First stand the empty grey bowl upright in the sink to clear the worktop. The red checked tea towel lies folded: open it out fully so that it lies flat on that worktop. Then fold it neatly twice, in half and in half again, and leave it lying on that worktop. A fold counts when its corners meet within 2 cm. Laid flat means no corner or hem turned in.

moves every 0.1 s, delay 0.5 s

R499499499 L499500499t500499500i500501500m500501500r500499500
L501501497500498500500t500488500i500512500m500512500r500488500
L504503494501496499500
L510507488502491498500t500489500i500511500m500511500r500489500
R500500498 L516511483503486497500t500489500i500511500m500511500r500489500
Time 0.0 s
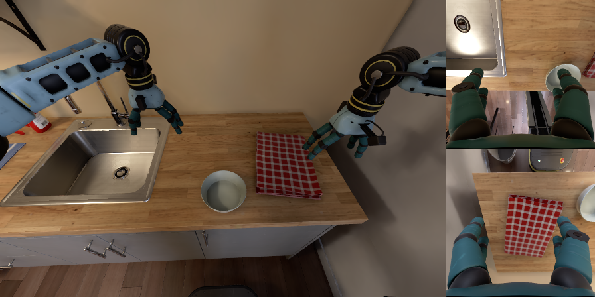C546 R575586330500600500400500497111t519434631i519566631m481566631r481434631e609516262 L449581350500600500600500503112t519566631i519434631m481434631r481566631e403538290

L520515479503482497500t500489500i500511500m500511500r500489500
L523516476503479497500t500489500i500511500m500511500r500489500
L524517475503478497500t500489500i500511500m500511500r500489500
R500499499 L525518475503478496500t500489500i500511500m500511500r500489500
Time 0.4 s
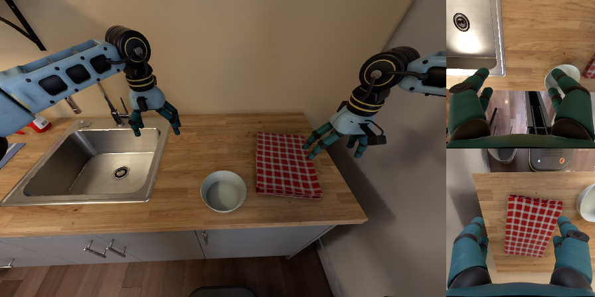C546 R575586330500600500400500497111t519434631i519566631m481566631r481434631e609516262 L451583349501600501600499508093t519554631i519445631m481445631r481555631e402539289

L525519475503478496500t500496500i500510500m500510500r500490500
L525518474503478496500t500496500i500504500m500504500r500496500
L525518474503478496500t500499500
L525518474504478496500t500494499i500507499m500507499r500493499
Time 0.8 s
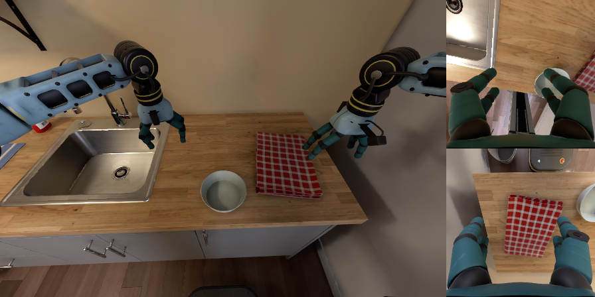C546 R575586330500600500400500497111t519434631i519566631m481566631r481434631e609516262 L458588342503600506595495531068t519541631i519457631m481457631r481543631e399540288

L525518475504478496500t500499499i500502499m500502499r500498499
L525518475503478496500t500495499i500508499m500508499r500492499
L525518475503478496500t500501500i500499500m500499500r500501500
L524519474503477496500
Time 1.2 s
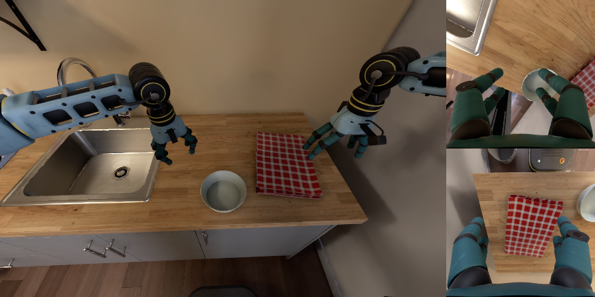C546 R575586330500600500400500497111t519434631i519566631m481566631r481434631e609516262 L468596332505599512581489557053t519534631i519465632m481465632r481535631e399542288

L525518474504477496500e515503510
L525518474504478496500e517504511
L525518475504478496500e520503512
L525518475503478496500
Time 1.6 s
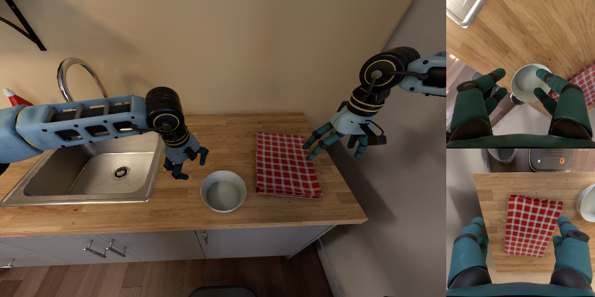C546 R575586330500600500400500497111t519434631i519566631m481566631r481434631e609516263 L477602324505598518563483576045t519531631i519470631m481470631r481530631e401544290

L525518475503478496500
L525518475503478496500
L524518475504478496500
L524517476504479496500
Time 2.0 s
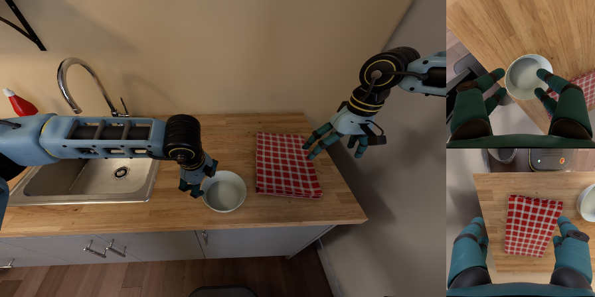C546 R575586330500600500400500497111t519434631i519566631m481566631r481434631e609516263 L485608317504597523543477588049t519532631i519468631m481468631r481533631e407545294

L520514479503482497500
L515511484502486497500
L508507489501491498500
hold
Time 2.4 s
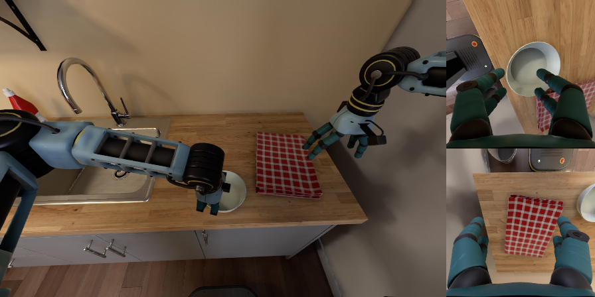C546 R575586330500600500400500497111t519434631i519566631m481566631r481434631e609516263 L494614309502596528517472595049t519532631i519467631m481467631r481533631e417549298

hold
hold
hold
hold
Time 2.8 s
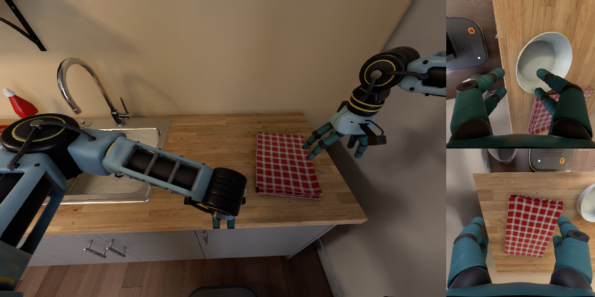C546 R575586330500600500400500497111t519434631i519566631m481566631r481434631e609516263 L499619303499595531498469595049t519532631i519467631m481467631r481533631e426552300

hold
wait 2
L498499498
hold
hold
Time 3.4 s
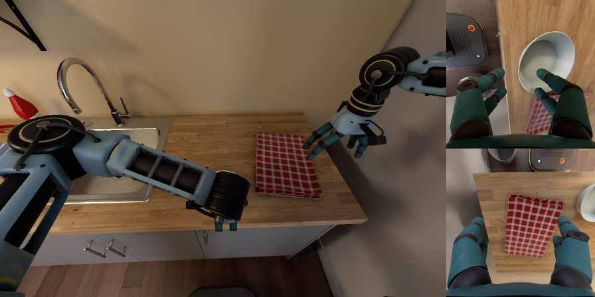C546 R575586330500600500400500497111t519434631i519566631m481566631r481434631e609516263 L500619302499595531497469595049t519532631i519467631m481467631r481533631e427553300

hold
L498510502
L498522505
L497534508
L497538509
L498534508
L498526507
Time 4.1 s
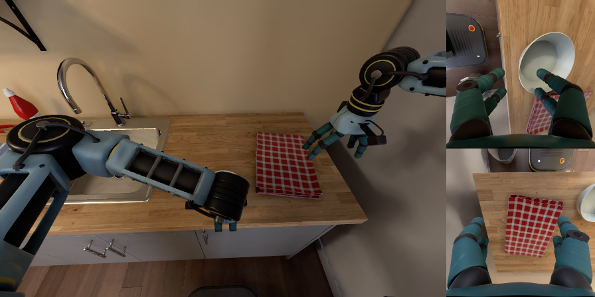C546 R575586330500600500400500497111t519434631i519566631m481566631r481434631e609516263 L499619302499595531497469595049t519532631i519467631m481467631r481533631e426553300

L499514504
hold
L499501499
L499500499
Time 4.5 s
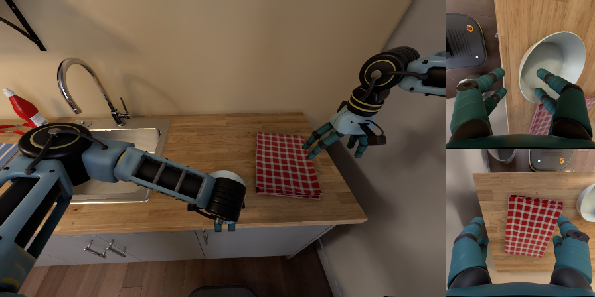C546 R575586330500600500400500497111t519434631i519566631m481566631r481434631e609516263 L499630305499595531497469595049t519532631i519467631m481467631r481533631e427559300

hold
hold
Lt500495500i500505500m500505500r500495500
hold
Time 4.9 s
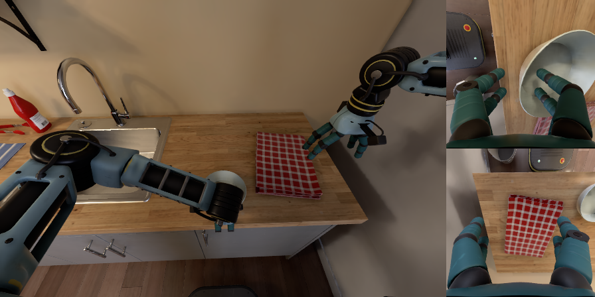C546 R575586330500600500400500497111t519434631i519566631m481566631r481434631e609516263 L499635307499595531497469595049t519532631i519467631m481467631r481533631e427561300

Li500505500m500505500r500495500
Lt500496500i500505500m500505500r500495500
Lt500496500i500505500m500505500r500495500
Lt500496500i500505500m500505500r500495500
Lt500496500i500505500m500505500r500495500
Lt500496500i500505500m500505500r500495500
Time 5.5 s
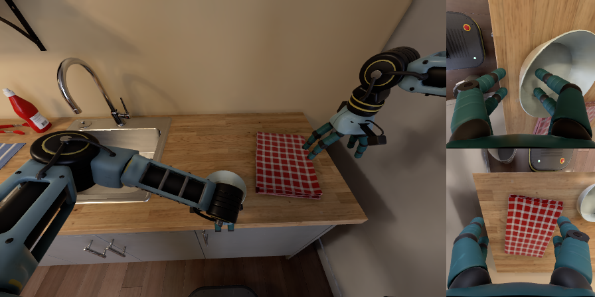C546 R575586330500600500400500497111t519434631i519566631m481566631r481434631e609516263 L499635307499595531497469595040t519528631i519471631m481471631r481529631e427561300

Lt500496500i500505500m500505500r500495500
Lt500496500i500505500m500505500r500495500
Lt500496500i500505500m500505500r500495500
Lt500496500i500505500m500505500r500495500
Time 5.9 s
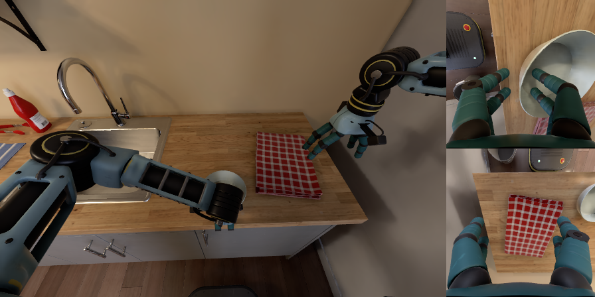C546 R575586330500600500400500497111t519434631i519566631m481566631r481434631e609516263 L499635307499595531497469595032t519524631i519476631m481476631r481524631e427561300

Lt500496500i500505500m500505500r500495500
Lt500496500i500505500m500505500r500495500
Lt500496500i500505500m500505500r500495500
Lt500496500i500505500m500505500r500495500
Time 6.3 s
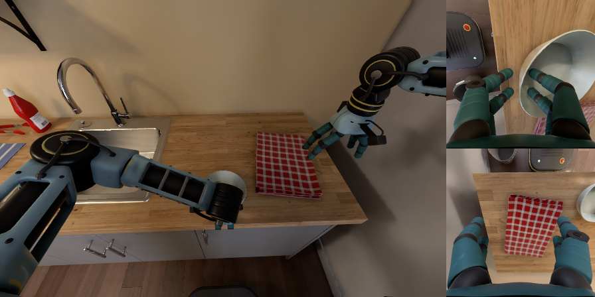C546 R575586330500600500400500497111t519434631i519566631m481566631r481434631e609516263 L499635307499595531497469595021t519519631i519482631m481482631r481518631e427561300

Lt500496500i500505500m500505500r500495500
Lt500496500i500505500m500505500r500495500
Lt500496500i500505500m500505500r500495500
Lt500497498i500505497m500506497r500494497
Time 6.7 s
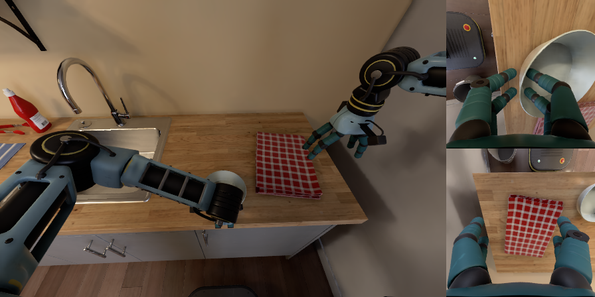C546 R575586330500600500400500497111t519434631i519566631m481566631r481434631e609516263 L499635307499595531497469595011t519514631i519487631m481487631r481513631e427561300

Lt500490495i500517491m500517491r500483491
Lt500483490i500526483m500527482r500473482
Lt500482489i500528481m500529480r500471480
Lt500483491i500527482m500528481
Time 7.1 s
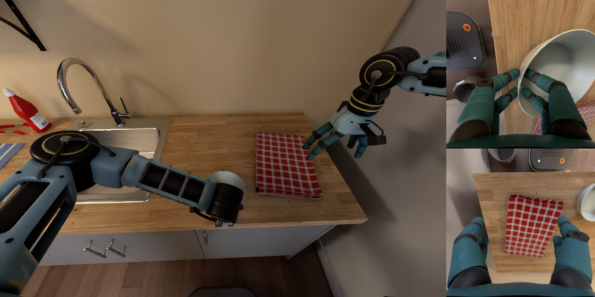C546 R575586330500600500400500497111t519434631i519566631m481566631r481434631e609516263 L499635307499595531497469595001t519510631i519493632m481492632r481508632e427561300

hold
hold
L495495500
L491489502
L483480506
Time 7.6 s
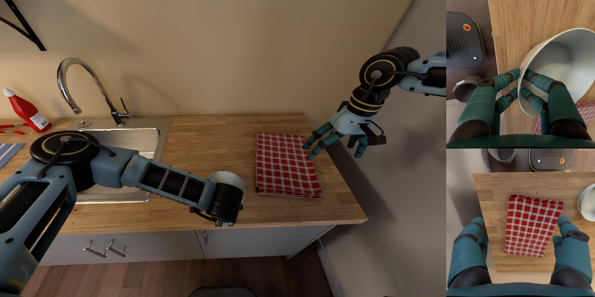C546 R575586330500600500400500497111t519434631i519566631m481566631r481434631e609516263 L499635307499595531497469595000t518508629i519494630m481494630r481507630e427561300

L475473510
L465470515e463475491
L456471518
L449478521
L444486523
L441494524
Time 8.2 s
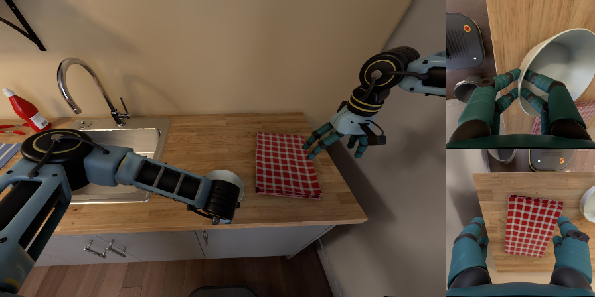C546 R575586330500600500400500497111t519434631i519566631m481566631r481434631e609516262 L495631308499595531497469595000t518508629i519494630m481494630r481507630e421557299

L439497525
L439499526e458496465
L438499526e465495466
L438499526
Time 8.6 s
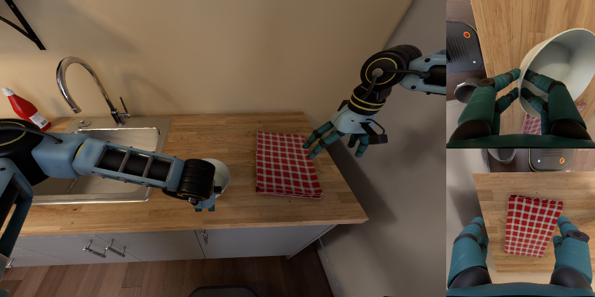C546 R575585330500600500400500497111t519434631i519566631m481566631r481434631e609516262 L481621315500595531497469595000t518508629i519495630m481494630r481507630e404550292

L439499525
L439500525
L439499525
L439499525
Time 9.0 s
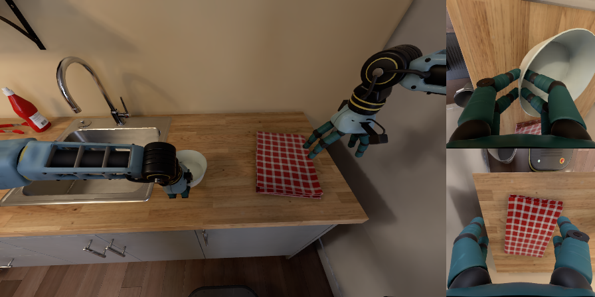C546 R575585330500600500400500497111t519434631i519566631m481566631r481434631e609515262 L460621325500595530497470595000t518508629i519495630m481494630r481507630e389549280

L439499525
L439499526
L439499526
L439499526
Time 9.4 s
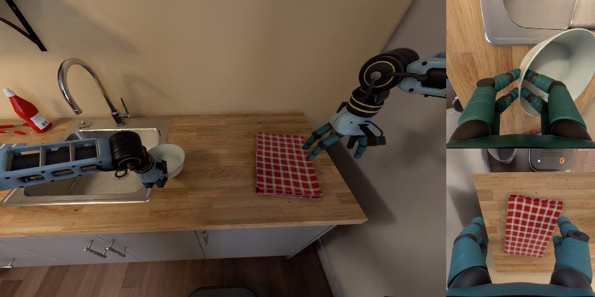C546 R575586330500600500400500497111t519434631i519566631m481566631r481434631e609516263 L439622334500595530497470595000t518508629i519495630m481494630r481507630e381550270

L441500525
L446505523e502501506
L454514519e504503509
L467527515e507507512
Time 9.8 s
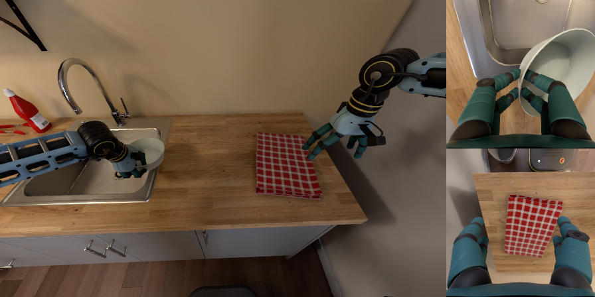C546 R575586330500600500400500497111t519434631i519566631m481566631r481434631e609516263 L418622344500595530497470595000t518508629i519495630m481494630r481507630e378551264

L479540510e509512516
L489551506
L496560502
L500564501
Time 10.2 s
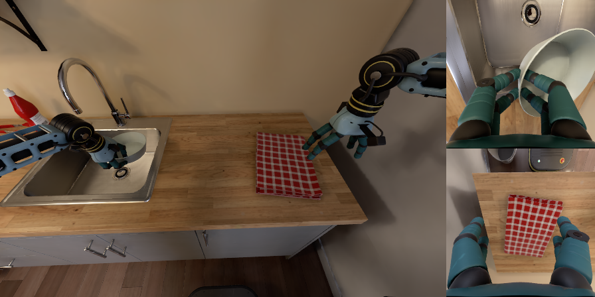C546 R575586330500600500400500497111t519434631i519566631m481566631r481434631e610516263 L398624353500595530497470595000t518508629i519495630m481494630r481507630e378552265

L502565500
L502562500
L503558499t501484492r499471480
L503550499
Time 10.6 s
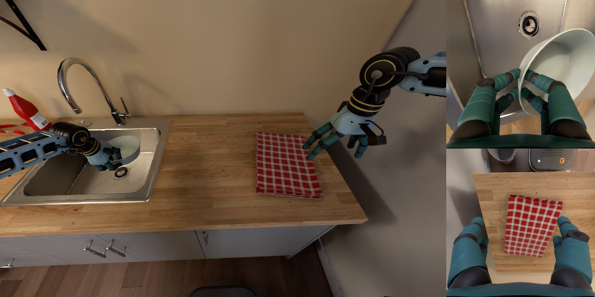C546 R575586330500600500400500497111t519434631i519566631m481566631r481434631e610516262 L390637357500595530497470595000t518508629i519495630m481494630r481507630e382557270

L503542499
L503533499
L503524499
L503516499
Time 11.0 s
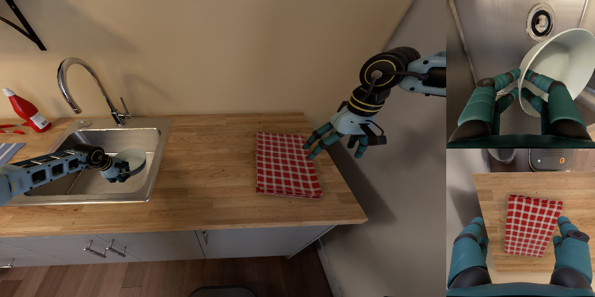C546 R575586330500600500400500497111t519434631i519566631m481566631r481434631e610516262 L390662357499595530497470595000t518508629i519495630m481494630r481507630e388567276

L502510498
L501505499
hold
L501500499
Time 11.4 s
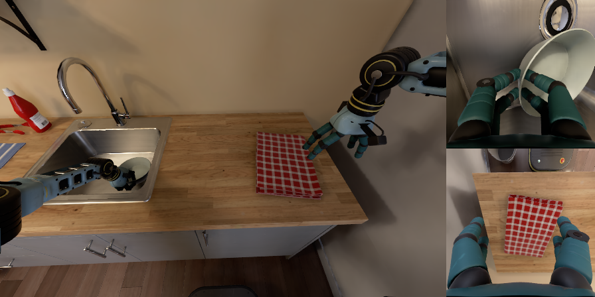C546 R575586330500600500400500497111t519434631i519566631m481566631r481434631e609516262 L390674357499595530497470595000t519508630i519495630m481494630r481507630e395576279

hold
hold
hold
hold
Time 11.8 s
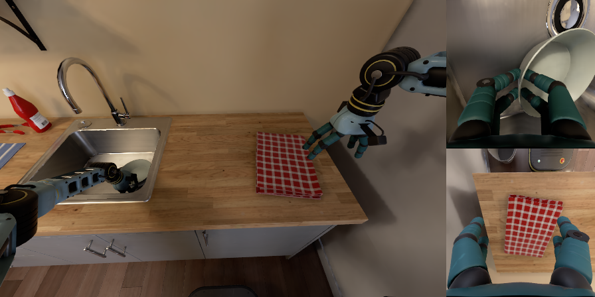C546 R575586330500600500400500497111t519434631i519566631m481566631r481434631e609516262 L390678357499595531497469595000t519508630i519495630m481494630r481507630e396578280

L502498498
hold
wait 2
Lt500488495i500520488m500522487r500477486
Lt500496498i500507496m500508496r500492496
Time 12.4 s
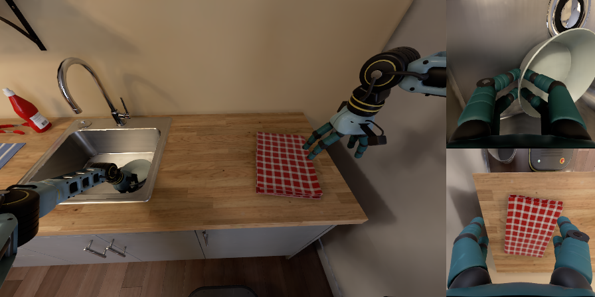C546 R575586330500600500400500497111t519434631i519566631m481566631r481434631e609516262 L390678357499595531497469595000t519508630i519495630m481494630r481507630e396578280

Lt500501500i500499500m500499500r500501500
Lt500503500i500497500m500497500r500503500
Lt500505500i500495500m500495500r500505500
Lt500517501i500481500m500482500r500518500
Lt500515501
Lt500510500i500487500m500487500r500512500
Lt500502500i500495500m500495500
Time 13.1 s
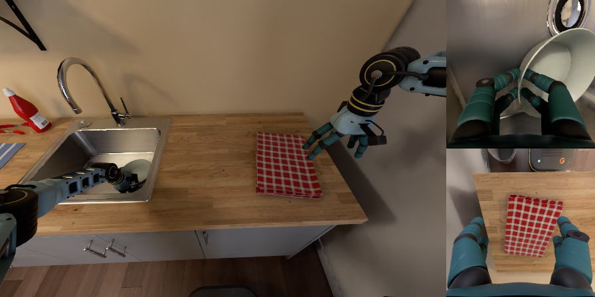C546 R575586330500600500400500497111t519434631i519566631m481566631r481434631e609516262 L391677357499595531497469595001t518510630i519493630m481492631r481508631e396578280

hold
hold
hold
L500492498
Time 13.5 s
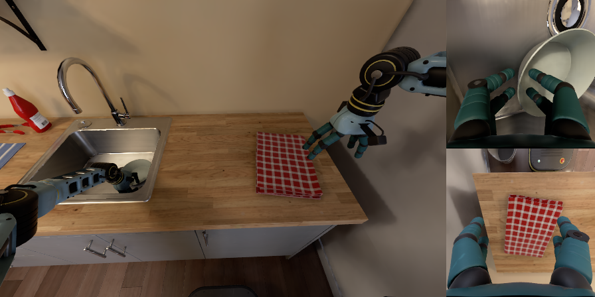C546 R575586330500600500400500497111t519434631i519566631m481566631r481434631e609516262 L391677357499595531497469595031t518525631i519477631m481477631r481523631e396578280

L501482496
L501466493
L500453491t500501500
L500442489
L501437489e474462479
L501435490
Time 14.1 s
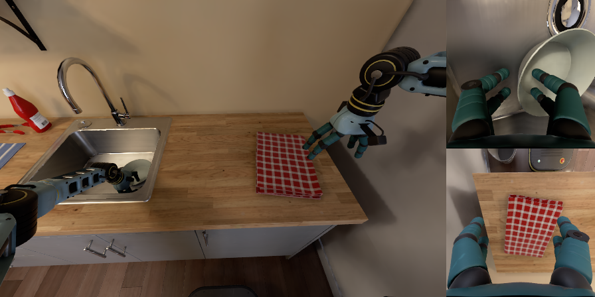C546 R575586330500600500400500497111t519434631i519566631m481566631r481434631e609516262 L390676357499595531497469595034t518525631i519475631m481475631r481526631e394576279

L501435491
L501438491499502500500
L502443490499504501500
L504455487498509503500
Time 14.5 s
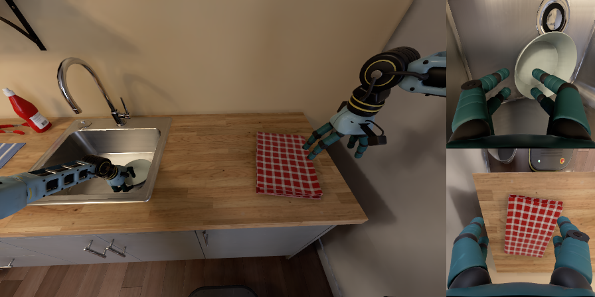C546 R575586330500600500400500497111t519434631i519566631m481566631r481434631e609516262 L391660354499595532497468595035t518526631i519475631m481475631r481526631e384563272

L507467485498513504500
L508478483497517506500
L509483482497519507500
L509486482497521507500
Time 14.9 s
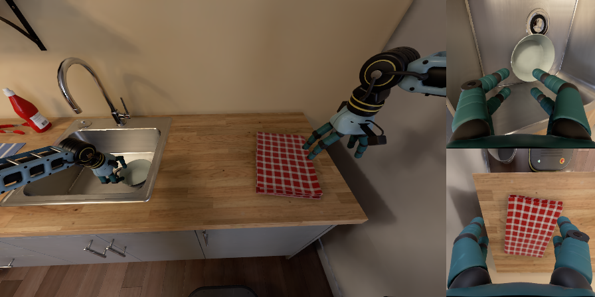C546 R575586330500600500400500497111t519434631i519566631m481566631r481434631e609516263 L391638352499595532498468595035t518526631i519475631m481475631r481526631e378554264

L510487481497521507500
L509487481497521507500
L510487481497521507500
L509487481497521507500
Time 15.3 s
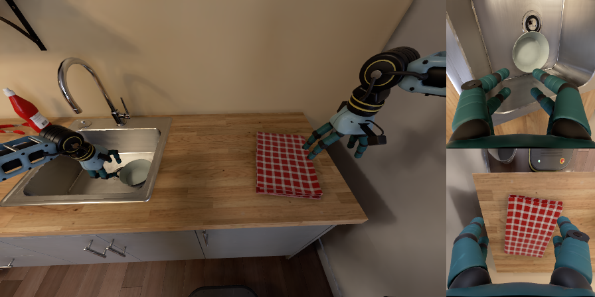C546 R575586330500600500400500497111t519434631i519566631m481566631r481434631e609516263 L393627346498595530518471594035t518526631i519475631m481475631r481526631e375552258

L509487481497520507500
L509487482498520507500
L510487482498521507500
L510487481497521507500
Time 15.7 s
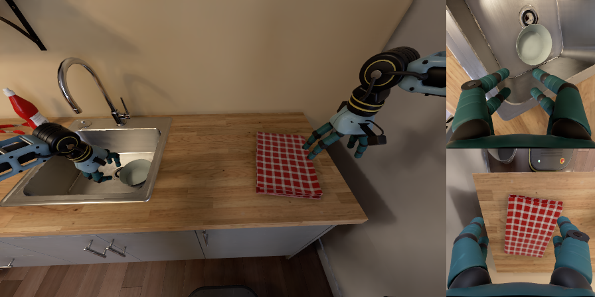C546 R575586330500600500400500497111t519434631i519566631m481566631r481434631e609516263 L396623340497596528540476588035t518526631i519475631m481475631r481526631e374551254

L510488481497521507500
L510488481497520507500
L509488481497520507500
L509488482497520507500
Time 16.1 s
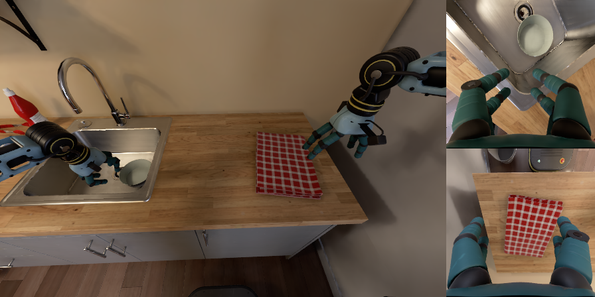C546 R575586330500600500400500497111t519434631i519566631m481566631r481434631e609516263 L399618334495596526563482576035t518526631i519475631m481475631r481526631e372551250

L509488483498519507500
L507491486498515505500
L505493490498510504500
L503496494499506502500
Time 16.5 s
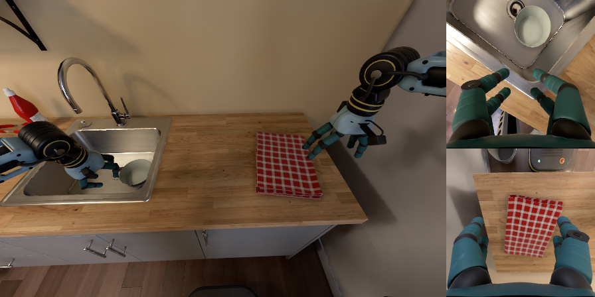C546 R575586330500600500400500497111t519434631i519566631m481566631r481434631e609516263 L402614328493597525581491558035t518526631i519475631m481475631r481526631e371551246

hold
hold
hold
hold
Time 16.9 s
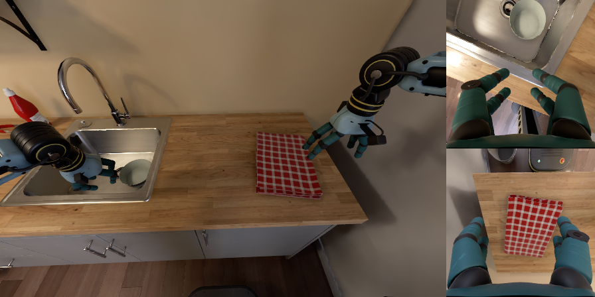C546 R575586330500600500400500497111t519434631i519566631m481566631r481434631e609516263 L405611323491596525592498540035t518526631i519475631m481475631r481526631e371551243

R504499499501500500500
R514497501502501500500
R528494503504502501500
R544493503505503502500e515511480
R559495501506504503500e520517474
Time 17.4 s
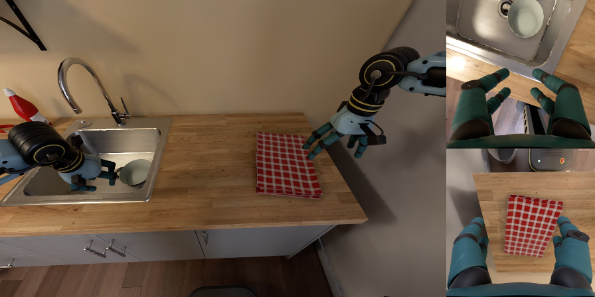C546 R575586330500600500400500497111t519434631i519566631m481566631r481434631e609516263 L405610322490597524593500537035t518526631i519475631m481475631r481526631e371551243

R570500498507503504500e523525470
R574510493506502505500e525536469
R571523490506499506500e524548471
R561539489504496508500e520557478
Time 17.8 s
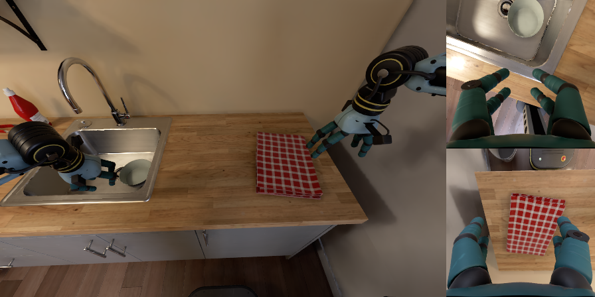C546 R581585331499600503400499499111t519434631i519566631m481566631r481434631e613518259 L405610322491597524593500537035t518526631i519475631m481475631r481526631e371551243

R543554492503490509500e514563489
R520566498501483510500e507569502 Le500503501
R494573508501476509500e499572517 Le500500502
R466572520501469507500e489570534
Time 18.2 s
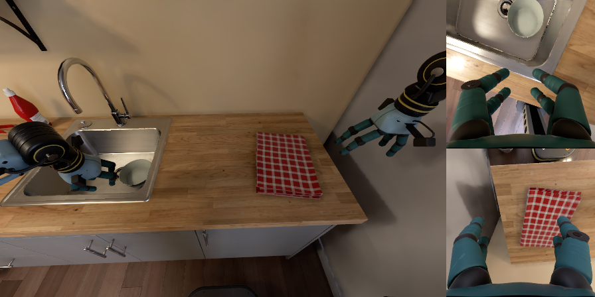C546 R604586331493599511400493502111t519434631i519566631m481566631r481434631e621530248 L405610322491597524593500537035t518526631i519475631m481475631r481526631e371551243

R443565531502462505500e480561547 Le500497501
R428550540503457501500e471546558
R419533544505453497500e465530564
R419517545506452492500e460515565
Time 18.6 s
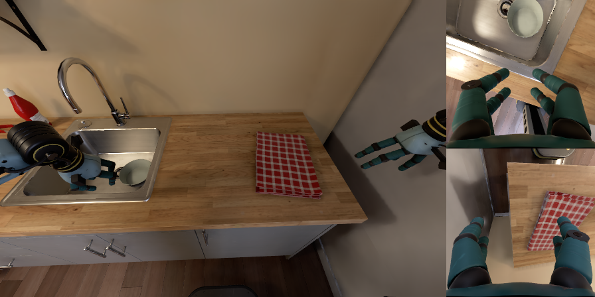C546 R618604329479597513403480488111t519434631i519566631m481566631r481434631e625553246 L405610322491597524593500537035t518526631i519475631m481475631r481526631e370552243

R424503543507453489500e457502562
R433491540508457486500e457492556
R444484535508462485500e460485548
R456480530508468485500e465482538
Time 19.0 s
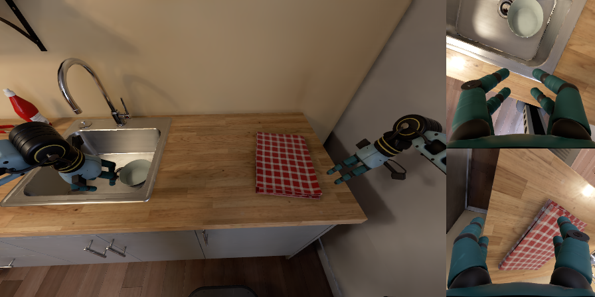C546 R600626339469595502419475447111t519434631i519566631m481566631r481434631e616572264 L405610322490596524593500537035t518526631i519475631m481475631r481526631e370551243

R468480524507474486500e470483530
R478483517505481489500e477485521
R487488510503489493500
R494493504502495497500
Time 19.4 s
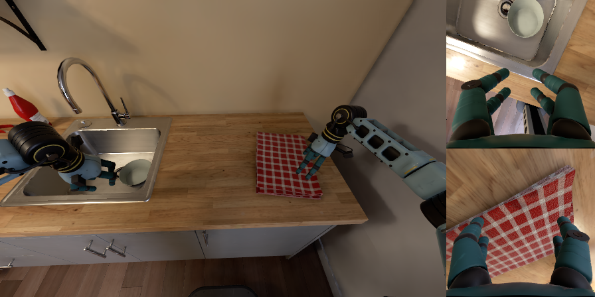C546 R575627354482598495456488411111t519434631i519566631m481566631r481434631e602571284 L405610322490597524593500537035t518526631i519475631m481475631r481526631e371551243

hold
hold
hold
hold
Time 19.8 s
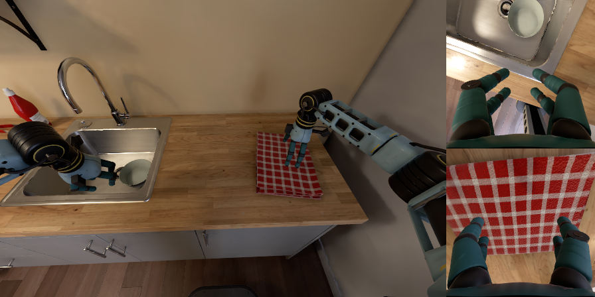C546 R565621363498600499484498401111t519434631i519566631m481566631r481434631e594565292 L405610322490597524593500537035t518526631i519475631m481475631r481526631e371551243

hold
hold
R501499498
R501499497
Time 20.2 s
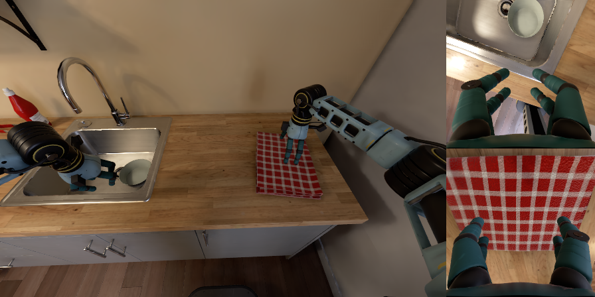C546 R564620363500600500486500401111t519434631i519566631m481566631r481434631e594565293 L405610322491597524593500537035t518526631i519475631m481475631r481526631e371551243

hold
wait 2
R501510500
R501520501
R501530501
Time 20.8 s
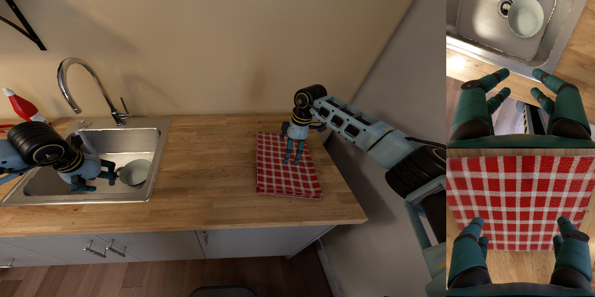C546 R564620363500600500486500401111t519434631i519566631m481566631r481434631e594565292 L405610322491597524593500537035t518526631i519475631m481475631r481526631e371551243

R501533501
R501530500
R501524499
R500517499
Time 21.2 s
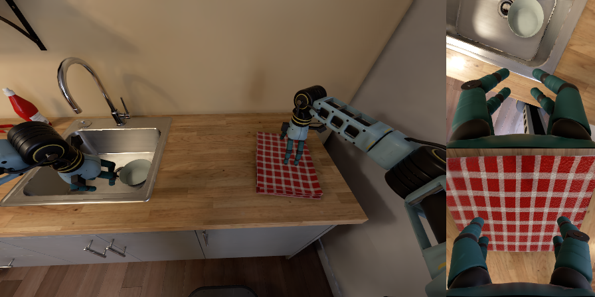C546 R564623363500600500486500401111t519434631i519566631m481566631r481434631e594566293 L405610322491597524593500537035t518526631i519475631m481475631r481526631e371551243

R500512499
R500507499
hold
hold
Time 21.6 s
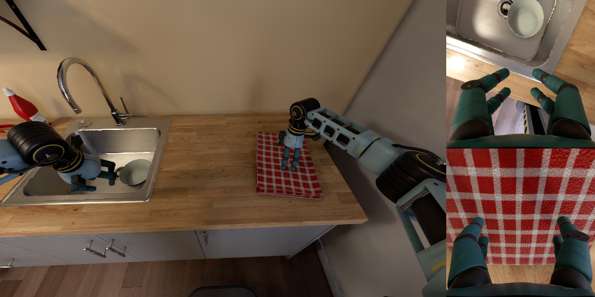C546 R564634364500600499486499401111t519434631i519566631m481566631r481434631e592570293 L405610322491597524593500537035t518526631i519475631m481475631r481526631e371551242

hold
R501501498500497500500
R501501497500494500500
R501501495500489500500
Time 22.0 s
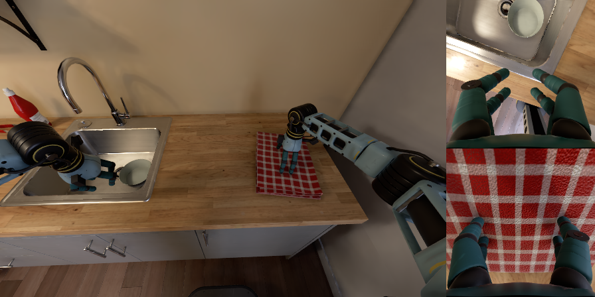C546 R564637364500600500486500401111t519434631i519566631m481566631r481434631e591571293 L405610322491597524593500537035t518526631i519475631m481475631r481526631e371551243

R501501493500484500500
R500501491500480500500
R500501490500479500500
R501501490500478500500m500501500
R501501490500478500500
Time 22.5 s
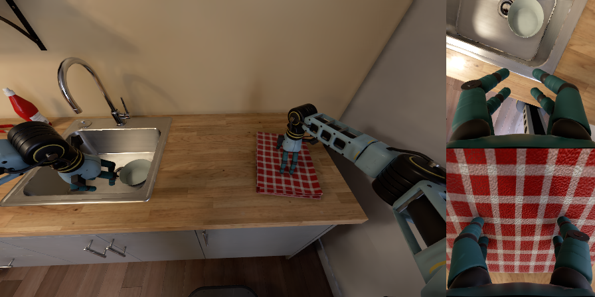C546 R564637364500600500491500400111t519434631i519566631m481566631r481434631e592571293 L405610322491597524593500537035t518526631i519475631m481475631r481526631e371551243

R501501490499477500500
R501501490499477500500i500501500m500501499
R500501491500477500500
R500501491500477500500
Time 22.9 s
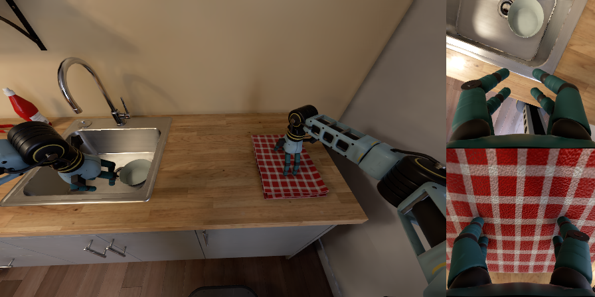C546 R564637361500600500513500401111t519434631i519566631m481566631r481434631e594571291 L405610322491597524593500537035t518526631i519475631m481475631r481526631e371551243

R501501490500477500500
R501501490499477500500m500502500
R501501490499477500500
R501501490499478500500
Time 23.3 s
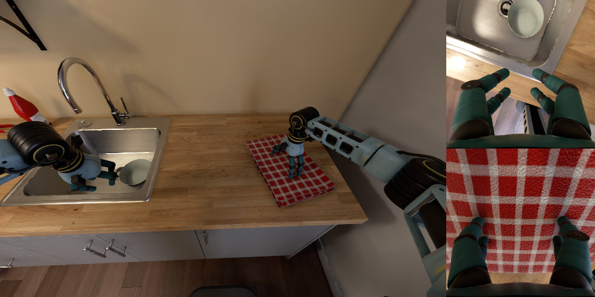C546 R564637359500600500538500408111t519434631i519566631m481566631r481434631e596570289 L405610322491597524593500537035t518526631i519475631m481475631r481526631e371551243

R501501490500478500500
R500501490500477500500i500499500r500501501
R501501491500477500500
R501501491499477500500t500499500m500500499
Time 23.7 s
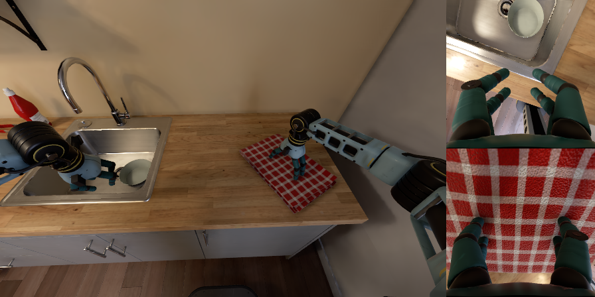C546 R564637356500600500564500423111t519434631i519567631m481567631r481434631e598570288 L405610322491597524593500537035t518526631i519475631m481475631r481526631e371551243

R501501491499477500500
R500501490499477500500r500502500
R500501490500477500500
R501501490500478500500
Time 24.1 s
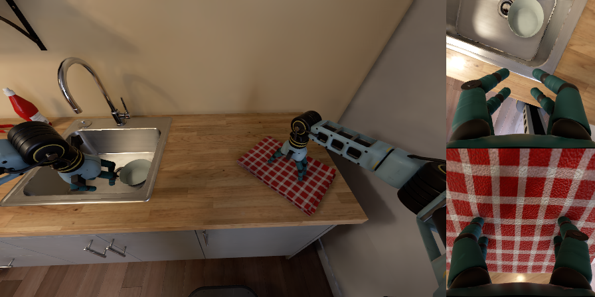C546 R564637353500600500580500440111t519434631i519566631m481567631r481433631e601570286 L405610322491597524593500537035t518526631i519475631m481475631r481526631e371551243

R501501490500478500500
R501501491499478500500t499501499
R501501491499478500500t499501500m500500501
R500500492499479500500
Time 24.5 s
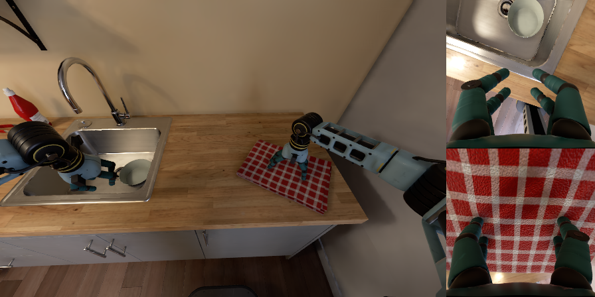C546 R564637350500600500593500463111t519433631i519566631m481566631r481434631e602569285 L405610322491597524593500537035t518526631i519475631m481475631r481526631e371551243

R500500493500483500500
R501500495500487500500
R501501496m500499500
hold
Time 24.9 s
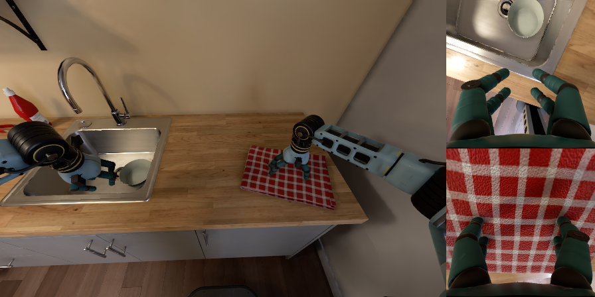C546 R564637348500600500599500488111t518434631i519566631m481567630r481434631e604569283 L405610322491597524593500537035t518526631i519475631m481475631r481526631e371551243

Rt501500500
Rr500501501
hold
hold
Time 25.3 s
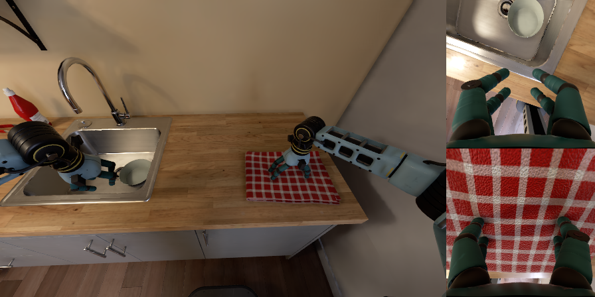C546 R564637346500600500600500506111t518434631i519566631m481567631r481434631e605568282 L405610322491597524593500537035t518526631i519475631m481475631r481526631e371551243

R500493499t500512500i500488500m500488500r500512500
R501486499500500500500
R504478498501503499500t500511500i500488500m500488500
R507475496502507498500t500511500i500489500m500489500r500510500
R512479494503513497500t500511500i500489500m500489500r500511500
R515486492504517497500t500511500i500489500m500489500r500511500
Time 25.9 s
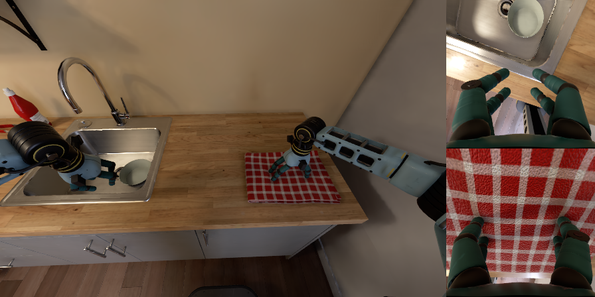C546 R564637346500600500600500508111t519435631i519566631m481566631r481434631e605568282 L405610322491597524593500537035t518526631i519475631m481475631r481526631e371551243

R518492491504520497500t500511500i500489500m500489500r500510500
R519495491504521496500t500511500i500489500m500489500r500510500
R520496491504521496500t500511500i500489500m500489500r500511500
R520496491504521496500t500512500i500489500m500489500r500511500
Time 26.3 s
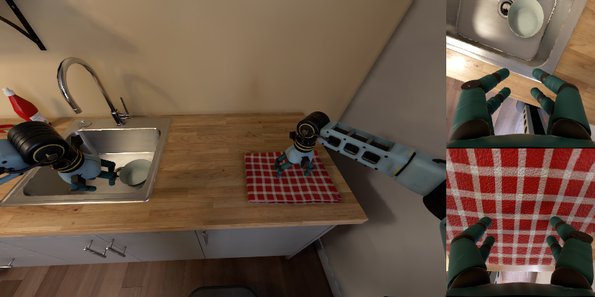C546 R565629345502600502600498503084t519450631i519551631m481551631r481448632e608565280 L405610322491597524593500537035t518526631i519475631m481475631r481526631e371551243

R519496491505521496500t500512500i500488500m500488500r500511500
R519496491505521495500t500506500i500488500m500488500r500512500
R519496491505521495500t500505500i500494500m500494500r500506500
R519496491504521496500i500495499m500495499r500506499
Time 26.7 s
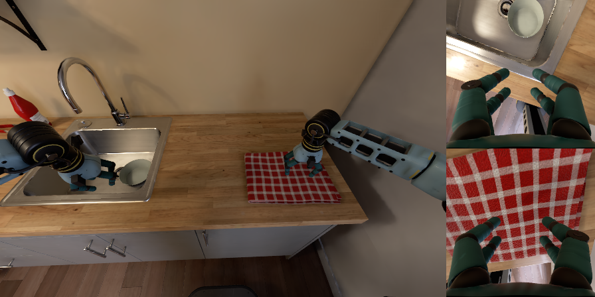C546 R571627342507600506598494479058t519464631i519538631m481538631r481460632e612564276 L405610322491597524593500537035t518526631i519475631m481475631r481526631e371551243

R519496491504521496500t500507498i500492498m500492498r500508498
R519496491504521496500t500501500i500498500m500498500r500503500
R519496491505521495500t500499500r500501500
R519496491505521495500
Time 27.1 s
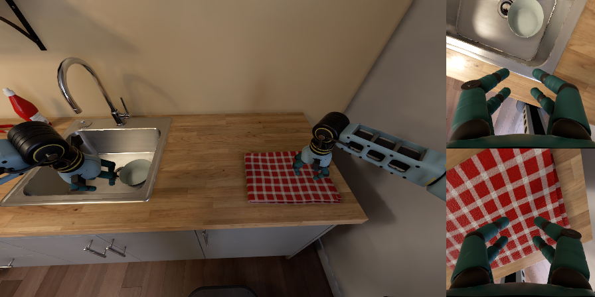C546 R579625339515598509587491452032t519476632i519525632m481524632r481474632e615563272 L405610322491597524593500537035t518526631i519475631m481475631r481526631e371551243

R519496491505521496500i500501500m500501500
R519496492504521496500
R519496492504521496500
R519496492505521495500
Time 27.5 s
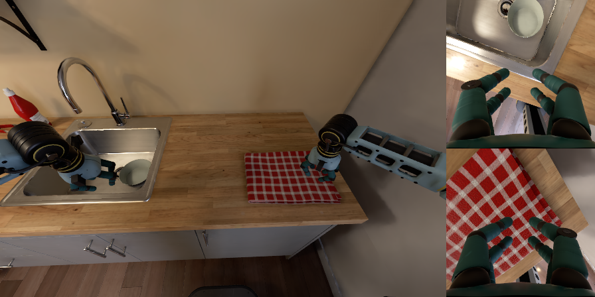C546 R585624337521597509574490433024t519480631i519520631m481520631r481479631e617562268 L405610322491597524593500537035t518526631i519475631m481475631r481526631e371551243

R519496492505521495500
R519496491505521495500
R519496491504521496500
R519496491504521496500e502495497
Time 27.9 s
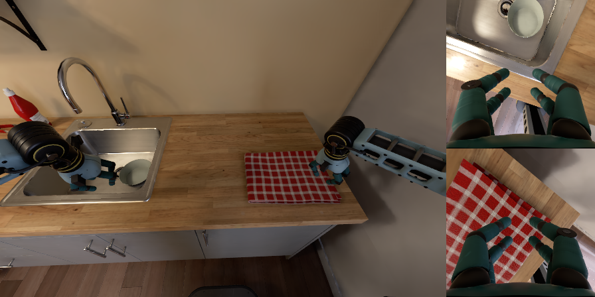C546 R592623334528595509554491416027t519478631i519522631m481522631r481478631e618561266 L405610322491597524593500537035t518526631i519475631m481475631r481526631e371551243

R519496492504520496500
R517496493504519496500
R514497494504515496500
R510498495503511497500
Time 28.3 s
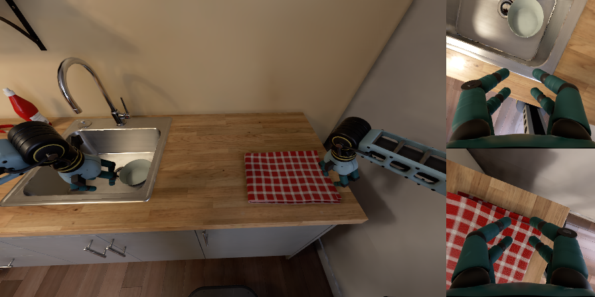C546 R598621331536593506531494405027t519478631i519522631m481522631r481478631e619561263 L405610322491597524593500537035t518526631i519475631m481475631r481526631e371551243

hold
R502499498
R500499499500501500500
R500499499
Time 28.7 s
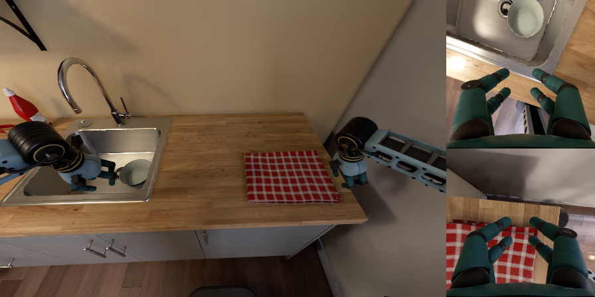C546 R605620329541591501507498400027t519478631i519522631m481522631r481478631e620559262 L405610322491597524593500537035t518526631i519475631m481475631r481526631e371551243

hold
hold
R499507502
R498516506
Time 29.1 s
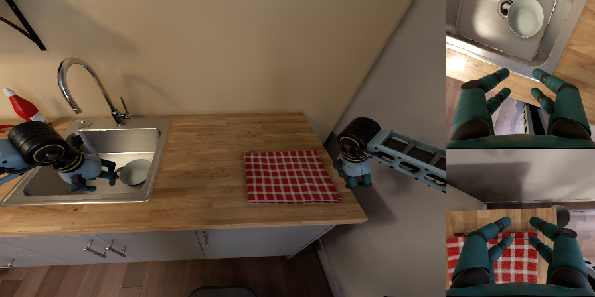C546 R607620328543591500500500400027t519478631i519522631m481522631r481478631e620559262 L405610322491597524593500537035t518526631i519475631m481475631r481526631e371551243

R497526510
R497532512
R498530509
R498524505
R499516501
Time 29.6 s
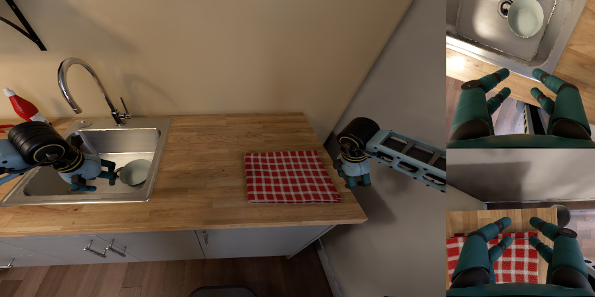C546 R607622329542591500499500400027t519478631i519522631m481522631r481478631e620560263 L405610322491597524593500537035t518526631i519475631m481475631r481526631e371551243

R500511499
R500506499
hold
hold
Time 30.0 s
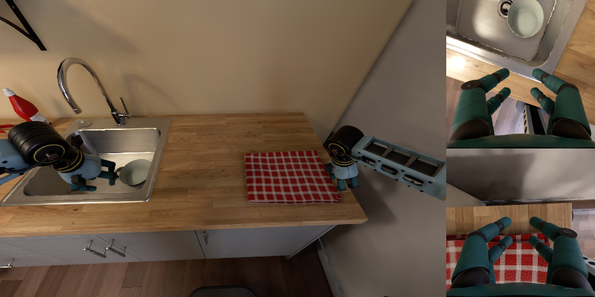C546 R606632332542591499499500400027t519478631i519522631m481522631r481478631e617564267 L405610322491597524593500537035t518526631i519475631m481475631r481526631e371551243

R500500499
hold
Rm500501500
Rt500505500i500495500m500496500r500505500
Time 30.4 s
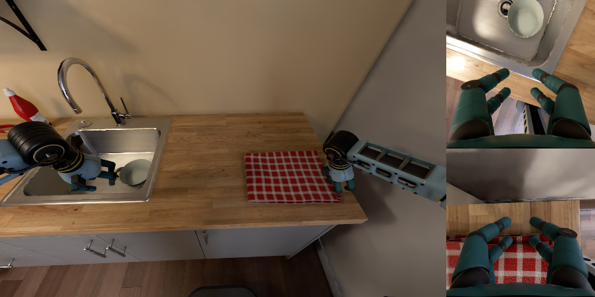C546 R606635333542591500499500400027t519478631i519522631m481522631r481478631e617565268 L405610322491597524593500537035t518526631i519475631m481475631r481526631e371551243

hold
Rt500505500i500495500m500496500
Rt500505500i500495500m500495500r500505500
Rt500505500i500495500r500505500
Rt500505500i500495500m500495500r500505500
Rt500505500i500495500m500495500r500505500
Rt500505500i500495500m500495500r500506500
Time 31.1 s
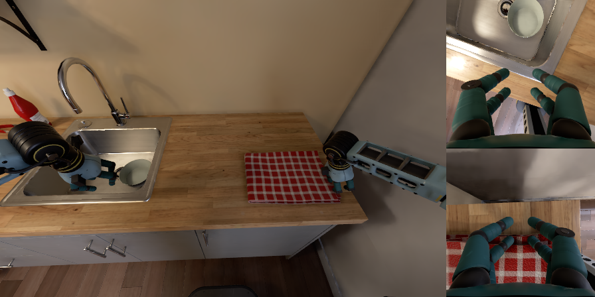C546 R606635333542591500500500400019t519483631i519518631m481519631r481481631e617565267 L405610322491597524593500537035t518526631i519475631m481475631r481526631e371551243

Rt500505500i500495500m500495500r500506500
Rt500505500i500495500m500494500r500506500
Rt500505500i500495500m500494499r500507499
Rt500506500i500495500m500493499r500507499
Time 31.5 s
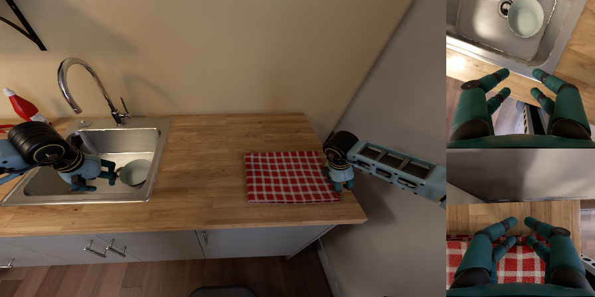C546 R606635333542591500500500400007t519489631i519512631m481515631r481485631e617565267 L405610322491597524593500537035t518526631i519475631m481475631r481526631e371551243

Rt500506499i500494499m500493499r500507499
Ri500493499m500493499r500507499
Rt500503499i500494499m500496499r500504499
Rt500509496i500487494m500487494r500512494
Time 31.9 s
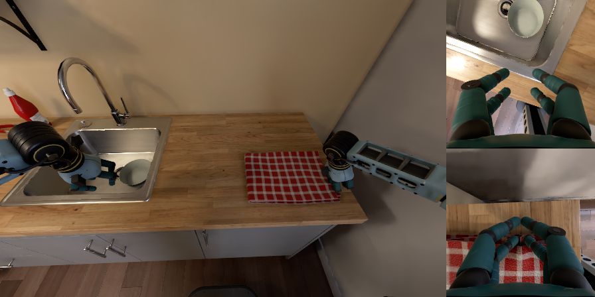C546 R606635333542591500500500400000t519494632i519508631m481512632r481490632e617565268 L405610322491597524593500537035t518526631i519475631m481475631r481526631e371551243

Rt500517491i500476486m500476487r500524487
Rt500525485i500466476m500466477r500534477
Rt500526484i500464474m500464476r500535475
Rm500465476
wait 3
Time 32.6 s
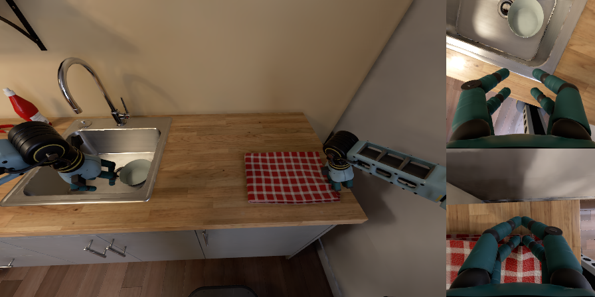C546 R606635333542591500500500400000t519497632i519506632m481509632r481493632e617565267 L405610322491597524593500537035t518526631i519475631m481475631r481526631e371551243

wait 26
R498495499
R495489499
R490480499
R485471498
R480464498
R475459498
R469456498500500501500
R463453498
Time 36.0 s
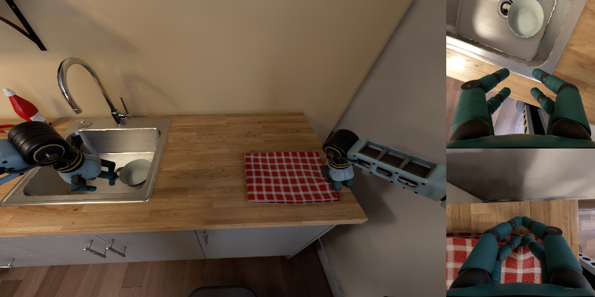C546 R604632333542591500500500400000t519497632i519506632m481509632r481493632e617564267 L405610322490597524593500537035t518526631i519475631m481475631r481526631e371551243

R458451497499500502500
R455450497499500502500e485487525
R453450497499500503500e483478527
R452451497e480471529
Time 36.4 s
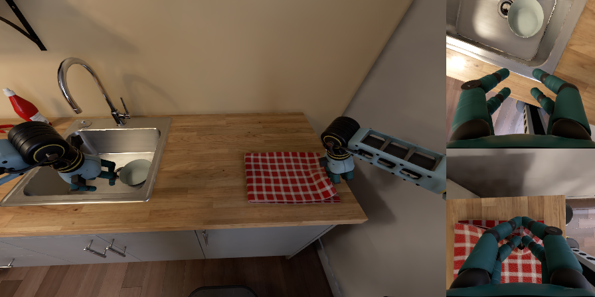C546 R596619333542591501500501400000t519497632i519506632m481509632r481493632e616562270 L405610322490597524593500537035t518526631i519475631m481475631r481526631e371551243

R449457497499500503500e477469529 Le500501501
R445464496499501504500e472468529
R440473496500501505500e467468529
R436479496500501505500e464466527
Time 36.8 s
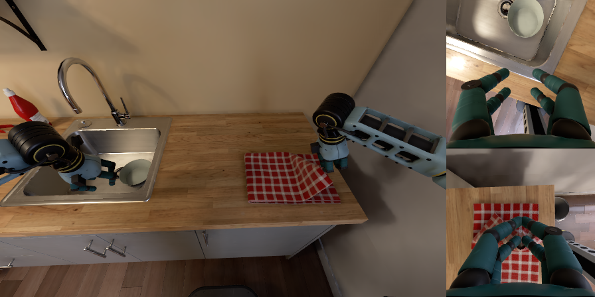C546 R581602332540592501500501400000t519497632i519506632m481509632r481493632e612558277 L405610322490597524593500537035t518526631i519475631m481475631r481526631e371551243

R434483496500500505500e459463525
R433484496499500505500e456461521
R433487496500500506500e453461517
R434491496500500506500e451464513
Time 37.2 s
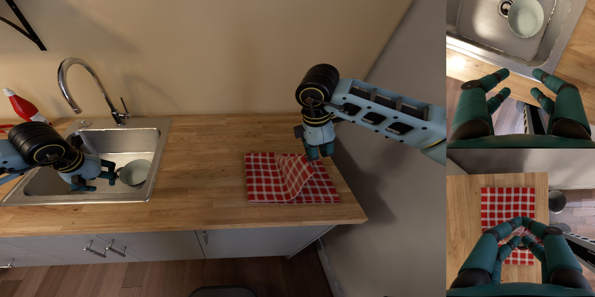C546 R562589331536593500500500400000t519497632i519506632m481509632r481493632e604547287 L405610322490597524593500537035t518526631i519475631m481475631r481526631e371551243

R435500496500501506500e452477512
R436509496500501507500e453491513
R437519496501500508500e455504514
R438525496501500508500
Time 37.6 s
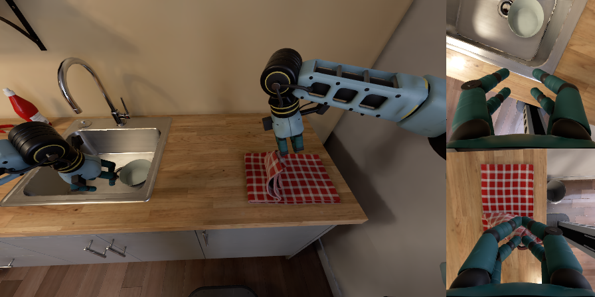C546 R539584331532595500500500400000t519497632i519506632m481509632r481493632e589534294 L405610322490597524593500537035t518526631i519475631m481475631r481526631e371551243

R438528497501500508500
R438529497500500508500
R440532496500500509500
R444536496501500509500
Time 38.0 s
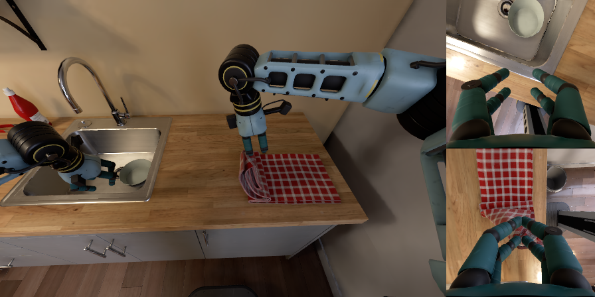C546 R514587330525597499500500400000t519497632i519506632m481509632r481493632e573529299 L405610322491597524593500537035t518526631i519475631m481475631r481526631e371551243

R449542496501500510500e467530503
R453546497501500511500m500465476e469534502
R456550497501500511500
R458551497501500511500
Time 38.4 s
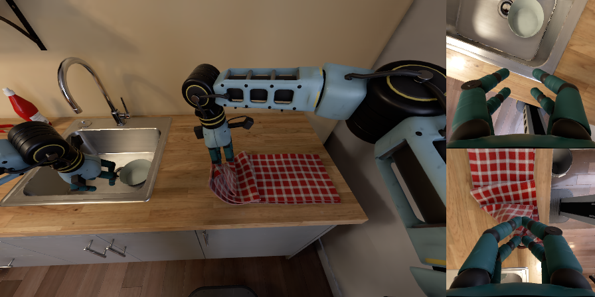C546 R495596329518598499500499400000t519497632i519506632m481509632r481493632e557534303 L406610322491597524593500537035t518526631i519475631m481475631r481526631e371551243

R461550497501500511500
R464547497501500510500
R471541497
R478534498502500505500
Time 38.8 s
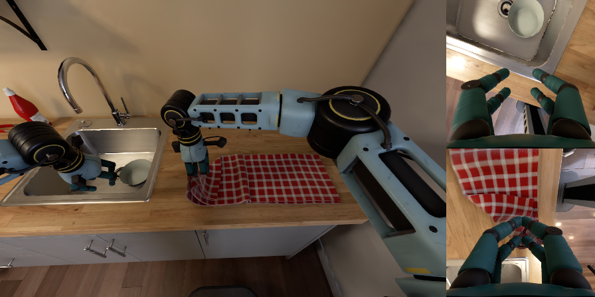C546 R476613329506600499499499400000t519497632i519506632m481509632r481493632e545545303 L406610322491597524593500537035t518526631i519475631m481475631r481526631e371551243

R485525499
R491517499
hold
R499503499
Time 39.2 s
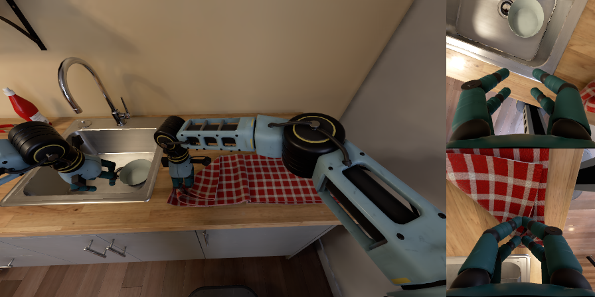C546 R465628328498600499500499400000t519497632i519506632m481509632r481493632e536556301 L406610322491597524593500537035t518526631i519475631m481475631r481526631e372551243

hold
hold
Rt500524484i500465474m500466476
Rt500515490i500475483m500475484r500524484
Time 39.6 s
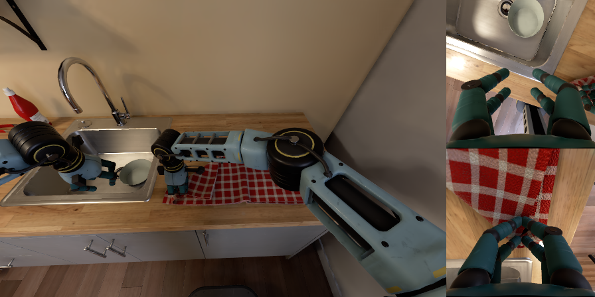C546 R460635328495600500500500400000t519497632i519506632m481509632r481493632e532560299 L406610322491597524593500537035t518526631i519475631m481475631r481526631e372551243

Rt500497497i500496494m500495495r500504495
Rt500487499i500511498m500510499r500488499
Rt500485500i500514500m500512500r500486500
Rt500487501m500513500r500485500
Rm500506501r500493501
Rr500498500
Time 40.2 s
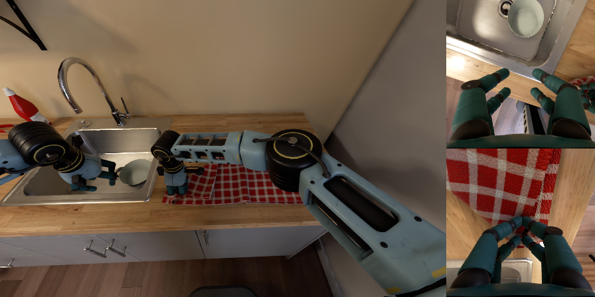C546 R460635328495600500500500400000t519496631i519506631m481509631r481493631e532560299 L406610322491597524593500537035t518526631i519475631m481475631r481526631e372551243

Ri500501500m500499500
Rr500501500
hold
hold
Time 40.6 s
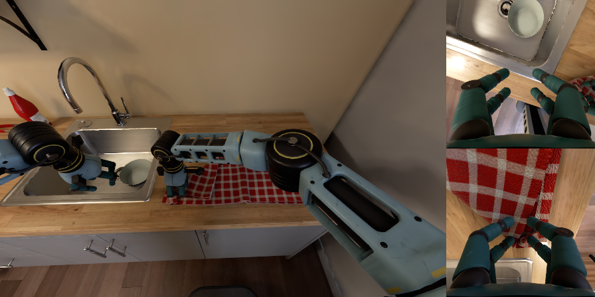C546 R460635328495600500500500400022t519481631i519519631m481521631r481479631e532560299 L406610322491597524593500537035t518526631i519475631m481475631r481526631e372551243

hold
hold
R502499499
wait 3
R503494499 Lt500498500i500503500m500503500r500496500
R506487499 Lt500491498i500513497m500514496r500486496
R510476499500499500500 L502499499t500497499i500504499m500505499r500495499
R516469499500498499500 L503499499500501500500t500490497i500515495m500515495r500485495
R527469499500494497500 L508500500500503500500t500502502i500496502m500495502r500505502
R538474499501489496500 L512501502501504500500t500502502
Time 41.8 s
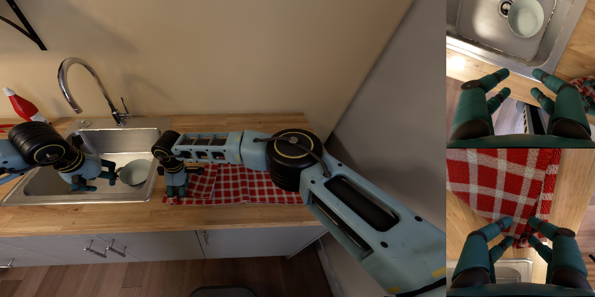C546 R460635328495600500500500400024t519480631i519520631m481520631r481480631e532560299 L406610322491597524593500537035t518526631i519475631m481475631r481526631e372551243

R549482499502485494500 L518501503501506501500
R556489499502481493500 L521501504501508501500r500504501
R560492499502479492500 L523501504501509501500e503495514
R562493499502479491500 L523502504502509500500
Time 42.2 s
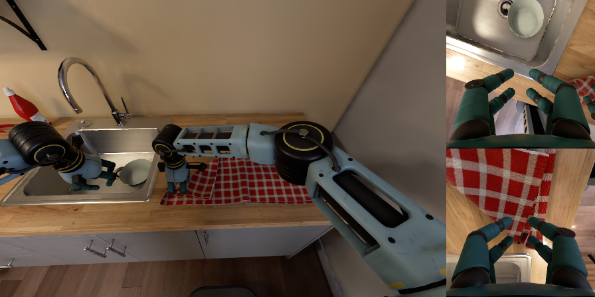C546 R464627328496600501501501400024t519480631i519520631m481520631r481480631e538554302 L406610322491597524593500536016t518518629i519485628m481486628r481514628e372551243

R562494499503479491500 L523502504502509500500
R562494499503479491500 L523502504502510500500
R561494499503478491500 L523502504501510500500
R562494499502479491500 L523502505501509500500
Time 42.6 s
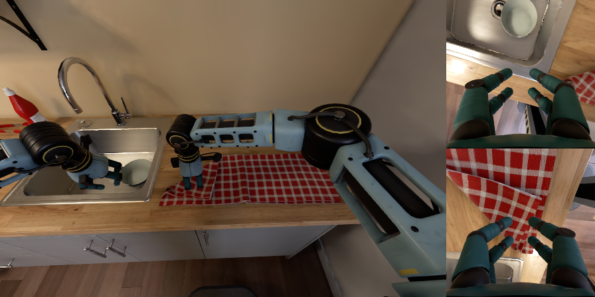C546 R480621328501600503519503402024t519480631i519520631m481520631r481480631e553548305 L412611323492596526596500529027t518522631i519479631m481478631r481522631e372550247

R562494499503479491500 L524502505501509500500e506496517
R563495498503479491500 L525502504502509500500e507495518
R563496498503478492500 L529503503501507500500e508494521
R564499497502478494500 L534504503501505500500
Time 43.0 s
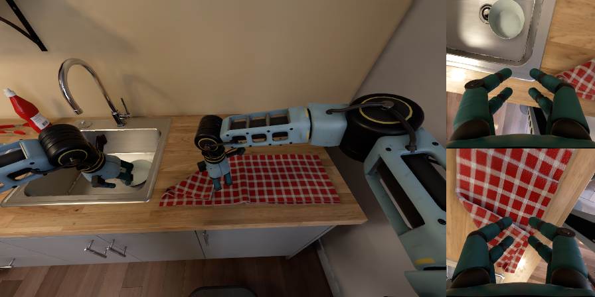C546 R504619328510599510547504412024t519480631i519520631m481520631r481480631e569544303 L420613325495596529599500516027t518522631i519478631m481478631r481522631e373550252

R566503497501478496500 L540505502501503500500
R568505497501477497500 L546505502
R569506497501477498500 L549506501
R568507497501477498500e551509446 L550507500
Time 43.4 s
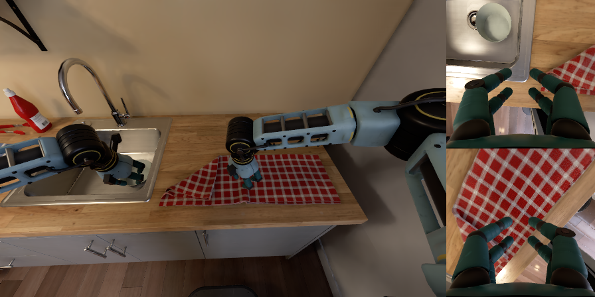C546 R522617328515597516565502424024t519480631i519520631m481520631r481480631e586540297 L428613327498595530600500507027t518522631i519478631m481478631r481522631e375548258

R567507497501478499500 L550507500e532497540
R566507497501478499500e541522436 L549507501
R567506497502477499500e534527434 L549506501
R567507497502477498500 L549506500
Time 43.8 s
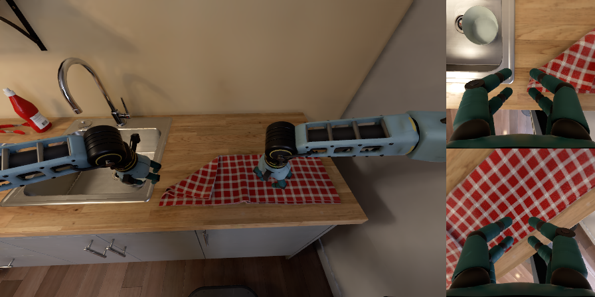C546 R545617328514596523583501445024t519480631i519520631m481520631r481480631e606541283 L441615328498595531600500504027t518522631i519478631m481478631r481522631e382547270

R566506497502478498500 L548506500
R561506497501480498500 L544506500
R548504497501484499500 L535505500
R534503498501488499500 L524503500
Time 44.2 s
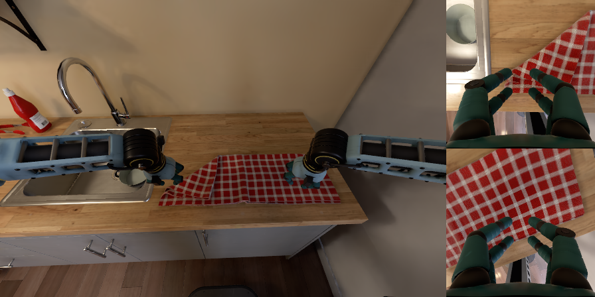C546 R567619327507596527595501469024t519480631i519520631m481520631r481480631e621548261 L458617329498595531600501504027t518522631i519478631m481478631r481522631e393546284

R518501498501493499500 L513502500
R507500499
L500500499
hold
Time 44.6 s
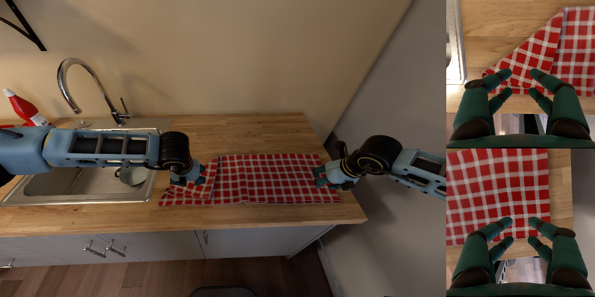C546 R589622327501595530600501495024t519480631i519520631m481520631r481480631e625554243 L474620329498595531600501504027t518522631i519478631m481478631r481522631e405548293

hold
hold
hold
hold
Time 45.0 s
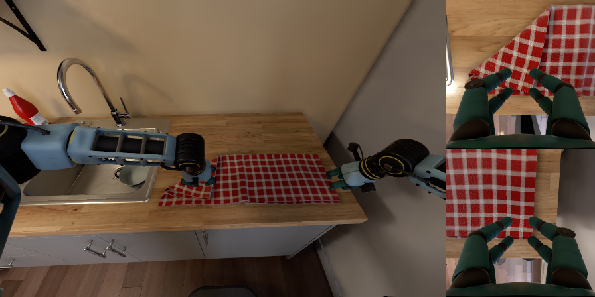C546 R596623326499595531600500503024t519480631i519520631m481520631r481480631e625555240 L479621329499595531600500504027t518522631i519478631m481478631r481522631e408548295

R497499499 L497500499
hold
R497499499
hold
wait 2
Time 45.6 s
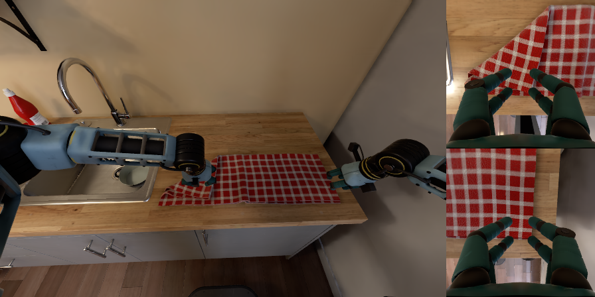C546 R596623326499595531600500503024t519480631i519520631m481520631r481480631e625555240 L479621329499595531600500504027t518522631i519478631m481478631r481522631e408548294

L499507499
L499516499
L500525499
L500529499
L499527499
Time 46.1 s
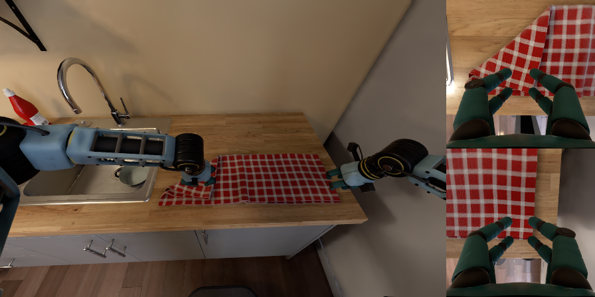C546 R596623326499595531600500503024t519480631i519520631m481520631r481480631e625555240 L479621329499595531600500504027t518522631i519478631m481478631r481522631e408548294

L499521498
L499515498
L499510498
L499506499
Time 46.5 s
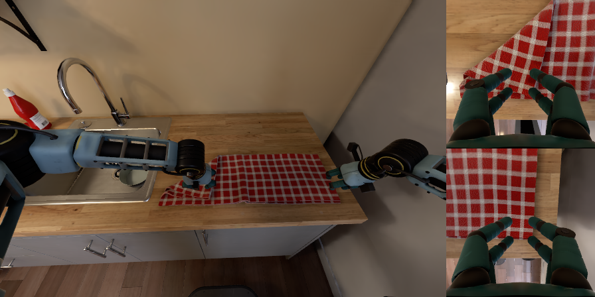C546 R596623326499595531600500503024t519480631i519520631m481520631r481480631e625555240 L479628330499595531600500504027t518522631i519478631m481478631r481522631e409552295

hold
hold
L499500499
hold
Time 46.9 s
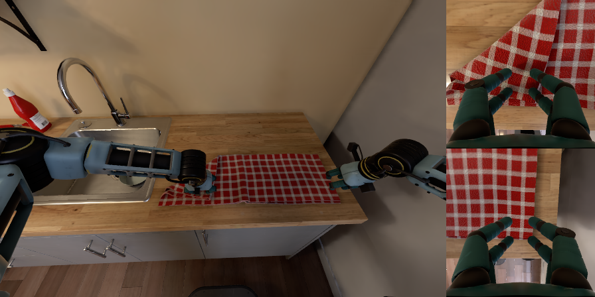C546 R596623326499595531600500503024t519480631i519520631m481520631r481480631e625555240 L479634329499595531600500503027t518522631i519478631m481478631r481522631e410555295

Lr500501500
Lt500494500i500505500m500505500r500496500
hold
Lt500494500i500506500m500505500r500496500
Lt500494500i500506500m500505500r500495500
Lt500494500i500505500m500505500r500495500
Lt500494500i500506500m500506500r500495500
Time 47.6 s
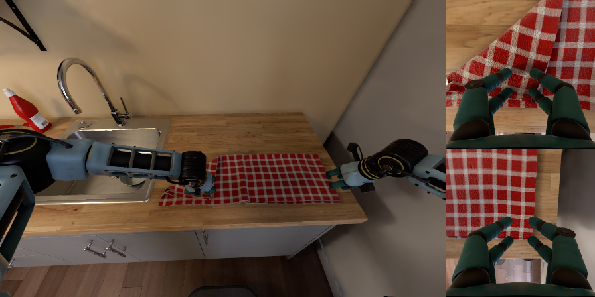C546 R596623327499595531600500503024t519480631i519520631m481520631r481480631e625555240 L479635329499595531600500503025t518521631i519479631m481479631r481521631e410556295

Lt500494500i500506500m500506500r500495500
Lt500494500i500506500m500506500r500494500
Lt500494500i500506500m500506500r500494500
Lt500494500i500506500m500507500r500494500
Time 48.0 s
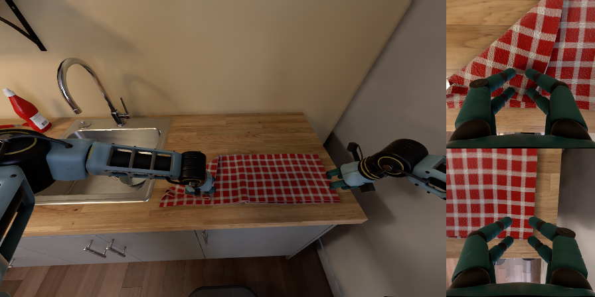C546 R596623327499595531600500503024t519480631i519520631m481520631r481480631e625555240 L479635329499595531600500504010t518512631i519486631m481483631r481517631e410556295

Lt500494499i500506499m500507499r500493499
Lt500495499i500508499m500508499r500492499
Lm500508499r500492499
Lm500508498r500497498
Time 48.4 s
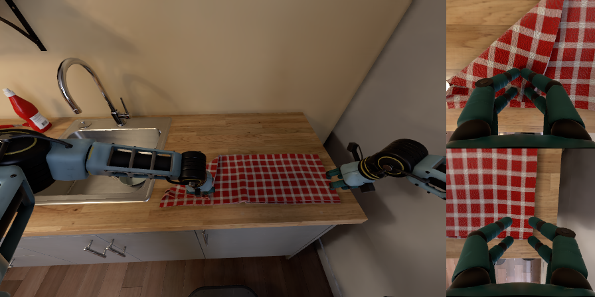C546 R596623327499595531600500503024t519480631i519520631m481520631r481480631e625555240 L479635329499595531600500503000t518506632i519492632m481488632r481513632e410556295

Lt500492497i500510495m500509496r500490496
Lt500485492i500521488m500520489r500479489
Lt500478487i500532480m500530481r500468482
Lt500474483i500538473m500536474r500463475
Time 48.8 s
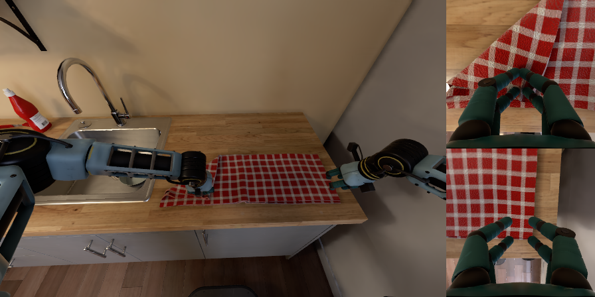C546 R596623327499595531600500503024t519480631i519520631m481520631r481480631e625555240 L479635329499595531600500504000t518505633i519493634m481492633r481511633e410556295

Lr500463475
L498497500
L497492501
L495483504
L493473507
L489464512e490479495
L484460517
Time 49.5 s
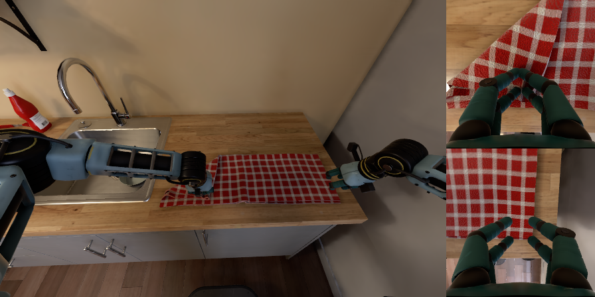C546 R596623327499595531600500503024t519480631i519520631m481520631r481480631e625555240 L479635329499595531600500503000t518503632i519493633m481493632r481510632e410556295

L479460523
L473463529
L469472534
L467486535
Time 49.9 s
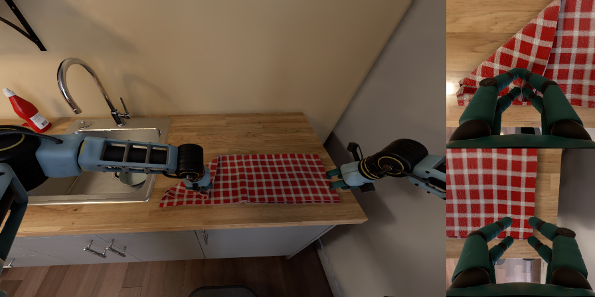C546 R596623326499595531600500503024t519480631i519520631m481520631r481480631e625555240 L477627332499595531600500503000t518503632i519493633m481493632r481510632e407551294

L468503535500500500500
L469519534
L471529531
L474534527
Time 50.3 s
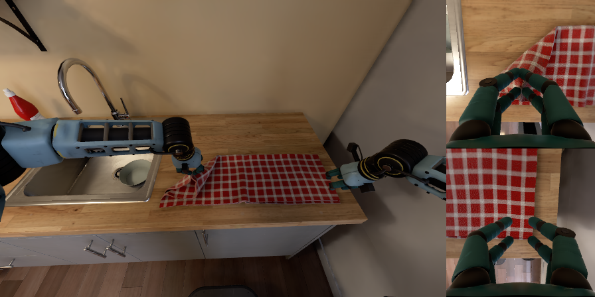C546 R596623326499595531600500503024t519480631i519520631m481520631r481480631e625555240 L469615342499595531600500503000t518503632i519493633m481493632r481510632e402546291

L478534522
L483533516
L488528511
L492521507
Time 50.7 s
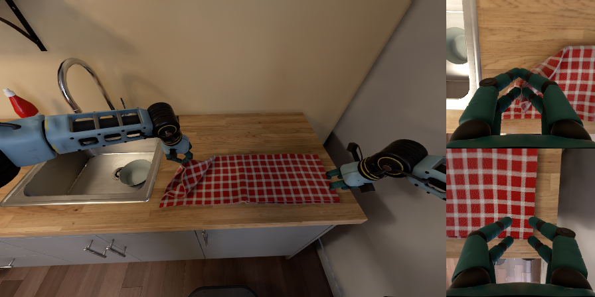C546 R596623326499595531600500503024t519480631i519520631m481520631r481480631e625555240 L458620355499595530600500503000t518503632i519493633m481493632r481510632e401549290

L495513504
L497507501
hold
hold
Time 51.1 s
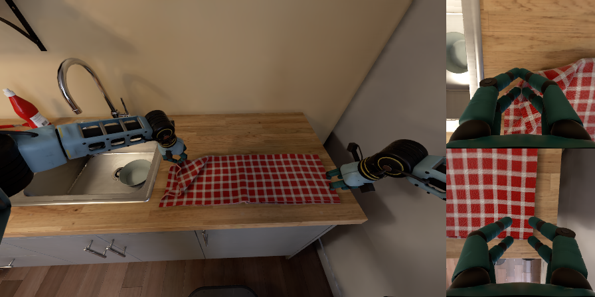C546 R596623326499595531600500503024t519480631i519520631m481520631r481480631e625555240 L453630361499595530600500503000t518503632i519493633m481493632r481510632e402554291

hold
hold
Li500537473
Lt500482488i500530479m500528480r500470481
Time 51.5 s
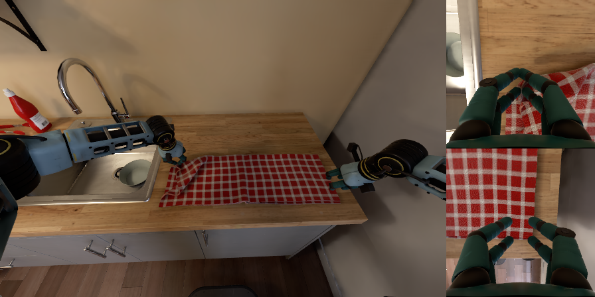C546 R596623326499595531600500503024t519480631i519520631m481520631r481480631e625555240 L451633362499595531600500503000t518503632i519493633m481493632r481510632e403556291

Lt500499496i500510492m500509493r500489493
Lt500513499i500491498m500491498r500506498
Lt500515500i500486499m500487499r500511499
Lt500513501m500486500r500512500
Lm500491501r500508501
Lt500503500m500497500r500503500
Li500499500
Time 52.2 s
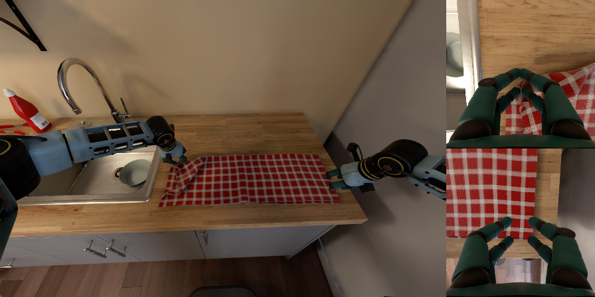C546 R596623326499595531600500503024t519480631i519520631m481520631r481480631e625555240 L451633362499595531600500503000t518507630i519493631m481491631r481510631e403556291

Lm500501500
hold
hold
L500494497
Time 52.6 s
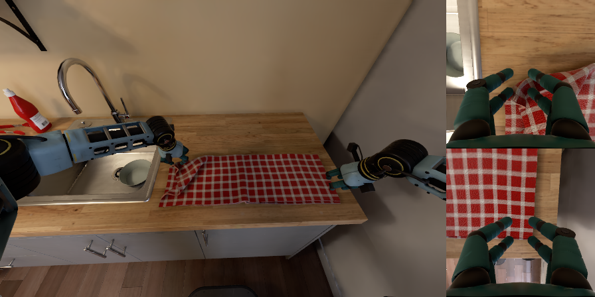C546 R596623326499595531600500503024t519480631i519520631m481520631r481480631e625555240 L451633362499595531600500503024t518520631i519480631m481480631r481521631e403556291

L500487495
L500477491
L499471485
Re500500502 L499472474e484483489
L497479462
L496489450
L496498442
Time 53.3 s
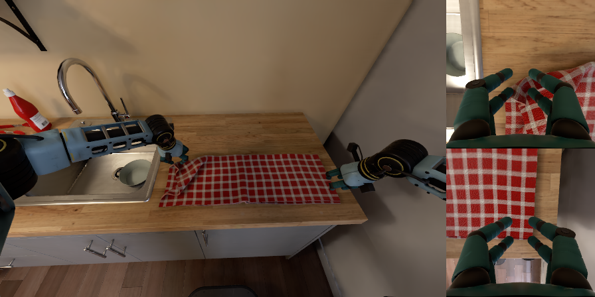C546 R596623326499595531600500503024t519480631i519520631m481520631r481480631e625555240 L452630361499595531600500503024t518520631i519480631m481480631r481520631e401554291

L496503438
L496504440
L497504452
L498503465
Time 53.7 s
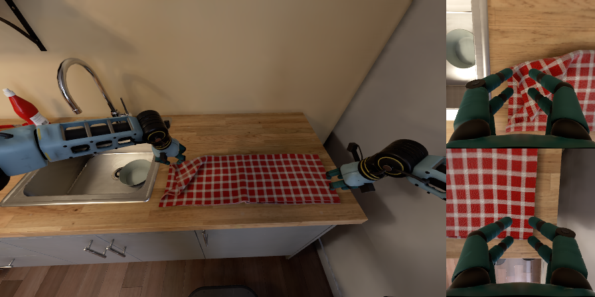C546 R596623326499595531600500503024t519480631i519520631m481520631r481480631e625555240 L451622350499595532600500503024t518520631i519480631m481480631r481521631e394549285

L499502480
L499501490
hold
hold
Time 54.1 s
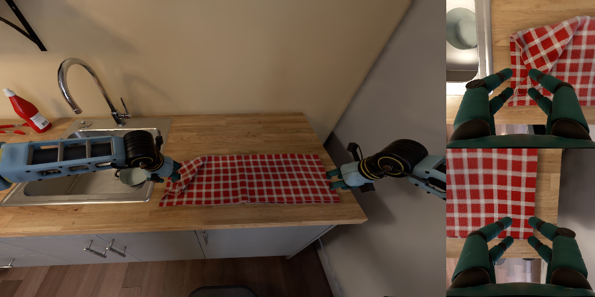C546 R596623327499595531600500503024t519480631i519520631m481520631r481480631e625555240 L450623329499595532600500503024t518520631i519480631m481480631r481521631e386550277

hold
R499502499 L500504495497500500500
R499506499 L501508490493500500500
R499512499 L503515483488500499500e505500506
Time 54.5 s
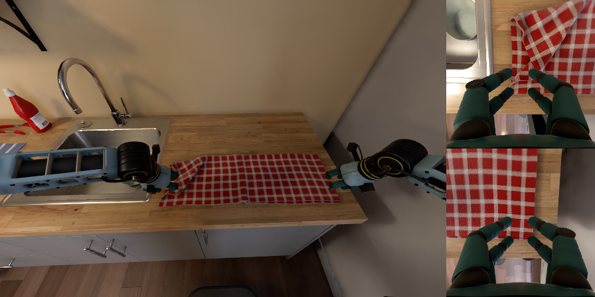C546 R596623327499595531600500503024t519480631i519520631m481520631r481480631e625555240 L450623326499595531600500503024t518520631i519480631m481480631r481521631e384550275

R499517500 L504520478485500499500
R499519500 L504522476483500499500
R499520499 L504523476484500499500
R499519499 L502521482488500500500
R499518499 L501519489493500500500
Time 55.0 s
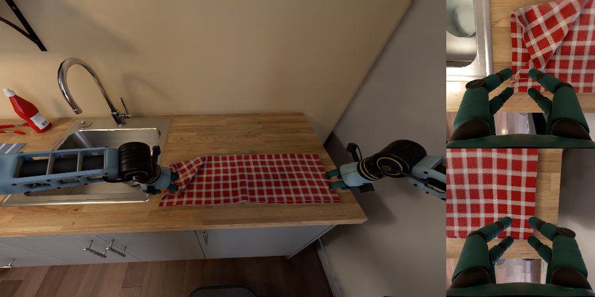C546 R596625327499595531600500503024t519480631i519520631m481520631r481480631e625555241 L450625324499597526600500503024t518520631i519480631m481480631r481521631e385551276

R499515499 L500516495
R500511499 L500512498
hold
R499502499 L499503498
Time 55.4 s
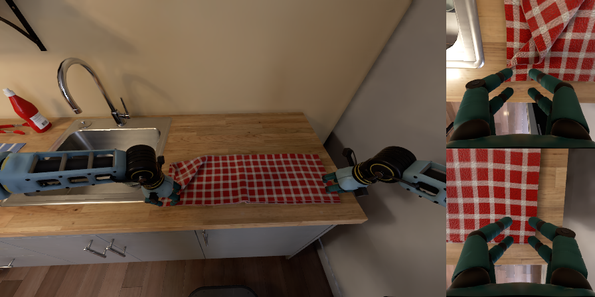C546 R596631327499595531600500503024t519480631i519520631m481520631r481480631e625554243 L452633315500600507600500503024t518520631i519480631m481480631r481521631e387553279

L499501499
hold
hold
hold
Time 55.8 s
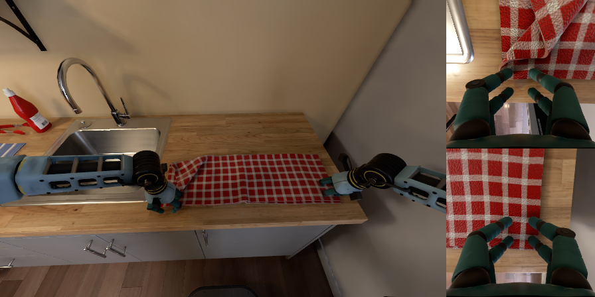C546 R596636327499595531600500503024t519480631i519520631m481520631r481480631e625554245 L452638314499600503600500503024t518520631i519480631m481480631r481521631e389555280

Rt500505500i500495500m500496500r500505500 Lt500495500i500505500m500505500r500496500
hold
Ri500495500m500496500r500505500 Lt500495500m500505500
Rt500505500i500495500m500496500r500505500 Lt500495500i500505500m500505500r500496500
Rt500505500i500495500m500496500r500505500 Lt500495500i500505500m500505500r500496500
Rt500505500i500495500m500496500r500505500 Lt500495500i500505500m500505500
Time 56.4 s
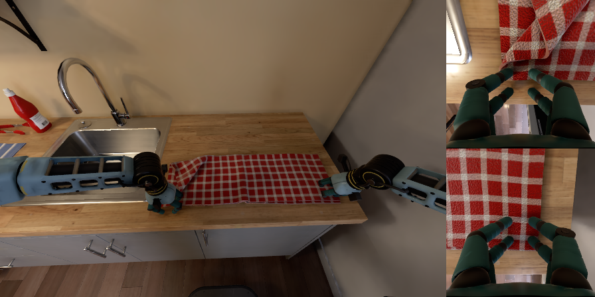C546 R596637327499595531600500503024t519480631i519520631m481520631r481480631e625554246 L452639314500600503600500503023t518520631i519480631m481480631r481520631e388555280

Rt500505500i500495500m500496500r500505500 Lt500495500i500505500m500505500r500496500
Rt500505500i500495500m500495500r500506500 Lt500494500i500505500m500505500r500496501
Rt500505500i500495500m500495500r500506500 Lt500494500i500506500m500505500
Rt500505500i500495500m500495500r500507499 Lt500493499i500506499m500505500r500496500
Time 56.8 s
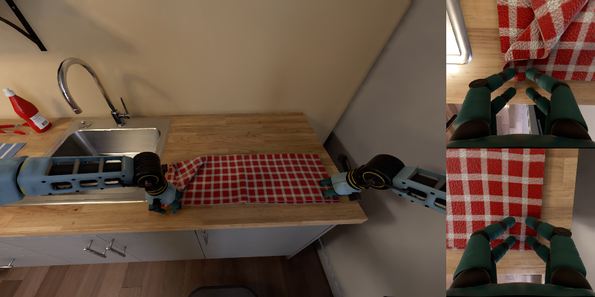C546 R596637327499595531600500503011t519486631i519514631m481516631r481485631e625554246 L452639314500600503600500503012t518514631i519485631m481486631r481516631e388555280

Rt500505500i500495500m500494500r500507499 Lt500498499i500507499m500505500r500494500
R500500499t500506500i500494500m500494500r500508499 Li500503499m500505500r500494500
Ri500493499m500493499r500503499 Li500502499m500505500r500494500
Rt499505498i500493497m500493497r500508497 Lr500493499
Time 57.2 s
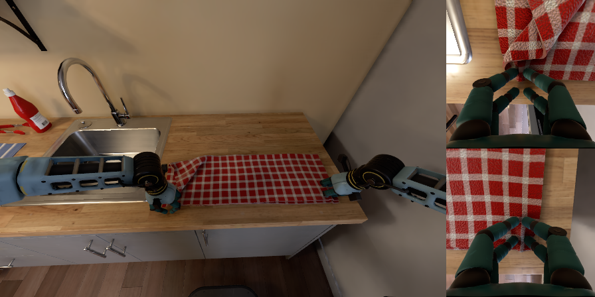C546 R596637327499595531600500503000t519492631i519508631m481512631r481489632e625554246 L452638314500600503600500503005t518510632i519489632m481492631r481512631e388555280

Rt499513493i500480490m500481491r500520490 Lt500496498i500504498m500504498r500495498
Rt500520488i500469481m500471483r500532482 Lt500488495i500517493m500516491r500483492
Rt500525484i500462473m500464475r500539474 Lt500480489i500528484m500528481r500472482
Ri500462472m500464475 Lt500475485i500535476m500535473r500465474
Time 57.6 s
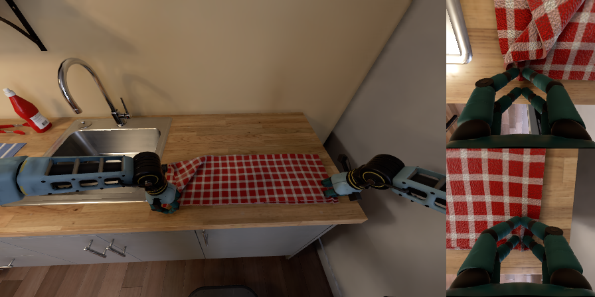C546 R596637327499595531600500503000t519495633i519507633m481510633r481490633e625554246 L452638314500600504600500503004t518510632i519490632m481495632r481508632e389555280

Rr500537474 Li500534477
Lm500534475r500466475
hold
hold
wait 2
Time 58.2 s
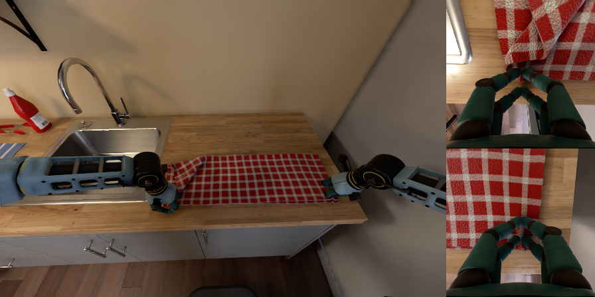C546 R596637327499595531600500503000t519497631i519506633m481509632r481492633e625554246 L452638314500600503600500503001t518509631i519492631m481497632r481506632e389555280

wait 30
R500496501 L499496501
R500490504 L499490504
R499481509 L499481509
R499472514 L499473513
R499465516 L499466516
R499462517 L499463517
R498461518 L499462518
R498462518 L499462518
R498463518 L498463517e504484503
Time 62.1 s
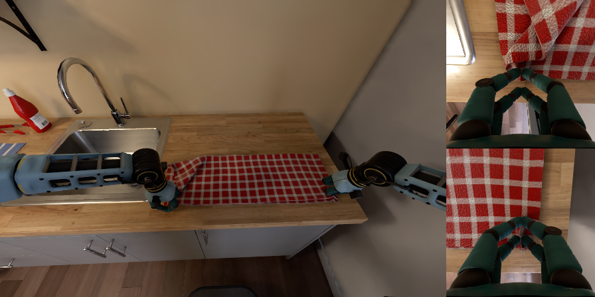C546 R596633329499595531600500503000t519497631i519506633m481509632r481492633e625554246 L452634316500600503600500503001t518509631i519492631m481497632r481506632e388553280

R499465516 L499465516
R499471513 L499472512
R499479508 L499479509
R499488504
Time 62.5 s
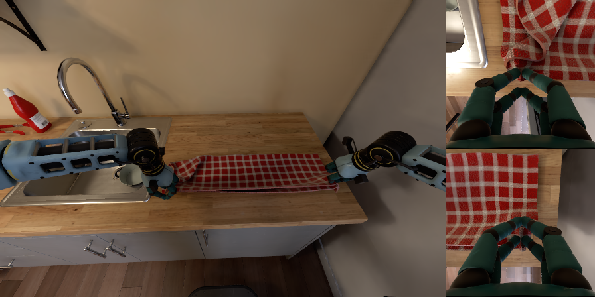C546 R595620335499595531600500503000t519497631i519506633m481508632r481492633e624552249 L452622322500600503600500503001t518509631i519492631m481497632r481506632e389548280

hold
L499498499
L499499499
hold
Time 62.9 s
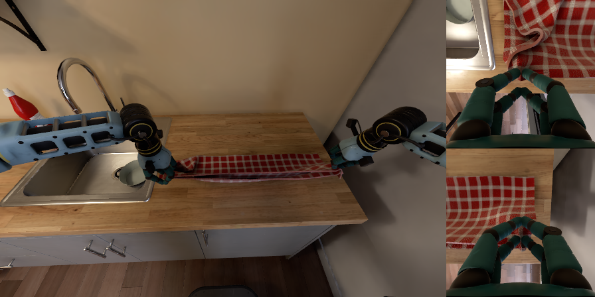C546 R595609341499595531600500503000t519497631i519506633m481508632r481492633e623550253 L451611328500600503600500503001t518509631i519492631m481497632r481506632e390544281

hold
hold
hold
hold
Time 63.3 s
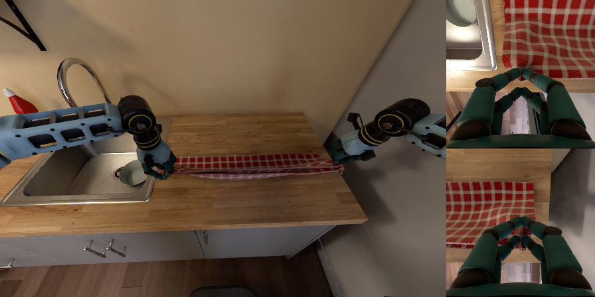C546 R595607342499595531600500503000t519497631i519506633m481508632r481492633e623549253 L451609329500600503600500503001t518509631i519492631m481497632r481506632e390544281

R500505495 L499506495
R500512491 L499513491
R500522485 L500523485
R500529481 L500529481
R500534478 L500534478
R501535477 L500535477
R501535478 L500535477
R500534478 L500534479
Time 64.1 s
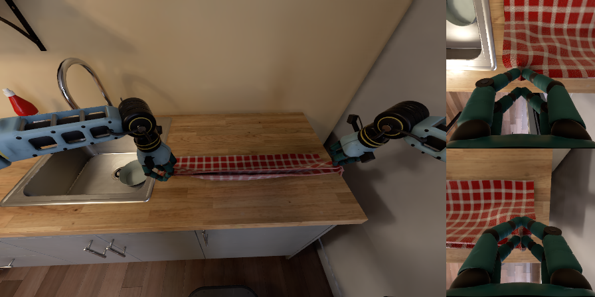C546 R595611340499595531600500503000t519497631i519506633m481508632r481492633e624550251 L451613326499600503600500503001t518509631i519492631m481497632r481506632e390545281

R500529481 L500530482e499510499
R500525484 L499526484e499506499
R500518488 L499519488e500504500
R500514491 L499514491e500504500
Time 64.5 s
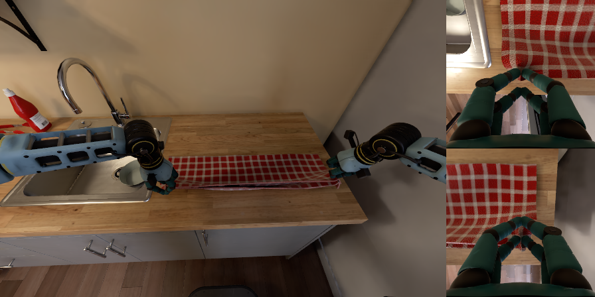C546 R595622333499595531600500503000t519497631i519506633m481508632r481492633e625553246 L452623320499600503600500503001t518509631i519492631m481497632r481506632e388550280

Le500503500
R499503497 L500503497
R499500498
hold
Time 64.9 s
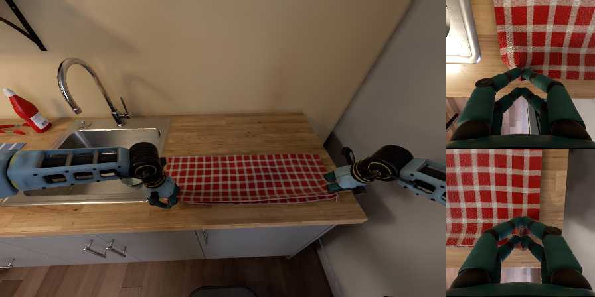C546 R596632328499595531600500503000t519497631i519506633m481508632r481492633e625554244 L452634314499600503600500503001t518509631i519492631m481497632r481506632e388553279

hold
hold
hold
Rt500518488i500470479m500471481r500530480 Lt500481489i500527483m500526481r500473481
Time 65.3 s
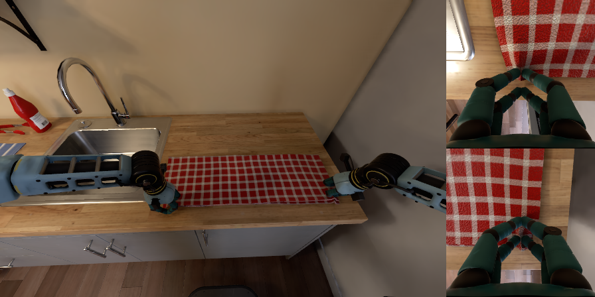C546 R596635326499595531600500503000t519497631i519506633m481508632r481492633e625554243 L452636313500600503600500503001t518509631i519492631m481497632r481506632e388554279

Rt500501496i500490492m500489493r500511492 Lt500495496i500509494m500507493r500492493
Rt500487500i500509498m500507499r500493498 Lt500508500i500492500m500488499r500509499
Rt500485500i500513499m500511499r500489499 Lt500510500i500488500m500485500r500513500
Rm500512500r500489499 Lt500510500i500487501
Rm500508500r500492500 Lt500505500i500492501
Rm500503500r500497500 Li500498500r500503500
Lt500499500
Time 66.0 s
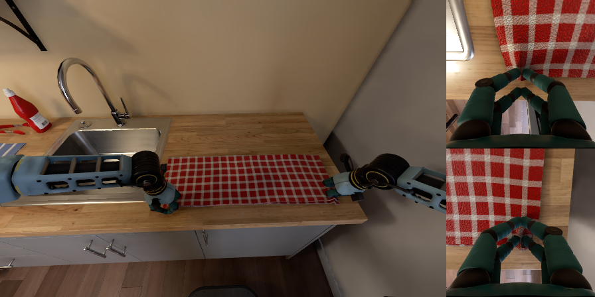C546 R596635326499595531600500503000t519493630i519507631m481509631r481490631e625554243 L452636313500600503600500503003t518511631i519491630m481494630r481507630e388554279

Rm500499500r500501500 Li500501500
hold
hold
R501501499 L498501499
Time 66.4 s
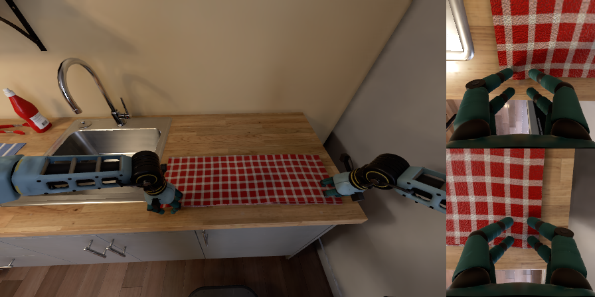C546 R596635326499595531600500503022t519481631i519519631m481520631r481480631e625554243 L452636313500600503600500503022t518519631i519480631m481481631r481519631e388554279

R503502499 L496502499
R504503499 L495503498
R504503499 L496503498
L497502499
R501501499 L498501499
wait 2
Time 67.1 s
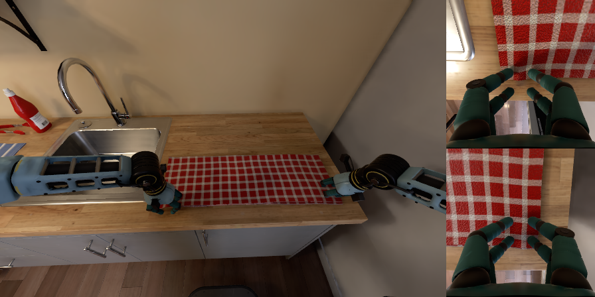C546 R597635326499595531600500503022t519481631i519519631m481519631r481481631e625554243 L451637313500600503600500503022t518519631i519481631m481481631r481519631e388554279

hold
Rt500504500i500495500m500496500r500505500 Lt500496500i500505500m500505500r500495500
hold
Rt500504500i500495500m500496500 Lt500496500i500505500m500505500r500495500
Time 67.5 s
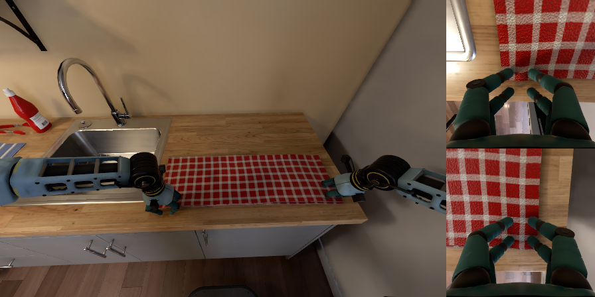C546 R597636326499595531600500503022t519481631i519519631m481519631r481481631e625555243 L450638313500600503600500503022t518519631i519481631m481481631r481519631e387554279

Rt500504500i500495500m500496500r500505500 Lt500496500i500505500m500505500r500495500
Rt500504500i500495500m500496500r500505500 Lt500496500i500505500m500505500r500495500
Rt500504500i500495500m500496500r500505500 Lt500496500i500505500m500505500r500495500
Rt500504500i500495500m500495500r500505500 Lt500496500i500505500m500505500r500495500
Rt500504500i500495500m500495500r500505500 Lt500496500i500505500m500505500r500495500
Rt500504500i500495500m500495500r500505500 Lt500495500i500505500m500505500r500495500
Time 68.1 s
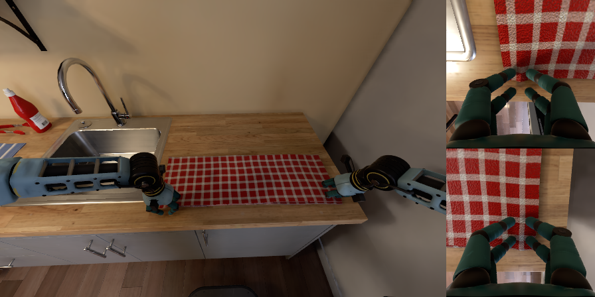C546 R597636326499595531600500503012t519486631i519514631m481515631r481485631e625555243 L450638313500600503600500503012t518514631i519486631m481486631r481514631e387554279

Rt500504500i500495500m500495500r500506500 Lt500495500i500506500m500505500r500495500
Rt500505500i500494500m500495500r500506500 Lt500494500i500507499m500506500r500494500
Rt500505500m500495500r500506500 Lt500498499i500508498m500507499r500493499
Rt500506500i500494499m500494500r500506499 Lt500492497i500511495m500509496r500491496
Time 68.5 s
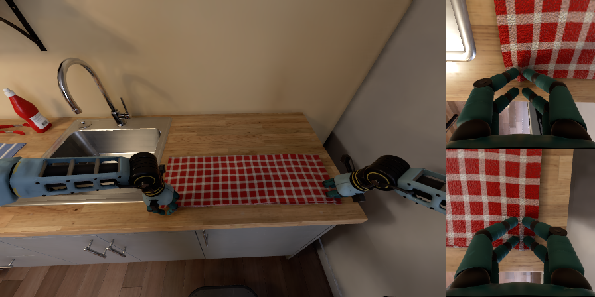C546 R597636326499595531600500503002t519490631i519509631m481511631r481490631e625555243 L450638313500600503600500503004t518511631i519490631m481491631r481509631e387554279

Rt500505499i500495498m500495499r500504498 Lt500483492i500525487m500523487r500477487
Rt500509496i500485493m500487494r500514494 Lt500475486i500535477m500533477r500467477
Rt500517491i500473485m500476486r500526486 Lt500473484i500537473m500535474r500465474
Rt500524485i500464474m500466476r500535475
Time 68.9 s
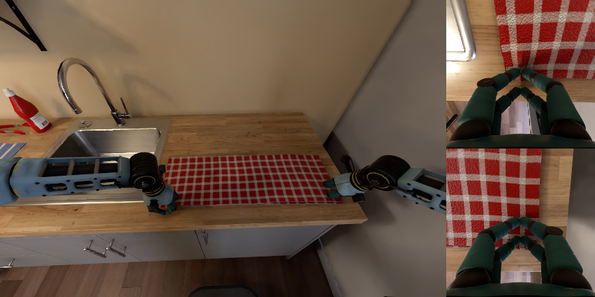C546 R597636326499595531600500503000t519493632i519506633m481507632r481494632e625555243 L450638313500600503600500503001t518509633i519491633m481494633r481506633e387554279

Rt500525484i500462472m500464474r500537473
Rr500536473
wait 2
Rm500465474
hold
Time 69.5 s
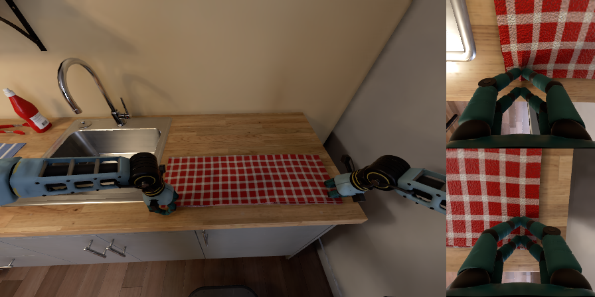C546 R597636326499595531600500503000t519496631i519505633m481506632r481496632e625555243 L450638313500600503600500503000t518509632i519493632m481495632r481505632e387554279

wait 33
R499497499t500520487i500466476m500468478r500532477
R499495499t500506494i500484488m500485489r500515489
R499493499t500490499i500506497m500506498r500492498
R499492499t500485500i500515499m500514499r500484499
Ri500515500
hold
hold
R499501499m500502500
R499504499
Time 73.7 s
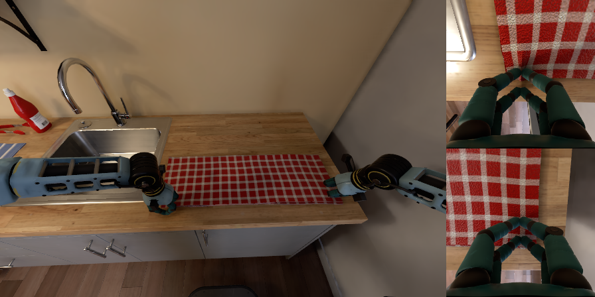C546 R597634326499595531600500503004t519488630i519509630m481510630r481491631e625554243 L450638313500600503600500503000t518509632i519493632m481495632r481505632e387554279

R499506499
R499506499
R499505499
hold
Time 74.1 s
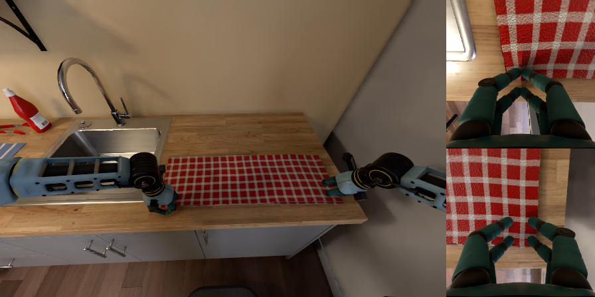C546 R597634326499595531600500503023t519480631i519520631m481519631r481480631e625554243 L450638313500600503600500503000t518509632i519493632m481495632r481505632e387554279

hold
hold
Rt500505500i500495500m500495500r500505500
hold
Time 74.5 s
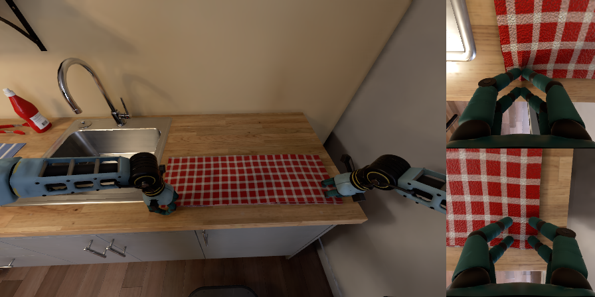C546 R597636326499595531600500503024t519480631i519520631m481520631r481480631e625555244 L450638313500600503600500503000t518509632i519493632m481495632r481505632e387554279

Rt500505500m500495500r500505500
Rt500505500i500495500m500495500r500506500
Rt500505500i500495500m500495500r500506500
Rt500505500m500495500r500506500
Rt500505500i500495500m500495500r500506500
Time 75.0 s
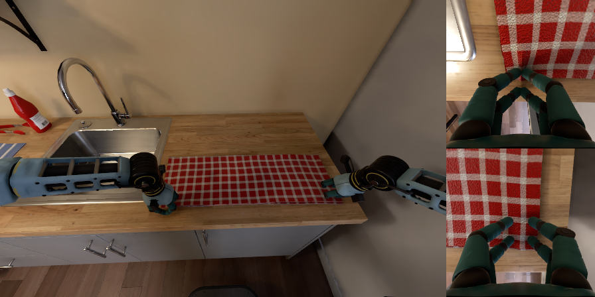C546 R597637326499595531600500503017t519484631i519517631m481517631r481483631e625555244 L450638313500600503600500503000t518509632i519493632m481495632r481505632e387554279

Rt500505500i500495500m500495500r500507499
Rt500505500i500495500m500494500r500507499
Rt500505500i500495500m500494500r500508499
Rt500505500i500495500m500493499r500508499
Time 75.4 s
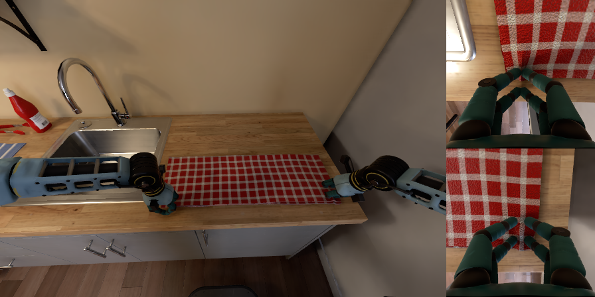C546 R597637326499595531600500503006t519489631i519512631m481512631r481488632e625555244 L450638313500600503600500503000t518509632i519493632m481495632r481505632e387554279

Rt500506500i500494500m500492499r500503499
Rt500505499i500493499m500496498r500503498
Rt500505498i500493497m500492497r500510496
Rt500512493i500482490m500481490r500523490
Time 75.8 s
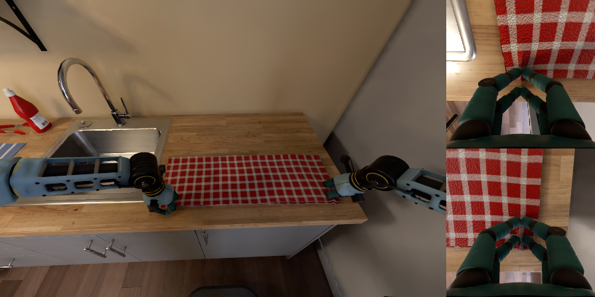C546 R597636326499595531600500503000t519494631i519508631m481509632r481490633e625555244 L450638313500600503600500503000t518509632i519493632m481495632r481505632e387554279

Rt500520488i500471481m500470482r500533481
Rt500525484i500464474m500463474r500540473
Ri500464474
hold
hold
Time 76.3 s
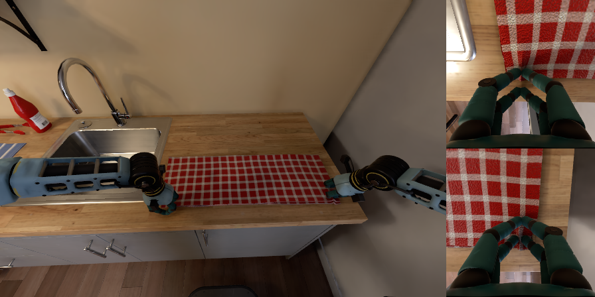C546 R597636326499595531600500503000t519497632i519507632m481508632r481491633e625555244 L450638313500600503600500503000t518509632i519493632m481495632r481505632e387554279

R500496501 L500496501
R500491504 L500491503
R500483508 L499483508
R499476511 L499476511
R499471513 L498471514
R499468514 L499469515
R499468515 L499469514
R499470514 L499470513
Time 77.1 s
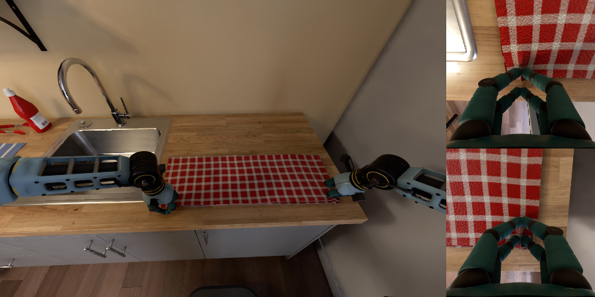C546 R597634327499595531600500503000t519497631i519507632m481507632r481491633e625554244 L451635314500600503600500503000t518509632i519493632m481495632r481505632e387553279

R499475511 L499476511
R499482508 L499482507
R499490504 L499490504
R499495501
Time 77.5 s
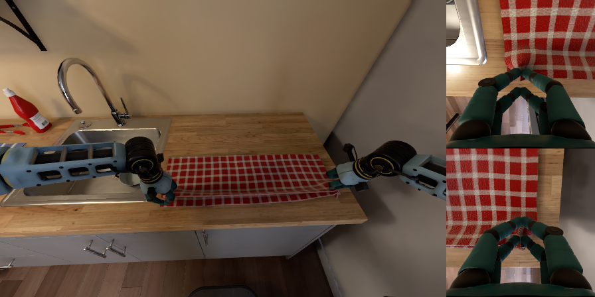C546 R597625332499595531600500503000t519497631i519507632m481507632r481491633e625553246 L450626319500600503600500503000t518509632i519493632m481495632r481505632e387549279

hold
hold
hold
hold
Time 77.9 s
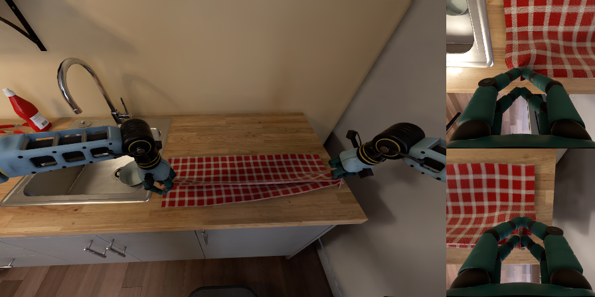C546 R597617336499595531600500503000t519497631i519507632m481507632r481491633e624552248 L450618322500600503600500503000t518509632i519493632m481495632r481505632e388547279

hold
hold
hold
hold
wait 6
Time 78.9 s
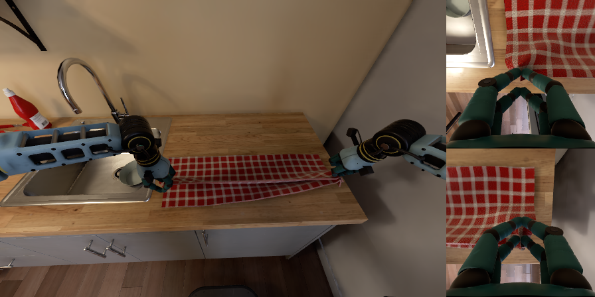C546 R597617336499595531600500503000t519497631i519507632m481507632r481491633e624552248 L450618323500600503600500503000t518509632i519493632m481495632r481505632e388547279

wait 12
R500500499500500503500 L502503499502500500500
R501500499500500508500 L506507499504500500500
R501501498499500513500 L511513498506500500500
R501501498499500518500 L515517498508500500500
R501502498499500521500 L517520498509500500500
R502502499499500522500 L517521498510501500500
R502502499500500522500 L517521498510500500500
R501502499500500521500 L517521498509500500500
R501501498500500518500 L515521499508500500500
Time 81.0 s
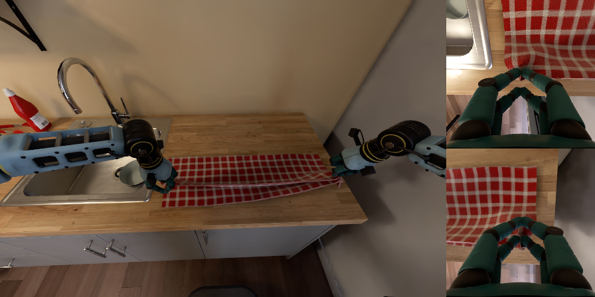C546 R597617336489595530599510503000t519497631i519507632m481507632r481491633e625553246 L453621323499600508600500503000t518509632i519493632m481495632r481505632e389549280

R501500499500500513500 L513520499506500500500
R500500499500500508500r500540472 L510518499
L507517498
L505514499501500499500
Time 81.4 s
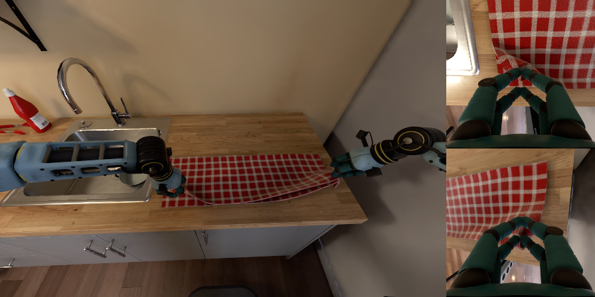C546 R597618336465589529593536503000t519498631i519507632m481507632r481491633e625553245 L459628323499598519600501503000t518508632i519493632m481495632r481505632e392552284

L503511499
L502507499
hold
hold
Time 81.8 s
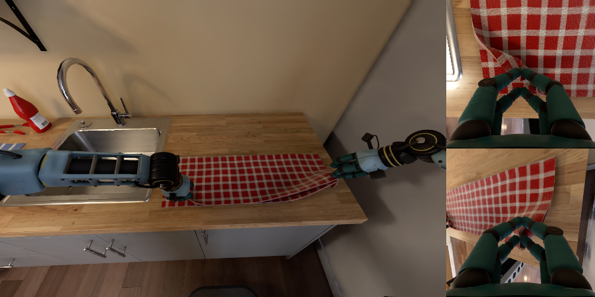C546 R597618336452583529587549503000t519498631i519507632m481507632r481491633e625553245 L463635323498597525600501504000t518508632i519493632m481495632r481505632e396556287

hold
hold
L499503499
hold
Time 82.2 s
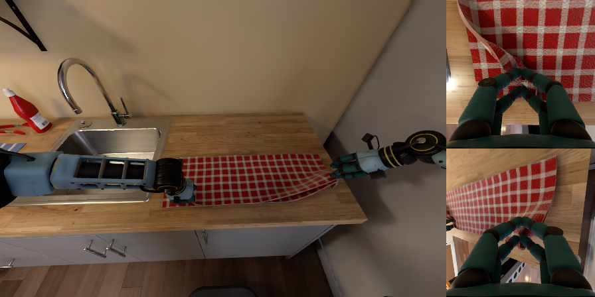C546 R597618336452582529587550503000t519498631i519507632m481507632r481491633e625553246 L465638323499597526600500503000t518508632i519493632m481495632r481504632e397557288

hold
R500498499 L499503498503500500500
L499503498507500500500
R501497499 L499502497513500501500
R502496499 L499502496517500501500e498505498
R503496499 L499502496519500501500e499505499
R503495500 L499502496518500500500
R505495500 L499502497514500500500
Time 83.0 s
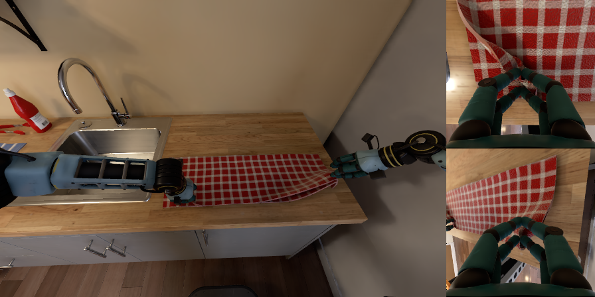C546 R597618336452582529587550503000t519498631i519507632m481507632r481491633e625553245 L465638323499596528600500503000t518508632i519493632m481495632r481504632e397557288

R507494500 L499502499509500500500
R509494499
R510494499
R511493499
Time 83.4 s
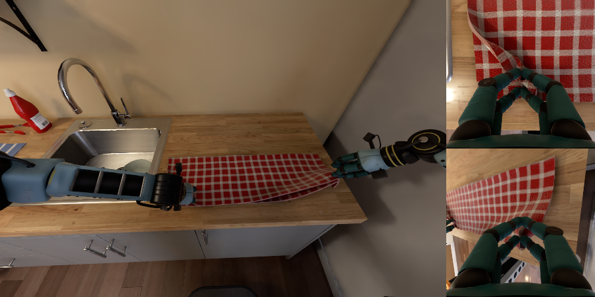C546 R598617336452582529587550503000t519498631i519507632m481507632r481491633e625553245 L465637323498589545600501503000t518508632i519493632m481495632r481505632e396559287

R511493500
R510493500
R510493500
R508494499
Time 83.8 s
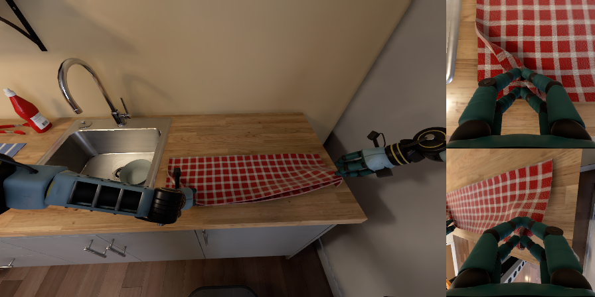C546 R601615336452582529587550503000t519497631i519507632m481507632r481491633e625553245 L465637322498584554600500503000t518508632i519493632m481495632r481505632e396560287

R506496499
R503497500
R501498500
hold
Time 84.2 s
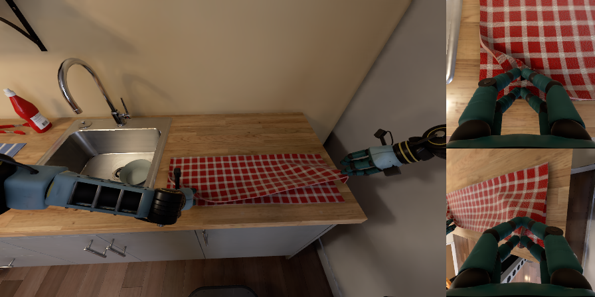C546 R605613336452582529587550503000t519497631i519507632m481507632r481491633e625553245 L465637322498584554600500503000t518508632i519493632m481495632r481505632e396560287

hold
hold
hold
hold
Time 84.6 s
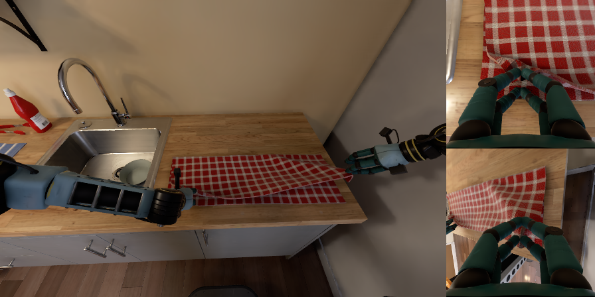C546 R607612336452582529587550503000t519498631i519507632m481507632r481491633e625553245 L465637322498584554600500503000t518508632i519493632m481495632r481505632e396560287

hold
R498498501501501497500 L497498501
R496496502502501494500 L495491503499500500500
R493492505504502490500 L492480508
R491488508505502485500 L489468510498501500500
R489485510507502482500 L488461512497501500500
R488484511507502480500 L487457513497500500500
R488485512508503479500 L487456514497500500500
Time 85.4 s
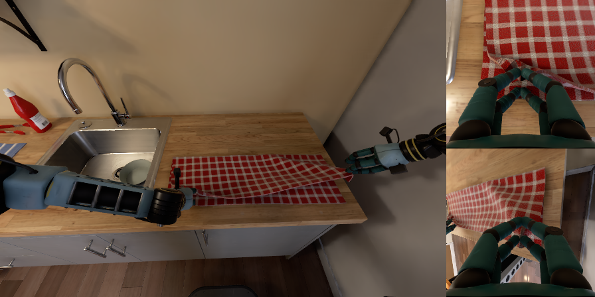C546 R606612336454584530588547503000t519497631i519507632m481507632r481491633e625553244 L464636322498584554600500503000t518508632i519493632m481495632r481505632e395559286

R488484513508503479500 L487456515497500500500e491476489
R489480513509503481500 L487454515
R490473514510503484500r500539472 L488452516500500500500
R492460515511503489500 L490447517504501500500
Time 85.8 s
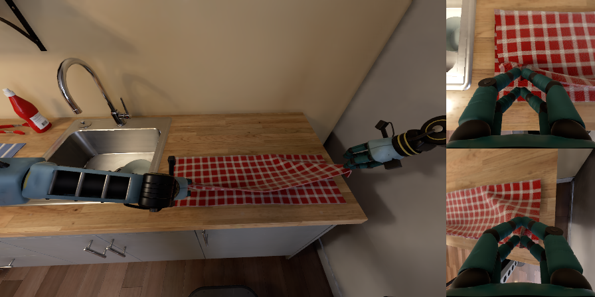C546 R604608340472589537596529503000t519498631i519507632m481507632r481491633e625552243 L461624327499586551600500503000t518508632i519493632m481495632r481505632e391552283

R493450516512504493500 L492444518508501500500
R495441517513504496500 L492441519511501500500
R496437517514503498500 L493440520513501500500e496482490
R496435517514503499500 L494439521514501500500
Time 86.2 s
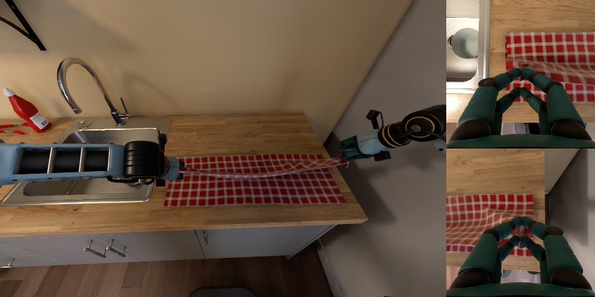C546 R601601345494589546600506501000t519498631i519507632m481507632r481491633e625552245 L457608332499587549600500502000t518508632i519493632m481495632r481505632e387544278

R496435518514503500500 L494439521514501500500
R496435518514503500500 L494439521515501501500
R496435519514503499500e494484515 L494439522515501501500
R496435520515503499500e494483517 L496439523515501500500
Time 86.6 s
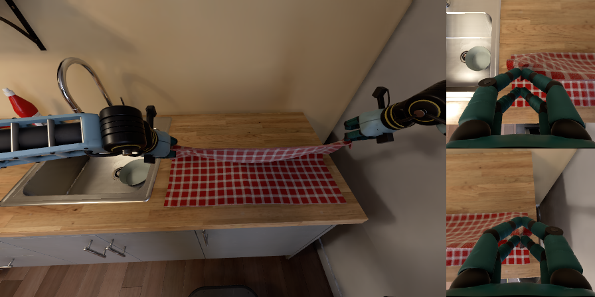C546 R600582351502581559600499497000t519498631i519507632m481507632r481491633e624550248 L454588339500581558600500501000t518508632i519493632m481495632r481505632e385538274

R498435521515504498500 L497439525515501500500
R498436521515504498500 L497439526515501500500
R498436522516504498500 L498439526516501500500e507486502
R498436522516504498500 L498439526516502499500e508485502
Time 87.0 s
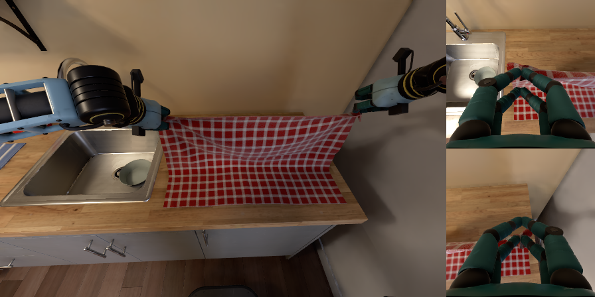C546 R598560358504571571600500494000t519498631i519507632m481507633r481491633e623546252 L453567347500570571600500499000t518508632i519493632m481495632r481505632e385533272

R497437522516504498500 L498440526516502499500
R497441524516504498500 L497444528515502499500
R497448528516503498500 L497450532515501500500
R497462536515503498500 L497464540514501500500
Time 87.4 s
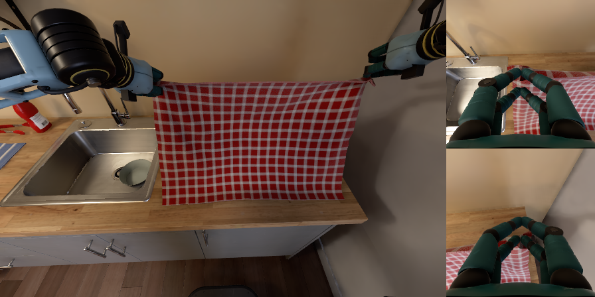C546 R598538366509557581599499490000t519498631i519507632m481507633r481491633e621540259 L452546357502557582600500498000t518508632i519493632m481495632r481505632e387529272

R497477543515503498500 L497479547514501500500
R496490550515502497500 L497492554513501499500
R496497554515502497500 L497499558513501499500
R496500555514502497500 L496501559512501499500e524508524
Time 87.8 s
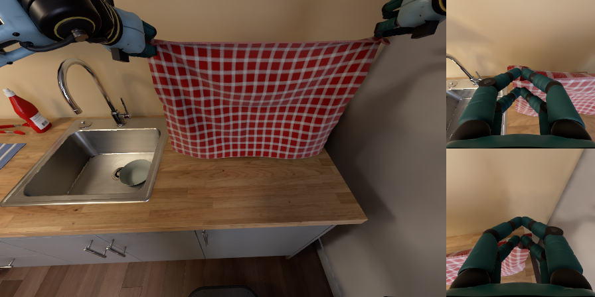C546 R598517376514542590599500485000t519498631i519507632m481507633r481491633e616534266 L452526368504542590600500496000t518508632i519493632m481495632r481505632e391525274

R496501554514502497500e470501532 L496502558512500500500
R496502553514502497500e464500535 L496502556512500500500
R496501549514502497500 L497503552511501500500
R497501539511501498500 L497503542509501499500
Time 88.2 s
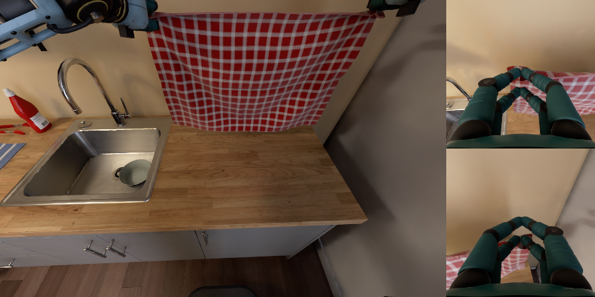C546 R597511393517526595598500483000t519498631i519507632m481507633r481492633e609532276 L451520386505529596600500495000t518508632i519493632m481495632r481505632e397526281

R497502527508501498500 L498502530507500499500
R499501513 L498501515505500500500
R499500503 L499500504
hold
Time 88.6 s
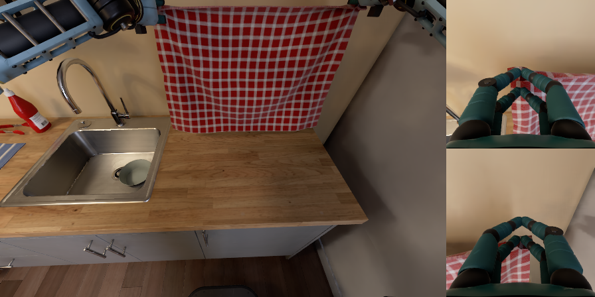C546 R596510412520511597598500480000t519498631i519507632m481507633r481492633e598532287 L451520406506517598600500494000t518508632i519493632m481495632r481505632e407528289

hold
hold
hold
hold
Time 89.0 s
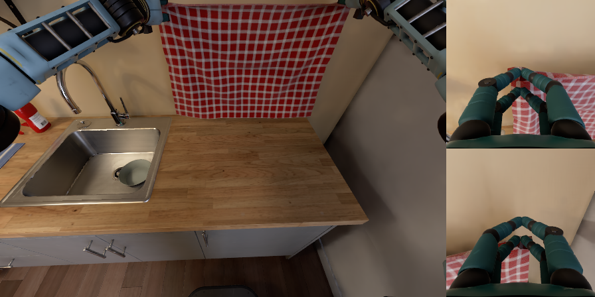C546 R596511419520504598598500480000t519498631i519507632m481507633r481492633e591532292 L450520414506511599600500494000t518508632i519493632m481495632r481505632e412531292

hold
R500499496 L500499497
hold
hold
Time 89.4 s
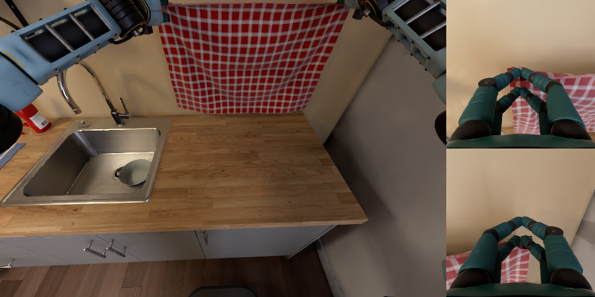C546 R596511419521504598598500479000t519498631i519507632m481507633r481492633e591532292 L450520415506511599600500494000t518508632i519493632m481495632r481505632e413531292

hold
L499500498
hold
hold
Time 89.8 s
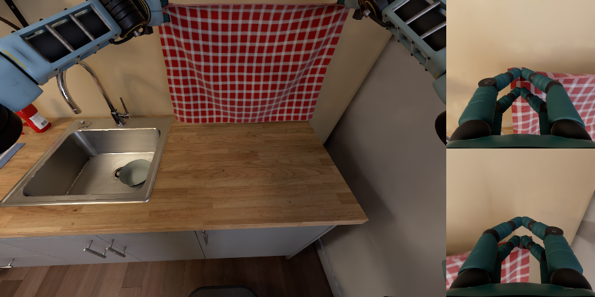C546 R596511419521504598598500479000t519498631i519507632m481507633r481492633e591532292 L451520414506510599600500494000t518508632i519493632m481495632r481505632e413531292

hold
hold
hold
hold
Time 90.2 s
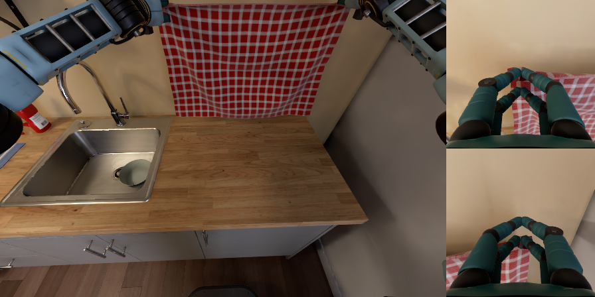C546 R596511419521504598598500479000t519498631i519507632m481507633r481492633e591532292 L451521414506511599600500494000t518508632i519493632m481495632r481505632e413531292

R499504498 L499504498
R499511498498500500500 L499511497499500500500
R500521498496500501500 L499522497
R500531498494500501500 L499531497497500500500
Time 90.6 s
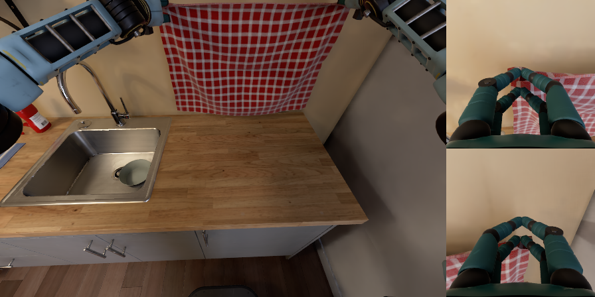C546 R596511419521504598598500479000t519498631i519507632m481507633r481492633e591532292 L451521414506510599600500494000t518508632i519493632m481495632r481505632e413531292

R500538494491500502500 L499538492496500500500
R500542487489499502500 L500541485493500500500
R501544476487498502500 L501543473490499500500
R502545467485497502500 L501543463487499500500
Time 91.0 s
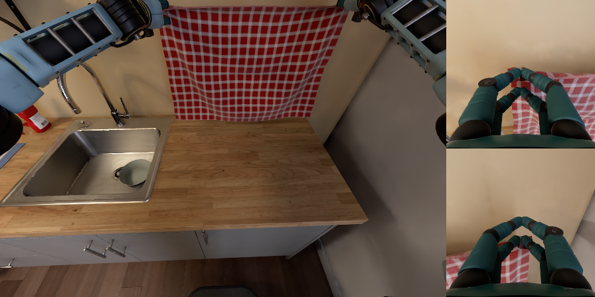C546 R596514419521506598598500479000t519498631i519507632m481507633r481492633e592534292 L451524414506511599600500494000t518508632i519493632m481495632r481505632e412532292

R502545460484496502500 L501543456484498500500e478500486
R502546457483496502500 L501544453483499500500
R502547457482496502500 L501544452482499500500
R502548457481496502500 L501546453481499500500
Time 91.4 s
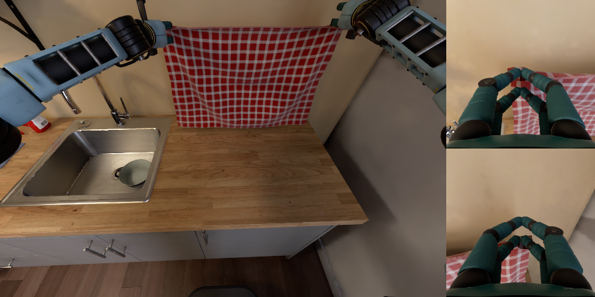C546 R596531415519520596598499480000t519498631i519507632m481507633r481492633e598537288 L451540409505520598600500494000t518508632i519493632m481495632r481505632e406537291

R501547457481496502500 L501545453481498501500
R501547457482495502500 L501545453481498501500
R502547457482495502500 L502545452482498501500
R502547457482496502500 L502545452482498500500
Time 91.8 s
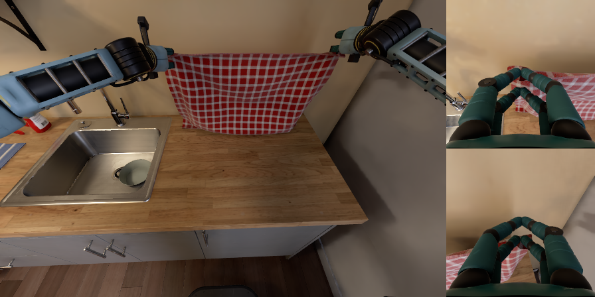C546 R597545403515536592599498484000t519498631i519507632m481507633r481492633e609541279 L451554395504536593600499496000t518508632i519493632m481495632r481505632e398538286

R502547457482496503500 L501545452481498500500
R502547458482496502500 L501544453481499500500e493504494
R502546458482496502500 L501544453482499500500e495503495
R501545458482497502500 L501543454482499500500
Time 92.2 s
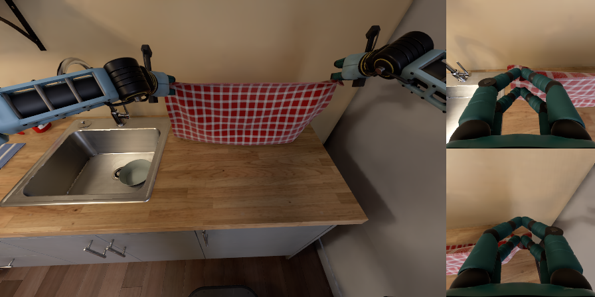C546 R598565386509557582600498490000t519498631i519507632m481507632r481492633e616545270 L452572377502556583600500498000t518508632i519493632m481495632r481505632e393539282

R501545458482497501500 L501541455482499500500
R501544458483497500500 L501540456482499500500
R501543459483498500500 L501540456483499500500
R501543459483498500500 L501539456483499500500
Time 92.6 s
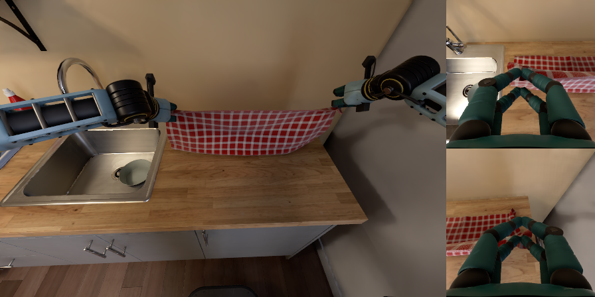C546 R598579374505570571600499494000t519498631i519507632m481507632r481492633e620548262 L452586363501570571600500500000t518508632i519493632m481495632r481505632e389541280

R501543459483498500500 L501539456483499500500
R501543459483498500500 L501539457483499500500
R501544459483498500500 L501539457484499499500
R501543460484498500500 L501539457484499499500
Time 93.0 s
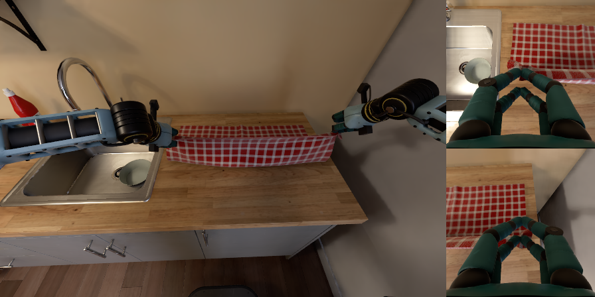C546 R599595360502583556600499498000t519498631i519507632m481506632r481492633e622550256 L452600348500583556600500501000t518507632i519493632m481495632r481505632e387544278

R501543459484498500500 L501539457484499499500e500511500
R501542459484498500500 L501538457484499500500e502510502
R501539462485499500500 L501535460485500500500e503509503
R501536465486499500500 L501531463486500500500
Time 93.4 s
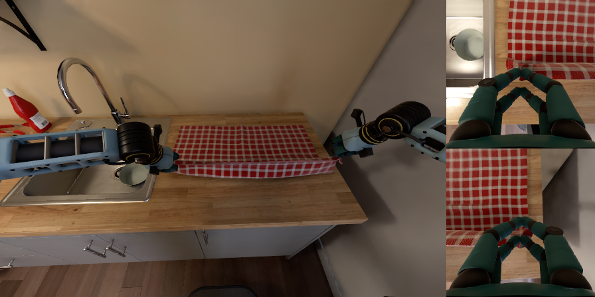C546 R599611346501592539600499500000t519498631i519507632m481506632r481492633e623552252 L453614333499592539600500502000t518507632i519493632m481495632r481505632e386548277

R501529469487499500500 L501526468487500499500
R501522473489499500500 L501520472489500499500
R500517476490500500500 L500515476490500499500
R500515479491500500500 L500512479491500500500
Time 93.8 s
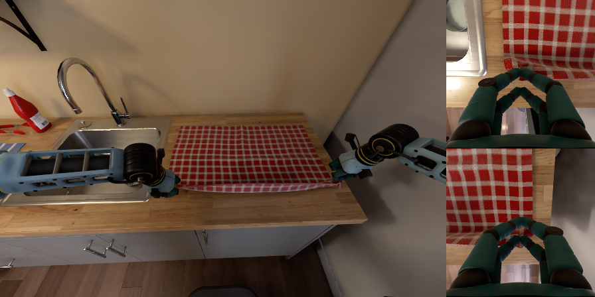C546 R599626332500598521600499502000t519498631i519507632m481506632r481492633e624554250 L453628318499598521600500503000t518507632i519493632m481495632r481505632e386552278

R500511483493500500500 L500509483493500500500
R500507488495500499500 L500506488495500500500
R500504493 L500503493
hold
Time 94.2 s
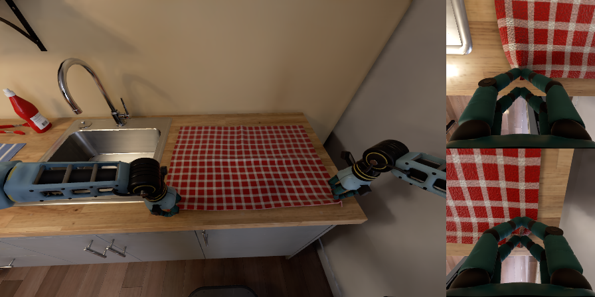C546 R600635322500600507600500503000t519498631i519507632m481506632r481492633e624555249 L454636308500600507600500503000t518507632i519493632m481495632r481505632e387555278

R499500498
hold
hold
hold
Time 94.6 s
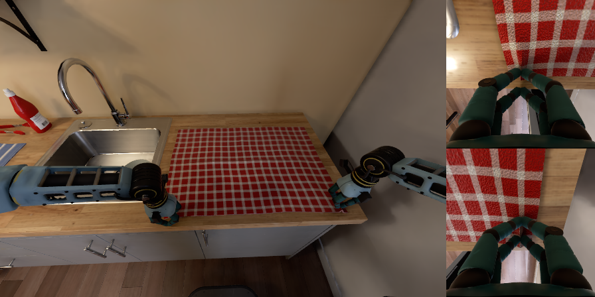C546 R600639317500600500600500503000t519498631i519507632m481506632r481492633e624555250 L454639303500600500600500503000t518507632i519493632m481495632r481505632e387557278

Rt500520487i500468478m500468478r500534477 Lt500479487i500532477m500531478r500470478
Rt500504495i500486491m500487491r500516490 Lt500494495i500514490m500512491r500488491
Rt500484499i500510498m500510498r500492497 Lt500512499i500490498m500488498r500512498
Rt500479500i500519499m500519499r500483498 Lt500516500i500481499m500479499r500520499
Rt500481501m500521500r500481499 Lt500519501i500479500r500519501
Rm500514500r500486500 Lt500511501i500486501m500487501
Rm500506500r500495500 L499500499t500504500i500495500
Rm500501500
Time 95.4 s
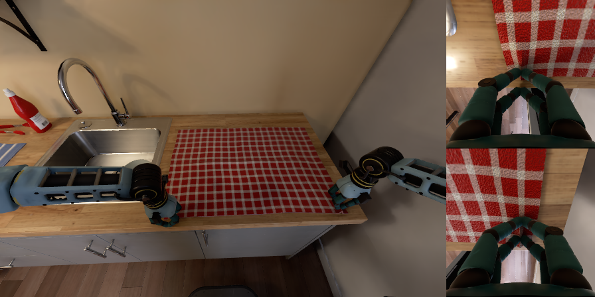C546 R600639317501600500600499503000t519495631i519506631m481507632r481491632e624555250 L454639303500600500600500503000t518508631i519493631m481495631r481506631e387557278

Lt500499500
Rm500499500
hold
hold
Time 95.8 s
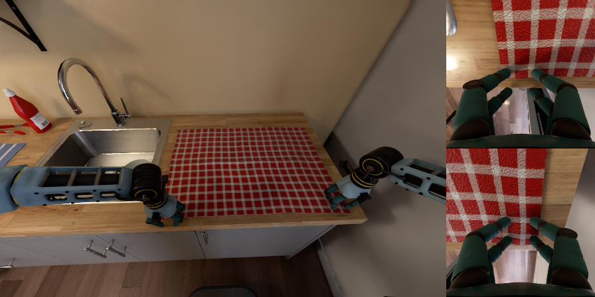C546 R600639317501600500600499503033t519475631i519524631m481526631r481474631e624555250 L454639303500600500600500503036t518526631i519474631m481476631r481524631e387557278

hold
hold
hold
R499499500
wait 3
R500494499 L499495499
R500488499 L499489499
R500479500500501500500 L500480500500501500500
R500474501500503500500 L499474503500503500500
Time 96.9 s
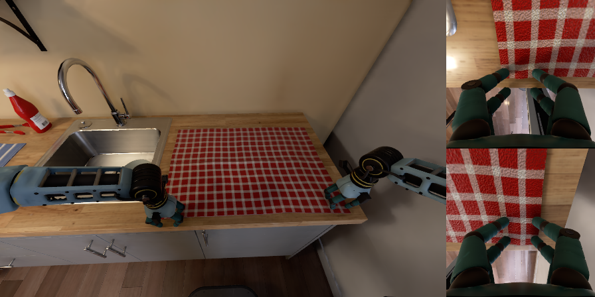C546 R600639317501600500600499503035t519475631i519526631m481526631r481474631e624555250 L454639303500600500600500503035t518526631i519474631m481475631r481525631e387557278

R500475507501507499500 L499475508500507500500
R500480512502512498500 L499480514500512500500
R501486517503516497500 L499487521500516500500
R501491520504519497500 L499492525500519500500
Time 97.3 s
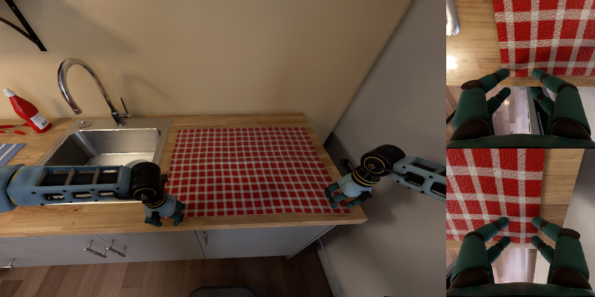C546 R600635317501600500600499503035t519475631i519526631m481526631r481474631e624555249 L454636303500600500600500503035t518526631i519474631m481475631r481525631e386555277

R502494520504520496500 L498495526500521500500
R502494521504521496500 L498496526500521500500
R502494521504521496500 L498495526500521500500
R501494521505521496500 L498495526500521500500
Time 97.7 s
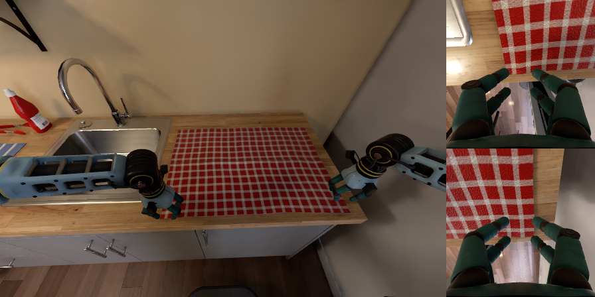C546 R600628322503600502599497488035t519475631i519526631m481526631r481474631e624554250 L454628309500600500599500488035t518526631i519474631m481475631r481525631e387553278

R502494521505521496500 L499495526501521500500
R502494521505521496500 L499495526501521500500
R501494521504521496500 L498495526501521500500
R501494521504521496500 L498496526500522499500e513496511
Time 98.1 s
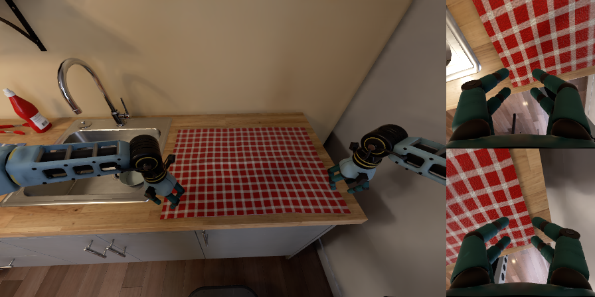C546 R602626330508600505593494463035t519475631i519526631m481526631r481474631e623554255 L454627318500600499593500463035t518526631i519474631m481475631r481525631e389552281

R502494521504521496500 L498496527500522499500
R502494521505521496500 L499495527501521500500
R502494521505521496500 L498495526501521500500
R502494521505521496500 L498495526501521500500
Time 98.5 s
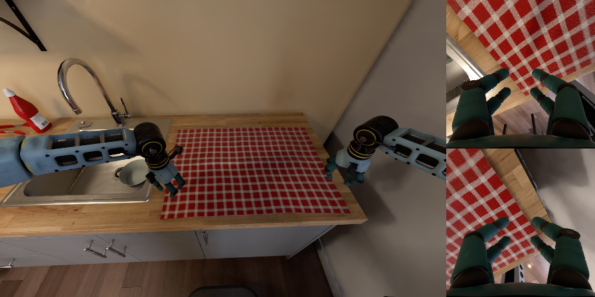C546 R602624336514599507582493443035t519475631i519526631m481526631r481474631e620554262 L453625327499600500582500443035t518526631i519474631m481475631r481525631e393551284

R502494521504520496500e486497524 L498495526501521500500
R501494521504520496500 L498495526501521500500
R501494521505521496500 L499495526501521500500
R501494521505521496500 L499495526500521500500
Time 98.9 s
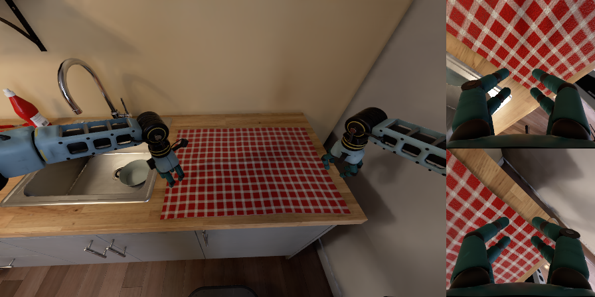C546 R604623344520598507564493424035t519475631i519526631m481526631r481474631e617555268 L453624336500600499565500424035t518526631i519474631m481475631r481525631e397550287

R502494521505521496500 L498495526501521500500
R502494521504520496500 L498496526501521500500
R502494521504520496500 L499496525501521500500
R501494519504519496500 L499496523501520500500
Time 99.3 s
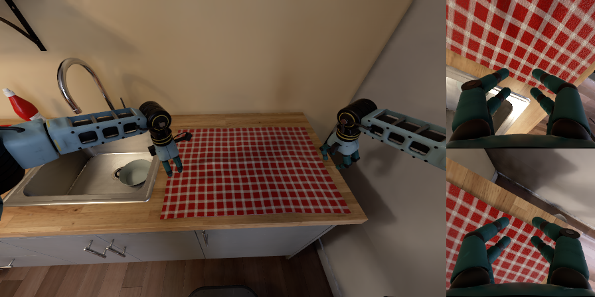C546 R605621352526596506543494410035t519475631i519526631m481526631r481474631e612554276 L453622346500600499543500410035t518526631i519474631m481475631r481525631e402551291

R500495515504515497500 L499496518501516500500
R500496510503511498500 L499497513501511500500
hold
R500498501
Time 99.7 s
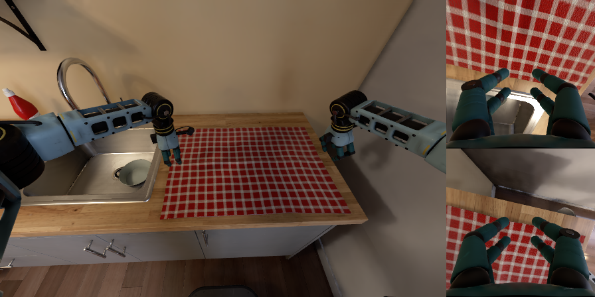C546 R606619359531595503519497402035t519475631i519526631m481526631r481474631e606554284 L453621355500600499519499402035t518526631i519474631m481475631r481525631e408551294

L499499499
hold
L499499499500500500500
hold
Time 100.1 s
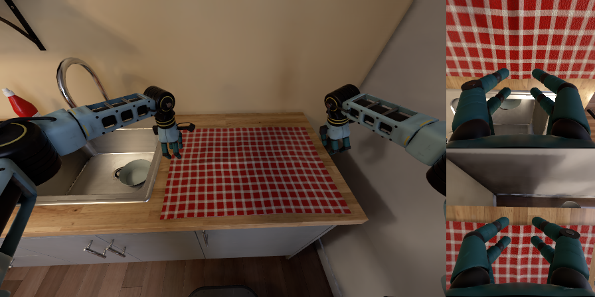C546 R606618364534594501504500400035t519475631i519526631m481526631r481474631e601554288 L453620361500600500504500400035t518526631i519474631m481475631r481525631e413552296

hold
R499509499 L498509498
R499520499 L497520498
R498533500 L495534498
R498541501 L494542498
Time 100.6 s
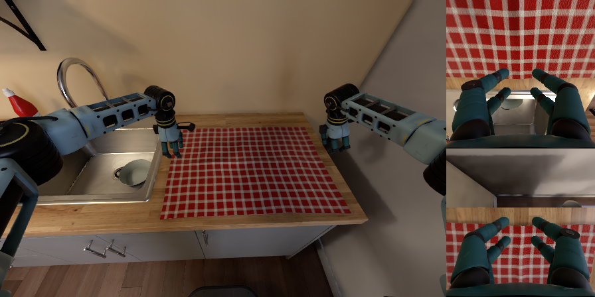C546 R606618364534594501503500400035t519475631i519526631m481526631r481474631e601554288 L453620361500600500503500400035t518526631i519474631m481475631r481525631e413552296

R498539501 L495540498
R499531500 L497532498
R499521499 L498521498
R499513498 L499514498
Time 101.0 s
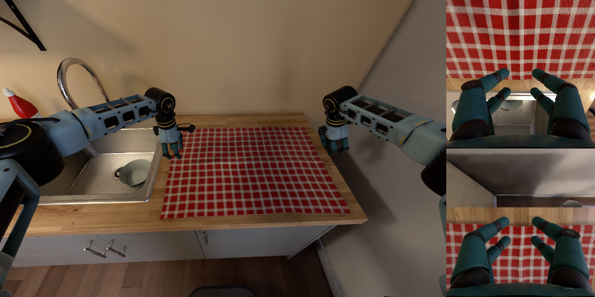C546 R606622364534594501503500400035t519475631i519526631m481526631r481474631e600557289 L452624361500600500503500400035t518526631i519474631m481475631r481525631e413555296

R499507498
hold
hold
Lr500501500
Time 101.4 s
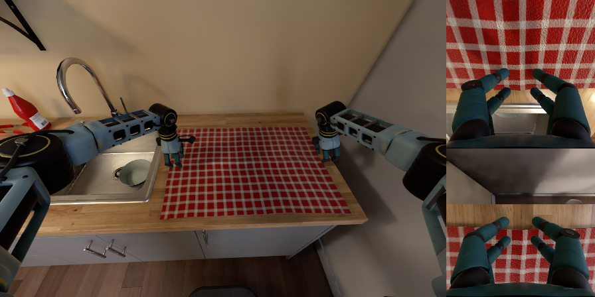C546 R606635365534594501503499400035t519475631i519526631m481526631r481474631e596562291 L451637361500600499503499400035t518526631i519474631m481475631r481525631e415560296

hold
Lt501500500
Rt500505500i500495500m500496500r500505500 Lt500495500i500505500m500505500r500495500
hold
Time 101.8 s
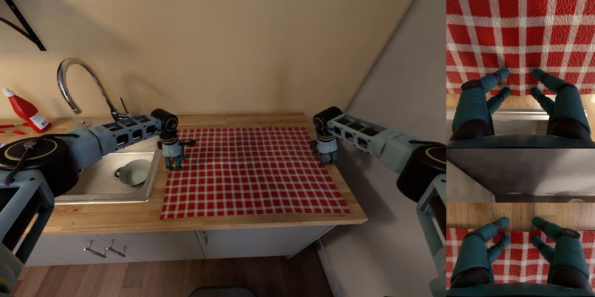C546 R606638365534594501503500400035t519475631i519526631m481525631r481474631e596563291 L451639361500600500503500400035t518526631i519474631m481475631r481525631e415561297

Rt500505500m500496500 Lt500495500m500505500
Rt500505500i500495500m500496500r500505500 Lt500495500i500505500m500505500r500495500
Rt500505500i500495500m500496500r500505500 Lt500495500i500505500m500505500r500495500
Rt500505500m500496500 Lt500495500m500505500r500495500
Rt500505500i500495500m500496500r500505500 Lt500495500i500505500m500505500r500495500
Rt500505500i500495500m500496500r500505500 Lt500495500i500505500m500505500r500495500
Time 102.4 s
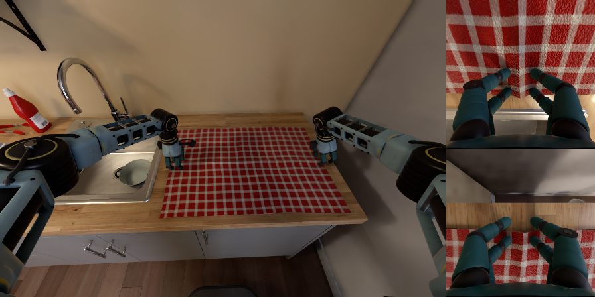C546 R606638365534594501503500400025t519480631i519521631m481522631r481478631e596563291 L451639361500600500503500400026t518521631i519478631m481479631r481521631e415561297

Rt500505500m500496500r500505500 Lt500495500m500505500r500495500
Rt500505500i500495500m500501500r500505500 Lt500494500i500505500m500505500r500495500
Rt500505500i500495500r500505500 Lt500494500i500505500m500505500r500495500
Rt500505500i500495500r500505500 Lt500494500m500505500r500495500
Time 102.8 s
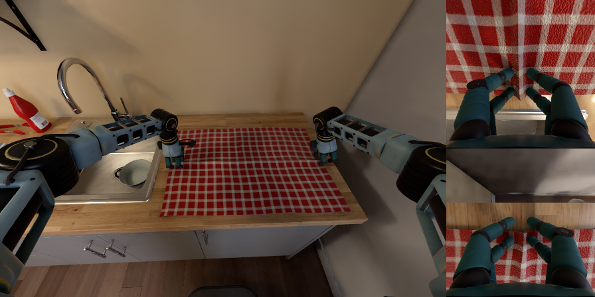C546 R606638365534594501503500400015t519485631i519517631m481518631r481482631e596563291 L451639361500600500503500400017t518516631i519483631m481484631r481516631e415561297

Rt500505500i500495500r500505500 Lt500494500i500505500m500505500r500495500
Rt500505500i500495500r500505500 Lt500493500i500506500m500506500r500494500
Rt500506500i500495500r500506500 Lt500498499m500507499r500494499
Ri500494500r500506500 Li500502499m500503499r500492499
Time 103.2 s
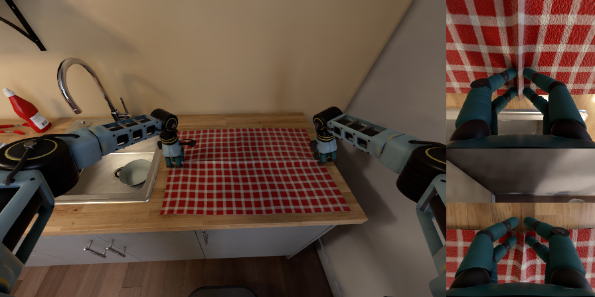C546 R606638365534594501503500400003t519491631i519511631m481517631r481487631e596563291 L451639361500600500503500400006t518510631i519487631m481488631r481511631e415561297

Ri500493499r500506500 Lt500487494i500516493m500516493r500484493
Ri500491498r500506499 Lt500478489i500528485m500528484r500472484
Rt500507497i500491496m500496499r500506497 Lt500472483i500536476m500537474r500464474
Rt500514492i500480489m500484494r500515491 Lt500473484m500537475r500465475
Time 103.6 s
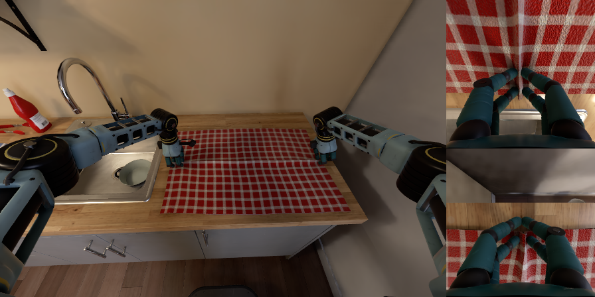C546 R606638365534594501503500400000t519495632i519508632m481518631r481492631e596563292 L451639361500600500503500400003t518507633i519488633m481489633r481510633e415561297

Rt500522487i500470480m500473487r500525483 Lm500536475
Rt500526483i500463473m500467482r500531477
hold
hold
Rt500524484
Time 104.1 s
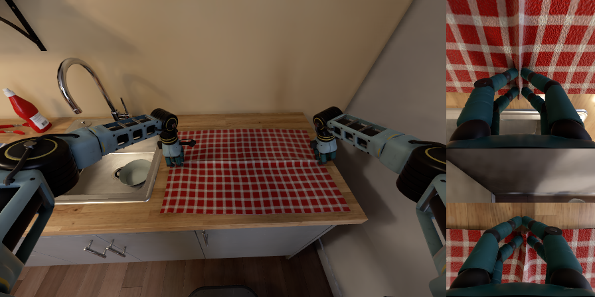C546 R606638365534594501503500400000t519496633i519508633m481518631r481497631e596563292 L451639361500600500503500400001t518506632i519489632m481490632r481508632e415561297

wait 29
R499493499 L499496499
R499484499 L499487499
R499470499 L500472499
R499458498 L500459498
R499449497 L500449498
R500445498 L499445498e494473499
R500442500502500500500 L499441500502500500500
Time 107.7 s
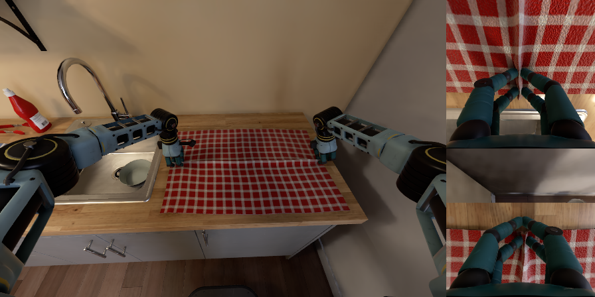C546 R606637365534594501503500400000t519498632i519507633m481515630r481498630e596562291 L451638361500600500503500400001t518506632i519489632m481490632r481508632e415561296

R499439503505500500500 L499439503505500500500
R499437505509501500500 L499437505509500500500
R499435506512501500500 L499435507512500500500
R499434507515500500500 L498434508515500501500
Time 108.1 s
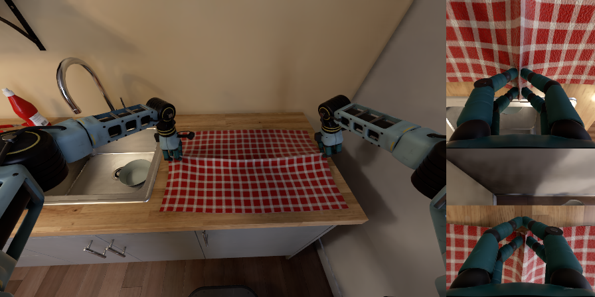C546 R606623365534594502503500400000t519498632i519507633m481515630r481498630e600556289 L451625361500600500503500400001t518506632i519489632m481490632r481508632e412553295

R499434509516500500500 L498435509516500501500
R499439512517500501500 L498439512517500501500
R499447515517500501500 L499447516517500501500
R498461522519500501500m500470483 L498460522519500501500
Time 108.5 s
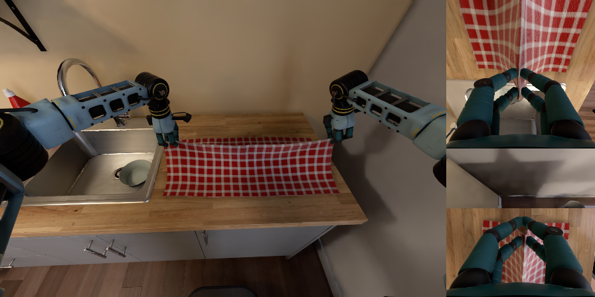C546 R606599367534594510503510401000t519498632i519507633m481515630r481498630e604548286 L451601363500600510503510401001t518506632i519489632m481490632r481507632e408544293

R498473528521500500500 L498473528521500501500
R498484531522500500500 L497484531522500501500
R498492530521500501500m500470483 L497492530521500500500
R498504523518499501500 L498504523518500500500e497504499
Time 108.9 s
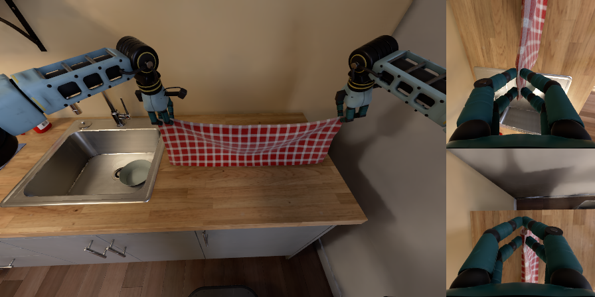C546 R606580371533591526503527404000t519498632i519507633m481514630r481497631e606543283 L450582367499596527503527404001t518506632i519489632m481490632r481507632e405536291

R499517514513499500500e505508495 L499517514514500500500
R499530502508499500500e508511493 L499531502
R500540491504500500500 L499540490
R500545478 L499545478
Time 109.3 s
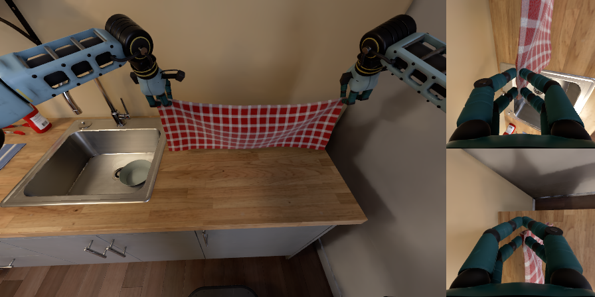C546 R606571381533582547503549413000t519498632i519507633m481514630r481497631e606542283 L450573378498587549503549413001t518505632i519488632m481490632r481507631e405534290

R501545468 L500545469
R501544460 L501544461
R501544456 L501543456
R501543454 L501543454
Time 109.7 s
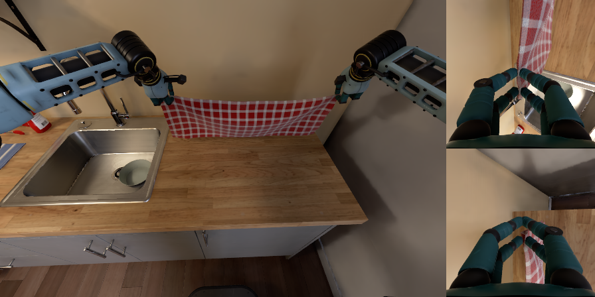C546 R606577386533575558503561421000t519498632i519507633m481514630r481497631e609546280 L450579383498579561503561421001t518505632i519488632m481490632r481507631e402537289

R501543454 L501543454
R501543454 L501543454
R501543454 L501542454
R501541454 L501540454499500500500
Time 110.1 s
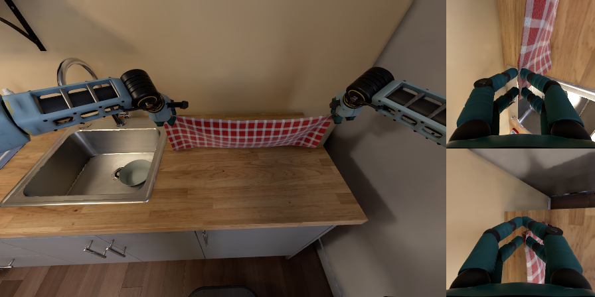C546 R606593376533574559503562421000t519498632i519507633m481514630r481497631e616551270 L450594372498579562503562421001t518505632i519488632m481490632r481507631e395542285

R501539454498500501500 L501539455498500500500
R502537454497500501500 L501537455
R502536455496500500500 L501536455497500500500
R501534456 L501534456497500500500
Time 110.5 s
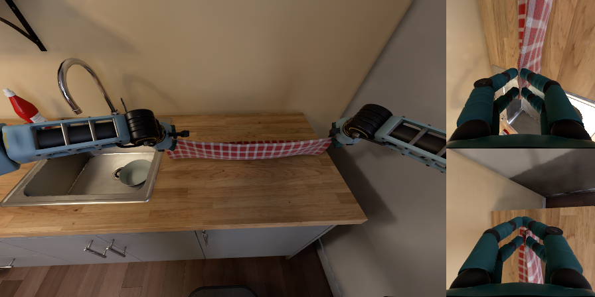C546 R606608361533573559503562422000t519498632i519507633m481514630r481497631e621554259 L450609357498579562503562421001t518505632i519488632m481490632r481507631e389548281

R501532457497500500500 L501532458497500500500e496512495
R501526461 L501526461
R501519464498500500500 L501519464498500500500
R500513468 L501513468
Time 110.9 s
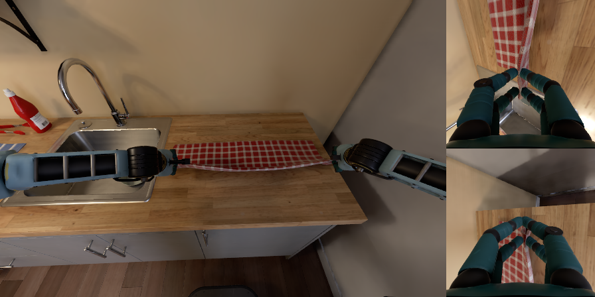C546 R607622345533575558503560420000t519498632i519507633m481514630r481497631e624555249 L451623342498580560502560420001t518505632i519488632m481490632r481507631e386554278

R500508472 L500509472
R500505479 L500506479
R500503485 L500503485
R500502492 L500502491
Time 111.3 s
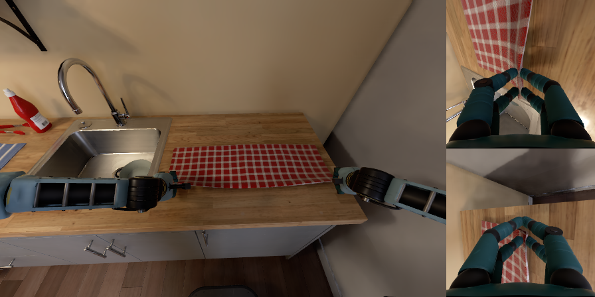C546 R607632331533576556503558419000t519498632i519507633m481514630r481497631e625555242 L451634328498581558502558419001t518505632i519488632m481490632r481507631e385558276

hold
R500500498
hold
hold
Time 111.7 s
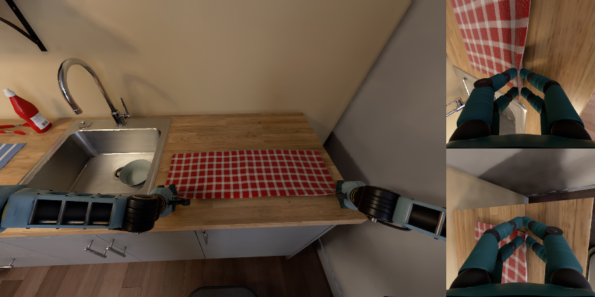C546 R608635322533577555503558418000t519498632i519507633m481514630r481497631e625553238 L452637319498582557502557418001t518505632i519488632m481490632r481507631e384560274

hold
hold
Ri500464474r500530477 Lt500476485i500536476m500536476r500467477
Rt500513490i500475483m500479489r500519486 Lt500485490i500526484m500526484r500478485
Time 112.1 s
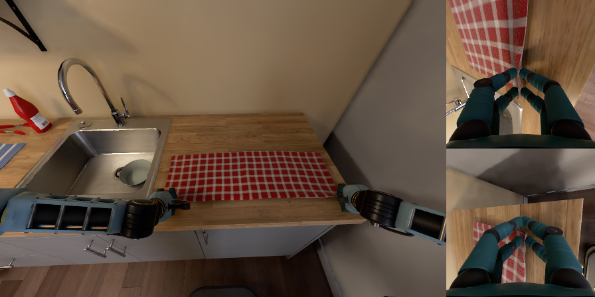C546 R608636321533577555503557418000t519498632i519507633m481514630r481497631e625553237 L452637318498582557502557418001t518505632i519488632m481490632r481507631e384561274

Rt500493498i500499495m500497498r500497497 Lt500505497i500505495m500503495r500500496
Rt500482499i500516498m500510501r500480500 Lt500519500i500488499m500487499r500516500
Rt500479501i500519500m500513502r500478501 Lt500521500i500485499m500483499r500519500
Rm500514502r500479500 Lt500518501i500484501m500482500r500520501
Rm500507501r500490500 Lt500507500i500492500m500491500r500509500
Rm500502500r500497500 Lt500501500i500498500m500498500r500502500
hold
Rm500502501 Lt500498500i500504500m500504500r500497500
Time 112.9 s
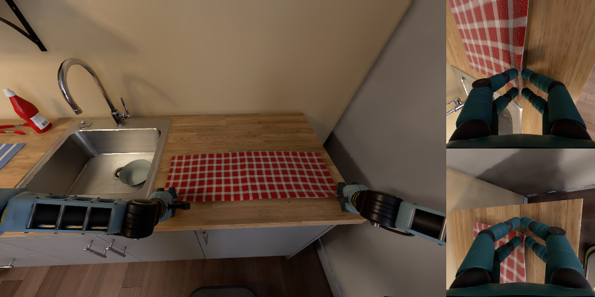C546 R608636321533577555503557418009t519487630i519513630m481517629r481487630e625553237 L452637318498582557502557418015t518516631i519485630m481485631r481514630e384561274

Rr500501500 Lt500495499i500509498m500509498r500491498
Lt500495499i500509498
Lt500502501i500497501m500498501r500502501
Lt500504501i500494501
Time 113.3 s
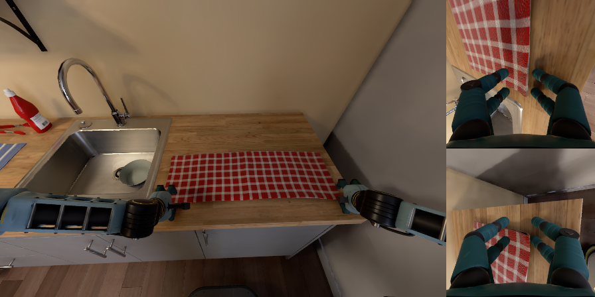C546 R608636322533577555503557418034t519475631i519525631m481525631r481474631e625553237 L452637318498582557502557418035t518525631i519474631m481474631r481525631e384561274

Rm500503501
Lm500497500
R500499499t500494499i500506500m500509500r500495500 L499499499t500506500i500494500m500494500r500506500
R500495498t500494500m500510500 L499495498t500508500i500494500m500494500r500507500
R500489496m500511500 L500489496t500509500r500507500
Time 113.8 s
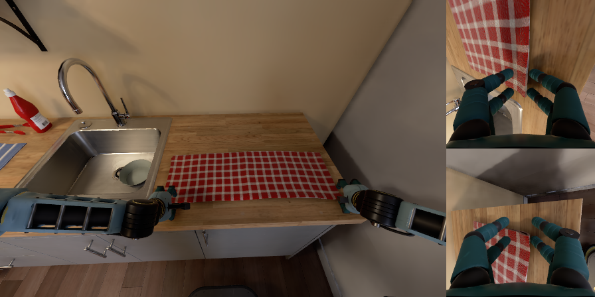C546 R608636322533577555503557418034t519475631i519525631m481525631r481474631e625553237 L452637318498582557502557418028t518523631i519479630m481479630r481521630e384561274

R499480493m500510500e500497484 L501480493t500507500
R496472492499498500500m500502500e500496479 L502473490500499499500t500501500r500502500
R490473496498495499500m500498500e499497486 L508473492500495497500t500498500
R482478502496490499500m500496500e500500498 L514478495499492495500
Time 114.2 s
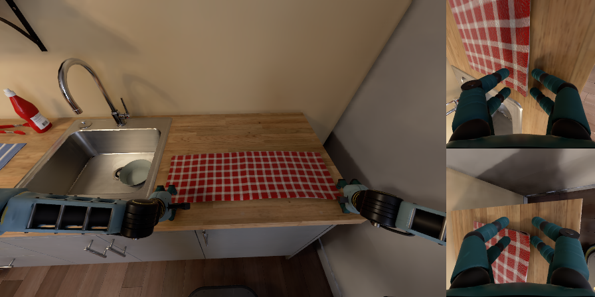C546 R608635322533577555503557418039t519472631i519527631m481526631r481472631e625553237 L452637318498582557502557418037t518526631i519473631m481473631r481526631e384560274

R474487511493486498500 L522487501499488493500
R468493518492482498500 L527493505498485492500
R465497521491481497500 L530496506498483491500
R463498522491480497500 L531497506498483491500
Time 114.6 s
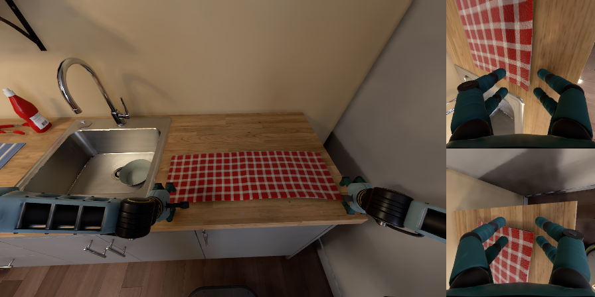C546 R607628320532577555504557418045t519469631i519531631m481535631r481469631e625551231 L452629315498582557504557418048t518533631i519469631m481470631r481531631e383557273

R462498521491480497500 L531497505498483490500
R462497521491480497500 L531497505499483490500
R462497521491480497500 L531497505499483490500
R462497521491479497500 L531497505499483490500
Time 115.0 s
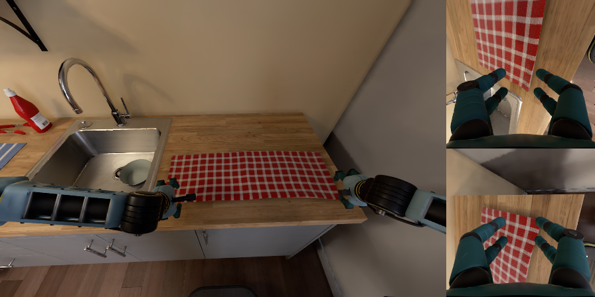C546 R598624324525581553519550415045t519469631i519531631m481532631r481469631e625553238 L460625316496583555520554419046t518531631i519469631m481469631r481531631e390559281

R462498521491479498500 L531497505498483490500
R462498521491480498500e485501541 L531497505498483490500
R462497521491480497500e482499542 L531497506498483490500
R462497521491480497500 L531497506499483490500
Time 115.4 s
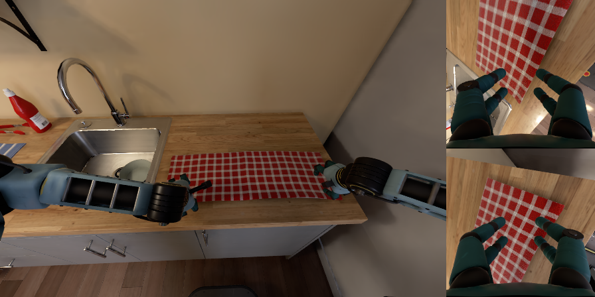C546 R583624333515587548544537418045t519469631i519531631m481532631r481469631e624555251 L472624318494585552546548425046t518531631i519469631m481469631r481531631e400562289

R462497521491480497500 L530497505499483490500
R462498522491480497500 L530497505499483490500
R461498522491480497500 L530497505498483490500
R461497522491480498500 L531497506498483490500
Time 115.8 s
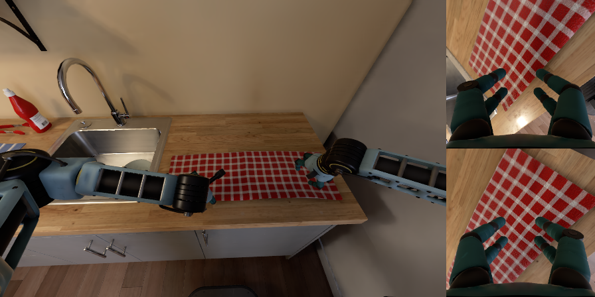C546 R572624339507591541562528426045t519469631i519531631m481532631r481469631e619556265 L482624320494587549563541434046t518531631i519469631m481469631r481531631e411566294

R461497521491480498500 L530497506498483490500
R462497521491480497500 L530497506499483490500
R462498521492480497500 L530497505499483490500
R461498521492480497500 L530497505499484490500
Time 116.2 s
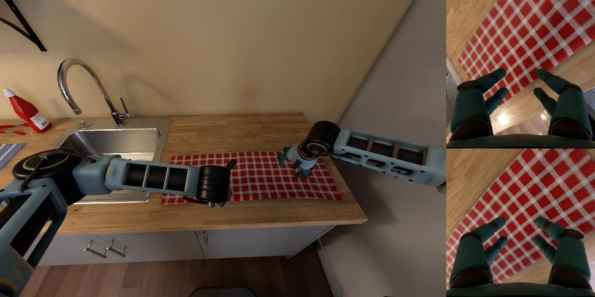C546 R559624347502595531579517441045t519469631i519531631m481532631r481469631e610557279 L493623322494589545580532449046t518531631i519469631m481469631r481531631e421570297

R461498522492480497500 L530497505499484490500
R461498522491480497500 L530497505499483490500
R463498521492481497500 L529497505499483490500
R465498519493482498500 L528497505499485490500
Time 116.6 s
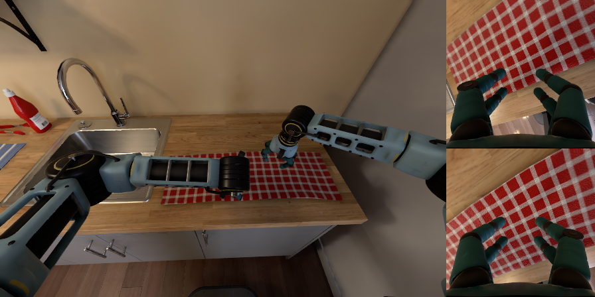C546 R546623355499598519591509460045t519469631i519531631m481532631r481469631e597557291 L504622324495591542592521466046t518531631i519469631m481469631r481531631e432572298

R472498515495485498500 L522497504499488492500
R479498510496489499500 L515497502500492495500
L508498500500495497500
R495499501
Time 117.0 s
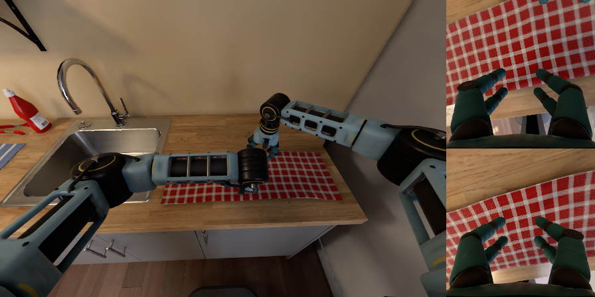C546 R533623363499600507598502483045t519469631i519531631m481532631r481469631e579558300 L515622326497592539599509486046t518531631i519469631m481469631r481531631e442574297

hold
hold
hold
hold
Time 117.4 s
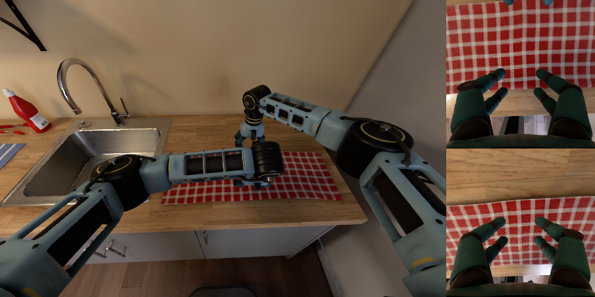C546 R524622368500600500600500500045t519469631i519531631m481532631r481469631e565558304 L522621328499593537600501499046t518531631i519469631m481469631r481531631e448575296

hold
R499508498 L499508500
R499517498501500500500 L498518501
R499529498502500500500 L498529503
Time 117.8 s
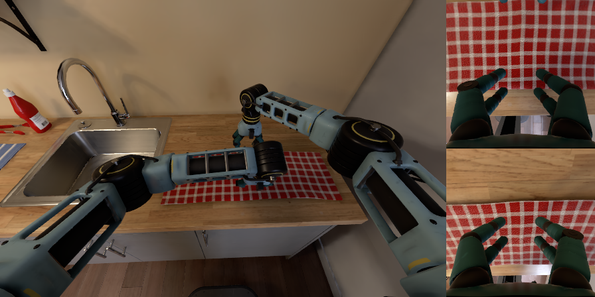C546 R523622368500600500600500500045t519469631i519531631m481532631r481469631e564558304 L523621328500593537600500501046t518531631i519469631m481469631r481531631e448575297

R499534498 L497535503
R499532498502500500500 L498532502
R499525498 L498526500
R499517498 L499517500
R500511498 L499511499
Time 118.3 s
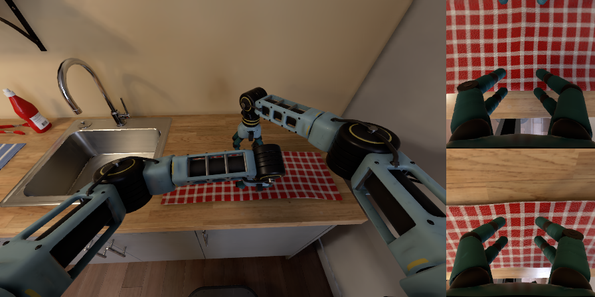C546 R523628368500600501600500500045t519469631i519531631m481532631r481469631e564561304 L523626329499593537600500501046t518531631i519469631m481469631r481531631e448576296

R500506499
L499503499
L499501499
Lm500499500
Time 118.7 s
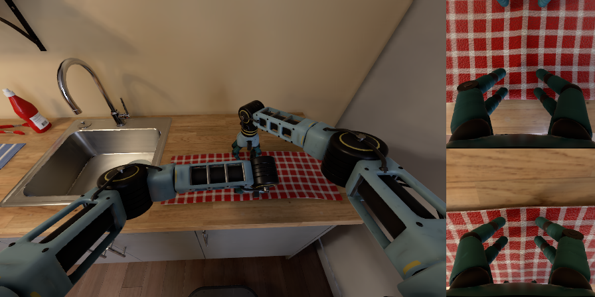C546 R523638368500600502600500500045t519469631i519531631m481532631r481469631e562565303 L522636329499593537600500501046t518531631i519469631m481469631r481531631e448580294

Rm500499500
hold
Rt500505499i500495500m500495500r500505500 Lt500495500i500505500m500505500r500495500
Rt500505500
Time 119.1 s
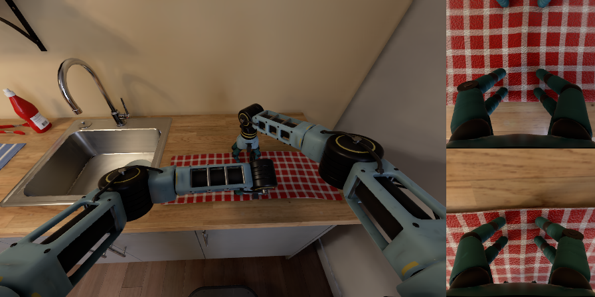C546 R523639368500600502600500500045t519469631i519531631m481531631r481469631e562566303 L522637330500593537600500501046t518531631i519469631m481469631r481531631e448580294

Rt500505500m500495500 Lt500495500m500505500r500495500
Rt500505500i500495500m500495500r500505500 Lt500495500i500505500m500505500r500495500
Rt500505500i500495500m500495500 Lt500495500i500504500m500505500r500495500
Rt500505500i500495500m500495500r500505500 Lt500495500i500504500m500505500r500495500
Rt500505500i500495500m500495500r500504500 Lt500495500i500504500m500505500r500495500
Rt500505500i500495500m500495500r500504500 Lt500495500i500504500m500505500r500495500
Rt500505500i500495500m500495500r500504500 Lt500496500i500504500m500506500r500495500
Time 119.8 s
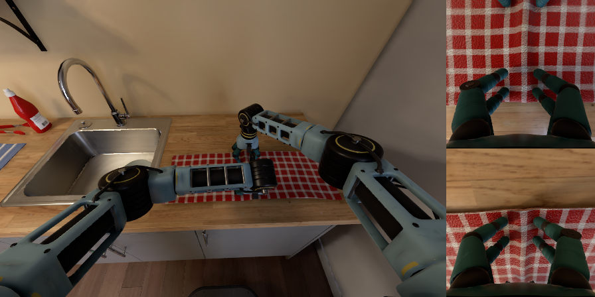C546 R523639368500600502600500501036t519474631i519527631m481527631r481473631e562566303 L522637330500593537600500501035t518526631i519474631m481473631r481527631e448580295

Rt500505500i500495500m500495500r500504500 Lt500496500i500504500m500506500r500495500
Rt500506500i500495500m500495500r500504500 Lt500496500i500504500m500506500r500495500
Rt500506500i500495500m500495500r500504500 Lt500496500i500504500m500506499r500494499
Rt500506500i500495500m500495500r500504501 Lt500495500i500504500m500506499
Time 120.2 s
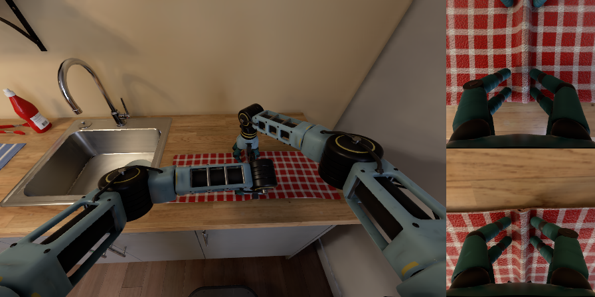C546 R523639368500600502600500501027t519479631i519522631m481523631r481478631e562566303 L522637330500593537600500501026t518520631i519478631m481477631r481523631e448580295

Rt500506500i500495500m500495500r500504501 Lt500495500i500504500m500506499r500494499
Rt500506499i500494500m500495500r500499500 Lt500495500i500504500m500506500r500495500
Rt500507500i500494500m500494500 Lt500495500i500499500m500505500r500495500
Rt500507499i500494499 Lt500495500m500506500r500495500
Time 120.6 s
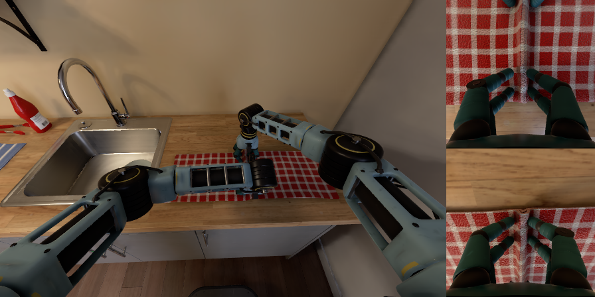C546 R523639368500600502600500501017t519484632i519518631m481519631r481481631e562566303 L522637330500593537600500501016t518515631i519483631m481482632r481519631e448580295

Rt500502499i500493499m500494500 Lt500495500m500507499r500494500
Ri500497499m500493499 Lt500495500m500508499r500494499
Rm500493499 Lt500495500m500508499r500493499
Rm500493499 Lt500497500m500504499r500497499
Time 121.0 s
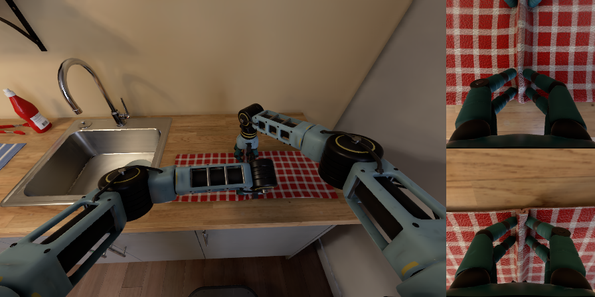C546 R523639368500600502600500501008t519489632i519514632m481515631r481483631e562566303 L522637330500593537600500501006t518509631i519487631m481486632r481516631e448580295

Lt500491495i500514495m500517492r500484493
Rm500494500 Lt500484490i500527487m500530483r500471485
Rm500494499 Lt500478485i500535480m500537475r500464477
Rt500506498i500492497m500493497r500506499 Lt500479486m500535476
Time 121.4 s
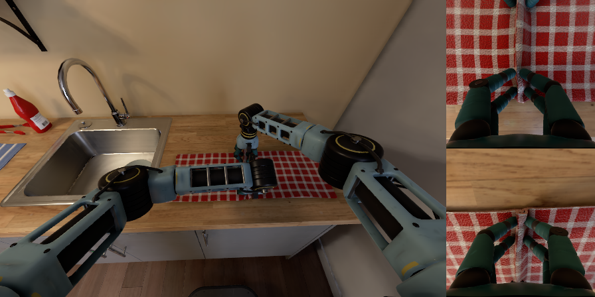C546 R523639368500600502600500501008t519489632i519513632m481509632r481481631e562566303 L522637330500593537600500501003t518503631i519484631m481488633r481513632e448580295

Rt500515493i500479490m500481489r500519493
Rt500523487i500468481m500471479r500531484
Rt500525486i500466478m500468476r500533481
hold
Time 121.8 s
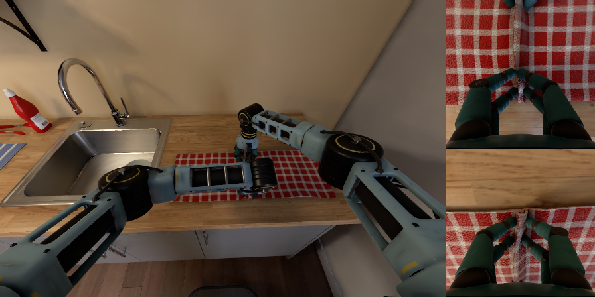C546 R523639368500600502600500501008t519489632i519513632m481507632r481481631e562566303 L522637330500593537600500501000t518502631i519486630m481491632r481511631e448580295

Rm500469477
hold
hold
R500496499 L499497499
R500491498 L499491499
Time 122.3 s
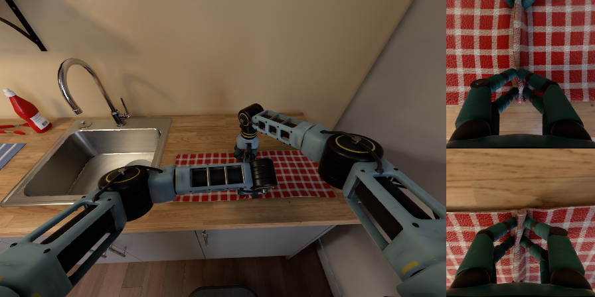C546 R523639368500600502600500501003t518491631i519510631m481504631r481484630e562566303 L522637330500593537600500501000t518502631i519487630m481491632r481510631e448580295

R500481499r500531482 L499481499
R499472499 L500472498
R499465498 L500466498
R500462498 L499463498
R500461498 L499462499
R499460498 L499461499e500488504
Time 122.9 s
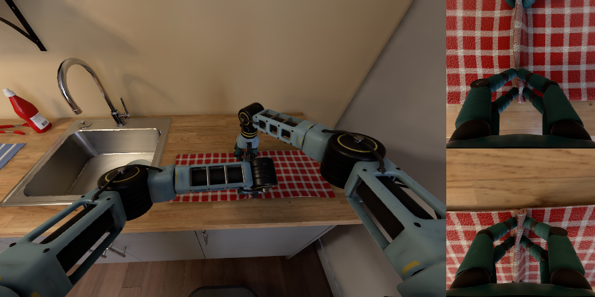C546 R523636368500600502600500501003t518491631i519510631m481504631r481484630e563564303 L522635330500593537600500501000t518502631i519487630m481491632r481510631e447579295

R499461498 L500462499
R499464498 L500465499
R500471498 L499472499
R499479499 L499480499
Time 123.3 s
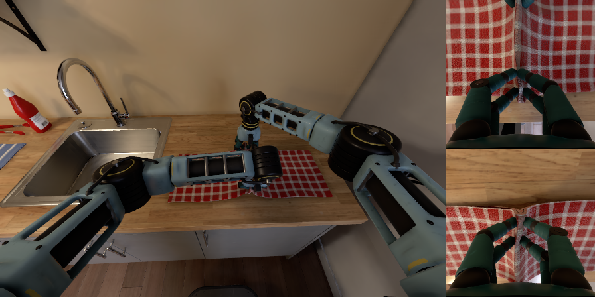C546 R523624368500600503600500501003t518491631i519510631m481504631r481484630e566559304 L522622329500593537600500501000t518502631i519487630m481491632r481510631e447574297

R499488498 L499488498
R499494499
hold
hold
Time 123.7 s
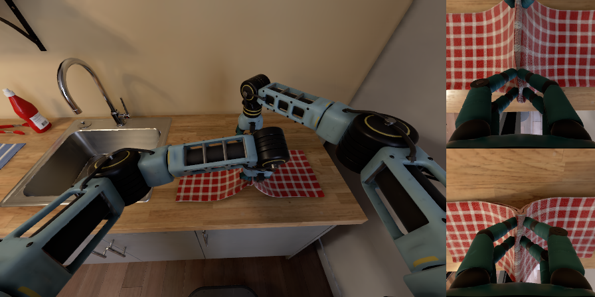C546 R523612368500600503600500501003t518491631i519510631m481504631r481484630e567553304 L522610330500593537600500501000t518502631i519487630m481491632r481510631e448570298

hold
hold
hold
hold
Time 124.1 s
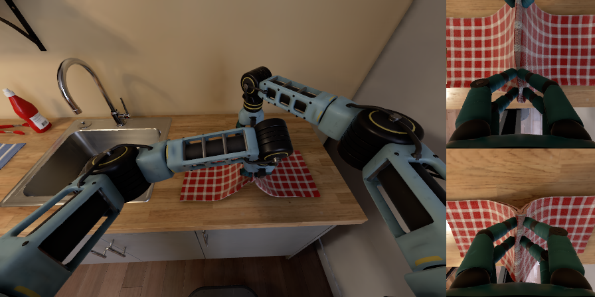C546 R523609368500600502600500501003t518491631i519510631m481504631r481484630e567552304 L522607329500593537600500501000t518502631i519487630m481491632r481510631e448569298

hold
R500491499502501500500 L499492499502501500500
R500481499503501500500 L499482500503501500500
R500465500505502500500 L498465500505502500500e498478505
R501451500507503500500 L497451500507502501500e496466506
R501440501509503501500 L496440500509503501500e494453506
R501434501510504501500e504479498 L495435501510504501500e493445504
R501434502510504501500e502470495 L495435501510505501500e493445501
R501437503510506501500 L494438502510506502500e492448497
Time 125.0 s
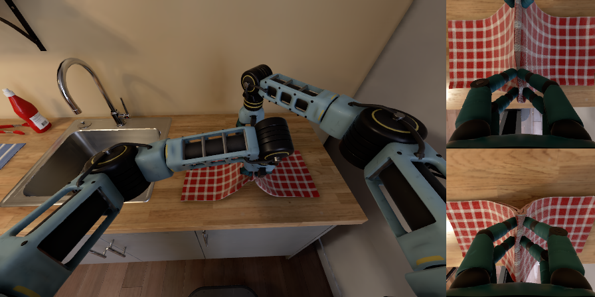C546 R523605368500600505600500500003t518491631i519510631m481504631r481484630e569550303 L522604330500592539600500500000t518502631i519487630m481491632r481510631e447566299

R504443504510509502500 L492444505510508503500e489455495
R506452503510512504500 L489453507510511504500e484466495
R508462504510515506500 L487462509510515505500
R509468505510518507500 L486468511510518506500
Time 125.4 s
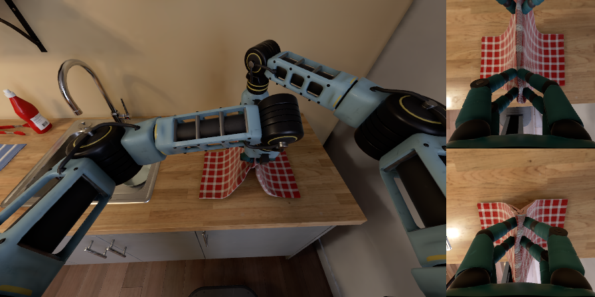C546 R523586369499599515600501496003t518491631i519510631m481504631r481484630e572541302 L521584331501587549600501496000t518502631i519487630m481491632r481510631e445549301

R511471505510519507500 L485471512510519507500
R511472505510519507500 L484473513511519507500
R510474505510519507500 L484474514511519507500m500534477
R509477506510519508500 L483477516510519508500
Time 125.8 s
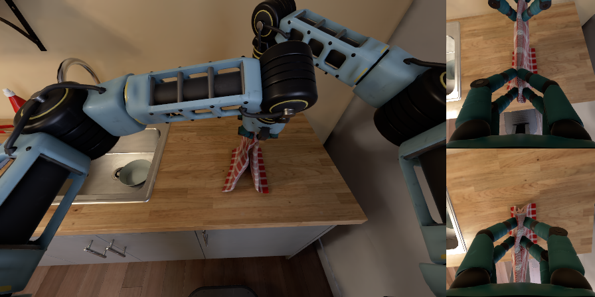C546 R525566371499596527599505485003t518491631i519510631m481504631r481484630e574532299 L519565333504581559599506485000t518502631i519487630m481491631r481510631e441535299

R507483507510519509500 L483483520510518509500
R506488509509518510500 L483488524509518510500
R504493511509518511500 L483493528509518511500
R503496512509518512500 L482495530509518511500
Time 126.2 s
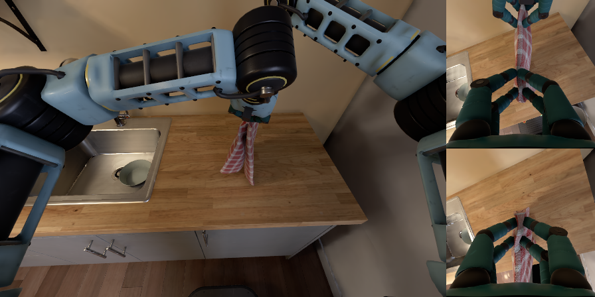C546 R529556374498592538592516465002t517491631i519509630m481504631r481484630e578529297 L514555338512574566592516465000t519502630i519487630m481492631r481510631e432532298

R503497512509518512500 L482497531509518512500
R502497511509517512500 L482498532509518512500
R502497511509517512500 L482498533509517512500
R501498512509517513500 L482498534510517512500
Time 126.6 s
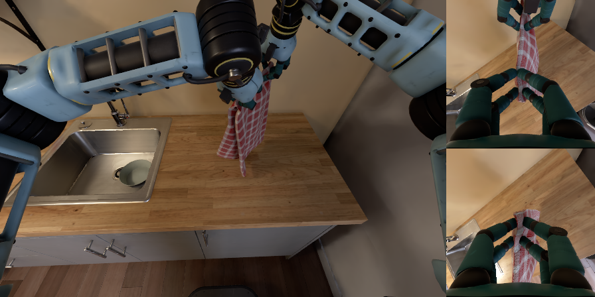C546 R532551377498587549580531449002t517491631i519509630m481504630r481484630e581528296 L509550346520568571580531448000t519501630i519487630m481492631r481510631e424532297

R499499514509517514500t502523487 L482500537509517512500
R497501516509516514500 L482501540509516513500i500532481
R495502519509515514500 L482503544509516514500
R493504520509515515500 L482504547509515515500
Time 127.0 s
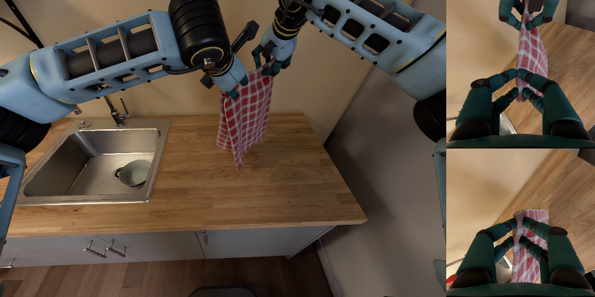C546 R533550382497581558563547438002t517491631i519509630m481504630r481484630e583530296 L503549358526564572562547437000t519501630i519488630m481492631r481510631e418534295

R492504521509515516500 L483505548510515515500
R491503520509514515500i500469480m500470478 L484504546509514514500
R493502513506509511500 L488503531507509510500
L493501515
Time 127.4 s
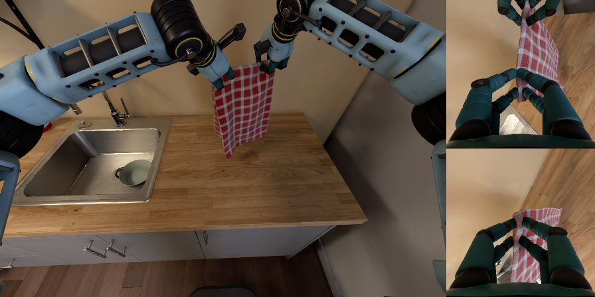C546 R533549388497574567541562433002t517491631i519509630m481503630r481484630e582532296 L498548371531560573540561432000t519501630i519488630m481492631r481510631e416536295

R499499499502502502500 L497500503502501502500
hold
L500500498
hold
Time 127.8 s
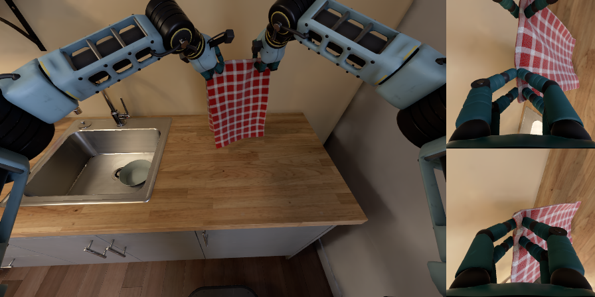C546 R530551396497567574517573434001t517491631i519508630m481503630r481484630e579534298 L493550388534559573517573434000t519501630i519488630m481492631r481510631e419537297

hold
hold
L500499499
hold
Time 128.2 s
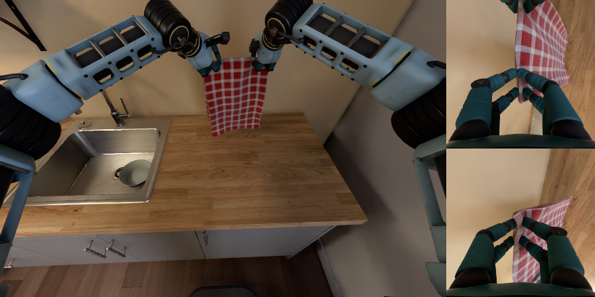C546 R529551396497565576514575435001t516491631i519508630m481503630r481484630e580534298 L491550390534558574513575435000t519501630i519488630m481492631r481510631e420537297

hold
hold
hold
hold
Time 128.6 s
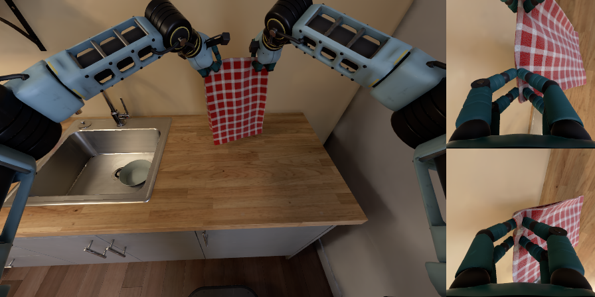C546 R530551397497565576514575435001t516491631i519508630m481503630r481484630e579534298 L492550390534558574513575435000t519501630i519488630m481492631r481510631e420538297

R498504504502504505500 L496505510502504504500
R496511508503507508500 L492511520503507507500
R496522507502507508500 L492522519502507507500
R497531500500505505500 L494530509501505505500
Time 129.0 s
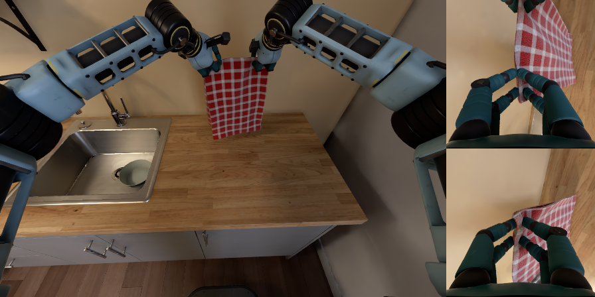C546 R530551397497565576514575435001t516491631i519508630m481503630r481484630e579534298 L492550391534558574513575435000t519501630i519488630m481492631r481510631e420538297

R500538488498503503500 L497538492499503503500
R501540476497501501500 L499540478497501501500
R502542465496500501500 L500542466496500500500
R502542459495500500500 L500542459495500500500
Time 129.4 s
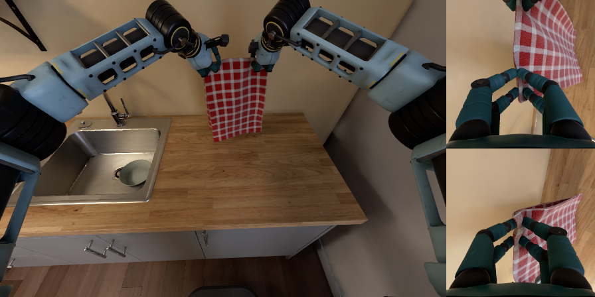C546 R529554399497564577507577436001t516491631i519508630m481503630r481484630e578537300 L490553395535558573506577436000t519501630i519488630m481492631r481510631e423539298

R503544456494500500500e522512491 L500544456494500500500
R502544455494500500500 L500544455494500500500
R503544455494501500500 L501545455494500500500
R503544454493501500500 L501544454494500500500
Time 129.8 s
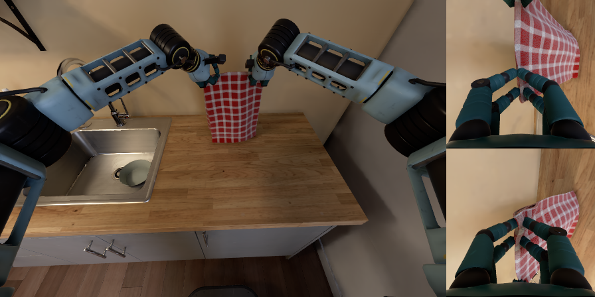C546 R528567394498565576502576435001t516491631i519508630m481503630r481484630e584542298 L490566392535561571502576435000t519501630i519488630m481492631r481510631e417545297

R503544454493501500500 L501544454493500500500
R502543454493500500500 L500544454493500500500
R502543455494500500500 L500543455494500500500
R502542455494500500500 L501542455494500501500
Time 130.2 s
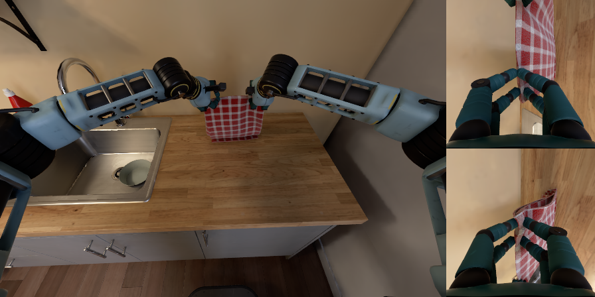C546 R529582380498569572503572431001t516491631i519508630m481503630r481484630e592546294 L490580378535564568502572431000t519501630i519488630m481493631r481510631e408550294

R503540455493500500500e509513492 L501540455494500500500
R503539455493500500500e509511492 L501539456494500500500
R503539456493501500500e508510493 L501538456494500500500
R503538456494501500500 L500538457494500500500
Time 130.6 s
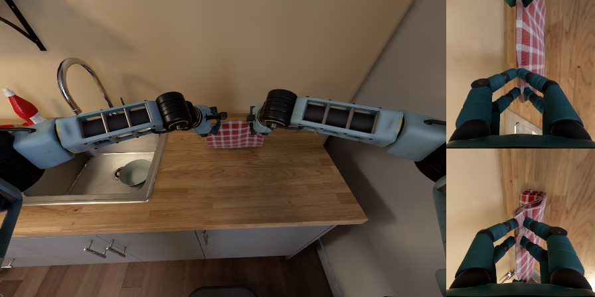C546 R529597365498574567503567426001t516491631i519508630m481504630r481484630e598551291 L491596363536569563503567426000t519501630i519488630m481493631r481511631e403556291

R502538456494501500500 L500538457494500500500
R502537457494500500500 L500537457494500500500
R503535458494500500500 L501535457494500500500
R503532460494500500500 L501532459494500500500
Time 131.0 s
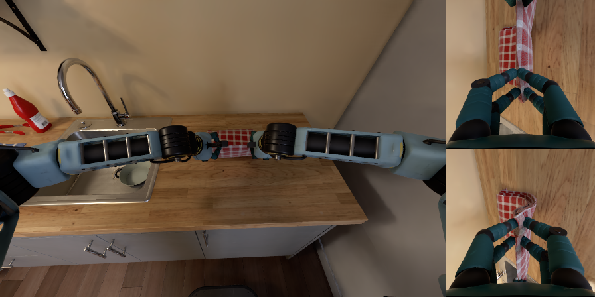C546 R530611350498578562503562422001t516491631i519509630m481504630r481484630e601556288 L491610348536573559503562422000t519501630i519488630m481493631r481511631e400562288

R502525463495500500500 L500525463495500501500
R502518466496500499500 L500518467496500501500
R502512469496501499500 L500513470497500500500
R502509473e501504498 L500509473497500500500
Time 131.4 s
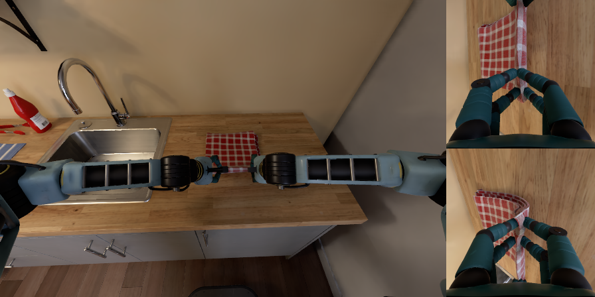C546 R530624335498582557502557418001t517491631i519509630m481504631r481485630e603562286 L491623334536576554503557418000t519501630i519488630m481493631r481511631e398569286

R502506479497500500500e501501498 L500506478
R501504485 L499504485
R501502491 L499502491
L499501495499499500500
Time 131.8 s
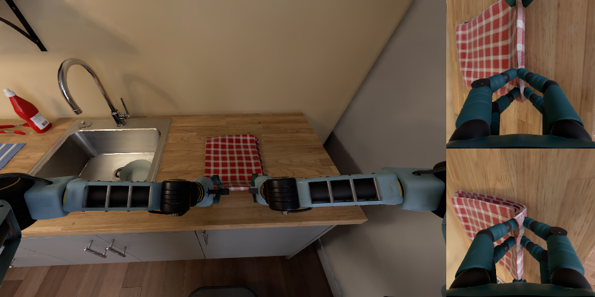C546 R531633323498585553503553415001t517491631i519509630m481504631r481485630e604566284 L492632322536579550502552415000t519501630i519488630m481493631r481511631e398573283

hold
hold
hold
R501495503 L499495503
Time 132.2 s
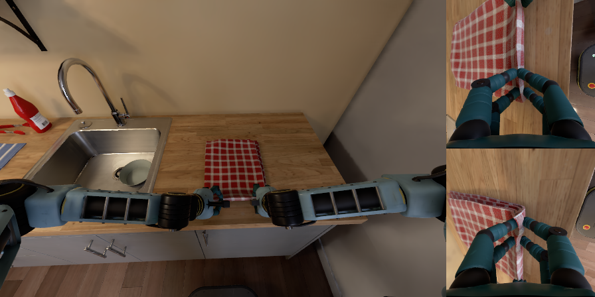C546 R531635317498586550503550414001t517491631i519509630m481504631r481485630e605566283 L492634315536580548502551414000t519501630i519488630m481493631r481511631e397575283

R500489508499501500500 L499489508499500500500
R500479517 L498480517
R500472524498501499500 L498472524498500500500
R500464531497500499500 L498464531498500500500
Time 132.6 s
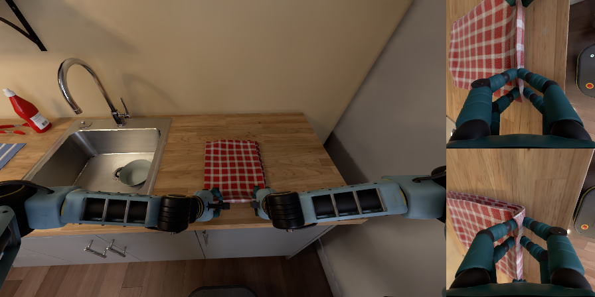C546 R531635316498587550503550413001t517491631i519509630m481504631r481485630e605566283 L492634314536580547503550413000t519501630i519488630m481493631r481511631e397575282

R499460535 L498459535497500501500
R499456538498500500500 L497456538e504470511
R499454540 L497453540498500500500
R499452542498500500500 L497452542
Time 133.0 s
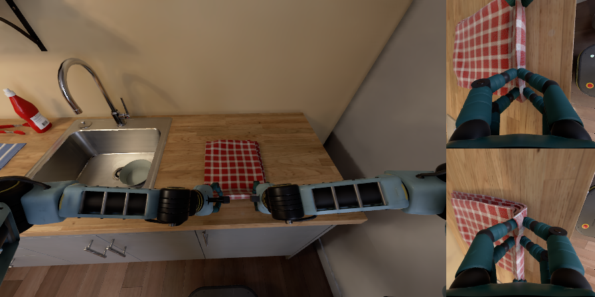C546 R531630321498587549502549413001t517491631i519509630m481504631r481485630e605563284 L492629319536581546503549413000t519501630i519488630m481493631r481511631e397571284

R498451542e489478512 L497451542498499500500
R499451542 L497451542
R499451542499501500500 L497451542499500500500i500531481
R499452541 L498452541499500500500
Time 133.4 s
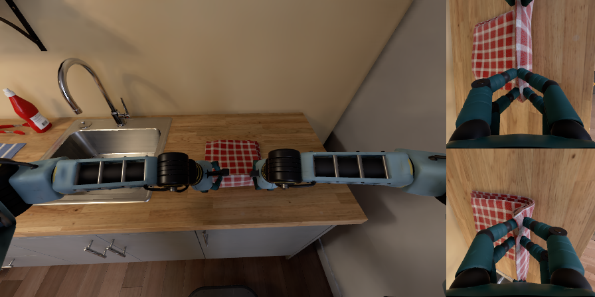C546 R530616334499589546503547412001t517491631i519509630m481504631r481485630e603557286 L491615332536582544502546411000t519501630i519488630m481493631r481511631e398562287

R499453541499500500500 L498453541
R499454540 L498455540
R499455539 L497455539500500500500
R499455538500501500500 L497456538
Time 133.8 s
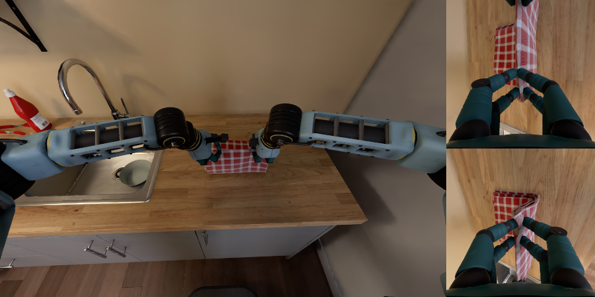C546 R530600348499590544503544410001t517491631i519509630m481504631r481485630e599550290 L491599347536583542502544410000t519501630i519488630m481493631r481511631e402554291

R499456538 L497456538500499500500
R499456538 L497456538500499500500
R499456536500500500500 L497457536
R499459531 L498460531
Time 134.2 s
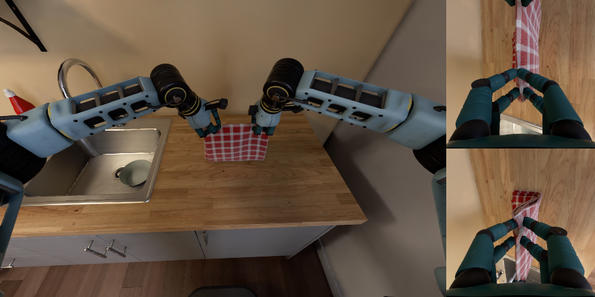C546 R529585362499590543503543410001t517491631i519509631m481504631r481485630e592544294 L491584361536584541502543410000t519501630i519488630m481493631r481511631e409548294

R499462525 L498463525502500500500
R499466518 L498467517503500500500
R500471512 L498471511
R500477506 L499477506503499500500
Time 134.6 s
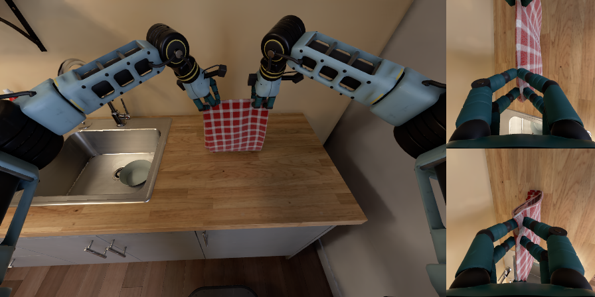C546 R529571376499591542503542409001t517491631i519509631m481504631r481485630e581539299 L490569374536584540502542409000t519501630i519488630m481493631r481511632e420542298

R500483503 L499484503
L499490501
hold
hold
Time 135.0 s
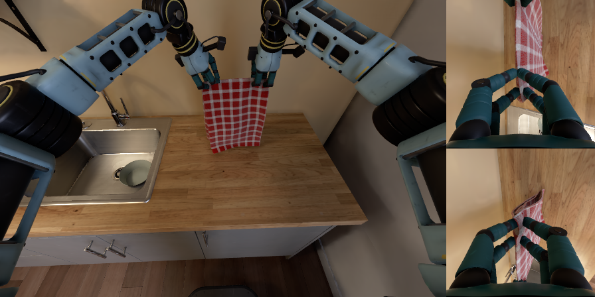C546 R529560384499591541503541409001t517491631i519509631m481504631r481485630e571533300 L490558382536584541502543410000t519501630i519488630m481493631r481511631e429536298

hold
hold
R501498498 L499499498
hold
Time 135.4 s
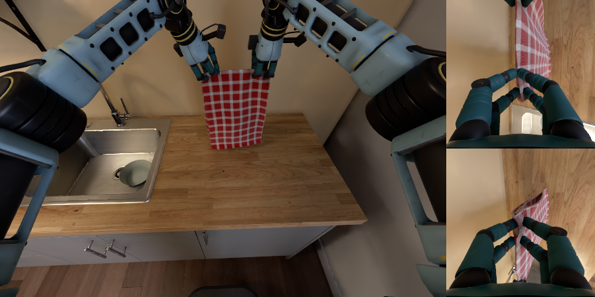C546 R529556385499591542503542409001t517491631i519509631m481504631r481485630e568531300 L490554384536583543503545411000t519501630i519488630m481493631r481511631e431534298

hold
hold
hold
hold
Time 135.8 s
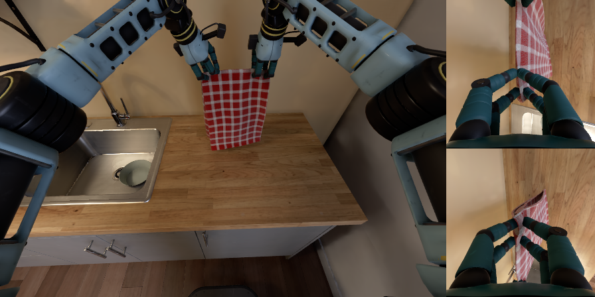C546 R529556385499591542503542409001t517491631i519509631m481504631r481485630e568531300 L490554384536583543503545411000t519501630i519488630m481493631r481511631e431534298

hold
hold
hold
hold
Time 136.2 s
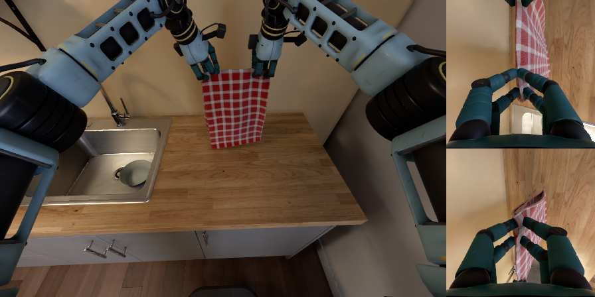C546 R529556385499591542503542409001t517491631i519509631m481504631r481485630e568531300 L490554384536583543503545411000t519501630i519488630m481493631r481511631e431534298

hold
hold
hold
hold
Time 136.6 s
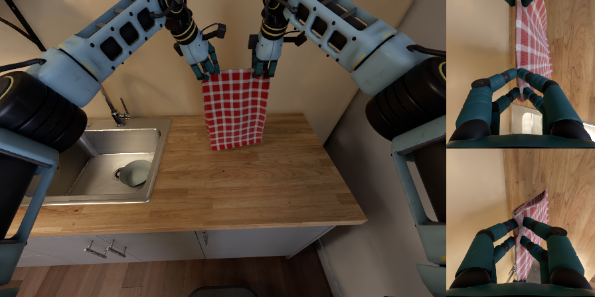C546 R529556385499591542503542409001t517491631i519509631m481504631r481485630e568531300 L490554384536583543503545411000t519501630i519488630m481493631r481511631e431534298

hold
hold
hold
hold
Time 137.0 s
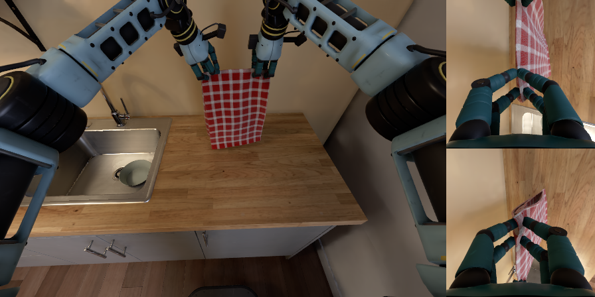C546 R529556385499591542503542409001t517491631i519509631m481504631r481485630e568531300 L490554384536583543503545411000t519501630i519488630m481493631r481511631e431534298

hold
hold
hold
hold
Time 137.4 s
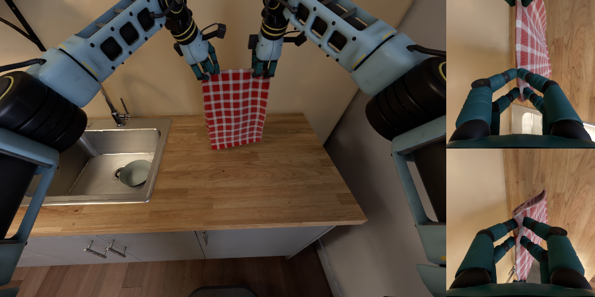C546 R529556385499591542503542409001t517491631i519509631m481504631r481485630e568531300 L490554384536583543503545411000t519501630i519488630m481493631r481511631e431534298

hold
hold
hold
hold
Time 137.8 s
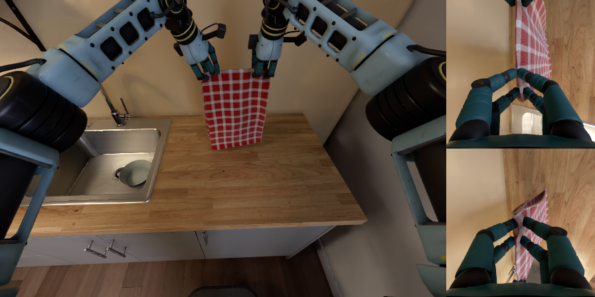C546 R529556385499591542503542409001t517491631i519509631m481504631r481485630e568531300 L490554384536583543503545411000t519501630i519488630m481493631r481511631e431534298

hold
hold
hold
hold
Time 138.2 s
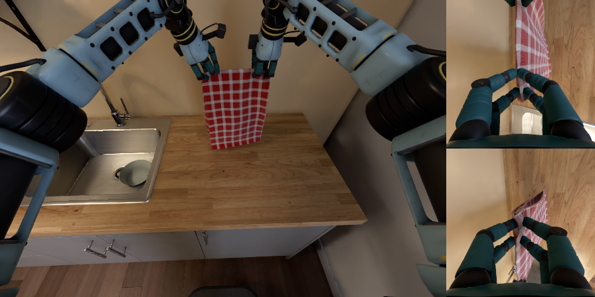C546 R529556385499591542503542409001t517491631i519509631m481504631r481485630e568531300 L490554384536583543503545411000t519501630i519488630m481493631r481511631e431534298

hold
hold
R500499502502500501500 L499499501502500500500
R500500506504500501500 L499499506505500500500
R500501514507500501500 L498500513508500501500
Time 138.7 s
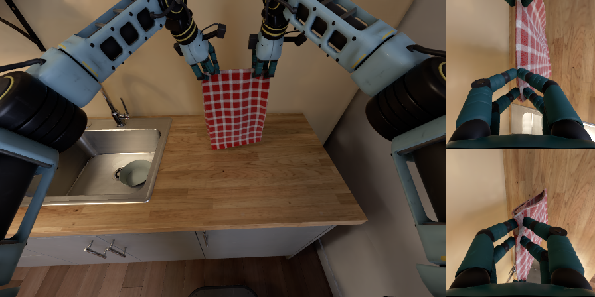C546 R529556385499591542503542409001t517491631i519509631m481504631r481485630e568531300 L490554384536583543503545411000t519501630i519488630m481493631r481511631e431534298

R500503520510500500500 L498500520512500501500
R499504526512500500500 L498500525514500501500
R499504528514500501500 L497501527515500500500
R499505527513501501500 L497502526515500500500
R499507523512500501500 L498504523514499501500
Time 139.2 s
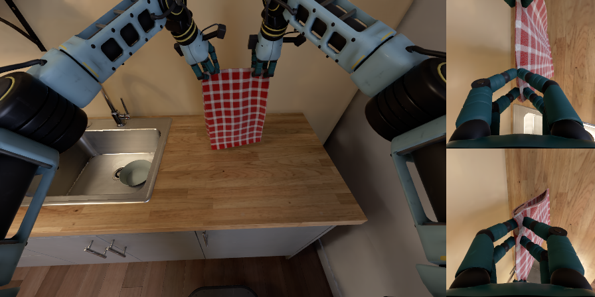C546 R529556389498588547503547412001t517491631i519509630m481504631r481485630e568532301 L490554387536580548502550414000t519501630i519488630m481493631r481511631e432535299

R500510517509500500500 L499508516510499501500
R500512510506500500500 L499511509506500500500
R500514502502500500500 L499513502502500500500
R500515495499500500500 L498514495498500500500
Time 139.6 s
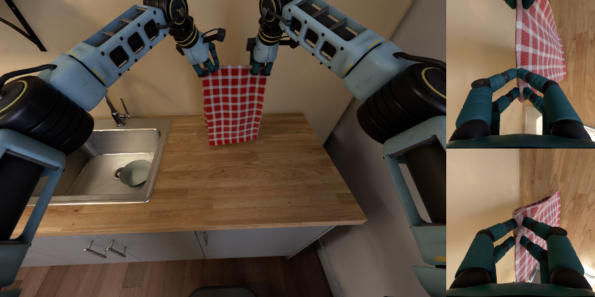C546 R528558398498582558503558418001t517491631i519509630m481504631r481485630e566534301 L489555396536573559502562422000t519501630i519488630m481493631r481511631e433537299

R500513487495500500500 L499512488493500500500
R501511481492501500500 L500510481488500499500
R502510476490501500500 L500509477486500499500
R502510473488500500500 L500509474484500499500
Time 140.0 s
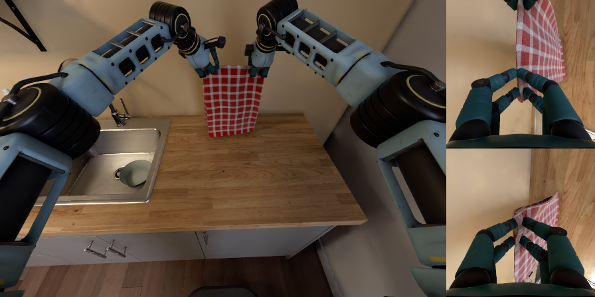C546 R528563403498578563503563422001t517491631i519509630m481504631r481485630e565537302 L489559401535568564502568427000t519501630i519488630m481493631r481511631e433540300

R502511471488500500500 L500510472485500500500
R502512470487500500500 L500511470485500500500
R502514469487501500500 L500513469486500500500
R502515468487501500500 L500514468487500500500
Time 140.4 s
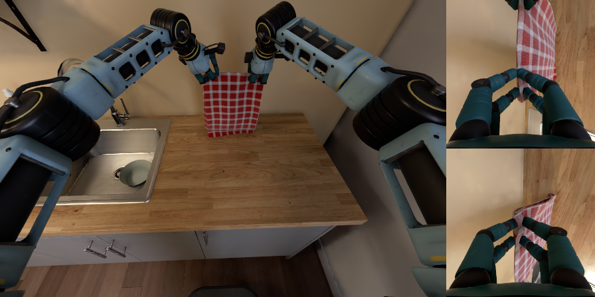C546 R528567398499582557503557418001t517491631i519509630m481504631r481485630e568538302 L489563396536574556502560420000t519501630i519488630m481493631r481511631e433540300

R502517467488500500500 L500516467488500500500
R502518466489500500500r500530483 L500518466489500500500
R502522465490500500500 L500522465490500499500
R502526464492500500500i500468479 L500526464492500499500
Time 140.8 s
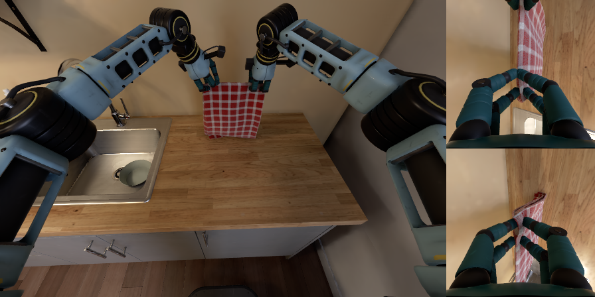C546 R529571388499589545503545411001t517491631i519509630m481504631r481485630e572539301 L490567387536583543503545411000t519499629i519490630m481493631r481511632e430541300

R502529463e521508494 L500530463
R502531463496500500500e523511492 L501532463496500500500
R502533462e522513492 L501533462
R502533462496500500500e520513492 L500533462497500500500
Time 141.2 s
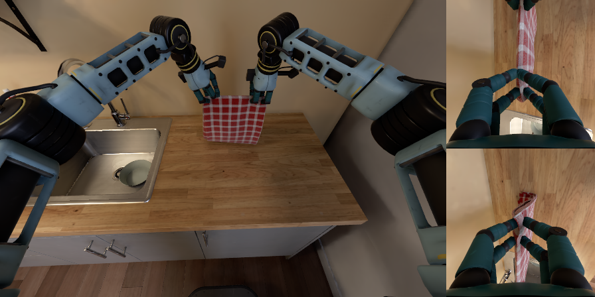C546 R529578377499594534503534406001t517491631i519509631m481505631r481485629e578541300 L490574376536587533503534406000t519499629i519490630m481493631r481511632e424544299

R502533462 L500534462497500500500
R502533462497501500500 L500534462
R502534462 L500534463
R502534462498500500500 L501534462
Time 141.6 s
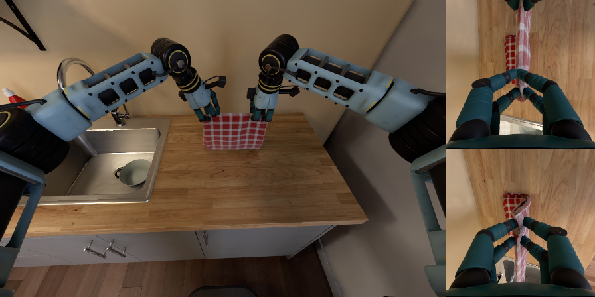C546 R529588365499595530503530405001t517491631i519509631m481505631r481486629e587544297 L491584364536589529503530405000t519499629i519490630m481493631r481511632e415549297

R502533463499500500500 L501534462
R502533463500500500500 L501533462500501500500
R502533462501500500500 L500534462501501500500
R502534462502500500500 L500534462502500500500
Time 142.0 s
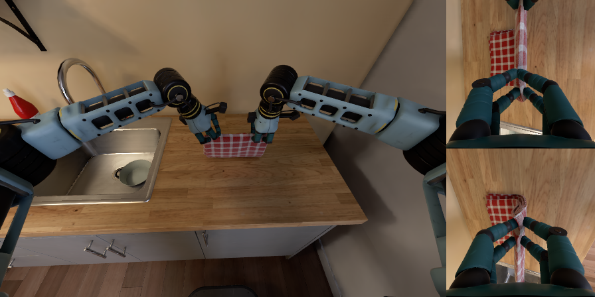C546 R530600353499596528503528404001t517491631i519509631m481505631r481486629e594549294 L491596352537589527503528404000t519499629i519490630m481493631r481511632e407554293

R502534462503500500500 L500535462503500500500
R502533463 L501534462503500501500
R502532463503501501500 L501533463503500501500
R502531464503501501500 L501532464503500501500
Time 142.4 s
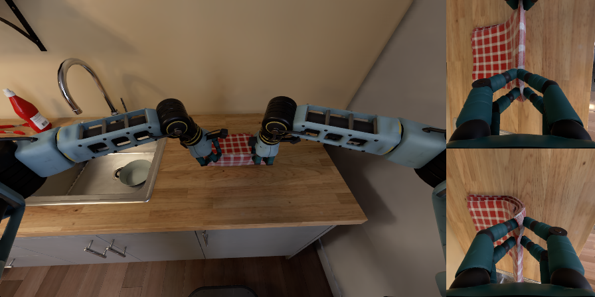C546 R530612340499596529503529404001t517491631i519509631m481505631r481486629e599554290 L491608339537589528503529404000t519499629i519490630m481493631r481511632e402559290

R502528468504500500500e506511493 L500529467504500500500
R502524471505500500500 L500524471505500500500e495513493
R501519476505500500500 L500519475506500500500e497512494
R501515479505500500500 L500516479505500500500e499509496
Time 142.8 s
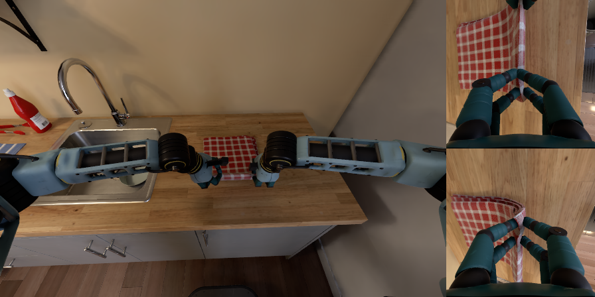C546 R531623328499595533503533405002t517491631i519509631m481505631r481486629e603559287 L492620327536588531503533405000t519499629i519490630m481493631r481511632e399565287

R501510484504500500500 L500512483504500501500e499510496
R501508488503501500500 L500508488503500501500e501507498
R501504493502501500500
L499502497501500500500
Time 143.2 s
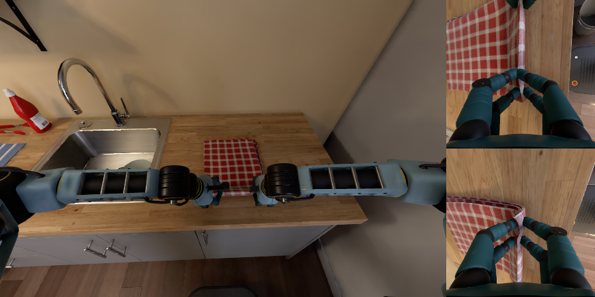C546 R531632319499592538503538408002t517491631i519509631m481505631r481486629e605563284 L492629317537586536503538408000t519499629i519490630m481493631r481511632e397569285

hold
hold
hold
R501500497502500500500 L499500496502499501500
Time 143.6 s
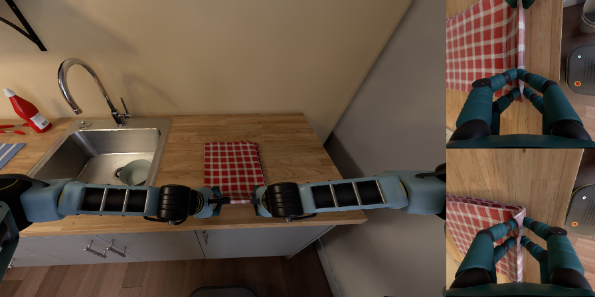C546 R531635315499591542503542409002t517491631i519509631m481505631r481485629e605565284 L492632313536584540502542409000t519499629i519490630m481493631r481511632e397572284

R501501493504500500500 L499501493504499501500
R502502489506500500500 L500502488507500501500
R502502486508500500500 L500502485508500500500
R501501486508500500500 L500502486508500500500
R501501489507501500500 L499501488507500500500
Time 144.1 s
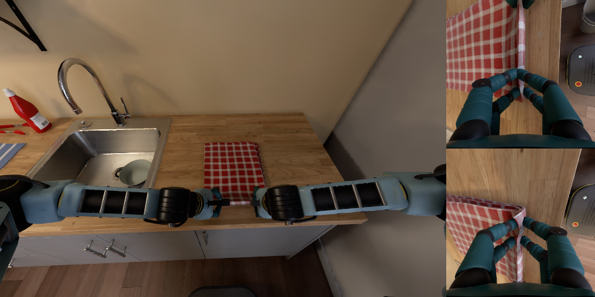C546 R531635314499591542503542409002t517491631i519509631m481505631r481485629e605565283 L492633313537584540502542409000t519499629i519490630m481493631r481511632e397572283

R501501493
L499500496t500482488
hold
hold
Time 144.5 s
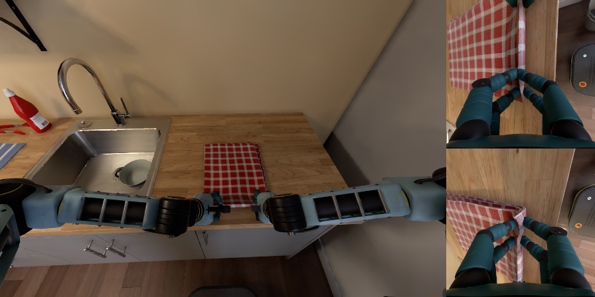C546 R531636311499587549503549413002t517491631i519509631m481504631r481485629e605568282 L492633309536581546502549413000t519499629i519490630m481493631r481511632e397575282

Ri500469479 Li500529482m500532478r500466478
Rt502514492i500478487m500479486r500522490 Lt500492494i500520489m500522486r500476486
Rt502498498i500498497m500501497r500505498 Lt500510500i500502498m500501497r500496496
Rt502487500i500513500m500518500r500492501 Lt500521502i500488501m500485500r500511499
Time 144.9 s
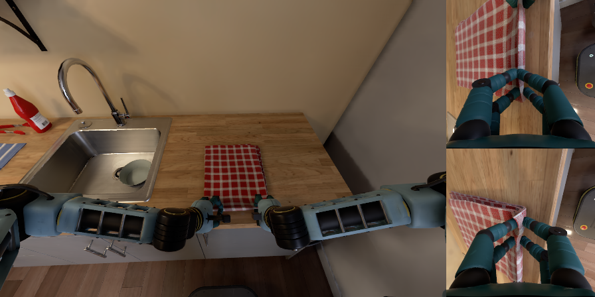C546 R531636309499585553503553415002t517491631i519509631m481504631r481485630e605569282 L492634307536579550502553415000t519499629i519490630m481493631r481511632e397577281

Rt501485501i500516501m500520500r500490502 Lt500518502i500486502m500483500r500514500
Rt501486501i500516501m500519500r500489502 Lt500516501m500482500r500515500
Rt500494501i500508501m500509500r500494501 Lt500508500i500493501m500491500r500508500
Rt500499500i500502500m500502500r500498500 Lm500498500r500502500
Rt500502500m500498500
Rr500501500
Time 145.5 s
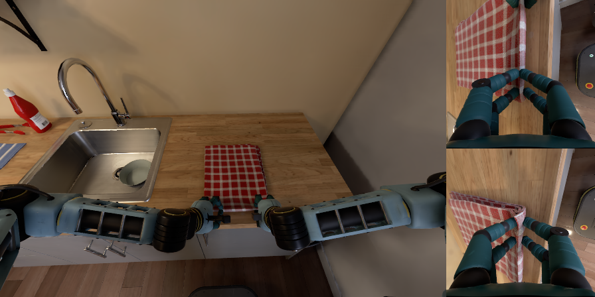C546 R531636309499585553502553415015t519483630i519515630m481514631r481483630e605569282 L492634307536579550502553415010t519513630i519486629m481486630r481515630e397577281

hold
hold
R499495500498499500500t500501500i500499500r500501500 L500495500497500500500
R499489500495499500500t500504499i500494499m500494499r500506499 L500489501494499500500
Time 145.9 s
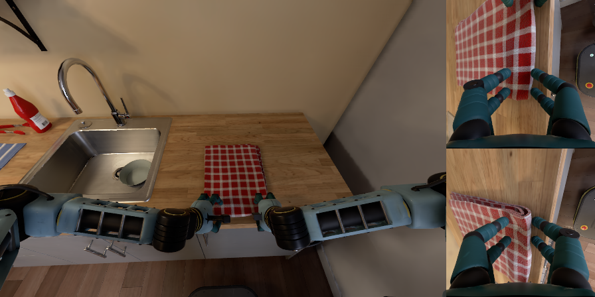C546 R532636309499585553502553415033t519476631i519525631m481525631r481475631e605569282 L492634307536579550502553415031t519524631i519477631m481475631r481525631e397577281

R500479502490499499500t500501500i500499500m500499500r500501500 L500480502490499500500
R500473504486499498500 L499473504486498499500
R500471511486496497500 L499471509485495499500
R499474519489492496500e498478507 L499475516487491499500
R498480527494486494500e496482508 L498482524491486500500
R498486533498483493500e494485509 L498488529494482500500
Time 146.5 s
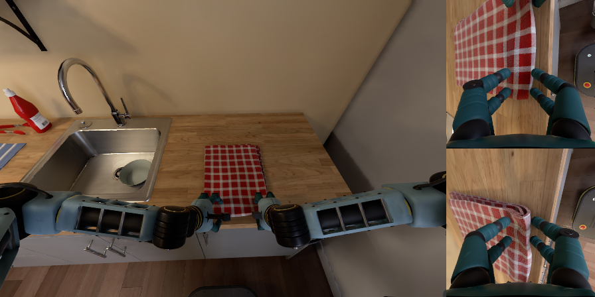C546 R531634309499587550503550413028t519478631i519522631m481522631r481478631e606566282 L492632308536581547503549413032t519524631i519476631m481476631r481524631e397574283

R498489537500481492500e492487510 L497491532496480501500
R498490538501480492500 L496492533496479501500
R499491538501479492500 L496493534497479501500
R499491538502479493500 L496493534497479501500
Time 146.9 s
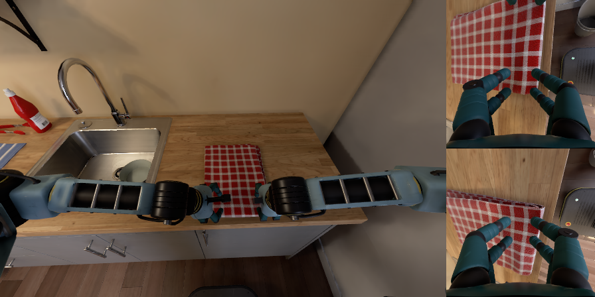C546 R531625314499593536510536407030t519477631i519523631m481523631r481478631e606559284 L492623311533587536510535407032t519524631i519476631m481476631r481524631e398568286

R499491538502480493500 L496493534497479501500
R499491538502480493500 L496493534497479501500
R499491538502480492500 L496494533497479500500
R498492538502480492500 L497494533498479500500
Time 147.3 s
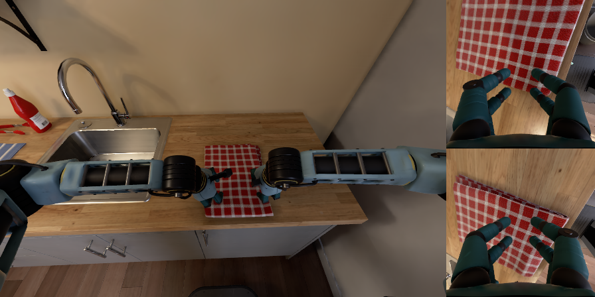C546 R531621326500594535535533412030t519477631i519523631m481523631r481477631e603555287 L490620323524590537531529410032t519524631i519476631m481476631r481524631e403567289

R497494538503480492500 L496496533499480498500
R496497537503480492500 L497498532500482496500
R495501536503480492500 L496500530501484494500
R494504535503480491500 L496502529502485493500
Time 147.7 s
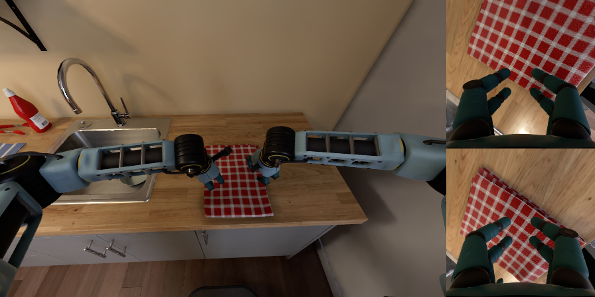C546 R531618340499593536558529424030t519477631i519523631m481523631r481477631e599553290 L489618335513592537553525419032t519524631i519476631m481476631r481524631e409566293

R494505535504480491500 L497503529503485491500
R494506535504480491500e477499512 L497503530503485491500
R494506535504480491500e476500511 L497503530503485491500
R494506535504480491500 L497503529503485491500
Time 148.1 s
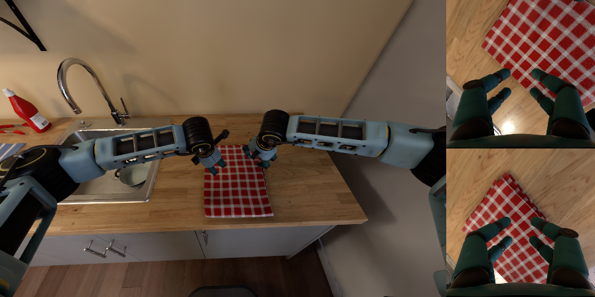C546 R530617354500593537577524441030t519477631i519523631m481523631r481477631e593552294 L488617347507592538571522433032t519524631i519476631m481476631r481524631e414566295

R494505535504480491500 L497504529503485491500
R494506535504480491500 L497504529503485491500
R494506534503481492500 L497503528504486491500
R495505531503482492500 L497503526504487492500
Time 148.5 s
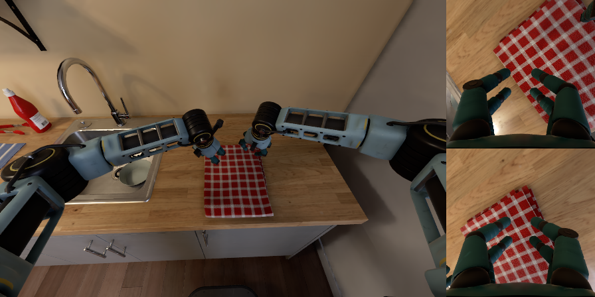C546 R528619366500592540591516462030t519477631i519523631m481523631r481477631e586552298 L487618358509591541584515448032t519524631i519476631m481476631r481524631e417567296

R496504524503486494500 L498502521503489493500
R497503517503490495500 L498501514502492495500
R498502509502494497500 L499500507
R499500503
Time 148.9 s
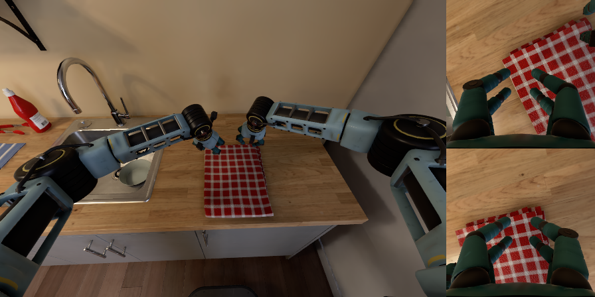C546 R526621379500590543599507485030t519477631i519523631m481523631r481477631e576554302 L486619368510589544593507464032t519524631i519476631m481476631r481524631e421569296

hold
hold
hold
hold
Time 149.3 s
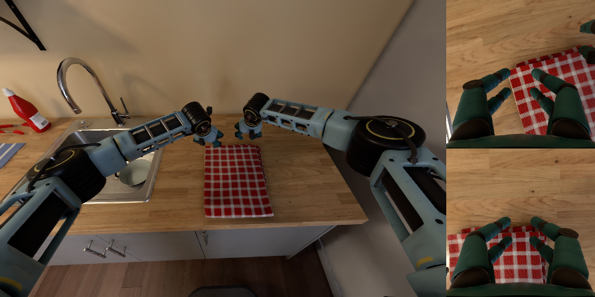C546 R525623388499589545600500502030t519477631i519523631m481523631r481477631e570556303 L486620376511587548597500477032t519524631i519476631m481476631r481524631e423570297

hold
L500499499
L500498499
hold
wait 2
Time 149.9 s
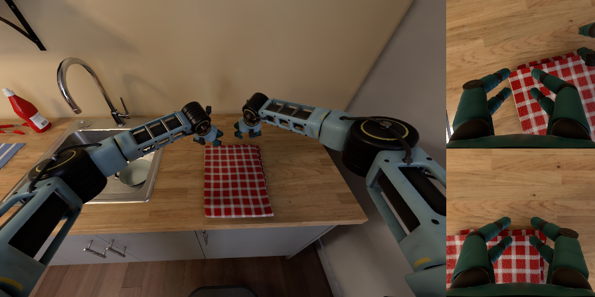C546 R525623389499589545600499503030t519477631i519523631m481523631r481477631e570556303 L486620376511587548597500477032t519524631i519476631m481476631r481524631e423570297

R499509502500497500500
R498520505500494500500
R498528506500493500500
R498530506501494500500
R498525503
R499517501
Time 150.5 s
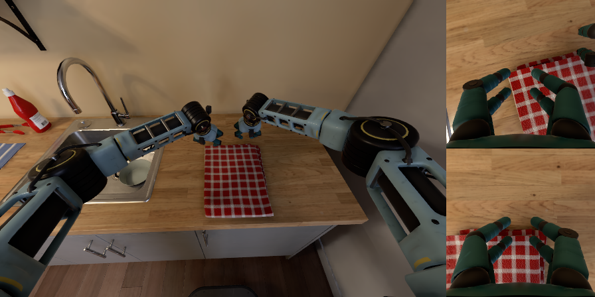C546 R525623389499589545600499503030t519477631i519523631m481523631r481477631e569557303 L486620376511587548597500477032t519524631i519476631m481476631r481524631e423570297

R500508499
hold
hold
hold
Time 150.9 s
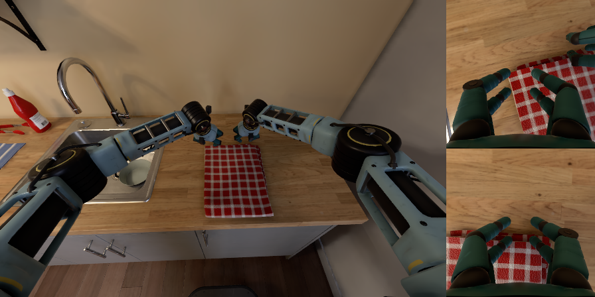C546 R524632391496589545599499511030t519477631i519523631m481523631r481477631e565563303 L486620376511587548597500477032t519524631i519476631m481476631r481524631e423570297

Rt500505500i500495500m500496500r500505500
hold
Rt500505500m500496500r500505500
Rt500505500i500495500m500496500r500505500
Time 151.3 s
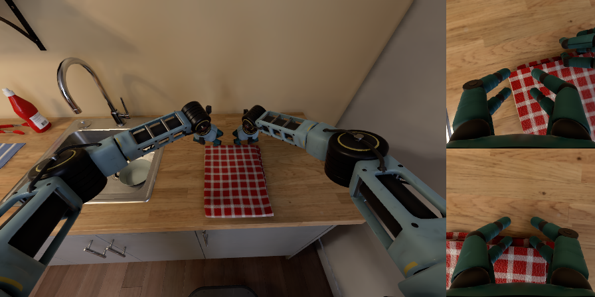C546 R524636392495589545599500511030t519477631i519523631m481523631r481477631e564564303 L486620376511587548597500477032t519524631i519476631m481476631r481524631e423570297

Rt500505500i500495500m500496500r500505500
Rt500505500m500496500r500505500
Rt500505500i500495500m500496500r500505500
Rt500505500i500495500m500496500r500505500
Rt500505500m500496500r500505500
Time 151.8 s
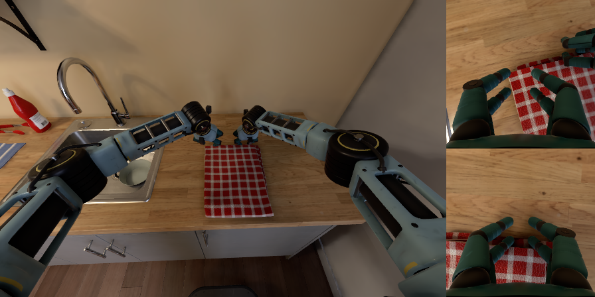C546 R524636392495589545599500511020t519482631i519519631m481519631r481482631e564564303 L486620376511587548597500477032t519524631i519476631m481476631r481524631e423570297

Rt500505500i500495500m500496500r500506500
Rt500505500i500495500m500496500r500506500
Rt500505500m500496500r500506500
Rt500506500i500495500m500501500r500506500
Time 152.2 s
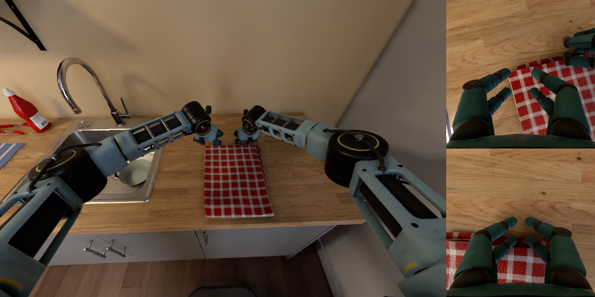C546 R524636392495589545599499511009t519489631i519514631m481515631r481487631e564564303 L486620376511587548597500477032t519524631i519476631m481476631r481524631e423570297

Ri500494500r500506500
hold
Ri500492499
Rt500507497i500491496m500494498r500506497
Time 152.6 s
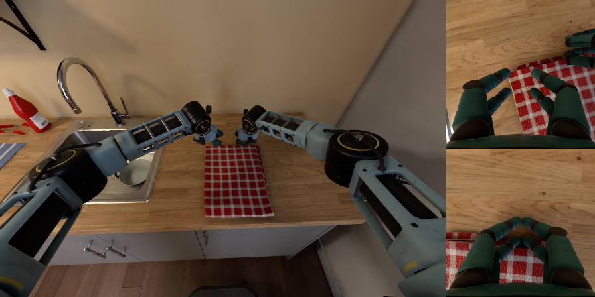C546 R524636392495589545599499511000t519494631i519509631m481510631r481493631e564564303 L486620376511587548597500477032t519524631i519476631m481476631r481524631e423570297

Rt500514493i500481490m500483493r500516491
Rt500521487i500470480m500472485r500526481
Rt500526483i500464474m500467479r500532475
hold
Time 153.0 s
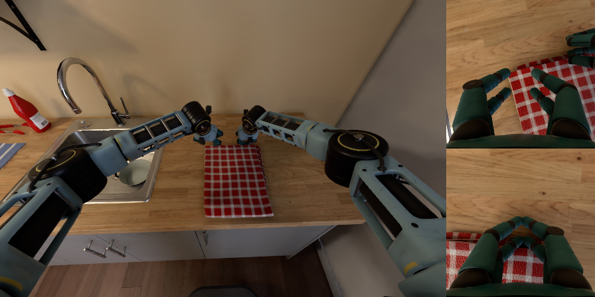C546 R524636392495589545599499511000t519496633i519508633m481513631r481498632e564564303 L486620376511587548597500477032t519524631i519476631m481476631r481524631e423570297

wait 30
R501500498
R503500498
R505500498
R507500498
R508500498
R508499498
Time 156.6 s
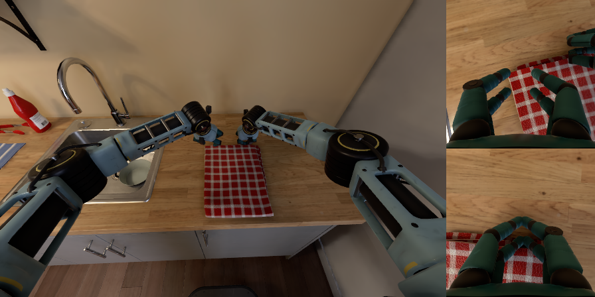C546 R524636392495589545599499511000t519498632i519507633m481510631r481500631e564564303 L486620376511587548597500477032t519524631i519476631m481476631r481524631e423570297

R506499498
R505499499
hold
hold
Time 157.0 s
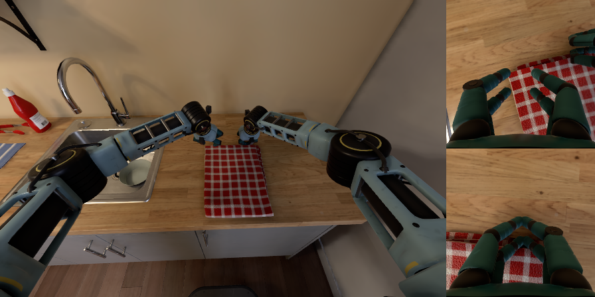C546 R526636392495589545599499511000t519498632i519507633m481510631r481500631e565564303 L486620376511587548597500477032t519524631i519476631m481476631r481524631e423570297

hold
hold
hold
hold
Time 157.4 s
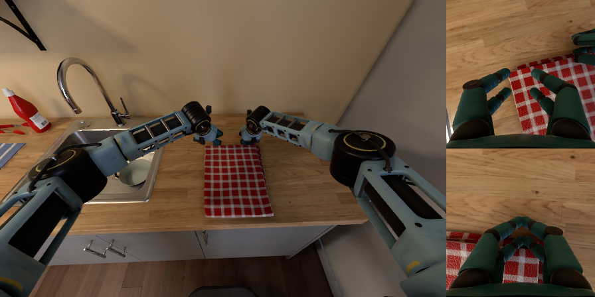C546 R528636392495589545599499511000t519498632i519507633m481510631r481500631e567564303 L486620376511587548597500477032t519524631i519476631m481476631r481524631e423570297

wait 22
L501500499i500501500r500499500
L505503501501501500500t500499500i500504499m500503499r500497499
L511507504501502500500t500493498i500512497m500511497r500489497
L520512508502503499500t500498500i500504499m500504499r500496499
L527516511502504499500t500493498i500511497m500511497r500489497
L530519513502505499500t500502502i500494502m500496502r500504502
L528519512502505500500t500502501i500494502
L520519508502504500500
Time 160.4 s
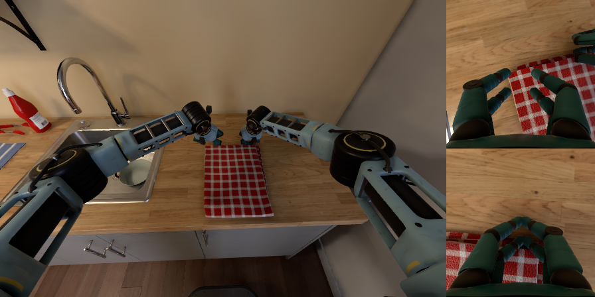C546 R528636392495589545599499511000t519498632i519507633m481510631r481500631e567564303 L487621377512587549597500476029t519524631i519478631m481477630r481523630e425570297

L512519504
L505516501
L501513499
hold
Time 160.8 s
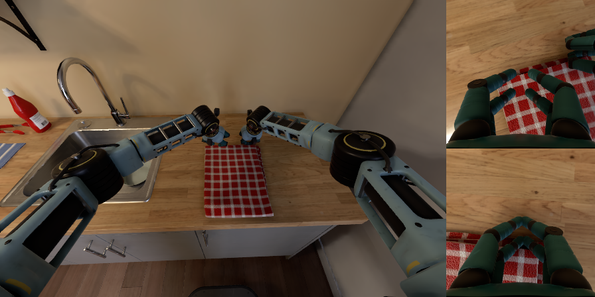C546 R528636392495589545599499511000t519498632i519507633m481510631r481500631e566564303 L496626381515586549596500472020t519520630i519484630m481483629r481517630e437572298

L499503498
hold
Lr500501500
hold
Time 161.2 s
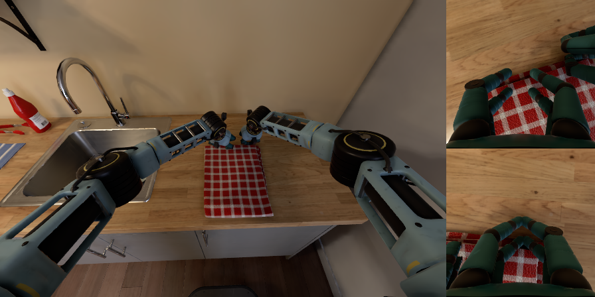C546 R528636392495589545599500511000t519498632i519507633m481510631r481500631e566564303 L500633383516585550595500469027t519522631i519478631m481478631r481521631e442574297

hold
hold
Lt500496500i500505500m500505500r500495500
hold
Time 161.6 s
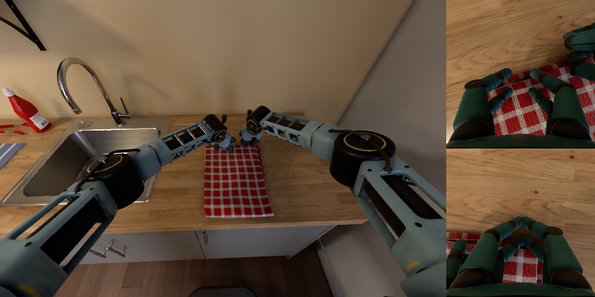C546 R528636392495589545599500511000t519498632i519507633m481510631r481500631e566564303 L500634383516585550595500469027t519522631i519478631m481478631r481522631e442574297

Lt500496500i500505500m500505500
Lt500496500i500505500m500505500r500495500
Lt500496500i500505500m500505500r500495500
Lt500496500i500505500m500505500r500494500
Lt500496501i500505500m500506500r500494500
Lt500496501i500505500m500506500r500493500
Lt500495500i500505500m500506499r500493499
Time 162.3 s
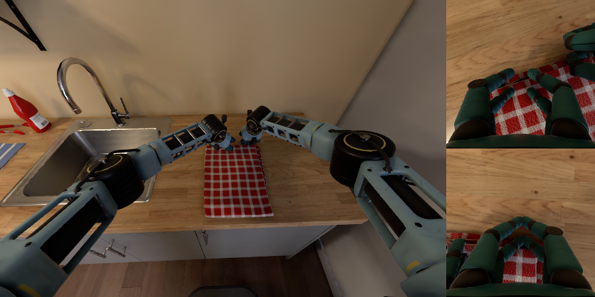C546 R528636392495589545599500511000t519498632i519507633m481510631r481500631e566564303 L500634383516585550595500469017t519517631i519484631m481483631r481518631e442574297

Lt500494499i500505500m500507499r500493499
Lt500494500i500505500r500492499
Lt500495500i500505500m500506500r500493499
L500500499t500495500i500506500m500506500r500493499
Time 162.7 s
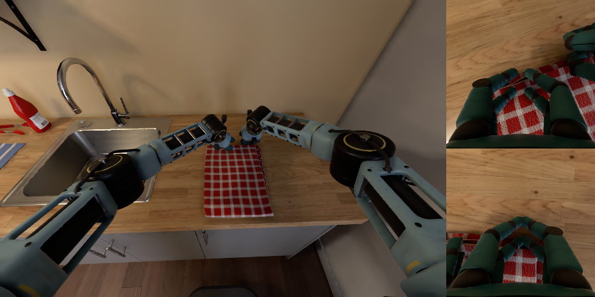C546 R528636392495589545599500511000t519498632i519507633m481510631r481500631e566564303 L500634383516585550595500469007t519512632i519489631m481487632r481514632e442574297

Lt500493499i500507499m500507499r500492499
R500499498 Lm500508499
Lt500493497i500510495m500510496r500491496
Lt500485493i500523488m500522489r500479489
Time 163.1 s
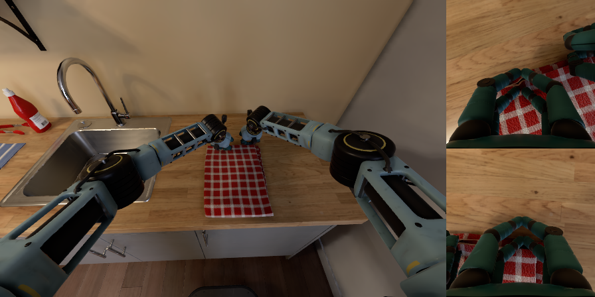C546 R528636392495589545599500511000t519498632i519507633m481510631r481500631e566564303 L500634383516585550595500469000t519507632i519493632m481491632r481509632e442574297

Lt500478487i500534478m500532479r500469479
Lt500474483i500539472m500536473r500465474
Li500538472m500535474
hold
Lt500476484
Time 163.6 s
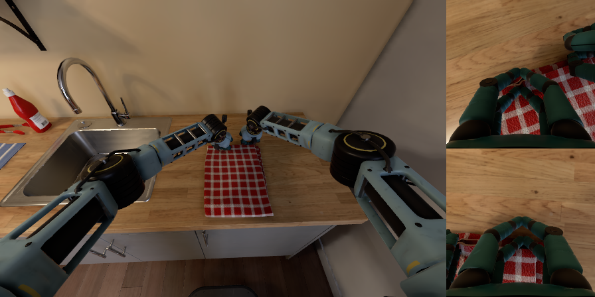C546 R528636392495589545599499511000t519498632i519507633m481510631r481500631e566564303 L500634383516585550595500469000t519504632i519494633m481494632r481505632e443574297

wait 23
L497500499
L495500499
L492500499
L491499500
L491499500
L492499500
hold
L497500499
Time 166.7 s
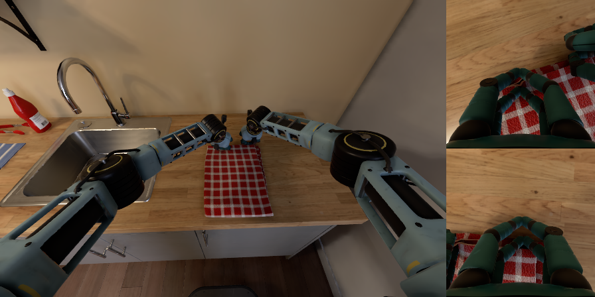C546 R528636392495589545599500511000t519498632i519507633m481510631r481500631e566564303 L499634383516585550595500469000t519503631i519494633m481495632r481505632e441574297

hold
hold
hold
hold
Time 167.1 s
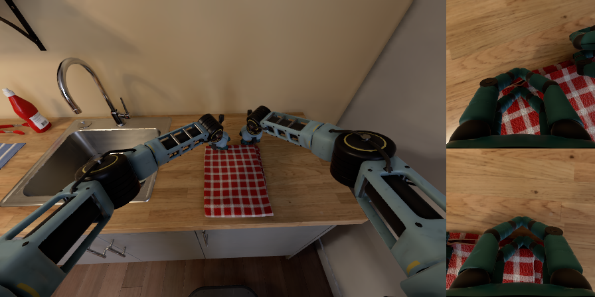C546 R528636392495589545599500511000t519498632i519507633m481510631r481500631e566564303 L496634384516585550595500469000t519503631i519494633m481495632r481505632e439574297

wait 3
R500496499t500523485i500465475m500469480r500530477 L499496498
R499492499t500512491i500477485m500480488r500517487 L498491498
R499486498t500491498i500501496m500500498r500493498 L497484498
R498483497499500500500t500479499i500517498m500514500r500477500 L494478496
R497482495498501500500i500519500m500516501r500477501 L485475493499500500500
R494484492497502500500t500485501i500516501 L476474489498501500500
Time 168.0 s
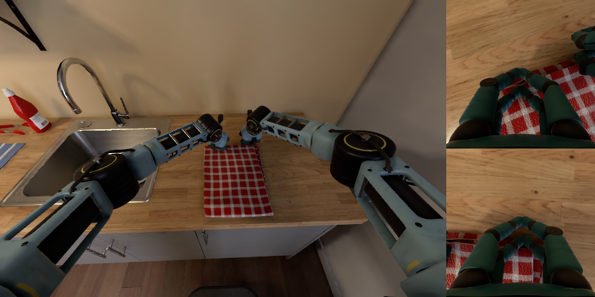C546 R528636392495589545599500511000t519498632i519507633m481510631r481500631e566564303 L496634384516585550595500469000t519503631i519494633m481495632r481505632e439574297

R492487489496504500500m500507501 L466475486497501501500
R490489487496504499500 L460477483497500501500t500502499i500501498m500500499r500500499
R490490487496504499500 L458478482496500501500m500499499r500501499
R491492487496504499500 L460480483496500501500t500502499i500500498
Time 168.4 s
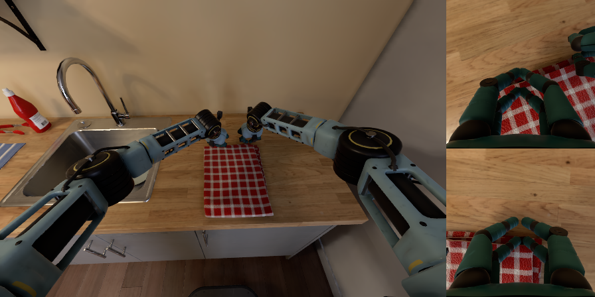C546 R527631391495589545599500511020t519481630i519517631m481518630r481484631e568561303 L494628383516585550595500469000t519503631i519494633m481495632r481505632e435572298

R493494489497504500500 L468484486t500495498i500508496m500508496r500492496
R495495492497503500500 L477488490t500496498i500507497m500507497r500494497
L487493494498500501500
hold
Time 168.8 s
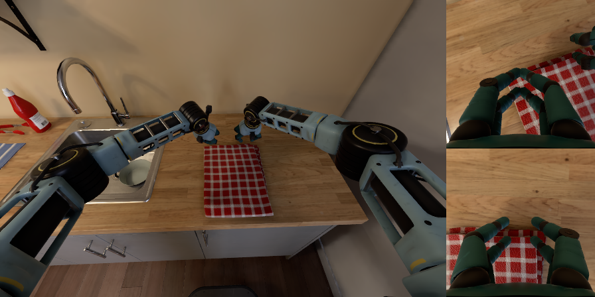C546 R524627388498591541600500507034t519475631i519525631m481525631r481475631e568559303 L482620378515587547595500469000t519506631i519493633m481493632r481506632e420569296

L499499498499500500500t500497499m500505498
Li500506497
R501499498 Lr500495498
Lt500497499i500505498
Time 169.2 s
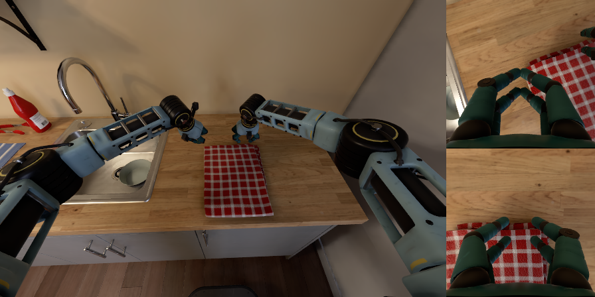C546 R522625385499593537600500503034t519475631i519525631m481525631r481475631e567558304 L473615375515588545595500469000t519506631i519493632m481494631r481506631e412567294

R500503498 Lt500498499i500505498
R500509499
R500515499 Lr500496498
R500520499
R499521498
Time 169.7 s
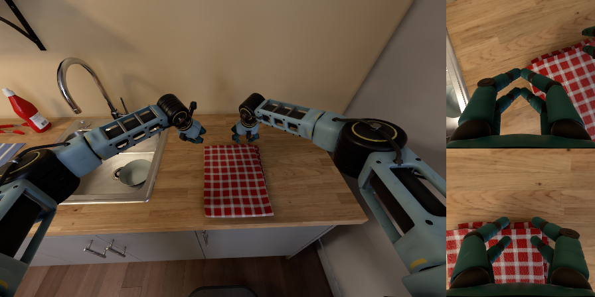C546 R522625385499593537600500503034t519475631i519525631m481525631r481475631e567558304 L472615374515588545595500469000t519506631i519493631m481494631r481506631e412567293

R500517498 Lm500504498
R500511498
Li500504498
hold
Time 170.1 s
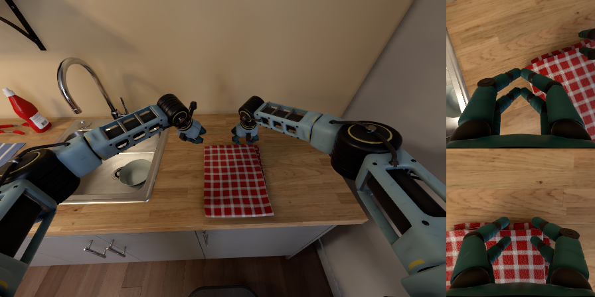C546 R522630385499593537600499503034t519475631i519525631m481525631r481475631e565560303 L472615374515588545595500469000t519506631i519493631m481494631r481506631e412567294

hold
Rt500505500i500495500m500495500r500505500 Lm500504498
Lr500496498
Rt500505500m500495500r500505500
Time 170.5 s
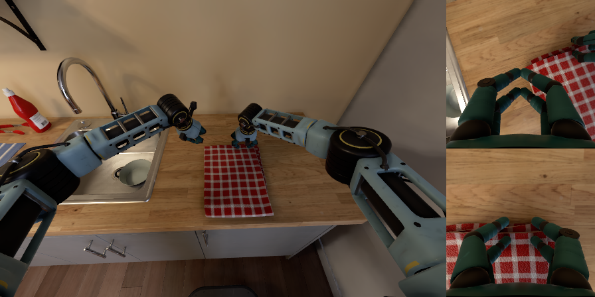C546 R522635385499593537600500503034t519475631i519525631m481525631r481475631e564562303 L472615374515588545595500469000t519506631i519493631m481494631r481506631e412567294

Rt500505500i500495500m500495500r500506500
Rt500505500i500495500m500495500r500506500 Lt500498499
Rt500505500m500494500r500506500
Rt500505500i500495500m500494500r500506500
Rt500505500i500495500m500494499r500507499 Lr500497498
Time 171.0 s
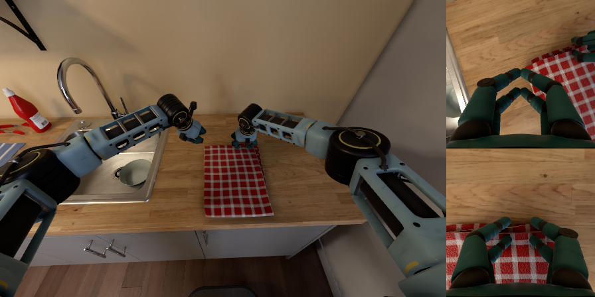C546 R522635385499593537600500503026t519479631i519521631m481522631r481478631e564563303 L472615374515588545595500469000t519506631i519493631m481493631r481506631e412567294

Rt500505500m500494499r500507499 Li500504498
Rt500505500i500495500m500494499r500507499 Lt500499499
Rt500505500i500495500m500494500r500506500 Lm500503498
Rt500505500i500495500r500506500
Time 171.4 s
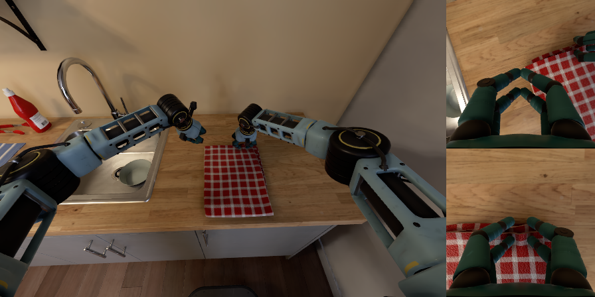C546 R522635385499593537600500503015t519485631i519516631m481518632r481483632e564563303 L472615375515588545595500469000t519506631i519493631m481493631r481506631e412567294

Rt500505500i500495500m500494499r500507499
Rt500505500i500495500m500492499r500508499
Rt499506500i500495500r500504499
Ri500494499m500497498
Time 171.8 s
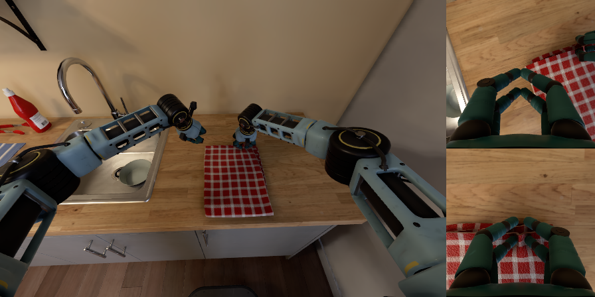C546 R522635385499593537600500503004t519491631i519511631m481513631r481487632e564563303 L472615374515588545595500469000t519506630i519493631m481494631r481507630e412567294

Ri500492499m500497498r500503498
Rt500506497i500491496m500490496r500510496
Rt500513493i500481490m500479491r500521490
Rt500520487i500470480m500468482r500531482
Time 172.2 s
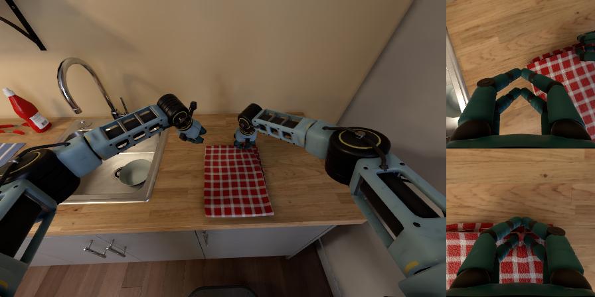C546 R522635385499593537600500503000t519495632i519508632m481512633r481489633e564562303 L472615375515588545595500469000t519507630i519494631m481493630r481507630e412567294

Rt500525484i500464474m500463476r500536476
Rt500524484
Rm500464476r500535476
hold
hold
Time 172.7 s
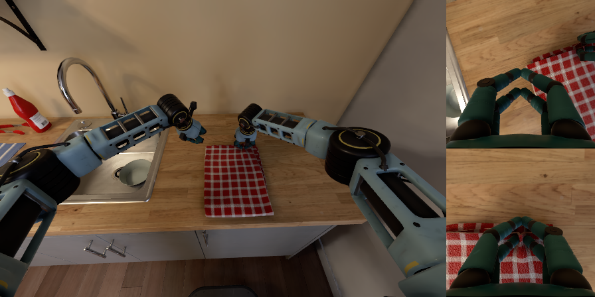C546 R522635385499593537600500503000t518497632i519507632m481510632r481492632e564563303 L472615375515588545595500469000t519507630i519494631m481493630r481507630e412567294

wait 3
Lt500498499
R501498498
R502494498
R504488498
R506480497
R507476496
R506477496
R505483497
R503490498
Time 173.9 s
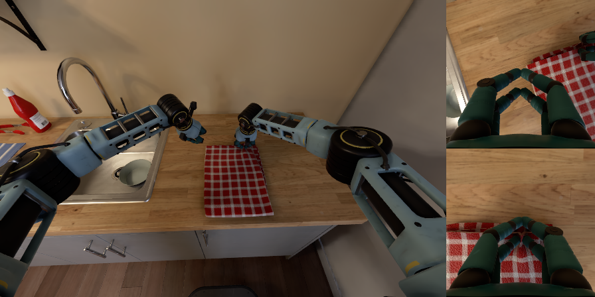C546 R523633385499593537600499503000t518498631i519507632m481510632r481492632e565562303 L472615374515588545595500469000t519507630i519494631m481493630r481507630e412567293

hold
hold
hold
hold
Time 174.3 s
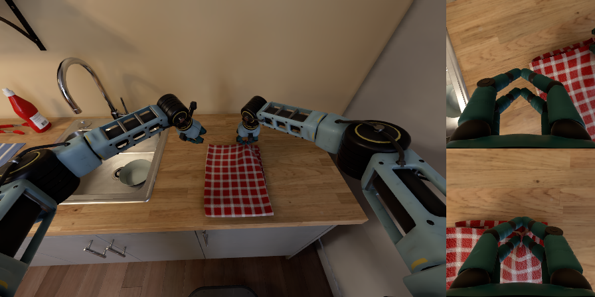C546 R524626385499593537600500503000t518498631i519507632m481509632r481492632e569558303 L472615374515588545595500469000t519507630i519494631m481493630r481507630e412567294

hold
hold
hold
hold
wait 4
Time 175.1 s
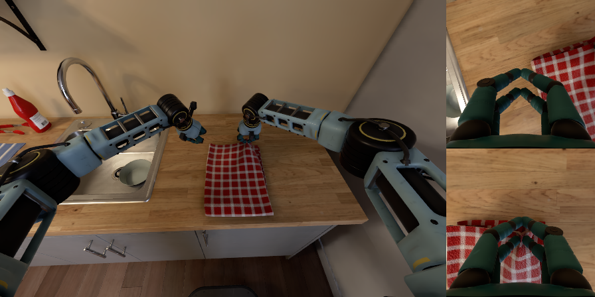C546 R525625384499593537600500503000t518498631i519507632m481509632r481492632e569557303 L472615374515588545595500469000t519507630i519494631m481493630r481507630e412567294

R503500498
R506500498 Li500503498
R512501498
R517502498
R521503498
R521504498
R519507499
R516509499
R512511500
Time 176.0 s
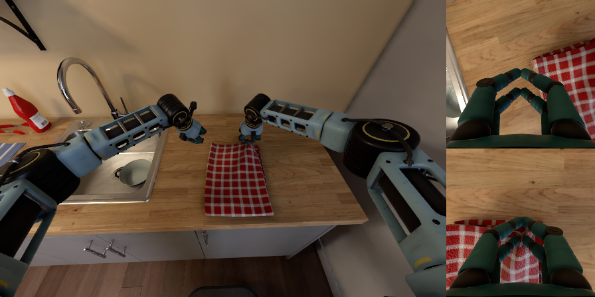C546 R528626384499593537600500503000t518498631i519507632m481509632r481492632e572557303 L472615374515588545595500469000t519506630i519493631m481493630r481507630e412567294

R510512500
R507511499
R505508499
hold
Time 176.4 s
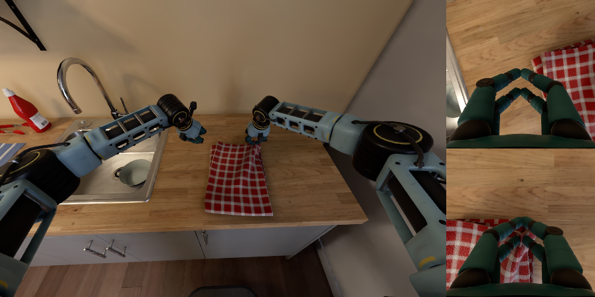C546 R534628384499593537600500503000t518498631i519507632m481509632r481492632e576558301 L472615374515588545595500469000t519506630i519493631m481493630r481507630e412567294

R502501499
hold
hold
hold
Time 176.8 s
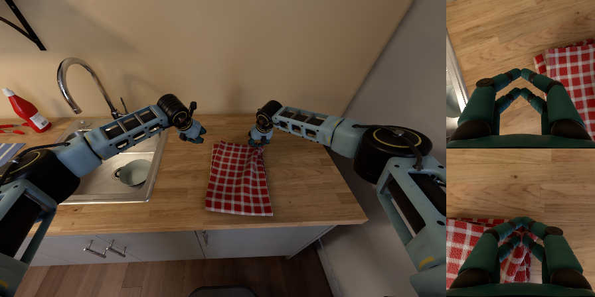C546 R537632384499593537600500503000t518498631i519507632m481509632r481492632e577560301 L472615374515588545595500469000t519506630i519493631m481493630r481507630e412567294

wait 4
Rt500522486i500466476m500466477r500534477
Rt500509493i500480487m500479488r500520488
Rt500489499i500504496m500502497r500497497
Rt500482500i500518499m500516500r500483500
Ri500519500m500518499r500481499
Rt500485501m500517500r500483500
Rm500507500r500493500
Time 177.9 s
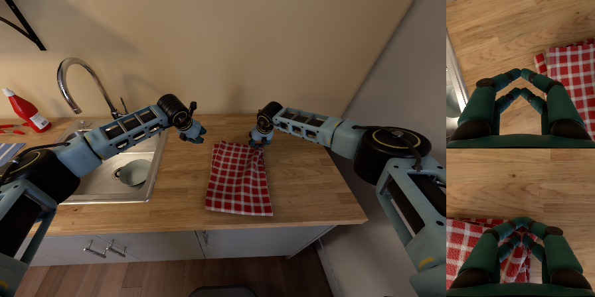C546 R538632385499593537600500503000t518496631i519507632m481510632r481492632e577560301 L472615374515588545595500469000t519506630i519493631m481493630r481507630e412567294

Rm500501500
hold
Ri500501500r500501500
hold
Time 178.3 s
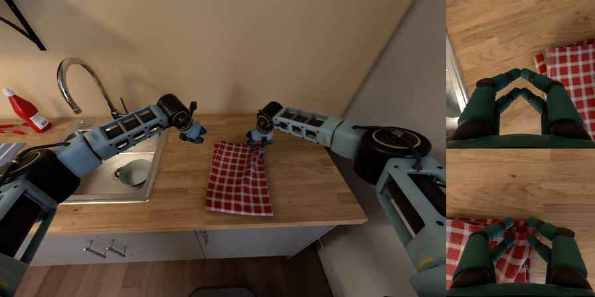C546 R538632385499593537600500503027t518479631i519523631m481525631r481475631e577560301 L472615374515588545595500469000t519506630i519493631m481493630r481507630e412567294

hold
R500496498 L508502501
R500493498 L519506505501500500500
R500489499 L533511510502500499500i500504499
R501486499 L543515513504500499500
R500483499 L549517514504500499500
R500483498 L550518514505500499500i500504498
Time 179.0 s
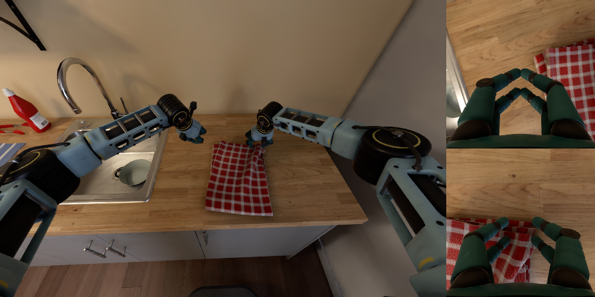C546 R538632385499593537600500503035t518474631i519526631m481526631r481474631e577560301 L473615375515588545595500469000t519506630i519493631m481493630r481507630e412567294

R500485498 L545518512504500499500
R500488498 L536518509
L524519505503500499500
L514520502
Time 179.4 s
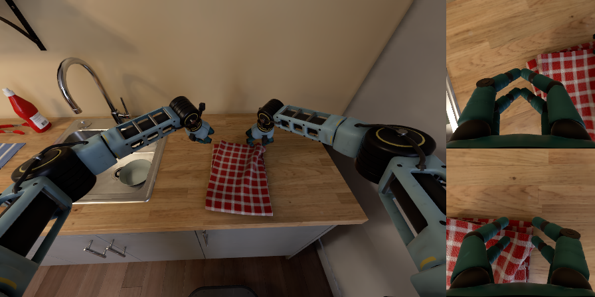C546 R538629385499593537600499503035t518474631i519526631m481526631r481474631e578558301 L484619378515587546595500469000t519506630i519493631m481493630r481507630e425569297

R499498499 L507520499
L502517498
L497511497t500496499i500507498m500506498r500495498
L493505497t500486495i500520491m500518492r500483492
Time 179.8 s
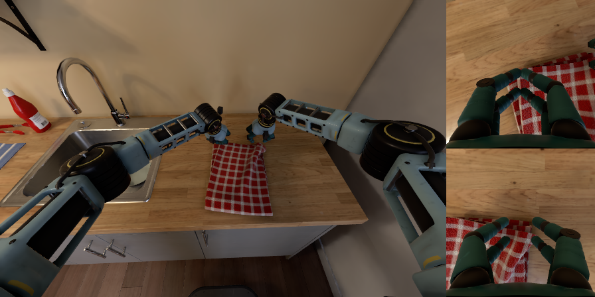C546 R538624385499593537600500503035t518474631i519526631m481526631r481474631e579556301 L498626383516586549595500469000t519507630i519494631m481493630r481507630e440571298

L490501497t500479489i500531481m500529482r500471482
L489500496t500475486i500536475m500533477r500467477
L489500496r500467477
L489499496m500533477
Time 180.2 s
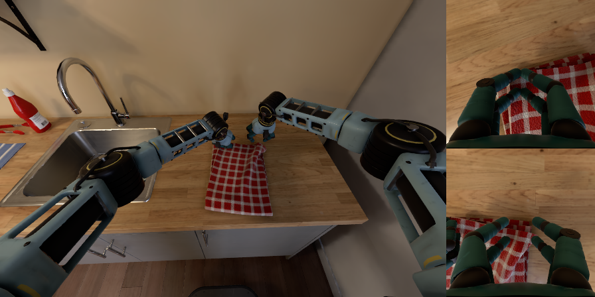C546 R538624385499593537600500503035t518474631i519526631m481526631r481474631e579556301 L501633383516585550595500469000t519506630i519494631m481493630r481507630e443573297

L490499497i500537474r500467477
L492499498
Lr500466477
Lt500476486i500538473m500534476
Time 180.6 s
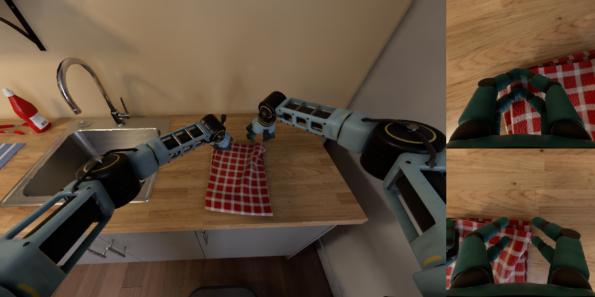C546 R538624385499593537600500503035t518474631i519526631m481526631r481474631e578556301 L498634383516585551595500469000t519504630i519494631m481495630r481505630e439574297

hold
Lr500466476
hold
L499499498
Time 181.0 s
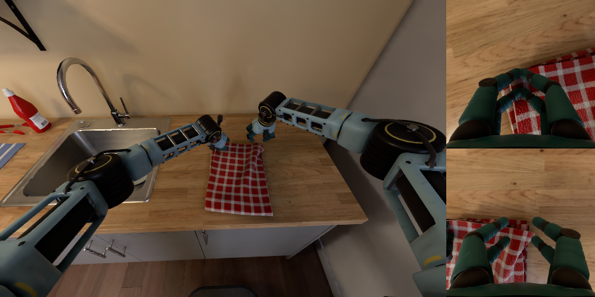C546 R538624385499593537600500503035t518474631i519526631m481526631r481474631e579556301 L496634382517585551595500469000t519504630i519494632m481496631r481505630e436574297

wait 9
L497500498
L495500498
L493500498
L492499498
L491499498
L490499499
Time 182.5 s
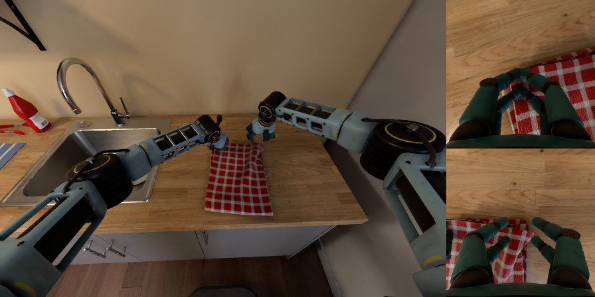C546 R538624385499593537600500503035t518474631i519526631m481526631r481474631e578556301 L495634382517585550595500469000t519504631i519494633m481495631r481505631e436574297

L491500499
L494500498
L496500498
hold
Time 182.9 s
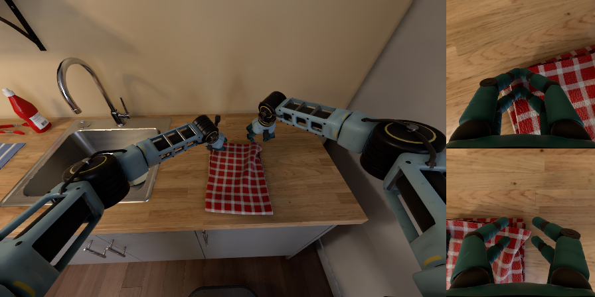C546 R538624385499593537600500503035t518474631i519526631m481526631r481474631e578556301 L492634382517585551595500469000t519504631i519494633m481496631r481505631e433574297

hold
L499499499
hold
hold
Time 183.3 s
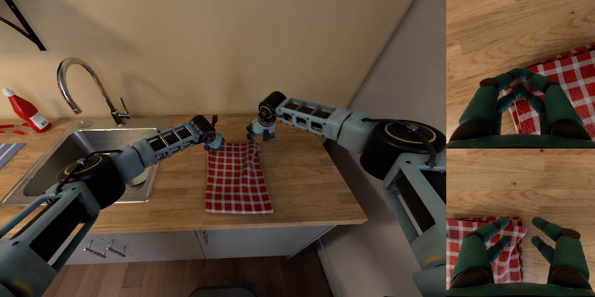C546 R538624385499593537600500503035t518474631i519526631m481526631r481474631e579556301 L491634382517585550595500469000t519504631i519494633m481496631r481505631e432574297

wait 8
R501500502502500500500t500506500i500496500m500495500r500504500 L500496499
R504501506504500500500 L500492499
R506504511506500500500t500506500i500496500r500505500 L502488499
R508505515507500500500t500506499i500496500m500495500r500504500 L505486499
R508507514506500500500t500506499i500496500m500496500r500504500 L512489500
R506507512t500505500i500496500m500496500r500504500 L518494501
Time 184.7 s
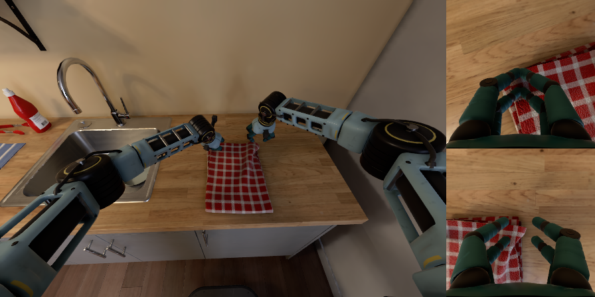C546 R538624385499593538600500503034t518475631i519525631m481526631r481474631e578556301 L490634382517585550595500469000t519504631i519494633m481496631r481505631e431574297

R505508509t500504500i500496500m500496500r500504500 L519499502
R503509507t500504500i500496500m500496500r500504500 L517502502
R501510503t500505500i500496500m500496500r500504500 L511506501500500500500t499495497i500511494m500510495r500490495
R499511501501500500500t500504500i500496500m500496500r500504500 L505508499t499498498i500507496m500506497r500494497
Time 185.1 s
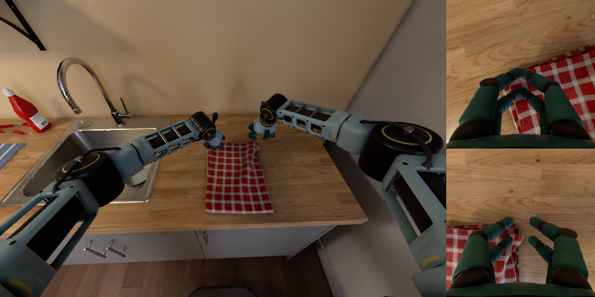C546 R540626390499590544600499503021t518483631i519520631m481520631r481479631e578558301 L492630382517585550595500469000t519504631i519494633m481495631r481505631e433573297

R498510499t500504500i500496500m500496500r500504500 L501509498t500500499i500503497m500502498r500498498
R496509498t500504500i500496500m500496500r500499500 L499508498m500503498r500497498
R493505498t500504500i500496500m500496500 L499506499t500495498i500508496m500507497r500493497
R490502498t500504500i500496500m500496500 Lt500486494i500522490m500519491r500481491
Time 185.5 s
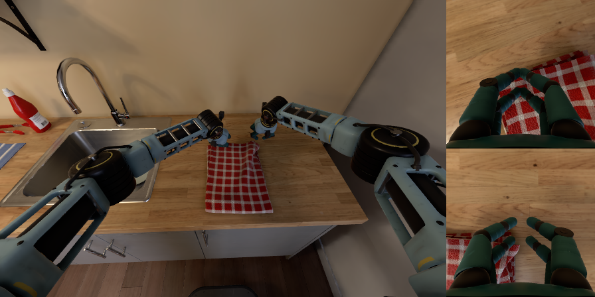C546 R542630393499589545600500503010t518489631i519515631m481515631r481485631e575560301 L499631384516585550595500469000t519505631i519494633m481495632r481505631e439572298

R487500498t500505500i500496500m500496500 Lt500478488i500533480m500530481r500470481
R486499497t500505500i500501500m500501500 Lt500475485i500537474m500534475r500466476
R486499497t500502499i500497499m500497499r500503499
R487499497t500509495i500485494m500486494r500515495 Lt500476486i500537473
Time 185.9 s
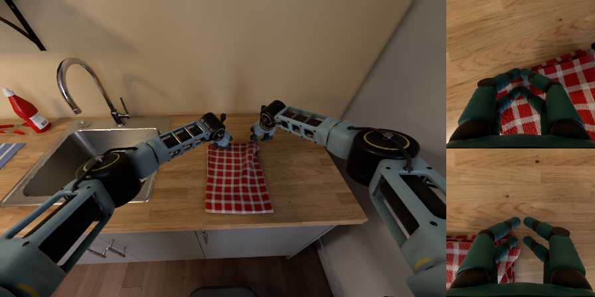C546 R541633393499589545600500503002t518494631i519511631m481511631r481485631e573562301 L499633384517585550595500469000t519506631i519493632m481494631r481506631e441573297

R489499498t500515490i500473485m500475486r500526487 Li500538473m500535476r500466476
R492499498t500521486i500467478m500471480r500531482
R495499498r500527483
Lm500535475
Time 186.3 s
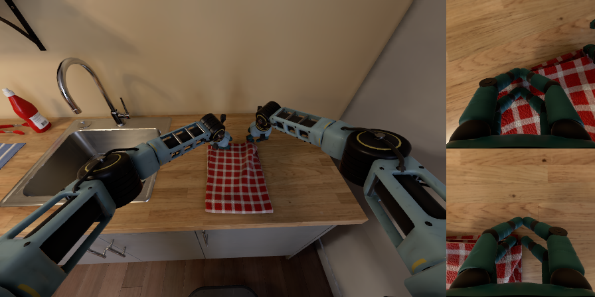C546 R536633393499589545600500503000t518497631i519511631m481509631r481485631e571563302 L499634384517585550595500469000t519504630i519494632m481495631r481505631e442573297

hold
hold
hold
Lt500476485
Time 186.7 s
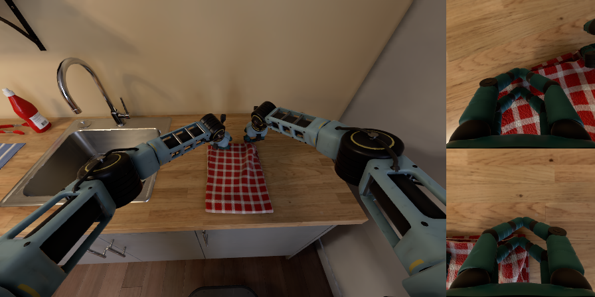C546 R533633393499589545600500503000t518499630i519508631m481502628r481492629e568563302 L499634384516585550595500469000t519503631i519494633m481495632r481505631e442573297

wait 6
R498499499
R496500499
R494502499
R493503499
R495504499
R498504498
R503503498
R506502498
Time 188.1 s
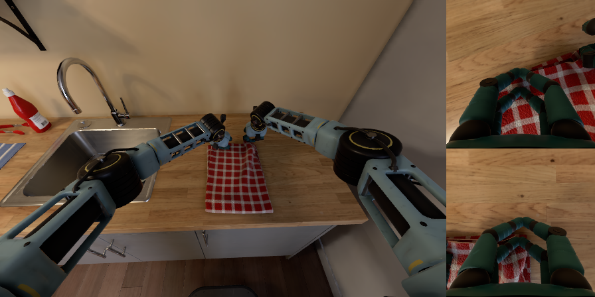C546 R532633393499589545600500503000t518499630i519508631m481502628r481492629e567563303 L499634384516585550595500469000t519503631i519494633m481495632r481505631e442573297

R508500499
R509500499
R509499498
R509499498
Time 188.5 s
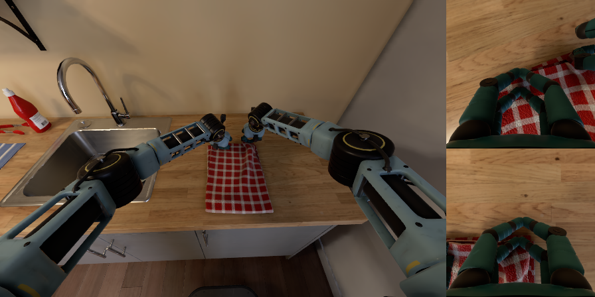C546 R531635393499589545600500503000t518499630i519508631m481502628r481492629e566564303 L499634384517585550595500469000t519503631i519494633m481495632r481505631e442573297

R508499498
R506499499
R503499498
hold
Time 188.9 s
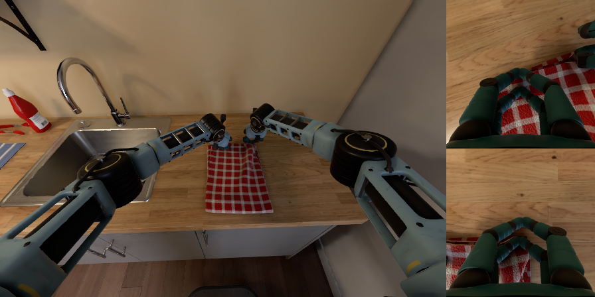C546 R534635394499589545600500503000t518499630i519508631m481502628r481492629e568564302 L499634384517585550595500469000t519503631i519494633m481495632r481505631e442573297

R500499498
hold
hold
hold
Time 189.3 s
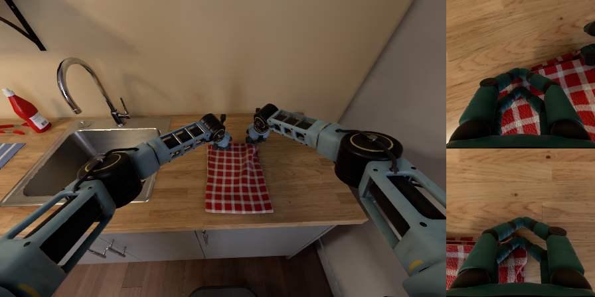C546 R536635394499589545600500503000t518499630i519508631m481502628r481492629e569564302 L499634384516585550595500469000t519503631i519494633m481495632r481505631e441573297

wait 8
R500495498t500515490i500472482m500479485r500522486
R500491499t500497498i500492494m500498497r500505497
R499485499t500479501i500516500m500523502r500482502
R498482499t500474502i500526501m500530503r500474503
R497484499t500475502m500528503
R496488499t500484501r500485501
R493493498t500492500
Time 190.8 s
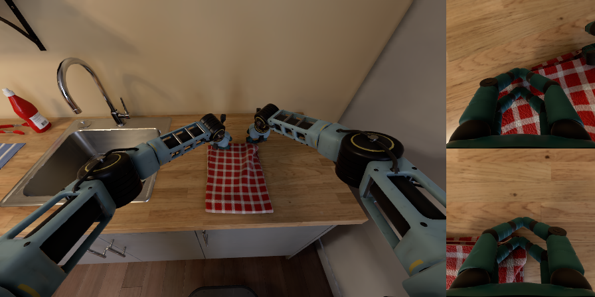C546 R537635394499589545600500503000t518498629i519508630m481502628r481492629e570563302 L499634384516585550595500469000t519503631i519494633m481495632r481505631e442573297

R492496497
R491498497
R491498497
R491498497
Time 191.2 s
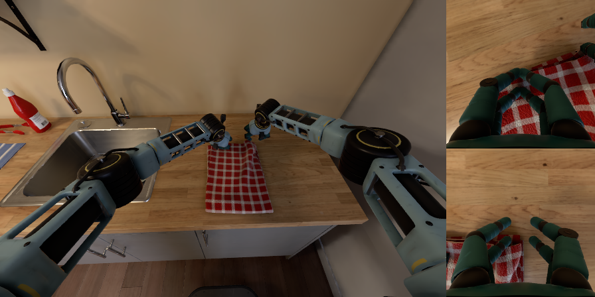C546 R536629394499589545600500503042t518471631i519529631m481529631r481470631e570561302 L499634384516585550595500469000t519503631i519494633m481495632r481505631e442573297

R491498497
R492499498
R492499498
R493499498
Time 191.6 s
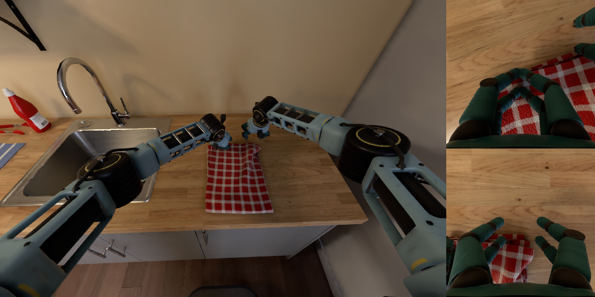C546 R534628394499589545600500503051t518466631i519533631m481533631r481466631e569561303 L499634384516585550595500469000t519503631i519494633m481495632r481505631e442573297

R493499497
R495500497
hold
R498501498
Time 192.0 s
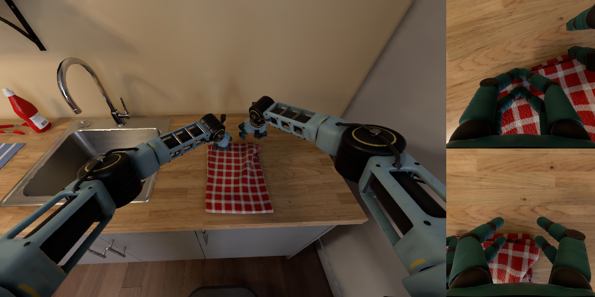C546 R531628394499589545600500503051t518466631i519533631m481533631r481466631e567561303 L499634384516585550595500469000t519503631i519494633m481495632r481505631e442573297

hold
hold
hold
hold
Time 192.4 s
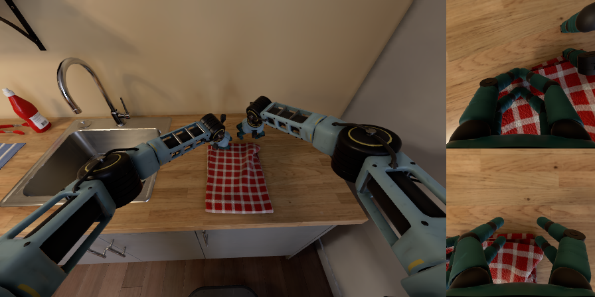C546 R529628393499589545600500503051t518466631i519533631m481533631r481466631e566561303 L499634384517585550595500469000t519503631i519494633m481495632r481505631e442573297

hold
hold
hold
hold
hold
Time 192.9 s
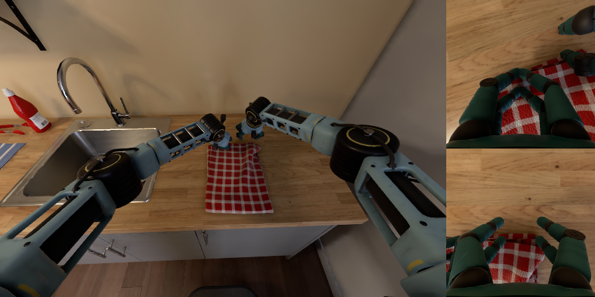C546 R528629393499589545600500503051t518466631i519533631m481533631r481466631e566561303 L499634384516585550595500469000t519503631i519494633m481495632r481505631e442573297

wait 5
R503500499
R507500499
R513501500
R517501500
R516501500
R513501500
R508500500
hold
hold
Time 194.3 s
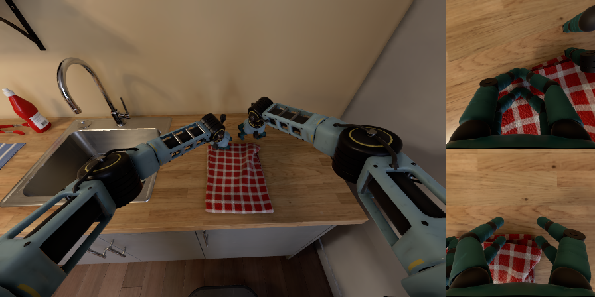C546 R532629394499589545600500503051t518466631i519533631m481533631r481466631e568561303 L499634384517585550595500469000t519503631i519494633m481495632r481505631e442573297

hold
hold
hold
hold
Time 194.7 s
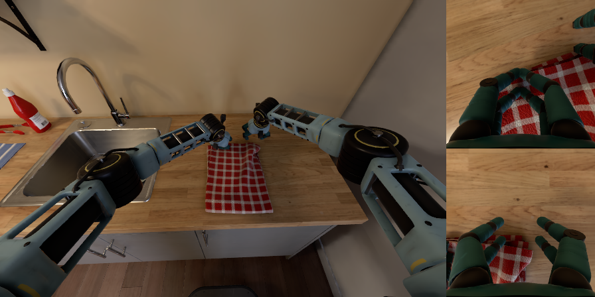C546 R536630394499589545600500503051t518466631i519533631m481533631r481466631e569562302 L499634384516585550595500469000t519503631i519494633m481495632r481505631e441573297

R499498497
hold
hold
hold
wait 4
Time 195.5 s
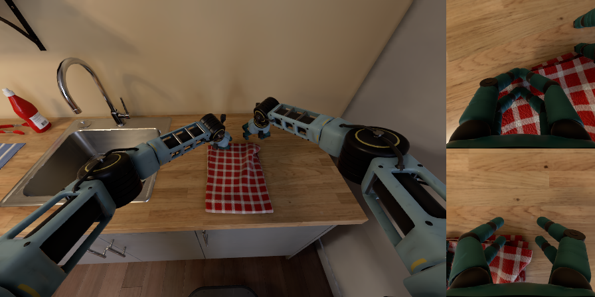C546 R535629394499589545600500503051t518466631i519533631m481533631r481466631e570561302 L499634384516585550595500469000t519503631i519494633m481495632r481505631e442573297

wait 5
R500497495500502503500
R501495491500505506500
R503492485500509511500e523493496
R504490480500511514500
R504489477500513516500
R503491475500514517500
R500496474499514517500
R498502473499514517500
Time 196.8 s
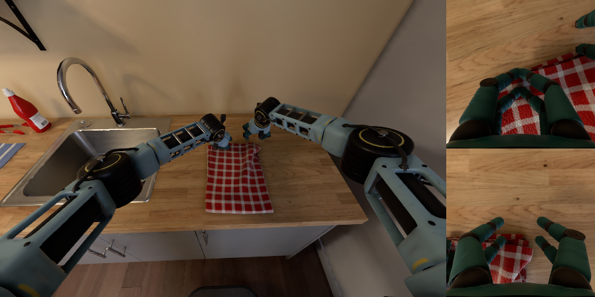C546 R536629393497589545600504499051t518466631i519533631m481533631r481466631e575560301 L499634384517585550595500469000t519503631i519494633m481495632r481505631e442573297

R496506473499513517500
R496508474500513516500
R495509479500510513500
R495511484499507509500
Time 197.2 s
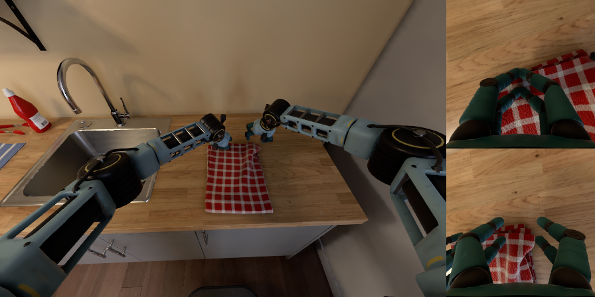C546 R537625386488587548596522484051t518466631i519533631m481534631r481466631e587558297 L499634384516585550595500469000t519503631i519494633m481495632r481505631e441573297

R494513491
R495514495
R496513498
R497509498
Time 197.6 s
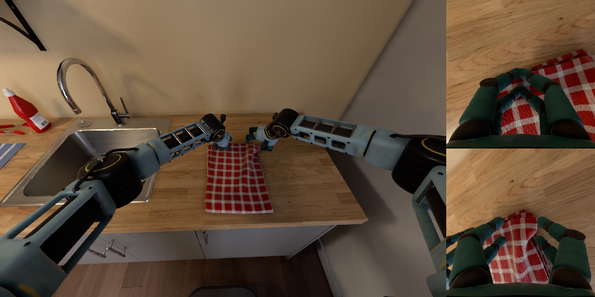C546 R535628376478583551585542468051t518466631i519533631m481534631r481466631e595560292 L499634384516585550595500469000t519503631i519494633m481495632r481505631e441573298

R498505498
hold
Rm500501500
hold
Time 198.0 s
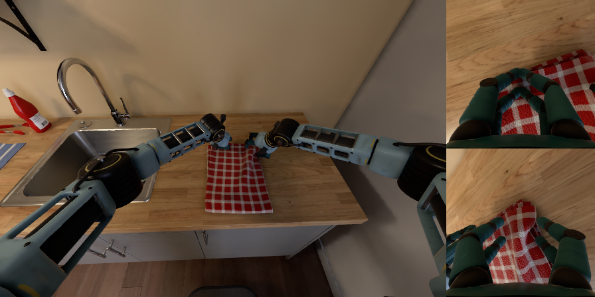C546 R534632374476583551582545465051t518466631i519533631m481534631r481466631e595563292 L499634384516585550595500469000t519503631i519494633m481495632r481505631e442573297

hold
Rm500502500
hold
hold
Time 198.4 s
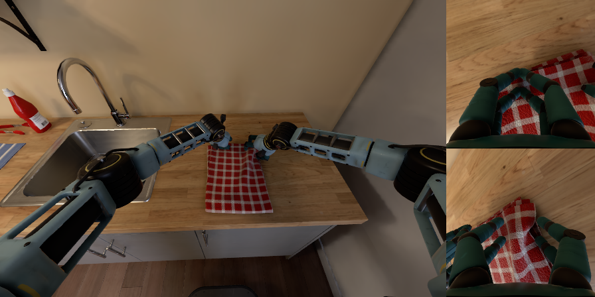C546 R533634374476583550582545465051t518466631i519533631m481534631r481466631e595563292 L499634384516585550595500469000t519503631i519494633m481495632r481505631e442573298

Rm500503500
R499500499
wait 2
R499500499
R498501499
L498499498
R498501499 L497500498
L494500498
R498501500m500502501 L492500498
L490499498
L490499499
R499501499 L491499499
L493500499
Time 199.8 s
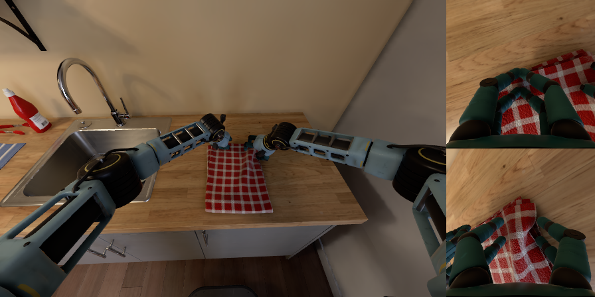C546 R533634374476583550582545465051t518466631i519533631m481534631r481466631e594564292 L498634384516585550595500469000t519503631i519494633m481495632r481505631e441574298

Rm500503501 L495500499
Rm500504501
hold
hold
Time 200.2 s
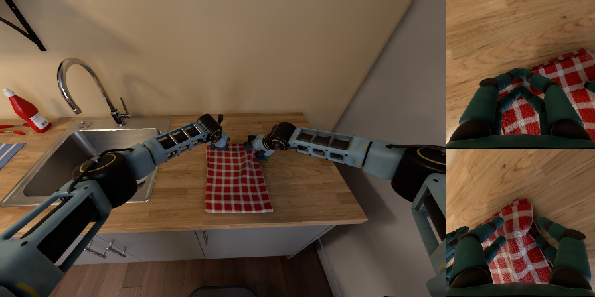C546 R533634375476583550582545465051t518466631i519533631m481533631r481466631e594564292 L496634384517585550595500469000t519503631i519494633m481496632r481505631e438574298

hold
Rm500505500
hold
hold
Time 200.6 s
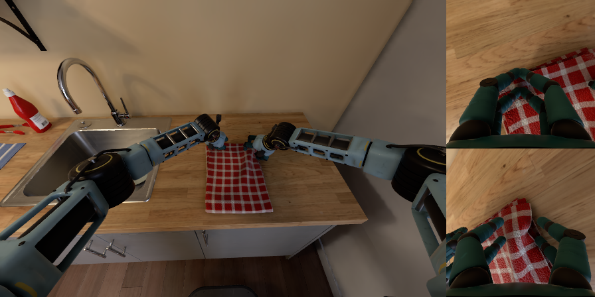C546 R533634375476583550582545465051t518466631i519533631m481533631r481466631e594564292 L494634384516585550595500469000t519503631i519494633m481496632r481505631e437574298

hold
hold
Rm500505501
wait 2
Rm500506501
L499498498
Rm500506500 L499494497
L499489494
L501485490499500500500
L503486483498500501500
L507491475496500501500
L508498471495500502500
Rm500506501 L508505474495500501500t500495497i500511494m500508495r500491495
L505510482496500501500t500498498i500507495m500506496r500494496
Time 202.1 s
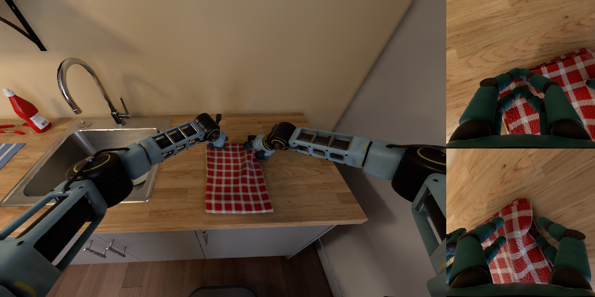C546 R533634375476583550582545465051t518466631i519533631m481534631r481466631e594564292 L494632383516585550595500469000t519503631i519494633m481495632r481505631e435573298

L501513490t500499498i500506496m500505497r500495497
L498513496t500496498i500508495m500507496r500493496
L494509498t500498499i500505497m500505497r500495498
L492505499t500493498i500512495m500509496r500491496
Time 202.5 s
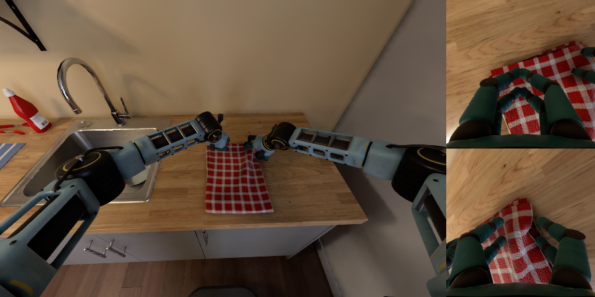C546 R533634375476583550582545465051t518466631i519533631m481534631r481466631e594564292 L497629375515587547595500469000t519503631i519494633m481495632r481505631e432573298

L490501500t500484493i500525487m500522488r500478488
L490500500t500477487i500535477m500532478r500468478
L489500500t500476485i500537474m500534476r500466476
L490500500r500466476
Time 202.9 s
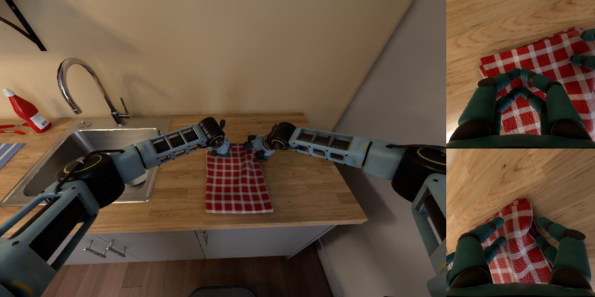C546 R533634375476583550582545465051t518466631i519533631m481534631r481466631e594564292 L497634371515588544595500469000t519505631i519493632m481494631r481506631e432574297

L491500500
L494499500i500537473
Lt499476486i500538473m500534476r500465476
L498499499
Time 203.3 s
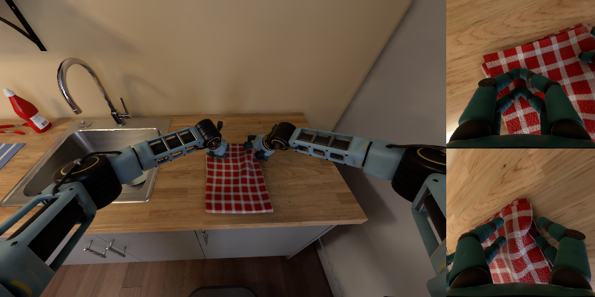C546 R533634375476583550582545465051t518466631i519533631m481534631r481466631e594564292 L494634372515588544595500469000t519504631i519494632m481495631r481505631e429574297

hold
L499500499
hold
hold
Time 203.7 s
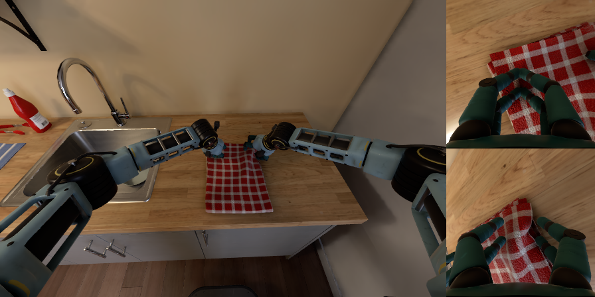C546 R533634375476583550582545465051t518466631i519533631m481534631r481466631e594564292 L492634372515588544595500469000t519503630i519494632m481496631r481505631e427574296

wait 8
L499501499
hold
L498502499
L496503500
L494502500
Rm500507501 L492501500
L491501500
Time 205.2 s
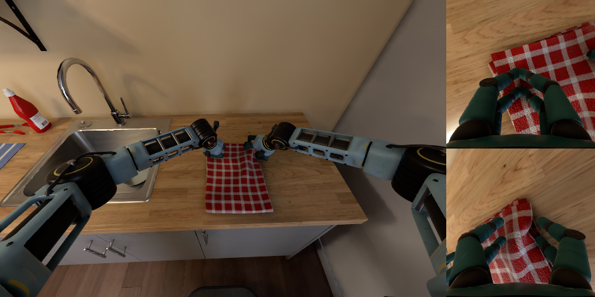C546 R533634375476583550582545465051t518466631i519533631m481534631r481466631e594564292 L492634372515588544595500469000t518503631i519494633m481496631r481505632e427574296

Rm500507500 L491501500
L492501500
L493501500
L495500500
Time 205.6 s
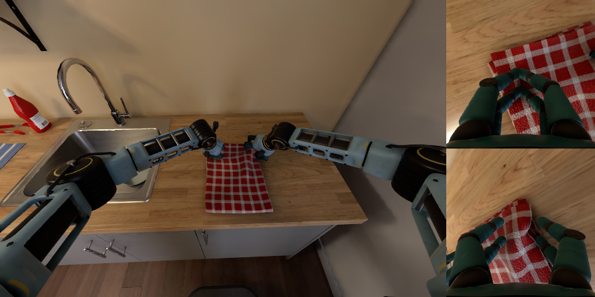C546 R533634375476583550582545465051t518466631i519533631m481534631r481466631e594564293 L490635372515588544595500469000t518503631i519494633m481496631r481505632e426575296

hold
hold
hold
hold
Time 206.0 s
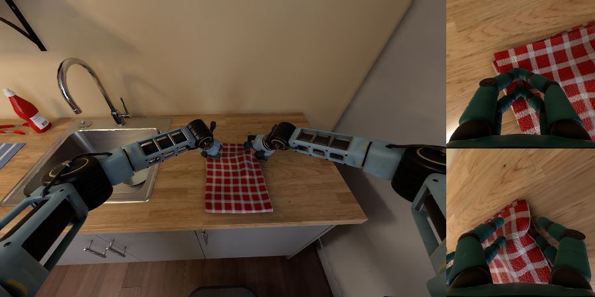C546 R533634375476583550582545465051t518466631i519533631m481534631r481466631e594564293 L488635372515588544595500469000t518503631i519494633m481496631r481505632e424575296

hold
Rm500507501
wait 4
L497501500
L496501500
L495501501
L494501501
L493501501
L493501501
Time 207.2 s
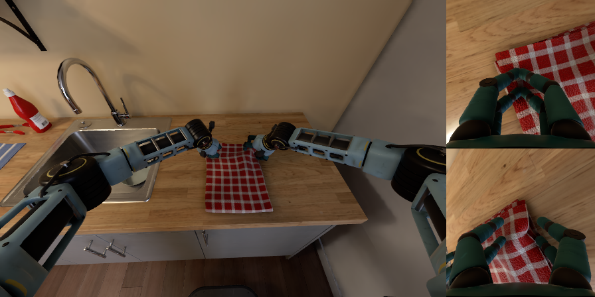C546 R533634375476583550582545465051t518466631i519533631m481534631r481466631e594564293 L487635373515588544595500469000t518503631i519494633m481496631r481505632e424575296

L493501501
L494501501
Rm500507500
hold
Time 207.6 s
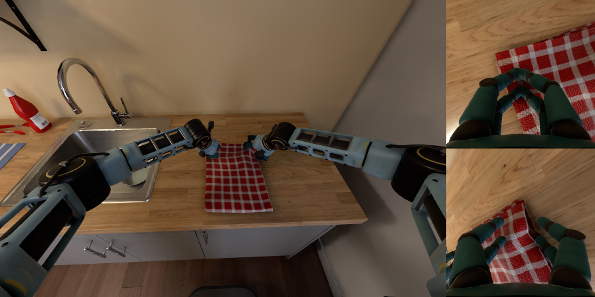C546 R533634375476583550582545465051t518466631i519533631m481534631r481466631e594564293 L486635373515588544595500469000t518503631i519494633m481496631r481506632e423575296

hold
hold
hold
hold
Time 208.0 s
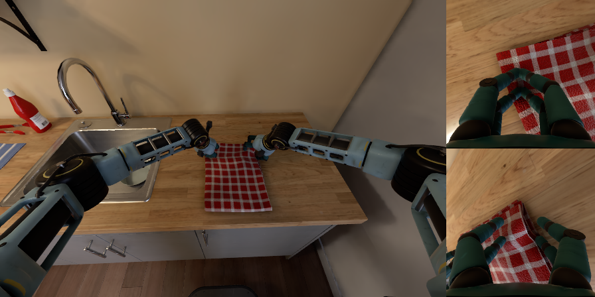C546 R533634375476583550582545465051t518466631i519533631m481534631r481466631e594564293 L485635373515588544595500469000t518503631i519494633m481496631r481506632e423575296

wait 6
R501498499 L498499500t500477486i500537473m500533476r500465475
R502494499 L498495500t500489493i500525484m500520487r500478486
R504488500 L498490500t500512500i500496496m500493498r500505497
R504482500m500503500 L499485499t500526500i500475498m500474500r500526499
R504480501500499499500m500496500 L499481499t500524501i500473500m500470500r500529500
R505480502499498496500m500495500 L499481498t500521501i500476501m500476501r500524501
R504484507498495492500m500495500 L497482499t500510500r500511500
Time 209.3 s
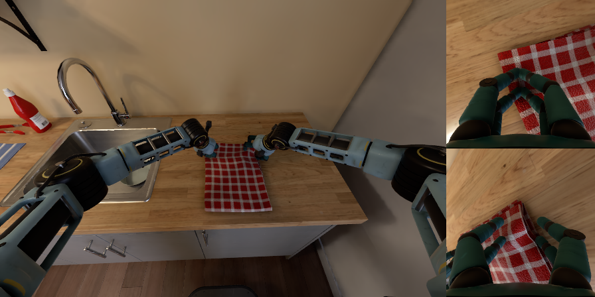C546 R533634374476583550582545465051t518466631i519533631m481537631r481466631e594564292 L484635374515589544595500469000t518503631i519494633m481496631r481506632e422574295

R502489511497493488500 L496484500
R500492515497491485500m500498500 L494485501e498498500
R499494516496490483500 L494486501r500501500
R499494516496489483500 L493486500
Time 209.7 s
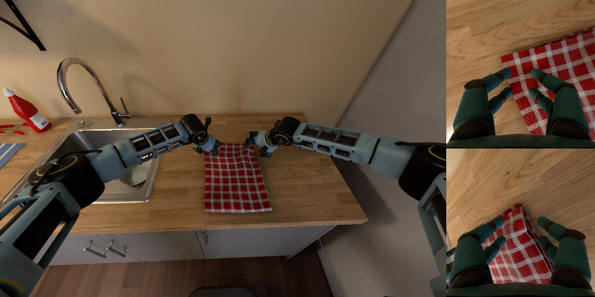C546 R535628375477583550583543466051t518466631i519533631m481537631r481466631e596561291 L484629373515588544595500469041t518529632i519471632m481470631r481530631e421572296

R500494516496489483500 L493486500
R500494515497490483500 L494486500
R500494514497491484500 L494487500
R499496511498493487500 L496489500
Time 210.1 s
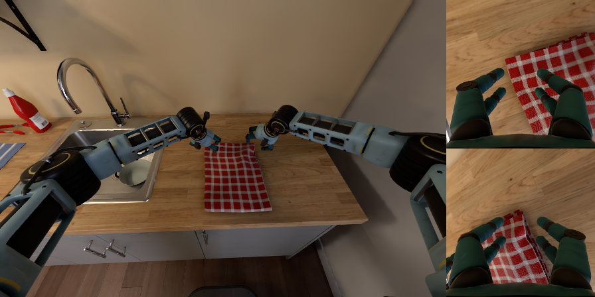C546 R536625380486588545592528473051t518466631i519533631m481535631r481466631e589558296 L483624374515588544595500469051t518534631i519466631m481466631r481533631e420571296

R499497507498495491500 L497492500
R500498503499497495500
hold
hold
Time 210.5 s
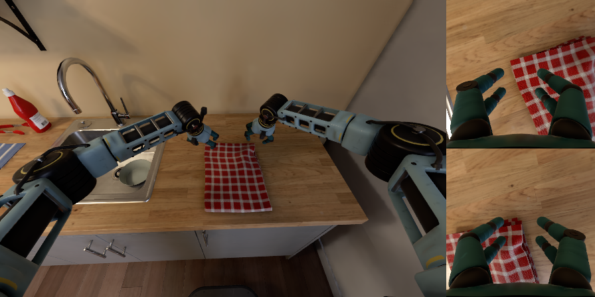C546 R536623385499592539598508484051t518466631i519533631m481534631r481466631e578556301 L480619374515588544595500469051t518534631i519466631m481466631r481534631e418569295

hold
hold
hold
hold
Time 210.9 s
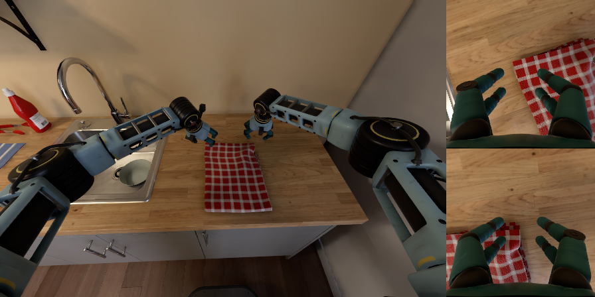C546 R536623388504593537599500489051t518466631i519533631m481534631r481466631e573556302 L480618375515588544595500469051t518534631i519466631m481466631r481534631e418568295

hold
R501500499
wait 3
R498500497500499500500t500506500i500494500m500494500r500506500
R497501495t500512500i500488500m500488500r500512500
R496502493500498500500t500512500i500488500m500488500r500512500
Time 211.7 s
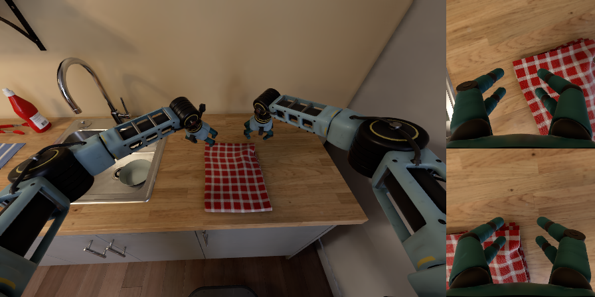C546 R537623388504593537599500489051t518466631i519533631m481534631r481466631e573556302 L480618375515588544595500469051t518534631i519466631m481466631r481534631e418568296

R495503492500497500500t500513500i500488500m500487500r500513500
R494504491500496500500t500502499i500497499m500496499r500504499
R493504490t500507498i500489497m500489497r500511497
R493504490500497500500t500504500i500495500m500495500r500505500
R494504491500497500500t500504501i500497501
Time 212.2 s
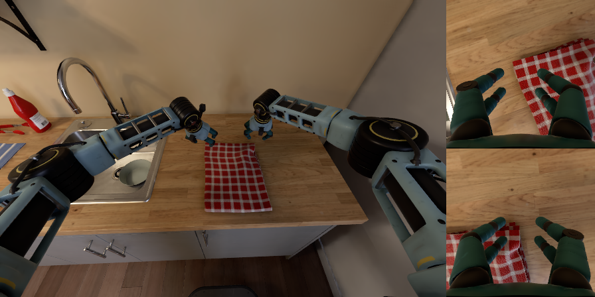C546 R536623387504593537599500490036t518474631i519527631m481528631r481472631e573556302 L480618375515588544595500469051t518534631i519466631m481466631r481534631e418568296

R494504491500496500500t500500501i500501501m500500501r500500501
R493504491500496500500t500509497i500487495m500486495r500514495
R493504490500496500500t500501500i500499500m500499500r500501500
R493504490500497500500
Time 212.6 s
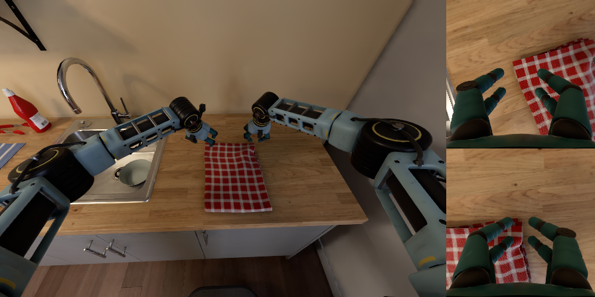C546 R534625385503593537600500494018t518483630i519517630m481517630r481483630e575557302 L480618375515588544595500469051t518534631i519466631m481466631r481534631e418568296

R494504490500497500500
R494505492500497500500
R496506495
R497507498500498500500
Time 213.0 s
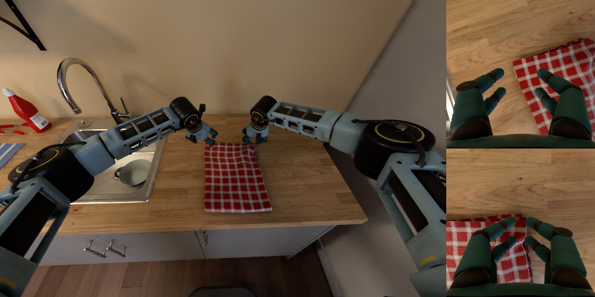C546 R532627382501593537600500498006t518489630i519511629m481510629r481490629e576557301 L480618375515588544595500469051t518534631i519466631m481466631r481534631e418568296

R499507501
R501507504
R502508505
R502508505
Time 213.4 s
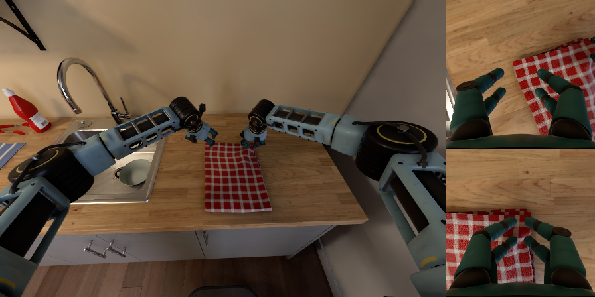C546 R529628379500593537600499502012t518486631i519514631m481514631r481486631e577558301 L480618375515588544595500469051t518534631i519466631m481466631r481534631e418568296

R501506506
R502504507
R501502508
R502501509
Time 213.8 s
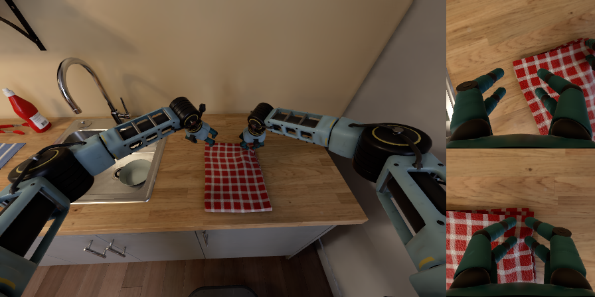C546 R529632381499593537600500503012t518486631i519514631m481514631r481486631e575559302 L480618375515588544595500469051t518534631i519466631m481466631r481534631e418568296

R502500510
R501500509
R501500508
R501500506
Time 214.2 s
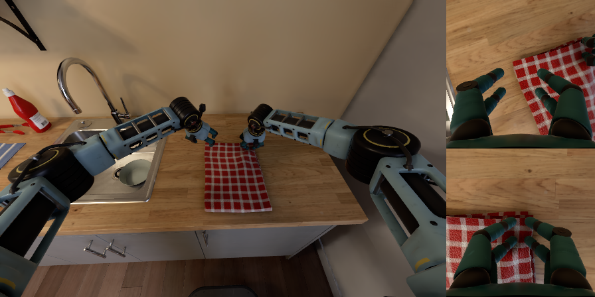C546 R530634383499593537600500503012t518486631i519514631m481514631r481486631e572561302 L480618375515588544595500469051t518534631i519466631m481466631r481534631e418568296

hold
hold
Rr500499500
hold
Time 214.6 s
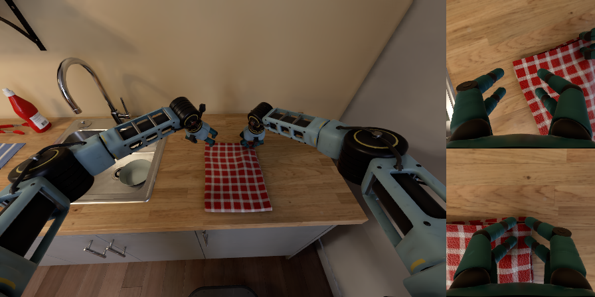C546 R530634387499593537600500503012t518486631i519514631m481514631r481486631e568562303 L480618375515588544595500469051t518534631i519466631m481466631r481534631e418568296

hold
R500496499
R500492499
R500486498
R502482497
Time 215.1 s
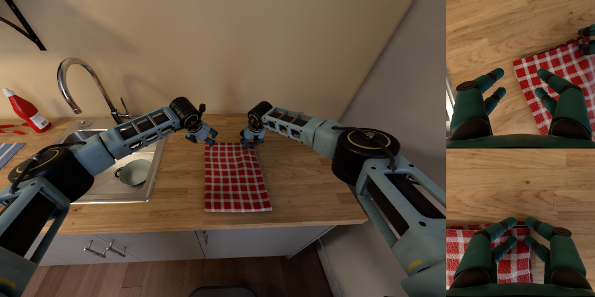C546 R531634388499593537600500503012t518486631i519514631m481514631r481485631e567563303 L480618375515588544595500469051t518534631i519466631m481466631r481534631e418568296

R508480494
R515480491
R524482487
R531485484
R535486482e537488487
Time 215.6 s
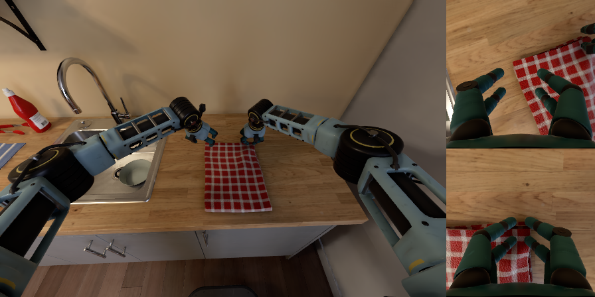C546 R531630388499593537600500503012t518486631i519514631m481514631r481485631e569561303 L480618375515588544595500469051t518534631i519466631m481466631r481534631e418568295

R534488482e534489486
R528490485
R520493489
hold
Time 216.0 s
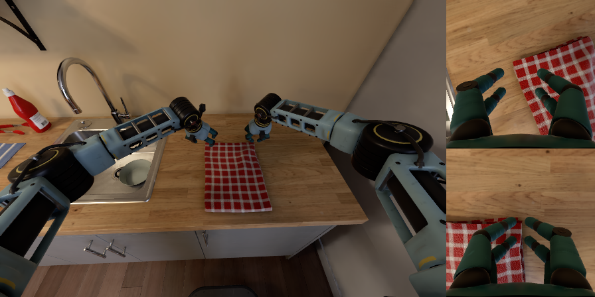C546 R538624385499593538600499503012t518486631i519514631m481514631r481485631e579557301 L480618375515588544595500469051t518534631i519466631m481466631r481534631e418568296

R504498497
R501499498
hold
hold
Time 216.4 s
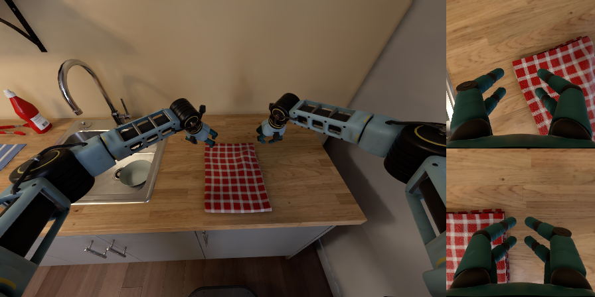C546 R547622380499592538600500503012t518486631i519514631m481514631r481485631e589554296 L480619375515588544595500469051t518534631i519466631m481466631r481534631e417569296

R504496494499500500500t500494500i500506500m500506500r500494500 L495496494500499500500
R509492488t500486500i500514500m500514500r500487500 L488492488498498501500
R517484479498500500500 L479486479496497501500
R523478470497500500500i500509500 L471482471494496501500
R529474464496500500500 L464478465493495501500
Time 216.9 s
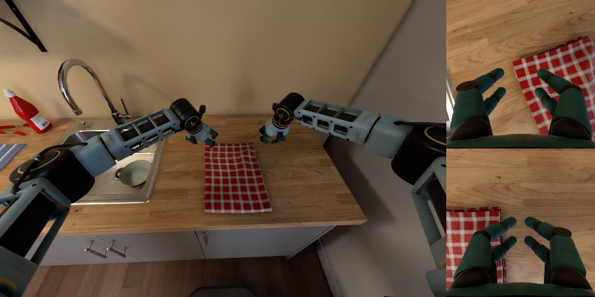C546 R549622379499593537600500503012t518486631i519514631m481514631r481485631e590554296 L480619375515589544595500469051t518534631i519466631m481466631r481534631e418569295

R531472461495500500500 L461476462492494502500
R532472459494500500500 L459475460491493502500
R533472460494500500500 L459475461490493502500
R532473461494500500500 L460476462490494502500
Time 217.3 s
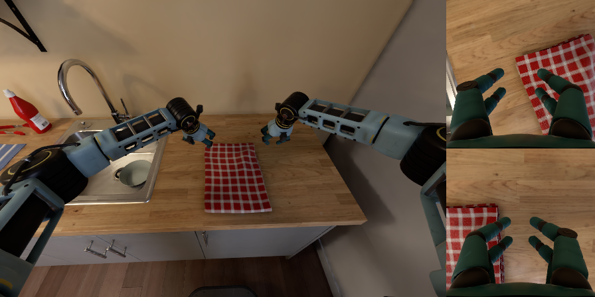C546 R553618375499593536600500503036t518473631i519526631m481525631r481474631e597552291 L475616370513590542596500471051t518534631i519466631m481466631r481534631e411567293

R530474463495500499500 L463477464491494502500
R524479470496500499500 L470481471493495502500
R517485478 L478486478495497502500
R510491488497500500500 L488493488496498501500
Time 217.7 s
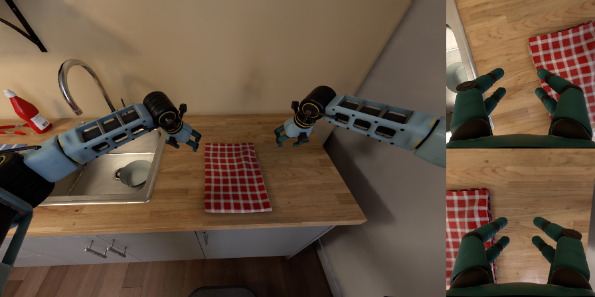C546 R563609362499595532600500503040t518472631i519528631m481528631r481472631e609548280 L462608358509593536598499478051t518534631i519466631m481466631r481534631e398563287

L494497494
hold
hold
hold
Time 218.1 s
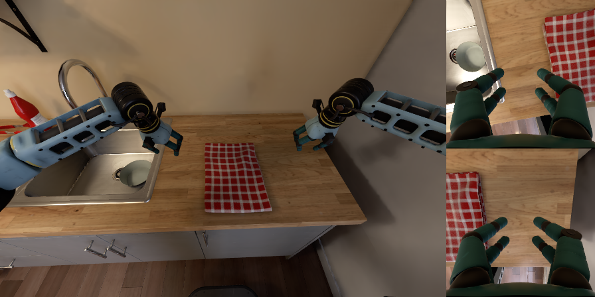C546 R574600350499596528600500503040t518472631i519528631m481528631r481472631e616547271 L449600346504596528599500485051t518534631i519466631m481466631r481534631e390560281

R499499497
hold
hold
hold
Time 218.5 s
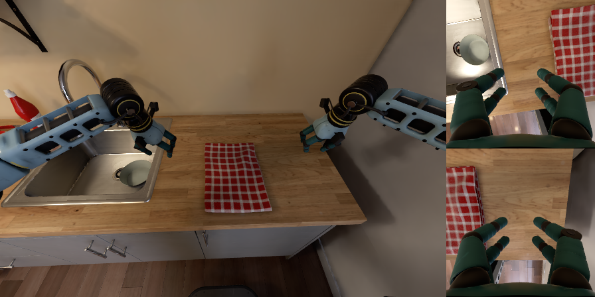C546 R575600349499597526600500503040t518472631i519528631m481528631r481472631e616547270 L448600345504597526599500486051t518534631i519466631m481466631r481534631e389559280

hold
hold
hold
hold
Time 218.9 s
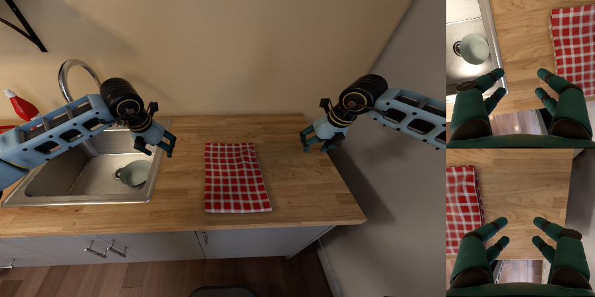C546 R575599348499597526600500503040t518472631i519528631m481528631r481472631e617547270 L448600345504597525599500486051t518534631i519466631m481466631r481534631e389559280

hold
hold
hold
hold
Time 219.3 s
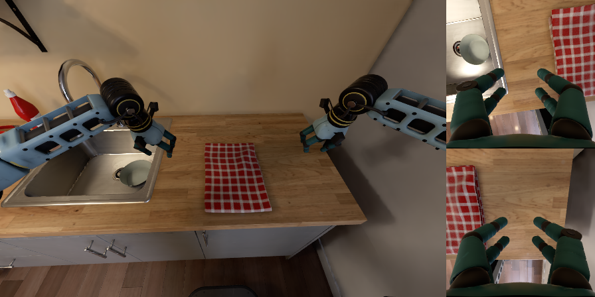C546 R575600348499597525600500503040t518472631i519528631m481528631r481472631e617547270 L448600345504597525599500486051t518534631i519466631m481466631r481534631e389559280

hold
hold
hold
hold
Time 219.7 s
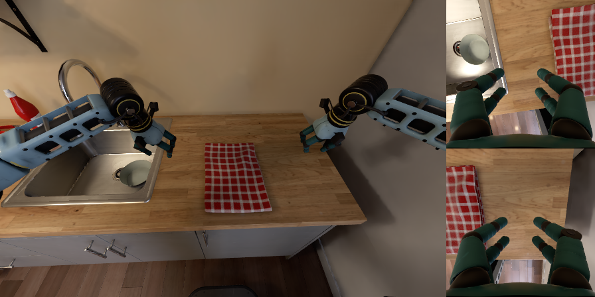C546 R575600348499597525600500503040t518472631i519528631m481528631r481472631e617547270 L448600345504597525599500486051t518534631i519466631m481466631r481534631e389559280

done
